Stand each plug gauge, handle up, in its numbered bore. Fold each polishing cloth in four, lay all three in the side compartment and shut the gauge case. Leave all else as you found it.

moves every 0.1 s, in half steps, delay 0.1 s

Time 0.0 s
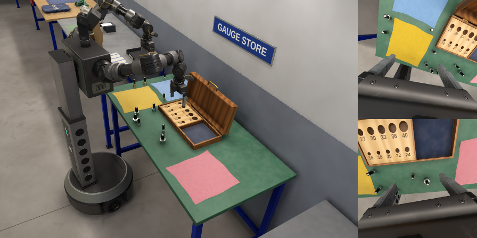C537 R514760635500600500561500421110e477676588 L458735730500600500561500421110e393649750

hold
L500498500
L500494500
Re504494500 L500488500e500488500
Re506490500 L498482500e500480502
Re508488499 L498478500e502476502
R498504500e508488499 L498474500e500474502
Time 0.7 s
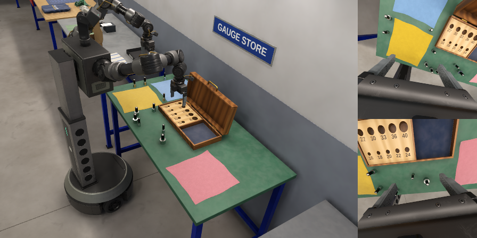C537 R514760635500600500561500421110e478674588 L458732730500600500561500421110e393647750

Re510486499 L500468500e500468500
Re510484499 L500464500e500464500
Re512482499 L500460500e500460500
Re512478501 L500458500e500458500
Re512478501 L500454502e500454500
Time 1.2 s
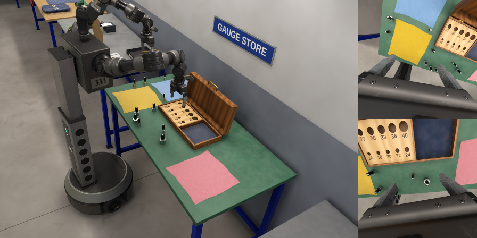C537 R514760635500600500561500421110e481669588 L458723730500600500561500421110e393636750

Re512478501 L498454502e500454500
Re512478501 L498454500e500454500
Re512476503 L500454500e500454500
Re512474505 L500452500e500454500
Re512474505 L500454500e500454500
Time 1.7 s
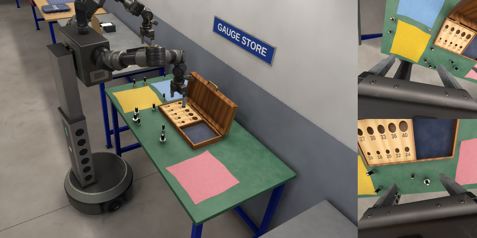C537 R514760635500600500561500421110e484663589 L458711730500600500561500421110e393625750

Re512474505 L498456500e500454500
Re512476505 L498460500e502456502
R498498500e510478505 L500462500e502462502
Re508480505 L500466502e500466500
Re508484505 L500470500e500470500
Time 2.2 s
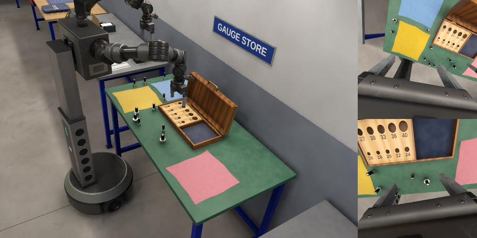C537 R514760635500600500561500421110e487657590 L458701730500600500561500421110e393615750

Re506486503 L498476500e500474500
R500496500 L500480500e500480500
L500486502e500488500
hold
L498496500
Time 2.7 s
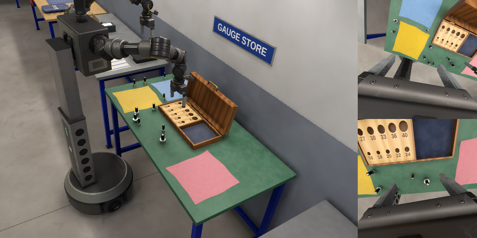C537 R514760635500600500561500421110e488655591 L458696730500600500561500421110e393610750

hold
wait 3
R500500496
R501498488500502498500
R502498480498506498500e493498489
R501498470498508496500e489496483
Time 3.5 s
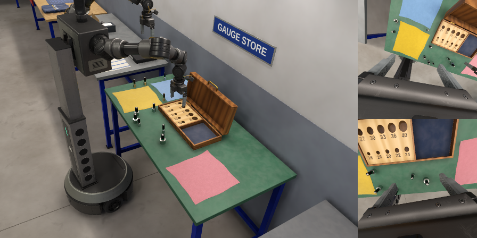C537 R514760633501600500560500420110e487655589 L458696730500600500561500421110e393610750

R501498462498508496500e484498477
R498500456498510496500e479504468
R496502450498512496500e475506462
R492506447498514496500e473510460
R487510445498514498500e473514460 L500500500
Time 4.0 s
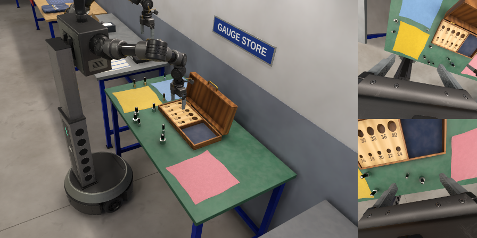C537 R514760623504600498553496415110e482656581 L458696730500600500561500421110e393610750

R484516447498514498500e473518460
R478522452498512498500e473524460
R473528460500512500500e473534460
R469534468502510502500e475542464
R466540477502510502500e475548464
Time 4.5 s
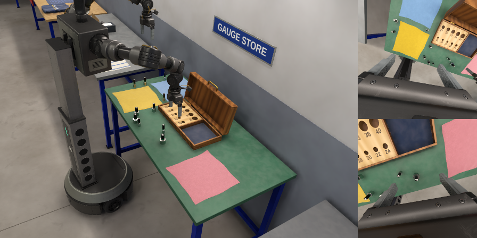C537 R510764612504600497544495410110e476661573 L458696730500600500561500421110e393610750

R463544487502506504500e479554470
R464546499502504504500e486558479
R463548511502500504500e495558490
R466548523502498504500e500558494
R468544531502496504500e504558502 Le502500500
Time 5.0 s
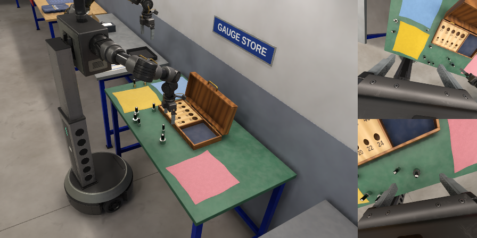C537 R500777610501600499540499408110e472677566 L458696730500600500561500421110e393610750

R471542537502494504500
R473536542502490504500
R478534544502488504500e517546517
R484528546502488502500e520538522
R488522545502486500500e522530526
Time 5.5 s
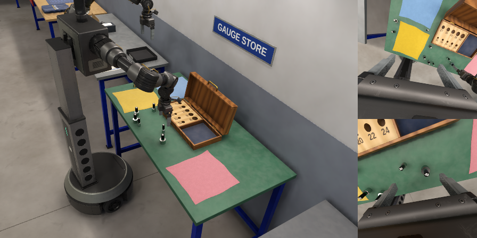C537 R494786619498600502546502411110e475689570 L458696730500600500561500421110e393610750

R488518543500486500500e522528526
R493512537498486498500e522522526
R497508532498488498500e522516526
R498506528500488498500e518510523
R500504524500490498500e516508521
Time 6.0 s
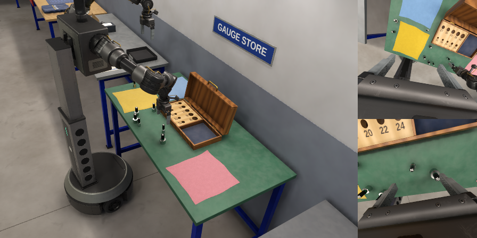C537 R492790628498600501555502417110e479694575 L458696730500600500561500421110e393610750

R500502520498492498500e513508515
R501502514498494498500e511504513
R499500508
R500500504
hold
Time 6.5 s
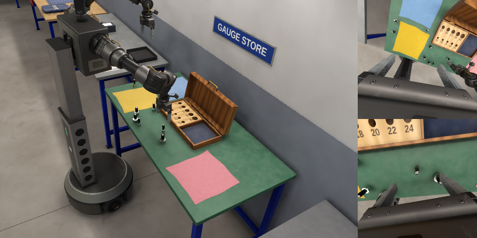C537 R492791633500600500561500420110e482696579 L458696730500600500561500421110e393610750

hold
hold
R500512500500498500460
R500528500500498500460
R498542502500500500460
R500550504500502500460
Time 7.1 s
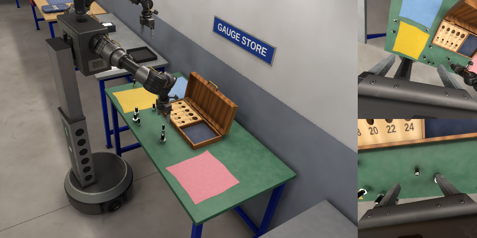C537 R492794632500600500561500421085e483697579 L458696730500600500561500421110e393610750

R498554502500500500462
R498554500
R496554500
R498548502
R500540500
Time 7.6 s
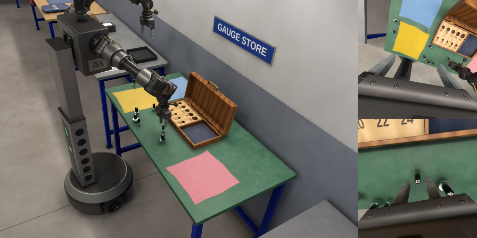C537 R492808633499600500561500421039e483703583 L458696730500600500561500421110e393610750

R500528498
R500516498
R500506500
hold
hold
hold
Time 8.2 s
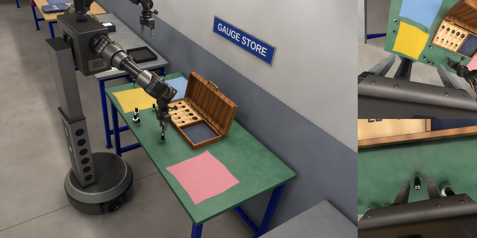C537 R492813633500600500561500421039e483707584 L458696730500600500561500421110e393610750

hold
R500498502
hold
hold
hold
R498500500500500500460
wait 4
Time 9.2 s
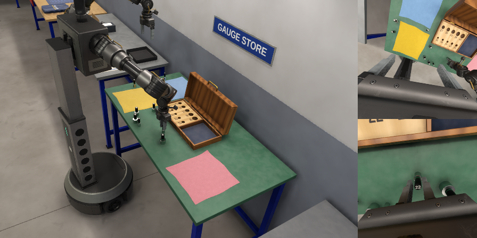C537 R492813633500600500561500421017e483707584 L458696730500600500561500421110e393610750

hold
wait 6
R500486498
R502468498
R506444501
R511430511
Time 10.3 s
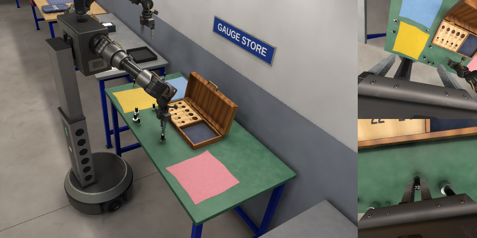C537 R492809633500600500561500421015e483704583 L458696730500600500561500421110e393610750

R527428532500502500500
R540440551
R558464569500504500500e537506557
R565484581
R563496587500504500500
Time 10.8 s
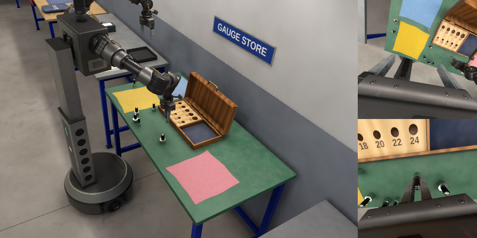C537 R499796641500600500560500420015e487702588 L458696730500600500561500421110e393610750

R557498584500504498500e539510585
R552500576500504498500e537498581
R550504564500504498500e533492578
R540516549e521502560
R527528532
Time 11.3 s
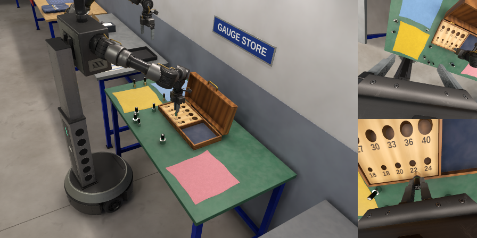C537 R514796661500600500557500418015e497704608 L458696730500600500561500421110e393610750

R513532517
R504528506
R502514500
hold
R498500502
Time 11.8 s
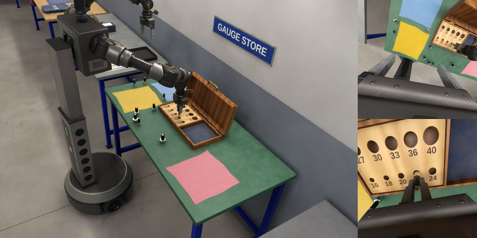C537 R518802665500600500557500418015e498707615 L458696730500600500561500421110e393610750

hold
hold
hold
hold
R498502500
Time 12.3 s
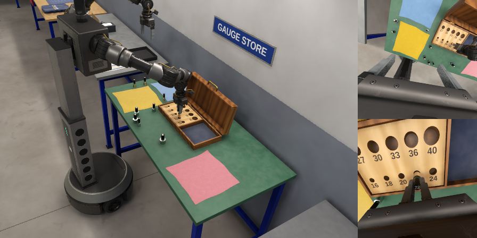C537 R518803666500600500557500418015e498707615 L458696730500600500561500421110e393610750

R498506502
R498508504
R500508504
R500508502
R500506500
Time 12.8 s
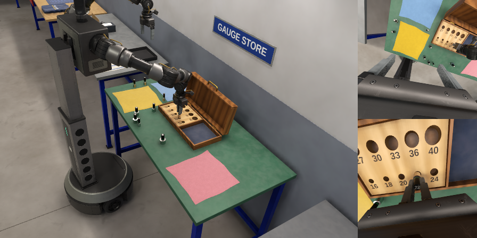C537 R518805666500600500557500418015e498708616 L458696730500600500561500421110e393610750

R500504500
R500504500
R500504500
R500504500
R500504500
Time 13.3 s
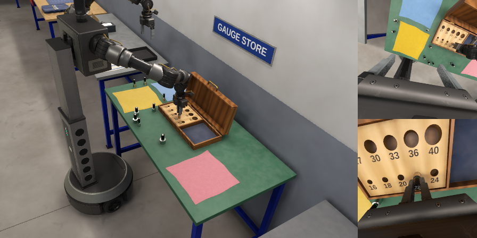C537 R518806666500600500557500418015e498709616 L458696730500600500561500421110e393610750

R500504500
R498506500
R498508500
R500510500
R500510500
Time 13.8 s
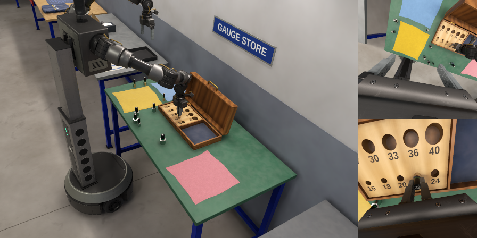C537 R518808666500600500557500418015e497710617 L458696730500600500561500421110e393610750

R500512500
R498512502
R498510502
R498510500
R500508500
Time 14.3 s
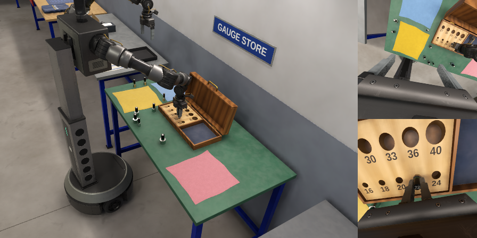C537 R518811666500600500557500418015e497712617 L458696730500600500561500421110e393610750

R500498500
hold
hold
hold
hold
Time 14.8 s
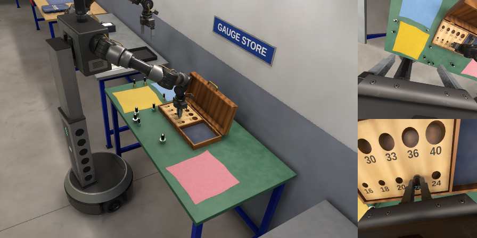C537 R518811666500600500557500418015e497711617 L458696730500600500561500421110e393610750

hold
R498500500500500500525
hold
hold
hold
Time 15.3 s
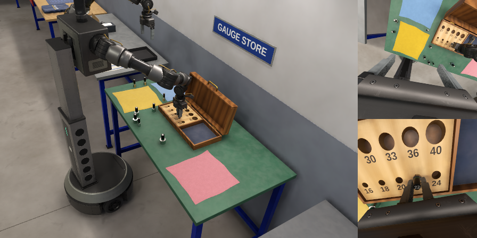C537 R518811666500600500557500418035e497712617 L458696730500600500561500421110e393610750

hold
hold
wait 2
R500486500
R500470500
R500448502
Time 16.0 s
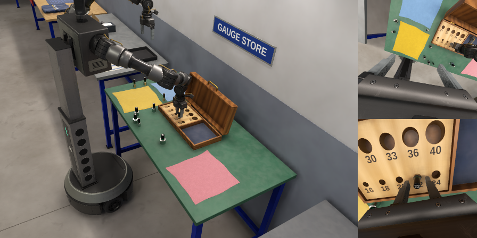C537 R518808666500600500557500418040e497710616 L458696730500600500561500421110e393610750

R500434498
R492430479
R480438457
R470464434500498500500
R467488418
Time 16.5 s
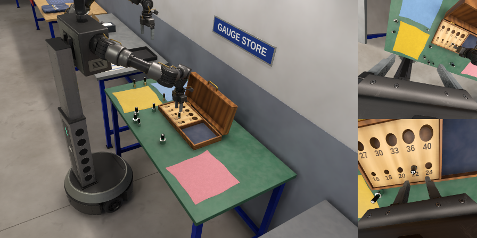C537 R515793659501600500557500418040e496702605 L458696731500600500561500421110e393610750

R465504413500498502500
R463506413498498502500
R461506417
R461504417500498500500
R459502415
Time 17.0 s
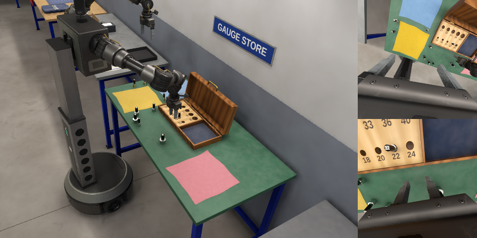C537 R506795639500600500558500419040e490699590 L458696730500600500561500421110e393610750

R459500413500496500500
R461500413
R461500417
R463504423500498500500
R466508433
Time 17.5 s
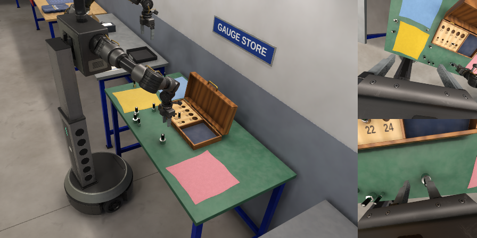C537 R497795618500600500560500420040e478691573 L458696730500600500561500421110e393610750

R475520446
R483532459
R488544475
R495550488
R500550498
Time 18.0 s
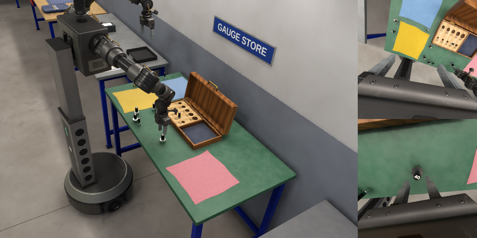C537 R492802607500600500561500420040e473688568 L458696730500600500561500421110e393610750

R502546502
R500538502
R500530502
R498516500
hold
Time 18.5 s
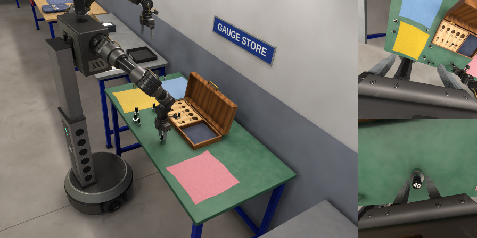C537 R492812607500600500561500421040e476694571 L458696730500600500561500421110e393610750

hold
hold
hold
R500500500500500500460
hold
hold
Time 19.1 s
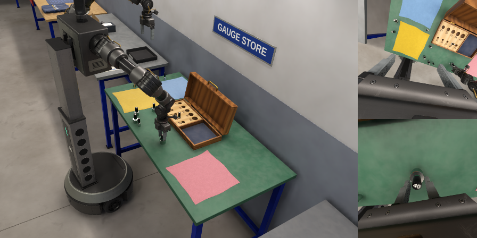C537 R492813607500600500561500421022e476695571 L458696730500600500561500421110e393610750

hold
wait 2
R500484502
R500468502
R502444504
R500426504
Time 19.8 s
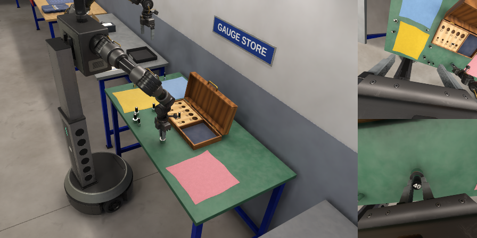C537 R492810607500600500561500420021e475693570 L458696730500600500561500421110e393610750

R509410509
R520408518
R538424541
R551450562
R564478575500502500500e550530550
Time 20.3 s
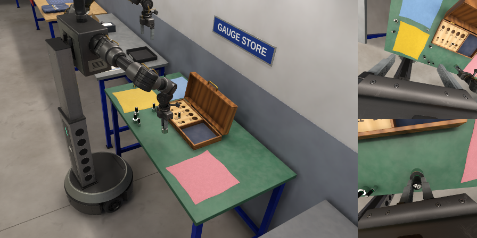C537 R497789612500600500561500421021e474687569 L458696730500600500561500421110e393610750

R571492580
R575498582500502500500
R571498582
R569498585500502500500
R567498585500502498500
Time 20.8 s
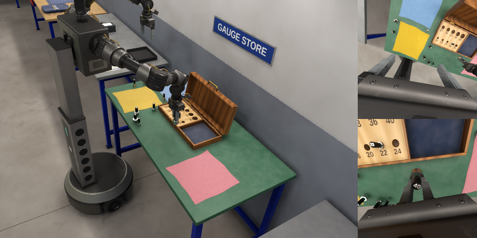C537 R515788632499600500559500420021e488695587 L458696730500600500561500421110e393610750

R567498585
R567496583500502498500e544506591
R569498581e542496597
R571500576500502498500e537500601
R568502575e531506606
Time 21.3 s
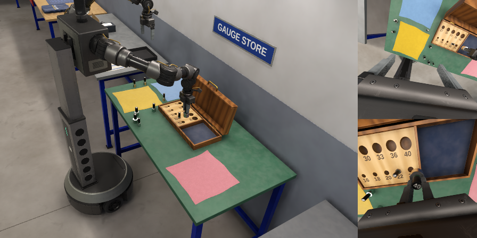C537 R532788653499600500558500419021e499698611 L458696730500600500561500421110e393610750

R566506571500502500500e521508607
R553522556500502498500e514514593
R535540539
R515550517
R502548504
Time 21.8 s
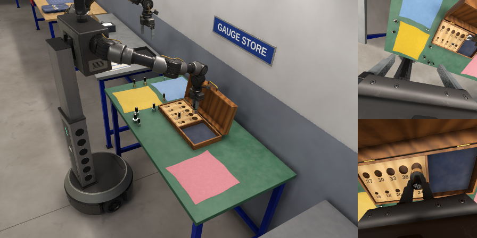C537 R545793666500600500557500418021e502701630 L458696731500600500561500421110e393610750

R498542496
R498530496
hold
R500504500
hold
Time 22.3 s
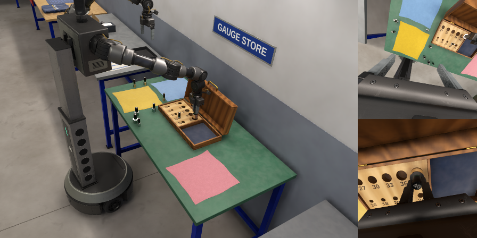C537 R545802667500600500557500418021e501706635 L458696730500600500561500421110e393610750

R498498500
hold
R498498500
R498502500
R498506500
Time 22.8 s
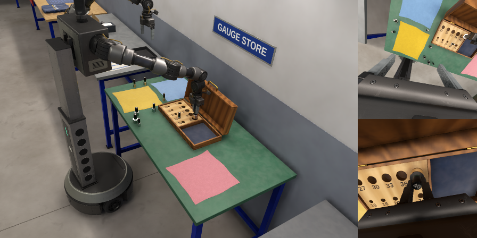C537 R545802667500600500557500418021e501707635 L458696730500600500561500421110e393610750

R498508500
R496506498
R496502500
R498500500
R500502502
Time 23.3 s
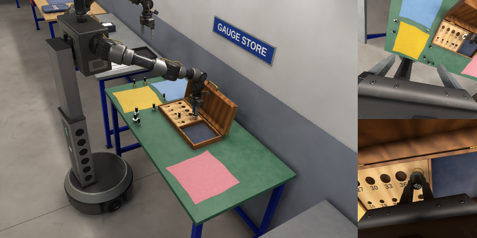C537 R545805667500600500557500418021e501708635 L458696730500600500561500421110e393610750

R500502502
R498504502
hold
R498502500
R498504500
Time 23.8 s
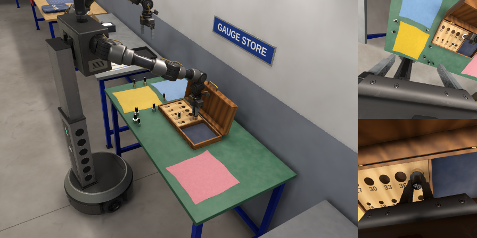C537 R545806667500600499557499418021e500709636 L458696730500600500561500421110e393610750

R498506500
R500508502
R500508502
R498508502
R498508502
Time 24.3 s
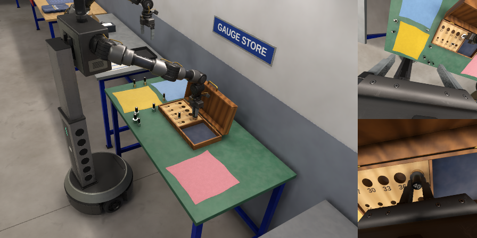C537 R545808667500600500557500418021e500710637 L458696730500600500561500421110e393610750

R498506500
R498504500
R498502500
R498502500
R498504500
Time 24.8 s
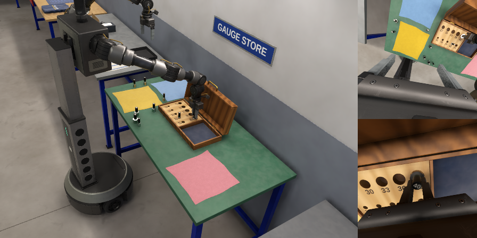C537 R545810666500600500557500418021e500711638 L458696730500600500561500421110e393610750

R498506502
R500498500
hold
hold
hold
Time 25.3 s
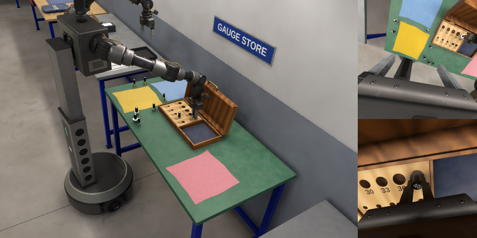C537 R545810666500600500557500418021e500711638 L458696730500600500561500421110e393610750

hold
hold
R498500500500500500514
hold
hold
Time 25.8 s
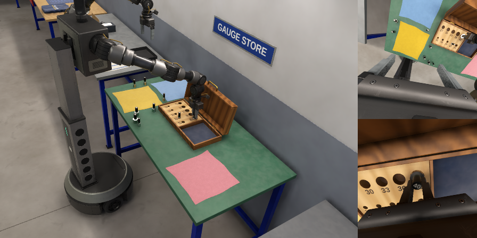C537 R545810667500600500557500418028e500711638 L458696730500600500561500421110e393610750

R500498500
hold
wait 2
R500488500
R498472500
R498450502
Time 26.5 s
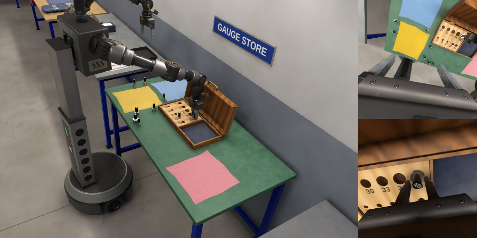C537 R545808667500600500557500418035e500710636 L458696730500600500561500421110e393610750

R496438502
R488438499
R477446494
R461460489500496502500
R443472489500492502500
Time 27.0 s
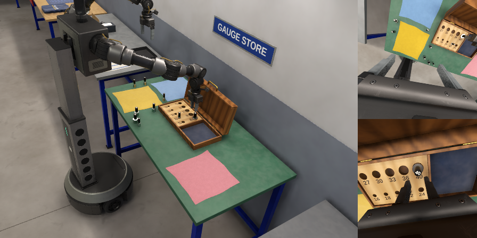C537 R542795666500600500557499418035e501704629 L458696730500600500561500421110e393610750

R420490483500490500500
R404500480500488500500
R396504479500488502500e482498433
R394504481500486502500e483496443
R394506481500486502500
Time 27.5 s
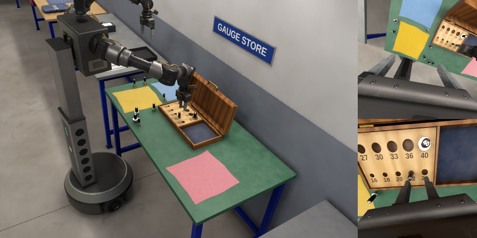C537 R520793662501600500565499424035e498702612 L458696730500600500561500421110e393610750

R396506483500488502500
R394508481500488502500
R394508479500488502500
R394508479500488502500
R398506480500488502500
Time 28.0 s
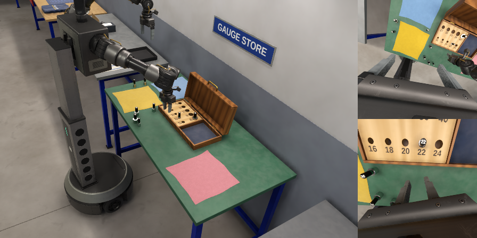C537 R492795656500600500573500432035e494704600 L458696730500600500561500421110e393610750

R402504480500486500500
R402504476500486500500e495506492
R402504476500488502500e500502502
R404506478500488502500e503508512
R410506481500488500500e506516524
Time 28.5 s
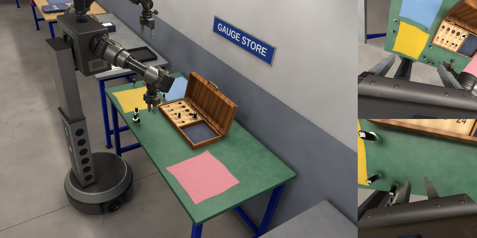C537 R470796651500600500580500440035e492706599 L458696730500600500561500421110e393610750

R418508485500488500500e511514537
R431512490e513514541
R443520493500494502500
R463534493
R479546494
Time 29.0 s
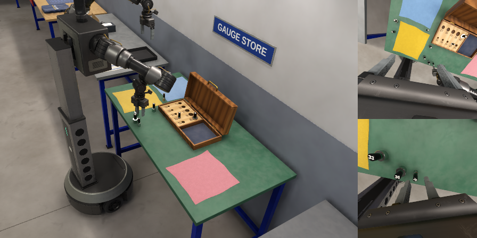C537 R452799648500600500584500446035e494710606 L458696730500600500561500421110e393610750

R492552497
R498550498
R500542500
R500530500
R500514500
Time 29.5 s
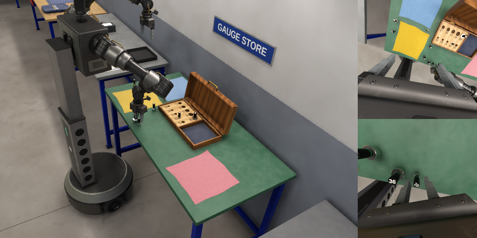C537 R450812647500600500584500446035e490718604 L458696730500600500561500421110e393610750

R500504500
hold
R500500500
hold
R500500500500500500465
hold
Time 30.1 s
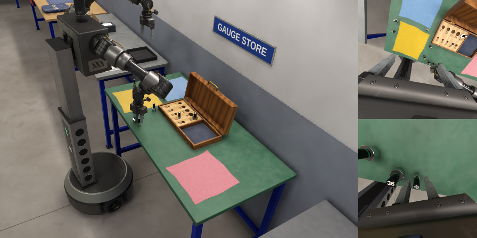C537 R450812647500600500584500446035e490718603 L458696730500600500561500421110e393610750

hold
hold
hold
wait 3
R500486500
R500470500
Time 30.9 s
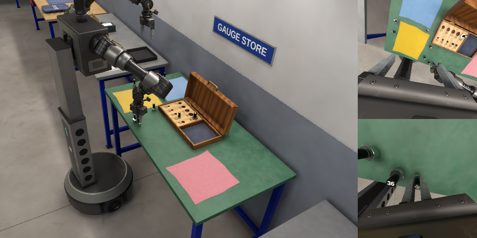C537 R450812647500600500584500446014e490718603 L458696730500600500561500421110e393610750

R502454502
R508442503
R519442508
R532448517
R546460526498508500500e526450526
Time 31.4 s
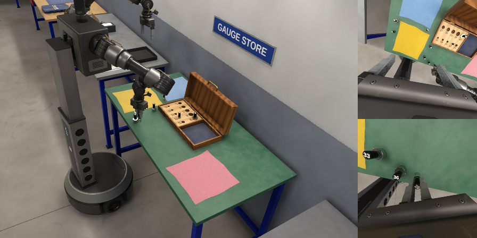C537 R452801648500600501584501446014e493712605 L458696730500600500561500421110e393610750

R561468535498516500500
R574476540500520500500
R580480544500518500500
R586484545500518498500
R590488547500516498500
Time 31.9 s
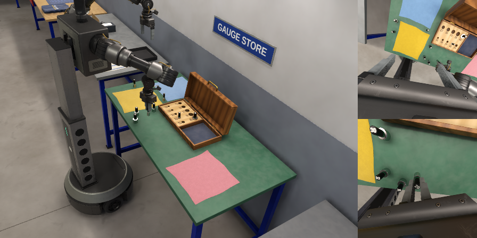C537 R467794656499600500577500437014e497702608 L458696730500600500561500421110e393610750

R590490549500516498500
R591490551500518500500e512480529
R590488549500518500500e512482529
R590486543500516498500e511484531
R579486538500514498500e510484529
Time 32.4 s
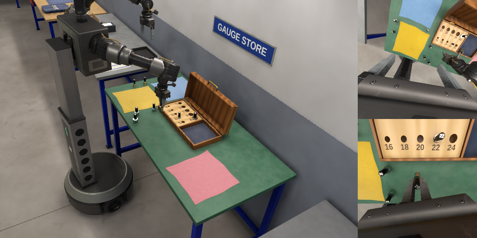C537 R490791668499600500567500426014e500697614 L458696730500600500561500421110e393610750

R571488534502514498500
R558496527500514500500
R548506524500512500500
R538522519
R527536514
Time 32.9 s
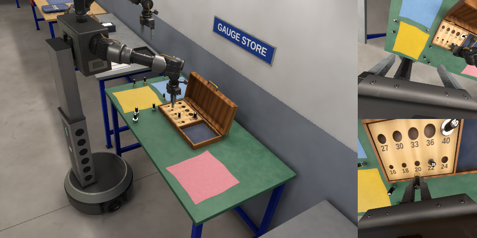C537 R508790677499600500557500418014e502696623 L458696730500600500561500421110e393610750

R517544507
R508546501
R502538498
R498528498
R498514500
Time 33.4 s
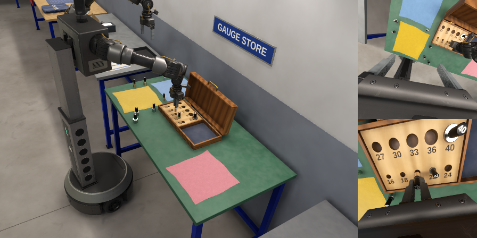C537 R511801678500600500557500418014e501702626 L458696730500600500561500421110e393610750

hold
hold
hold
R500500500
R500504500
R500508500
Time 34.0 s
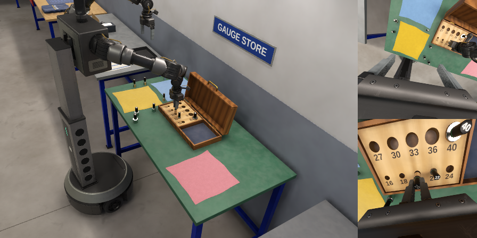C537 R511802678500600500557500418014e501702626 L458696730500600500561500421110e393610750

R500510498
R502510498
R500508500
R500508500
R498506500
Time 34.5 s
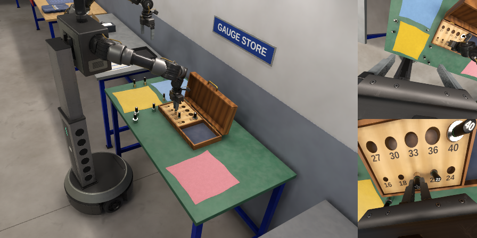C537 R511805678500600500557500418014e501704626 L458696730500600500561500421110e393610750

R498506498
R500504500
R500504500
R500504502
R500506502
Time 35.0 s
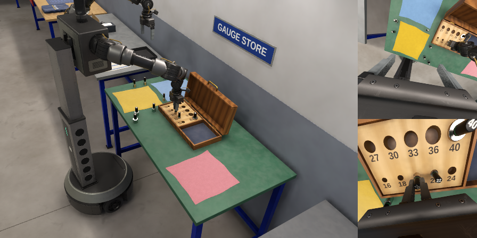C537 R511806677500600500557500418014e501705627 L458696730500600500561500421110e393610750

R500508502
R500508502
R500508502
R500510502
R502510500
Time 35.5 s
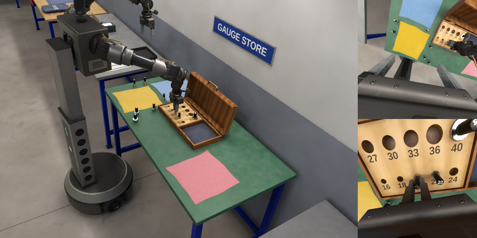C537 R511809678500600500557500418014e501706628 L458696730500600500561500421110e393610750

R502510500
R500508500
R500506500
R500504500
R500500500
hold
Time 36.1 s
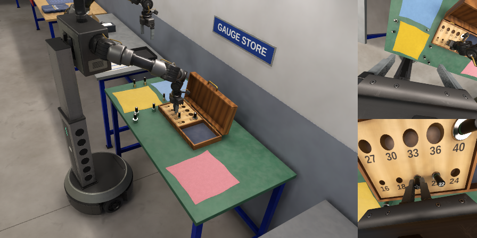C537 R511810678500600500557500418014e500707628 L458696730500600500561500421110e393610750

hold
hold
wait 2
R500500500500500500524
hold
hold
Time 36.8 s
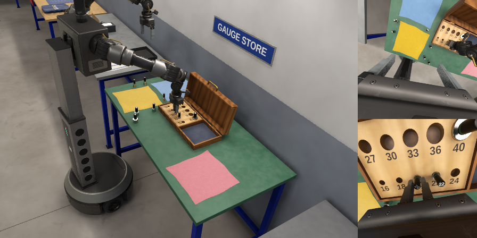C537 R511810678500600500557500418034e500707628 L458696730500600500561500421110e393610750

hold
hold
hold
R498486500
R498470500
R498452500
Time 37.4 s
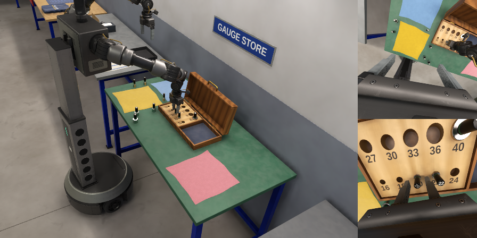C537 R511808678500600500557500418038e500707628 L458696730500600500561500421110e393610750

R494444500
R488442497
R479450494
R475464494500498500500
R471480492500494500500
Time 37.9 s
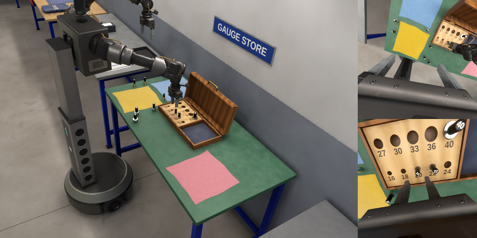C537 R508795677500600500557500418038e501700622 L458696730500600500561500421110e393610750

R461490489500488500500
R449494486500482500500
R430498480500476500500e497498484
R414504477500474500500
R404506476500472500500
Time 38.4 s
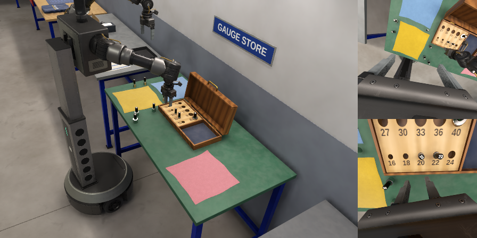C537 R496794673501600500568500427038e501699619 L458696730500600500561500421110e393610750

R402508476500472502500
R400510476498472502500
R396512475498472502500
R394512475500472500500e500520528
R400510474500474500500e503514542
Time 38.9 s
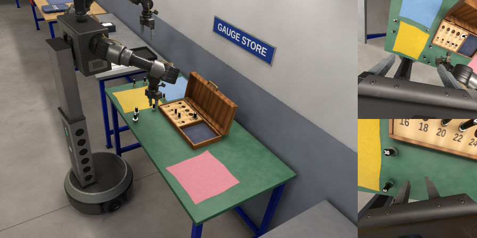C537 R468796666500600500585500448038e500705620 L458696730500600500561500421110e393610750

R406508476500474500500e504518552
R416508477500476502500e501518558
R428510480500478502500e497524556
R443510485500480500500
R457514488500484500500
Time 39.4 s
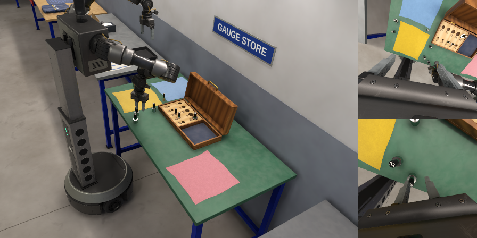C537 R450798661500600500593500464038e500709631 L458696730500600500561500421110e393610750

R467518489498490500500
R473528490
R479536494
R490544497
R498548498
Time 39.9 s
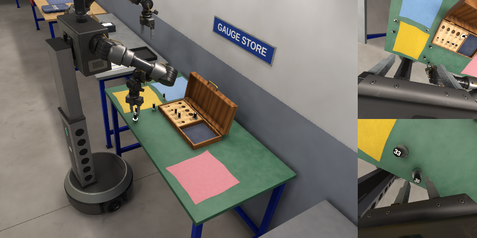C537 R442805659500600499595500470038e497718636 L458696730500600500561500421110e393610750

R502544498e484532449
R502532498e486524457
R500516498e494512476
R500506500e499502490
Re502500496
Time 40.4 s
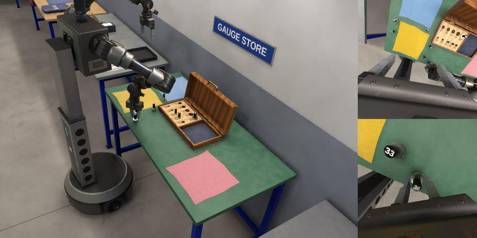C537 R442813658500600500595500470038e494724628 L458696730500600500561500421110e393610750

hold
hold
R500500500500500500462
hold
hold
hold
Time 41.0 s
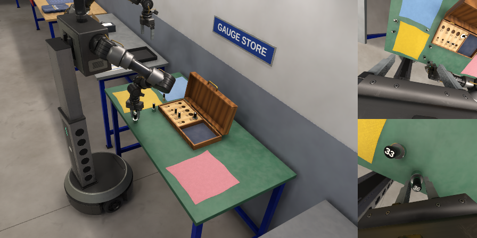C537 R443813658500600500595500470021e493724628 L458696730500600500561500421110e393610750

hold
hold
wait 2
R500484500
R500466502
R506448503
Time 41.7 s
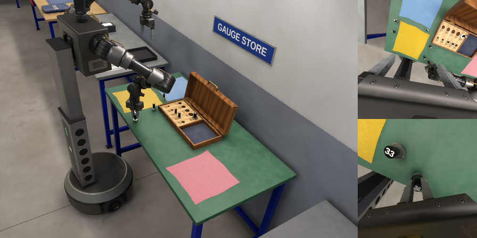C537 R443813658500600500595500470020e494724628 L458696730500600500561500421110e393610750

R516438505500500500500e527444532
R535438507500504500500e532422519
R553446512500510500500e527418492
R572456516500516500500e519424460
R588462519500520500500e511430445
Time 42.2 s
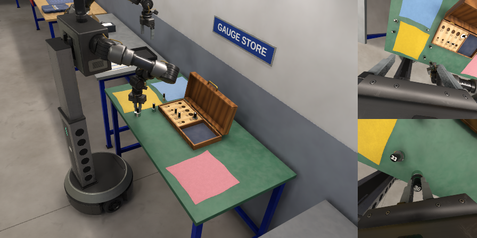C537 R449799660500600500594500467020e500710632 L458696731500600500561500421110e393610750

R596464522500522500500e507436445
R596464524500520500500e504444453
R596466524500520498500e503450466
R600470524500520498500e501458470
R602478522500520498500e500468478
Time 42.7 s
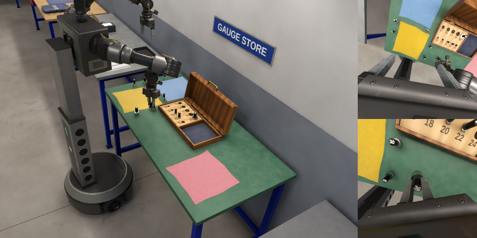C537 R472790665500600500587500451020e502694620 L458696730500600500561500421110e393610750

R604484523502520500500e499476490
R606494523500522500500
R608500521500522498500
R606500519500520498500
R604498517500520498500
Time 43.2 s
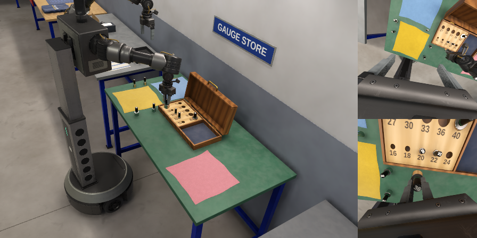C537 R498788671499600500577500436020e502689618 L458696730500600500561500421110e393610750

R600496518500520498500
R596496518502520498500e509496541
R590496519502520498500
R584496519500518498500
R572502516500516498500
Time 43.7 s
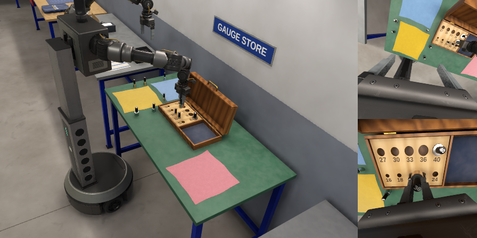C537 R523788675500600500565500424020e503689626 L458696730500600500561500421110e393610750

R557512513500514498500
R545528508500510498500
R535542505
R520550500
R506550500500500500500
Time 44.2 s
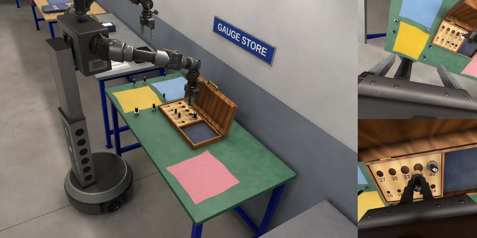C537 R537793678500600500557500418020e504693637 L458696730500600500561500421110e393610750

R498540498
R498528498
R498514498
R498504498
hold
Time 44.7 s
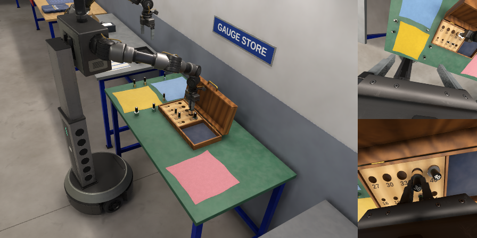C537 R538802678500600500557500418020e503700640 L458696730500600500561500421110e393610750

hold
hold
R500500500
R502504500
R502508502
R502508504
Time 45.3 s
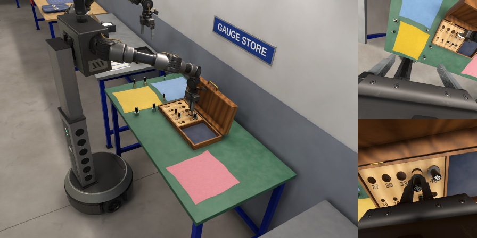C537 R539803678500600500557500418020e503700640 L458696730500600500561500421110e393610750

R502508502
R502506500
R500504500
R500502502
R498502502
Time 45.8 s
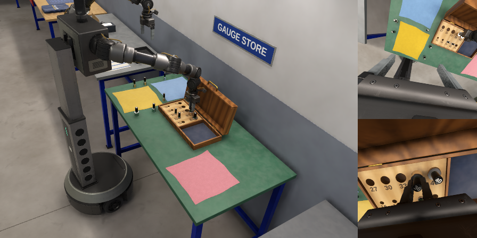C537 R539805678500600500557500418020e502702642 L458696730500600500561500421110e393610750

R498502500
R498504500
R500504500
R500506500
R500506500
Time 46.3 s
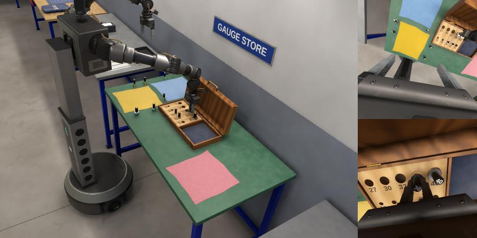C537 R539807678500600500557500418020e502703643 L458696730500600500561500421110e393610750

R500508500
R500508502
R500508502
R500508502
R500506500
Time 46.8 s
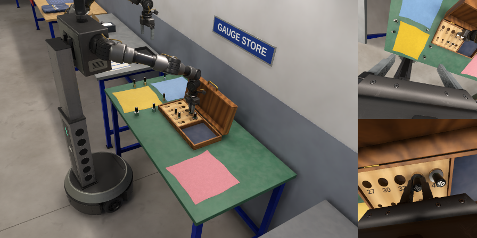C537 R539810678500600500557500418020e501705644 L458696730500600500561500421110e393610750

R500504500
R500504500
R500504500
R500504502
R500504502
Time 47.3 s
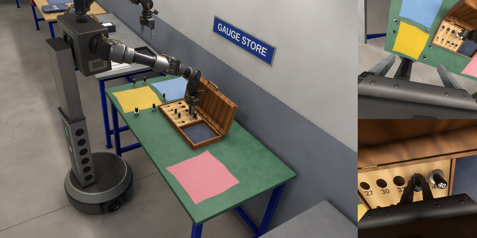C537 R539811678500600500557500418020e501706645 L458696730500600500561500421110e393610750

R500504502
R500498500
hold
hold
hold
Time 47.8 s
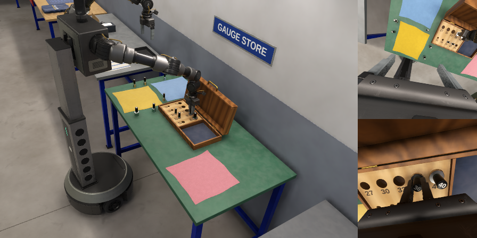C537 R539811678500600500557500418020e501706645 L458696730500600500561500421110e393610750

hold
hold
R500500502500500500514
hold
hold
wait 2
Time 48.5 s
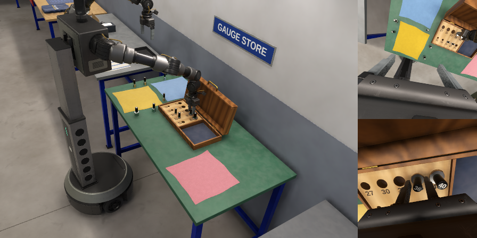C537 R539811679500600500557500418034e501706645 L458696730500600500561500421110e393610750

hold
R498486500
R498470500
R500450500
R498438498
R490436499
R482442498
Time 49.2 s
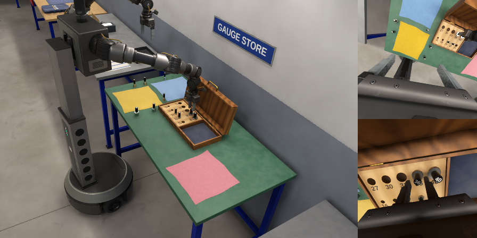C537 R539801678500600500557500418034e503698639 L458696730500600500561500421110e393610750

R468458501500498500500
R458474502500494500500
R444486501500488500500
R432492502500482502500e499486470
R416498501500480502500
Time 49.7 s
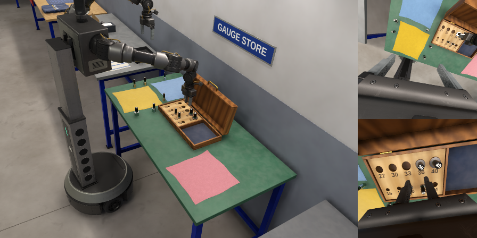C537 R530793678501600500560500420034e503694632 L458696730500600500561500421110e393610750

R406500500498480502500
R396502503500480500500
R396502507500480500500
R392506505500478502500
R394506503500478502500e500506504
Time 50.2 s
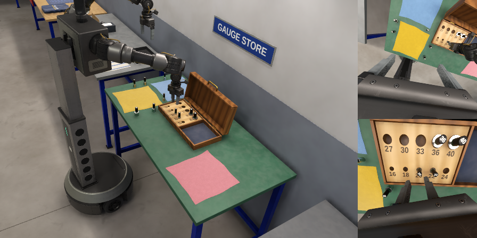C537 R504793679501600500574500433034e503695626 L458696730500600500561500421110e393610750

R396504501500480500500
R398504501500480500500
R396504501498480502500
R396506503500480502500
R394506501500480502500
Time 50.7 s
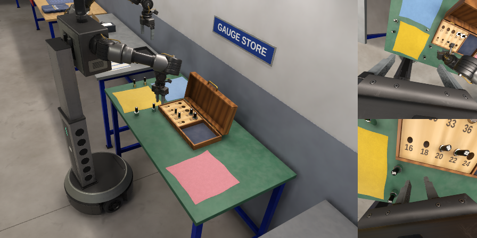C537 R478794679500600500585500447034e503699632 L458696730500600500561500421110e393611750

R394508499500480500500
R400508498498480500500
R408508500500482500500e491520583
R422508503500482502500e489506585
R434510502500484500500e487512579
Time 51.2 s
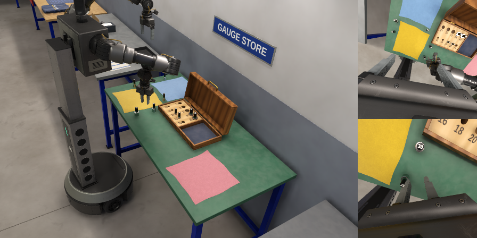C537 R456796679500600500592500461034e501705646 L458696730500600500561500421110e393611750

R446516501498488500500
R456524500500492500500
R470536502
R480546502
R492550501
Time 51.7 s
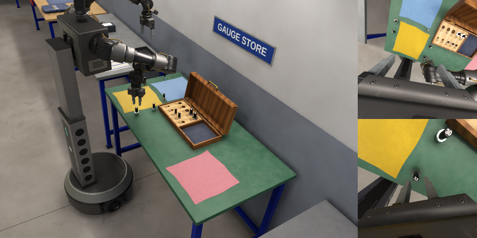C537 R443801679500600500595500470034e497712660 L458696730500600500561500421110e393610750

R500550500
R502540500
R500530500
R498516500500500500500e495518486
hold
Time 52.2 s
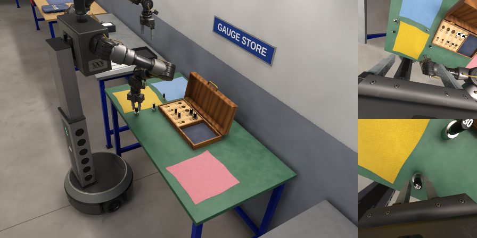C537 R442813679500600500595500470034e494721655 L458696730500600500561500421110e393610750

hold
hold
R500498500500500500466
hold
hold
hold
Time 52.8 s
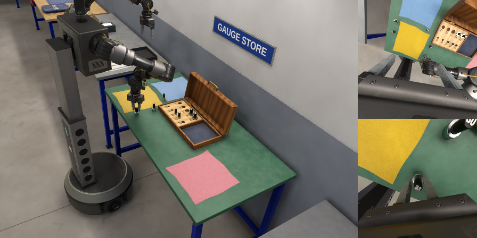C537 R442813680500600500595500470024e494722655 L458696730500600500561500421110e393610750

hold
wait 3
R500486500
R500470500
R502448502
R508432501e519438533
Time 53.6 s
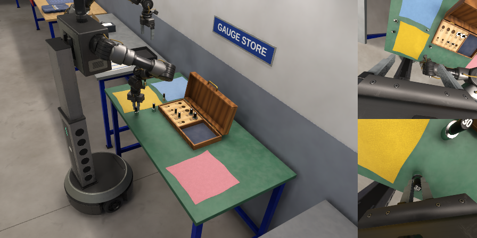C537 R442810679500600500595500470019e494720655 L458696730500600500561500421110e393610750

R520428502500502500500e524416526
R536432503500506500500e528412502
R558444503498512500500
R579454503500518500500
R591464506500520500500
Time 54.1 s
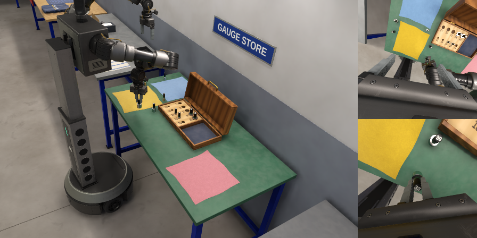C537 R451793680500600500594500465019e502699653 L458696731500600500561500421110e393611750

R597468512500520500500
R601474512500520500500
R605480513500520500500
R605486513500522498500
R605490513500524498500
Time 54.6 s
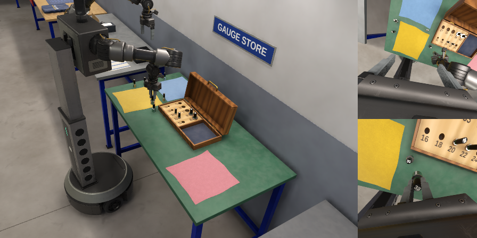C537 R476787683499600500586500449019e504689636 L458696730500600500561500421110e393611750

R605494511502524498500
R603498511502524500500
R607498511500524500500
R607496513500522498500
R604496515500522498500
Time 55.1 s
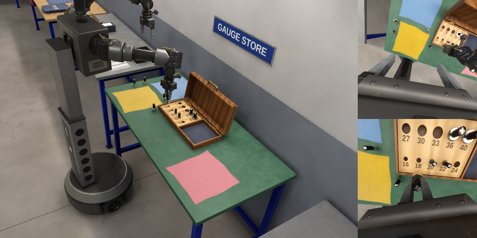C537 R503786686499600500573500432019e504688633 L458696730500600500561500421110e393611750

R596498516500520498500
R583502513500520498500e501500530
R571504510500518498500e501498534
R559508507500516498500
R547514504500514498500
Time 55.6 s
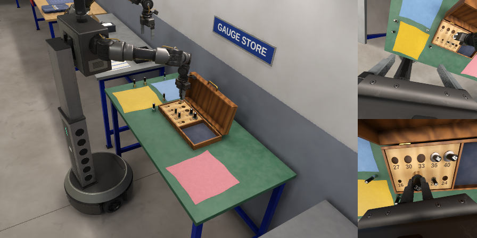C537 R525787689500600500561500421019e504688640 L458696730500600500561500421110e393610750

R534530503
R526544502
R516550501500500500500
R508550499
R502542500
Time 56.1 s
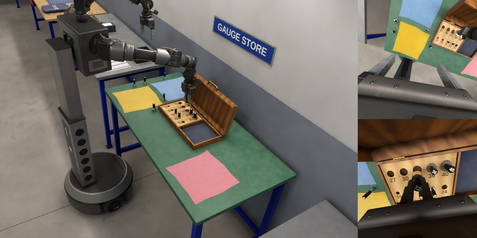C537 R532795690500600500557500418019e503694646 L458696730500600500561500421110e393610750

R500530502
R498516502
hold
hold
hold
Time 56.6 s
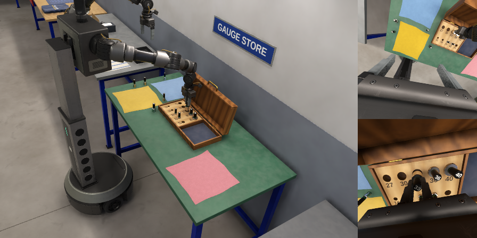C537 R532802690500600500557500418019e502699648 L458696730500600500561500421110e393610750

R500500500
R502504502
R502508502
R502508502
R502506502
R502504502
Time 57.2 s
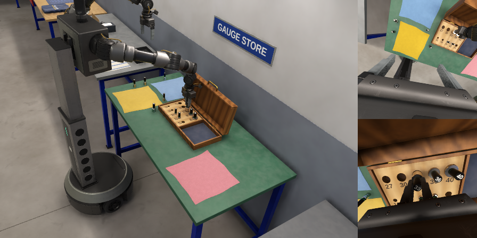C537 R533804690500600500557500418019e502700649 L458696730500600500561500421110e393610750

R500502500
R500502500
R500498500
hold
hold
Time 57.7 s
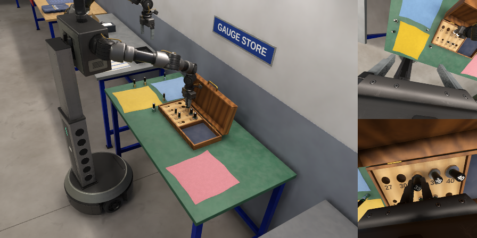C537 R533805690500600500557500418019e502701650 L458696730500600500561500421110e393610750

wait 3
R498498500
hold
R498498500
R498500500
R498502500
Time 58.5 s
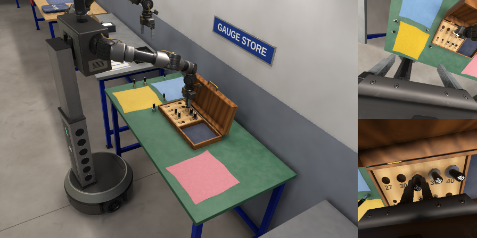C537 R533805690500600500557500418019e502701650 L458696730500600500561500421110e393610750

R498502500
R498504500
R500506500
R500506502
R500506502
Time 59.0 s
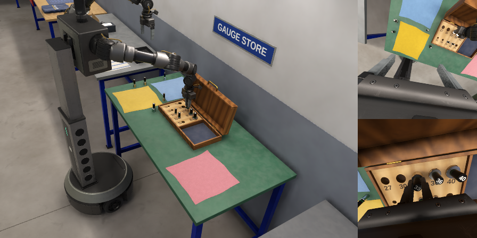C537 R533807690500600500557500418019e501702650 L458696730500600500561500421110e393610750

R500506500
R500508500
R500508500
R498508500
R498504502
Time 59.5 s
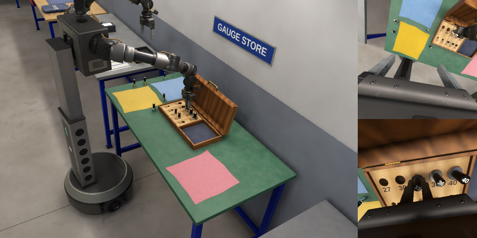C537 R533809690500600500557500418019e501704651 L458696730500600500561500421110e393610750

R498504502
R498504502
hold
R500502500
R500502500
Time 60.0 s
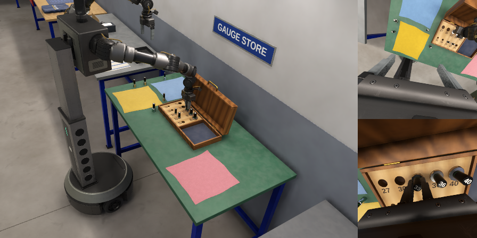C537 R532810690500600500557500418019e500705652 L458696730500600500561500421110e393610750

R500504500
R498504502
R498506502
R500498500
hold
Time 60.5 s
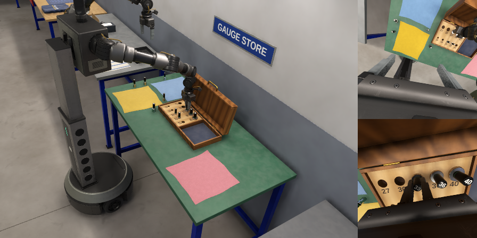C537 R532810690500600500557500418019e500705652 L458696730500600500561500421110e393610750

hold
hold
hold
hold
R498500500500500500515
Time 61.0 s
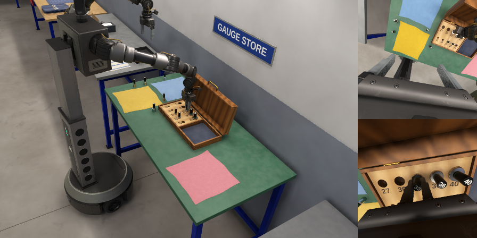C537 R533810690500600500557500418019e500705651 L458696730500600500561500421110e393610750

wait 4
R500500500
hold
hold
R498486500
R498470502
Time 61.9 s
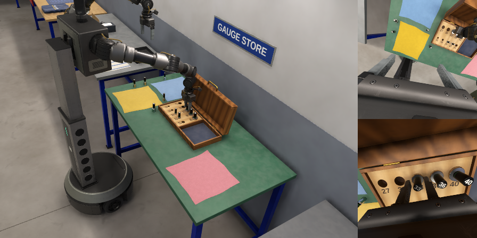C537 R533810690500600500557500418034e500705651 L458696730500600500561500421110e393610750

R500450502
R500440502
R492438501
R480444500
R462460497500494500500
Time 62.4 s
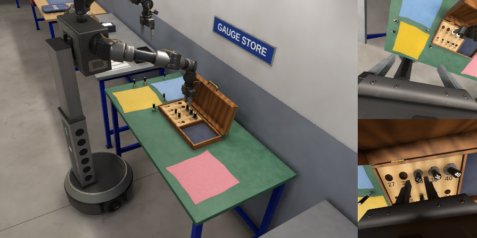C537 R532799691500600500557500418034e503698647 L458696730500600500561500421110e393610750

R446474501500488500500
R424488502500484500500e504484476
R408496504500482502500
R398500504500480502500
R396500505500480502500
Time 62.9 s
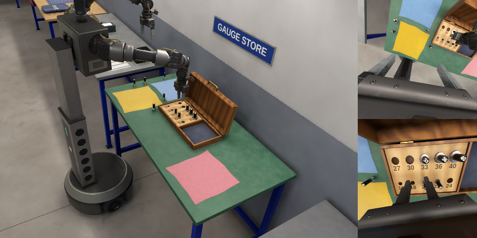C537 R517793691501600500565500424034e504693640 L458696730500600500561500421110e393611750

R392500509500480500500
R389502513500480500500
R393504513498480502500
R400506508498480502500e497512532
R412510505500482500500e497512532
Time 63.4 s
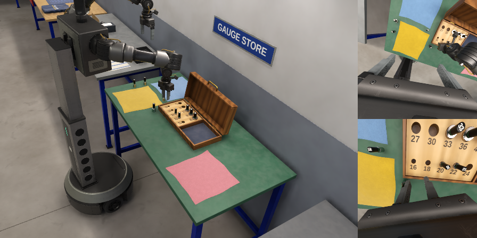C537 R488793693500600500578500437034e503696643 L458696730500600500561500421110e393610750

R424516504500484500500
R440526503500488502500
R458536502500492502500
R474548500
R486554501
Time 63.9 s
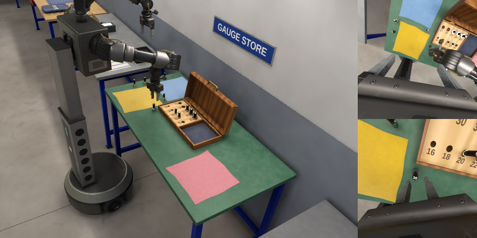C537 R472800694500600500584500446034e501703649 L458696730500600500561500421110e393611750

R494554500
R498552502
R500542502
R500530502
R498516500
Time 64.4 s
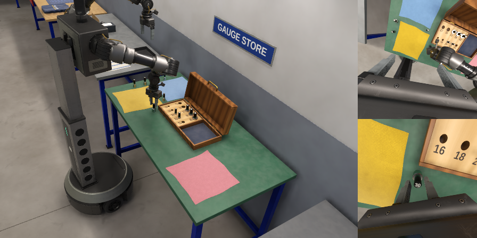C537 R471812694500600500584500446034e499711649 L458696730500600500561500421110e393611750

hold
hold
R500500500
hold
R500500500500500500466
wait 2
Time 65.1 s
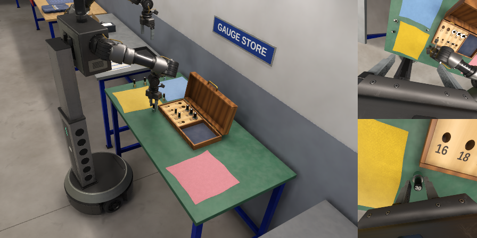C537 R471813694500600500584500446034e499712649 L458696730500600500561500421110e393611750

hold
hold
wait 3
R500486502
R500470502e506476503
R500450500e510462503
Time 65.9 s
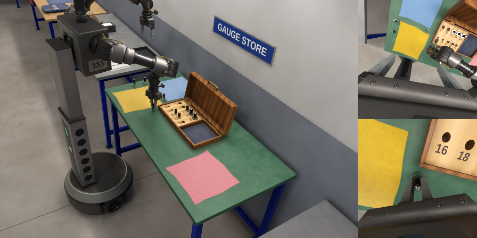C537 R471812694500600500584500446018e499710650 L458696730500600500561500421110e393610750

R500436498
R500426496
R504426498
R516436501
R530448501498502500500
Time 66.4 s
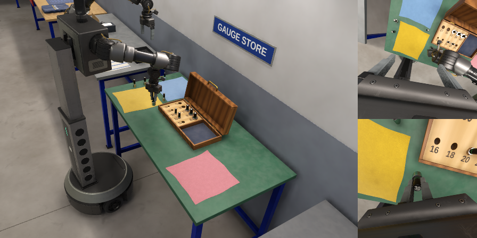C537 R471797694500600501584500446018e502701649 L458696730500600500561500421110e393610750

R547464504500510500500
R563476507500518500500
R577488510500520500500e504478482
R591492510500520498500e503480488
R599494514500520498500e502486496
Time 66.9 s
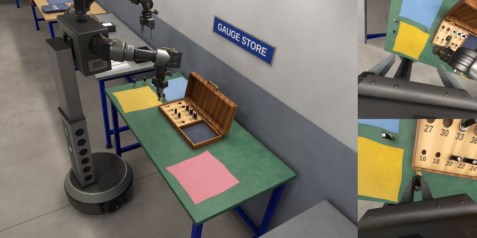C537 R484789695499600500579500438018e503693644 L458696730500600500561500421110e393610750

R602494516500522500500e500492500
R602496516500522500500e501492510
R594500514500520498500
R583502513500518498500
R571502512500518498500
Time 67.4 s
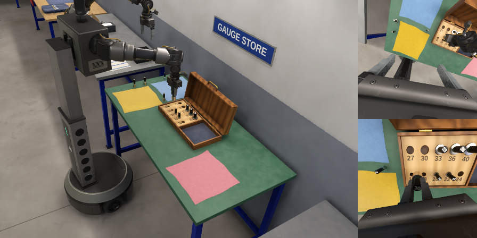C537 R509789699499600500567500425018e504691645 L458696730500600500561500421110e393611750

R555506507500516498500
R541510505500512498500
R532522501
R528536502502504500500
R518544502
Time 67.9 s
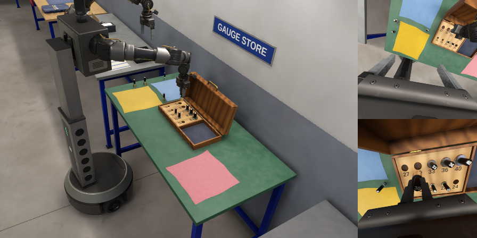C537 R523792701500600500557500418018e502695652 L458696730500600500561500421110e393611750

R510544501
R502536502
R498528500
R498514500
hold
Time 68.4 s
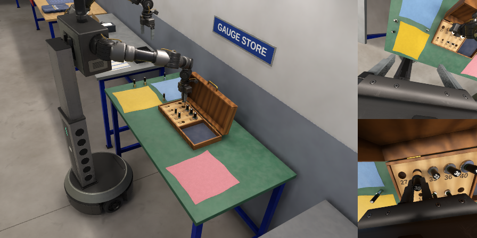C537 R525801701500600500557500418018e501700654 L458696730500600500561500421110e393611750

hold
R500498500
R502500500
R502504502
R502506502
R502508504
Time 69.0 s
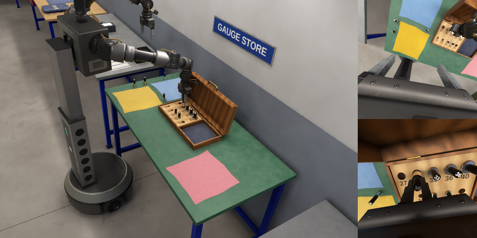C537 R526803701500600500557500418018e501701655 L458696730500600500561500421110e393611750

R502508502
R500508500
R498506500
R498504502
R498504502
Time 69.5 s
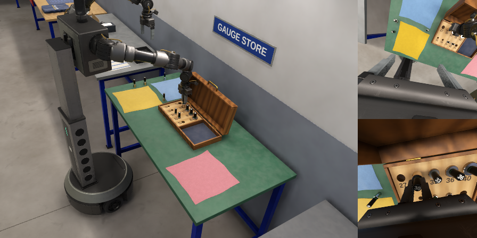C537 R526805701500600500557500418018e500703656 L458696730500600500561500421110e393611750

hold
R500504500
R500506500
R500512500e499502512
R500516500
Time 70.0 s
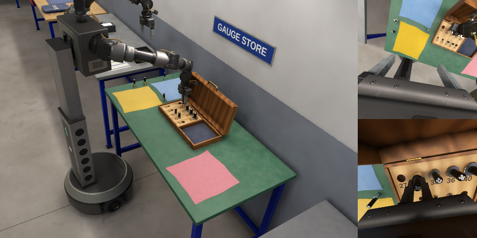C537 R526805701500600500557500418018e500703656 L458696730500600500561500421110e393611750

R500500500e502504500
hold
hold
hold
hold
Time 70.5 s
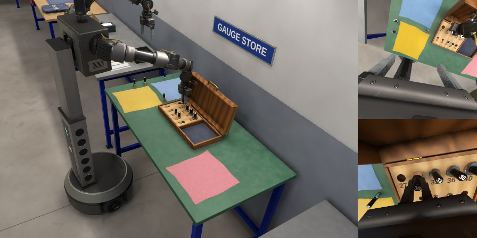C537 R526805702499600500557501418018e500703657 L458696730500600500561500421110e393611750

hold
hold
R500498500
R500498498
hold
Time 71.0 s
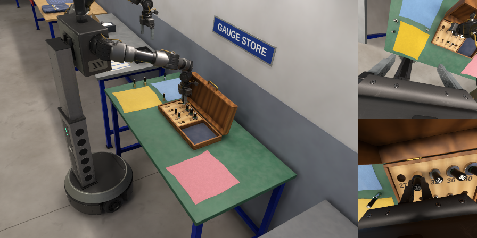C537 R526805701500600500557500418018e500703656 L458696730500600500561500421110e393611750

R498500498
R498502500
R498506500
R500506500
R500508500
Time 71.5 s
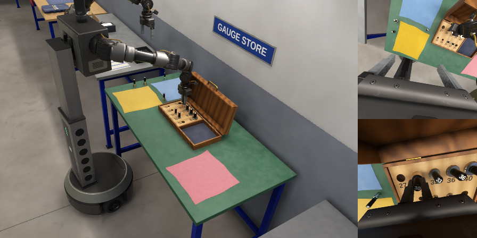C537 R526806701500600500557500418018e500704656 L458696730500600500561500421110e393611750

R500506500
R498508500
R498508500
R500508500
R500506500
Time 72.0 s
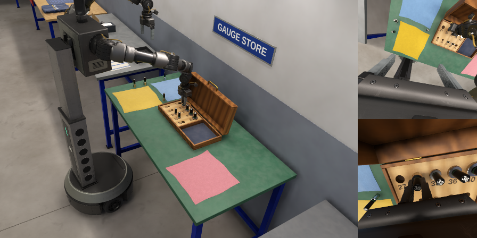C537 R526808701500600500557500418018e500705657 L458696730500600500561500421110e393611750

R498504500
R498504500
R500504500
R500504500
R500504500
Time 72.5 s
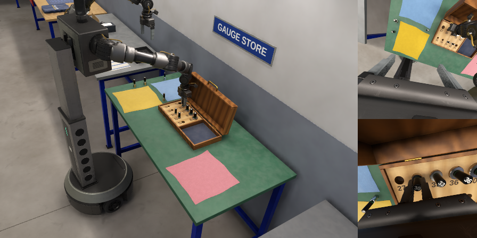C537 R526810701500600500557500418018e499706657 L458696730500600500561500421110e393611750

R500504500
R500502500
R500502500
hold
hold
R500500500
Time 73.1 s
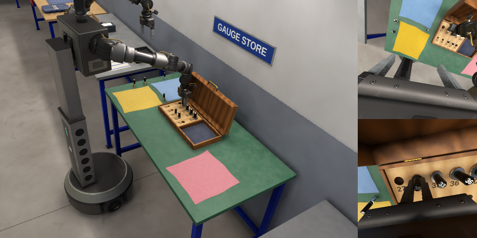C537 R526811701500600500557500418018e499707658 L458696730500600500561500421110e393611750

hold
hold
hold
R500500500500500500515
hold
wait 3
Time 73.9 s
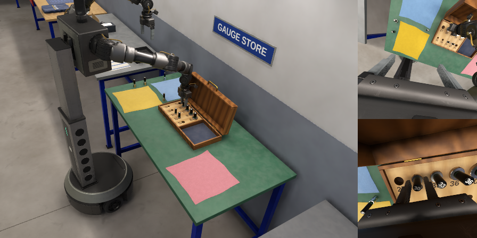C537 R526811701500600500557500418033e499707658 L458696730500600500561500421110e393611750

hold
R500486500
R500472500
R500454500
R498442500
R494438504
R487444511
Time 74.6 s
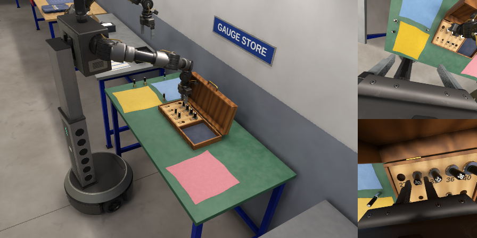C537 R526803701500600500557500418033e501702655 L458696730500600500561500421110e393611750

R474456520498496500500
R460466529498492500500
R443480543500488500500e500486524
R430492550500488500500e494494529
R420500557500486500500e491502541
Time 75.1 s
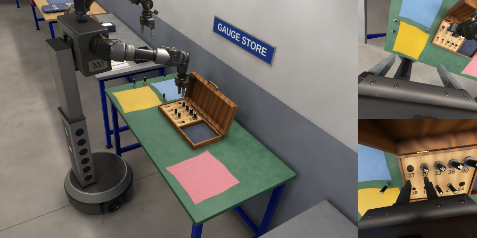C537 R516793708500600500561500421033e501696657 L458696730500600500561500421110e393611750

R417504561500486500500e486510551
R419508559500486502500e484512551
R424508554500488502500e482512554
R432512548500486500500
R442514545500486500500
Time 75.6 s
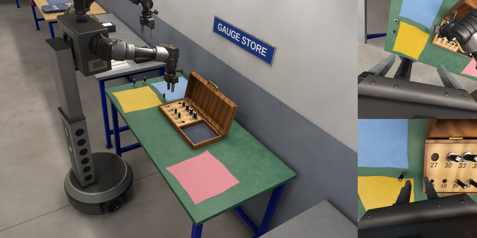C537 R497794722500600500570500429033e498698669 L458696730500600500561500421110e393611750

R455526536
R468538527500496500500
R481550516
R491552509
R496552502
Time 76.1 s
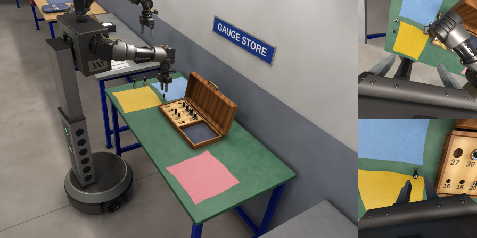C537 R488803730500600500574500433033e493706677 L458696730500600500561500421110e393611750

R500546502
R500538500
R500528500
R498516500
R500506500
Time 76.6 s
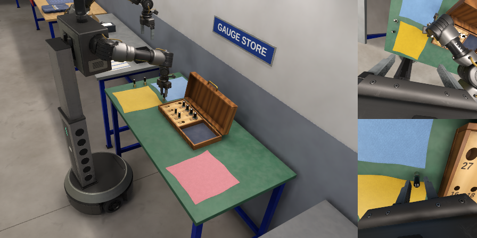C537 R488812730500600500574500433033e490711678 L458696730500600500561500421110e393611750

hold
hold
hold
R498500500500500500467
hold
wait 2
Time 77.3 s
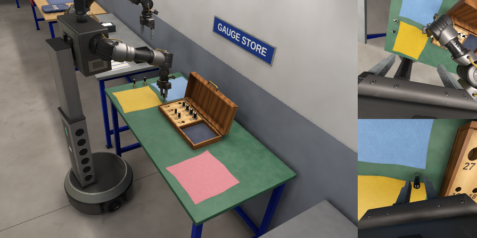C537 R487813730500600500574500433026e490712678 L458696730500600500561500421110e393611750

hold
hold
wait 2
R500486500e506484500
R500470500
R502446502
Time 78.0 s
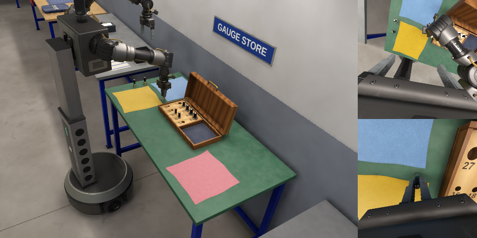C537 R487811730500600500574500433014e490711678 L458696730500600500561500421110e393611750

R500432500
R505426490
R508430477
R515444461500504500500
R520460450500510502500
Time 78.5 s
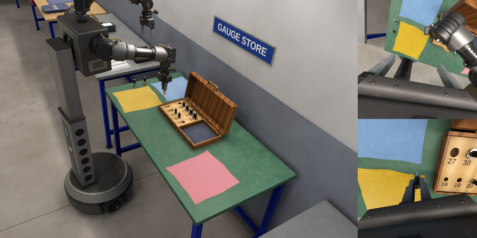C537 R489795727501600500574500433014e495701674 L458696730500600500561500421110e393611750

R527478434500514502500e525480438
R538488421500514500500e524484426
R543496408500514500500e523488412
R546500406500516500500
R541500408500516500500
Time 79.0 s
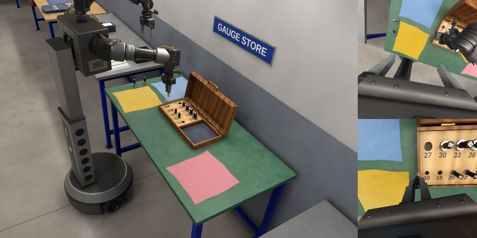C537 R497791708500600500565500424014e502696656 L458696730500600500561500421110e393611750

R531502415498514500500
R520510430498510500500
R515520445498508500500
R511532463500506500500
R508540475
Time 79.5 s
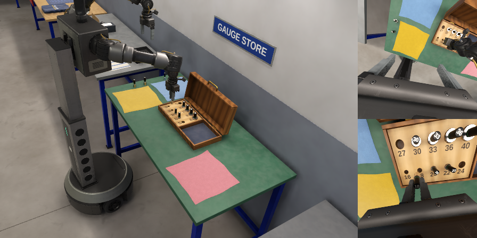C537 R504794690500600500558500418014e503697638 L458696730500600500561500421110e393611750

R503538488
R502528498
R498520502
R498512502
R498506502
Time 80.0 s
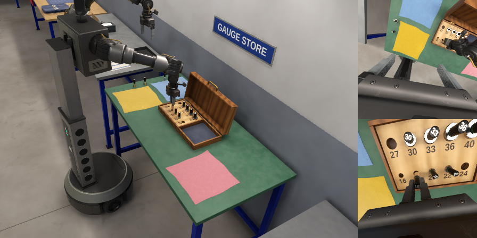C537 R505802688500600500557500418014e502702636 L458696730500600500561500421110e393611750

R498504502
hold
R498502500
R498502500
hold
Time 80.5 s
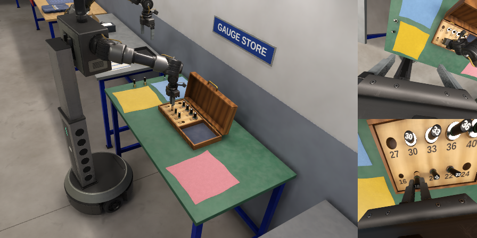C537 R505803688500600500557500418014e502702636 L458696730500600500561500421110e393611750

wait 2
R500500500
R500504502
R500506502e500498506
R500508500
R500506500
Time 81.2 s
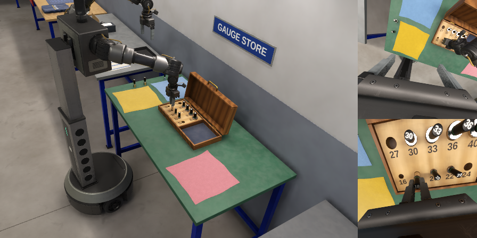C537 R504804689500600500557500418014e502703637 L458696730500600500561500421110e393611750

R498506500
hold
R498502500
R498502500
R500504500
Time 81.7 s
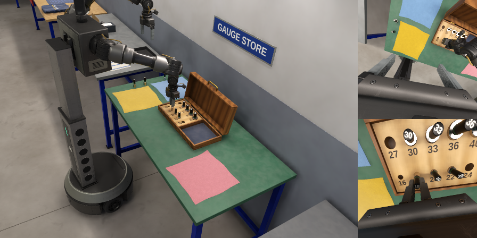C537 R504805689500600500557500418014e502703637 L458696730500600500561500421110e393611750

R500504500
R502506500
R500506500
R500508500
R500508500
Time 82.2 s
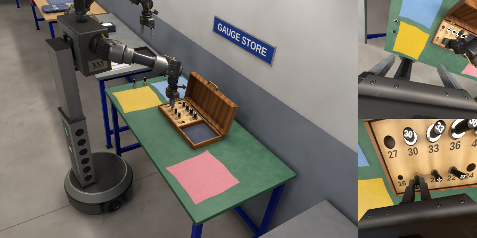C537 R504807689500600500557500418014e502704638 L458696730500600500561500421110e393611750

R500510500
R500512500
R500512500
R500510500
hold
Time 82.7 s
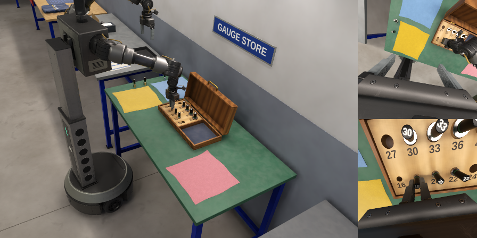C537 R504809689500600500557500418014e501706638 L458696730500600500561500421110e393611750

R500502500
R502502500
R502504500
hold
R502502500
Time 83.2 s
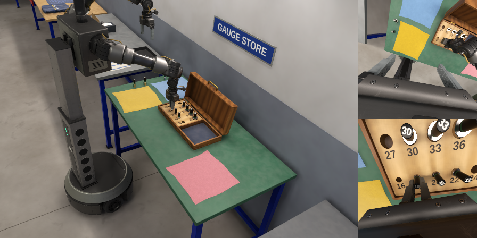C537 R504810689500600500557500418014e501707638 L458696730500600500561500421110e393611750

hold
hold
R500500500
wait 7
R500500500500500500522
hold
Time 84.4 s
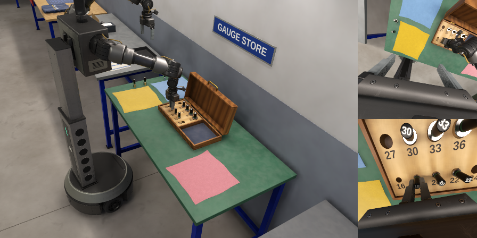C537 R504810689500600500557500418014e501707638 L458696730500600500561500421110e393611750

hold
hold
hold
hold
R498488502
R498476502
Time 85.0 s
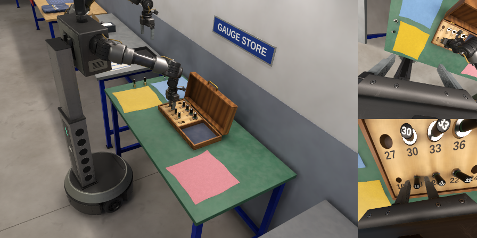C537 R504810689500600500557500418036e501707638 L458696730500600500561500421110e393611750

R498460502
R498448502
R500440500
R500440500
R502444498
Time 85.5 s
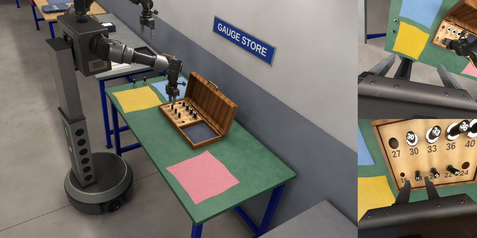C537 R504799689500600500557500418036e502701636 L458696730500600500561500421110e393611750

R502450500
R500462500
R498474500
R498486502
hold
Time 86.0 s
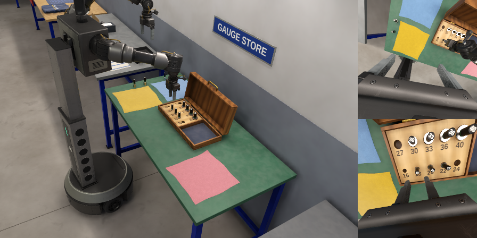C537 R504789689500600500557500418036e503695634 L458696730500600500561500421110e393611750

hold
hold
B500500503
B500500512
B500500525
L498500504 B500500537
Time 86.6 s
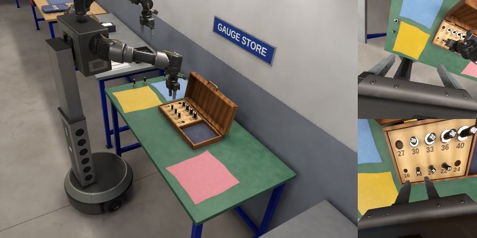C537 R504789691500600500558500418036e504695636 L458696731500600500562500422110e392611750

R499498506 B500500548
L497500506 B500500558
R498498504 L496500504 B500500567
Re500492506 B500500572
B500500574
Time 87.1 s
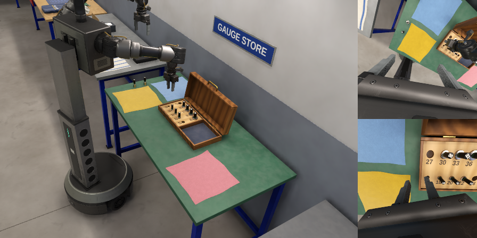C537 R498789723500600500574500433036e510694674 L443696753500600500578500437110e373611757

B500500576
B500500576
B500500572
B500500566
B500500558
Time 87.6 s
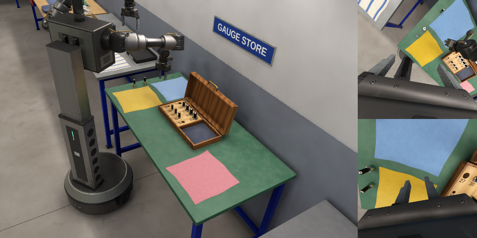C537 R480789761500600500590500456036e505694716 L419696774500600500592500461110e351611759

B500500549
B500500537
R502500498 B500500525
B500500512
R504500496 L504500498
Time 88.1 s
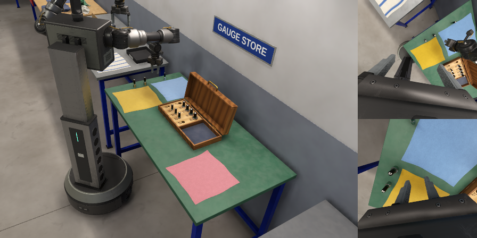C537 R467788777500600500595500469036e500694734 L405696782500600500597500474110e342611758

hold
hold
hold
L498498500
hold
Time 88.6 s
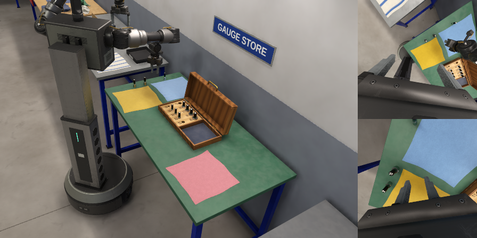C537 R467788778500600500595500470036e500694734 L405696782500600500597500475110e341611758

hold
hold
R488504505500498500500
R471508512500494500500
R452514522500488500500
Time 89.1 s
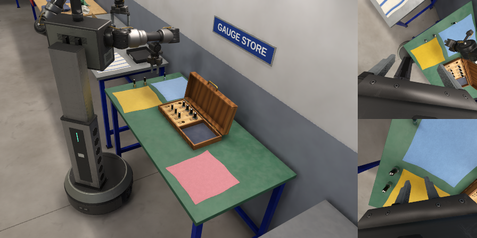C537 R466789778500600500596500471036e498694736 L405696782500600500597500475110e342611757

R436520529500484500500
R432524532500482500500
R434524532500484500500
R446532527500486500500
R457542518500490500500
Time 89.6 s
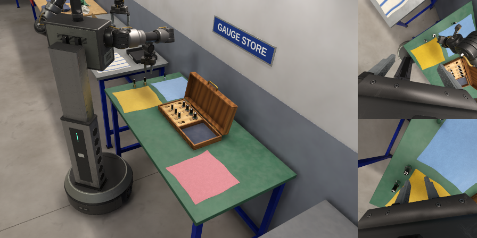C537 R451794786500600500599500483036e487700747 L405696782500600500597500475110e342611757

R473550510e469530519
R485554507e475530512
R494554502e482530505
R498550500
R500542498
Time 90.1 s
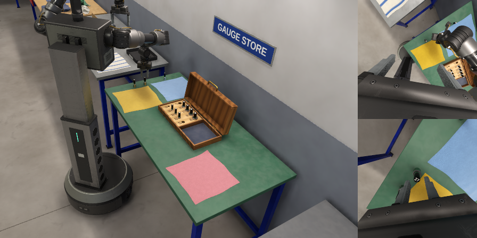C537 R445807788500600499599500487036e481707750 L405696782500600500597500475110e342611757

R502532498
R502518500
R500506500
hold
hold
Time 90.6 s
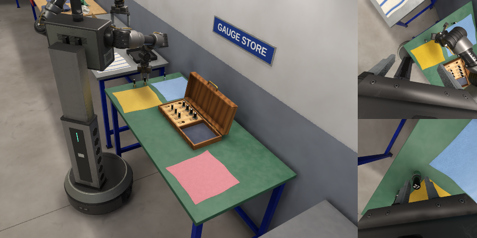C537 R446813788500600500599500487036e480710750 L405696782500600500597500475110e342611757

hold
R500500500500500500464
hold
hold
hold
hold
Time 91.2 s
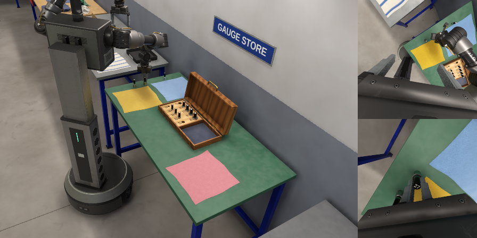C537 R446813788500600500599500487017e480710750 L405696782500600500597500475110e342611757

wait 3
R500486500
R500468500
R502446500
R506434498
R509432491
R511440485e525458490
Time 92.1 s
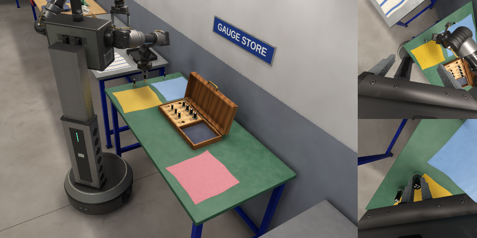C537 R446804787500600500599500487017e483705749 L405696782500600500597500475110e342611757

R514454479500502500500e525468486
R520468476500506500500e528476480
R527480468500514500500e534484471
R537486457500520500500
R549488442500524500500
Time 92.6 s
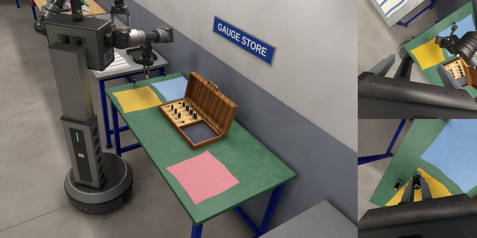C537 R451794782500600500598500482017e490698745 L405696782500600500597500475110e342611757

R560490431500524500500
R568492424500526500500
R568494422498526500500
R568494420498528500500
R568492420500528500500
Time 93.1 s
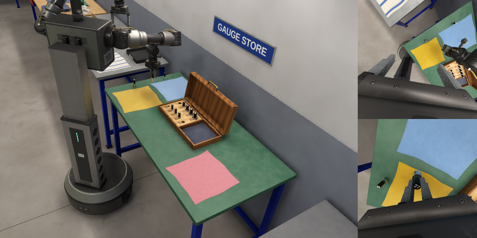C537 R466791765500600500592500461017e504696727 L405696782500600500597500475110e341611757

R570490422500526500500
R570490424500526500500e536480405
R572490420500528500500e532478399
R571490418500528500500e527478393
R570490420500528500500
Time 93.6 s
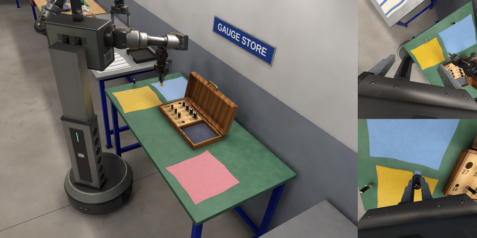C537 R485789744500600500579500439017e516692697 L405696782500600500597500475110e341611757

R564490424498526500500
R566492430500522500500
R573496432500516498500
R575500432500514498500
R571502434500514500500
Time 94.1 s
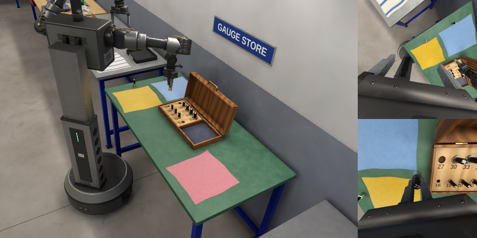C537 R501788727500600500567500426017e518688677 L405696782500600500597500475110e342611757

R563502443500516500500
R552506451500516500500
R539520463
R528534474500506498500
R515544485
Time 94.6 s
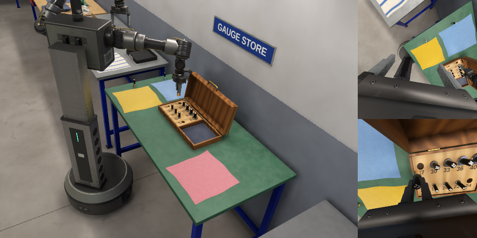C537 R516791713500600500557500418017e517686664 L405696782500600500597500475110e342611757

R505546494
R502542498
R502530498
R502516498
R500508500
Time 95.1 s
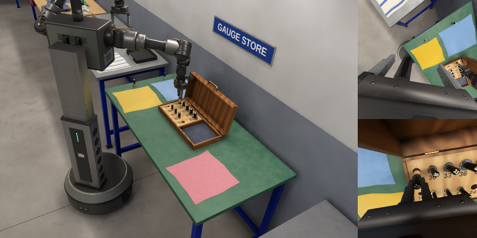C537 R518801712500600500557500418017e517689667 L405696782500600500597500475110e342611757

R500502502
R500502500
hold
R500500500
hold
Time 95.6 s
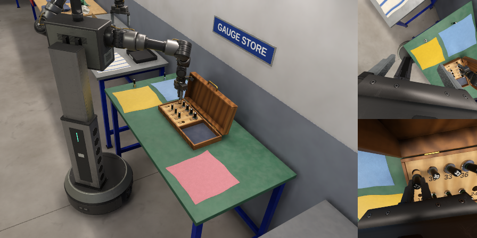C537 R518802711500600500557500418017e517689668 L405696782500600500597500475110e342611757

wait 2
R498502502
R498504504
R498506502
R498504502
R498504500
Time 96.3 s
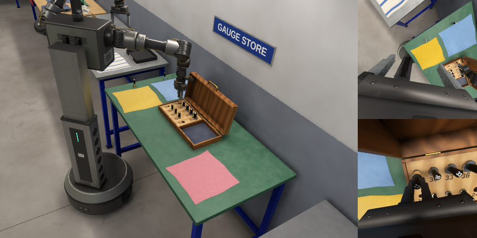C537 R518803712500600500557500418017e517690669 L405696782500600500597500475110e342611757

hold
hold
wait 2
R498500498
R498502498
R498504498
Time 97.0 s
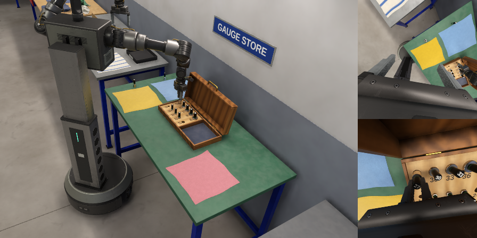C537 R518804712500600500557500418017e517690669 L405696782500600500597500475110e342611757

R500504500
R500504502
R498504502500500502500
R498504500
R500504500500500500500
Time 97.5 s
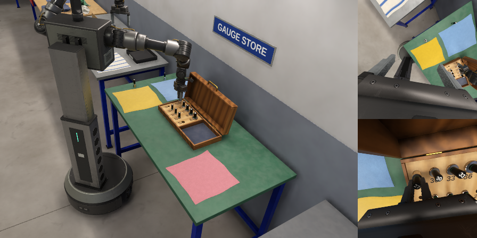C537 R518806712500600500557500418017e517691670 L405696782500600500597500475110e342611757

R500506500
R500508500
R500510500
R500510500
R500508500
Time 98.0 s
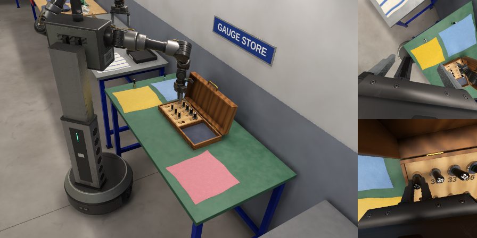C537 R518808712500600500557500418017e517692671 L405696782500600500597500475110e342611757

R498506500
R498504498
R498504500
R500504500
hold
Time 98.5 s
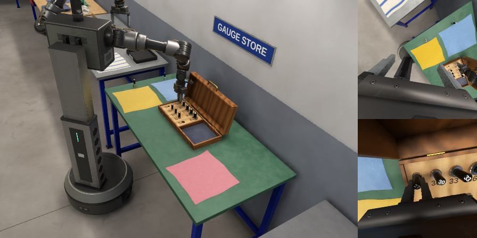C537 R518810712500600500557500418017e517693672 L405696782500600500597500475110e342611757

R500502502
R498502502
hold
hold
R500502500500500500517
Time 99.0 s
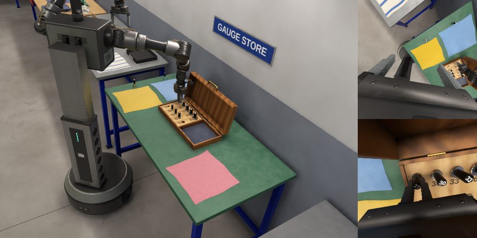C537 R518810712500600500557500418017e517693673 L405696782500600500597500475110e342611757

hold
hold
hold
hold
hold
R500484498
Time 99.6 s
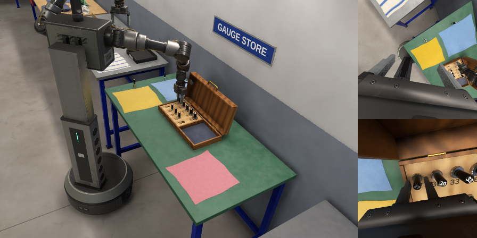C537 R518811712500600500557500418034e517693673 L405696782500600500597500475110e342611757

R500468498
R500448498
R498438502
R495438508
R490444519
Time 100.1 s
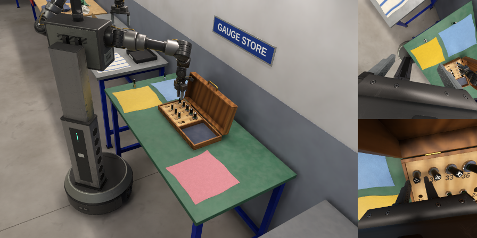C537 R518802712500600500557500418034e517689668 L405696782500600500597500475110e342611757

R477456538500494502500
R464468555500490502500
R448480575500486500500e507504564
R441490583498484500500
R437492590500484500500
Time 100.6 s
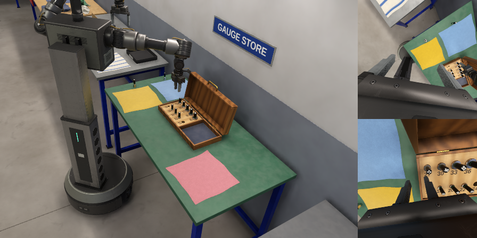C537 R511792722500600500561500421034e518688672 L405696782500600500597500475110e342611757

R439494589500486500500
R446496593500486500500
R454498598500484500500
R462502601500482500500
R470502603500478500500
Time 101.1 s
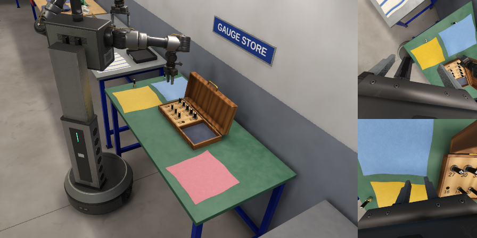C537 R498790745500600500571500430034e516691696 L405696782500600500597500475110e342611757

R479506604500478500500
R483508608500478500500e462506599
R483510606500478500500e456506598
R481508608502478500500e450506598
R479508606502480498500
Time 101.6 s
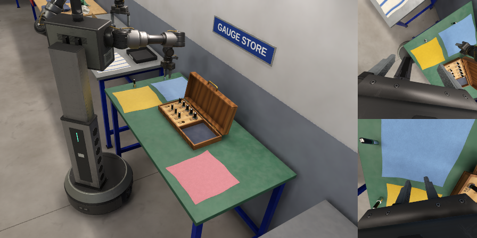C537 R492792772499600500583500444034e508694721 L405696782500600500597500475110e342611757

R481508606500480498500
R484506600500480500500
R486506596500480500500
R487506583502480498500
R488510571502482498500
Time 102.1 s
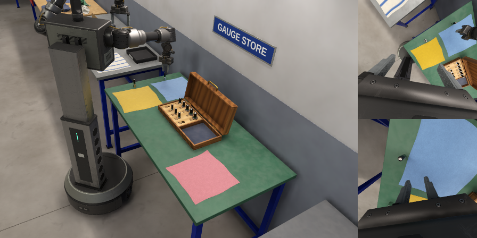C537 R488794798499600499592500460034e491696744 L405696782500600500597500475110e342611757

R491520557500486500500
R492530545500492500500
R495542531502496498500
R500552518
R501554508e443550517
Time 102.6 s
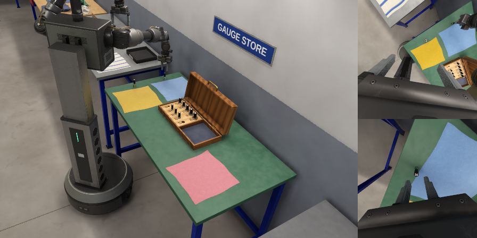C537 R485802812500600500595500470034e469706759 L405696782500600500597500475110e342611757

R500552502e447550512
R500544498500500500500e454544506
R500532498e464536503
R500516502e480520500
Re492510499
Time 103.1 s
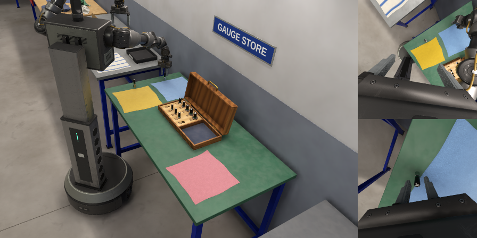C537 R485812812500600499595500470034e459716760 L405696782500600500597500475110e342611757

hold
hold
hold
R500498498500500500466
hold
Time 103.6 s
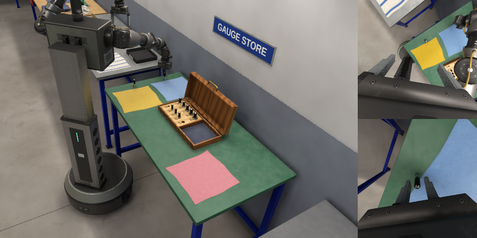C537 R485813812500600500595500470034e459716760 L405696782500600500597500475110e342611757

R500500500
R500500500
hold
hold
hold
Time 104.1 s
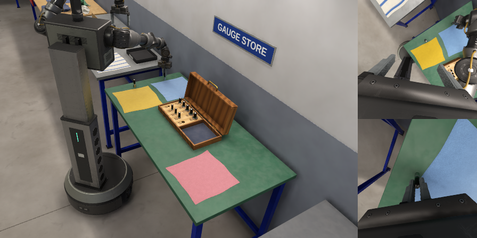C537 R485812812500600500595500470013e459716760 L405696782500600500597500475110e342611757

hold
R500486500
R500470500
R502450498
R501438490
R502434480
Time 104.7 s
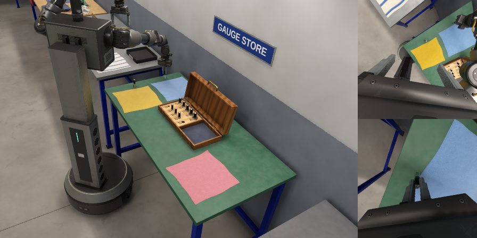C537 R485804811500600500595500470013e469707758 L405696782500600500597500475110e342611757

R503444464
R505460443500508500500
R508474423500514502500
R510486407500516502500
R513492397500516502500
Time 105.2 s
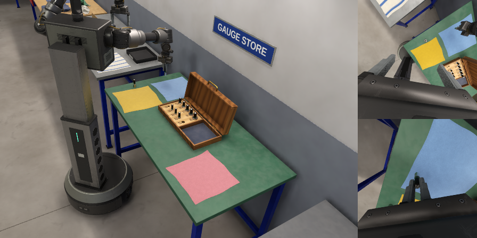C537 R487795799500600500593500464013e488700746 L405696782500600500597500475110e342611757

R511492393498516502500e573488408
R509490391498514502500
R511492389498514500500
R513494387498514500500
R513496387498514500500
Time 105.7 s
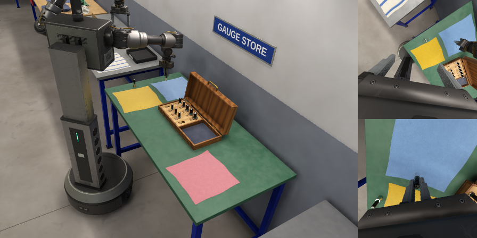C537 R490793770501600500588500452013e508698718 L405696782500600500597500475110e342611757

R511496387498516502500
R513496387500516502500
R515494388500514500500e528482399
R513494389500514500500e522476402
R509492389500514500500
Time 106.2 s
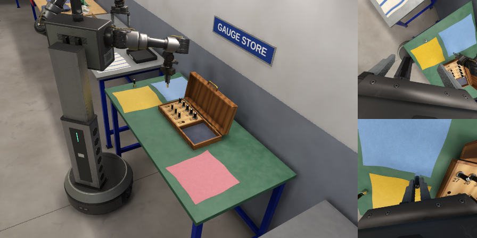C537 R494792744500600500581500442013e515695698 L405696782500600500597500475110e342611757

R507490389498516500500
R507490389498514502500
R507490393500514502500
R508490399500514500500
R507492411500514500500
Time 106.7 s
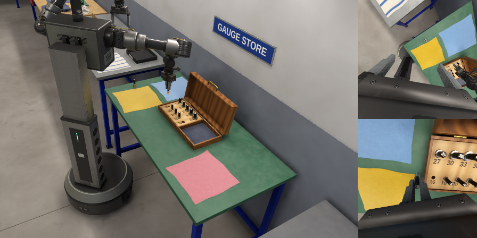C537 R496789715500600500573500431013e517688667 L405696782500600500597500475110e341611757

R506498423498512500500
R505512437498508500500
R506526453500506500500
R505540469
R504548482
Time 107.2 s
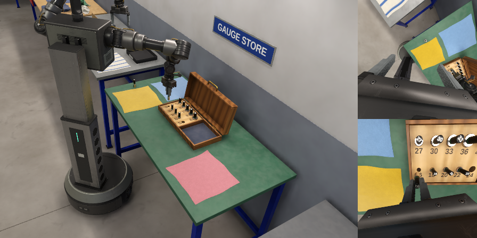C537 R498794700500600500567500426013e515685657 L405696782500600500597500475110e341611757

R501544492
R500534498
R498520502
R498510502
hold
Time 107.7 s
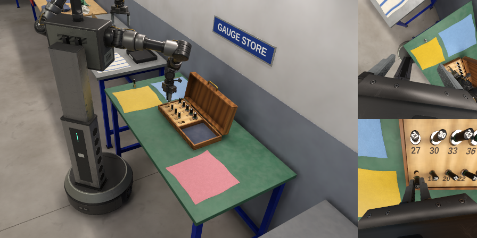C537 R498801700500600500567500426013e516687660 L405696782500600500597500475110e341611757

R498502500
R500502500
hold
hold
R498500500
hold
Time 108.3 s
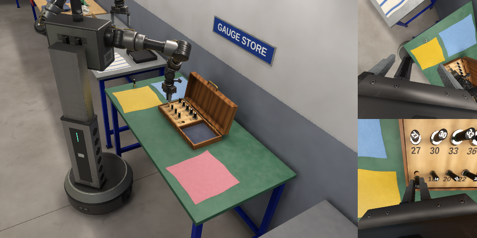C537 R498802700500600500567500426013e516688660 L405696782500600500597500475110e342611757

hold
R500500500
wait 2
R500502500
R500504502
R500506502
R500506504
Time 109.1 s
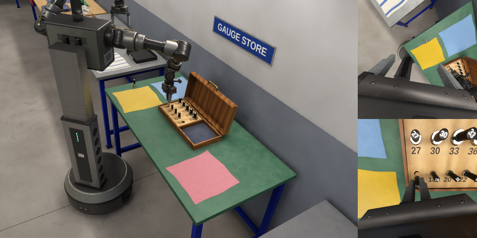C537 R498803700500600500567500426013e516688661 L405696782500600500597500475110e342611757

R500506502
R498504502
hold
hold
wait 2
R500500500
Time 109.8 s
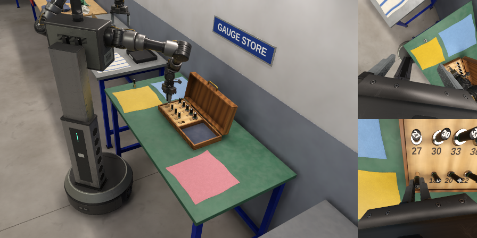C537 R498804700500600500567500426013e516689662 L405696782500600500597500475110e342611757

hold
R500502498
hold
R500504498
R498504498
R498504498
R498506500
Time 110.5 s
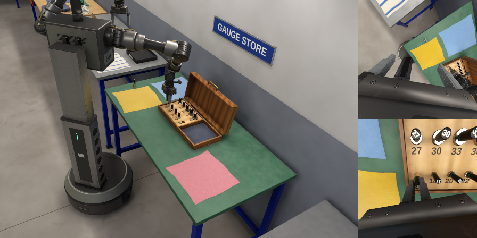C537 R498805700500600500567500426013e516689662 L405696782500600500597500475110e342611757

R500506500
R498506500
R498508498
R498508498
R500508500
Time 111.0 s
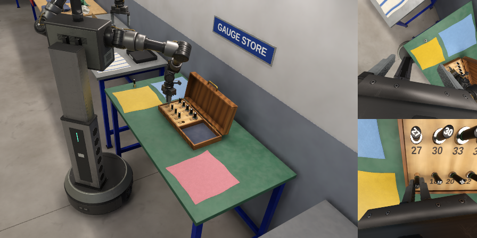C537 R497807700500600500567500426013e517690663 L405696782500600500597500475110e342611757

R500508500
R500510500
R500508500
R500506500
hold
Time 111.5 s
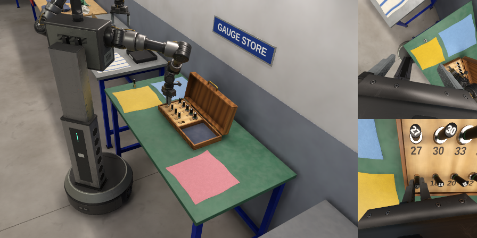C537 R498809700500600500567500426013e517691665 L405696782500600500597500475110e342611757

R500502500
R500504500
hold
R500502500
hold
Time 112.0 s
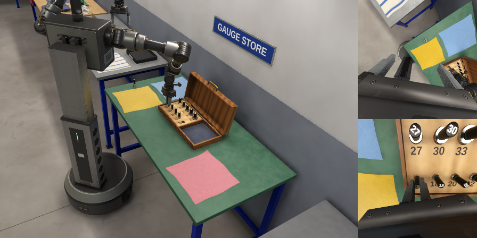C537 R498810700500600500567500426013e517692665 L405696782500600500597500475110e342611757

hold
R500500500
hold
hold
hold
hold
hold
hold
hold
R500500500500500500521
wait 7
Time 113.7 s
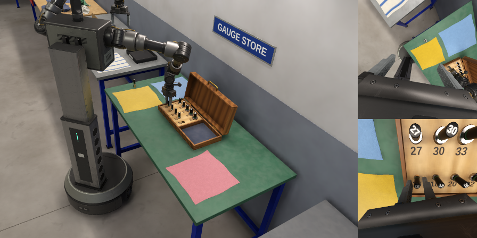C537 R498810700500600500567500426034e517692665 L405696782500600500597500475110e342611757

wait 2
R500488500
R502472500
R502452500
R498438502
R491438511
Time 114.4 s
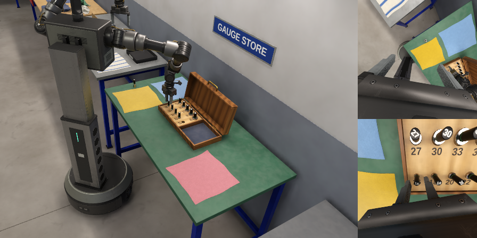C537 R498803700500600500567500426034e516688660 L405696782500600500597500475110e342611757

R483446517
R480462522500496500500
R478474526498494500500
R471486535498488500500
R463492543500480500500
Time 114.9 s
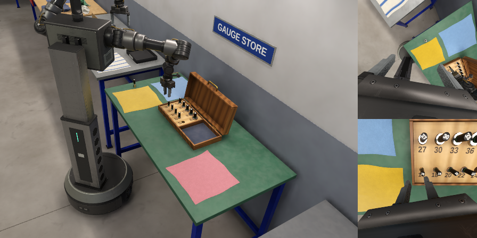C537 R494793704500600500569500428034e516686660 L405696782500600500597500475110e342611757

R448500554500476500500
R433506566500474500500
R426506576500474500500
R426504578500474500500e492538621
R428504580500474500500
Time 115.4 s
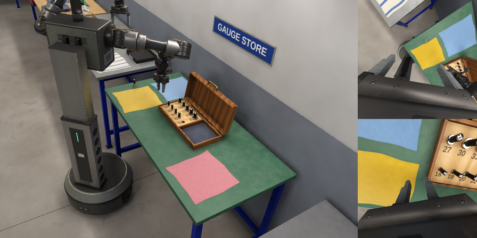C537 R479793720500600500583500444034e517696685 L405696782500600500597500475110e342611757

R428506578500472500500
R426506576500472500500
R426506576500474500500
R424506579500474500500e450510627
R425506583500472500500e444500625
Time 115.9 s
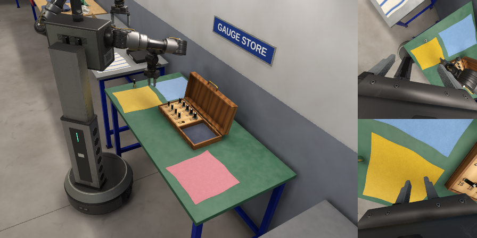C537 R461795740500600500594500465034e508703715 L405696782500600500597500475110e342611757

R425504585500472500500e439500615
R424506581500474500500e433496608
R424504577500474500500e430492600
R426502576500472500500e427494590
R429500568500474500500
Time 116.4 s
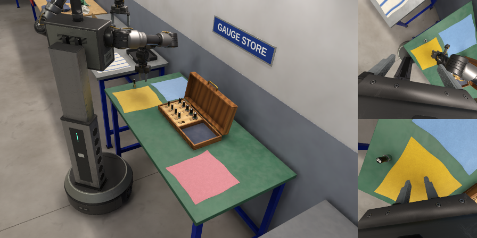C537 R442796760500600500599500488034e491702742 L405696782500600500597500475110e342611757

R437500561502478500500
R452502550502480500500
R463504539500482500500
R472512530500486500500
R474522526500490500500
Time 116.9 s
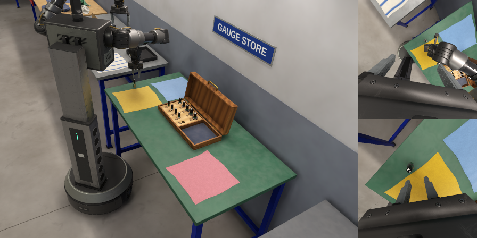C537 R429797773500600500600500507034e479703753 L405696782500600500597500475110e342611757

R480536522
R485546515
R493552507
R496552500
R500544498
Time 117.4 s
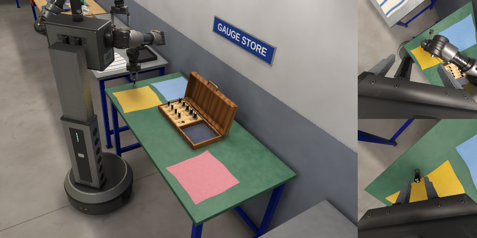C537 R425806777500600499600500510034e474709755 L405696782500600500597500475110e342611757

R500530498
R500516500
hold
hold
hold
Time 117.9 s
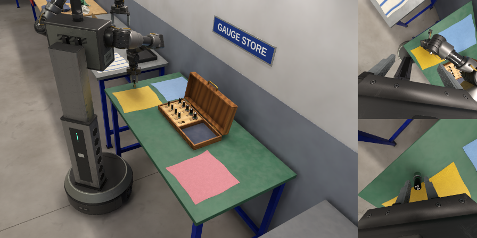C537 R425813777500600500600500510034e472714754 L405696782500600500597500475110e342611757

hold
R500498498500500500466
hold
R500500500
hold
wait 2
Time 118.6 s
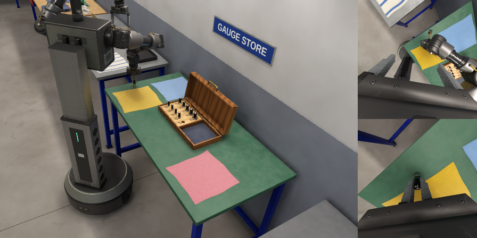C537 R425813777500600500600500510016e473714754 L405696782500600500597500475110e342611757

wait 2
R500490500
R500478500
R500462500
R498452500
R500444500
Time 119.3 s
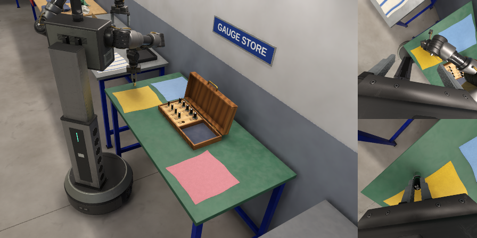C537 R425806777500600500600500510016e474710754 L405696782500600500597500475110e341611757

R500444500
R502450500500500500500
R500458500e507462507
R500466500e503460510
R498476500e499466510
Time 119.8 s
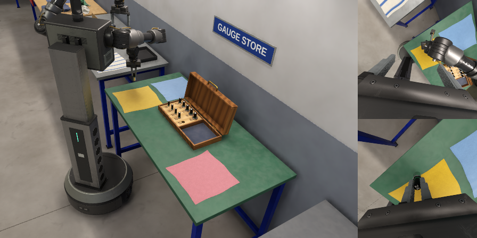C537 R425796777500600500600500510016e476704755 L405696782500600500597500475110e342611757

R498486498e500482504
Re500490502
hold
hold
hold
B500500497
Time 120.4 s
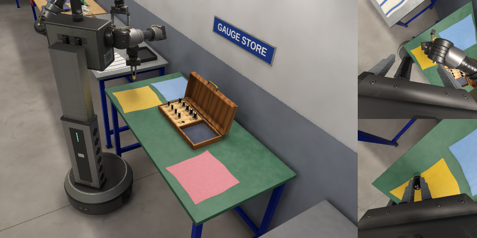C537 R425793777500600500600500510016e476699756 L405696782500600500597500475110e342611757

B500500489
B500500476
B500500463
R506500498 L506500496 B500500452
B500500443
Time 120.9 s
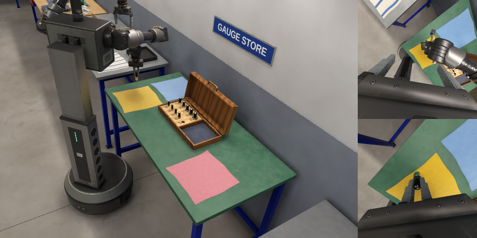C537 R433793771500600500600500501016e481699749 L413696778500600500594500467110e347611758

B500500434
B500500429
B500500425
L500498498 B500500424
R500498498 B500500423
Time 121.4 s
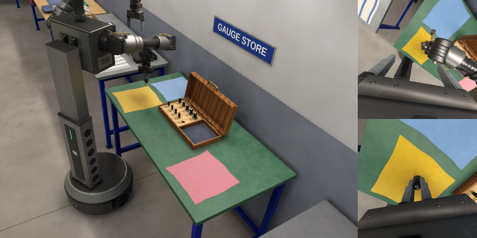C537 R457793745500600500596500473016e496699707 L440696757500600500581500441110e371611757

B500500426
B500500429
R498498500 B500500437
L496500502 B500500445
B500500455
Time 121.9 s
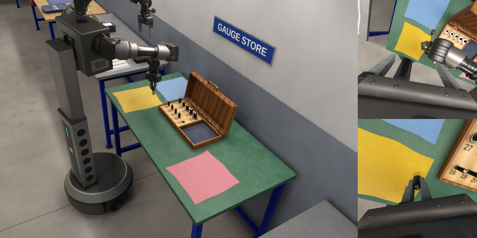C537 R469793719500600500587500451016e499699677 L456696735500600500565500424110e388611752

B500500468
R498500504 L496500504 B500500480
B500500491
R498498504
hold
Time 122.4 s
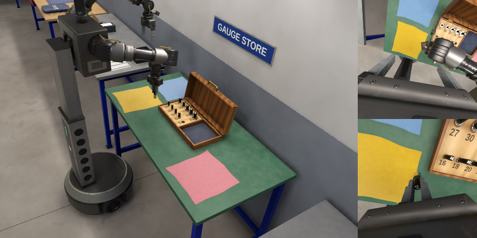C537 R472793709500600500583500444016e498699661 L460696726500600500558500419110e395611748

R498498502
hold
hold
hold
hold
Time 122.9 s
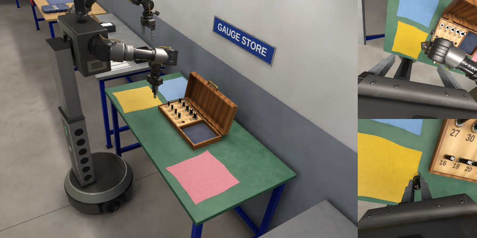C537 R472793710500600500583500444016e498699662 L460696727500600500558500419110e395611748

hold
R507496491500502500500
R516492479500504500500
R527488460500506500500
R535484443500508500500
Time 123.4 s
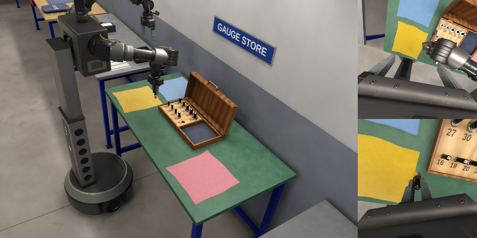C537 R474792708500600500582500442016e499698660 L460696727500600500558500419110e395611748

R544480430500512500500
R554480425500514500500
R560484425500514500500e510476409
R564488424500512500500e505478413
R568492426500514500500e501480414
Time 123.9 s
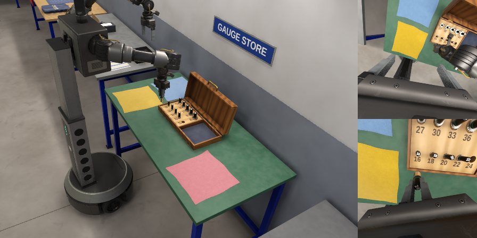C537 R489788688500600500575500434016e502693636 L460696727500600500558500419110e395611748

R570494428500516500500
R575494432500516500500
R573496436500514498500
R573496436500514498500
R571498438498514500500
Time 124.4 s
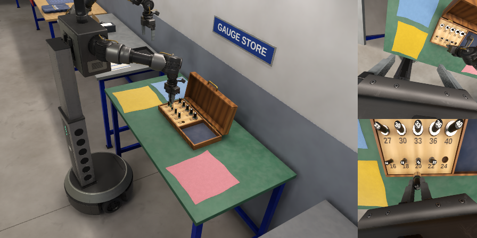C537 R505787673500600500567500425016e501691620 L460696727500600500558500419110e395611748

R569496442498512500500
R562500449500512500500e494490472
R552508453500512498500
R543518460500510498500
R530530469
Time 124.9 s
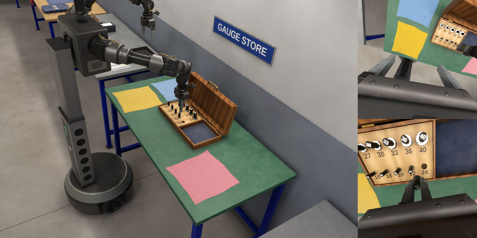C537 R521788659500600500558500419016e499689611 L460696727500600500558500419110e395611748

R520538478
R511544489
R503546494
R500538498
R498528500
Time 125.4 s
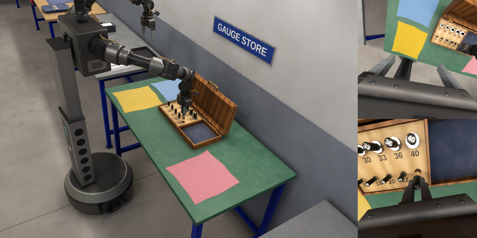C537 R525800655500600500557500418016e499696612 L460696727500600500558500419110e395611748

R498516500
R500506500
R500502500500502500500
R500502500
R500502500
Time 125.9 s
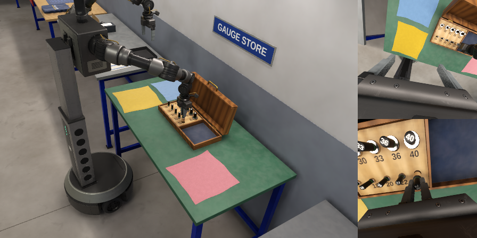C537 R525802655500600500556500417016e499697612 L460696727500600500558500419110e395611748

hold
R500500500
hold
hold
R498500500
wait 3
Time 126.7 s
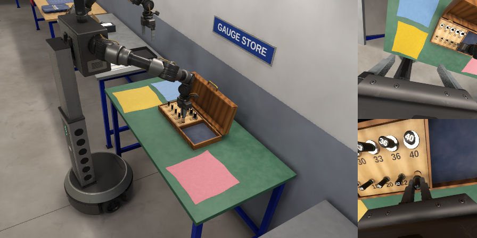C537 R525803655500600500556500417016e499698613 L460696727500600500558500419110e395611748

R500500500
R500502498
R500504498
hold
R500502500
R500502500
hold
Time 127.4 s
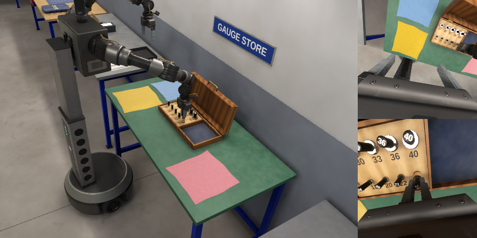C537 R525804655500600500556500417016e499698613 L460696727500600500558500419110e395611748

hold
hold
R500500502
R498502502
R498502502
R498502500
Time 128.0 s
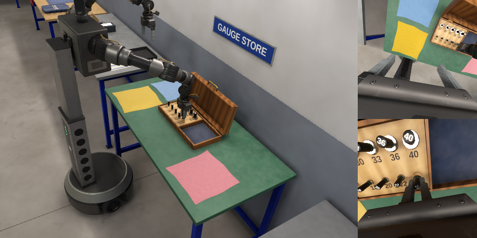C537 R525804655500600500556500417016e499699613 L460696727500600500558500419110e395611748

R500502500
R500504500
R500504500
R500504500
R500504500
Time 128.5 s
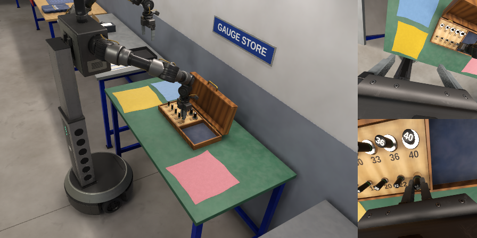C537 R525806655500600500556500417016e499699614 L460696727500600500558500419110e395611748

R500506502
R500508502
R500510502
R500510500
R502510500
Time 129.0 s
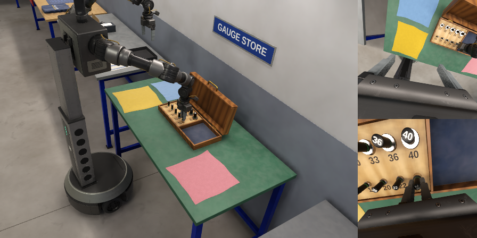C537 R525808655500600500556500417016e498701614 L460696727500600500558500419110e395611748

R502508502
R500506502
R500504502
R500504502
R500504500
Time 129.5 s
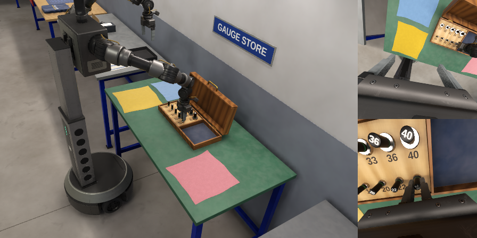C537 R525810655500600499556500417016e498702615 L460696727500600500558500419110e395611748

R500504500
R500504500
R500502500
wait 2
R500502500500500500518
hold
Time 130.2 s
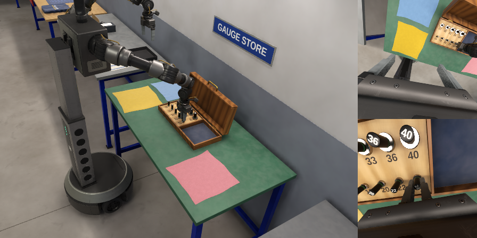C537 R525810655500600500556500417016e498702615 L460696727500600500558500419110e395611748

hold
R500502500
hold
hold
hold
hold
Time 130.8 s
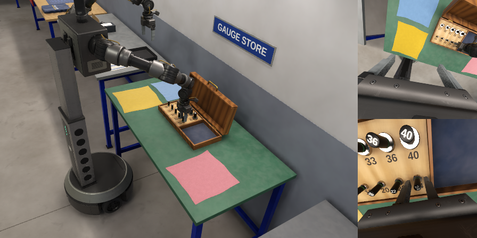C537 R525811655500600500556500417034e498703615 L460696727500600500558500419110e395611748

R500486500
R498470502e503476492
R500452502e505466490
R500442502
R500440502
R500450502
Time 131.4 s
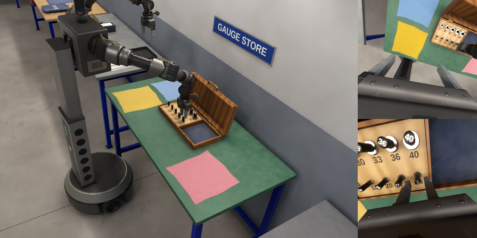C537 R525802655500600500556500417034e499697613 L460696727500600500558500419110e395611748

R500470502
hold
R498498500
hold
hold
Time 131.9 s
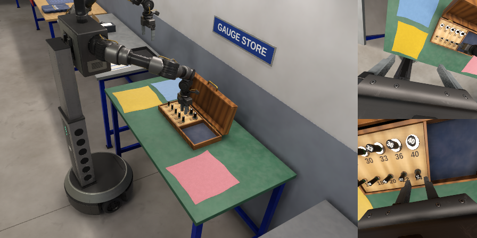C537 R525795655500600500556500417034e499693611 L460696727500600500558500419110e395611748

R494498502500496500526 L493510507500496500460
R486496505500490500500 L485522513500490500460
R475492510500484500500 L476544524500484500460
R465490515500480500500 L469560533500478500464
R457488520500476500500 L461570543500472500500
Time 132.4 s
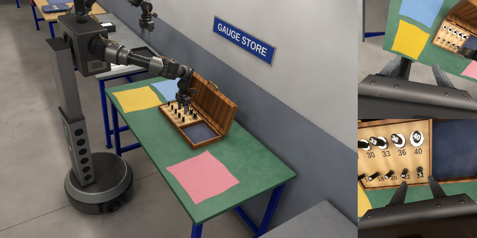C537 R521794657500600500564500423060e499693610 L456704731500600500566500425067e396612755

R454486522500472500500 L458572548500466500500
R452484524500470500500 L456574548500464500500
R452484522500470500500 L458576546500466500500
R450486524500472502500e505488514 L459578542500468500500
R450488526500472502500 L461578539500470500500
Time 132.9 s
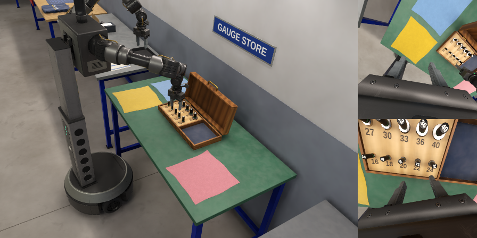C537 R510791662501600500579499439060e499691610 L446721741500600500584500445060e397617768

R454492528500478500500 L466570531500476500500
R458496524500480500500 L470560527500478500500
R462498523500482500500 L475550518500480500500
R464500521500480502500 L481544514500480500500
R458500528500476502500 L483548511500478500500
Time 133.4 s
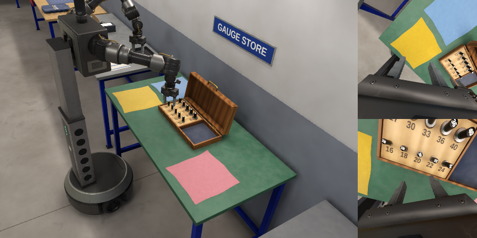C537 R499789668501600500590499455060e500690615 L439737748500600500593500463060e400626779

R451502536500470500500 L481560514500474500500e519536514
R442504545500466500500 L481570514500470500500
R436506551500464500500 L479574514500468500500e524562528
R430510554500464500500 L479578512500466500500e523580540
R428512554500464500500 L481580512500466500500
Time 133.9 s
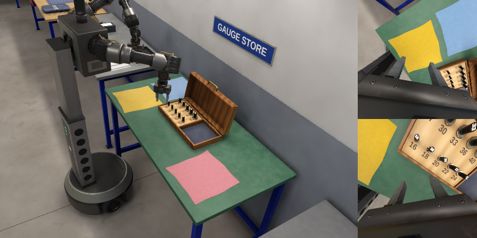C537 R486790678500600500598500482060e502693625 L434753751500600500599500487060e405637784

R430510556500464500500e499514586 L481580512500468500500e520580528
R433506558500464500500e496510591 L481580508502468500500e517588531
R433506558500464500500e492510593 L480578506502466500500e511596535
R432508556500464502500 L479580508500466500500e503602538
R434508554500464502500 L479580510500468498500e499592532
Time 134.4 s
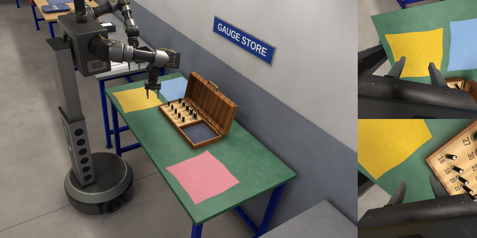C537 R467793694500600500599500516060e501697651 L429775753499600500598501520060e409664795

R440508547500468500500 L481576508500472498500e496592524
R451512538500470500500 L484564503500474500500e492582523
R462512527500474500500 L488550503500476500500e493562515
R473514518500478500500 L492536503502478500500e497540506
R481512512500480500500 L494530502502482500500
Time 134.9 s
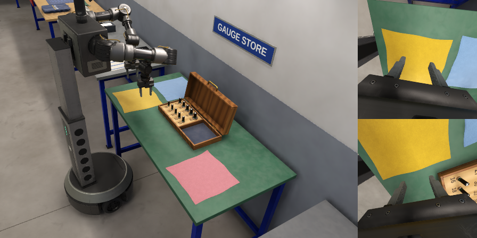C537 R455796703500600500592500540060e496701666 L425790755500600500591500541060e408682799

R483514509500486500500 L494528500500488500500
R483516511500492500500 L494532500
R481524514 L494542502500498500500
R481530514 L494552504e490556505
R483538513 L496554504e485564507
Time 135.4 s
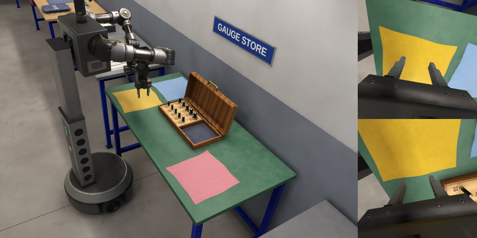C537 R451800705500600500589500546060e494704670 L424798755500600500589500546060e408688799

R487546511 L494556502e485558507
R491550507 L496556500
R494552502 L498556498
R496552500 L500554498e489554493
R498550500 L500552498e482560498
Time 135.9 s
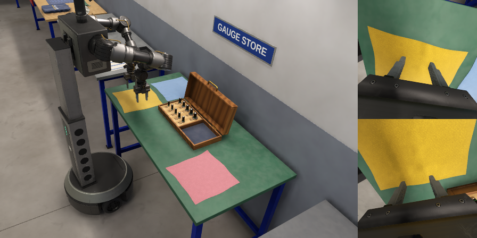C537 R449813707500600499589500546060e489715673 L424814755499600500589501546060e405705799

R498540500 L500542500e484546499
R500528502 L500530502e490528499
L500514500
hold
R500500498
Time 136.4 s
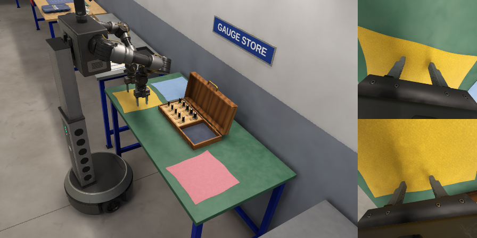C537 R449820708500600500589500546060e488719672 L423820756500600500589500546060e402712798

L500500500
hold
R500502500
L500502500
R500504500 L500504500
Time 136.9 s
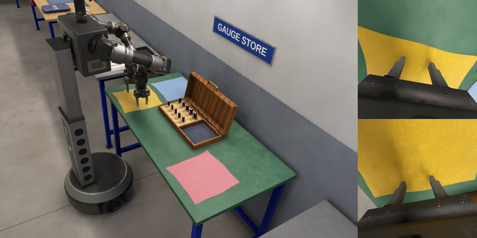C537 R449820707500600500589500546060e488719672 L423820756500600500589500546060e402712798

R500506500 L500506498
R500506500 L500506500
R500504500 L500506500
R500504500 L500506500
R500506500
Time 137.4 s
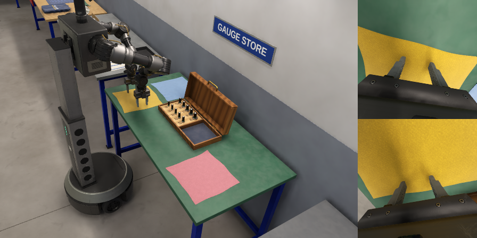C537 R449821707500600500589500546060e487720672 L424822755500600500589500546060e402713798

L500504500
hold
hold
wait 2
R498502500
R500504500 L500504500
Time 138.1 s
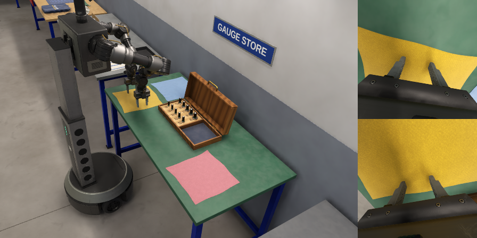C537 R449822707500600500589500546060e487721672 L424822755500600500589500546060e402714798

R500506500 L500506500
R500506500 L498506500
R500506500 L498506500
R500506500
R500506500
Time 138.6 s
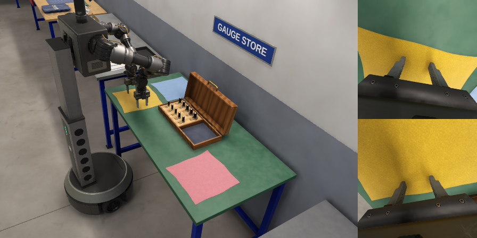C537 R449823707500600500589500546060e487721672 L424823755500600500589500546060e402714798

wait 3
R500504500
hold
hold
L500504500
hold
hold
R500504500500500500497 L498504500500500500497
hold
hold
R500506500500500500497 L500506500500500500497
hold
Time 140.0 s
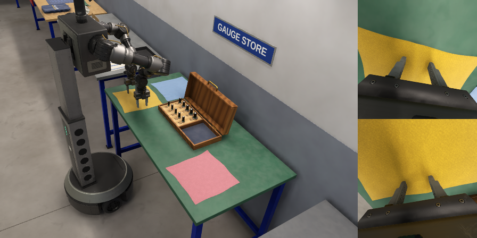C537 R449823708500600500589500546054e487721672 L424823755500600500589500546055e402714798

R500504500500500500497 L500506500500500500497
hold
R502506500500500500497 L500504502500500500497
hold
R500504500500500500497 L500506502500500500497
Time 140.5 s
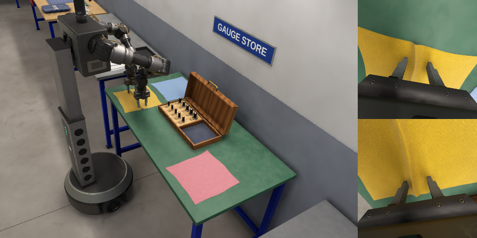C537 R449823708500600500589500546048e487721672 L424823755500600500589500546049e402714798

hold
R500506500500500500497 L500506500500500500497
hold
R502506500500500500497 L500504500500500500497
R502504500
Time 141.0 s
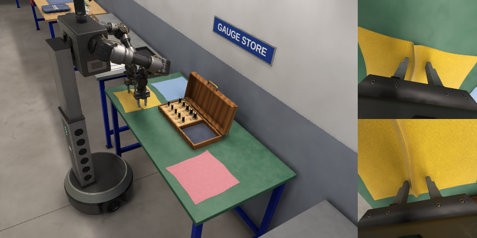C537 R449823708500600500589500546040e487721672 L424823755500600500589500546041e402714798

R502504500500500500497 L500506502500500500497
hold
R500506498500500500497 L500506502500500500497
hold
R500506498500500500497 L500504502500500500497
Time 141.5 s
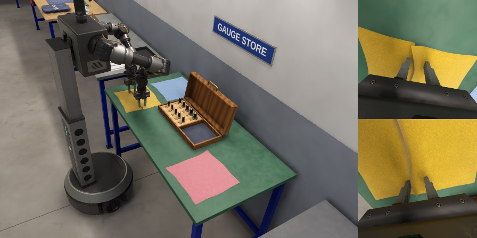C537 R449823708500600500589500546034e487721671 L424823755500600500589500546035e402714798

hold
R502504500500500500497 L500506500500498500497
hold
R502506500500500500497 L500506500500500500497
hold
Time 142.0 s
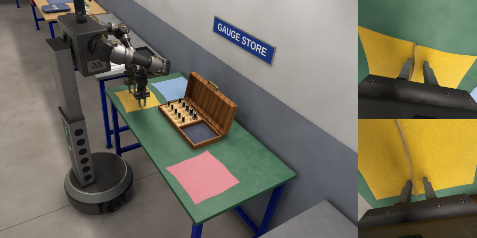C537 R449823708500600500589500546029e487721671 L424823755500600500589500546030e402714798

R500506500500500500497 L500504502500500500497
hold
R500504500500500500497 L500506502500500500497
hold
R502506500500500500497 L498506500500500500497
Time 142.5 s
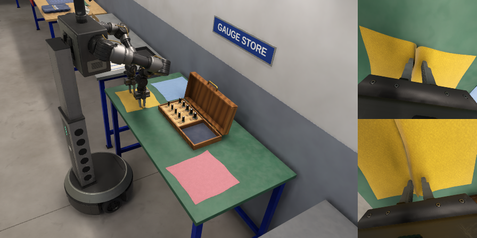C537 R449823708500600500589500546021e487722671 L424823755500600500589500546022e402714798

hold
R502506500500502500497 L500506502500500502497
hold
R502504498500500500497 L500506502500500500497
hold
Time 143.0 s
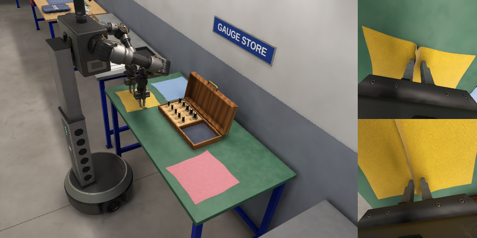C537 R449823708500600500589500546015e487722671 L424823755500600500589500546015e402714798

R502506500500500500497 L498504502500500500497
hold
R502506498498500498497 L500506502500500500497
hold
R502506498500500500497
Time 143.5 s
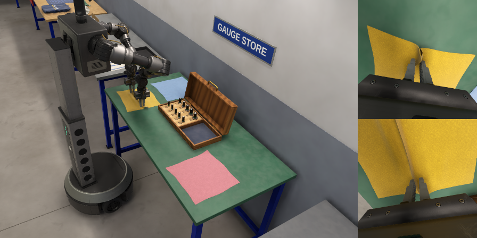C537 R449823708500600500589500546011e487722671 L424823755500600500589500546013e402714798

hold
R502506498500500500497
hold
L498506502
hold
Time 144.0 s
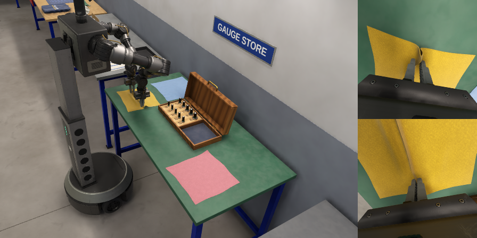C537 R448823708500600500589500546003e487722671 L424823755500600500589500546013e402714798

hold
R502504498498500500507
hold
R502506498
hold
L498504502
hold
L500506502
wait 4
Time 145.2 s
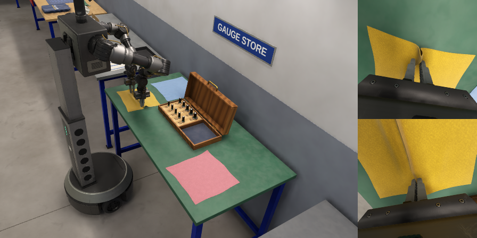C537 R449823708500600500589500546003e487722671 L424823755500600500589500546013e402714798

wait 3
R502506498500502500490 L498506502500500500494
L498506502500500500494
L498506502502500502494
L500506502502500502495
L500506502500500500495
hold
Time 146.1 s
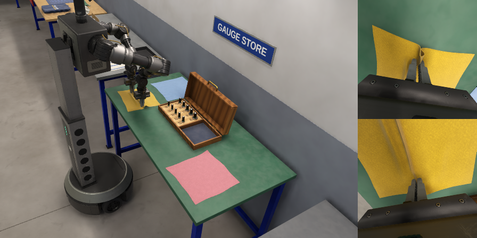C537 R449823708500600500589500546003e487722671 L424823755500600500589500546007e402714797

L498506504
hold
hold
R502498498 L498498504
R502488498 L499488506
R502476498 L500478506
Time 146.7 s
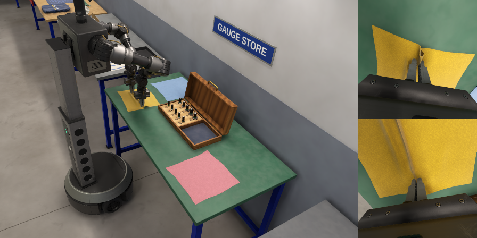C537 R448822708500600500589500546003e487721671 L424822755500600499589500546006e402713798

R500468498 L500468504
R500462498 L500460500
R500456498 L498456498
R498456496 L494454500
R496456496 L492454499
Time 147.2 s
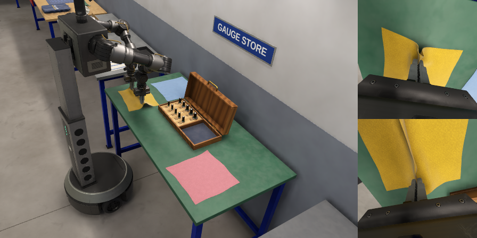C537 R448815708500600500589500546002e489717671 L424815755500600500589500546003e402708800

R490456495 L488454497
R488454495 L483456493
R481456492e502468520 L479456492
R481458490e500466522 L479458490
R479462488e500462524 L479458490
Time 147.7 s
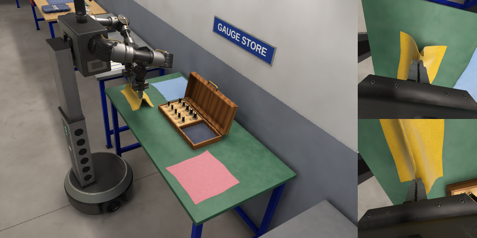C537 R445802706500600500589500546002e491708675 L420802754501600500589500546003e403699803

R479462488e498456528 L479460490
R479464488e496458528 L481462490
R479464488 L481466488
R481466490 L483466489
R483470491e494466523 L483470491
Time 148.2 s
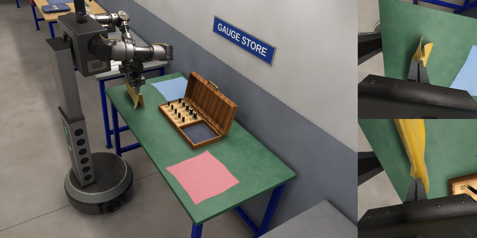C537 R440793703500600500589500546002e490699680 L415792751500600500589500546003e404693803

R485474491e490462527 L483474493
R485476491e492462525 L484478495
R487480491 L486482495
R491484493 L492484497
L496492496
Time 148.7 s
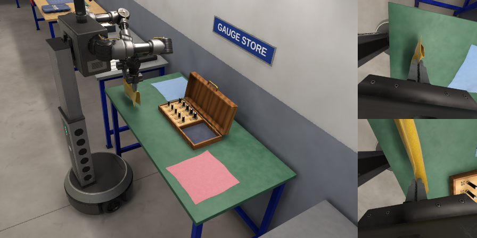C537 R437787702500600500589500546002e489692684 L412787750500600499589500546003e405689803

R500498498
hold
hold
hold
hold
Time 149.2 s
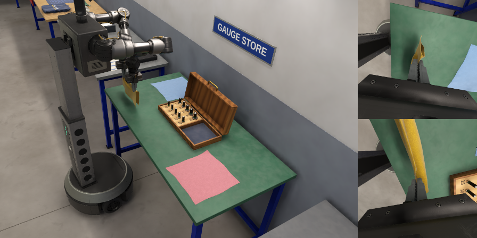C537 R436786701500600500589500546002e489691685 L411786749500600499589500546003e405688803

hold
hold
hold
hold
hold
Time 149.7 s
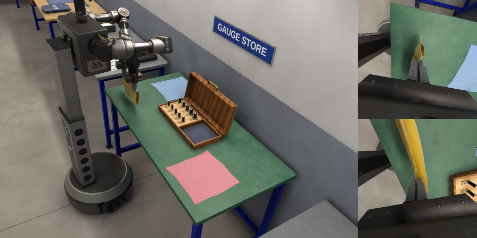C537 R436786701500600500589500546002e489691685 L411786749500600499589500546003e405688803

hold
hold
hold
hold
hold
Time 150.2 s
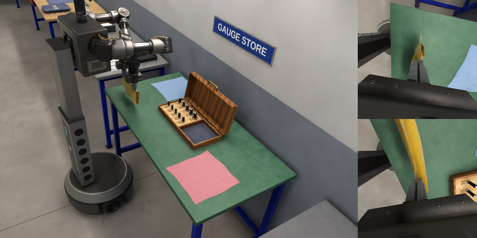C537 R436786701500600500589500546002e489691685 L411786749500600499589500546003e405688803

hold
R502506500 L502508502
R506514501 L504516504
R510522503 L508524503
R512526503 L510530505
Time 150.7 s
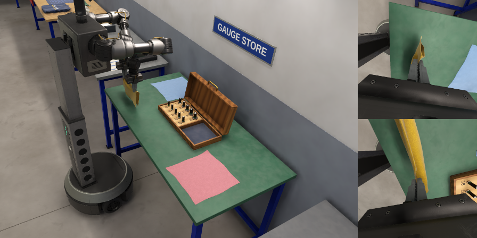C537 R437789702500600500589500546002e489693684 L412789750500600499589500546003e404691803

R514528505498500500500 L512532505500500502500
R517528509498500502500 L517528509500500504500
R521528510497500506500 L519526510499500506500
R523528510497500508500 L521524512497500508500
R525526510497500508500 L523524514495498508500
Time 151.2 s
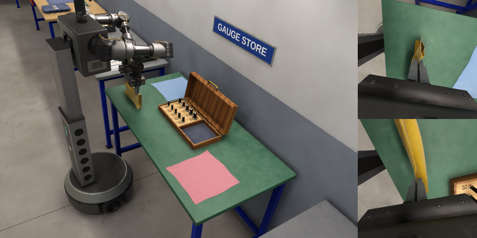C537 R442796704496600498589505546002e491699679 L416796752496600498589504546003e404696803

R525524510497500506500 L525524516497500506500
R523524512495500508500 L523524516497500508500
R523522512495500510500 L521522514495500510500
R523522512495500510500 L523522512495500510500
R523524512495500510500 L523524512495500510500
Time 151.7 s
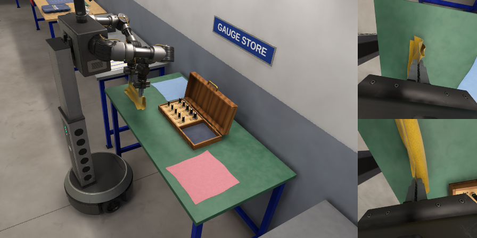C537 R447801707489599494588512546002e493701675 L422801755489599494588513546003e403699803

R523526512495500510500 L523526512495500510500
R523524514495500510500 L521526512495500510500
R523524514495500510500 L521524510495500510500
R523522512495500510500 L521522510495500510500
R523524510495500508500 L521522510497500508500
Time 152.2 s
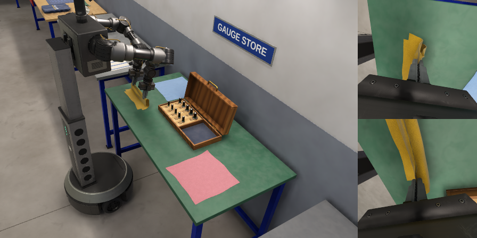C537 R453807710480597490587522545002e492705673 L427807757480597489586523545003e405703799

R523524512495500508500 L523522510497500508500
R523524512495500508500 L523522512497500508500
R525522512495500510500e489508517 L523520514495500510500
R525522512495500510500e488508519 L523520514495500510500
R525522512495500508500 L523520514497500508500
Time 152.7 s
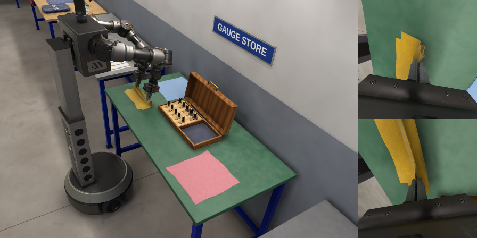C537 R459814713471595485584533543002e489708677 L434813761471594485584533543003e410708790

R521520510495500506500 L521520514497500508500
R519518508497500506500 L519520510497500506500
R517514507497500506500 L517516511499500506500
R516512505 L515514509499500506500
R514508503498500504500 L510510505e508528457
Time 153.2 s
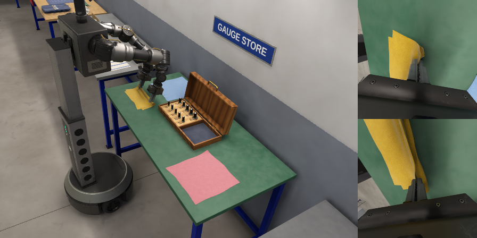C537 R464818715466592482582539542002e486711681 L438818763466592482582539543003e414712780

R510506501498500504500 L508508503498500502500e505524465
R506504501 Le504514480
L502502502
hold
hold
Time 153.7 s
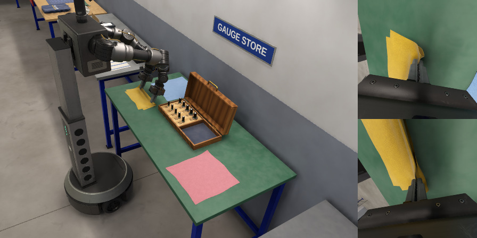C537 R465819716464591482581541542002e484713683 L440819764464591481581541542003e415716773

R500498498498500500522 L498500502502500502522
hold
L500500500
R500500500
L500500498
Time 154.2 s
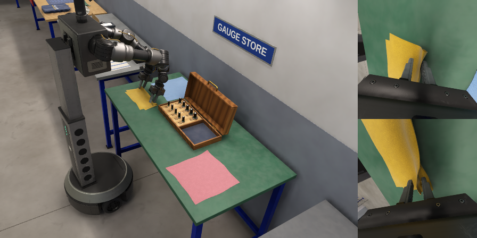C537 R466819716463591481581541542025e484713684 L440819764464591481581541543025e415717772

hold
hold
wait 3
R504488504502500496500 L506488501500500496500
R511474507503500494500 L512474503501500492500
R515460511505500490500 L519458512505500490500
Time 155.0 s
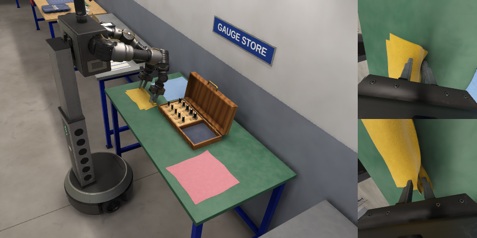C537 R467817716466592482582539542024e485711683 L441817764466592482582539543025e415714776

R515452515507500487500 L518450519507500489500
R511454513505498490500 L510452521505500490500
R507464509505496492500 L500460520503500492500
R500476506505490494500 L496472518503500494500
R499482506505484494500 L491478517503500494500
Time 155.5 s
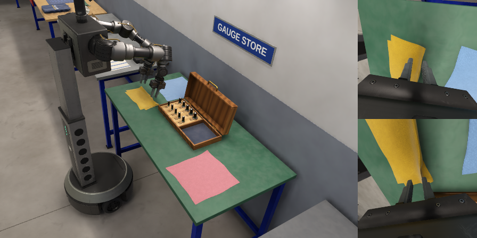C537 R469807719474596486584529546024e489702680 L443807769473595486585530544025e412704788

R493482507505478494500 L484476519505500492500
R489478509507474493500 L476468530505500490500
R485474513511470491500 L469462537505500488500
R481472514511468491500e501468510 L463458541505500486500
R481470514511466489500e499464512 L459460544507500485500
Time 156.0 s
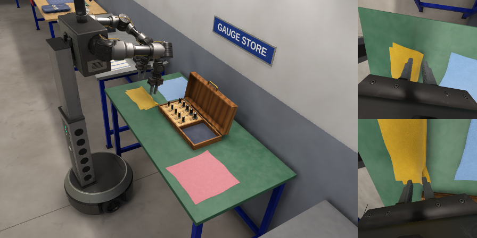C537 R467802721483598488574521564024e490698682 L438800775481598490587521545025e405698800

R479472512511468489500e497466514 L460462546507500487500
R481472512511468489500 L462462545507500489500
R483472509511468491500 L465462543507500489500
R483474509509470491500 L467464539505500490500
R485476509509474491500 L469468535505500490500
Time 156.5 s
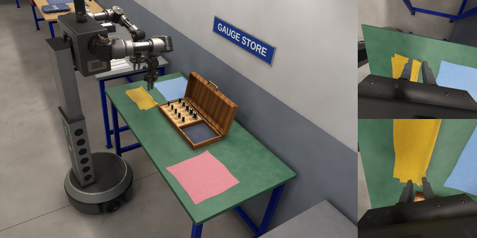C537 R462795724494600494554508584024e489690685 L428790787493600497588508546025e391689816

R485482509507478493500 L474472528505500492500
R489486507506482496500 L482478524503500494500
R492490505504486496500 L487482517502500496500
R496492504504490498500 L493488513502500496500
R498496502 L494494504
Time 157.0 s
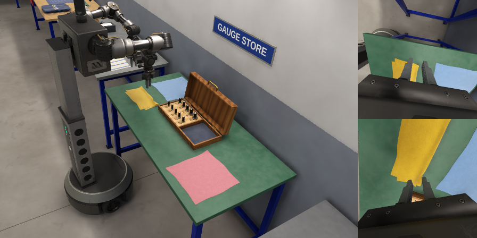C537 R459791726500600499540501592024e488686687 L423784793499600499589501546025e381684823

hold
hold
hold
R498502502500496500540
R494504504500490500540
R491508507500482500540
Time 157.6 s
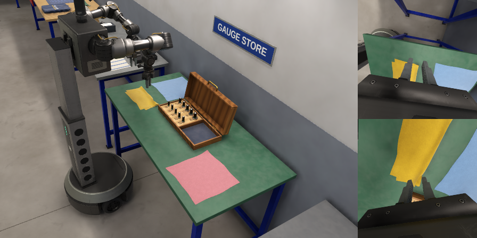C537 R459791727500600500537500593024e488685687 L423784793500600500589500546025e380684824

R487510509500474500540
R483512511500470500529
R481514512500468500500e484500523
R481514510500466500500 Le504490498
R481514510500466498500 L500498500
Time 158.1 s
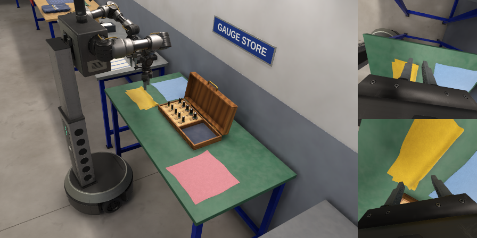C537 R455795729500600500511500599070e484687692 L423784793500600500589500546025e380683824

R481514510500466500500
R481514508500466500500 L500500500
R481514510500466500500e489518511
R479514510500466500500e491524509
R481516512500466500500e489520511
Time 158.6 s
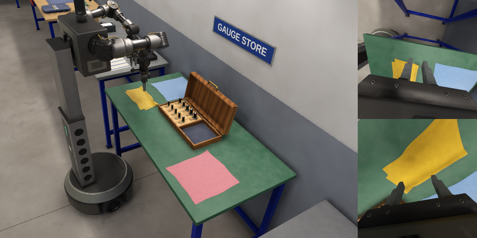C537 R450798732500600499484501599070e481689696 L423783793500600500589500546025e381682824

R483516511500466500500e487514513
R487516509502466500500
R487518507500468500500e491520507
R488518505500470500500e494524502
R491514507500474500500e494522502
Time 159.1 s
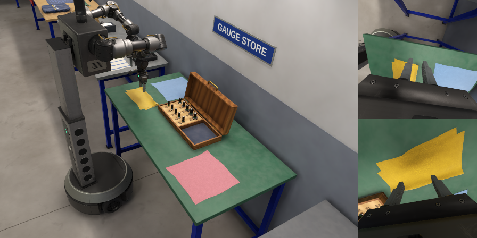C537 R446803734500600499454500589070e478695699 L423784793500600500589500546025e381682824

R492512505500480500500
R492514505500486500500
R490526503500492500500
R486538505
R490544505e486544501
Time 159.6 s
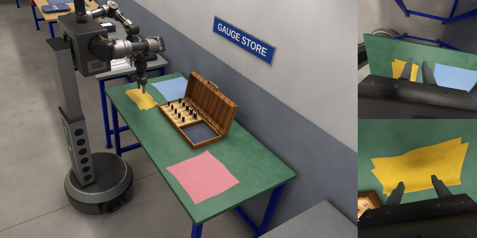C537 R444808735500600499444500583070e475700701 L423783793500600500589500546025e381682824

R496546502e491552491
R500546500e493550489
R500546500e490540495
R500540498
R500530498
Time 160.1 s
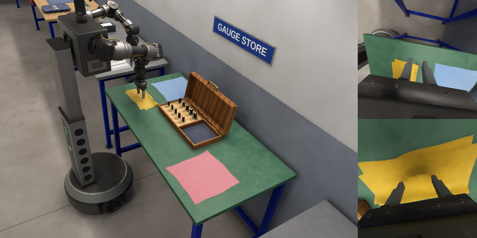C537 R443820736500600499444500583070e473711699 L423784793500600500589500546025e381682824

R500516498
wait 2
R500500500
hold
R500502500
R500504500
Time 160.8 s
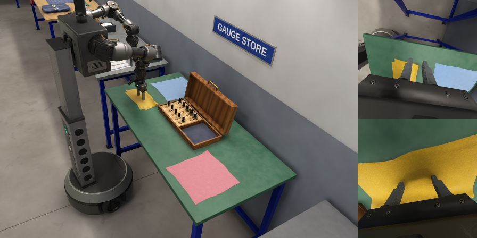C537 R443822736500600499444500583070e472712699 L423784793500600500589500546025e381682824

R500506500
R500506500
R500506500
R500508498
hold
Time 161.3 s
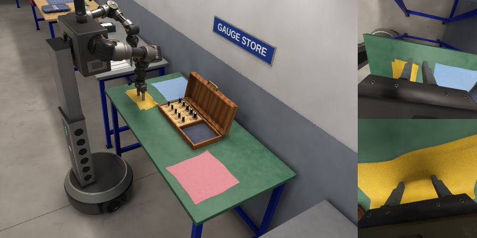C537 R443823736500600500444500583070e472713699 L423783793500600500589500546025e381682824

hold
R500506500
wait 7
R500506498500500500497
hold
hold
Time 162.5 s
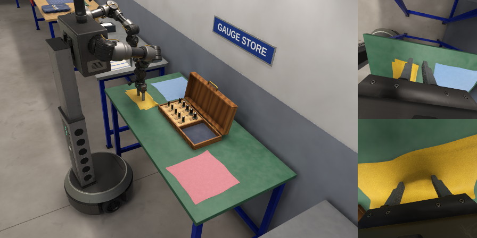C537 R443823736500600500444500583070e472713699 L423783793500600500589500546025e381682824

R500504500500500500497
hold
R502506498500500500497
hold
R500506498500500500497
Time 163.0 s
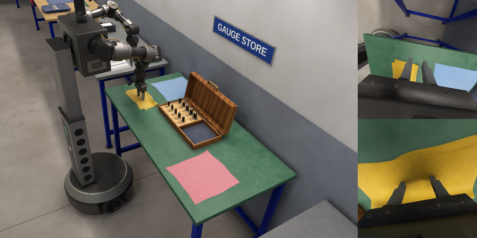C537 R443823736500600500444500583063e472713699 L423783793500600500589500546025e381682824

hold
R500506500500500500497
hold
R502506498500500500497
hold
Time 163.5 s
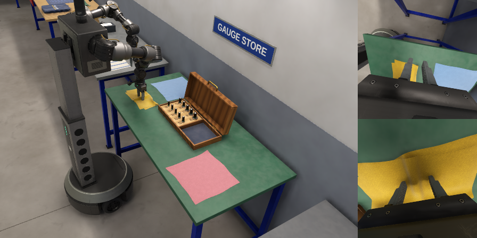C537 R443823736500600500444500583058e472713699 L423783793500600500589500546025e381682824

R502506498500500500497
hold
R500506500500500500497
hold
R500506500500500500497
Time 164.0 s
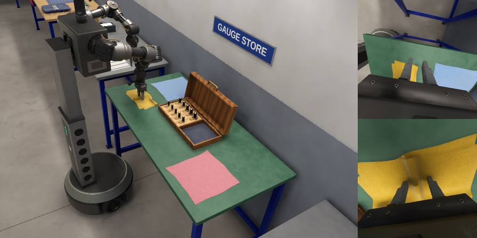C537 R443823736500600500444500583050e472713699 L423783793500600500589500546025e381682824

hold
R502506498500500500497
hold
R502506498500500500497
hold
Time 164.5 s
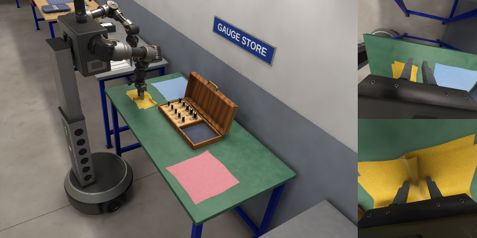C537 R443823736500600500444500583045e472713699 L423783793500600500589500546025e381682824

R502508500500500500497
hold
R500506498500500500497
hold
R502506500500500500497
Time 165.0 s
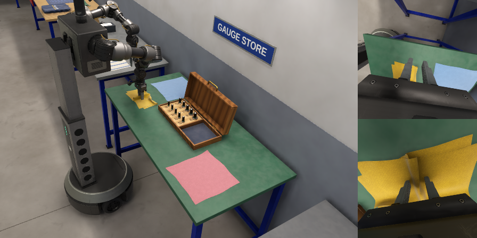C537 R443823736500600500444500583037e472713699 L423783793500600500589500546025e381682824

hold
R500506498500502500497
hold
R500506498498500500497
hold
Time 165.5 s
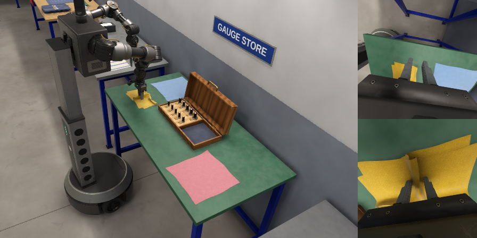C537 R443823736500600500444500583032e472713699 L423783793500600500589500546025e381682824

R502506500500500500497
hold
R502506498500500500497
hold
R500508498500500500497
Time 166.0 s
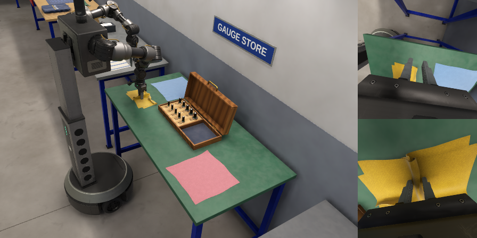C537 R443823736500600500444500583025e472713699 L423783793500600500589500546025e381682824

hold
R500506500500500500497
hold
R502506500500500500497
hold
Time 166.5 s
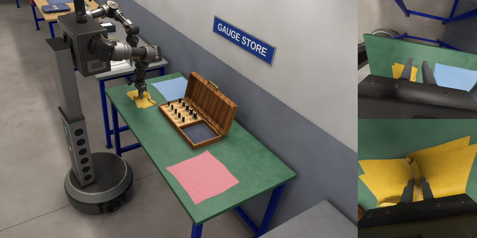C537 R443823736500600500444500583019e472713699 L423783793500600500589500546025e381682824

R502506498500500500497
hold
R502506498500500500497
hold
R500506498500500500497
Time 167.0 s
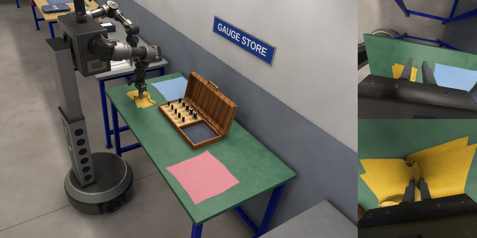C537 R443823736500600500444500583014e472713699 L423783793500600500589500546025e381682824

hold
R500506500498500500497
hold
R500506500500502500497
hold
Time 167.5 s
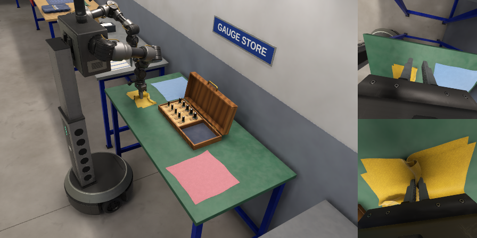C537 R443823736500600499444500583008e472713699 L423783793500600500589500546025e381682824

R502508498500500500500
R502506498
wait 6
R502508498
hold
R502506498
hold
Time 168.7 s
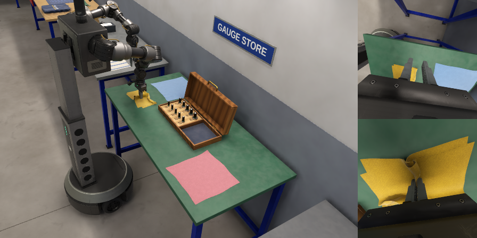C537 R443823736500600500444500583004e472713699 L423783793500600500589500546025e381682824

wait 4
R502496498
R502490498
R500480498
R498474498
R498468500
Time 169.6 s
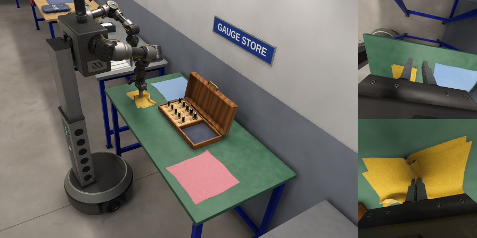C537 R443820735500600500444500583003e473712699 L423784793500600500589500546025e381682824

R498466500
R500466502
R500470500
R502472502
R500476500
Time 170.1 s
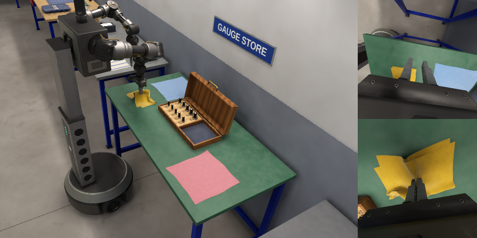C537 R443811736500600500444500583003e475705699 L423784793500600500589500546025e381682824

R502480500
R504482498
hold
R500496498
hold
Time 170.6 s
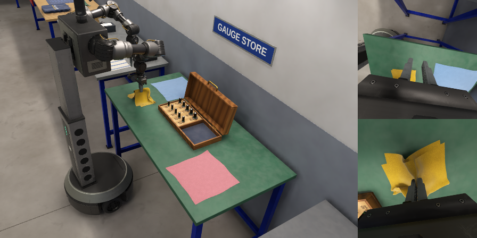C537 R443808735500600500444500583003e477703698 L423784793500600500589500546025e381682824

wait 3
R500490500
R500480500
R500468500
R500462500
R500458502
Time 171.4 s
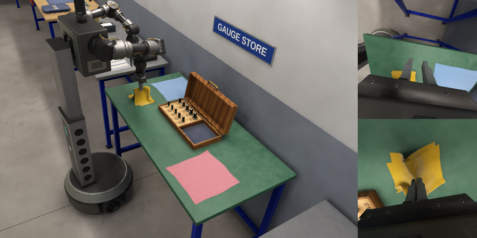C537 R444802735500600500444500583003e478699698 L423784793500600500589500546025e381682824

R500454502
R498452500e506460501
R498452498e504456504
R498452498e504458502
R500454500e506466498
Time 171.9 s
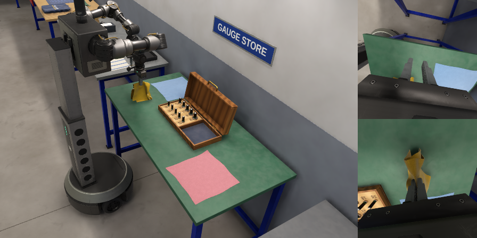C537 R443791735500600500444500583004e479689699 L423784793500600500589500546025e381683824

R500460500
R500468498
R500472498
R500478498
hold
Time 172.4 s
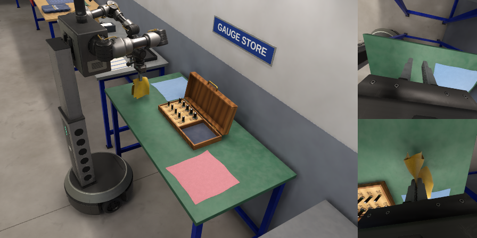C537 R443783735500600500444500583004e480684698 L423784793500600500589500546025e381682824

R500496500
hold
hold
hold
hold
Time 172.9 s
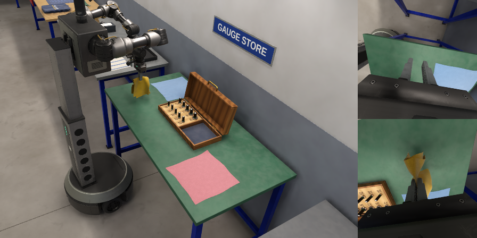C537 R443782735500600500444500583004e480683698 L423784793500600500589500546025e381682824

hold
hold
hold
hold
hold
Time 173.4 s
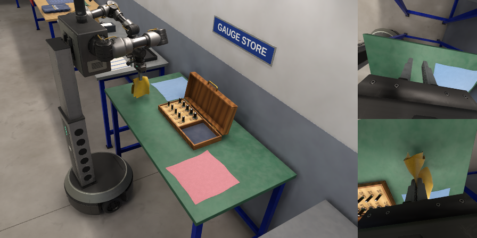C537 R443782735500600500444500583004e480683698 L423784793500600500589500546025e381682824

hold
hold
hold
hold
hold
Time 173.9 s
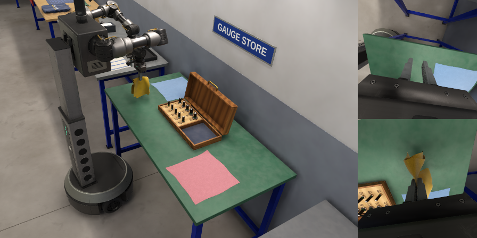C537 R443782735500600500444500583004e480683698 L423784793500600500589500546025e381682824

hold
hold
hold
hold
hold
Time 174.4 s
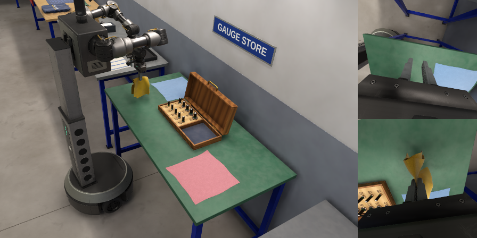C537 R443782735500600500444500583004e480683698 L423784793500600500589500546025e381682824

hold
hold
hold
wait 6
R502488498500502500500
R506476496
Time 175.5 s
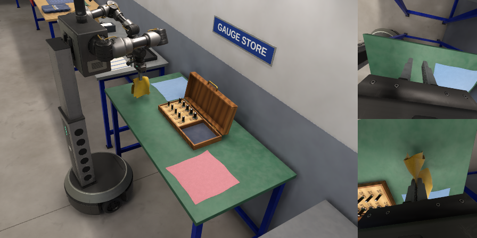C537 R443782735500600500444500583004e480683698 L423784793500600500589500546025e381682824

R509464493500504500500
R511458489500504500500
R515448487500506500500
R519442482500506500500
R522446478500506500500
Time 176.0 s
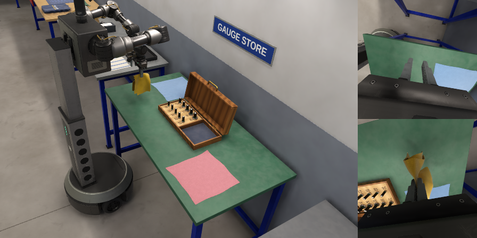C537 R446773733500600500447500585004e483677694 L423784793500600500589500546025e381682824

R524454476500506500500
R526466474498506500500
R526476476500506500500
R523486482500508500500
R519492482500512500500e512488477
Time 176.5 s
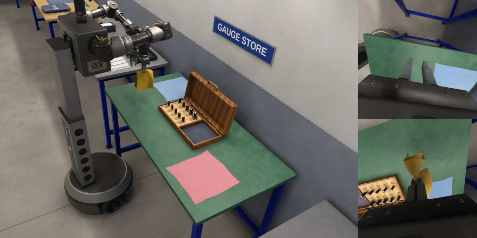C537 R452762727500600500452500588004e489668685 L423784793500600500589500546025e381682824

R522496478500514500500e514488473
R532498471502516500500
R543496460502516498500
R552494451502518498500
R560496445502522498500
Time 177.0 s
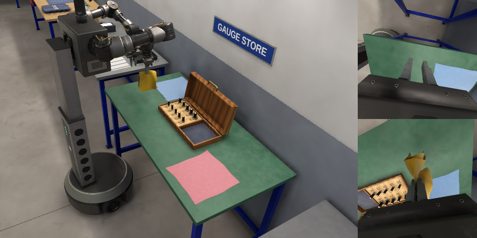C537 R459761721501600501462499593004e492667677 L423784793500600500589500546025e381682824

R563500443502524500500
R566504444502524500500
R568504446502522498500
R568502446502522498500
R568498444502524498500e513496421
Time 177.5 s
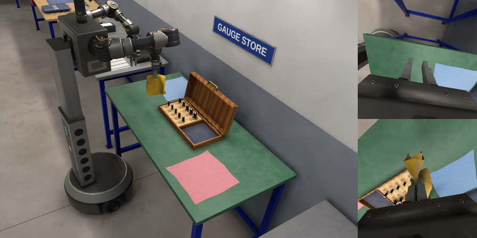C537 R475762708502600503481498598003e500668657 L423784793500600500589500546025e381682824

R569498442502524498500e509496421
R569498442502524498500e506498423
R569498440502524498500
R567496440502524498500
R567500438502524498500
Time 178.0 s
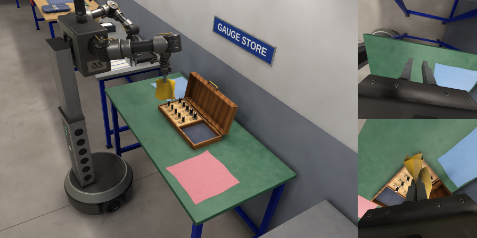C537 R494761692504600504503496600003e502668633 L423784793500600500589500546025e381682824

R565502438502524498500
R563502443502524498500
R564498447502524498500
R564494447502524498500e490496451
R562492447502522498500
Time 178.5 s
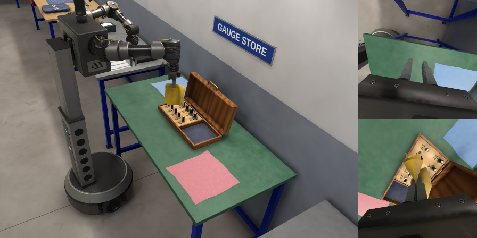C537 R509761679506600504522494597003e501670620 L423783793500600500589500546025e381682824

R558494447502522498500
R554498447502522498500
R546500454502520498500
R541500462502520498500
R542500468502518498500
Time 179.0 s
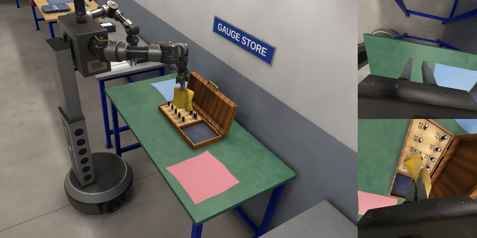C537 R523760666508600505540492591003e498670609 L423783793500600500589500546025e381683824

R544500470502516498500
R549500466502516500500
R555502459504520500500
R564504450504524498500e495504482
R570506446506528498500e497504490
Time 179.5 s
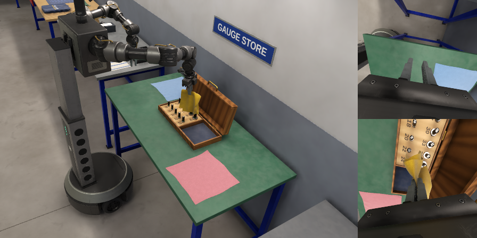C537 R536761656510599506555490583003e497672604 L423784793500600500589500546025e381683824

R568506448506528498500
R560506455504526498500
R555504461504524498500
R551502468504522498500
R544504470504522498500
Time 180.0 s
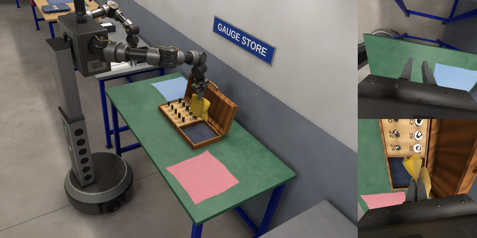C537 R552762644512599508572486568004e497674604 L423784793500600500589500546025e381682824

R536504477504520498500
R526506480502516498500
R521506484502514498500
R519510488502512500500
R519514488502510500500
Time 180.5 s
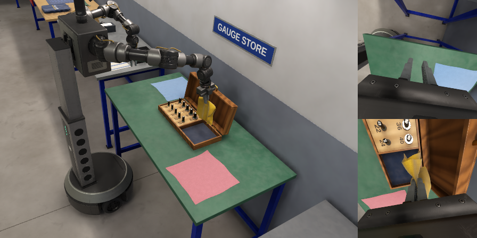C537 R559764639515599508581483557004e498676606 L423784793500600500589500546025e381682824

R517526491
R517536493500506500500
R513540493500506500500
R512536495
R508530497502504500500
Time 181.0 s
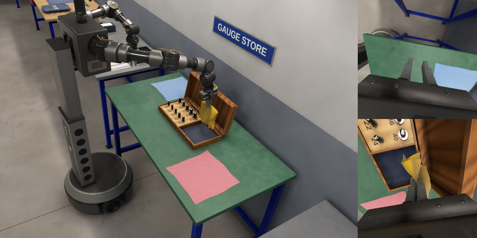C537 R564771637515599508584483551004e499681610 L423784793500600500589500546025e381682824

R504522500
R502512500
hold
hold
hold
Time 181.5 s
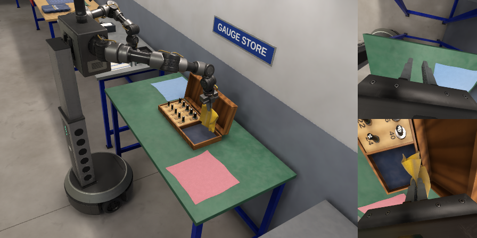C537 R565776637515599509585483550004e500684612 L423784793500600500589500546025e381682824

hold
hold
hold
hold
hold
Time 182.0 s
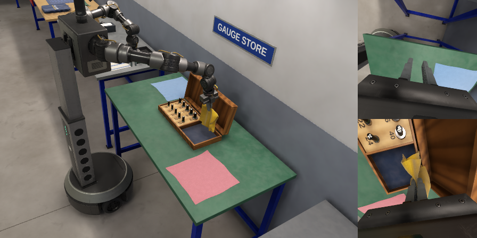C537 R565776637515599509585483550004e500684612 L423784793500600500589500546025e381682824

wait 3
R502506502502500496500
R504512504505500492500
R506520503507500487500
R508522503509500483500
R508524503511500483500
R506522503511500483500
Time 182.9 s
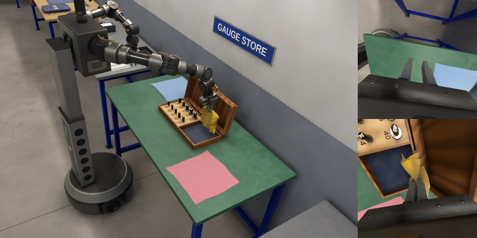C537 R566779638523597513583474549004e498686607 L423784793500600500589500546025e381682824

R504524502509500485500
R500526500507500487500
R496528496505500492500
R489528493503500494500
R485526491504500496500e493508483
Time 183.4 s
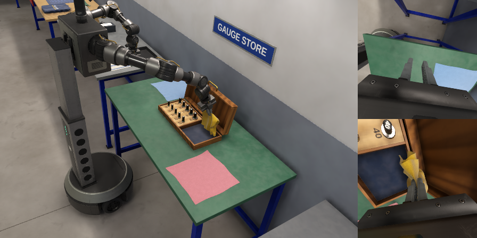C537 R567786638533592519580462547003e495691600 L423784793500600500589500546025e381682824

R481522490
R479520490502500498500
R479520486
R477522488502500498500
R477522490
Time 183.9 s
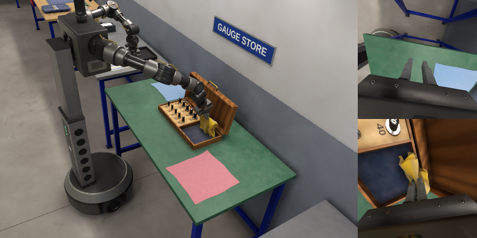C537 R562792635536591520579459546003e493693594 L423784793500600500589500546025e381682824

R475522490
R475522488
R477520488
R475520486
R477518488
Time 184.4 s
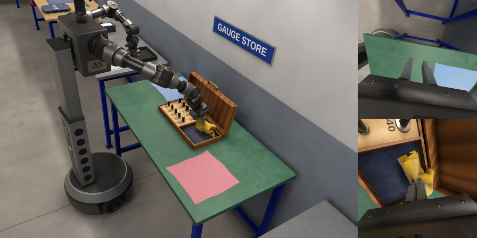C537 R557797632536591521579458546003e491695591 L423784793500600500589500546025e381682824

R475520486
R475522486
R477522486
R477522484
R475520484
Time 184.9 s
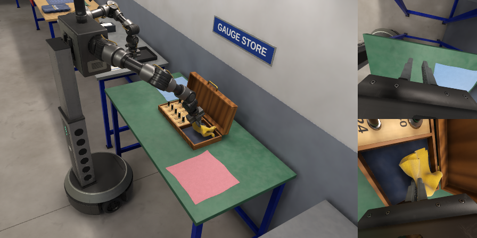C537 R551802629536591521579458545004e488697587 L423784793500600500589500546025e381682824

R475518484
R475516486
R473516486
R473518486
R473516486
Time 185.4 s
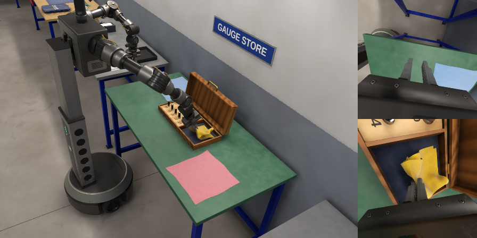C537 R545807625536591521579458545004e486698584 L423784793500600500589500546025e381682824

R475516486
R477514488
R481514490
R485512491
R489508493e502498502
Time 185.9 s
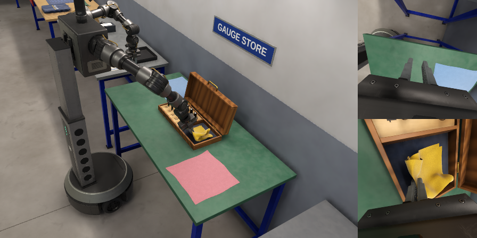C537 R539811622536591521579458546004e484699581 L423783793500600500589500546025e381682824

Re502498502
R498500498
hold
hold
hold
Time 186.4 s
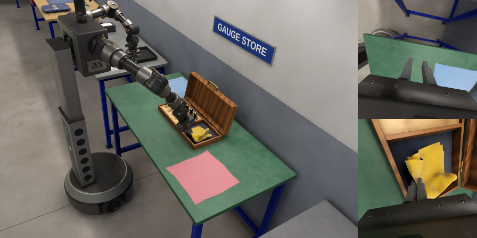C537 R538812621536591521579458545004e484699581 L423784793500600500589500546025e381682824

hold
R500500500500500498518
hold
R498500500500500500500
hold
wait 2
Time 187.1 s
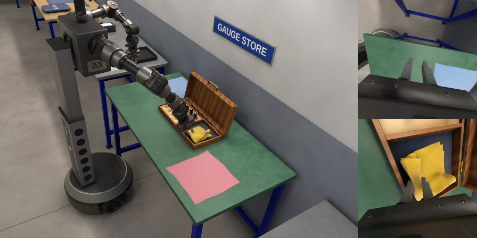C537 R537812621537591521578458545022e484699581 L423784793500600500589500546025e381682824

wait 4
R496486498
R490472495
R481454492
R475444488
R472444496
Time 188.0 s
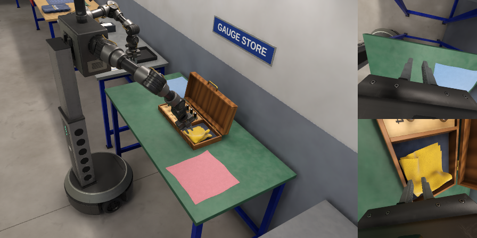C537 R535806620537591521578458545022e481696577 L423784793500600500589500546025e381682824

R470452504
R471466514497500506500
R468472521493500515500
R459472536490500521500
R450468548486500523500
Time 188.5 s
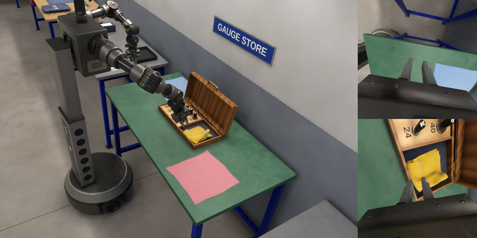C537 R527796622531593518581464546022e477690571 L423783793500600500589500546025e381682824

R443464557484500525500
R439464557484500527500e542490549
R441466557486500525500e545486556
R446468553486500523500
R454474544488500519500
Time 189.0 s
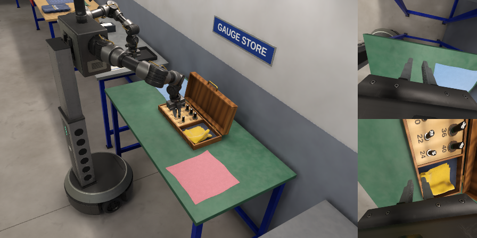C537 R513787636512599507586486550022e485688580 L423783793500600500589500546025e381682824

R459480536489500517500
R466486527493500513500
R478490522495500508500
R487494513
hold
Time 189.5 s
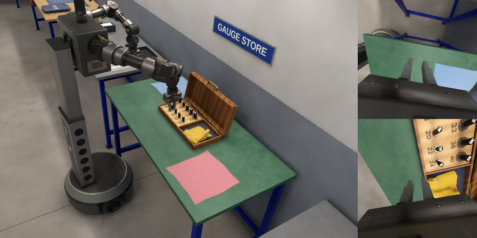C537 R505783643501600500587499550022e491686590 L423784793500600500589500546025e381682824

R498500500500500502500
R500500500
hold
hold
hold
R514504497502500498500
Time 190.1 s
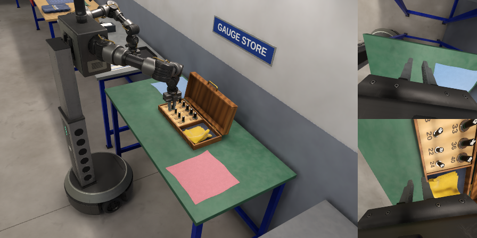C537 R505783643500600500587500550022e492686591 L423784793500600500589500546025e381682824

R530508494503500494500
R549514490505500490500
R565520487507500485500
R583524481511500483500
R595524478512500481500
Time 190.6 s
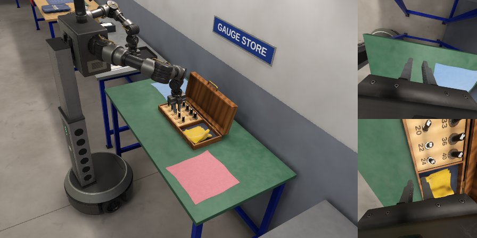C537 R518787641509599505586490550022e490688589 L423784793500600500589500546025e381682824

R596522476510500481500
R593522478510500481500
R583526481510500479500
R575530486510500481500e498512500
R561534489507500487500e507514515
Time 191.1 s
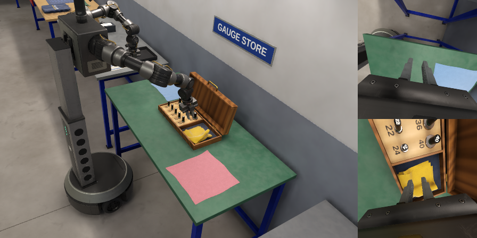C537 R540793636524596514583472548022e489692588 L423784793500600500589500546025e381682824

R549538492503500494500
R538544495
R532548497
R526550498
R522546498
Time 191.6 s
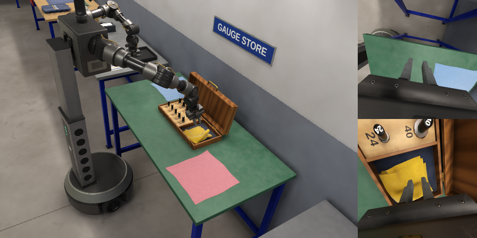C537 R550804635526595515582469548022e492698596 L423784793500600500589500546025e381682824

R518536497
R517526493
R515518487
R515512483
R514506479
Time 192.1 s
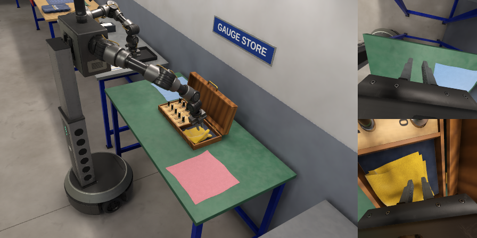C537 R554811633526595515582469548022e493703600 L423784793500600500589500546025e381682824

R514502477
R512500477
R512502479
R512502481
R511504483
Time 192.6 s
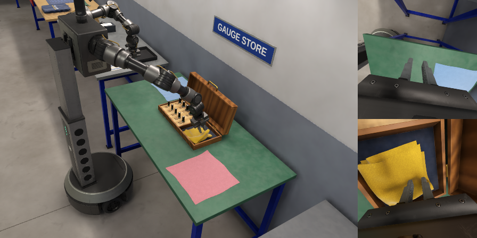C537 R557812627527595515582469548022e493704601 L423783793500600500589500546025e381682824

R509504483
R509504483
R509506485
R509508487
R507510489
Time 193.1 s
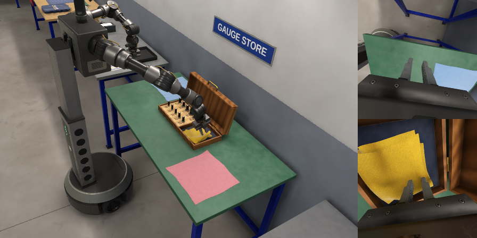C537 R560813623527595515582469548022e493707602 L423783793500600500589500546025e381682824

R505510490
R505510490
R503510492
R503510490
R503508492
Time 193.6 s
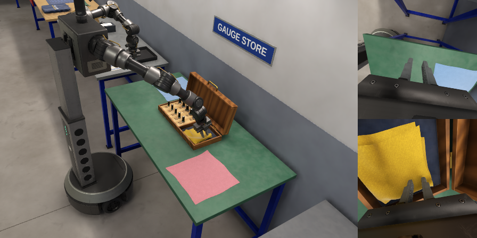C537 R561816621527595515582469548022e493710604 L423784793500600500589500546025e381682824

R501504494
hold
R500500498
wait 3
R496486498
R492470497
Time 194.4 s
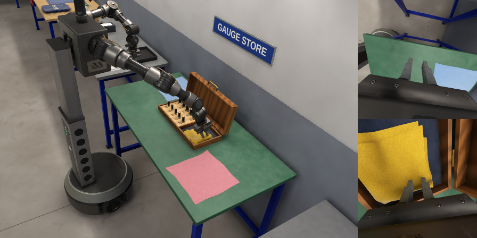C537 R561817620527595515582469548021e493710605 L423784793500600500589500546025e381682824

R485448493
R478436496
R467430509e492438447
R454436526500500502500
R440444545498500504500
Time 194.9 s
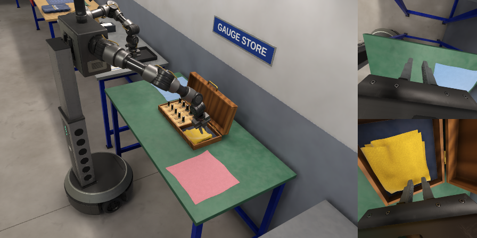C537 R556803620527595515582469548022e491696591 L423783793500600500589500546025e381682824

R429452558
R427456564498500504500
R431458560498500504500
R444462553498500504500
R454468544498500504500
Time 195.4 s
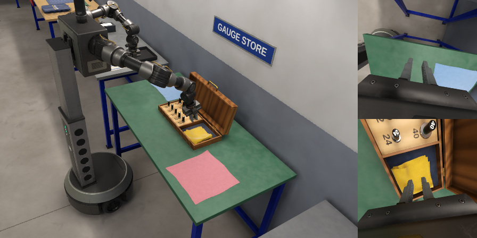C537 R539791634525596514583472548022e488690585 L423784793500600500589500546025e381682824

R463474537498500504500
R474478528
R485486515
hold
hold
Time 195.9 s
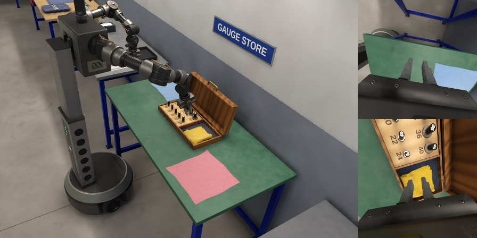C537 R532786641523596513584474548022e488688586 L423784793500600500589500546025e381682824

R500500500
hold
R497500508500500502478 L502502500500500500475
R492500521 L508504497502500498500
R485500539e516496527 L520506496
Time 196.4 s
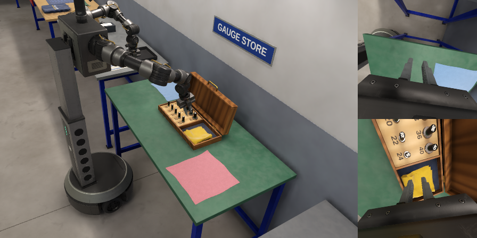C537 R532786641522597513584474548022e488688586 L423784793500600500589500546021e381683823

R477500558 L530508494502498496500
R472500577 L540512493501498494500
R470500593 L544516492503498494500
R470502601 L548518494503500494500
R466504601 L546520492503500494500
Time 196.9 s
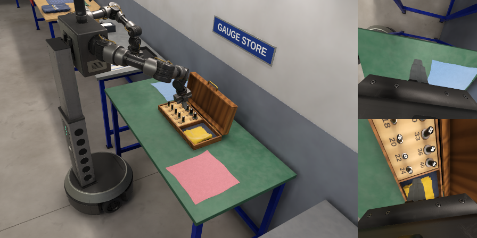C537 R526785659522597513584474548000e496690600 L432787791504600502588496547000e387686819

R462504599e529506588 L546520492503498492500
R458502600e526506592 L547520490505498492500
R454502598e522506593 L548518492505498494500
R454504596e516510595 L546518494503500494500
R456504600e512508601 L546516492503498492500
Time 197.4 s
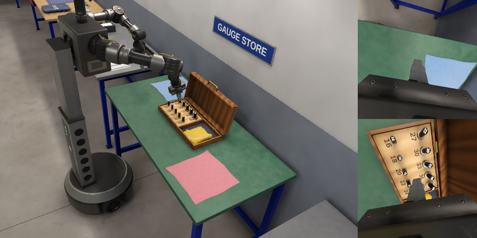C537 R515787684522597513584474548000e502692623 L444792790509599506587489548000e395690813

R458502602 L545518490503498492500
R458500602 L547518490503498492500
R458498598 L548514492505500494500
R460500598 L548514492505500494500
R464502599 L549514492503498492500
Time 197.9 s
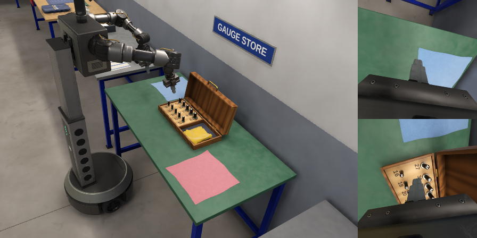C537 R506787706522597513584475548000e502694643 L454795788515599508586483548000e400693808

R468506597e478506602 L548516494503498492500
R467510587 L544518496503498492500
R472516573 L534522497503500494500
R477522558 L530524496503500494500
R486528549 L526526496
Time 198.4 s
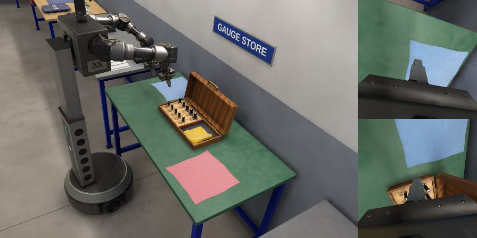C537 R498789729522597512584475548000e497696667 L465800787520597512584477549000e405698800

R489536541 L518530499
R491546533 L512532499
R492552529 L508534499
R496556522 L506536498
R501558518 L504536498
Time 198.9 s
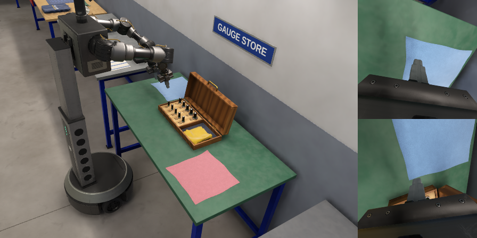C537 R495799739522597512584475548000e491704677 L470808786522597513584475548000e408704795

R503558512 L502536498
R505558508 L500536498
R503552508 L500534498
R502550506e479528516 L500532498
R502544504 L500526498
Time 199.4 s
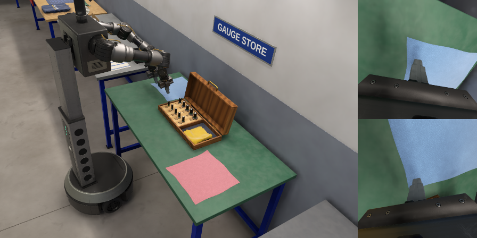C537 R496814742522597512584475548000e485714682 L470817785522597513584475548000e408711790

R502536504 L498522498
R502522502 L500514500
R500510502
hold
hold
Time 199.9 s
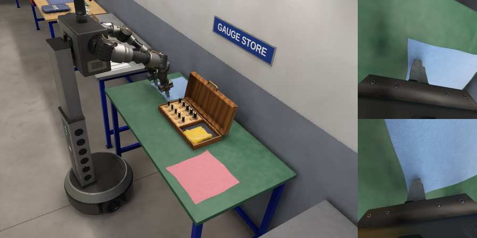C537 R496821743522597513584475548000e481718684 L470822785522597513584475548000e408715788

hold
L500500500
R500500500 L500502500
R500502500
L500502500
R500504500 L500502500
L500504500
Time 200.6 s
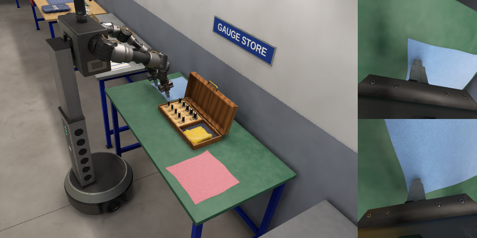C537 R496822743522597513584474548000e481718684 L470822785522597513584475548000e408716787

R500504500
L500504500
R500504502
hold
hold
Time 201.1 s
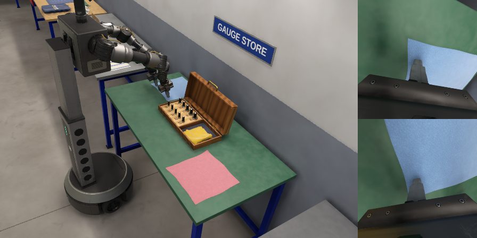C537 R496822743522597513584474548000e481719684 L471822785522597513584474548000e408716787

R502504500
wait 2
R498504498 L496504498
R490504495 L490504495
R481504490 L481504490
R473506484 L473506484
R468508481 L466508481
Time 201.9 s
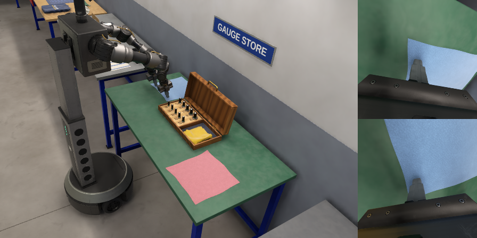C537 R495822743522597513584474548000e482719683 L469822784522597513584474548000e408715789

R464510477 L462510479
R462512475 L460512479
R460514475 L460514477
R460514477 L460514477
R462516475 L458516477
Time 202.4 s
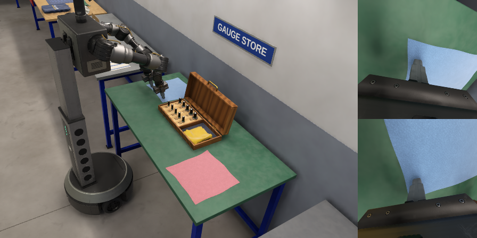C537 R485822737523596514584473548000e484720678 L460822779523596513583473548000e404715795

R462516475 L458516477
R460516473 L456518478
R458518473 L456518476
R460518473 L456518478
R460518473 L456518478
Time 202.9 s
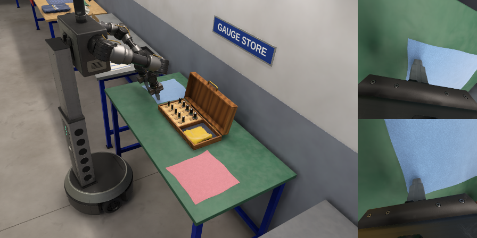C537 R477822733523596514584473548000e484722676 L452822774523596513583473548000e401715798

R460518473 L456520478
R460518473 L456520478
R458518473 L454520478
R458518473 L454520478
R460518473 L454520476
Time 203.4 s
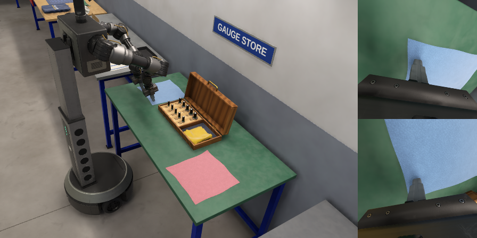C537 R466822726523596514584473548000e484725673 L441822768524596513583473548000e398716800

R460518473 L454520476
R460518473 L454520476
R458518473 L454520478
R458518473 L454520478
R458518473 L454518478
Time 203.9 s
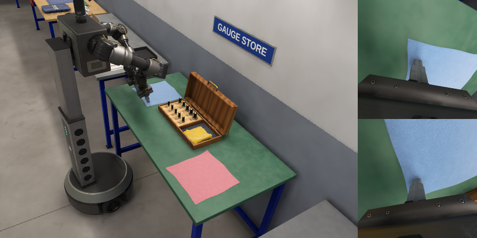C537 R457822721523596514584473548000e482729673 L432822762524596513583473548000e397718801

R458518473 L454518478
R460518473 L456518478
R464516475 L458518479
R466516477 L460518481
R470516478 L464516483
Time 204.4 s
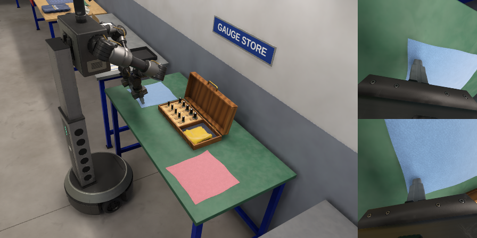C537 R448822716523596514584473548000e479732673 L423822757523596513583473548000e395721801

R472514480 L469516485
R477514484 L473514488
R483512487 L479514492
L488514495
hold
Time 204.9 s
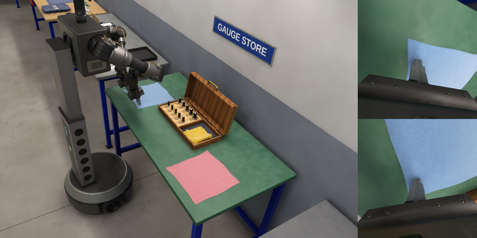C537 R443822713523596514584474548000e478734674 L418822755523596513584473548000e395723800

hold
R498502496e501490514 L494502499
R498488496e506472528 L494488499
R502470500e509454537 L500468502
R506454501e513440539 L506452505
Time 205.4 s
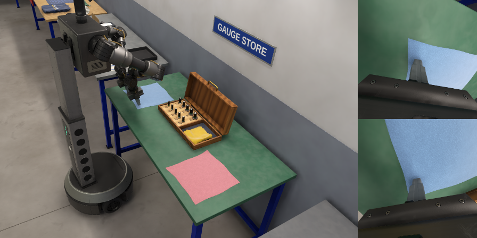C537 R443821712522597513584474548000e479730678 L417821754522597513584474548000e396721800

R515456507e517438533 L515454509
R525466510496500502500e522440520 L523468514498498502500
R538478519493500509500e530450496 L534480523495498508500
R548488526491500515500e532460477 L545486530493500515500
R561496531491500517500e533474463 L557490537492500519500
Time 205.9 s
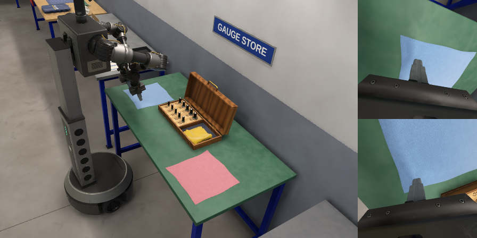C537 R448812715519598510585479549000e484716681 L422812758519598511584478549000e397712804

R565498531492500519500e527482464 L566494541490500519500
R567498529491500517500 L565496539489500515500
R560500527491500515500 L559496533491500513500
R548500524493500513500 L547498528493500511500
R538500521495500510500 L538500523495500508500
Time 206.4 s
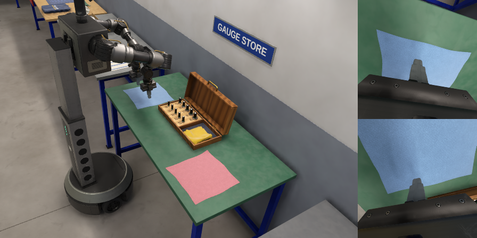C537 R463812722506600503586493550000e489713676 L436811767506600503586493550000e399708804

R531500515497500506500 L530500518497500506500
R523500512498500504500 L521498512497500506500
R515500507 L511498507
hold
hold
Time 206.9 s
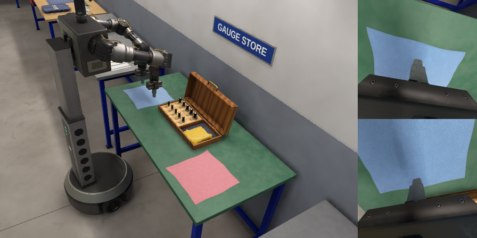C537 R470812725500600500587500550000e489711677 L443810771499600499586501550000e402707801

hold
hold
R498508498500500500540 L502510500500500500540
R498516498500500500540 L502520500502500500540
R498520498500500500540 L500526500502500500540
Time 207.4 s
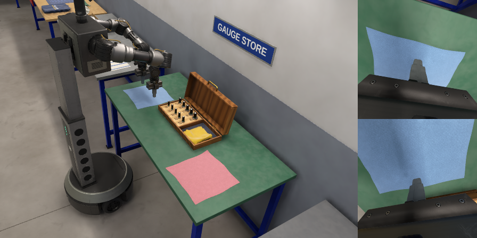C537 R470812725500600500587500550000e489712677 L443811771500600500586500550001e402707801

R500520500500500500540 L498528500500500500540
R498520502500500500540 L498528502500500500540
R496520502500500500527 L500528502
R498520502 L502524504
R498522500 L502524504
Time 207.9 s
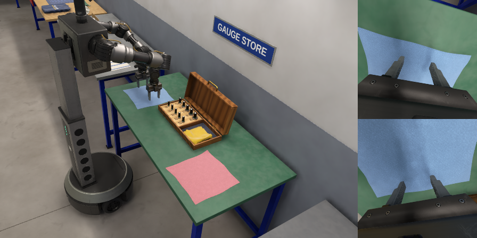C537 R469818726500600500587500550070e487716677 L443818771499600500586500550070e403712798

R498522498 L502522504500500498500
R498520498 L500520502
L498512500
hold
L500502500
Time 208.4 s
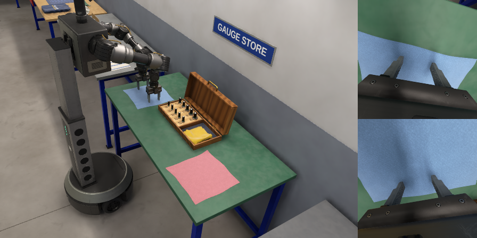C537 R469822726500600500587500550070e485718678 L443823772500600500586500550070e402715797

hold
L500500500
R500502500 L500500500
R500504500 L500502500
R500506498 L500504500
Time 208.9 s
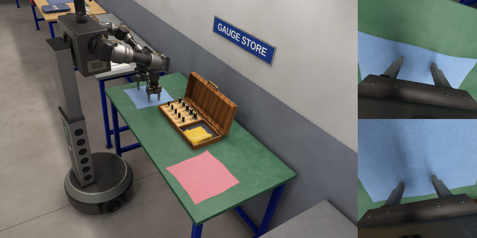C537 R469822726500600500587500550070e485718678 L443823772500600500586500550070e402715797

R500506498 L500506500
R500506500
R500506502
R500506502
hold
hold
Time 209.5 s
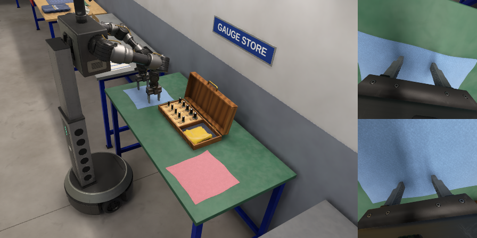C537 R469823725500600500587500550070e485719678 L443823772500600500586500550070e403715796

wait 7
R500506500500498500497 L500506500500500500497
hold
hold
R500504500500500500497 L500506500500500500497
hold
R500506500500500500497 L500506502500500500497
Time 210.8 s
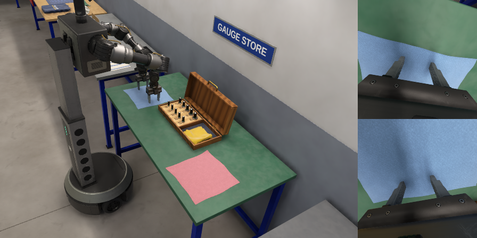C537 R469823725500600500586500551064e485719678 L443823772500600500586500550065e403715796

hold
R500506500500500500497 L498506500500500500497
hold
R500506500500500500497 L500506500500500500497
hold
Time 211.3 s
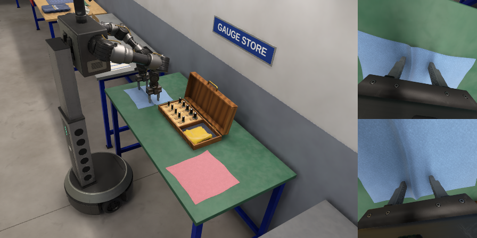C537 R469823725500600500586500550059e485719678 L443823772500600500586500550059e402715796

R500506500500500500497 L500506502500500500497
hold
R500506500500500500497 L500506502500500500497
hold
R500506500500500500497 L500506502500500500497
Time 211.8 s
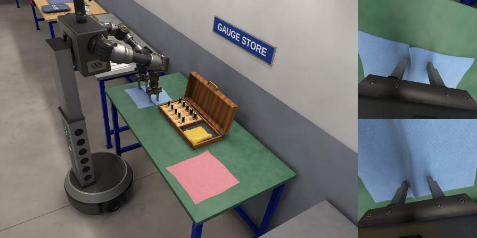C537 R469823725500600500586500550051e485719678 L443823772500600500586500550051e402715796

hold
R500504500500500500497 L500506500500500500497
R500506500
R500506500500500500497 L500506500500500500497
hold
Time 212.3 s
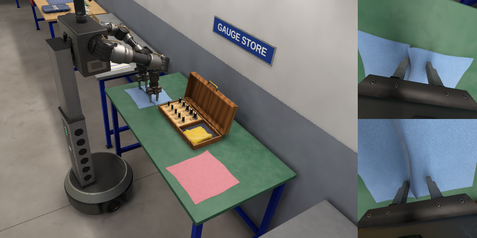C537 R469823725500600500586500550045e485719678 L443823772500600500586500550045e402715797

R500506500500500500497 L500506502500500500497
hold
R500506500500500500497 L500506502500500500497
hold
R500506500500500500497 L500506500500500500497
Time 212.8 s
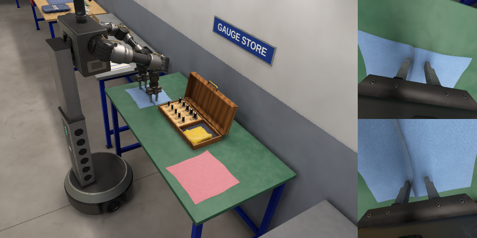C537 R469823725500600500586500550037e485719678 L443823772500600500586500550037e402715797

hold
R500506500500500500497 L500506500500500500497
hold
R502506500500500500497 L500506502500500500497
hold
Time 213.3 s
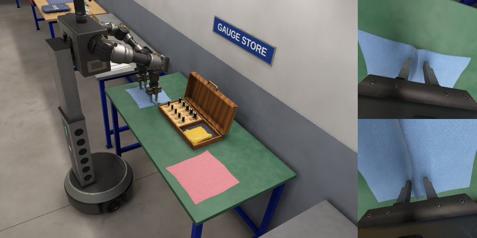C537 R469823725500600500587500550032e485719678 L443823772500600500586500550032e402715797

R502506500500500500497 L500506502500500500497
hold
R500506500500500500497 L500506502500500500497
hold
R500506500498500500497 L500506500500500500497
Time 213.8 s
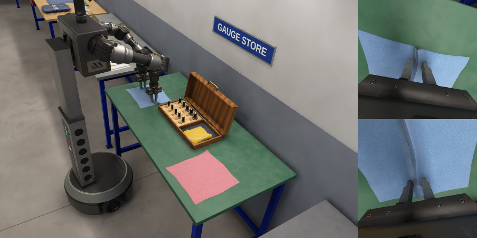C537 R469823725500600500587500550024e485719678 L443823772500600500586500550023e402715797

hold
R500506500500500500497 L498506502500500500497
hold
R500506500500500500497 L500506502500500500497
hold
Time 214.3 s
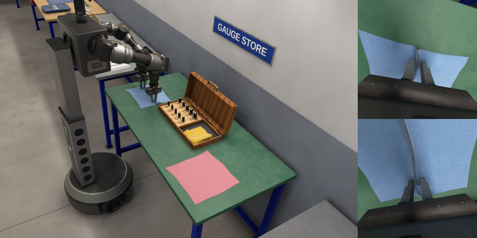C537 R469823725500600500587500550018e485719678 L443823772501600500586500550018e402715797

R500506500500500500497 L500506502500500500497
hold
R500506500500500500497 L500506500502500502497
hold
R500506500500498500497 L500506500500500500497
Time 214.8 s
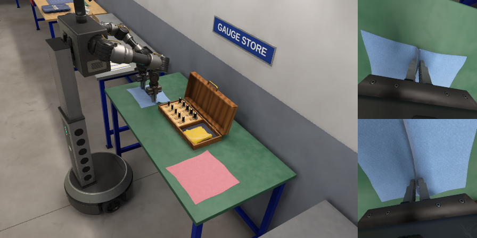C537 R469823725500600500587500550010e485719678 L443823772500600501586500550009e403715796

hold
R500506500500500500497 L500506502500500500497
hold
hold
L500506502500500500507
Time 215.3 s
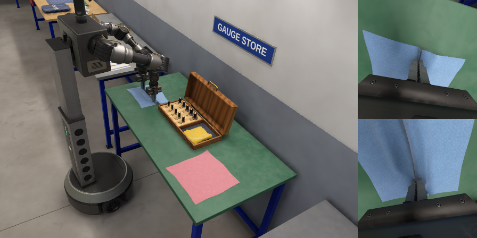C537 R469823726501600500587499550003e485719678 L443823772500600501586499550003e403715796

hold
R502506498498500502507
hold
R502506500500500500500
hold
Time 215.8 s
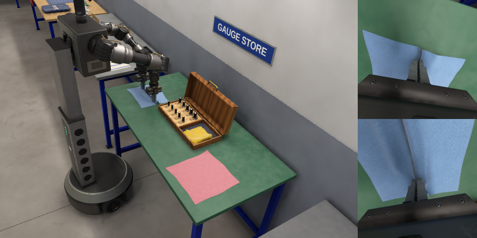C537 R469823726500600500587500550003e485719678 L443823772500600500586499550003e402715796

hold
hold
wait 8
R500498498500500500490 L500500502500500500490
R500488498 L500490502
R502476500 L502478502
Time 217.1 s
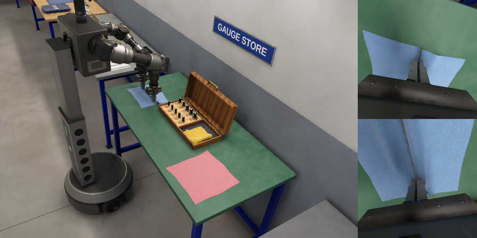C537 R469822725500600500586500550003e485719678 L443823772500600500586499550003e402715797

R502466500 L502466498
R500458500 L500460498
R502454502 L500454498
R504452502 L502454500
R506454501 L502452502
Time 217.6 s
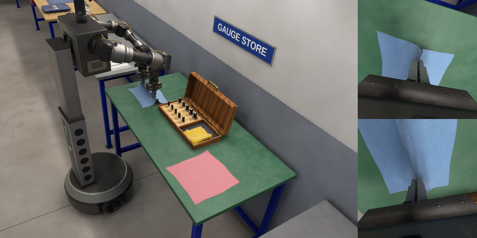C537 R469813726500600500587499550003e488714677 L444814772501600501586499550003e402710800

R508454501 L502452504
R508454501 L504452504
R508454501 L506452505
R508454505 L509452507
R509456507e507464507 L509454507
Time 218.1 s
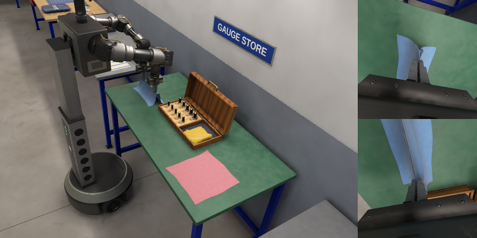C537 R471801726500600501587499550003e491707675 L445801773501600500586499550003e402701803

R509460507 L509458507
R509462507 L509462507
R510464505 L508466505
R510470503 L506470503
R508474503e502470506 L506472501
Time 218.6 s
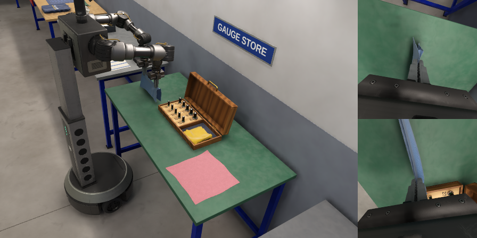C537 R474791728500600500586500550003e493698676 L447791774501600500586499550003e403693804

R506478501e502468506 L504476504
R506480503e502470504 L504480504
Re500484504 L502488504
hold
R500500498
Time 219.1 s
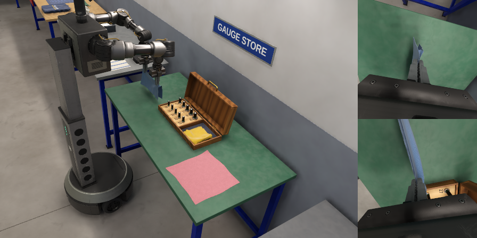C537 R475787729500600500587500550003e493693677 L448787775501600500586499550003e403690805

hold
hold
hold
hold
hold
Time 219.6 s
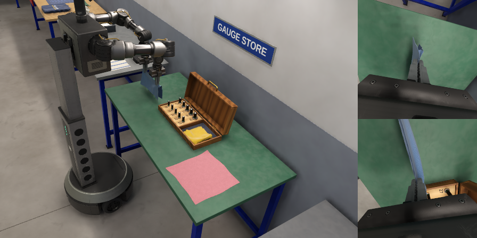C537 R475787729500600500587500550003e493692677 L448787775501600500586499550003e403690805

hold
hold
hold
hold
hold
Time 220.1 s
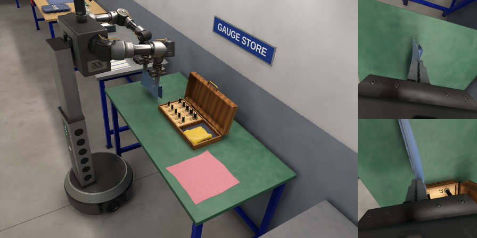C537 R475787729500600500587500550003e493692677 L448787775501600500586499550003e403690805

hold
hold
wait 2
R496508498 L498508498
R492518497 L494518497
R488528495 L490528495
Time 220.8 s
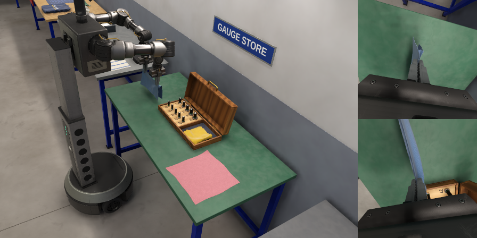C537 R475788728500600500587500550003e493694677 L448788774500600500586500550003e403691804

R486530495 L486530495
R483530491500500498500 L483532493502500498500
R481530490502500496500 L483532489502500496500
R479528488503500494500 L481528488503500494500
R475528486505500492500 L477526486505500492500
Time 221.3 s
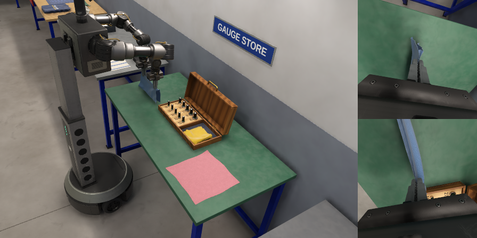C537 R471795727501600500586499550003e492698677 L445795773502600501586498550003e402696805

R475526484505500492500 L477524486505502492500
R477524484505500492500 L475524486505500492500
R477524486505500492500 L477522486505500492500
R477524486507500489500 L477522486505500490500
R477524486507500487500 L479524486507500487500
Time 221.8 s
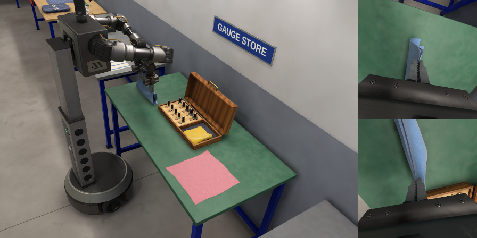C537 R465802723509599505586489550003e491706677 L439801769510599506586489550003e399702806

R479524486507500487500 L477526484507500487500
R479524488507500487500 L477526486507500487500
R479524486505500490500 L475526488507500489500
R479522488505500490500e485520515 L477526490507500489500
R477524486505500490500 L479526488505500490500
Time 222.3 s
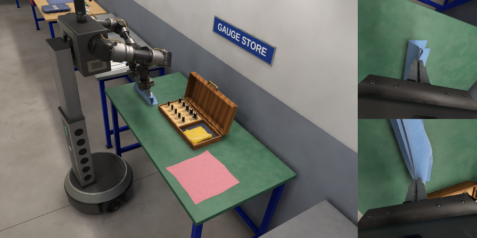C537 R460808720518598511585479549003e488711678 L434807766519598511584478549003e398708806

R475524486507500487500 L477526488505500490500
R475524486507500489500 L475524488505500490500
R475522486505500490500 L475522488507500489500
R475522486505500490500 L475520488507500489500
R477520488505500492500 L477520488505500492500
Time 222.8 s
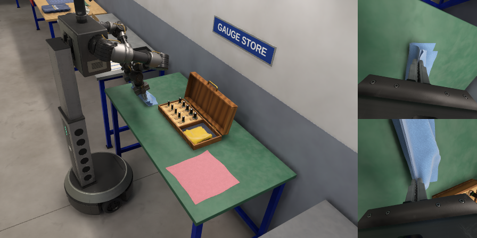C537 R454813717527595516582469548003e484718681 L428814763527595516582468548003e396715804

R481518488505500492500 L479518488505500492500
R483514489503500492500 L481516488503500494500
R483512491503500494500 L483514489503500494500
R485510491501500494500 L487510493503500494500
R489508493502500496500 L491508493
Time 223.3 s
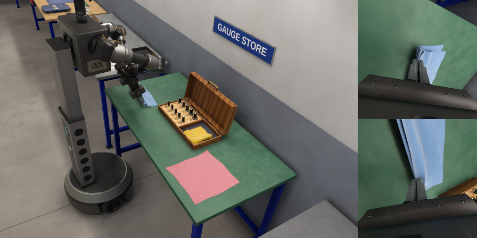C537 R448818714534592520580461546003e477725685 L423818760534592520580461546003e394722802

L494504495502500498500
L498502498
hold
hold
hold
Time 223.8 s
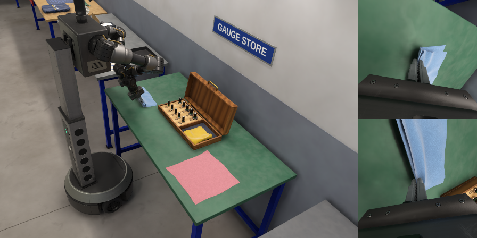C537 R448819713535592520579460546003e476726685 L422819759535591521579459546003e394723801

R500500500500500500522 L500500500500500500522
hold
hold
hold
hold
hold
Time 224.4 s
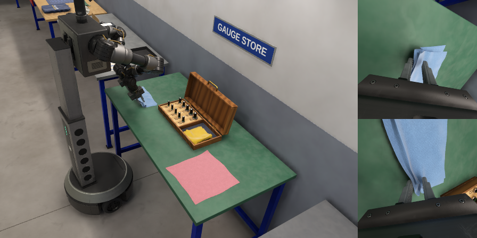C537 R448819713535591520579460546025e476726685 L422819759535591521579459546025e394723801

hold
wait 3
R496488496e494482523 L494486499
R489474493e489466541 L488472495
R485458493e485452555 L483458493
R485450493e481446558 L481452494
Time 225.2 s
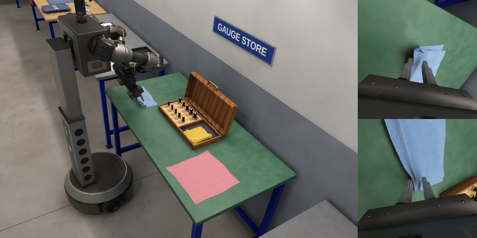C537 R446816712535591520579460546025e475723689 L420815759535591521579459546025e395722801

R492454495e482442554 L488452503
R498466498498498500500e489448539 L495460512500500502500
R502478504494492502500e507460513 L499474516499500506500
R505484508493486507500e525466490 L501480518495500508500
R509484511489480509500e540468471 L502478526493500513500
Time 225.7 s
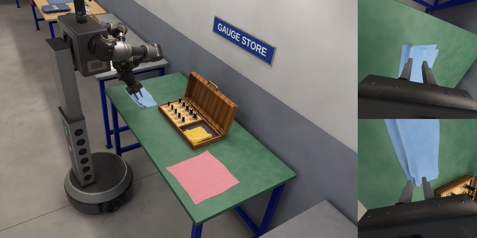C537 R445807712533592520578461550025e473711699 L418806760534592520580461546025e397716802

R515482515487476511500e548472454 L503472538493500515500
R522476522487474513500e552466448 L506466548491500515500
R526474524487472513500e548462452 L507462558489500517500
R526470528485470513500 L509458563489500517500
R524470526485468513500 L509460563489500517500
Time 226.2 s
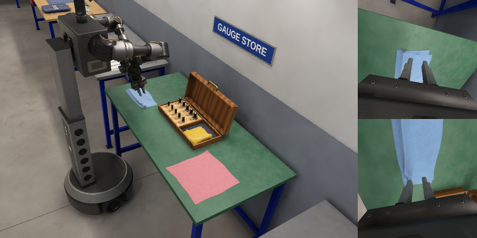C537 R450801717520597515568475569025e484702690 L419798772521597513584475548025e389705814

R524470526485470515500 L511462559489500517500
R524472524485470513500 L511462557489500517500
R522474520487472513500 L510462553491500517500
R517478517489476511500 L510466549493500515500
R517482515491480509500 L507472542493500513500
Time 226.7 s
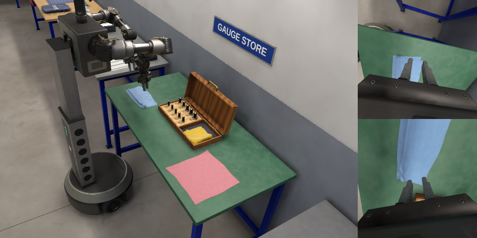C537 R455794723506600506550492586025e489693685 L422788786507600504586491550025e381693823

R513486513491482509500 L505478534495500510500
R511488511493486507500 L504482524497500506500
R507490507496490504500 L503486516496500504500
L501490510
R502500500 L500496504
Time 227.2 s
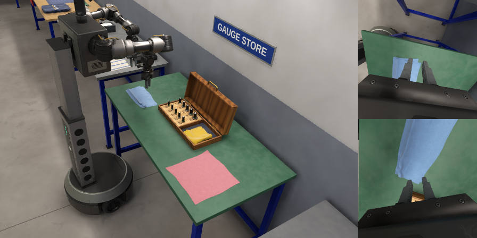C537 R458791725500600500538500592025e489689685 L423784793501600500587499550025e379688824

hold
R500500500
hold
R498502502498498500540
R494504504498492500540
R491508507500486500540
R487514509500478500528
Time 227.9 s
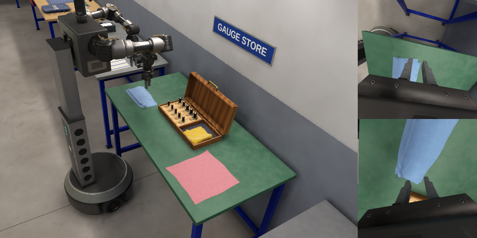C537 R458792726500600499535501594049e488689686 L423783793501600500587499550025e378688825

R485518513500474500500
R481518518500468500500
R480518520500466500500e480504528
R477522518500464500500e478504530
R479522516500466500500 Le506490498
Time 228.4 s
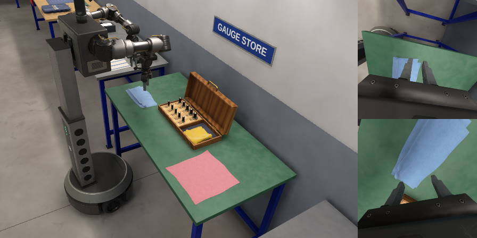C537 R453796730500600499510501599069e484691693 L423783793501600500587499550025e378688825

R479522516500466500500
R479520516502466500500
R479520514502464500500
R481520516500464500500
R483520517500466500500
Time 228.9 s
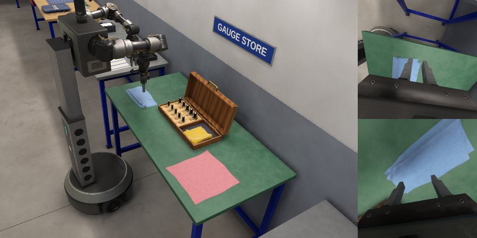C537 R448802734500600500480500598069e479694698 L423783793501600500587499550025e379687824

R483518515500468500500e485524511
R489516511500472500500e492524503
R491514507500474500500e492520503
R494512504500478500500e492510505
R494512504500484500500
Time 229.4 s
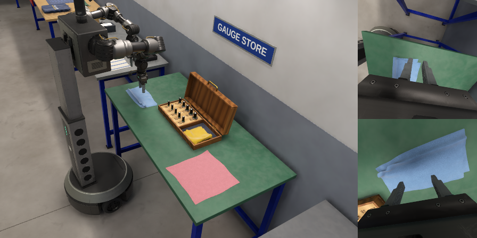C537 R445806737500600499455500589069e476699701 L423783793501600500587499550025e379686824

R495518506500490500500
R491530509502494500500e492536499
R489546509e488554495
R490552505
R496546504500500500500
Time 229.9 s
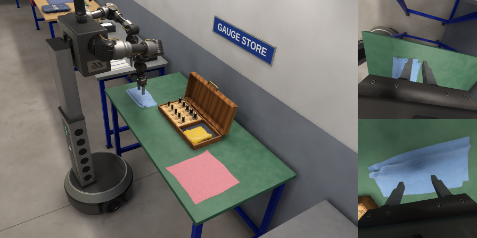C537 R443812739500600500449500586069e474705701 L423784793501600500587499550025e379687824

R498538502e488536497
R498528502e493536491
R500518500e497528490
R500508500
hold
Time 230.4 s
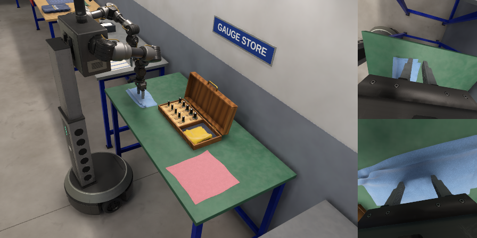C537 R443821739500600500449500586069e471714700 L423784793501600500587499550025e379687824

hold
hold
R500502500
R500504500
R500506500
R500506500
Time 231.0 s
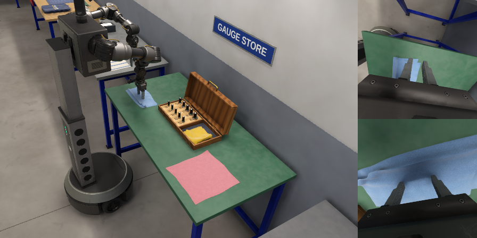C537 R443822739500600500449500586069e470715700 L423783793501600500587499550025e379687824

R500506500
R500506500
R500508500
hold
hold
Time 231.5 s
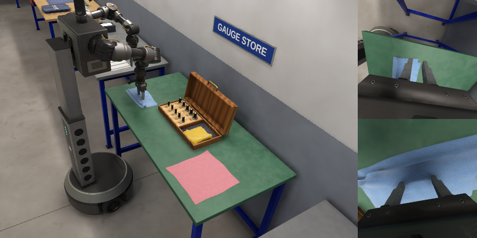C537 R443823739500600500449500586069e470716700 L423783793501600500587499550025e379686824

hold
R500506498
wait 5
R500506500500500500497
hold
hold
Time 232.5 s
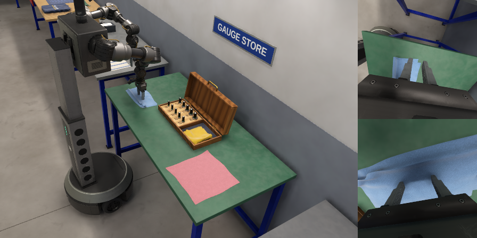C537 R443823739500600500449500586069e470716700 L423783793501600500587499550025e379687824

R500506498500500500497
hold
R500506498498500500497
hold
R500506500500500500497
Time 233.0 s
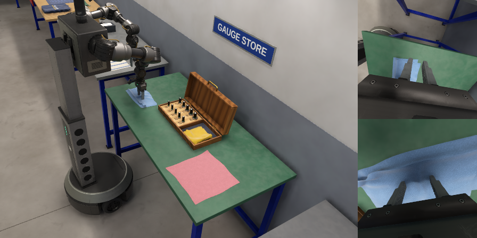C537 R443823739500600500449500586061e470716700 L423783793501600500587499550025e379687824

hold
R500506498500500500497
hold
R500506498498500500497
hold
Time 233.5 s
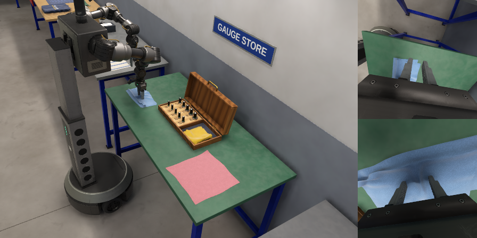C537 R443823739500600500449500586057e470716700 L423783793501600500587499550025e379687824

R500506498500500500497
hold
R502506498500500500497
hold
R502508498500500500497
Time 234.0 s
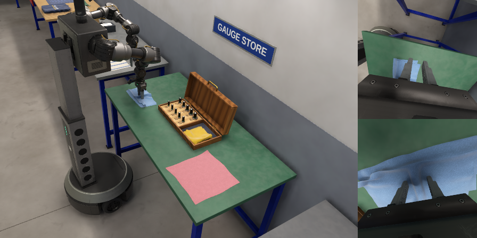C537 R443823739500600500449500586049e470716700 L423783793501600500587499550025e379687824

hold
R500506500500500500497
hold
R500506500500500500497
hold
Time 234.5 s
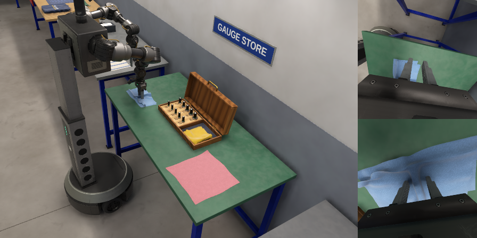C537 R443823739500600500449500586044e470716700 L423783793501600500587499550025e379687824

R500506498500500500497
hold
R502506498500500500497
hold
R500506500500500500497
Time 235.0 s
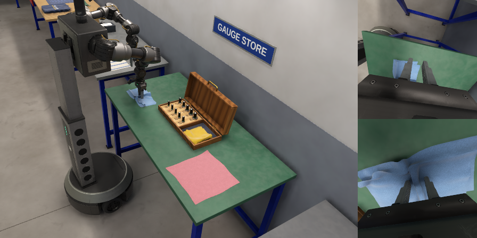C537 R443823739500600500449500586036e470716700 L423783793501600500587499550025e379687824

hold
R500506500500500500497
hold
R500508498500500500497
hold
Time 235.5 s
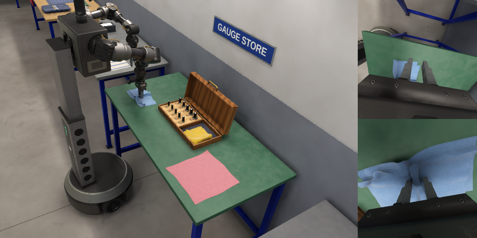C537 R443823739500600500449500586029e470716700 L423783793501600500587499550025e379687824

R502506498500500500497
hold
R500506500500500502497
hold
R500506500500500500497
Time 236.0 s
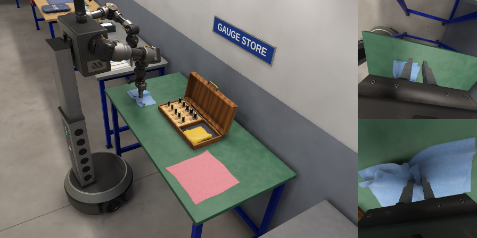C537 R443823739500600500449500586024e470716700 L423783793501600500587499550025e379687824

hold
R500506500500500500497
hold
R500508498500500500497
R500506498
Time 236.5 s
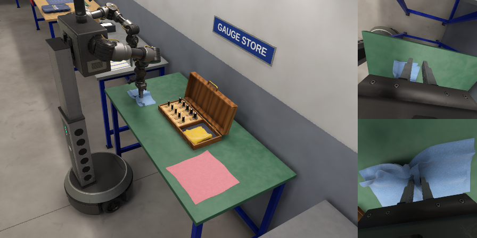C537 R443823739500600500449500586020e470716700 L423783793501600500587499550025e379687824

R500506498500500500497
hold
R500506500500500500497
hold
R500506500500500500497
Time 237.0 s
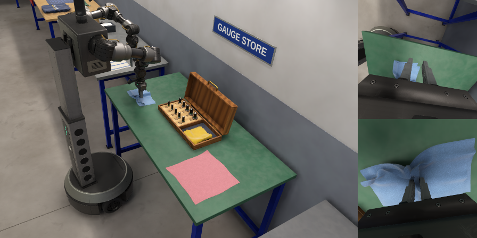C537 R443823739500600500450500586014e470716700 L423783793501600500587499550025e379687824

hold
R500506500500500500497
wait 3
R500508500500500502497
R500506500500500502507
R500506500500500500507
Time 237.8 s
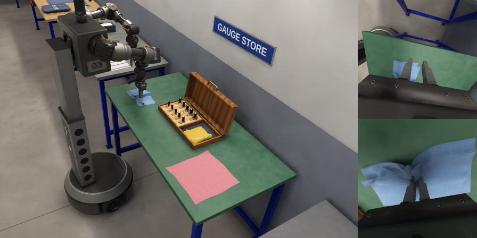C537 R443823739500600500449500586010e470716700 L423783793501600500587499550025e379687824

hold
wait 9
R500506500500500500490
hold
hold
hold
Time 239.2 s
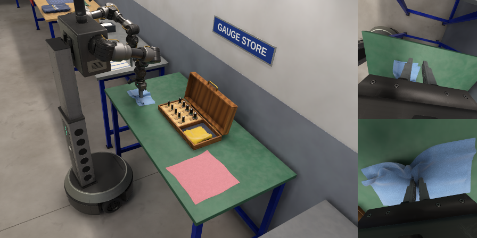C537 R443823739500600499449501586009e470716700 L423783793501600500587499550025e379687824

R500498498
R500490500
R502478500
R502470500
R500464500
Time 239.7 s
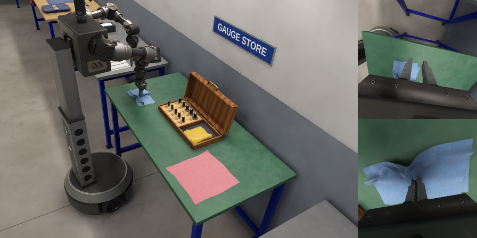C537 R443821739500600499449501586003e471714700 L423784793501600500587500550025e379687824

R498460500
R498454500
R498452502
R500448502500500502500
R502446500
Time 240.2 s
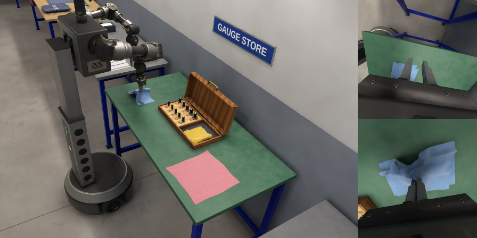C537 R442809740500600500449500586003e475706700 L423783793501600500587499550025e379686824

R500442498
R498440496
R498440496500500500500
R500442500e510454499
R502444502500500500500e508450501
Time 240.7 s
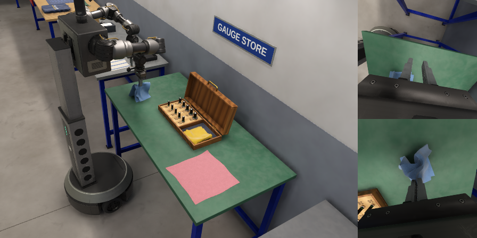C537 R442794739500600500449500586003e478695699 L423783793501600500587499550025e379686824

R502446500500502500500e506454501
R502446498500504500500e509462493
R504446500500506500500e506464498
R504450500500508500500
R504454498500510500500
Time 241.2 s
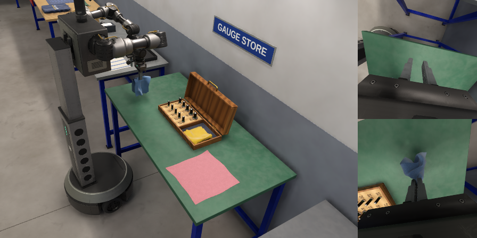C537 R443781739500600501452499588003e480685698 L423784793501600500587499550025e379687824

R506456498500508500500e504456496 Le500502500
R506462496498508500500e502450498
R506466496498506500500e500456498
R504470496500506500500e503468494
R504472496500506500500
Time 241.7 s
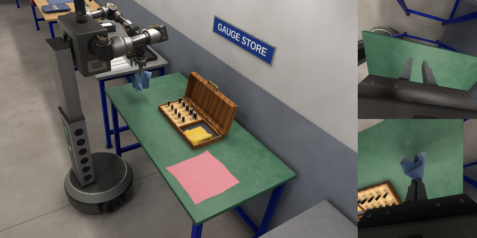C537 R445771739500600500458500591003e481675697 L423783793501600500587499550025e379687824

R504476496
R506478498500504500500
R504482498
R500488498
hold
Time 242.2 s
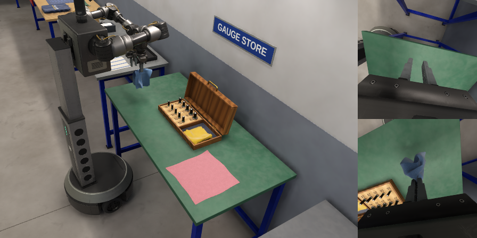C537 R445766738500600501461499592003e481672696 L423783793501600500587499550025e379687824

hold
R500500500500502500500
hold
hold
hold
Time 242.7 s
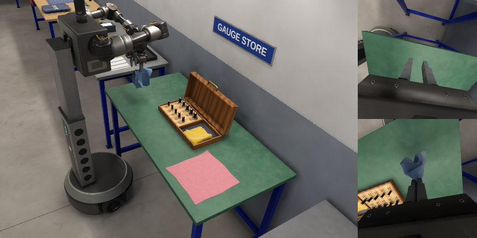C537 R445765738500600500462500592003e481671695 L423783793501600500587499550025e379687824

hold
hold
hold
hold
hold
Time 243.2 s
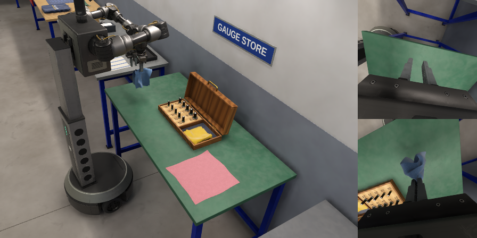C537 R445765738500600500462500592003e481671695 L423783793501600500587499550025e379687824

hold
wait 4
R507498491500502500500
R517496483500504500500
R528496474500508500500
R533496467500510500500
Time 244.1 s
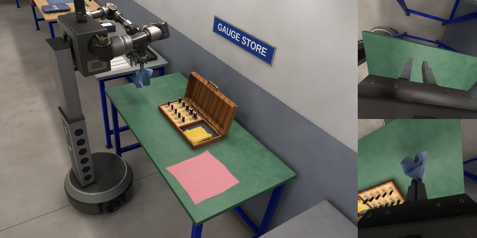C537 R447765736500600501464499593003e483671694 L423784793501600500587499550025e379687824

R541494458502514500500
R548494452502516500500
R554494445502518498500
R559494441500518498500
R563492439500520498500
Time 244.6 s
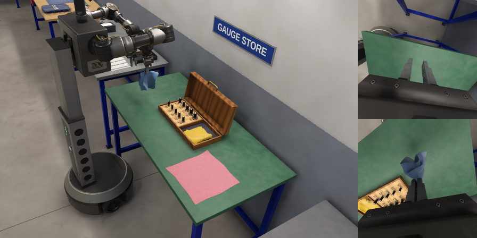C537 R460763723501600502477498597003e493670677 L423784793501600500587499550025e379687824

R565492440502520500500e531486417
R563494439502520498500
R561494439502520498500
R561492441500520498500
R565492440500520498500
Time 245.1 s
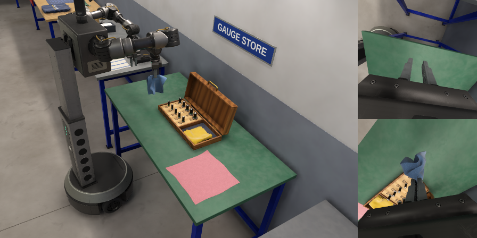C537 R476762708503600503495497600003e500668657 L423783793501600500587499550025e379687825

R565494438502520498500
R563494439502520498500
R563496437502520498500
R561498439502520498500e503498417
R563498439502520498500e499498422
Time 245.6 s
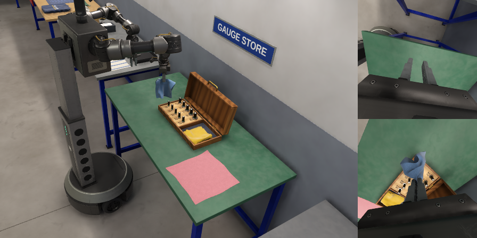C537 R491760694504600504510496599003e502668640 L423783793501600500587499550025e379687824

R563496439502520498500e496498426
R563496439502520500500
R563494441502520500500
R563492441502522498500
R561492439502522498500
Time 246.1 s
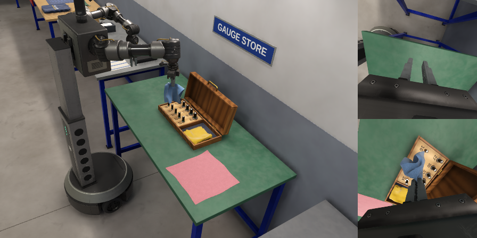C537 R507759679505600505527494596003e501669621 L423784793501600500587499550025e379687824

R563496439502524498500
R563500443502524498500
R566502444502524498500e489502461
R566502446504522498500
R570502448504524498500
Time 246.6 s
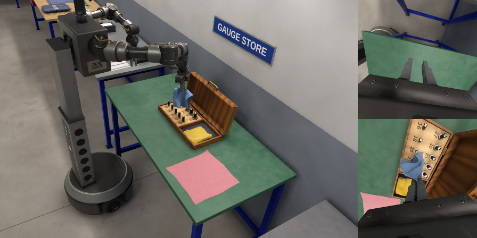C537 R523759664508600505545492589003e498670608 L423783793501600500587499550025e379687824

R570502452504526498500
R572504454504526498500
R572506454504526498500
R570508454504526498500
R567506456504524496500
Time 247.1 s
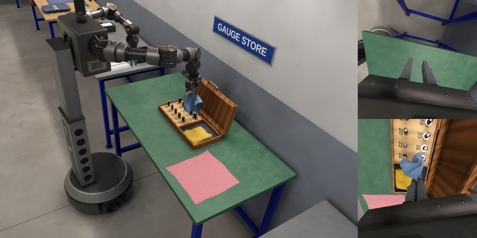C537 R543760651510599507565488575003e497673603 L423783793501600500587499550025e379687824

R561506459504522498500
R555504461504520498500
R549502466504518498500e503498508
R544502470504516498500
R538502475502516498500
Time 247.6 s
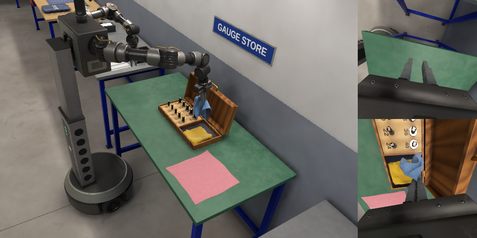C537 R555762643513599509576485564003e497675604 L423783793501600500587499550025e379687824

R533504481502514498500
R525504486502512498500
R517506489502510500500
R515510489502508500500
R517516489500506500500
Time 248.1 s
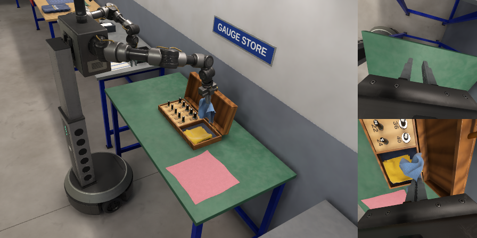C537 R562763638514599509582483554003e499676608 L423783793501600500587499550025e379687824

R517526493500506500500
R516532497500506500500
R512532501502506500500
R506528503
R502524502500504500500
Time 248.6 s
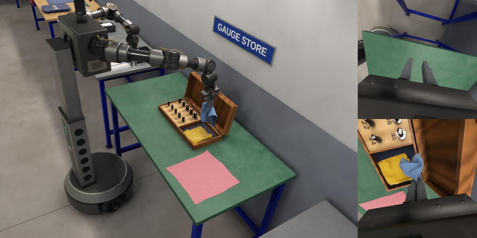C537 R566771637514599509585483551003e500681612 L423784793501600500587499550025e379687824

R500518502
R500510502
hold
R500500500
hold
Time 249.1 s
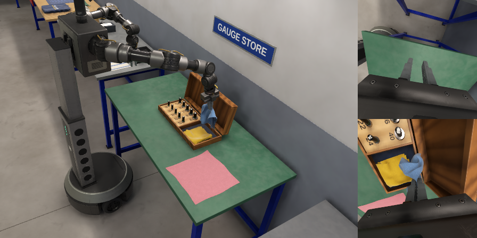C537 R566773638515599509585483550003e500683614 L423784793501600500587499550025e379687824

hold
hold
hold
hold
hold
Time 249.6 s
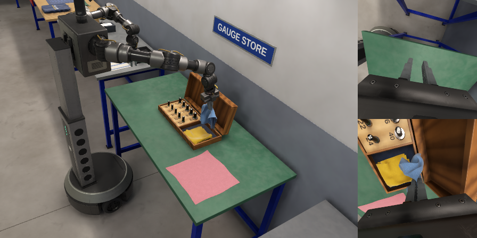C537 R566773638515599509585483550003e500683614 L423783793501600500587499550025e379687824

hold
hold
hold
hold
R504508502504500496500
R508516503507500489500
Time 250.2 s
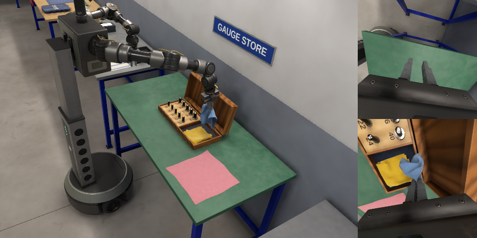C537 R566773638515598509585483550003e500683614 L423783793501600500587499550025e379687824

R512524505509502485500
R515526507511502483500
R515528507511500483500
R512526505511500483500
R508524505509500485500
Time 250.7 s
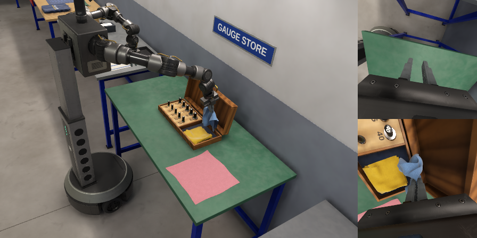C537 R570780639528595517582467547003e498688606 L423783793501600500587499550025e379687824

R504524504507500485500
R496528500505500490500
R490532495
R485530493502500498500
R483528493502500498500
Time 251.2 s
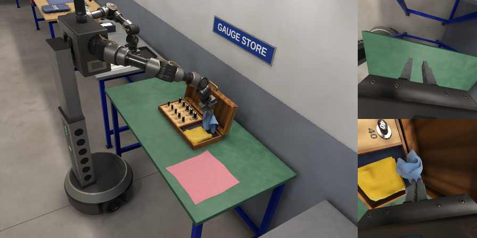C537 R569787639534592520579460546003e496692601 L423783793501600500587499550025e379687824

R479524492
R477520490502500498500
R477518488
R479518486
R479520486
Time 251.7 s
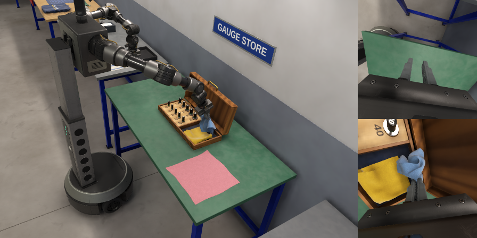C537 R564793636536591521579458545003e493695596 L423783793501600500587499550025e379687824

R477522484
R475522486502500498500
R477520484
R475520486
R475520488
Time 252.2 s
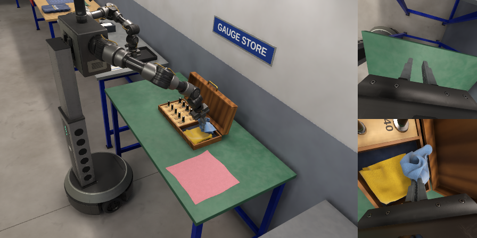C537 R558798632537590522578457545003e490697591 L423783793501600500587499550025e379687824

R475522488
R477520488e495502490
R477520488e495498492
R475520486e493504489
R475520486
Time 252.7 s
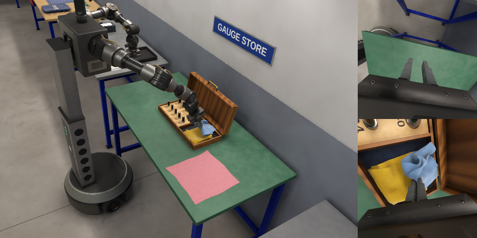C537 R552803630537590522578457545003e489697589 L423783793501600500587499550025e379687824

R475520486
R475518486
R473518486
R473516484
R475514484
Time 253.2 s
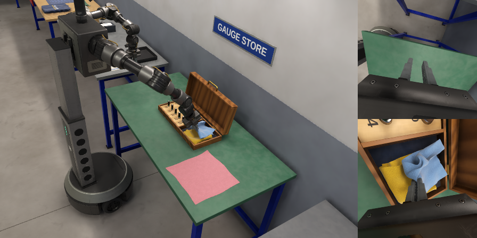C537 R546808626537590522578457545003e487699585 L423783793501600500587499550025e379687824

R477514484
R479512486
R481512490
R487510493
R494504497
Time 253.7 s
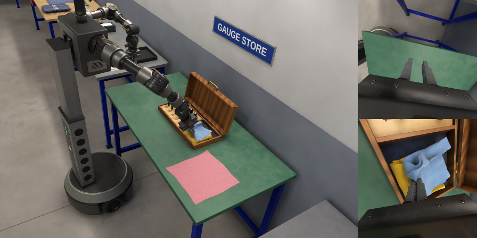C537 R541811623537590522578457545003e484699582 L423783793501600500587499550025e379687824

hold
hold
R500500500
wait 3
R500500500498500500519
hold
R500500500500500500500
hold
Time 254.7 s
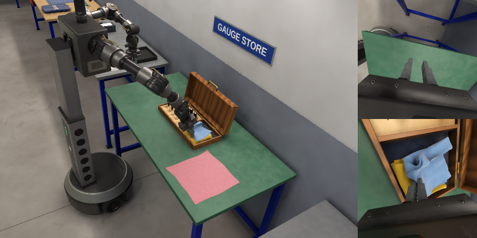C537 R540812622536591521578458546010e484700582 L423783793501600500587499550025e379687824

hold
hold
hold
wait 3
R494488499
R490476495
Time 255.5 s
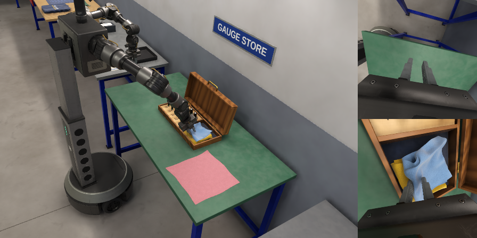C537 R540811622536591522578458545022e484699582 L423784793501600500587499550025e379687824

R485464491
R481458490
R481454490
R483450491
R487454493
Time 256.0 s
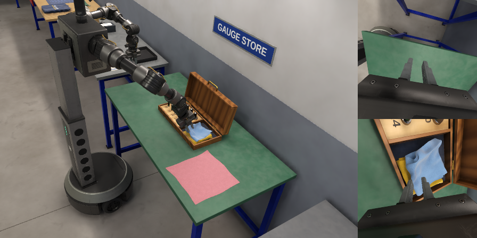C537 R536801620537591521578458545022e479693574 L423783793501600500587499550025e379687824

R490460495
R492470497
R494476497
hold
hold
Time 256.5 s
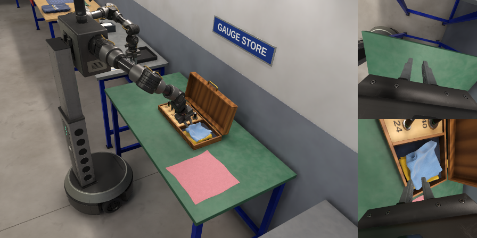C537 R534793619537591522578458545022e475690569 L423783793501600500587499550025e379687824

R500500500
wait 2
R502508504498500504490
R507518509495500508500
R511530515493500513500
R516538519491500515500e545514554
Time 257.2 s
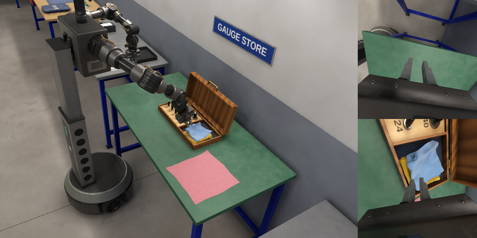C537 R535797620532593519580463546012e479691574 L423783793501600500587499550025e379687824

R516542521489500517500
R516542521489500517500
R507538515491500515500
R503530512493500513500
R499522512495500508500
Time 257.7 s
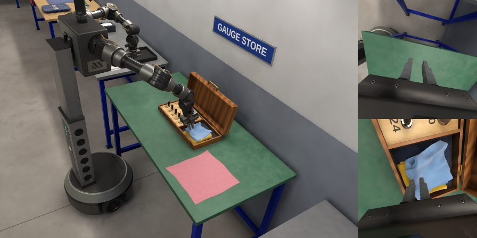C537 R538807625519597512584478549012e489696588 L423784793501600500587499550025e379687824

R498518518
R494518521
R490516521
R488516521
R488514521
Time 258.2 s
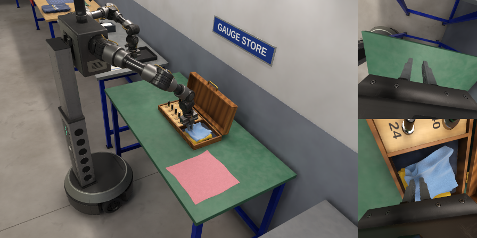C537 R537811629517598511585480549012e490699592 L423783793501600500587499550025e379687824

R488512519
R488510519
R488508519
R488508521
R488506519
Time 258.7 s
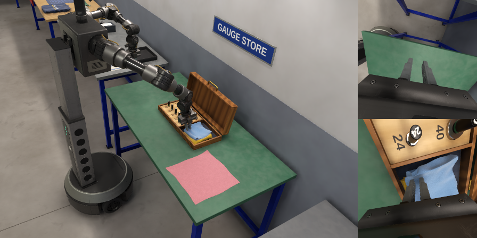C537 R533814634517598511585479549012e491701595 L423783793501600500587499550025e379687824

R489504517
R489496513
R487488511
R489480507
R490476505
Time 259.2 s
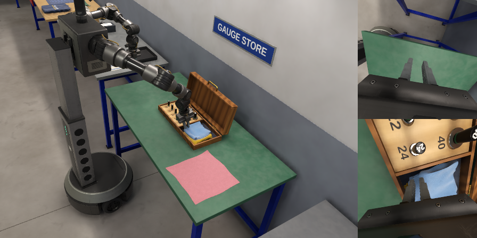C537 R531813637518598511585479549012e492701595 L423784793501600500587499550025e379687824

R490472503
R490470503
R490466501
R488460499
R486452497e492470477
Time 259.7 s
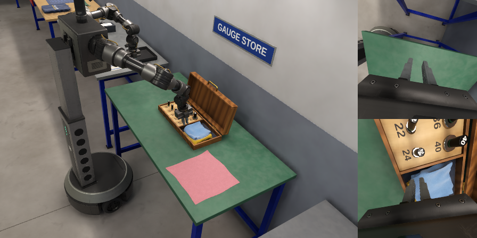C537 R528805638518598511585479549012e490697591 L423784793501600500587499550025e379687824

R484446495e490470475
R484446495e490470477
R486450497
R490458499
R492464501
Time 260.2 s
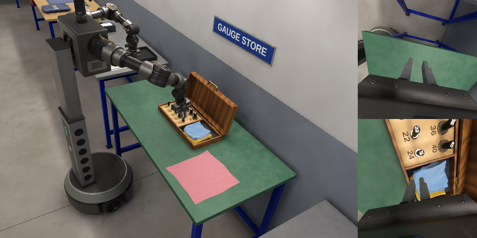C537 R525793637518598511585479549012e488690585 L423783793501600500587499550025e379687824

R496478500
hold
hold
hold
R493500515500498500540 L502500498500498500540
R486498529498496500540 L503500494500496500500
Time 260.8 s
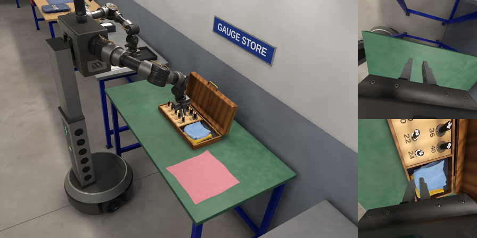C537 R524789637518598511585479549012e487689584 L423783793501600500587499550025e379687824

R478496550498494502540 L505500488500492500500
R471496567496492502536 L507502485500490500500
R463496587496488504500 L510502481500488500500
R456494602496486504500 L512502477500486500500
R455494612496484504500e542500597 L514502475500486500500
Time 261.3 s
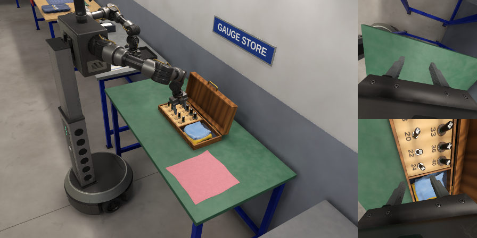C537 R518788650515598510582482555065e492690593 L425784790501600500583499556065e381688823

R454494616494484504500 L512502475500486500500
R456492616495484506500 L512500475500484500500
R453492614495484506500 L514498475500484500500
R455492612496484504500 L514498477500484500500
R453492614496484504500e512500623 L514500477500484500500
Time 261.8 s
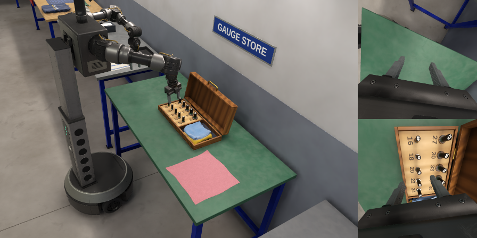C537 R507787679510599507574488566065e501690619 L428784784500600500575500566065e387689819

R451492614496484504500e505496628 L512500475500484500500
R448492617494484504500 L512500475500484500500
R452492616496486504500 L512500475500486500500
R453492614496486504500 L512500475500486500500e523494482
R453494610496484504500 L512498473500486500500e523486482
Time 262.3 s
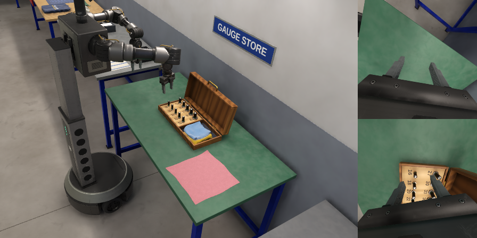C537 R493785711505600504564494576065e500691657 L432784777500600500564500577065e393690815

R452494602496486504500 L510498475500486500500e523482482
R457492592496488504500 L508498477500488500500e519490484
R463490581496488504500 L508498481500488500500e515496487
R471492567498490502500 L507498485500490500500e511504489
R478496554498492502500 L507500487500492500500
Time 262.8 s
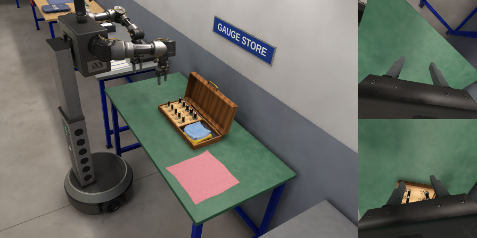C537 R484783732501600501556499583065e494690677 L434784772500600500556500583065e397688811

R483498540 L505500490
R488496529500496500500e483488532 L505498492500496500500
R493498515e491486517
hold
hold
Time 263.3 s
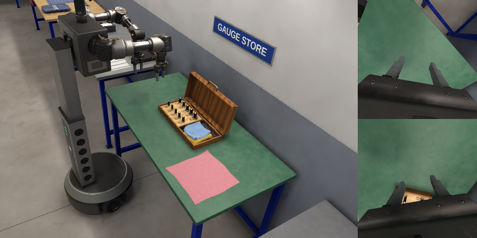C537 R480782742500600500552500585065e488688687 L435784770500600500552500585065e398689810

hold
hold
B500500499
B499500495
B499500488
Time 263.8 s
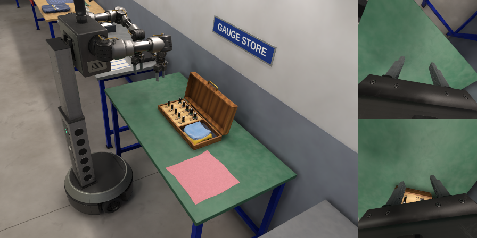C537 R480782741500600500552500585065e488688686 L436784769500600500552500585065e399689809

B498500481
B497500475
L502498496 B496500470
B496500465
R500498498 B496500459
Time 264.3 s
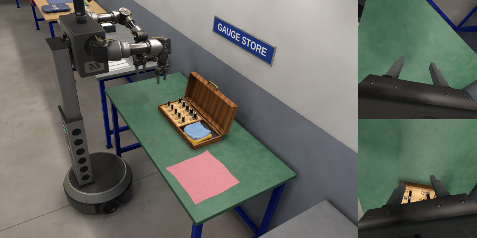C537 R484782730500600500559500580065e487688676 L442783761500600500559500580065e407689805

B495500454
B494500449
R500500498 L500500498 B493500443
B493500438
R500500496 L500500496 B492500434
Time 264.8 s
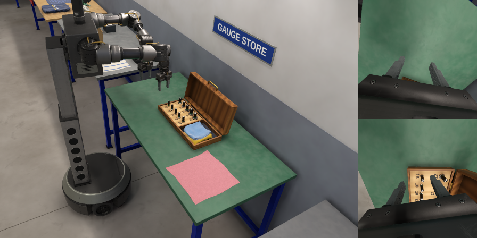C537 R488782703500600500574500568065e482688651 L453783742500600500574500568065e426689793

B492500431
B491501426
B491501423
L498498500500502500500 B491501421
B491501420
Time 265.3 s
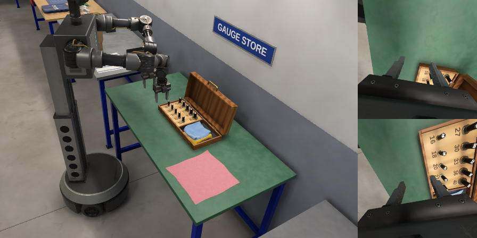C537 R486782664500600500589500545065e466688616 L463784711500600500589500545065e450689767

B490501418
R498498500 L500500500 B490501416
B490501415
R498498500500502500500 B490501413
B490501414
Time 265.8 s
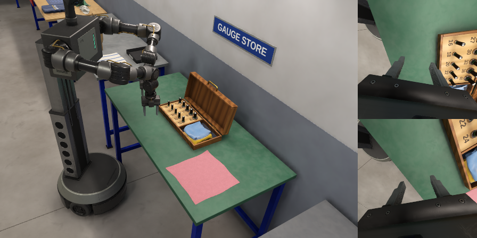C537 R470782622500600500599500515065e437688583 L463784674500600500599500514065e468689732

B490501415
B490501417
B491501417
B491501418
B491501421
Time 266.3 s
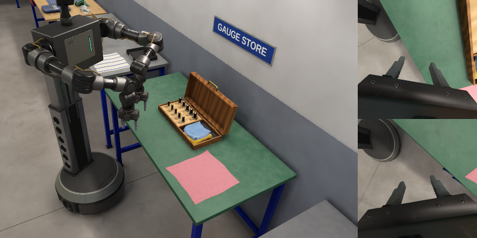C537 R438782583500600500598500480065e389688557 L449783635500600500598500479065e474689683

R500500500 B491501424
B491501427
B492501430
B492501433
B493501437
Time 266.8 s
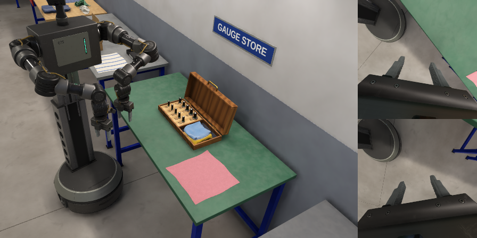C537 R408782564501600500590500456065e358688551 L432783611500600500590500456065e469689655

B493501442
B494501446
R502500502 B495501451
B495501457
R502500502500498500500 L502500502 B496501463
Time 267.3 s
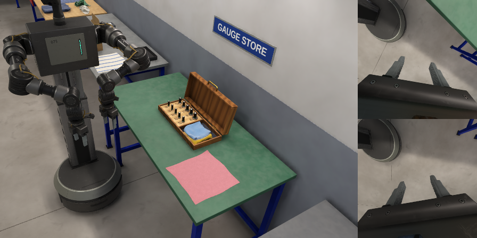C537 R379782554501600500578500437065e323688552 L411783594500600500578500437065e456689626

B497500468
B497500473
B497500480
B498500486
R502498502 L502500502500498500500 B499500491
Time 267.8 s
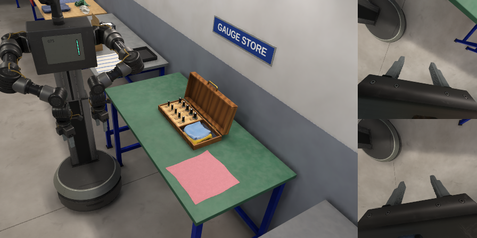C537 R366782551501600500573500431065e312688555 L403783589500600500572500431065e450689617

L502500502 B501500497
B505500500
B511500501
B517500500
B523500499
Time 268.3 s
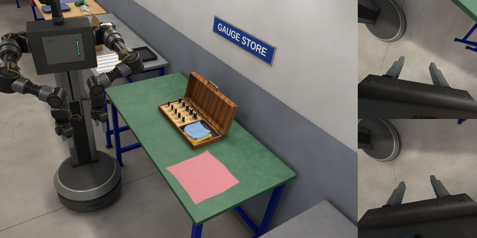C537 R367782549501600500572499431065e311688553 L404783587500600500572500431065e450689614

B529500498
B535500499
R502502498 B540500499
B544500499
B550500500
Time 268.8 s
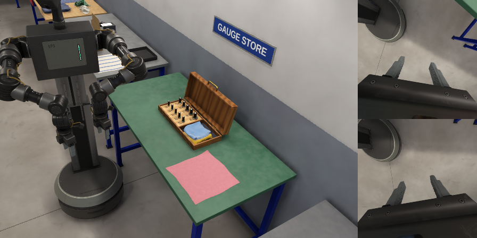C537 R375782530501600500572500431065e320688533 L412783567500600500572500431065e459689595

B554500501
B558500501
B560500501
B564500502
B565500502
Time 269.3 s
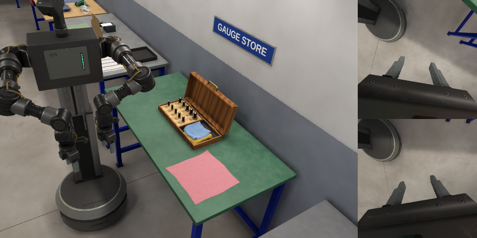C537 R387782504501600500573500431065e330688510 L423783541500600500572500431065e469689572

B568500502
B568500502
B568500502
B569500502
B567500502
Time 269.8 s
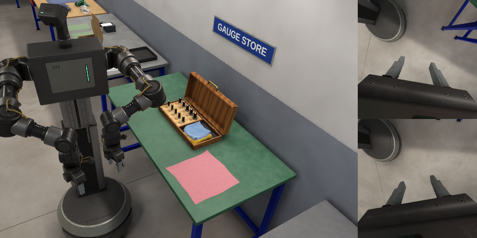C537 R404782467501600500573500432065e349688470 L440784505500600500573500432065e487689533

B566500502
B564500501
B562500501
B559500502
B556500502
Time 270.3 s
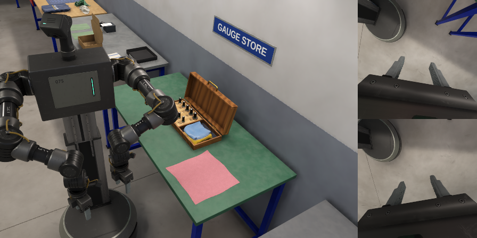C537 R418782438501600500573500432065e361688444 L454784476500600500573500432065e499689508

B550500501
B547500501
B543500501
B538500501
B532500501
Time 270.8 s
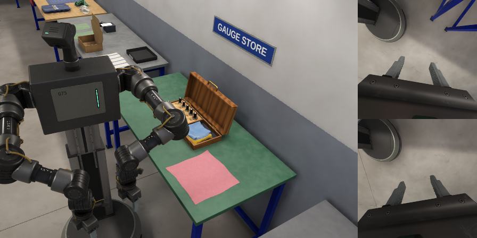C537 R430782413501600500574500432065e374688416 L466784451500600500574500432065e512689480

B526500501
B519500500
B513500500
B507500501
B503500503
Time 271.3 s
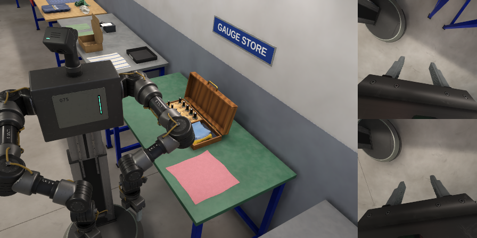C537 R434782405501600500574500432065e378688408 L470784443500600500574500432065e516689472

B501500508
B503500515
B505500524
L504500500 B507500531
B508501538
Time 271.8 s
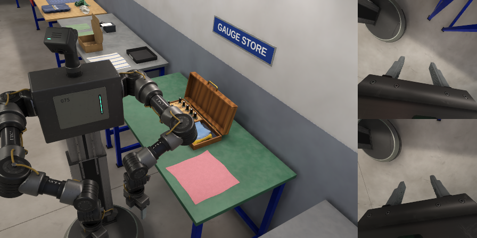C537 R443782406501600500578500438065e388688404 L476783446500600500578500437065e521689478

R504500500 B510501544
L502500502 B511501550
B513501556
R500500502 L500500502 B514501562
R502500502 B516501567
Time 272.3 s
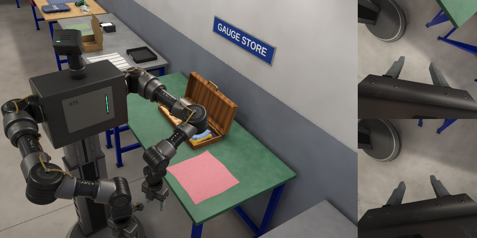C537 R472782412501600500589500454065e418688400 L497783459500600500589500454065e534689498

L502500502 B517501572
B517502575
B517502578
R500498504 B518502579
B519502582
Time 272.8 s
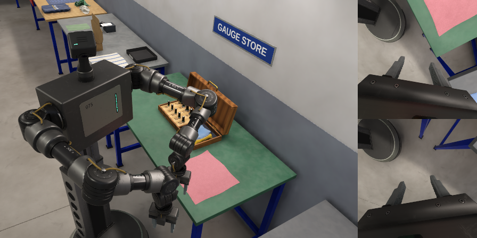C537 R507782429500600501598500479065e453688402 L518783480500600500598500478065e543689524

B519502582
B519502583
B518502581
L498500502 B518502581
B518502577
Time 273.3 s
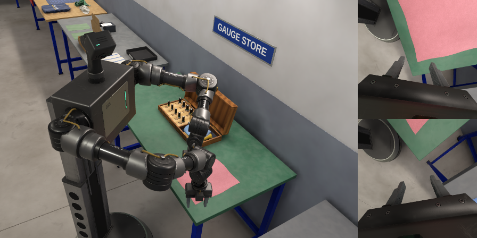C537 R541782460500600501599500510065e498688418 L536783512500600500600500510065e546689563

B517502575
B516502572
B515502568
B514502563
B513502559
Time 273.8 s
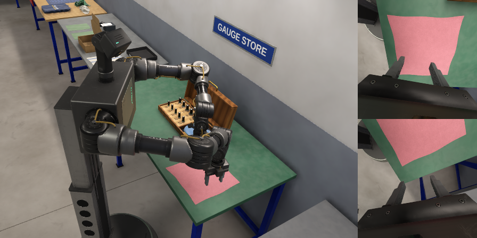C537 R563782499500600501592500539065e537688449 L543784547500600500592500539065e536689601

B512502552
L500498498 B510501546
R500500496 B508501539
L500498496 B507501532
B505501525
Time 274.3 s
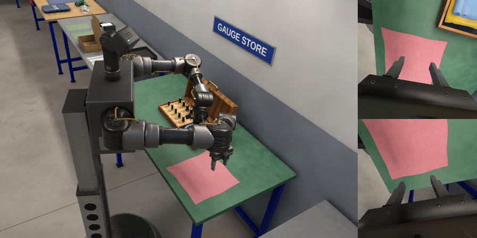C537 R570782520500600500585500552065e551688465 L543783565500600500585500552065e529689616

B503501518
R498500496 L500500496 B502501511
R498498496
hold
hold
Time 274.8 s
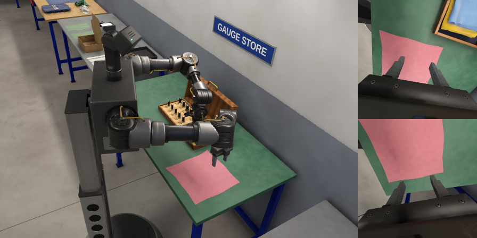C537 R571782526500600501583500556065e556688472 L542783569500600500583500556065e525689621

R500500500
hold
hold
hold
hold
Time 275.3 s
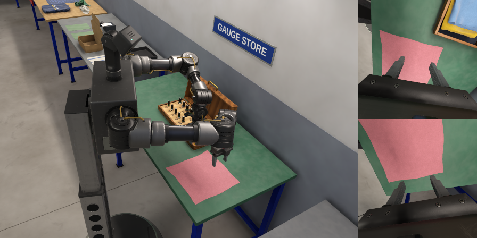C537 R571782526500600501583500556065e555688472 L542783569500600500583500556065e525689621

hold
R498512496500500500495 L498510496500500500495 B500500500
R497526492 L495524492
R495546486500502500500 L491542489
R494558480500502500505 L491554485500502500500
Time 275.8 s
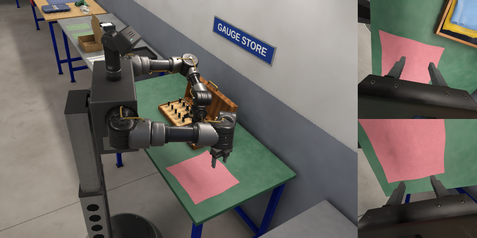C537 R570787525500600501583500556065e555692472 L541788568500600500583500556060e525692620

R492572479500502500500 L490568481
R492576479500502500500 L488576477500502500500
R492580481 L488580479500502500500
R493580483500502498500 L491580483
R495576490 L495574490
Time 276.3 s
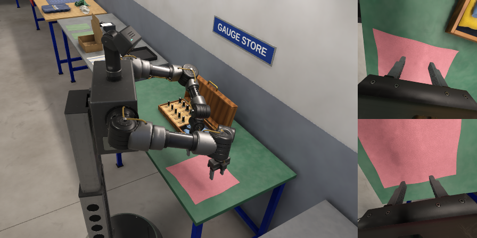C537 R568806519500600500584500555060e553705470 L538806563499600501584500555060e525706613

R498568498 L498566496
R500556500500500500500 L500554500
R498548500 L500544502
R498536500 L502532500
R498526498 L500524500
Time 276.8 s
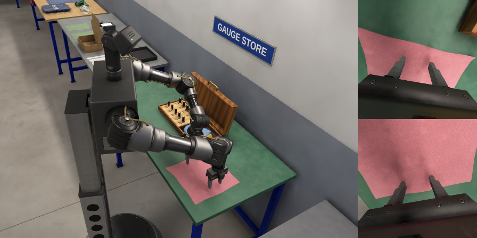C537 R568819519500600500584500554060e550713473 L539819563499600500584500555060e523714610

R498514498e499502508
Re500496506 L500504500
hold
hold
hold
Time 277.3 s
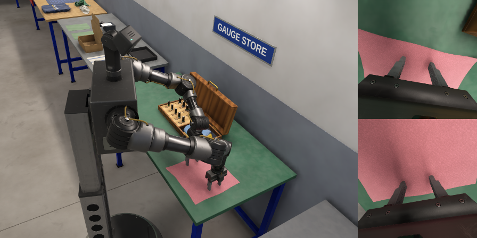C537 R568822519500600500584500554060e550715474 L539821563500600500584500555060e522716609

R500500500 L500502500
R500502500 L502508502
R500506500 L502510502
R500506500 L500508502
R500506500 L500506500
R500506500 L500506500
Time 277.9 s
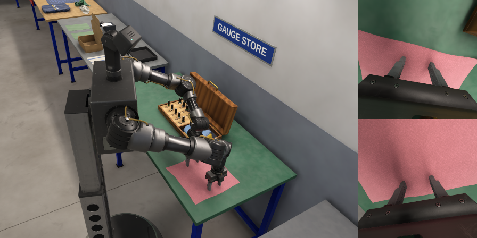C537 R568823519500600500584500554060e549715474 L539823563500600500584500555060e522717609

R498506500
hold
R500506500
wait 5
L500504500
hold
hold
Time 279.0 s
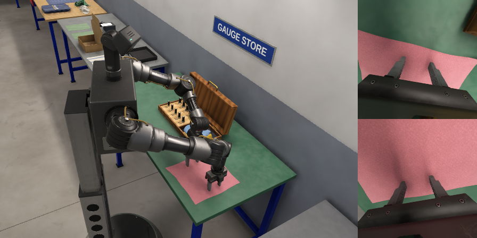C537 R568823519500600500584500554060e549716475 L539823563500600500584500555060e522717609

R500506500500500500497 L500504500500500500497
L500506500
R500504500
R500504500500500500497 L500506500500500500497
R500506500 L500504500
R500506500500500500497 L500504500500500500497
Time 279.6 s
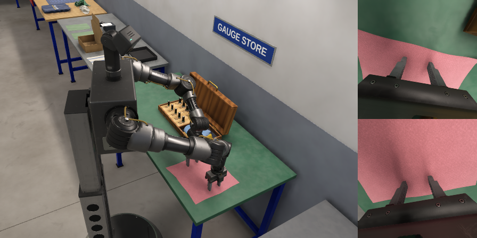C537 R568823519500600500584500554054e549716475 L539823563500600500584500555054e522717609

hold
R500506500500500500497 L500506500500500500497
hold
R502506500500500500497 L500506500500500500497
hold
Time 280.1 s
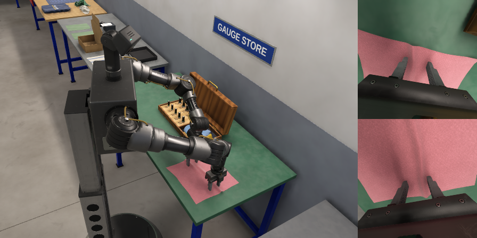C537 R568823519500600500584500555046e549716475 L539823563500600500584500555046e522717609

R502506500500500500497 L502506502500500500497
hold
R500504500500500500497 L502504502500500500497
R500506500
R502506500500500500497 L500506500500500500497
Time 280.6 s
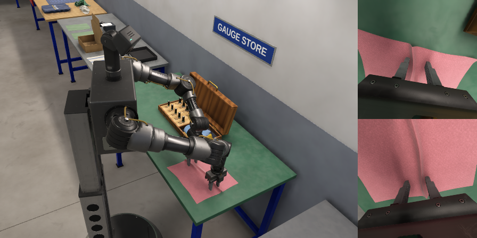C537 R568823519500600500584500555040e549716475 L539823563500600500584500555041e522717609

hold
R500506500500502500497 L500506500500500500497
hold
R500506500500500500497 L502506502500500500497
hold
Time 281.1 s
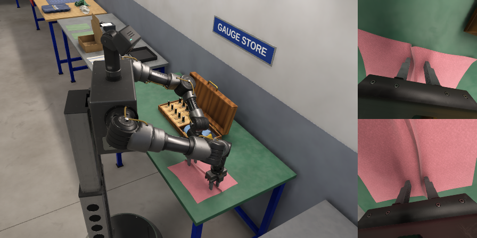C537 R568823519500600500584500554032e549716475 L539823563500600500584500555032e522717609

R502506500500500500497 L500504502500500500497
hold
R502506500500500500497 L500506500500500500497
hold
R500504498500500500497 L500506500500500500497
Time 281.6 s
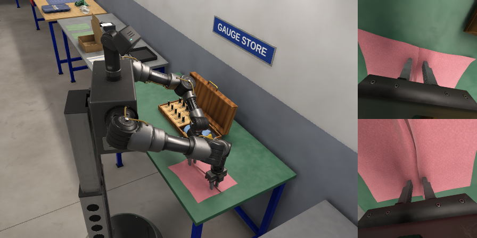C537 R568823519500600500584500554026e549716475 L539823563500600500584500555027e522717609

hold
R502506498500500500497 L502506502500500500497
hold
R502506500500500500497 L500504502500500500497
hold
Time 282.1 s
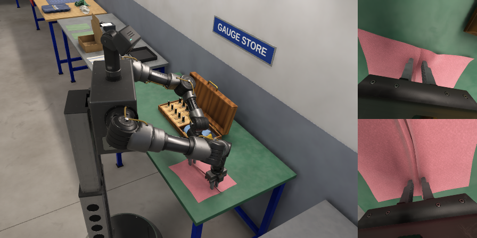C537 R568823519500600500584500555019e549716475 L539823563500600500584500555020e522717609

R502506500500500500497 L502506500500500500497
hold
R500506500500500500497 L502506502500500500497
hold
R500506500500500500497 L502506502500500500497
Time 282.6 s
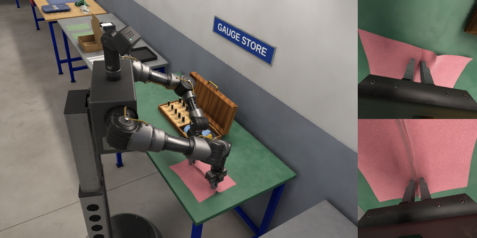C537 R568823519500600500584500555014e549716475 L539823563500600500584500555016e522717609

hold
R502506500500502500497 L500506502500500500497
hold
R502506498500500500497 L502504502500500500497
L502506502
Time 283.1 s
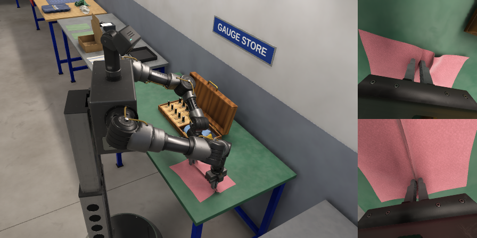C537 R568823519500600500584500554003e549716475 L539823563500600500584500555013e522717609

L502506502500500500497
hold
hold
R502506498500500500507
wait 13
R502506498498500500490 L500504502500500500494
L500504502500500500494
L500506502500500500494
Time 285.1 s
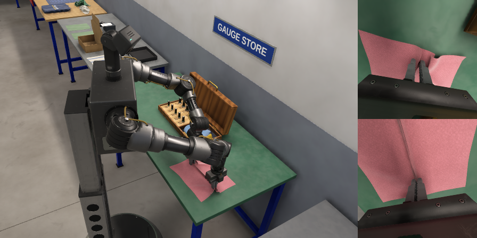C537 R568823519500600500584500555003e549716475 L539823563500600500584500555011e522717610

hold
hold
L502504502
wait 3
R500498498 L500496500
R500490498 L500488500
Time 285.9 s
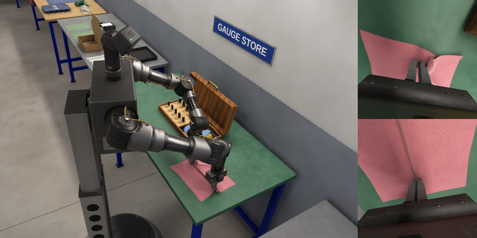C537 R568823519500600500584500555002e549716475 L539823563500600500584500555007e522717610

R502480500 L500480500
R500472500 L500474502502500500500
R500464498 L498468500
R500460496 L500462500
R504456498502502502500 L502460500500502502500
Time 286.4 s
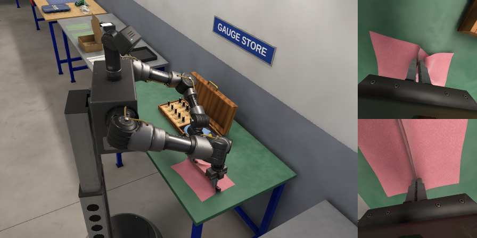C537 R568817519500600500584500555002e551712473 L539817563500600500584500555007e523714611

R504456500 L504458502
R508454503 L506456501
R506458505 L506456503
R507458507 L509456507
R507460507 L509458509
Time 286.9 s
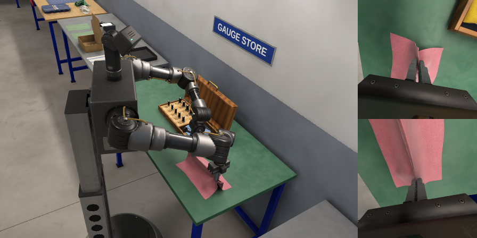C537 R569806520500600501584500554002e553705470 L540806563500600500584500554007e524707613

R509460507 L511458509
R508460505 L511458507
R508462505 L509460507
R508464505 L507464507
R506470505 L505468508
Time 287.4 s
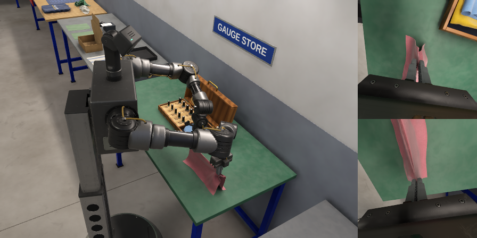C537 R571796521500600501584500554002e554699470 L543796566500600500584500554007e525699616

R506472503 L504472506
R506474503 L506474503
R506476501e505476508 L506476501
R506480501e502478504 L506480501
R504482502 L504484502
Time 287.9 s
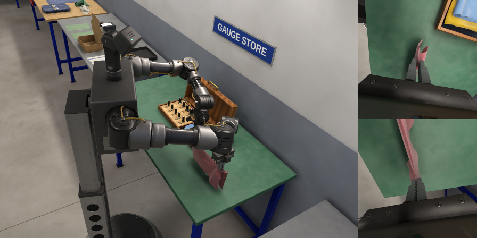C537 R573789522500600501584500554002e555694470 L544789566500600500584500554007e526694617

L502490502
R500496500
L500500500
hold
hold
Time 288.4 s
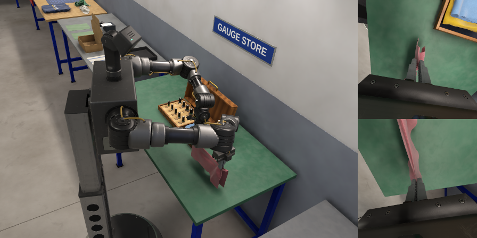C537 R573787522499600501584500554002e555692471 L545787567499600500584500554007e526692618

hold
hold
hold
hold
hold
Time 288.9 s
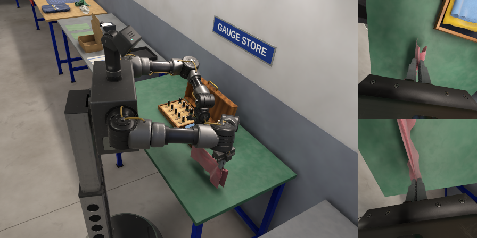C537 R573787522499600501584500554002e555692470 L545787567499600500584500554007e526693617

hold
hold
hold
hold
hold
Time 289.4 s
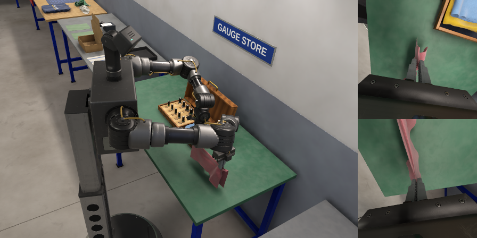C537 R573787522499600501584500554002e555692470 L545787567499600500584500554007e526693617

hold
hold
hold
hold
hold
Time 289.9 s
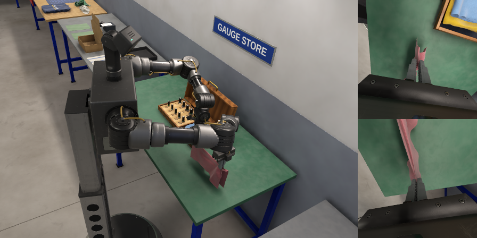C537 R573787522499600501584500554002e555692470 L545787567499600500584500554007e526693617

hold
hold
hold
hold
hold
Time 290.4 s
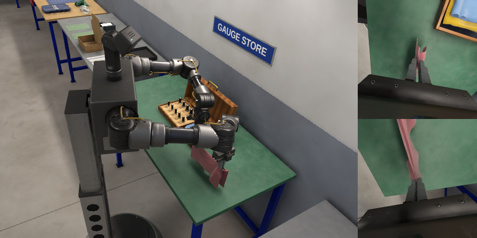C537 R573787522499600501584500554002e555692470 L545787567499600500584500554007e526693617

hold
hold
hold
R498508498502500496500 L498508498502500496500
R496516498503500494500 L496516498503500494500
R492524497505500492500 L490524497505500492500
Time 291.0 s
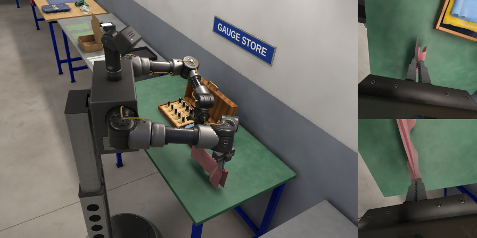C537 R573789522502600502584498554002e555693469 L544789566502600501584498554007e526694617

R490526495505500490500 L490526495507500489500
R487528491507500487500 L485528491509500487500
R485526489509500487500 L483528487509500487500
R481524486509500487500 L479526486507500487500
R479522486507500489500 L477524486507500489500
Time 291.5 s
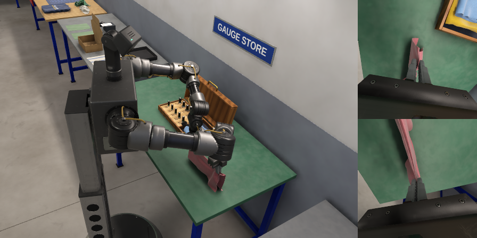C537 R570795521510599507584488554002e555697463 L541795565510599507583487554007e527698613

R477522486507500489500 L477524486507500489500
R477524486505500492500 L477524486507500491500e505516463
R477526486505500492500 L479522486505500492500e507506459
R475526488505500492500 L477522486505500492500e508500455
R473526486505500494500 L477522486505500494500e507506459
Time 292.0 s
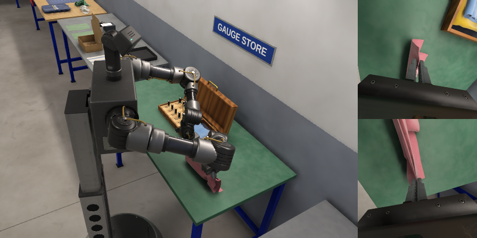C537 R564802517519597513582477553002e554703455 L535802561519597513582477552007e528702603

R473524486505500494500 L477522486503500494500e501516464
R475524484503500494500 L475522486503500494500
R475524484503500494500 L475522486503500494500
R475526484503500494500 L475524486503500494500
R475526484503500494500 L475526484504500496500
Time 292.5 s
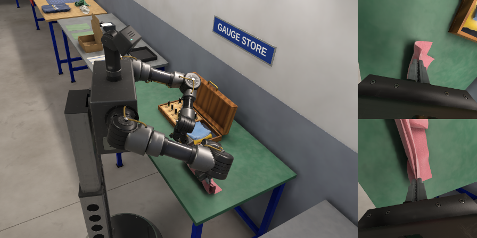C537 R558807513524596516581472552002e552708450 L530807558524596516581471552003e528706596

R475526484504500496500 L475526484504500496500
R477526484 L474526482
R476526482502500498500 L476524482502500498500
R477522484 L477522484502500498500
R477520486502500496500 L479520488
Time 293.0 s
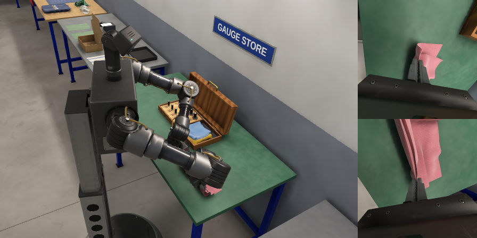C537 R551814509527595518580468551002e549715444 L523814553527595518580468551003e526714586

R479518486e493514489 L479520488502500498500
R481516490e495510492 L483518489
R485514493 L483514489
R488512495 L487510491500500498500
R492510495 L491510493
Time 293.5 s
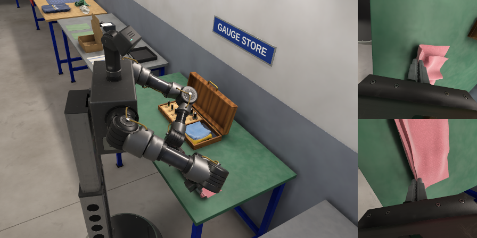C537 R547818506528594518579467551002e548719442 L519818550528594519579466551003e524719581

R494504497502500498500
L496502498
hold
R500500500
hold
R500500500500500500522 L500500500500500500522
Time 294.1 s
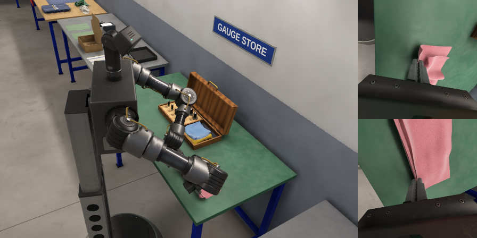C537 R546819506529594519579466551002e547719441 L518819549528594519579466551003e523720580

hold
hold
hold
hold
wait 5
R496486498498500502500 L496486498500500502500
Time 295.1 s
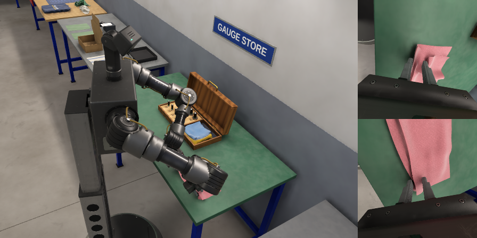C537 R546819506529594519579466551024e547719441 L518819549528594519579466551025e523720580

R490472495496500504500 L492472497498500504500
R489458491496500504500 L489458493496500504500e515460493
R491454489497500506500 L489454493496500504500e521444488
R499456488 L495460492496500504500e517448489
R503466486496500504500 L502474496498496504500e510470501
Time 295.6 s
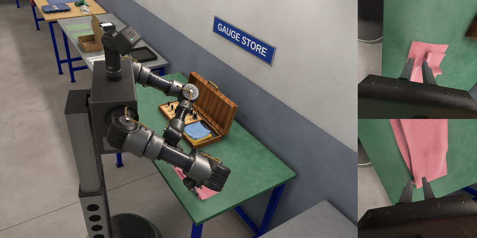C537 R545809504525595517580470551024e550713441 L516809548525595516580470552025e527711579

R505478488496502504500 L506484500498490504500e505486508
R507484491496504504500 L508488501496482502500e505488512
R511484489499506506500 L510488501494474502500e507478507
R515482485497506506500 L514488501492468503500e508468505
R518480478497506508500 L520486498492464503500e509470511
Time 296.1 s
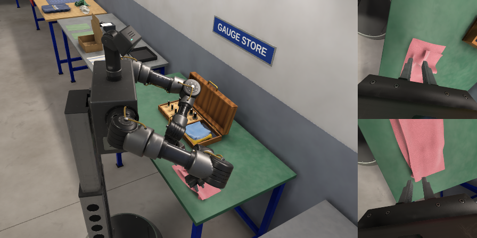C537 R546805501522597514583474550024e551708440 L518806548521596517573473563025e528707580

R520480474497506508500 L522486498492464503500
R524478472497508508500 L524484498492464503500
R526476474497508506500 L524484500490464503500
R524476474497508506500 L522486500490464503500
R524476474497508506500 L522486500492464503500
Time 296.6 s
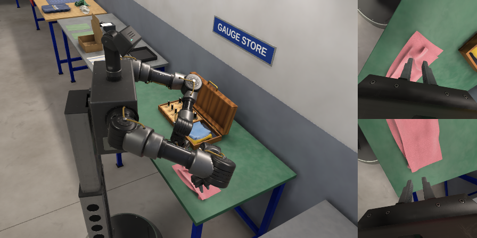C537 R553799494516598510588481545024e551701434 L524802548513598514547481586025e529702586

R524474474495508508500 L520486498492464503500
R528476476495506508500 L520486498492464503500
R530478475497506508500 L520488498492464503500
R528480474497506508500e501470488 L522488498492464503500
R526476474497508506500e501468490 L524486498490464503500
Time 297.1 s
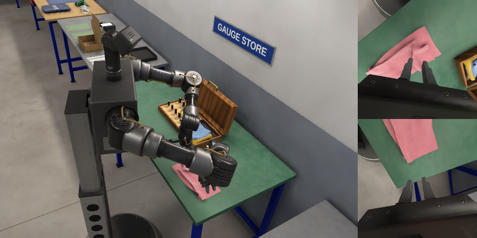C537 R559794488510599506591488540024e551696431 L529799547507599511521487597025e530701591

R524474472497508506500e499472488 L526486500490464503500
R524474474497508508500e497480486 L526486502492464503500
R526474474497506508500 L524486500492464503500
R524476476497506506500 L522486498492466503500
R520480478497506506500 L518488499492470503500
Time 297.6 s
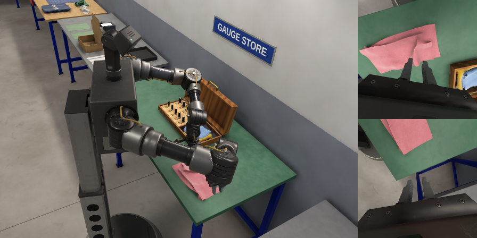C537 R565787482504600503594495535024e551689428 L535796547502600505490495599025e529700596

R516482481497506506500 L516490499494474502500
R513484485496504504500 L514490497496478500500
R509490489498504502500 L510492499496484500500
R505494492498502502500 L506494500498490500500
R504496496 L502496500498494500500
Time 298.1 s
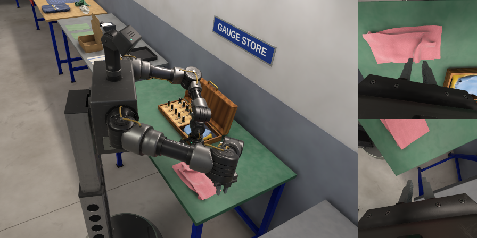C537 R569784478500600501595500531024e551686427 L539794547500600501471499596025e529699600

L502498500
hold
hold
hold
L499512492500494500537
L502526482500488500500
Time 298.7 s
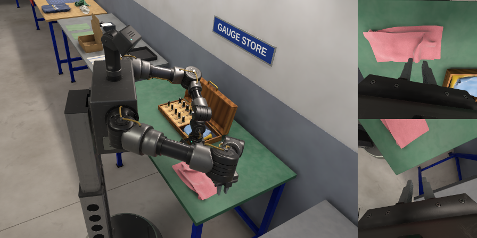C537 R569784477500600500595500531024e551686427 L539793547500600500469500595025e529699600

L507544469500478500500
L511556461500472500500
L511560461500468500500
L511556465500470500500
L510554475500480500500
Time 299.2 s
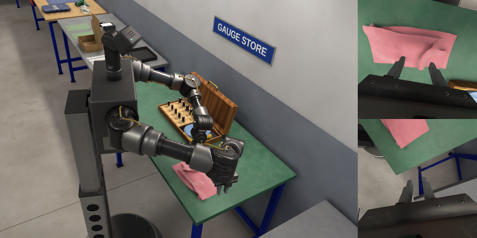C537 R569784477500600500595500531024e551686427 L541806538499600500450499586062e527711589

L507558483500488498500
L503556490
L502548496
L500536498
L498524500
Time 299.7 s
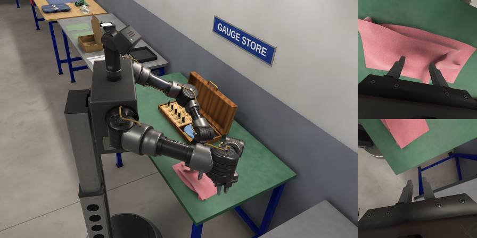C537 R569784477500600500595500531024e551686427 L543818535500600500443499582062e524718584

L500512500500500500500
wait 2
L498500500
hold
L500502500
L500504502
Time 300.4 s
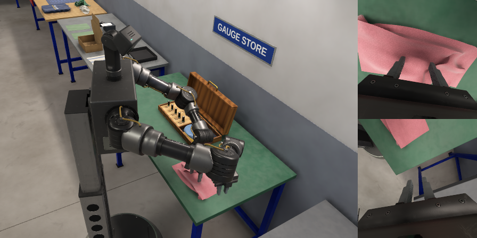C537 R569784477500600500595500531024e551686427 L543821535500600500443499582062e523720583

L500506500
L498506500
L498508500
L500508500
L500508500
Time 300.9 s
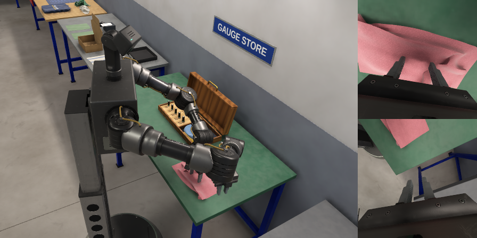C537 R569784477500600500595500531024e551686427 L543823535500600500443499582062e523721582

R500500500
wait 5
L500506500
hold
hold
L500506500500500500497
hold
hold
hold
hold
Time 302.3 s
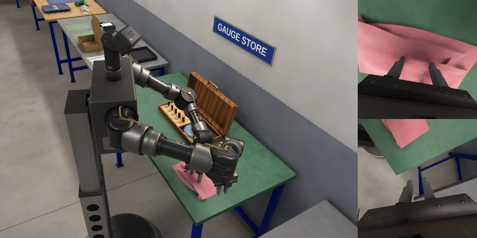C537 R569783477500600500595500531024e551686427 L543823535500600501443499582062e523721582

hold
L500506500500500500497
hold
L500506502500500500497
hold
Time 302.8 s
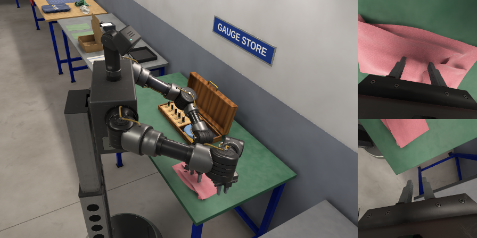C537 R569783477500600500595500531024e551686427 L543823535500600501443499582054e523721582

L498506502500500500497
hold
L500508500500500502497
L500506500
L500506500500500500497
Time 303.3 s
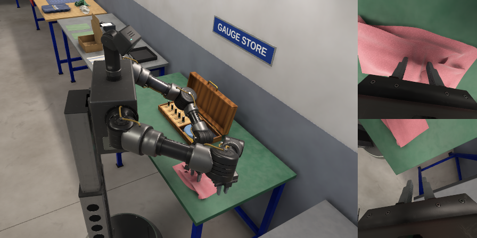C537 R569783477500600500595500531024e551686427 L543823535499600501443499582048e523721582

hold
L500506502500500500497
hold
L498508502500500500497
hold
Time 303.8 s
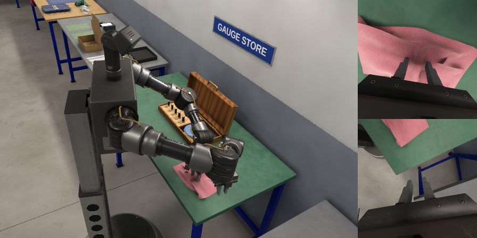C537 R569783477500600500595500531024e551686427 L543823535500600501443499582040e523721582

L498506500500500500497
hold
L500506500500500502497
hold
L500506500498498500497
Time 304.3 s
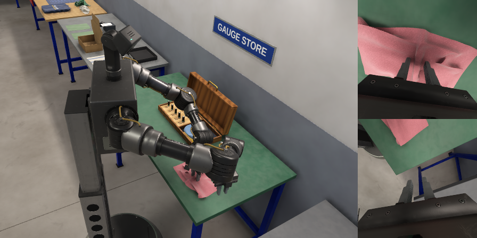C537 R569783477500600500595500531024e551686427 L543823535500600501443499583035e523721582

hold
L498508502500500500497
hold
L500506500500500500497
hold
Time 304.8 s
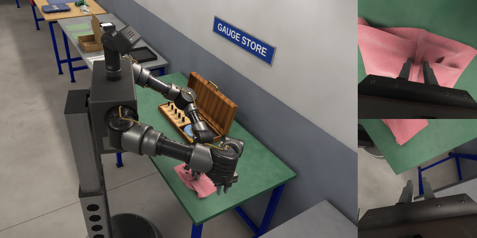C537 R569783477500600500595500531024e551686427 L543823535500600501443499582028e523721582

L500506500500500500497
hold
L500506500500500500497
hold
L500508500498500500497
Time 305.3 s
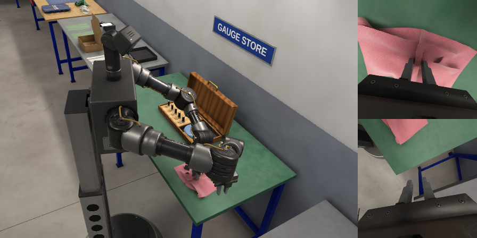C537 R569783477500600500595500531024e551686427 L543823535500600501443499582023e523721582

hold
L500506502500500500497
hold
L500506500500500500497
hold
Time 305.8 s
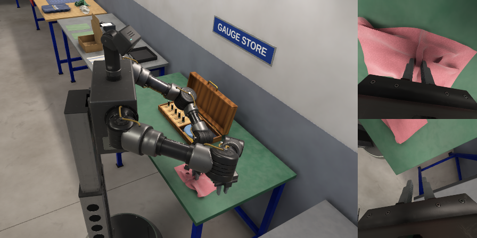C537 R569783477500600500595500531024e551686427 L543823535500600501443499582016e523721582

L500506500498500500497
hold
L500508500500500500497
hold
L500506500500500500497
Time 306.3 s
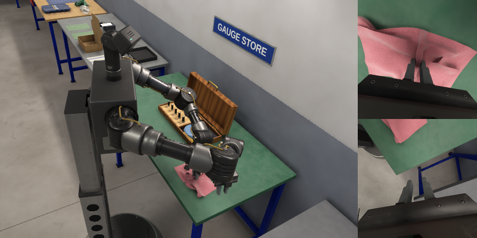C537 R569783477500600500595500531024e551686427 L543823535500600501443499582013e523721582

hold
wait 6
L500508500
hold
L500506500
hold
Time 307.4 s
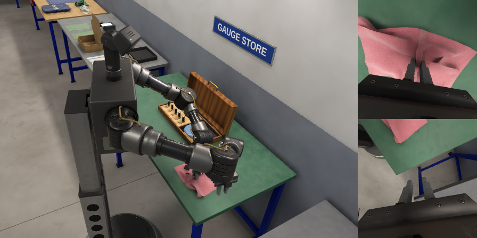C537 R569783477500600500595500531024e551686427 L543823535500600501443499582013e523721582

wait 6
L500506500500500500494
L500506500500500500494
L500506500500500500494
L500506502498500500494
L500504502498500500494
L500504500500500502494
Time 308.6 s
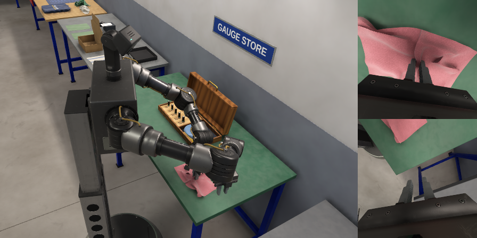C537 R569783477500600500595500531024e551686427 L543823535500600501443499582011e523721582

hold
L500506500500500500500
hold
hold
L500494500
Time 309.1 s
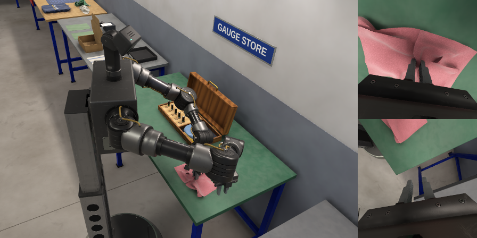C537 R569783477500600500595500531024e551686427 L543823535500600501443499582011e523721582

L500486500
L500478500
L498470500
L500462500
L500456502
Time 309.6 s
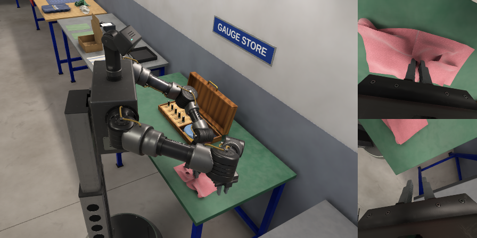C537 R569784477500600500595500531024e551686427 L543818535500600500443500582011e524718584

L500450500
L502446498
L502442498
L500442500500498500500
L498440500e515452507
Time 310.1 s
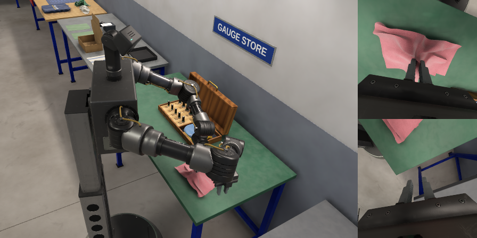C537 R569784477500600500595500531024e551686427 L543805535500600500443500582011e527710587

L500440498e515440507
L502440500e514438503
L502444502e511442507
L500446506500498500500e509444509
L501444508498496500500e509446509
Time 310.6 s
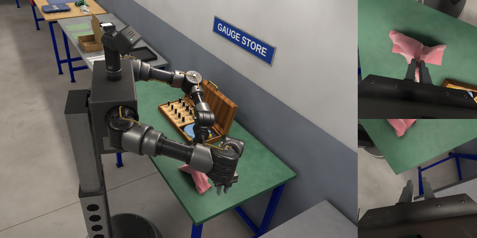C537 R569784477500600500595500531024e551686427 L543791535500600500443500582011e530698588

L501444510500494500500e505444512
L501446512500490502500e503442512
L501450514500490502500e503448512
L503456516500490500500e501448514
L503460518500490500500e499448514
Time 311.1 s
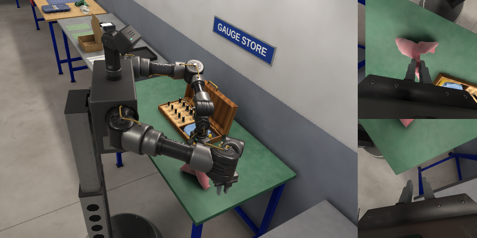C537 R569784477500600500595500531024e551686427 L543777538500600500437500578011e531682592

L503462518500492500500e497458512
L501466516500492500500e497470514
L503470512500494500500
L505472510500494500500
L503478508500494502500
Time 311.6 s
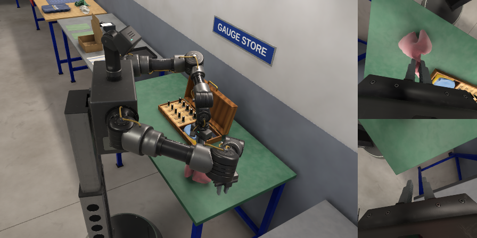C537 R569783477500600500595500531024e551686427 L544768541501600500432501573011e531674596

L500478506
L499480506500496500500e497472506
hold
hold
L500500500
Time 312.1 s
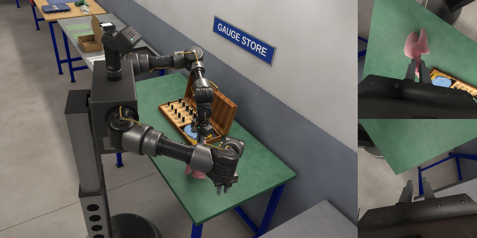C537 R569784477500600500595500531024e551686427 L544764543500600500429500571011e530670597

hold
hold
hold
hold
hold
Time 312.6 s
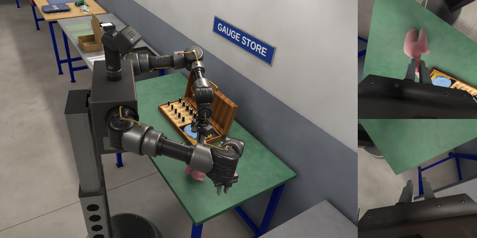C537 R569784477500600500595500531024e551686427 L545764543500600500429500571011e530670596

hold
hold
hold
hold
hold
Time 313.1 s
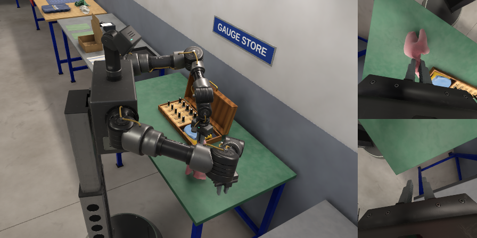C537 R569784477500600500595500531024e551686427 L545764543500600500429500571011e530670596

hold
hold
hold
hold
hold
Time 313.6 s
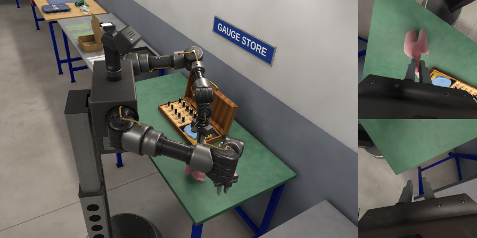C537 R569784477500600500595500531024e551686427 L544764543500600500429500571011e530670596

hold
hold
hold
hold
hold
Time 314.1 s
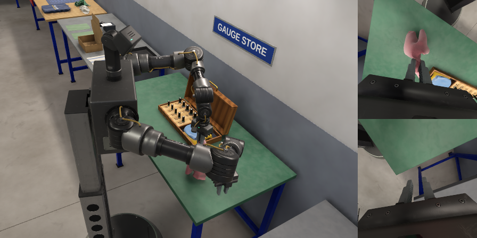C537 R569784477500600500595500531024e551686427 L544764543500600500429500571011e530670596

hold
hold
hold
hold
hold
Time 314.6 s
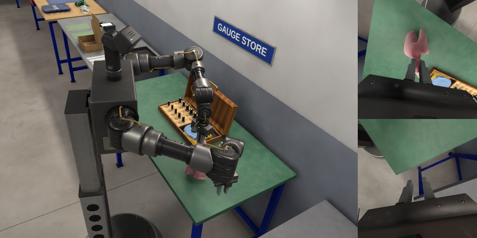C537 R569784477500600500595500531024e551686427 L544764543500600500429500571011e530670596

hold
hold
hold
hold
hold
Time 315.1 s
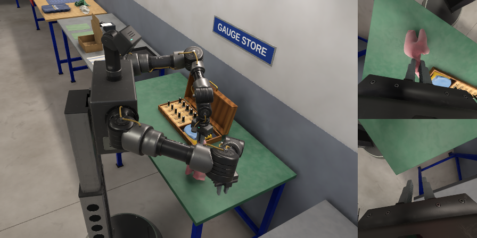C537 R569784477500600500595500531024e551686427 L544764543500600500429500571011e530670596

R500496502504500502540
R499494506510498505540
R499490510519496508540
R499488512525494510540
R501484512529494512540
R499482514531492513540
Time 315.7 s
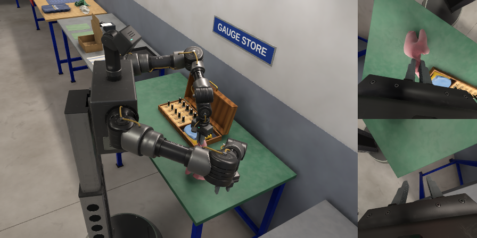C537 R569781479494599514594501534061e548686420 L544764543500600500429500571011e530670596

R499480516533492515540
R500480518533492515527
R501480518533492515500
R500480518533492515500
R499480514531492513500
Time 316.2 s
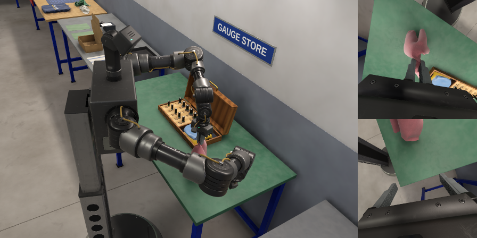C537 R569777483479590539591503541110e545689414 L544764543500600500429500571011e530670596

R499480512529494512500
R501482510525496510500
R499486508521496508500
R501490508515496507500
R500492506510496505500
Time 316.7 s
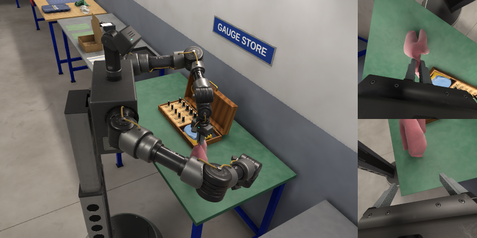C537 R569772486469577556589502546110e543692412 L544764543500600500429500571011e530670596

R500496504506498503500
hold
hold
hold
L506504505
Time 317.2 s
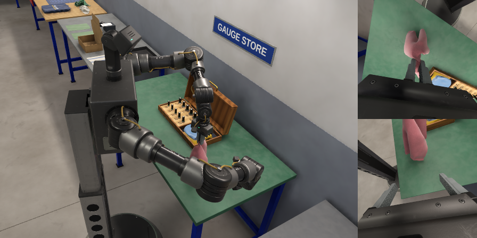C537 R569772487467574559588502547110e544692412 L544764543500600500429500571011e530670596

L513508511
L521514514500502500500
L525516516
L530520518500504500500
L532522521
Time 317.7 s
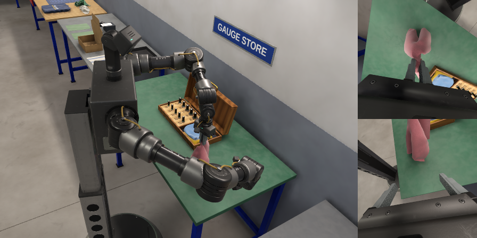C537 R569772487467574559588502547110e543692412 L549767546500600500430500572011e530671597

L532524523
L532526525500502498500
L530528524500504496500
L530530524500504496500
L528530522500504496500
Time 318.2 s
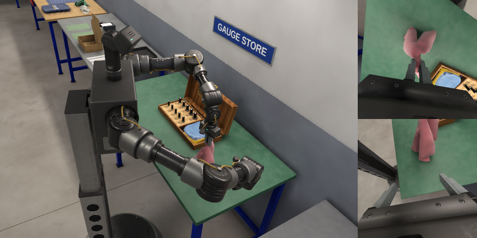C537 R569772487467574559588502547110e543692412 L557773551501600500432501574011e531676599

L528532522500504496500
L528530522500502496500
L528530524500502496500
L530530522500502494500
L530532522500502494500
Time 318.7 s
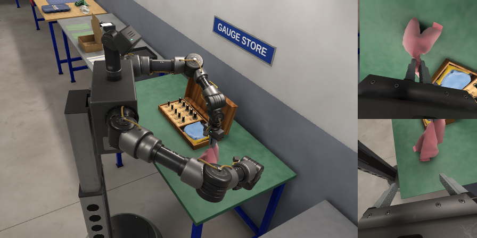C537 R569772487467574559588502547110e543692412 L564781557504600500434503575011e531681600

L530534520500502496500
L532536519502504496500
L532534517501504494500
L532532519501502492500
L532530519499502492500
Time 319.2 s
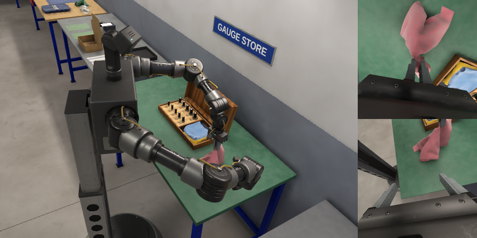C537 R569772487467574559588502547110e543692412 L572790562508600500436505577011e531687599

L532532517499502492500
L532532519499502490500
L530530522501502490500
L530530522501502490500
L530532522501502490500
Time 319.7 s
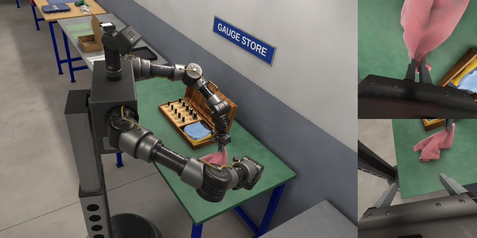C537 R569772487467574559588502547110e543692412 L581799567516599500438510578011e530695599

L530532522499502490500
L534530521499502490500
L532530523499500490500
L530528526501500490500
L526524524501500492500
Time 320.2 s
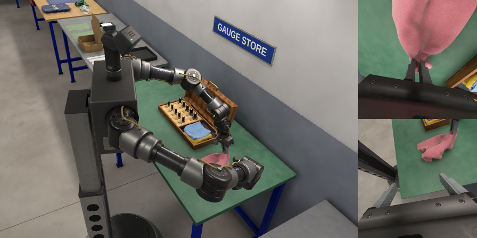C537 R569772487467574559588502547110e543692412 L589807573523597500440515579011e529702598

L526518520499500492500
L524518520499500492500
L522516520
L517516517500500494500
L515514513500500494500e492524501
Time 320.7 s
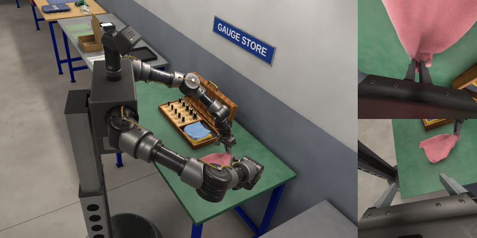C537 R569772487467574559588502547110e543692412 L594811578529596499441518579011e527708597

L513510511e492524499
L511508509502500498500e491520493
L506504503502500498500
hold
hold
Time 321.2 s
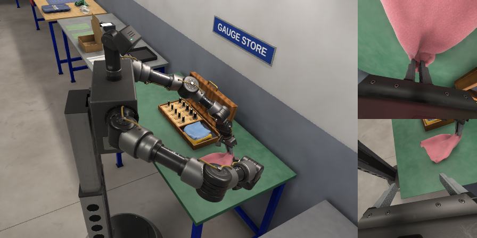C537 R569772487467574559588502547110e544692412 L597813580531595500442519579011e526712596

hold
R497502506498504500460
R495506514496510500460
R496512526492516501460
R499516536490522501460
R498520546488528503467e501516508
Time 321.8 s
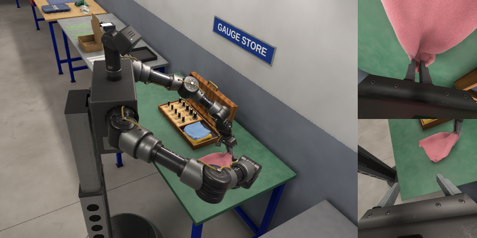C537 R569773489470576558591503542087e543694412 L597813579531595500442519579011e526712596

R494524553488530503500e505518514 L500500502
R493524559488532501500
R493524559486534501500
R491524557486534501500
R488524553486534501500
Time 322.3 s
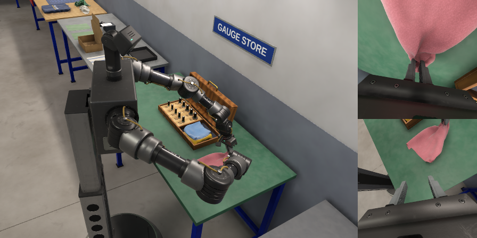C537 R567779504486582555599509513054e545700418 L597813580531595500442519579011e526712597

R488526551486534501500
R488526551486532501500
R488526551486532503500
R490524551486534503500
R492526551486534501500
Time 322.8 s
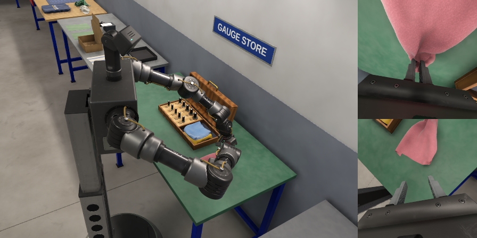C537 R565786516499588547598511483054e548706429 L597813580531595500442519579011e526712597

R490530553486534501500e518512575
R492530553486532501500e517510581
R492528551484534501500e513514585
R492528551484534503500
R492524551486532501500
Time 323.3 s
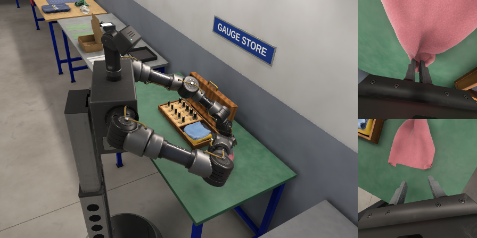C537 R562793529509593534589508454054e552710449 L597813580531595500442519579011e526712597

R490524549486532501500
R488524547486532501500
R490522543488528501500
R489520541490524501500
R493518533490522501500
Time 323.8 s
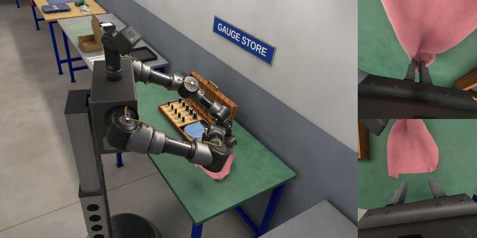C537 R560799540514597522575504434054e551713467 L597813580531595500442519579011e526712597

R494514525492518503500
R496510518494514500500
R495508512496510500500
R497504506
hold
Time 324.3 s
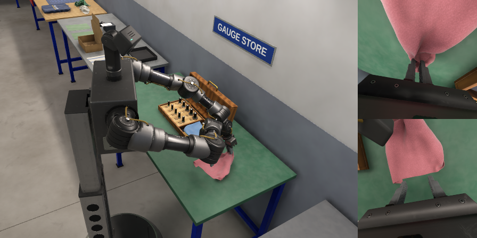C537 R559802547516598513564500423054e548716480 L597813580531595500442519579011e526712597

hold
R504510504498500500500
R509522507498500502500
R513536513496502504500
R519544514497502506500
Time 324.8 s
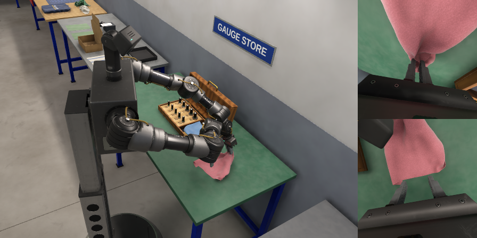C537 R560805547515598512564500423054e547717483 L597813580531595500442519579011e526712597

R519550514497502506500
R517550511497502506500
R511546507
R506540501
R502530498
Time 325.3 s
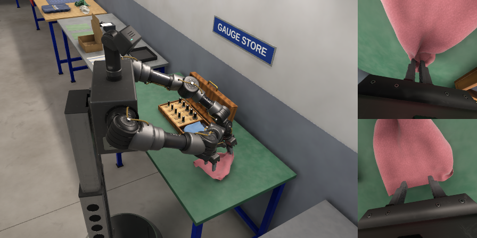C537 R564816550510599509562501422054e542722491 L597813580531595500442519579011e526712597

R500522498e495504510
Re499498508
hold
hold
hold
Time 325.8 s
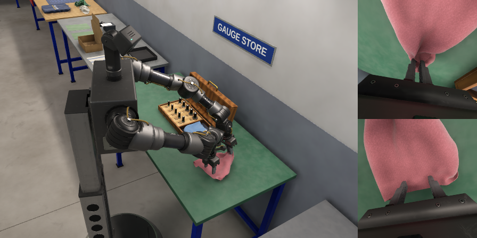C537 R564821550511599509562500422054e540723493 L597813580531595500442519579011e526712596

hold
R500502500
R500506500
R500506500
R500506500
R500506500
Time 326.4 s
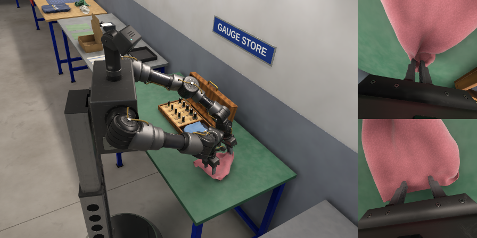C537 R564822550511599509562500422054e540724493 L597813580531595500442519579011e526712597

R500506500
R500506500
hold
hold
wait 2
R500504500
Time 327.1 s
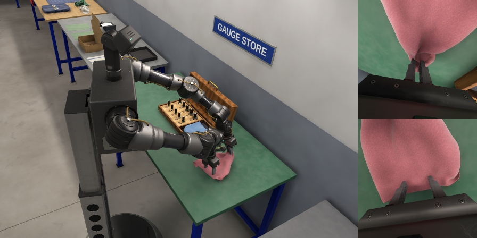C537 R564823550511599509562500422054e540724493 L596813580531595500442519579011e526712596

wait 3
R500504500500500500497
hold
R500506500500500500497
hold
R500506500500500500497
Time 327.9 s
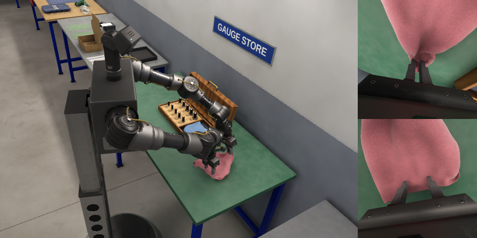C537 R564823550511599509562500422049e539724494 L596813580531595500442519579011e526712596

hold
R500504498500500500497
hold
R500506498500500500497
hold
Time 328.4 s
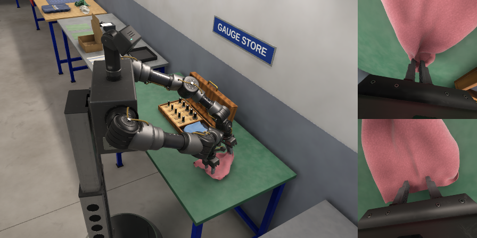C537 R564823550511599509562500422040e540724493 L597813580531595500442519579011e526712596

R500504500500500500497
hold
R500506500500500500497
hold
R500506498500500500497
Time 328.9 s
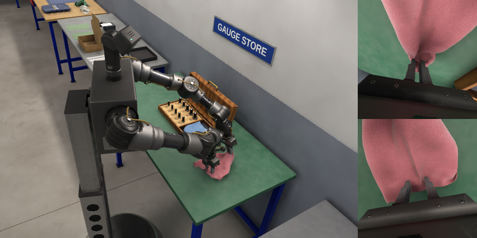C537 R564823550511599509562500422035e539724493 L596813580531595500442519579011e526712597

hold
R500504498500500500497
hold
R500506500500500500497
hold
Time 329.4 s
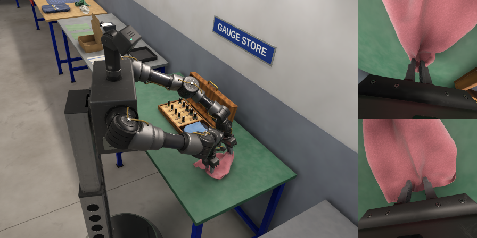C537 R564823550511599509562500422027e540724493 L597813580531595500442519579011e526712597

R500506498500500500497
hold
R500504498500500502497
hold
R500506500500500500497
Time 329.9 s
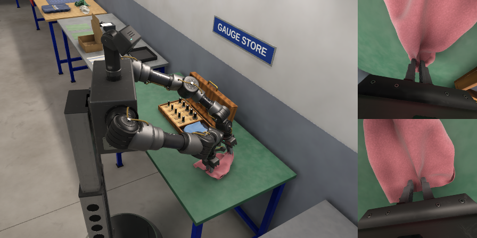C537 R564823550510599509562501422022e540724493 L597813580531595500442519579011e526712597

hold
R500506500500500500497
R500504500
R500504498500500500497
R500506498
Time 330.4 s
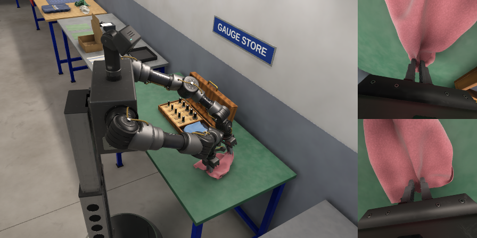C537 R564823550511599509562500422014e540724493 L596813580531595500442519579011e526712597

R500506498500500500497
hold
R500504500500500500497
hold
R500506500500500500497
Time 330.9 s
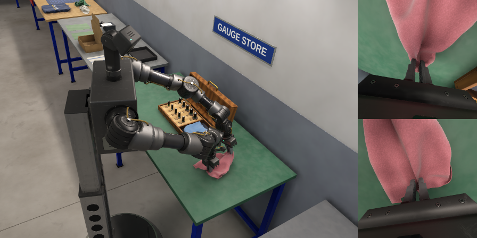C537 R564823550511599509562500422009e540724493 L596813580531595500442519579011e526712597

hold
R500506498500500500497
hold
hold
R500504500500500500507
hold
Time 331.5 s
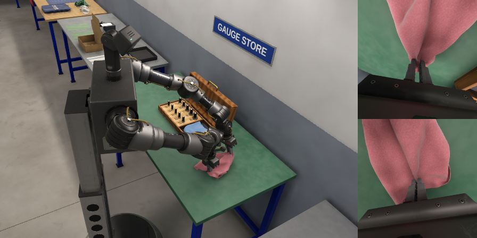C537 R564823550511599509562500422003e540724493 L596813580531595500442519579011e526712597

R500506500
hold
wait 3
R500504498
hold
hold
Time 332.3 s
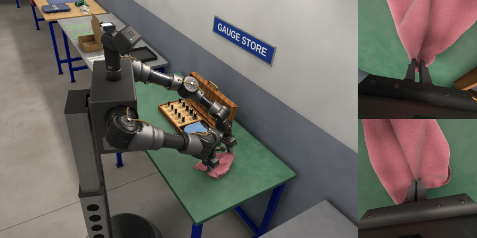C537 R564823550511599509562500422003e540724493 L597813580531595500442519579011e526712597

R500506500
hold
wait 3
R500504500500500500490
hold
hold
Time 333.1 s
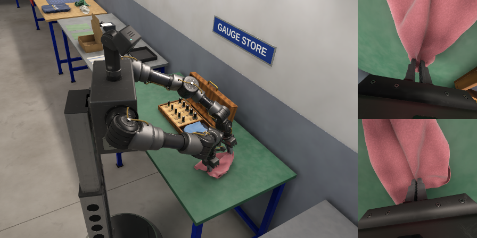C537 R564823550511599509562500422003e540724493 L596813580531595500442519579011e526712597

R500504498
R500498498 L500496500
R498490496500498500500 L500490500498498502500
R498478496 L498484498498498504500
R498470496498498500500 L496480496500498506500
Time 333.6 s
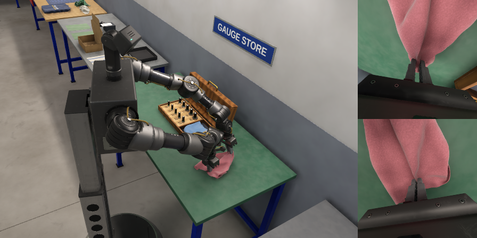C537 R564822550511599509563500422003e540724492 L597812580531595500441519579011e526711597

R496464496 L496476494500500506500
R494458497 L496474494499500508500
R496450496500498500500 L496470496499498508500
R496448494 L496466496501498508500
R493450493498496500500 L496462496501498510500
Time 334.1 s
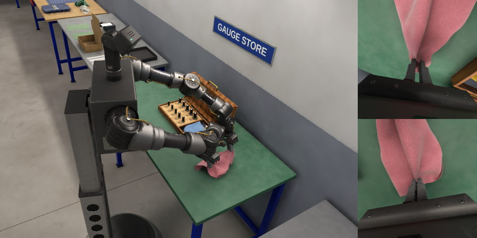C537 R563812549511599509563499423003e544719488 L596806579525597500439516578011e528707596

R493452491 L494462499499498510500
R491450493498496502500 L494458497499496510500
R493446493498496502500e517460493 L492460497499496510500
R495446490496492504500e518450499 L492458495499494510500
R497446488495490506500e516444505 L490456495499490510500
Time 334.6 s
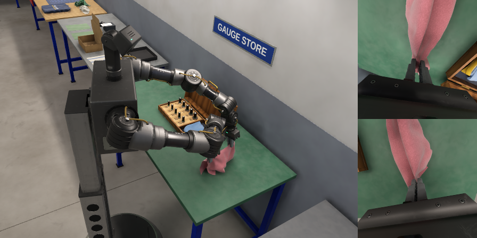C537 R561799547510599508566499425003e548712485 L594796578517598500436511576011e529700595

R495446488493490509500e514438505 L489454493501488512500
R493446487493490507500e513436507 L489454493499488512500
R491448485493490507500e510436503 L488454495499488512500
R491452483495490508500e510438501 L484454495499488512500
R492458479493488509500e508444499 L477460494499488512500
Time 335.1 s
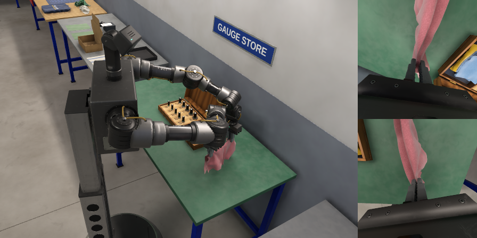C537 R560785543504600503573499431003e552693485 L591784576507600500428505569011e531692591

R494462476493486507500e506456496 L473464494499486512500
R498470478496482504500e505468484 L474474496499482510500
R500478480500480502500 L476480496497478506500
R504486480502476500500 L473486494496476502500
R506490479504474498500 L473488494496474502500
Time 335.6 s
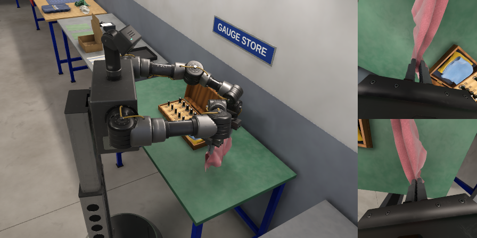C537 R559777538500600500582500442003e554686481 L585777575499600499418500557011e531687596

R508494481504472498500 L474490496496474502500
R510496479504472500500 L472494496496474502500e493490541
R510496479504472500500 L469498495496474502500e491490541
R510496479504472498500 L469498495496472502500e495490537
R508498481504472498500 L471498492496472502500
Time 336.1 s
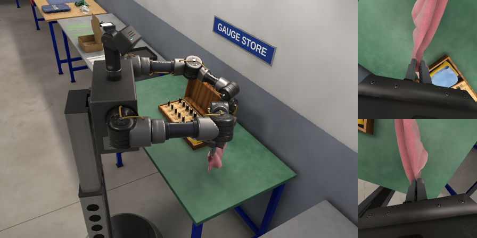C537 R562776533501600504593501463003e555683474 L578775574499600495407501537011e529685607

R506498481504474500500 L471500494496472502500
R508498481502474500500 L469502493496474502500e494496529
R510500481502472500500 L467502495498474500500
R513502483500472500500 L467500493500474500500
R513502483500472500500 L467500491500472500500
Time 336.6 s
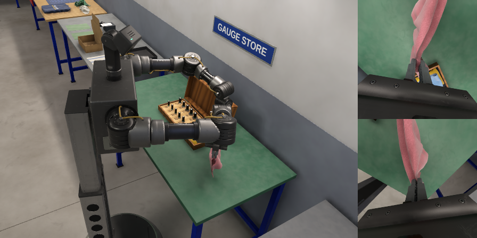C537 R564776528500600506599501486003e556682469 L571775572499600493401500514011e527685614

R513502487500472500500 L469502489500472500500
R513502489500472500500 L469504489500472500500e493502517
R513502491500472500500e500488498 L469504487500472502500e495492508
R511504491500474500500 L469504489500474502500e497496508
R509504493500474500500 L471504488500474500500e495502510
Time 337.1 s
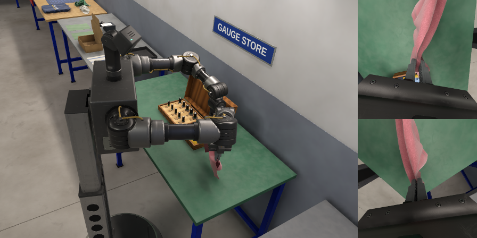C537 R567776525499600506599501510003e556680468 L563776569501600493401500490011e526685618

R510506495500472500500 L471508488500474500500
R512504495500472500500 L473506486498474500500
R512506495500476500500 L473508486498476502500
R512506497500478500500 L477504486500476500500
R510506497500478500500 L477506486500478500500
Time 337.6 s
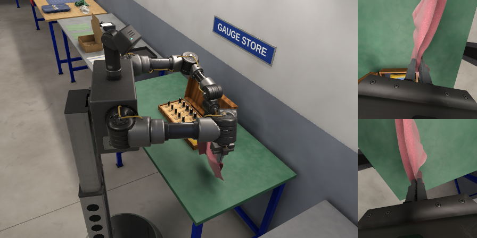C537 R570778524497600506595501532003e556680469 L556777566502600493405500468011e526688619

R510506497502480500500 L479506488500480500500
R508504499502482500500 L481506488500482500500
R506504500500484500500 L483504489500484500500e502502496
R506504500500486500500 L485502491500486500500e503494494
R506504500500488500500 L488502495500488500500e502488498
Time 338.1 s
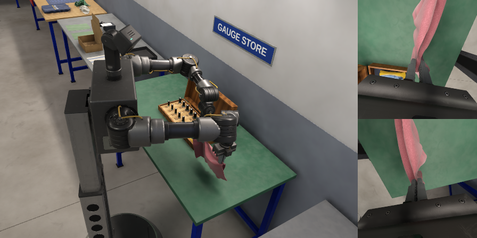C537 R572779524496600506589501546003e556680469 L552779563504600494411500454011e525690619

R506504501500488500500 L490504495500490500500e503490494
R504502502500490498500 L490506495500492502500e502496496
R504502502500492498500 L492504495500494500500
R502500500500496500500 L496502498500496500500
L498500500
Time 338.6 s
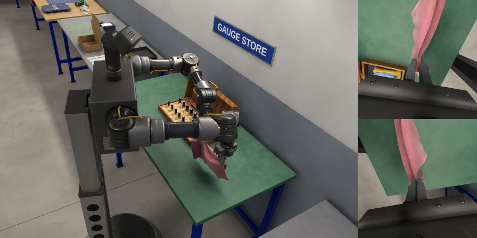C537 R574780524496600505584500554003e556680471 L549780562504600494416500446010e526689618

hold
hold
hold
hold
hold
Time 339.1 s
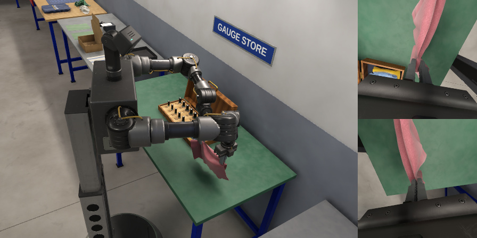C537 R574780524496600505584501554003e556680471 L549780562504600494416500446010e526689618

hold
hold
hold
hold
hold
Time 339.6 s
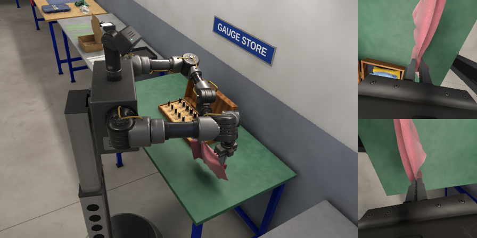C537 R574780524496600505584501554003e556680471 L549780562504600494416500446010e526689618

hold
hold
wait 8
R500500498 L498500502
R502502496
R502502496 L498498504
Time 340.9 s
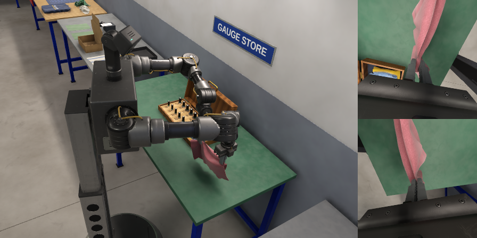C537 R574780524496600505584501554003e556680470 L549780562504600494416500446010e526689619

R502500496 L498498504
R502500496 L497498506
R502500496
R500500500 L500500500
hold
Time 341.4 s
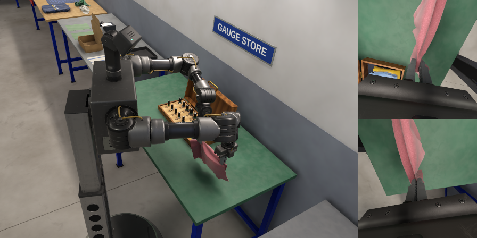C537 R574780523496600506584501554003e556680470 L549780563504600494416500446011e526688619

hold
hold
hold
hold
hold
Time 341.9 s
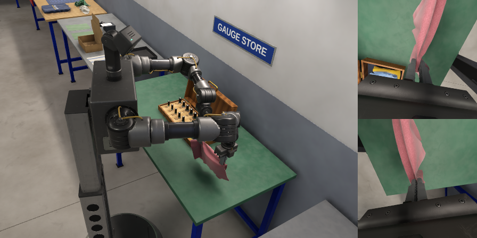C537 R574780523496600505584501554003e556680470 L549780562504600494416500446011e526688619

hold
hold
hold
hold
hold
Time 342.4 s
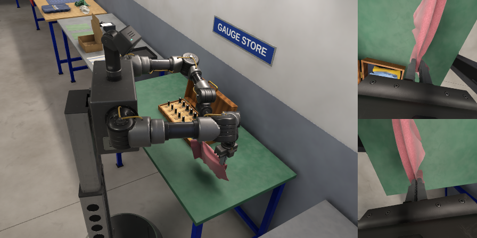C537 R574780523496600505584501554003e556680470 L549780562504600494416500446011e526688619

hold
hold
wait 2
R506502503 L506502503
R515504509 L513504509
R523504514 L521508514
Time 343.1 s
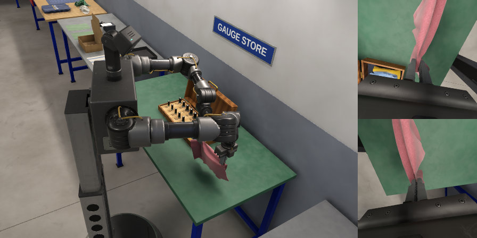C537 R575780524496600505584501554003e556681472 L550780563504600494416500446011e526689619

R528504520 L526510518
R528508522 L528512518
R526512520502500498500 L527514516
R521520514504500496500 L523522512502498498500
R515528509503500492500 L515530509503498494500
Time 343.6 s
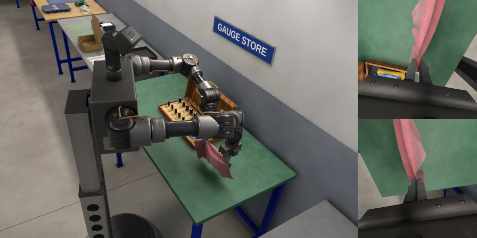C537 R581782529496600506584500554003e555684478 L556783567504600494416500446010e526691619

R504532502505498492500 L502532502505500492500
R494530497505498492500 L492532495505500492500
R485528491505500492500 L483530489505500492500
R481528488505500492500 L481528488505500492500
R477524484505500492500 L477522486505500492500
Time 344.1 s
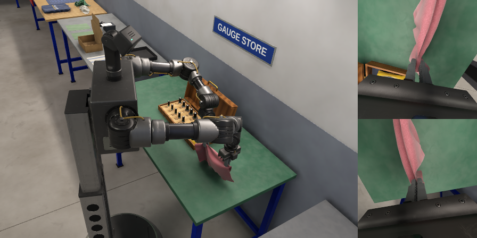C537 R581790528503599510584492554003e555689473 L556791566510599498417508445010e526696617

R474522482505500492500 L475520484505500494500
R474518482505500492500 L475518484505500494500
R474520482505500494500 L475520484505500494500
R474518480505500494500 L475520486505500494500e504512478
R472520482503500494500 L477520486505500494500
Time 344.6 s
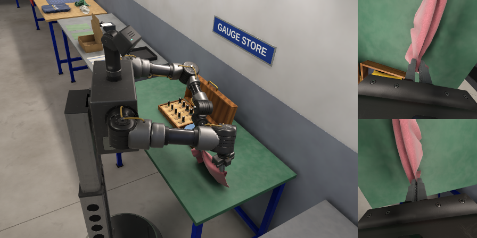C537 R575796524510599514583484554003e556693464 L550796562516599503417515446010e526700613

R475520484503500494500e500508478 L477520484503500494500
R475522484503500494500 L474522482503500494500
R475524484504500496500 L473524484503500494500
R477526484504500496500 L473524484504500496500
R477526484504500496500 L475524484504500496500
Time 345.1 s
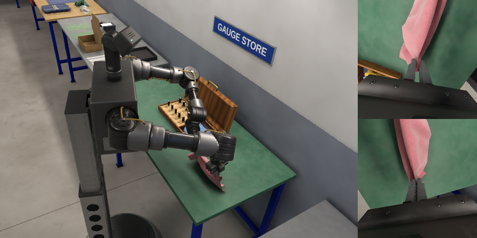C537 R569800520514597517582479553003e556695459 L544801559521598506418521446010e526704608

R477524484503500494500 L475522484504500496500
R477524486503500494500 L475522484503500494500
R477524486503500494500 L473522484503500494500
R477522484 L471522484
R474522482502500498500 L473522486502500498500
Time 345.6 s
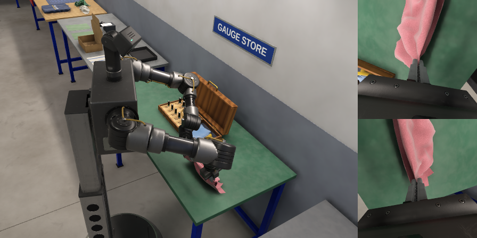C537 R563807517519596520581473552003e555701454 L538807555526596509419526447003e526711602

R476524482502500498500 L475524488502500498500
R479524484 L477524488502500498500
R479524484502500498500 L477524486502500498500
R477524484e486536473 L477524484502500498500e494518470
R477522484502500496500 L479520486502500498500
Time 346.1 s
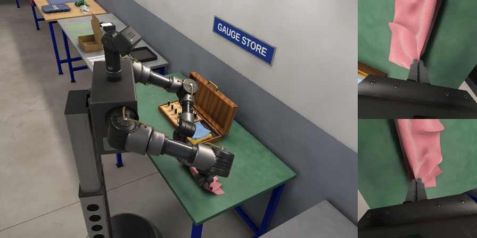C537 R557813513520596522580471552003e553706450 L532813551528596510420528447003e525717596

R479520484 L479518486
R483516487 L481516488
R485514491 L483514491502500498500
R488510495 L486512495
R488508495 L490508495
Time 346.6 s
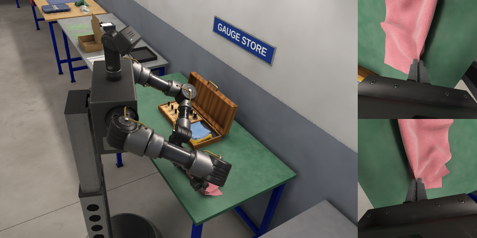C537 R552818509522595522580469552003e550713444 L526818547529595511420531448003e523722590

R492506495 L494504497
hold
hold
hold
hold
hold
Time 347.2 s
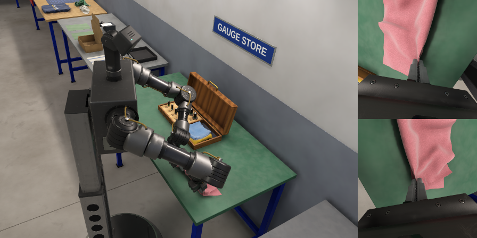C537 R551819508522595522580469552003e550714444 L525819547529595511420531448003e522722589

R500498500500500498522 L500500500500500500522
hold
hold
hold
hold
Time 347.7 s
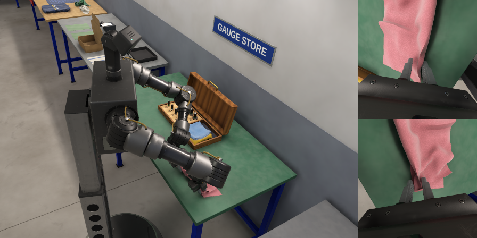C537 R551819508523595522580469552025e550714444 L525819547529595511420531448025e522722589

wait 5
R498488496 L496486500
R496472494 L494472499
R495456492 L492458499e517462487
R498450494 L490452499e522446476
R504452500496500504500 L494452504498500504500e523436490
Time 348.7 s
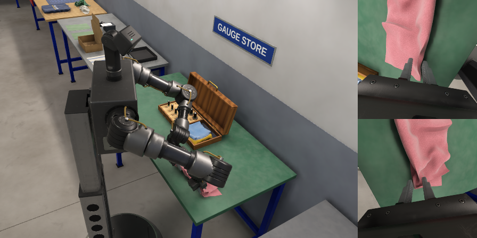C537 R550812507523595522580469552025e551709442 L524813547530595511420531448025e525716587

R513462509493500509500 L503462510497502510500e518448519
R522468522487500513500 L516468521496502518500e512456549
R531470534483500515500 L524470528494502523500e508460568
R539470539481500518500 L533470533492502525500e504458576
R541472537481502518500 L535470533490504525500
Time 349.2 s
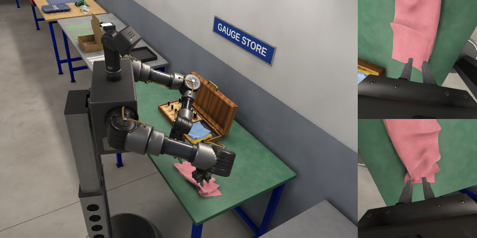C537 R554804511515598515582479554025e554701450 L526804550520598508417521448025e528706595

R539472531483502517500 L532470527492504523500
R534476525485500515500 L526472522492502519500
R528484520489500511500 L518482519495502514500
R521486516493500507500 L511488515497502510500
R511492511 L505494508
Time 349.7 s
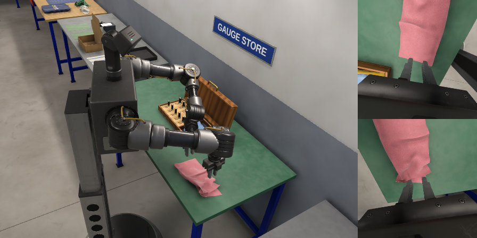C537 R563798518502600502584497555025e555695466 L533798556502600501414502449025e528699609

R502496504498500502500 L502496502498500502500
hold
L500500500
hold
hold
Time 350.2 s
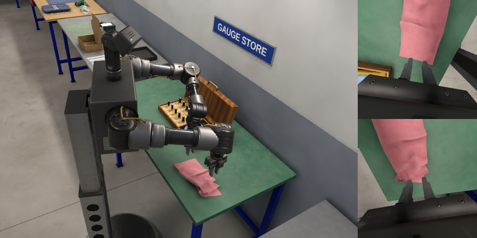C537 R564797519500600500584500555025e555694469 L534797557500600500413499450025e527698610

R504512500500502498482 L498512500500500500540
R506524498500506498500 L496526498500500500540
R508540499500508500500 L496540498500500500540
R510546501500510500500 L498548500500500500533
R510552501500510500500e492534519 L500552500
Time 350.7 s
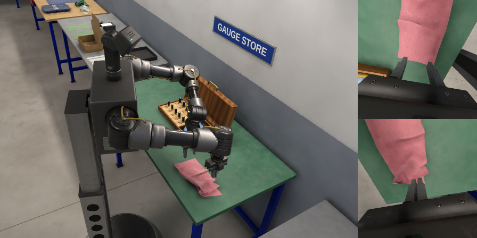C537 R566803519500600500586500551004e555697470 L533803557499600500413499450059e527701610

R512550501500510500500 L498552500
R510550499500510500500 L496552500
R508548499500508500500 L494552502
R506546500 L496548500e493528489
R502540502 L500540500
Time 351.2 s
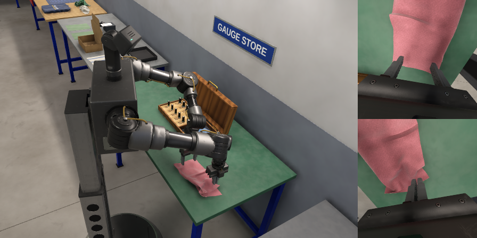C537 R568815519500600500590500544004e552707474 L533816558499600500414499450070e525711608

R500532502 L502530500
R500522500 L500522500
R500510500 L500512500
hold
hold
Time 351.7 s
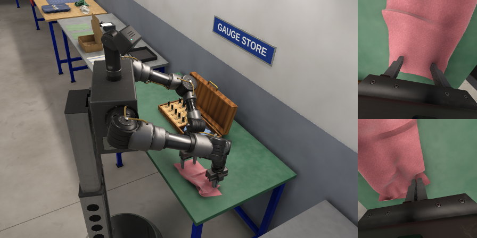C537 R568821520500600500590500544004e550712476 L533822558500600500413499450070e523715606

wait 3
R500502500 L500500500
L500502500
R500504500
L498504500
R500502500
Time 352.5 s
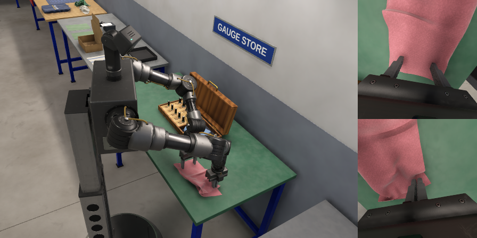C537 R568822520500600500590500544004e550712477 L533822558500600500414500450070e523716606

R500502500 L500502500
R500504500 L500502500
hold
R500502500
R500502500
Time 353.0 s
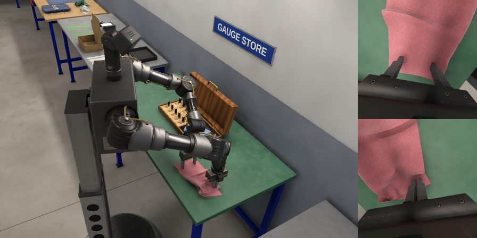C537 R568823519500600500590500544004e550713477 L533822558500600500414500450070e523716605

R500504500
L500504500
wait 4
R500502498 L500502500
hold
R501502494
R501502492
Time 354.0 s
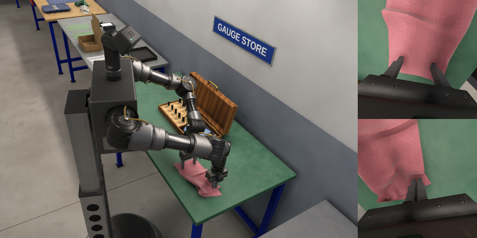C537 R568823519500600500590500544004e550713477 L533823558500600500413500450070e523716605

R503502488
R503502486
R504502482
R504502480
R504502480
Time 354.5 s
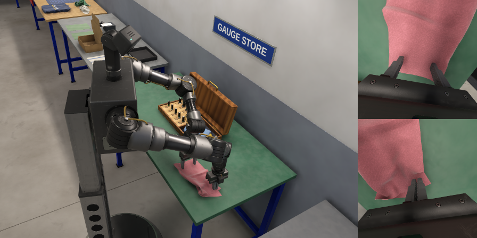C537 R569823516500600500590500544004e550713474 L533823558500600500413500450070e523716605

R504502478
R504504478
R504502478
R504502478
R504504478
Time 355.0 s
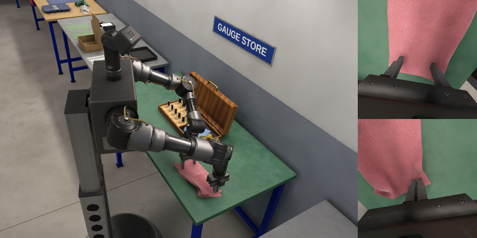C537 R570822512500600500590500544004e551712470 L533823558500600500413500450070e523716605

R504504482
R503502484
R503502484
R503504486
R501504490
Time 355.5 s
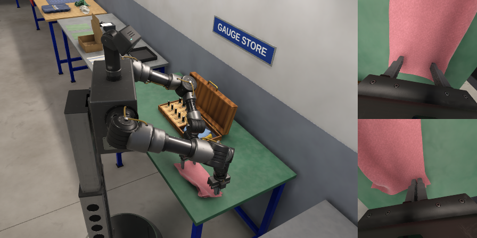C537 R570823508500600500590500544004e551712466 L533822557500600500413500450070e523716605

R501502492 L498502502
hold
hold
hold
R502490500
R502476500
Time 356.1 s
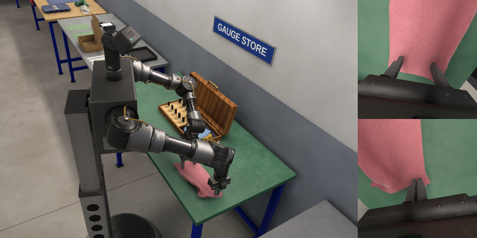C537 R571823507500600500590500544004e552712465 L533822557500600500413500450070e523716605

R498462500
R490458501
R476464502
R462476505
R454484504
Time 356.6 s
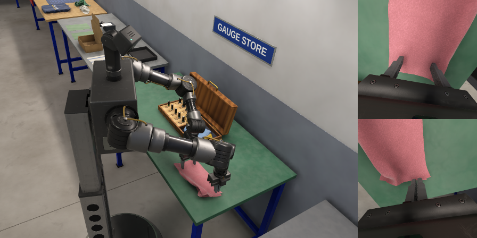C537 R568814507500600500590500544004e553706461 L533822558500600500413500450070e523716605

R450488502
R448488504
R448488506500500500500
R450490506e502494502
R454494506
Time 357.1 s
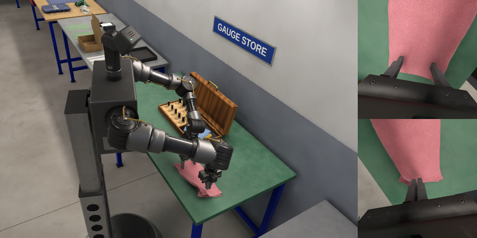C537 R555811508501600500590500544004e554705459 L533822558500600500413500450070e523716606

R464496503
R474498502
hold
R496500500
hold
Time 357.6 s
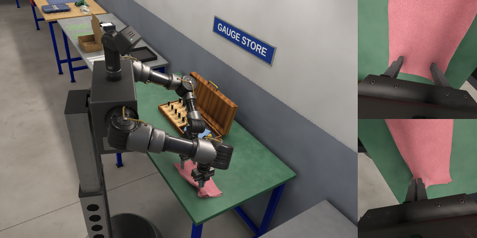C537 R548810509500600500590500544004e554705459 L533822558500600500413500450070e523716606

hold
R500510494
R499520486
R496530480
R499532482
R499534488
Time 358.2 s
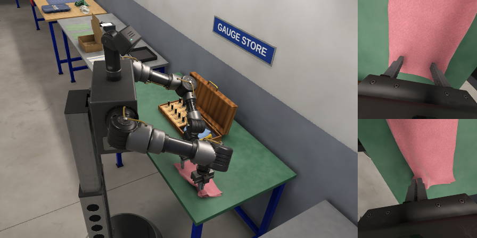C537 R548813506500600500590500544004e553707458 L533822558500600500413500450070e523716606

R499534492
R500530496
R500524498
hold
hold
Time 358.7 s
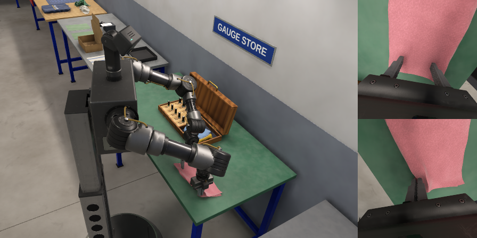C537 R548821504500600500590500544004e551713457 L533822558500600500413500450070e523716606

R500500502
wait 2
R500500500
hold
R500502500
hold
R500502500
R500502500
hold
R500502500
hold
R500502500
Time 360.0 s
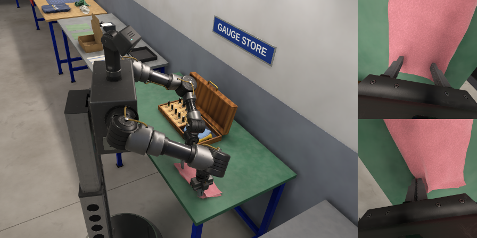C537 R548822504500600500590500544004e551713457 L533822558500600500413500450070e523716606

hold
R500502500
hold
R500502500
R500502498
R502502496
R503502492
R503502490
R503502486
R505502484
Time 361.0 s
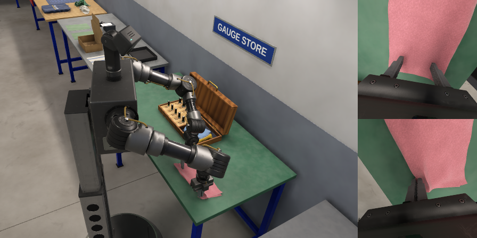C537 R548822503500600500590500544004e551713455 L533822558500600500413500450070e523716606

R504502482
R504502482
R504502482
R506502481
R506502481
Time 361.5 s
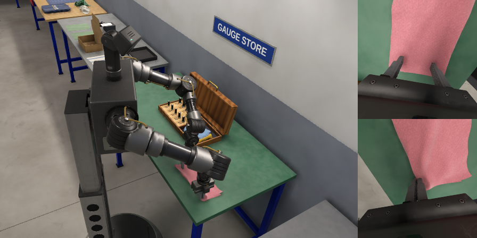C537 R549822500500600500590500544004e551713452 L533822558500600500413500450070e523716606

R504502482
R505502484
R503502488
R503502492
hold
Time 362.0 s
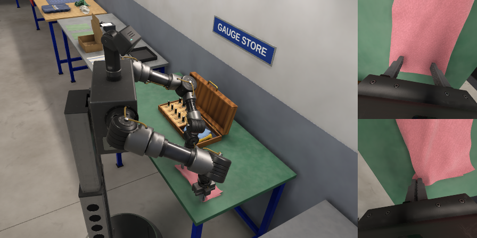C537 R550822496500600500590500544004e551713449 L533822558500600500413500450070e523716606

hold
hold
R502488498 L500486500
R502472498 L500470500
R504458498 L502456498
R506456496 L501456494
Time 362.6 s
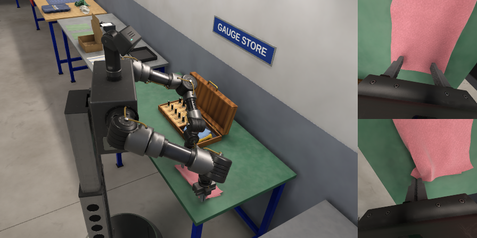C537 R551819495500600500590500544004e552709448 L533819558500600500413500450070e524713607

R504470498 L501468494
R502488498
hold
hold
hold
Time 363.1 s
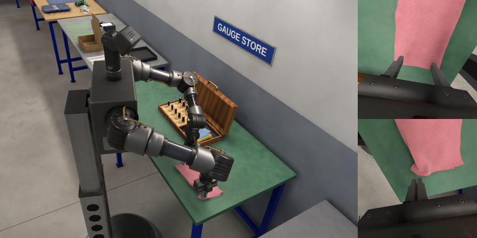C537 R551814495500600500590500544004e552707446 L533814557500600500414500450070e525710607

R502492500500500500540 L502492496500502500505
R504486498500500500540 L503486492500504500500
R506486496502500500540 L505484492500512500500
R504490496504500502540 L503488494500520500500
R504492498504500504540 L503490494500528500500
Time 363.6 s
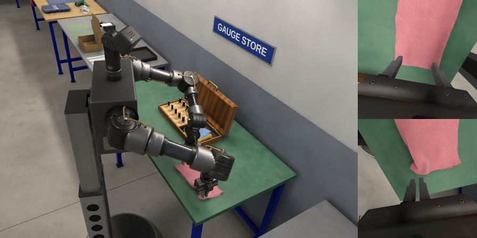C537 R552812494500600500590500544017e553705445 L534812556500600500412500453075e526709606

R506492498506500503540 L503488492500534500500e509478485
R508490495506500503540 L505486490500536500500
R509488493506502501540 L507484487500536500500
R511488493506500501535 L507484483500538500500
R511488493506500503500 L509484485500538500500
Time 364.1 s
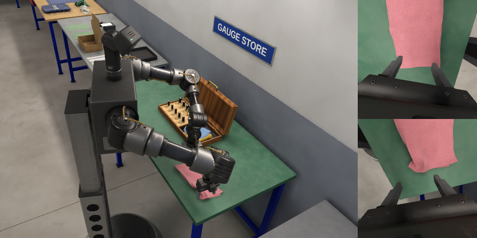C537 R554809493498600506590499544097e552703439 L535808553499600500402499483075e528703602

R513486493506500503500 L509486487500536500500
R513486493504500504500 L509486485500536500500
R513486493504500504500 L509484485500536500500
R513488493506500503500 L509484483500538500500
R513488491506502503500 L509484483500538500500e506476477
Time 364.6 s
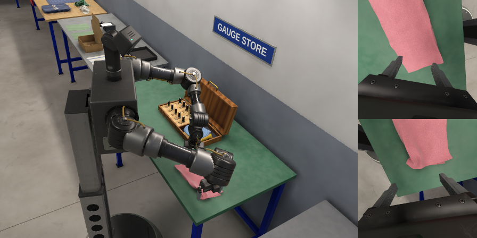C537 R557806492495599510590500544110e552701436 L538805550500600500401500511075e529700599

R513488489506500503500 L511484483500536500500e506472477
R513488491506500501500 L509484483500536500500
R511488491506500501500 L507484485500536500500
R511486493506500503500 L509482487500538500500
R511486493506500503500 L509484487500538500500
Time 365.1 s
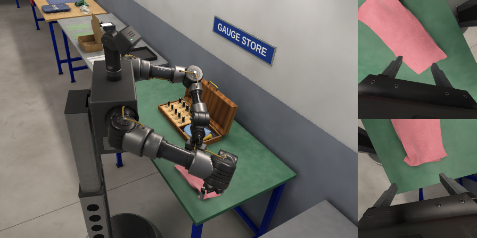C537 R560803489493599515590500544110e551699431 L540801546499600500409499542075e531694593

R513486493504500504500 L509484485500536500500
R513488491504502504500 L511482485500534500500
R511488493506500501500e499488490 L509484485500534500500
R509490493506500501500 L509486487500530500500
R510490495504500502500 L505490490500526500500
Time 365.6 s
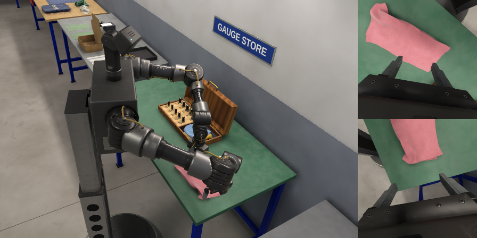C537 R564800487490597520590500543110e550697427 L542797542499600500427499569075e531689588

R508492497 L503492492498522500500
R506494500502500502500 L503494494498518500500
R504496500 L504496496500512500500
hold
R500498500 L500498498
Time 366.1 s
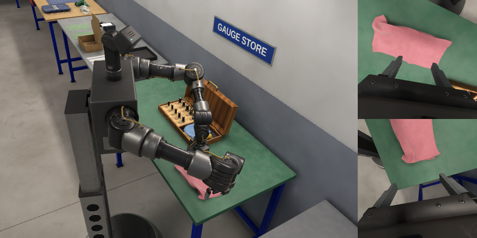C537 R566798487489597523590501543110e550695426 L544795540499600500441500581075e531686586

hold
hold
hold
L502512496500502500500
L505524490500506500500
L507540483500508500500e495544486
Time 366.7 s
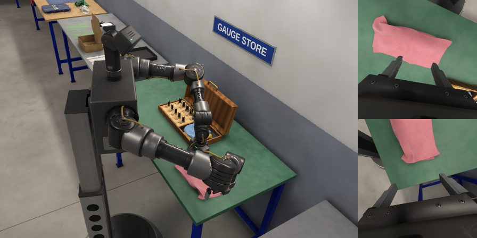C537 R565798487489597522590501543110e550695426 L544796539499600500442499581075e531688584

L508550477500510500500e491564487
L508560479500510500500e487576487
L510562481500510498500e484578481
L507562487500508498500e483574483
L505560488e481566484
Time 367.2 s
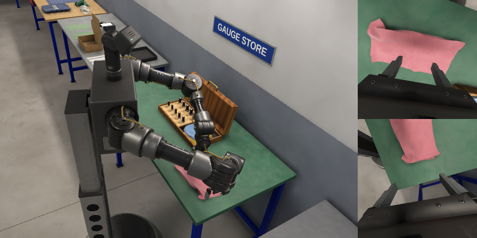C537 R566798487489597522590501543110e550695426 L546809534499600500449499586075e528706580

L501554494e481560490
L500542498e484550495
L498532502
L500522502
hold
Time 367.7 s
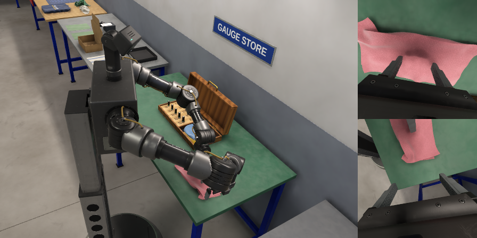C537 R565798487489597523590501543110e550695426 L546820533499600500450500586075e525716578

hold
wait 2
L500500500
L500502500
L500506500
L498508500
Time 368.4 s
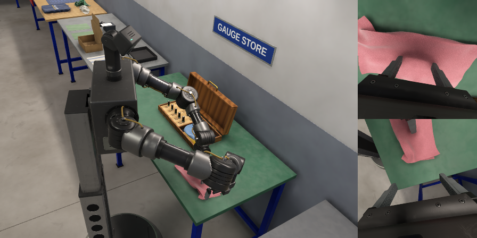C537 R565798487489597523590501543110e550695426 L547822533500600500450500586075e524717578

L498508500
L500506500
L500508500
hold
hold
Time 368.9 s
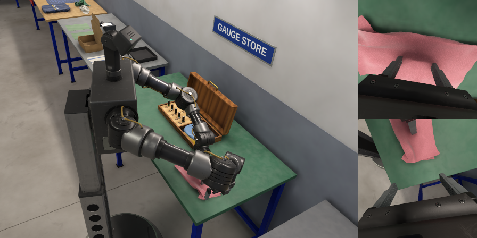C537 R565798487489597523590500543110e550695426 L547823533500600500450500586075e524718577

L500506500
hold
hold
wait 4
L500506500500500500497
hold
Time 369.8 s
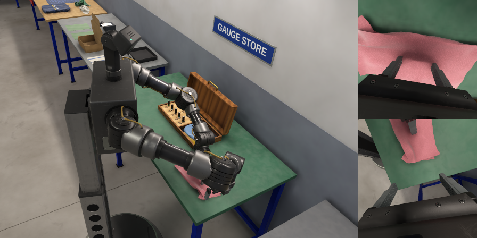C537 R565798487489597523590500543110e550695426 L547823533500600500450500586075e524718577

hold
L498508500500500502497
hold
L498506502500500500497
hold
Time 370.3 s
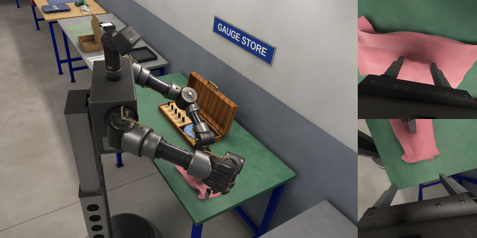C537 R565798487489597523590500543110e550695426 L547823533500600500450500587067e524718577

L498506502500500500497
hold
L500508500500500502497
R500500500
L498506500500500500497
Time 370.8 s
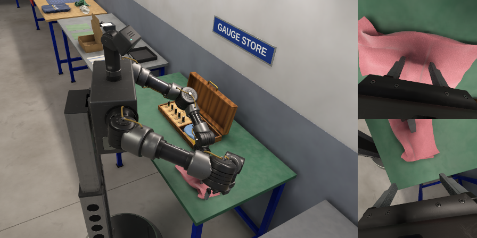C537 R565798487489597523590500543110e550695426 L547823533499600500450500587061e524718577

hold
L498506502500500500497
L498508502
L498508502500500502497
L498506502
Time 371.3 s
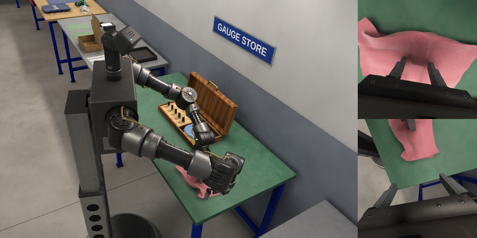C537 R565798487489597523590500543110e550695426 L547823533500600500450500587053e524718578

L500506500500500500497
hold
L498508502500500500497
hold
L498506502500500500497
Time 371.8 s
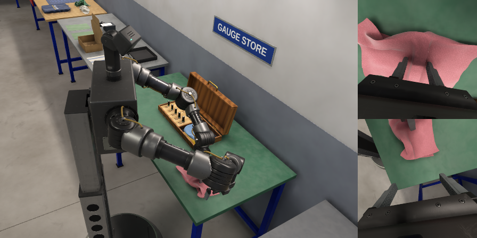C537 R565798487489597523590500543110e550695426 L547823533500600500450500587048e524718577

hold
L500508500500500502497
hold
L498506500500498500497
hold
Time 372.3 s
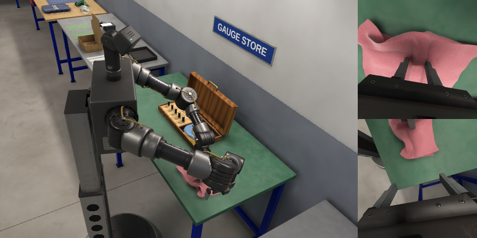C537 R565798487489597523590500543110e550695426 L547823533500600500450500587040e524718577

L498506502500500500497
L498508502
L498508502500500500497
hold
L500506502500500502497
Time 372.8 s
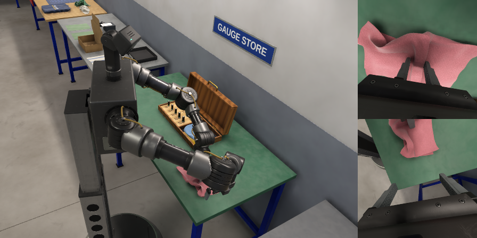C537 R565798487489597523590500543110e550695426 L547823533500600500450500587035e524718577

hold
L500508500500500500497
hold
L498506502500500500497
hold
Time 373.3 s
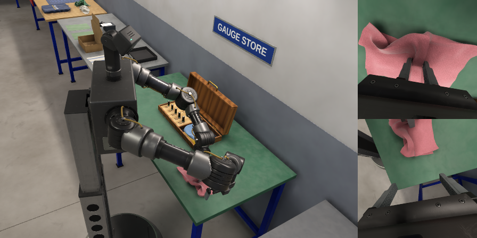C537 R565798487489597523590500543110e550695426 L547823533500600500450500587027e524718577

L498508502500500502497
hold
L498506502500498500497
hold
L498508502500500500497
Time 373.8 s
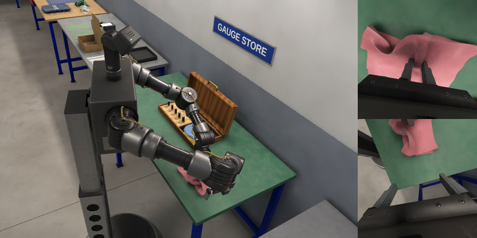C537 R565798487489597523590500543110e550695426 L547823533500600500450500586023e524718578

hold
L498506502500500500497
hold
L500508500500500502497
hold
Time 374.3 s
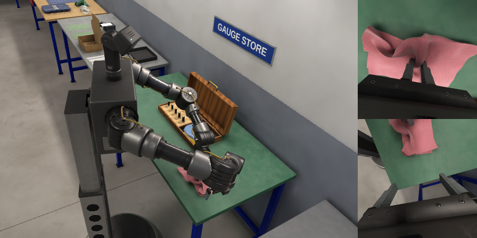C537 R565798487489597523590500543110e550695426 L547823533500600500450500587017e524718578

L498506502500500500497
hold
L498508502500500500497
hold
L498506502502500502497
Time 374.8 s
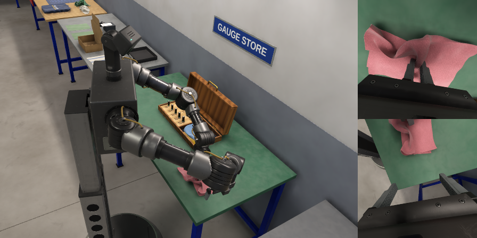C537 R565798487489597523590500543110e550695426 L547823533500600500450500587015e524718578

hold
L500508502500500500497
hold
L498508502
L498506502500498500497
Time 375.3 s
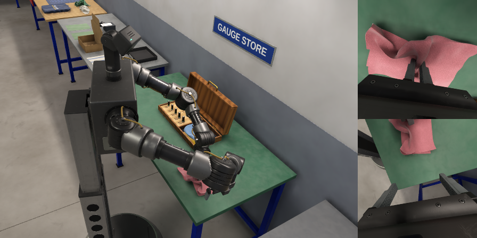C537 R565798487489597523590500543110e550695426 L547823533500600500450500587012e524718577

hold
L498508502
hold
L498508502500500502497
hold
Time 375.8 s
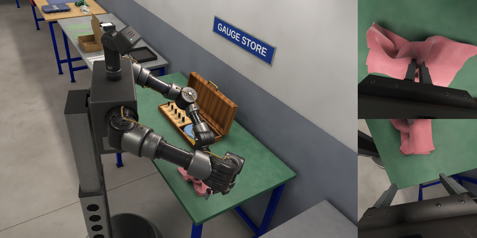C537 R565798487489597523590500543110e550695426 L547823533500600500450500586008e524718578

hold
L498506502
hold
L498506504502500500497
hold
L498506502
hold
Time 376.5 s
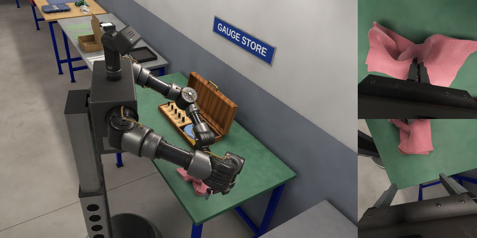C537 R565798487489597523590500543110e550695426 L547823533500600500450500587004e524718577

hold
L498506502500500500490
hold
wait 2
L498500502
L500492502
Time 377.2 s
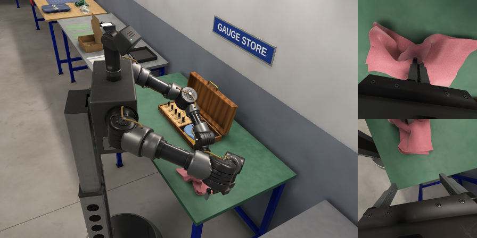C537 R565798487489597523590500543110e550695426 L547823533500600500450500587003e524718577

L500482502
L500474500
L500470500
L498468500
L500466502
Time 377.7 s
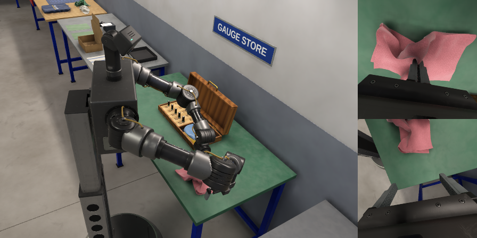C537 R565798487489597523590501543110e550695426 L547817533500600500450500586003e526714580

L500466502
L498470502
L498472500
L500476500
L500478498
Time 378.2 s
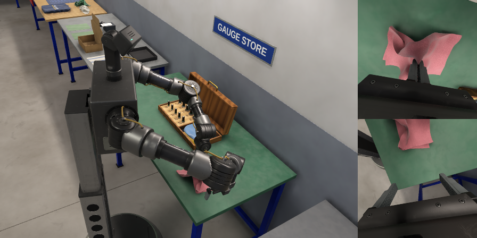C537 R565798487489597523590501543110e550695426 L547810534500600500450500587003e527710582

L500480498
L500484498
hold
hold
hold
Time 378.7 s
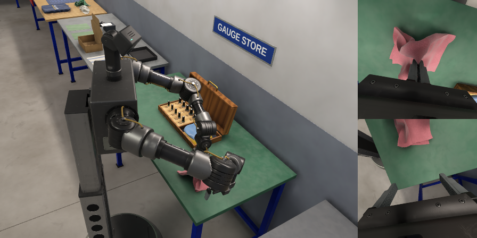C537 R565798487489597523590501543110e550695426 L547806533500600500450500587003e528707583

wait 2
L500490500
L500478500
L500468502500498500500
L500462502
L500450502500498502500
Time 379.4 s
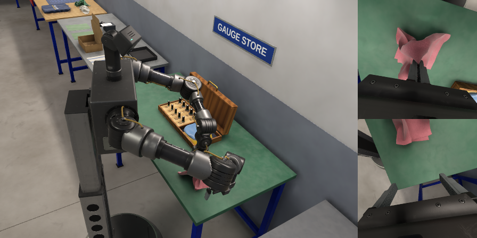C537 R565798487489597523590501543110e550695426 L547802533500600500449500586003e529705584

L500440504500498502500
L500428504500496500500
L496424502e509434513
L498426502500498500500e508422505
L500428504500498502500e506422503
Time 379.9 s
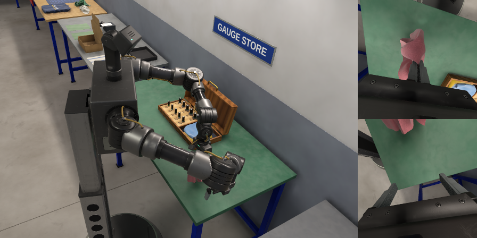C537 R565798487489597523590501543110e550695426 L546783534500600500447500585003e531690587

L500434504500496502500e504428504
L501440508e501436508
L503444514500498500500
L504450522500498500500e498452522
L504460528500498500500e496452518
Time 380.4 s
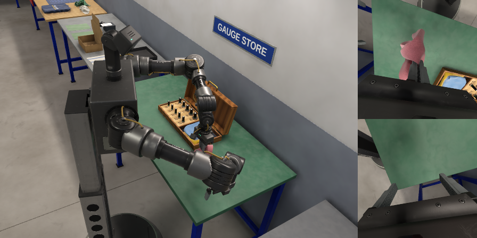C537 R565798487489597523590501543110e550695426 L547770536500600500445500584003e531677589

L504466528500496500500e494456525
L504476526500494500500
L506482524500490500500
L506488524500486500500
L506488526500482498500
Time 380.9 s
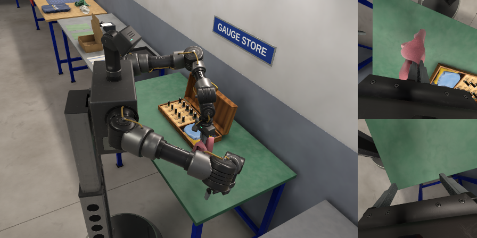C537 R565798487489597523590500543110e550695426 L548763543500600500440500580003e530668596

L508490529500478498500
L509490535500476498500
L510490543500476498500
L510490549500476496500
L513492557500474496500
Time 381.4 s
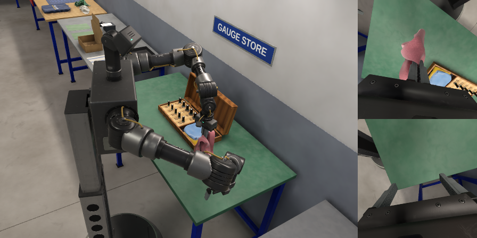C537 R565798487489597523590501543110e550695426 L550760551502600500427501568003e529668602

L513494561500474496500
L515496565500472498500
L514498569500470498500
L514500571500470498500e482496554
L514500571500472496500
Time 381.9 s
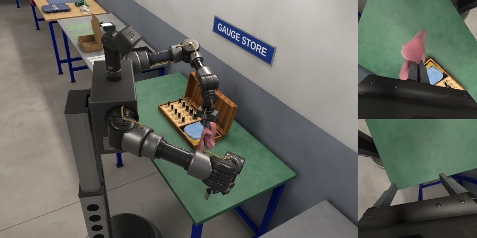C537 R565798487489597523590501543110e550695426 L554759569504600500411504546003e525667619

L514498569502472496500
L514498569500470496500
L512496567500470496500
L512498569500470496500
L512498569502470496500
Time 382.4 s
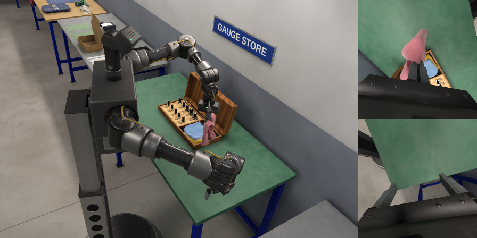C537 R565798487489597523590501543110e550695426 L557759584507600501403507525003e521667629

L514498567500470498500
L514498567500470498500
L514498567500470496500
L514498567502472496500e479498532
L513498563500472496500e480496528
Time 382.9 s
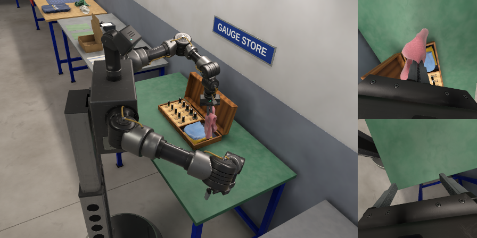C537 R565798487489597523590501543110e550695426 L561759602509600504400509499003e515668639

L511496559500474496500
L511494557500476496500
L510494553500478498500
L510496547500480498500
L507498540500482498500
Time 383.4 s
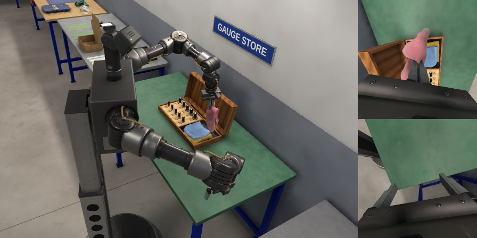C537 R565798487489597523590501543110e550695426 L564758617511599505403512477003e510668646

L505498534502484498500
L504498526502484498500
L504500520500486498500
L501500516500488498500
L501502514500490498500
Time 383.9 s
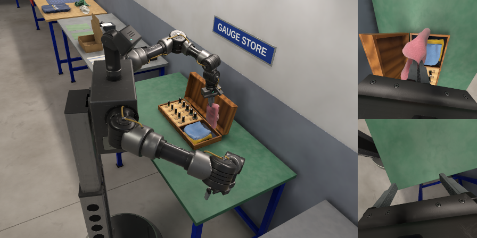C537 R565798487489597523590501543110e550695426 L565757623511599507407513466003e508669648

L503504518500492498500
L504508524500492498500
L505514532500492498500
L503522536500490498500
L505526536500490496500
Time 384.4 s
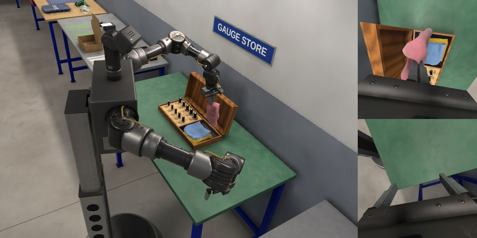C537 R565798487489597523590501543110e550695426 L566760630512599508410515458003e506671650

L505528532500490496500
L506524524500490496500
L503522518500490498500
L503518512500492498500
L503512510502494498500
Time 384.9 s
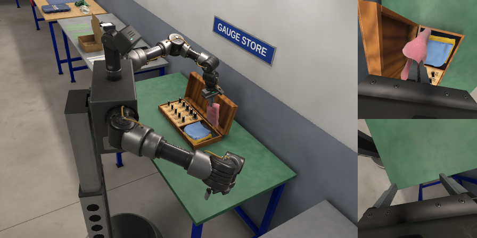C537 R565798487489597522590501543110e550695426 L567766636514599508414516451003e505675652

L500506506
hold
hold
hold
hold
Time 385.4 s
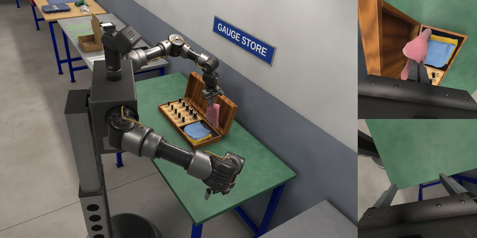C537 R565798487489597522590501543110e550695426 L567767637515598509415517450003e505676652

L500500500
hold
hold
hold
hold
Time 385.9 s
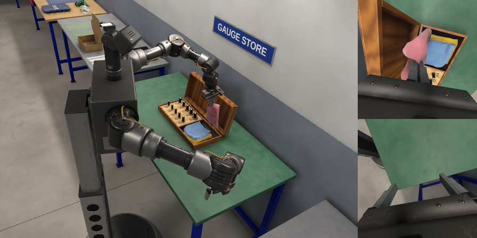C537 R565798487489597522590501543110e550695426 L567767637514598509415517450003e505676652

hold
hold
hold
L500508500502500496500
L500516500503500492500
L502524500505500490500
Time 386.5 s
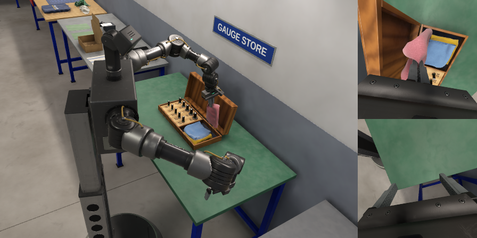C537 R565798487489597523590501543110e550695426 L567769637517598511416520450003e505678653

L504528500507500487500
L502534500507500487500
L500534500507500487500
L498532498507500487500
L494530497507500489500
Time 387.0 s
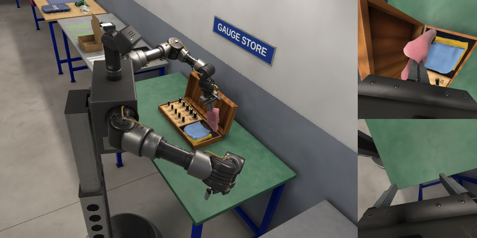C537 R565798487489597523590501543110e550695426 L568776637526595516418530452003e504682654

L490528495505500490500
L485528493503500492500
L483528491503500492500
L481526490
L481524490502500496500
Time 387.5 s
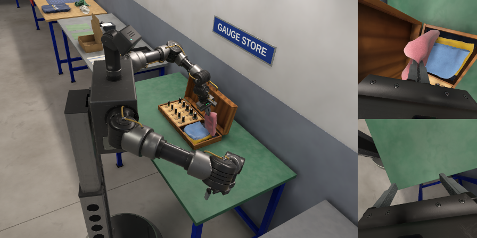C537 R565798487489597523590501543110e550695426 L565783635533592520420538453003e502687656

L479524490502500498500
L477524490502500498500
L477522488502500498500
L479522488
L477524486
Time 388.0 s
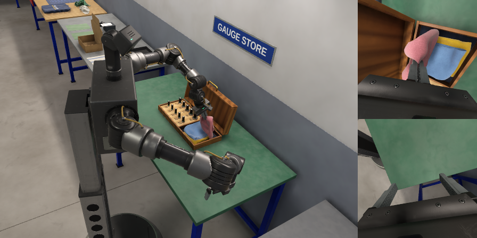C537 R565798487489597523590501543110e550695426 L559790632535591521421540454003e500692657

L477522484
L479520484e504508496
L479522486
L477522488
L475524486
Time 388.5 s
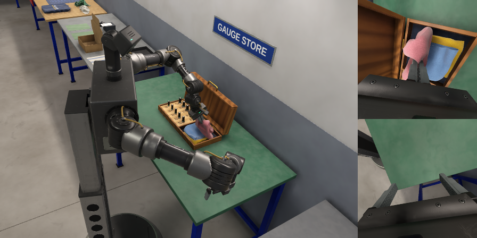C537 R565798487489597523590501543110e550695426 L554795629535591521421540454003e501695656

L475522486
L477522488
L477522488
L477522488
L475524486
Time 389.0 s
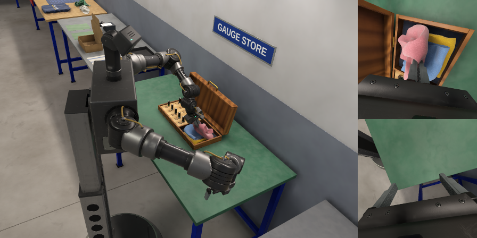C537 R565798487489597523590501543110e550695426 L548801625535591521421540454003e500699656

L475524486
L477522486
L477518486
L481514488
L483510491
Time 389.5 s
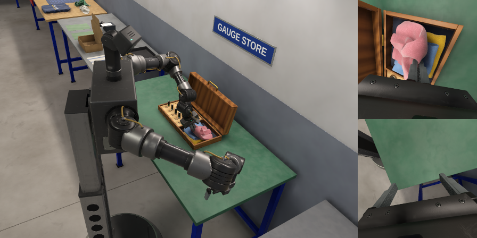C537 R565798487489597522590501543110e550695426 L542806622535591521421540454003e499704655

L487508493
hold
L498502500
hold
hold
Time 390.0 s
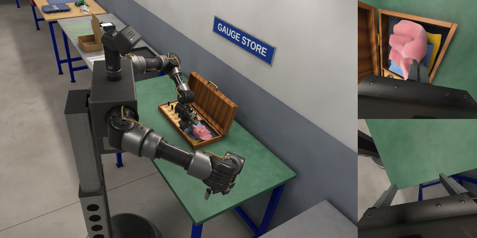C537 R565798487489597523590501543110e550695426 L540808621535592521421540454003e499705655

hold
L506492503
L513486509
L521476512e504476504
L523470514e506472501
L527466514
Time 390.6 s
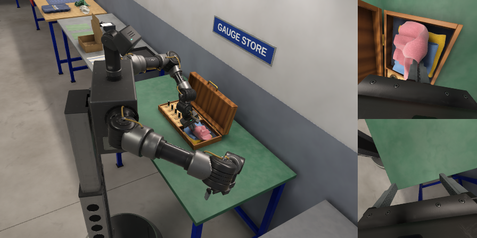C537 R565798487489597523590501543110e550695426 L543804623535591521421540454003e499703655

L527466516
L529464516
L529462516
L529462516
L528462518500500502500
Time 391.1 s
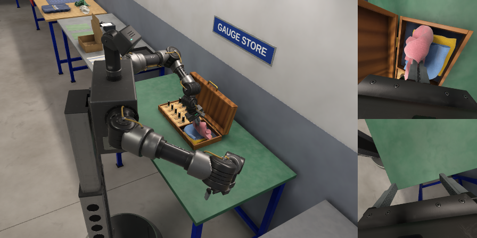C537 R565798487489597522590501543110e550695426 L551795627535592521421540454003e500695657

L524462518498500502500
L523460516498498502500
L525460516498500504500
L527460516498500504500
L527462516498500504500e506468500
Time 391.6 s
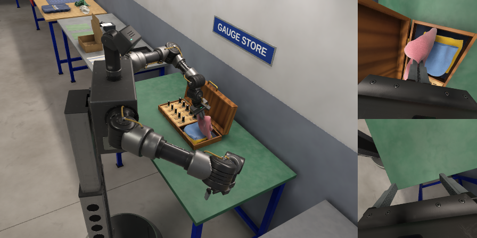C537 R565798487489597522590501543110e550695426 L557785631532593519420537453003e500689657

L525464516
L523466514498500502500
L519470512
L515474513498500502500
L511480513498500502500
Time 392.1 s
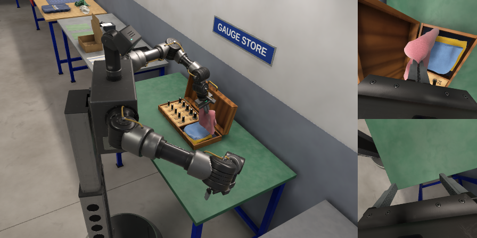C537 R565798487489597523590501543110e550695426 L562777634530594518419535453003e500684657

L509484515
L505486518500500502500
L502490520500500502500
L500494520
L500504518
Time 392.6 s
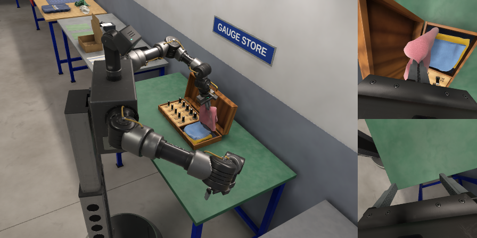C537 R565798487489597523590501543110e550695426 L564774639528594517419533452003e499681658

L501514514502500498500
L500526506502500496500
L500530502503500494500
L498530498
L494528495502500496500
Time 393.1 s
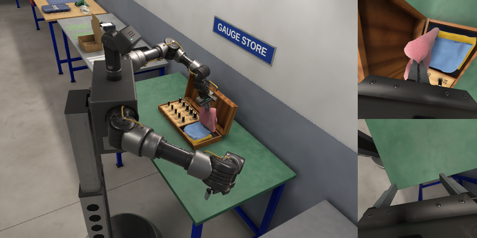C537 R565798487489597522590501543110e550695426 L564779641531593519419536453003e499684659

L489526491502500496500
L483528489502500496500e496514502
L481528490502500496500e496512502
L481524490502500496500
L479522490
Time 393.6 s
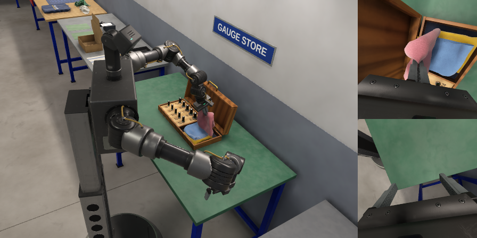C537 R565798487489597523590501543110e550695426 L561786639534592520421539453003e498688659

L479522488502500498500
L479522488
L477522488
L477522488
L479522486
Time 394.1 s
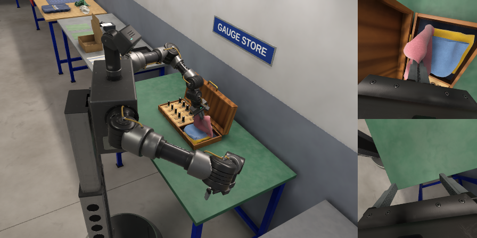C537 R565798487489597523590501543110e550695426 L555792636534591521421540454003e497692659

L479524484
L479524484
L479520488
L479518488
L477520490
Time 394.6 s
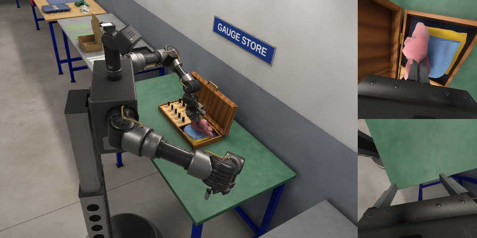C537 R565798487489597523590501543110e550695426 L550798632534592521421540454003e496697659

L477522488
L477522488
L477522486e502512496
L477520486
L477520486
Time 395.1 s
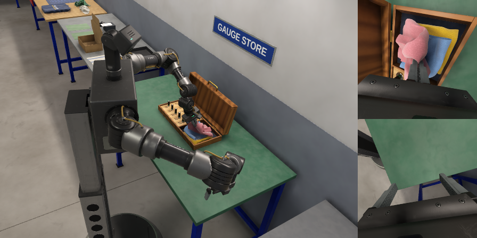C537 R565798487489597522590501543110e550695426 L544803629535591521421540454003e496701659

L477520486
L479518488
L485514489
L487512493
hold
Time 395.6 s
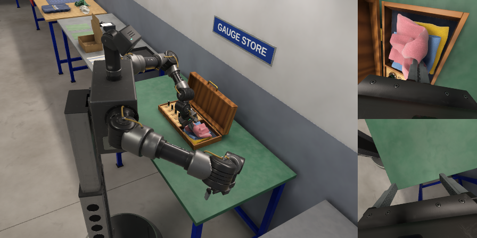C537 R565798487489597522590501543110e550695426 L540807626535591521421540454003e496704658

L498502498
hold
hold
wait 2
L500500500500500500527
hold
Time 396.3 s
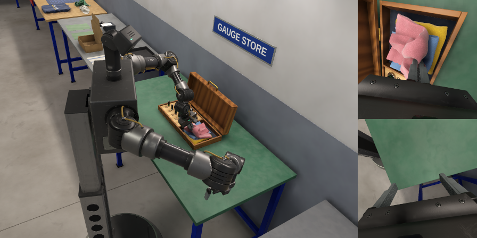C537 R565798487489597523590501543110e550695426 L539808626534592521421540454003e495704658

hold
hold
hold
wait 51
L496490498
L494480497
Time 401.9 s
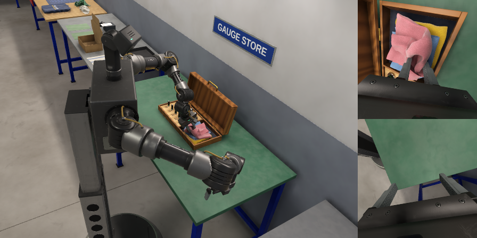C537 R565798487489597523590501543110e550695426 L539808626534592521421540454030e495704658

L489470493
L485464493
L483460493498500502500
L485458493498500504500e506468503
L485458491497498506500e508466501
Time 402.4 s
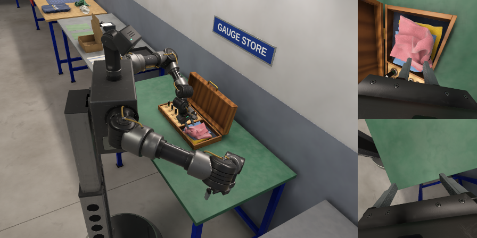C537 R565798487489597523590501543110e550695426 L536799624534592520421539454030e495700659

L485458491495498508500e504466504
L485462493495500508500e500468504
L488468495497500508500
L492474497497500506500
L496478496497500506500
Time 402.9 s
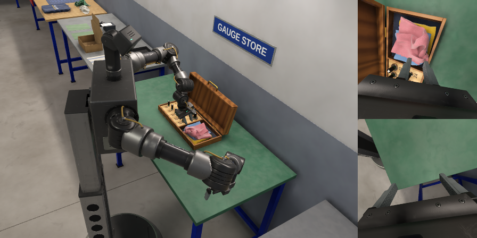C537 R565798487489597523590501543110e550695426 L533789622528595517419532452030e496691661

L496488498
hold
L500498500
hold
hold
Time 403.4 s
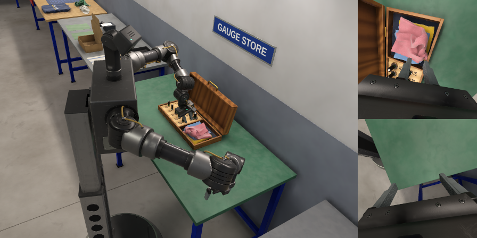C537 R565798487489597522590501543110e550695426 L532788622526595516418530451030e496690661

hold
L508508505498500502496
L519518510495500508500
L532528517493500513500
L540534521491500517500
L546536520489500517500
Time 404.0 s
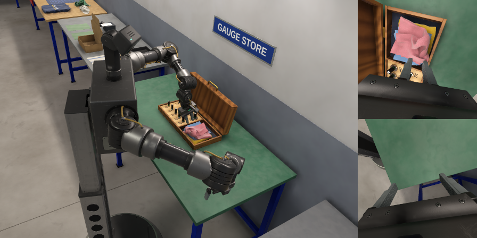C537 R565798487489597522590500543110e550695426 L537792625520597513416523451026e496692660

L550538520487500517500
L548538520489500517500
L546538520490500519500
L540538517491500517500
L531540513491500513500
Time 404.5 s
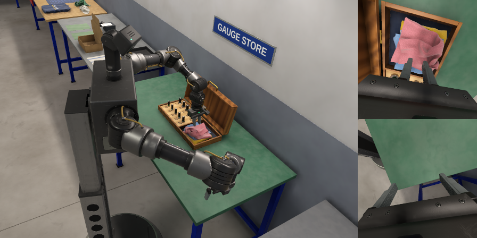C537 R565798487489597522590500543110e550695426 L548801630504600503414505449026e504698652

L521546510
L513546507
L506538503
L502524504
L502512502
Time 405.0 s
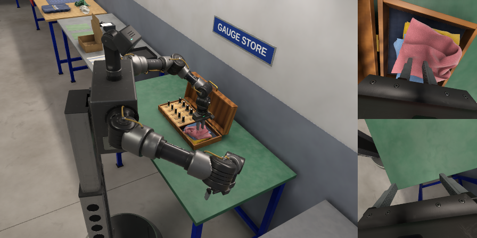C537 R565798487489597522590501543110e550695426 L552811632499600500414499449026e507704647

hold
hold
hold
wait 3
L500502500
hold
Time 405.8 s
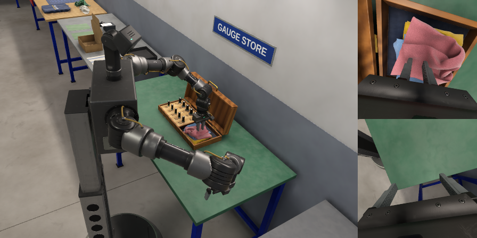C537 R565798487489597523590501543110e550695426 L553813632500600500414500449026e507705646

hold
hold
L498502500
hold
hold
L500500500
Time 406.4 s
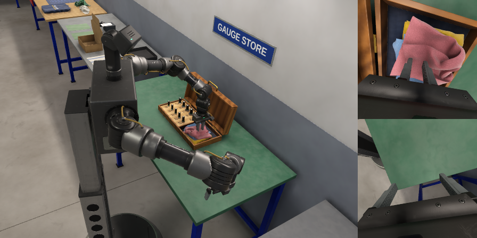C537 R565798487489597523590501543110e550695426 L553813632500600500414500449026e507705646

hold
hold
L500500500
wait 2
L502504496
L503508492
L507506487
L511502483
L512500481
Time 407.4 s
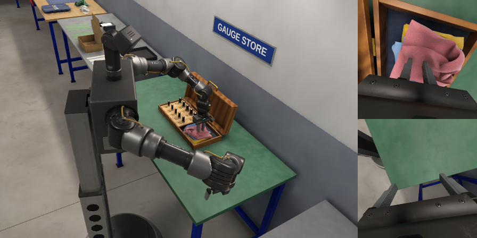C537 R565798487489597522590501543110e550695426 L554814630500600500414500449026e508707645

L512500479
L510500479
L510500477
L510500477
L512500479
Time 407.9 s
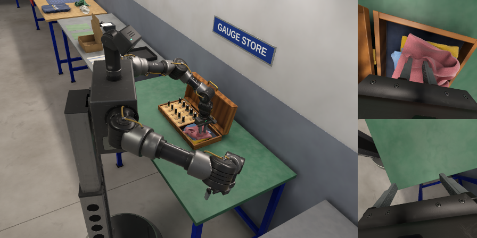C537 R565798487489597522590501543110e550695426 L557814624500600500414500449026e511707640

L512500479
L512500477
L512500475
L510502477
L510502477
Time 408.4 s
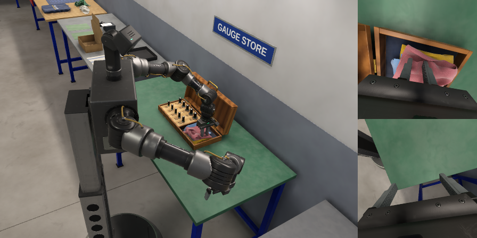C537 R565798487489597522590501543110e550695426 L560815619500600500414500449026e514708636

L510502479
L512500479
L510498479
L509488485
L505478490
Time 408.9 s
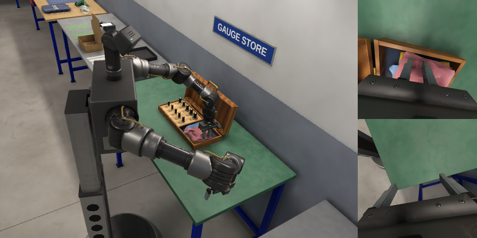C537 R565798487489597522590501543110e550695426 L562815614500600500414500449026e516709632

L500472494
L494472499
L490470503
L485470507
L477466512
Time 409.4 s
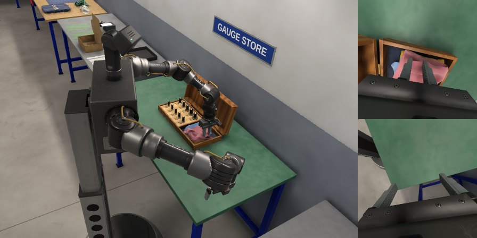C537 R565798487489597523590501543110e550695426 L561808613500600500414500449026e515705634

L473464514e487468535
L471464516
L473466516
L475468516
L479472514
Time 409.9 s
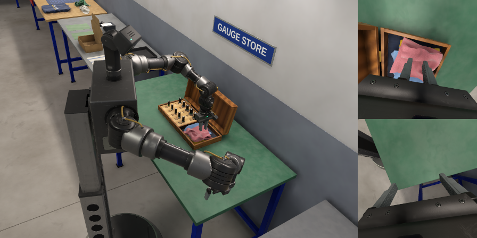C537 R565798487489597523590501543110e550695426 L555799617500600500414500449026e511698643

L481476512
L485482509
L493488507
hold
hold
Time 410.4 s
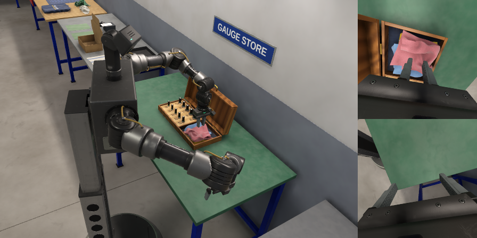C537 R565798487489597523590501543110e550695426 L551794619500600500414500449026e508695649

L500500498
hold
L498504502
L497512510
L496522520
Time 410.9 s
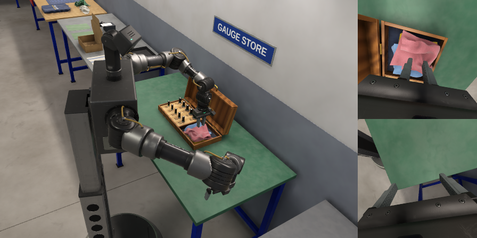C537 R565798487489597523590501543110e550695426 L551795620500600500414500449026e508695649

L496530526
L497536530
L495538535
L491536533
L490534529
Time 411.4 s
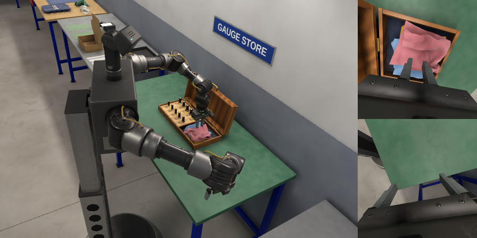C537 R565798487489597523590501543110e550695426 L550803627500600500414500449026e506699650

L492530523
L496526518
L497526514
L499524508
L500526502
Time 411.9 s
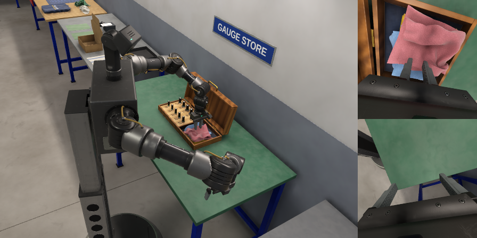C537 R565798487489597522590501543110e550695426 L549811632500600500414500449026e504704650

L500526502
L502522504
L505514510
L505508512
L505504516
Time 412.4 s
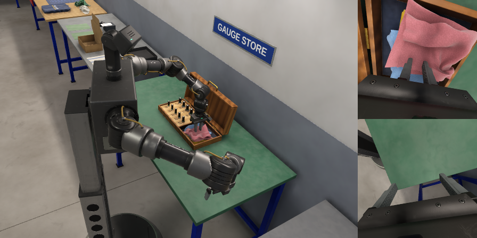C537 R565798487489597523590501543110e550695426 L549815633500600500414500449026e504707648

L505502516
L506500520
L505500518
L505502518
L505502516
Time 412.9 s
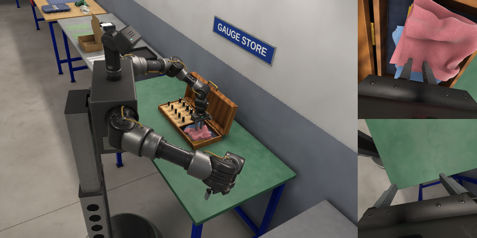C537 R565798487489597523590501543110e550695426 L551816637500600500414500449026e504708648

L503502516
L503498514
L503492512
L503484510
L500476506e499478510
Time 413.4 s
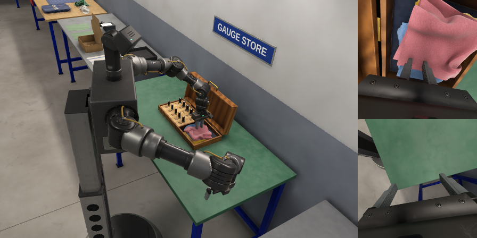C537 R565798487489597523590501543110e550695426 L552815641500600500414500449026e504708648

L498472502e501474510
L498470500
L498468500
L498464500502500498500
L498456496
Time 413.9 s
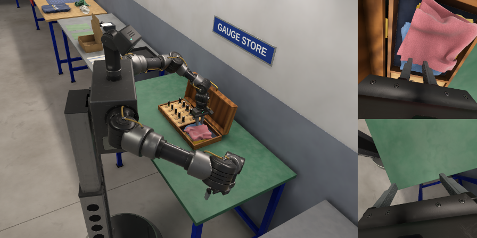C537 R565798487489597523590501543110e550695426 L552808641500600500414500449026e504702651

L494448495502500498500
L491442493502500498500
L489444491502500498500
L491448493
L494454497500500498500
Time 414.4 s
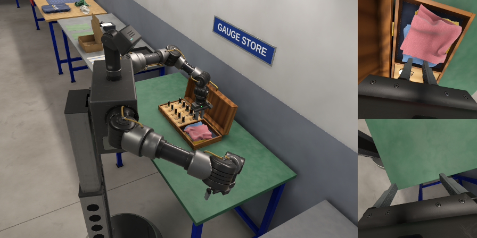C537 R565798487489597523590501543110e550695426 L550793640503600502414504449026e499692657

L494460499500500498500
L496466500
L496476500502500500500
hold
hold
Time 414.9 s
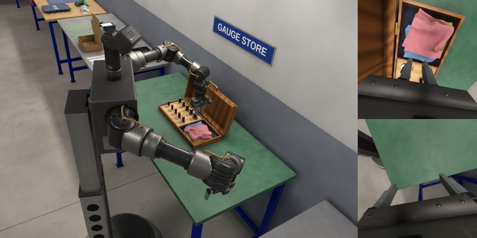C537 R565798487489597522590501543110e550695426 L549786639504600503414505449026e497688660

hold
hold
L500490504500500500510
L501476508
L503458516500500498500
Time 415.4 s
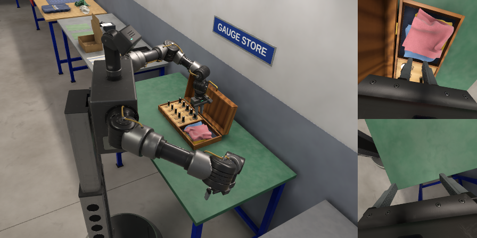C537 R565798487489597522590501543110e550695426 L549785640504600503414505449033e497688660

L504444520e489462513
L504430526502500496500e483450511
L504418530e481448514
L504410530502500498500e481448512
L506406530502500498500e483438507
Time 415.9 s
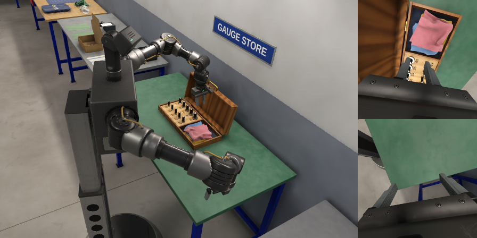C537 R565798487489597523590501543110e550695426 L550766647507600504414508449036e492676664

L511410535502500496500e484436503
L516418545504500496500e488440499
L527428556504500496500e495446492
L538440565505500494500e501460490
L544456573505500492500e507478489
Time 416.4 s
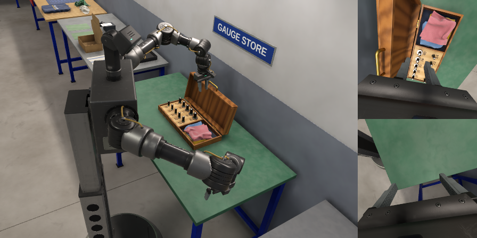C537 R565798487489597523590501543110e550695426 L555747659511599507415513450036e490662663

L544468575505500492500e511490489
L542474573505500492500e519496486
L540478565505500494500e519506486
L537492555503500494500e527514484
L532508544e527516482
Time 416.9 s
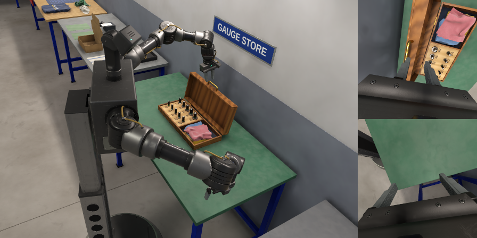C537 R565798487489597522590500543110e550695426 L566741676517598510415519450036e494662660

L527520534
L520526524
L513524515
L509518511
L504510506
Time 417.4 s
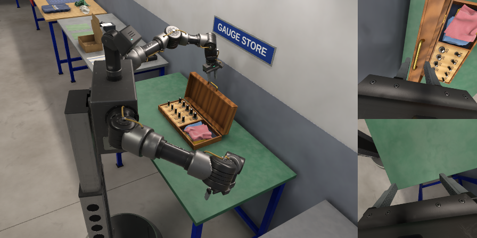C537 R566798487489597522590501543110e550695426 L570746681517598510416520450036e500666656

hold
hold
hold
L500510502502500500484
L500520502
L500528502
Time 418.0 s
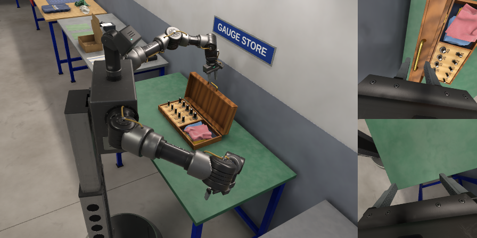C537 R565798487489597523590501543110e550695426 L571747682518598511416521450036e501667655

L500528504
L502528504
L504526502
L504524502
L502518502
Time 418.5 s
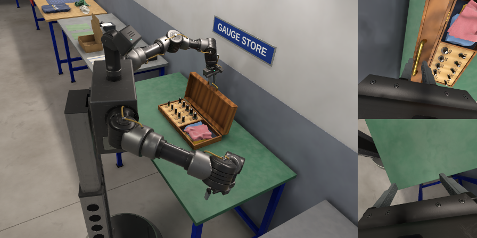C537 R565798487489597522590501543110e550695426 L571754683517598511416521451020e502672655

L500510502
L500504500
hold
hold
L500500500500500500497
L500500500500500500496
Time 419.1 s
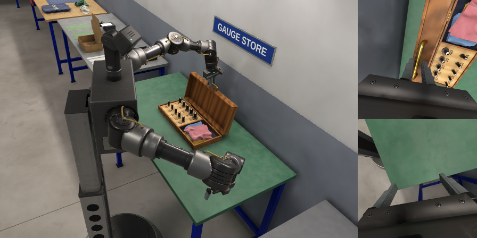C537 R565798487489597522590501543110e550695426 L571757683518598511416521451020e503674654

L500500500500500500508
L500498500500500500497
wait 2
L500500498500500500508
hold
L500500500500500500497
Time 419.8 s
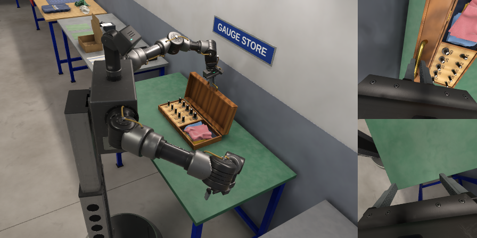C537 R565798487489597522590501543110e550695426 L572757683517598511416521450014e503674654

hold
hold
hold
L498500498500500500497
hold
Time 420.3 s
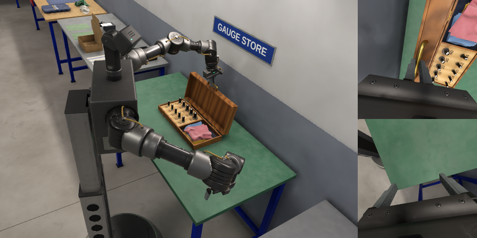C537 R565798487489597522590501543110e550695426 L572757683518598511416521451010e503674654

hold
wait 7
L494498497
L487498493500498498500
L483496489
L481496486500500496500
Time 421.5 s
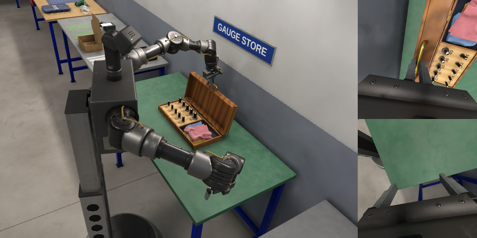C537 R566798487489597522590501543110e550695426 L571757683518598511416521451010e501673656

L479496486502500496500
L477496484502500496500
L474496482502498496500
L470496480502498496500
L470494478501500494500
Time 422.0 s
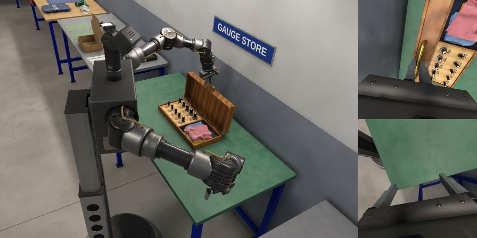C537 R565798487489597522590501543110e550695426 L565755679522597514417526451010e490670664

L468494477501500494496
L466496475501500494508
L464496473501500494500e456492524
L462498473501500494500
L460500473503500494500
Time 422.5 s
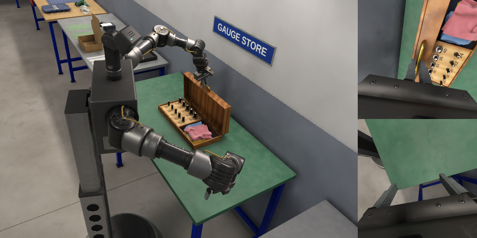C537 R565798487489597522590501543110e550695426 L558754675527595516418531452010e482670670

L458502473503500492500
L457504471503500492500
L457508469503500492500
L457510469503500492500
L455514470503500492500
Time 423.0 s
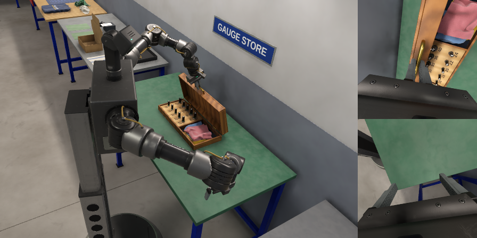C537 R565798487489597522590501543110e550695426 L547755668533592520420538453010e471671675

L457514469503500492500
L457516469505500492500
L457518469505500492500
L455520470505500492500e479512508
L455522472505500492500e478510506
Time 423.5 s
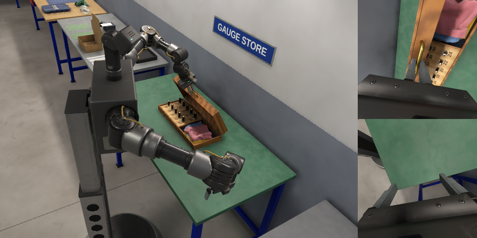C537 R565798487489597522590501543110e550695426 L536759661540589524424546455010e463675678

L458526473505500490500
L458530475503500492500
L460532475503500492500
L460534477505500492500
L464534477505500490500
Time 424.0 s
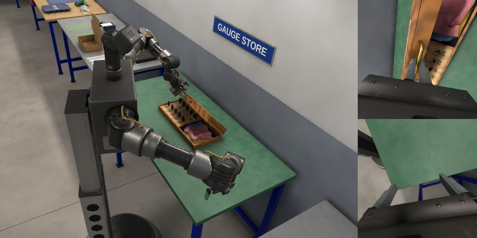C537 R565798487489597522590501543110e550695426 L525767654547584528428555457010e457681680

L466534479505500492500e480540504
L468534481505500492500e478540504
L470536480503500492500
L472538482503500492500
L477538484503500492500
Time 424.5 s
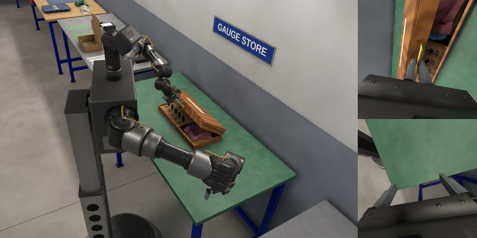C537 R565798487489597522590501543110e550695426 L517776650553579531432561460010e453688680

L481534486505500492500
L485532487503502492500
L485526487503502494500e467554495
L487522491503500494500e477560490
L485524493503500494500e487572483
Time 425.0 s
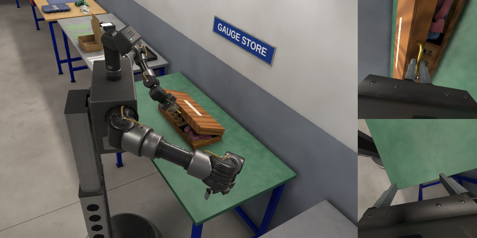C537 R565798487489597522590501543110e550695426 L512785646558574534436567462010e444702679

L486528495503500494500e494574478
L486530495505500494500e502574476
L488528497505500494500e506566475
L488528497505500494500e506558477
L490526497505500494500
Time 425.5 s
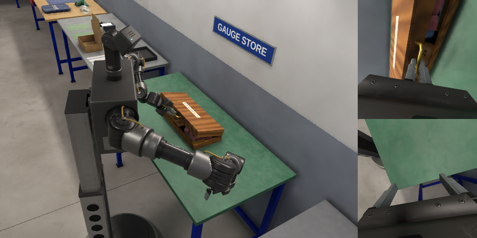C537 R565798487489597523590501543110e550695426 L509793645561571536439571464010e444719674

L492524499503500494500
L494522499503500494500e491532487
L494518500e487526487
L494518500504500496500e487524489
L496514500e489520491
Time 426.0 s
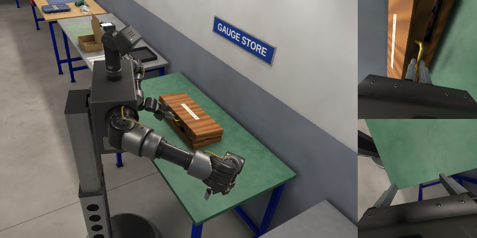C537 R565798487489597523590501543110e550695426 L506799644563568538442574465010e442726670

L498510500
L500502500
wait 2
L502498500
L500502500502502498500
L500506500e490508495
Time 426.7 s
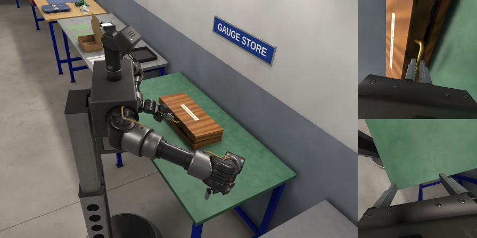C537 R565798487489597522590501543110e550695426 L506801644564567538443575466010e441728669

L498510500502500498500e485514493
L498510500502500498500e485516491
L498510500502500498500e489514491
L500508500502500498500e489512493
L500510500502500498500e489512493
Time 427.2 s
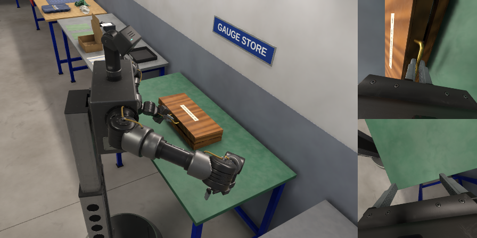C537 R565798487489597523590501543110e550695426 L506804643566565539444576467010e438732668

L500510500e489512493
L500510500502500498500e489510493
L502508500e489510493
L502506500e489508493
L500504500e492508495
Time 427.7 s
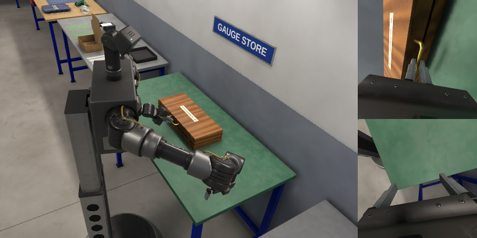C537 R565798487489597523590500543110e550695426 L505806643566564539445577468010e435734666

L500502500502500498500
L500504500
L500504502
L502504502
L502504502
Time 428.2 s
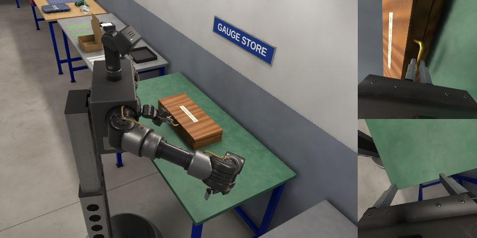C537 R565798487489597523590501543110e550695426 L505808643567563540446578468010e434735665

L502506500
L500508500
L500500502500500500500
hold
hold
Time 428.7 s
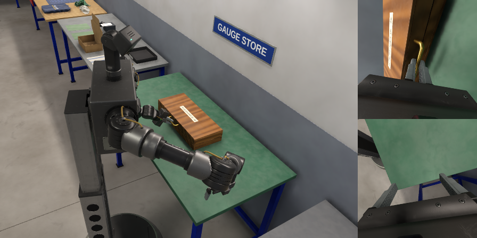C537 R565798487489597523590500543110e550695426 L505808643567562540447578468010e434736665

hold
hold
hold
L500498500500500500514
L500500500502500500511
hold
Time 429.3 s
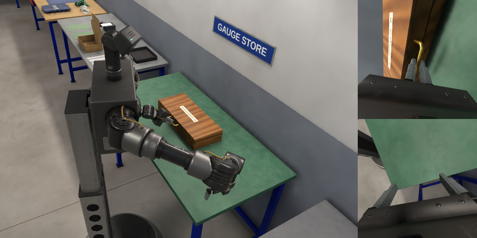C537 R565798487489597523590501543110e550695426 L505808643567562540447578468012e434736665

hold
L500500500
hold
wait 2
L492494497
L485486491e482504498
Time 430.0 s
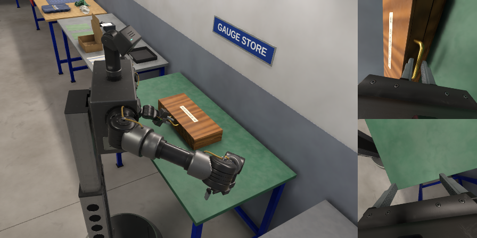C537 R565798487489597522590501543110e550695426 L505808643567562540447579469021e434736665

L477478484e469510493
L470472480e459512489
L466468479498500502500e457510488
L468468479e459510487
L481478486498500502500e475508490
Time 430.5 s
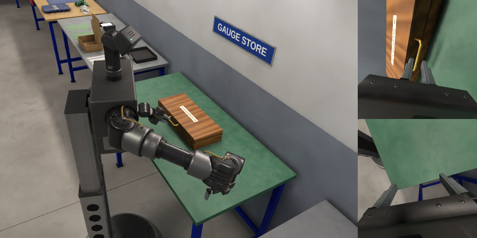C537 R565798487489597523590501543110e550695426 L499801639567563540446578468021e427738663

hold
L500500500
hold
hold
hold
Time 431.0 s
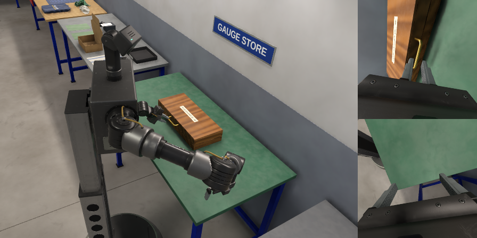C537 R565798487489597522590501543110e550695426 L497800638566564539445577467021e424739662

L491482489498500504540e475508488
L482466479497500506540e448518474
L476460476495500508540e431524464
L474462478497500508540e428530456
L476464482497500508540e431532448
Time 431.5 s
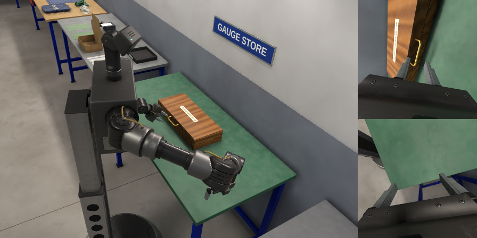C537 R565798487489597523590501543110e550695426 L493793634563569537441573465050e412743655

L479468484497500506540e437534441
L485478487498500504540e451530448
L489488491498500502531e464524457
L494494497e480512472
Le493506489
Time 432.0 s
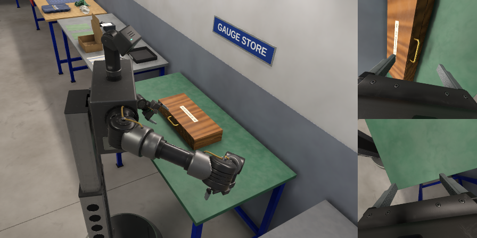C537 R565798487489597523590501543110e550696426 L489788631560572535438570464110e401749644

hold
hold
hold
hold
hold
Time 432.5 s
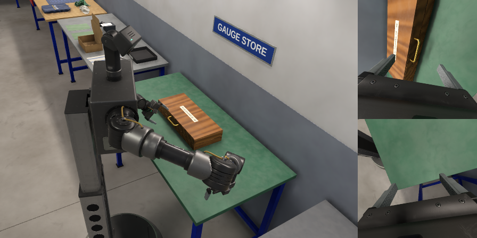C537 R565798487489597522590501543110e550695426 L489788631560572535438570464110e401749644

hold
hold
hold
hold
hold
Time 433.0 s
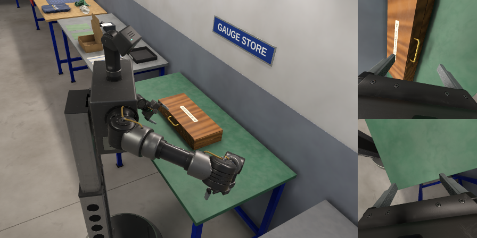C537 R565798487489597522590501543110e550695426 L489788631560572535438570464110e401749644

done
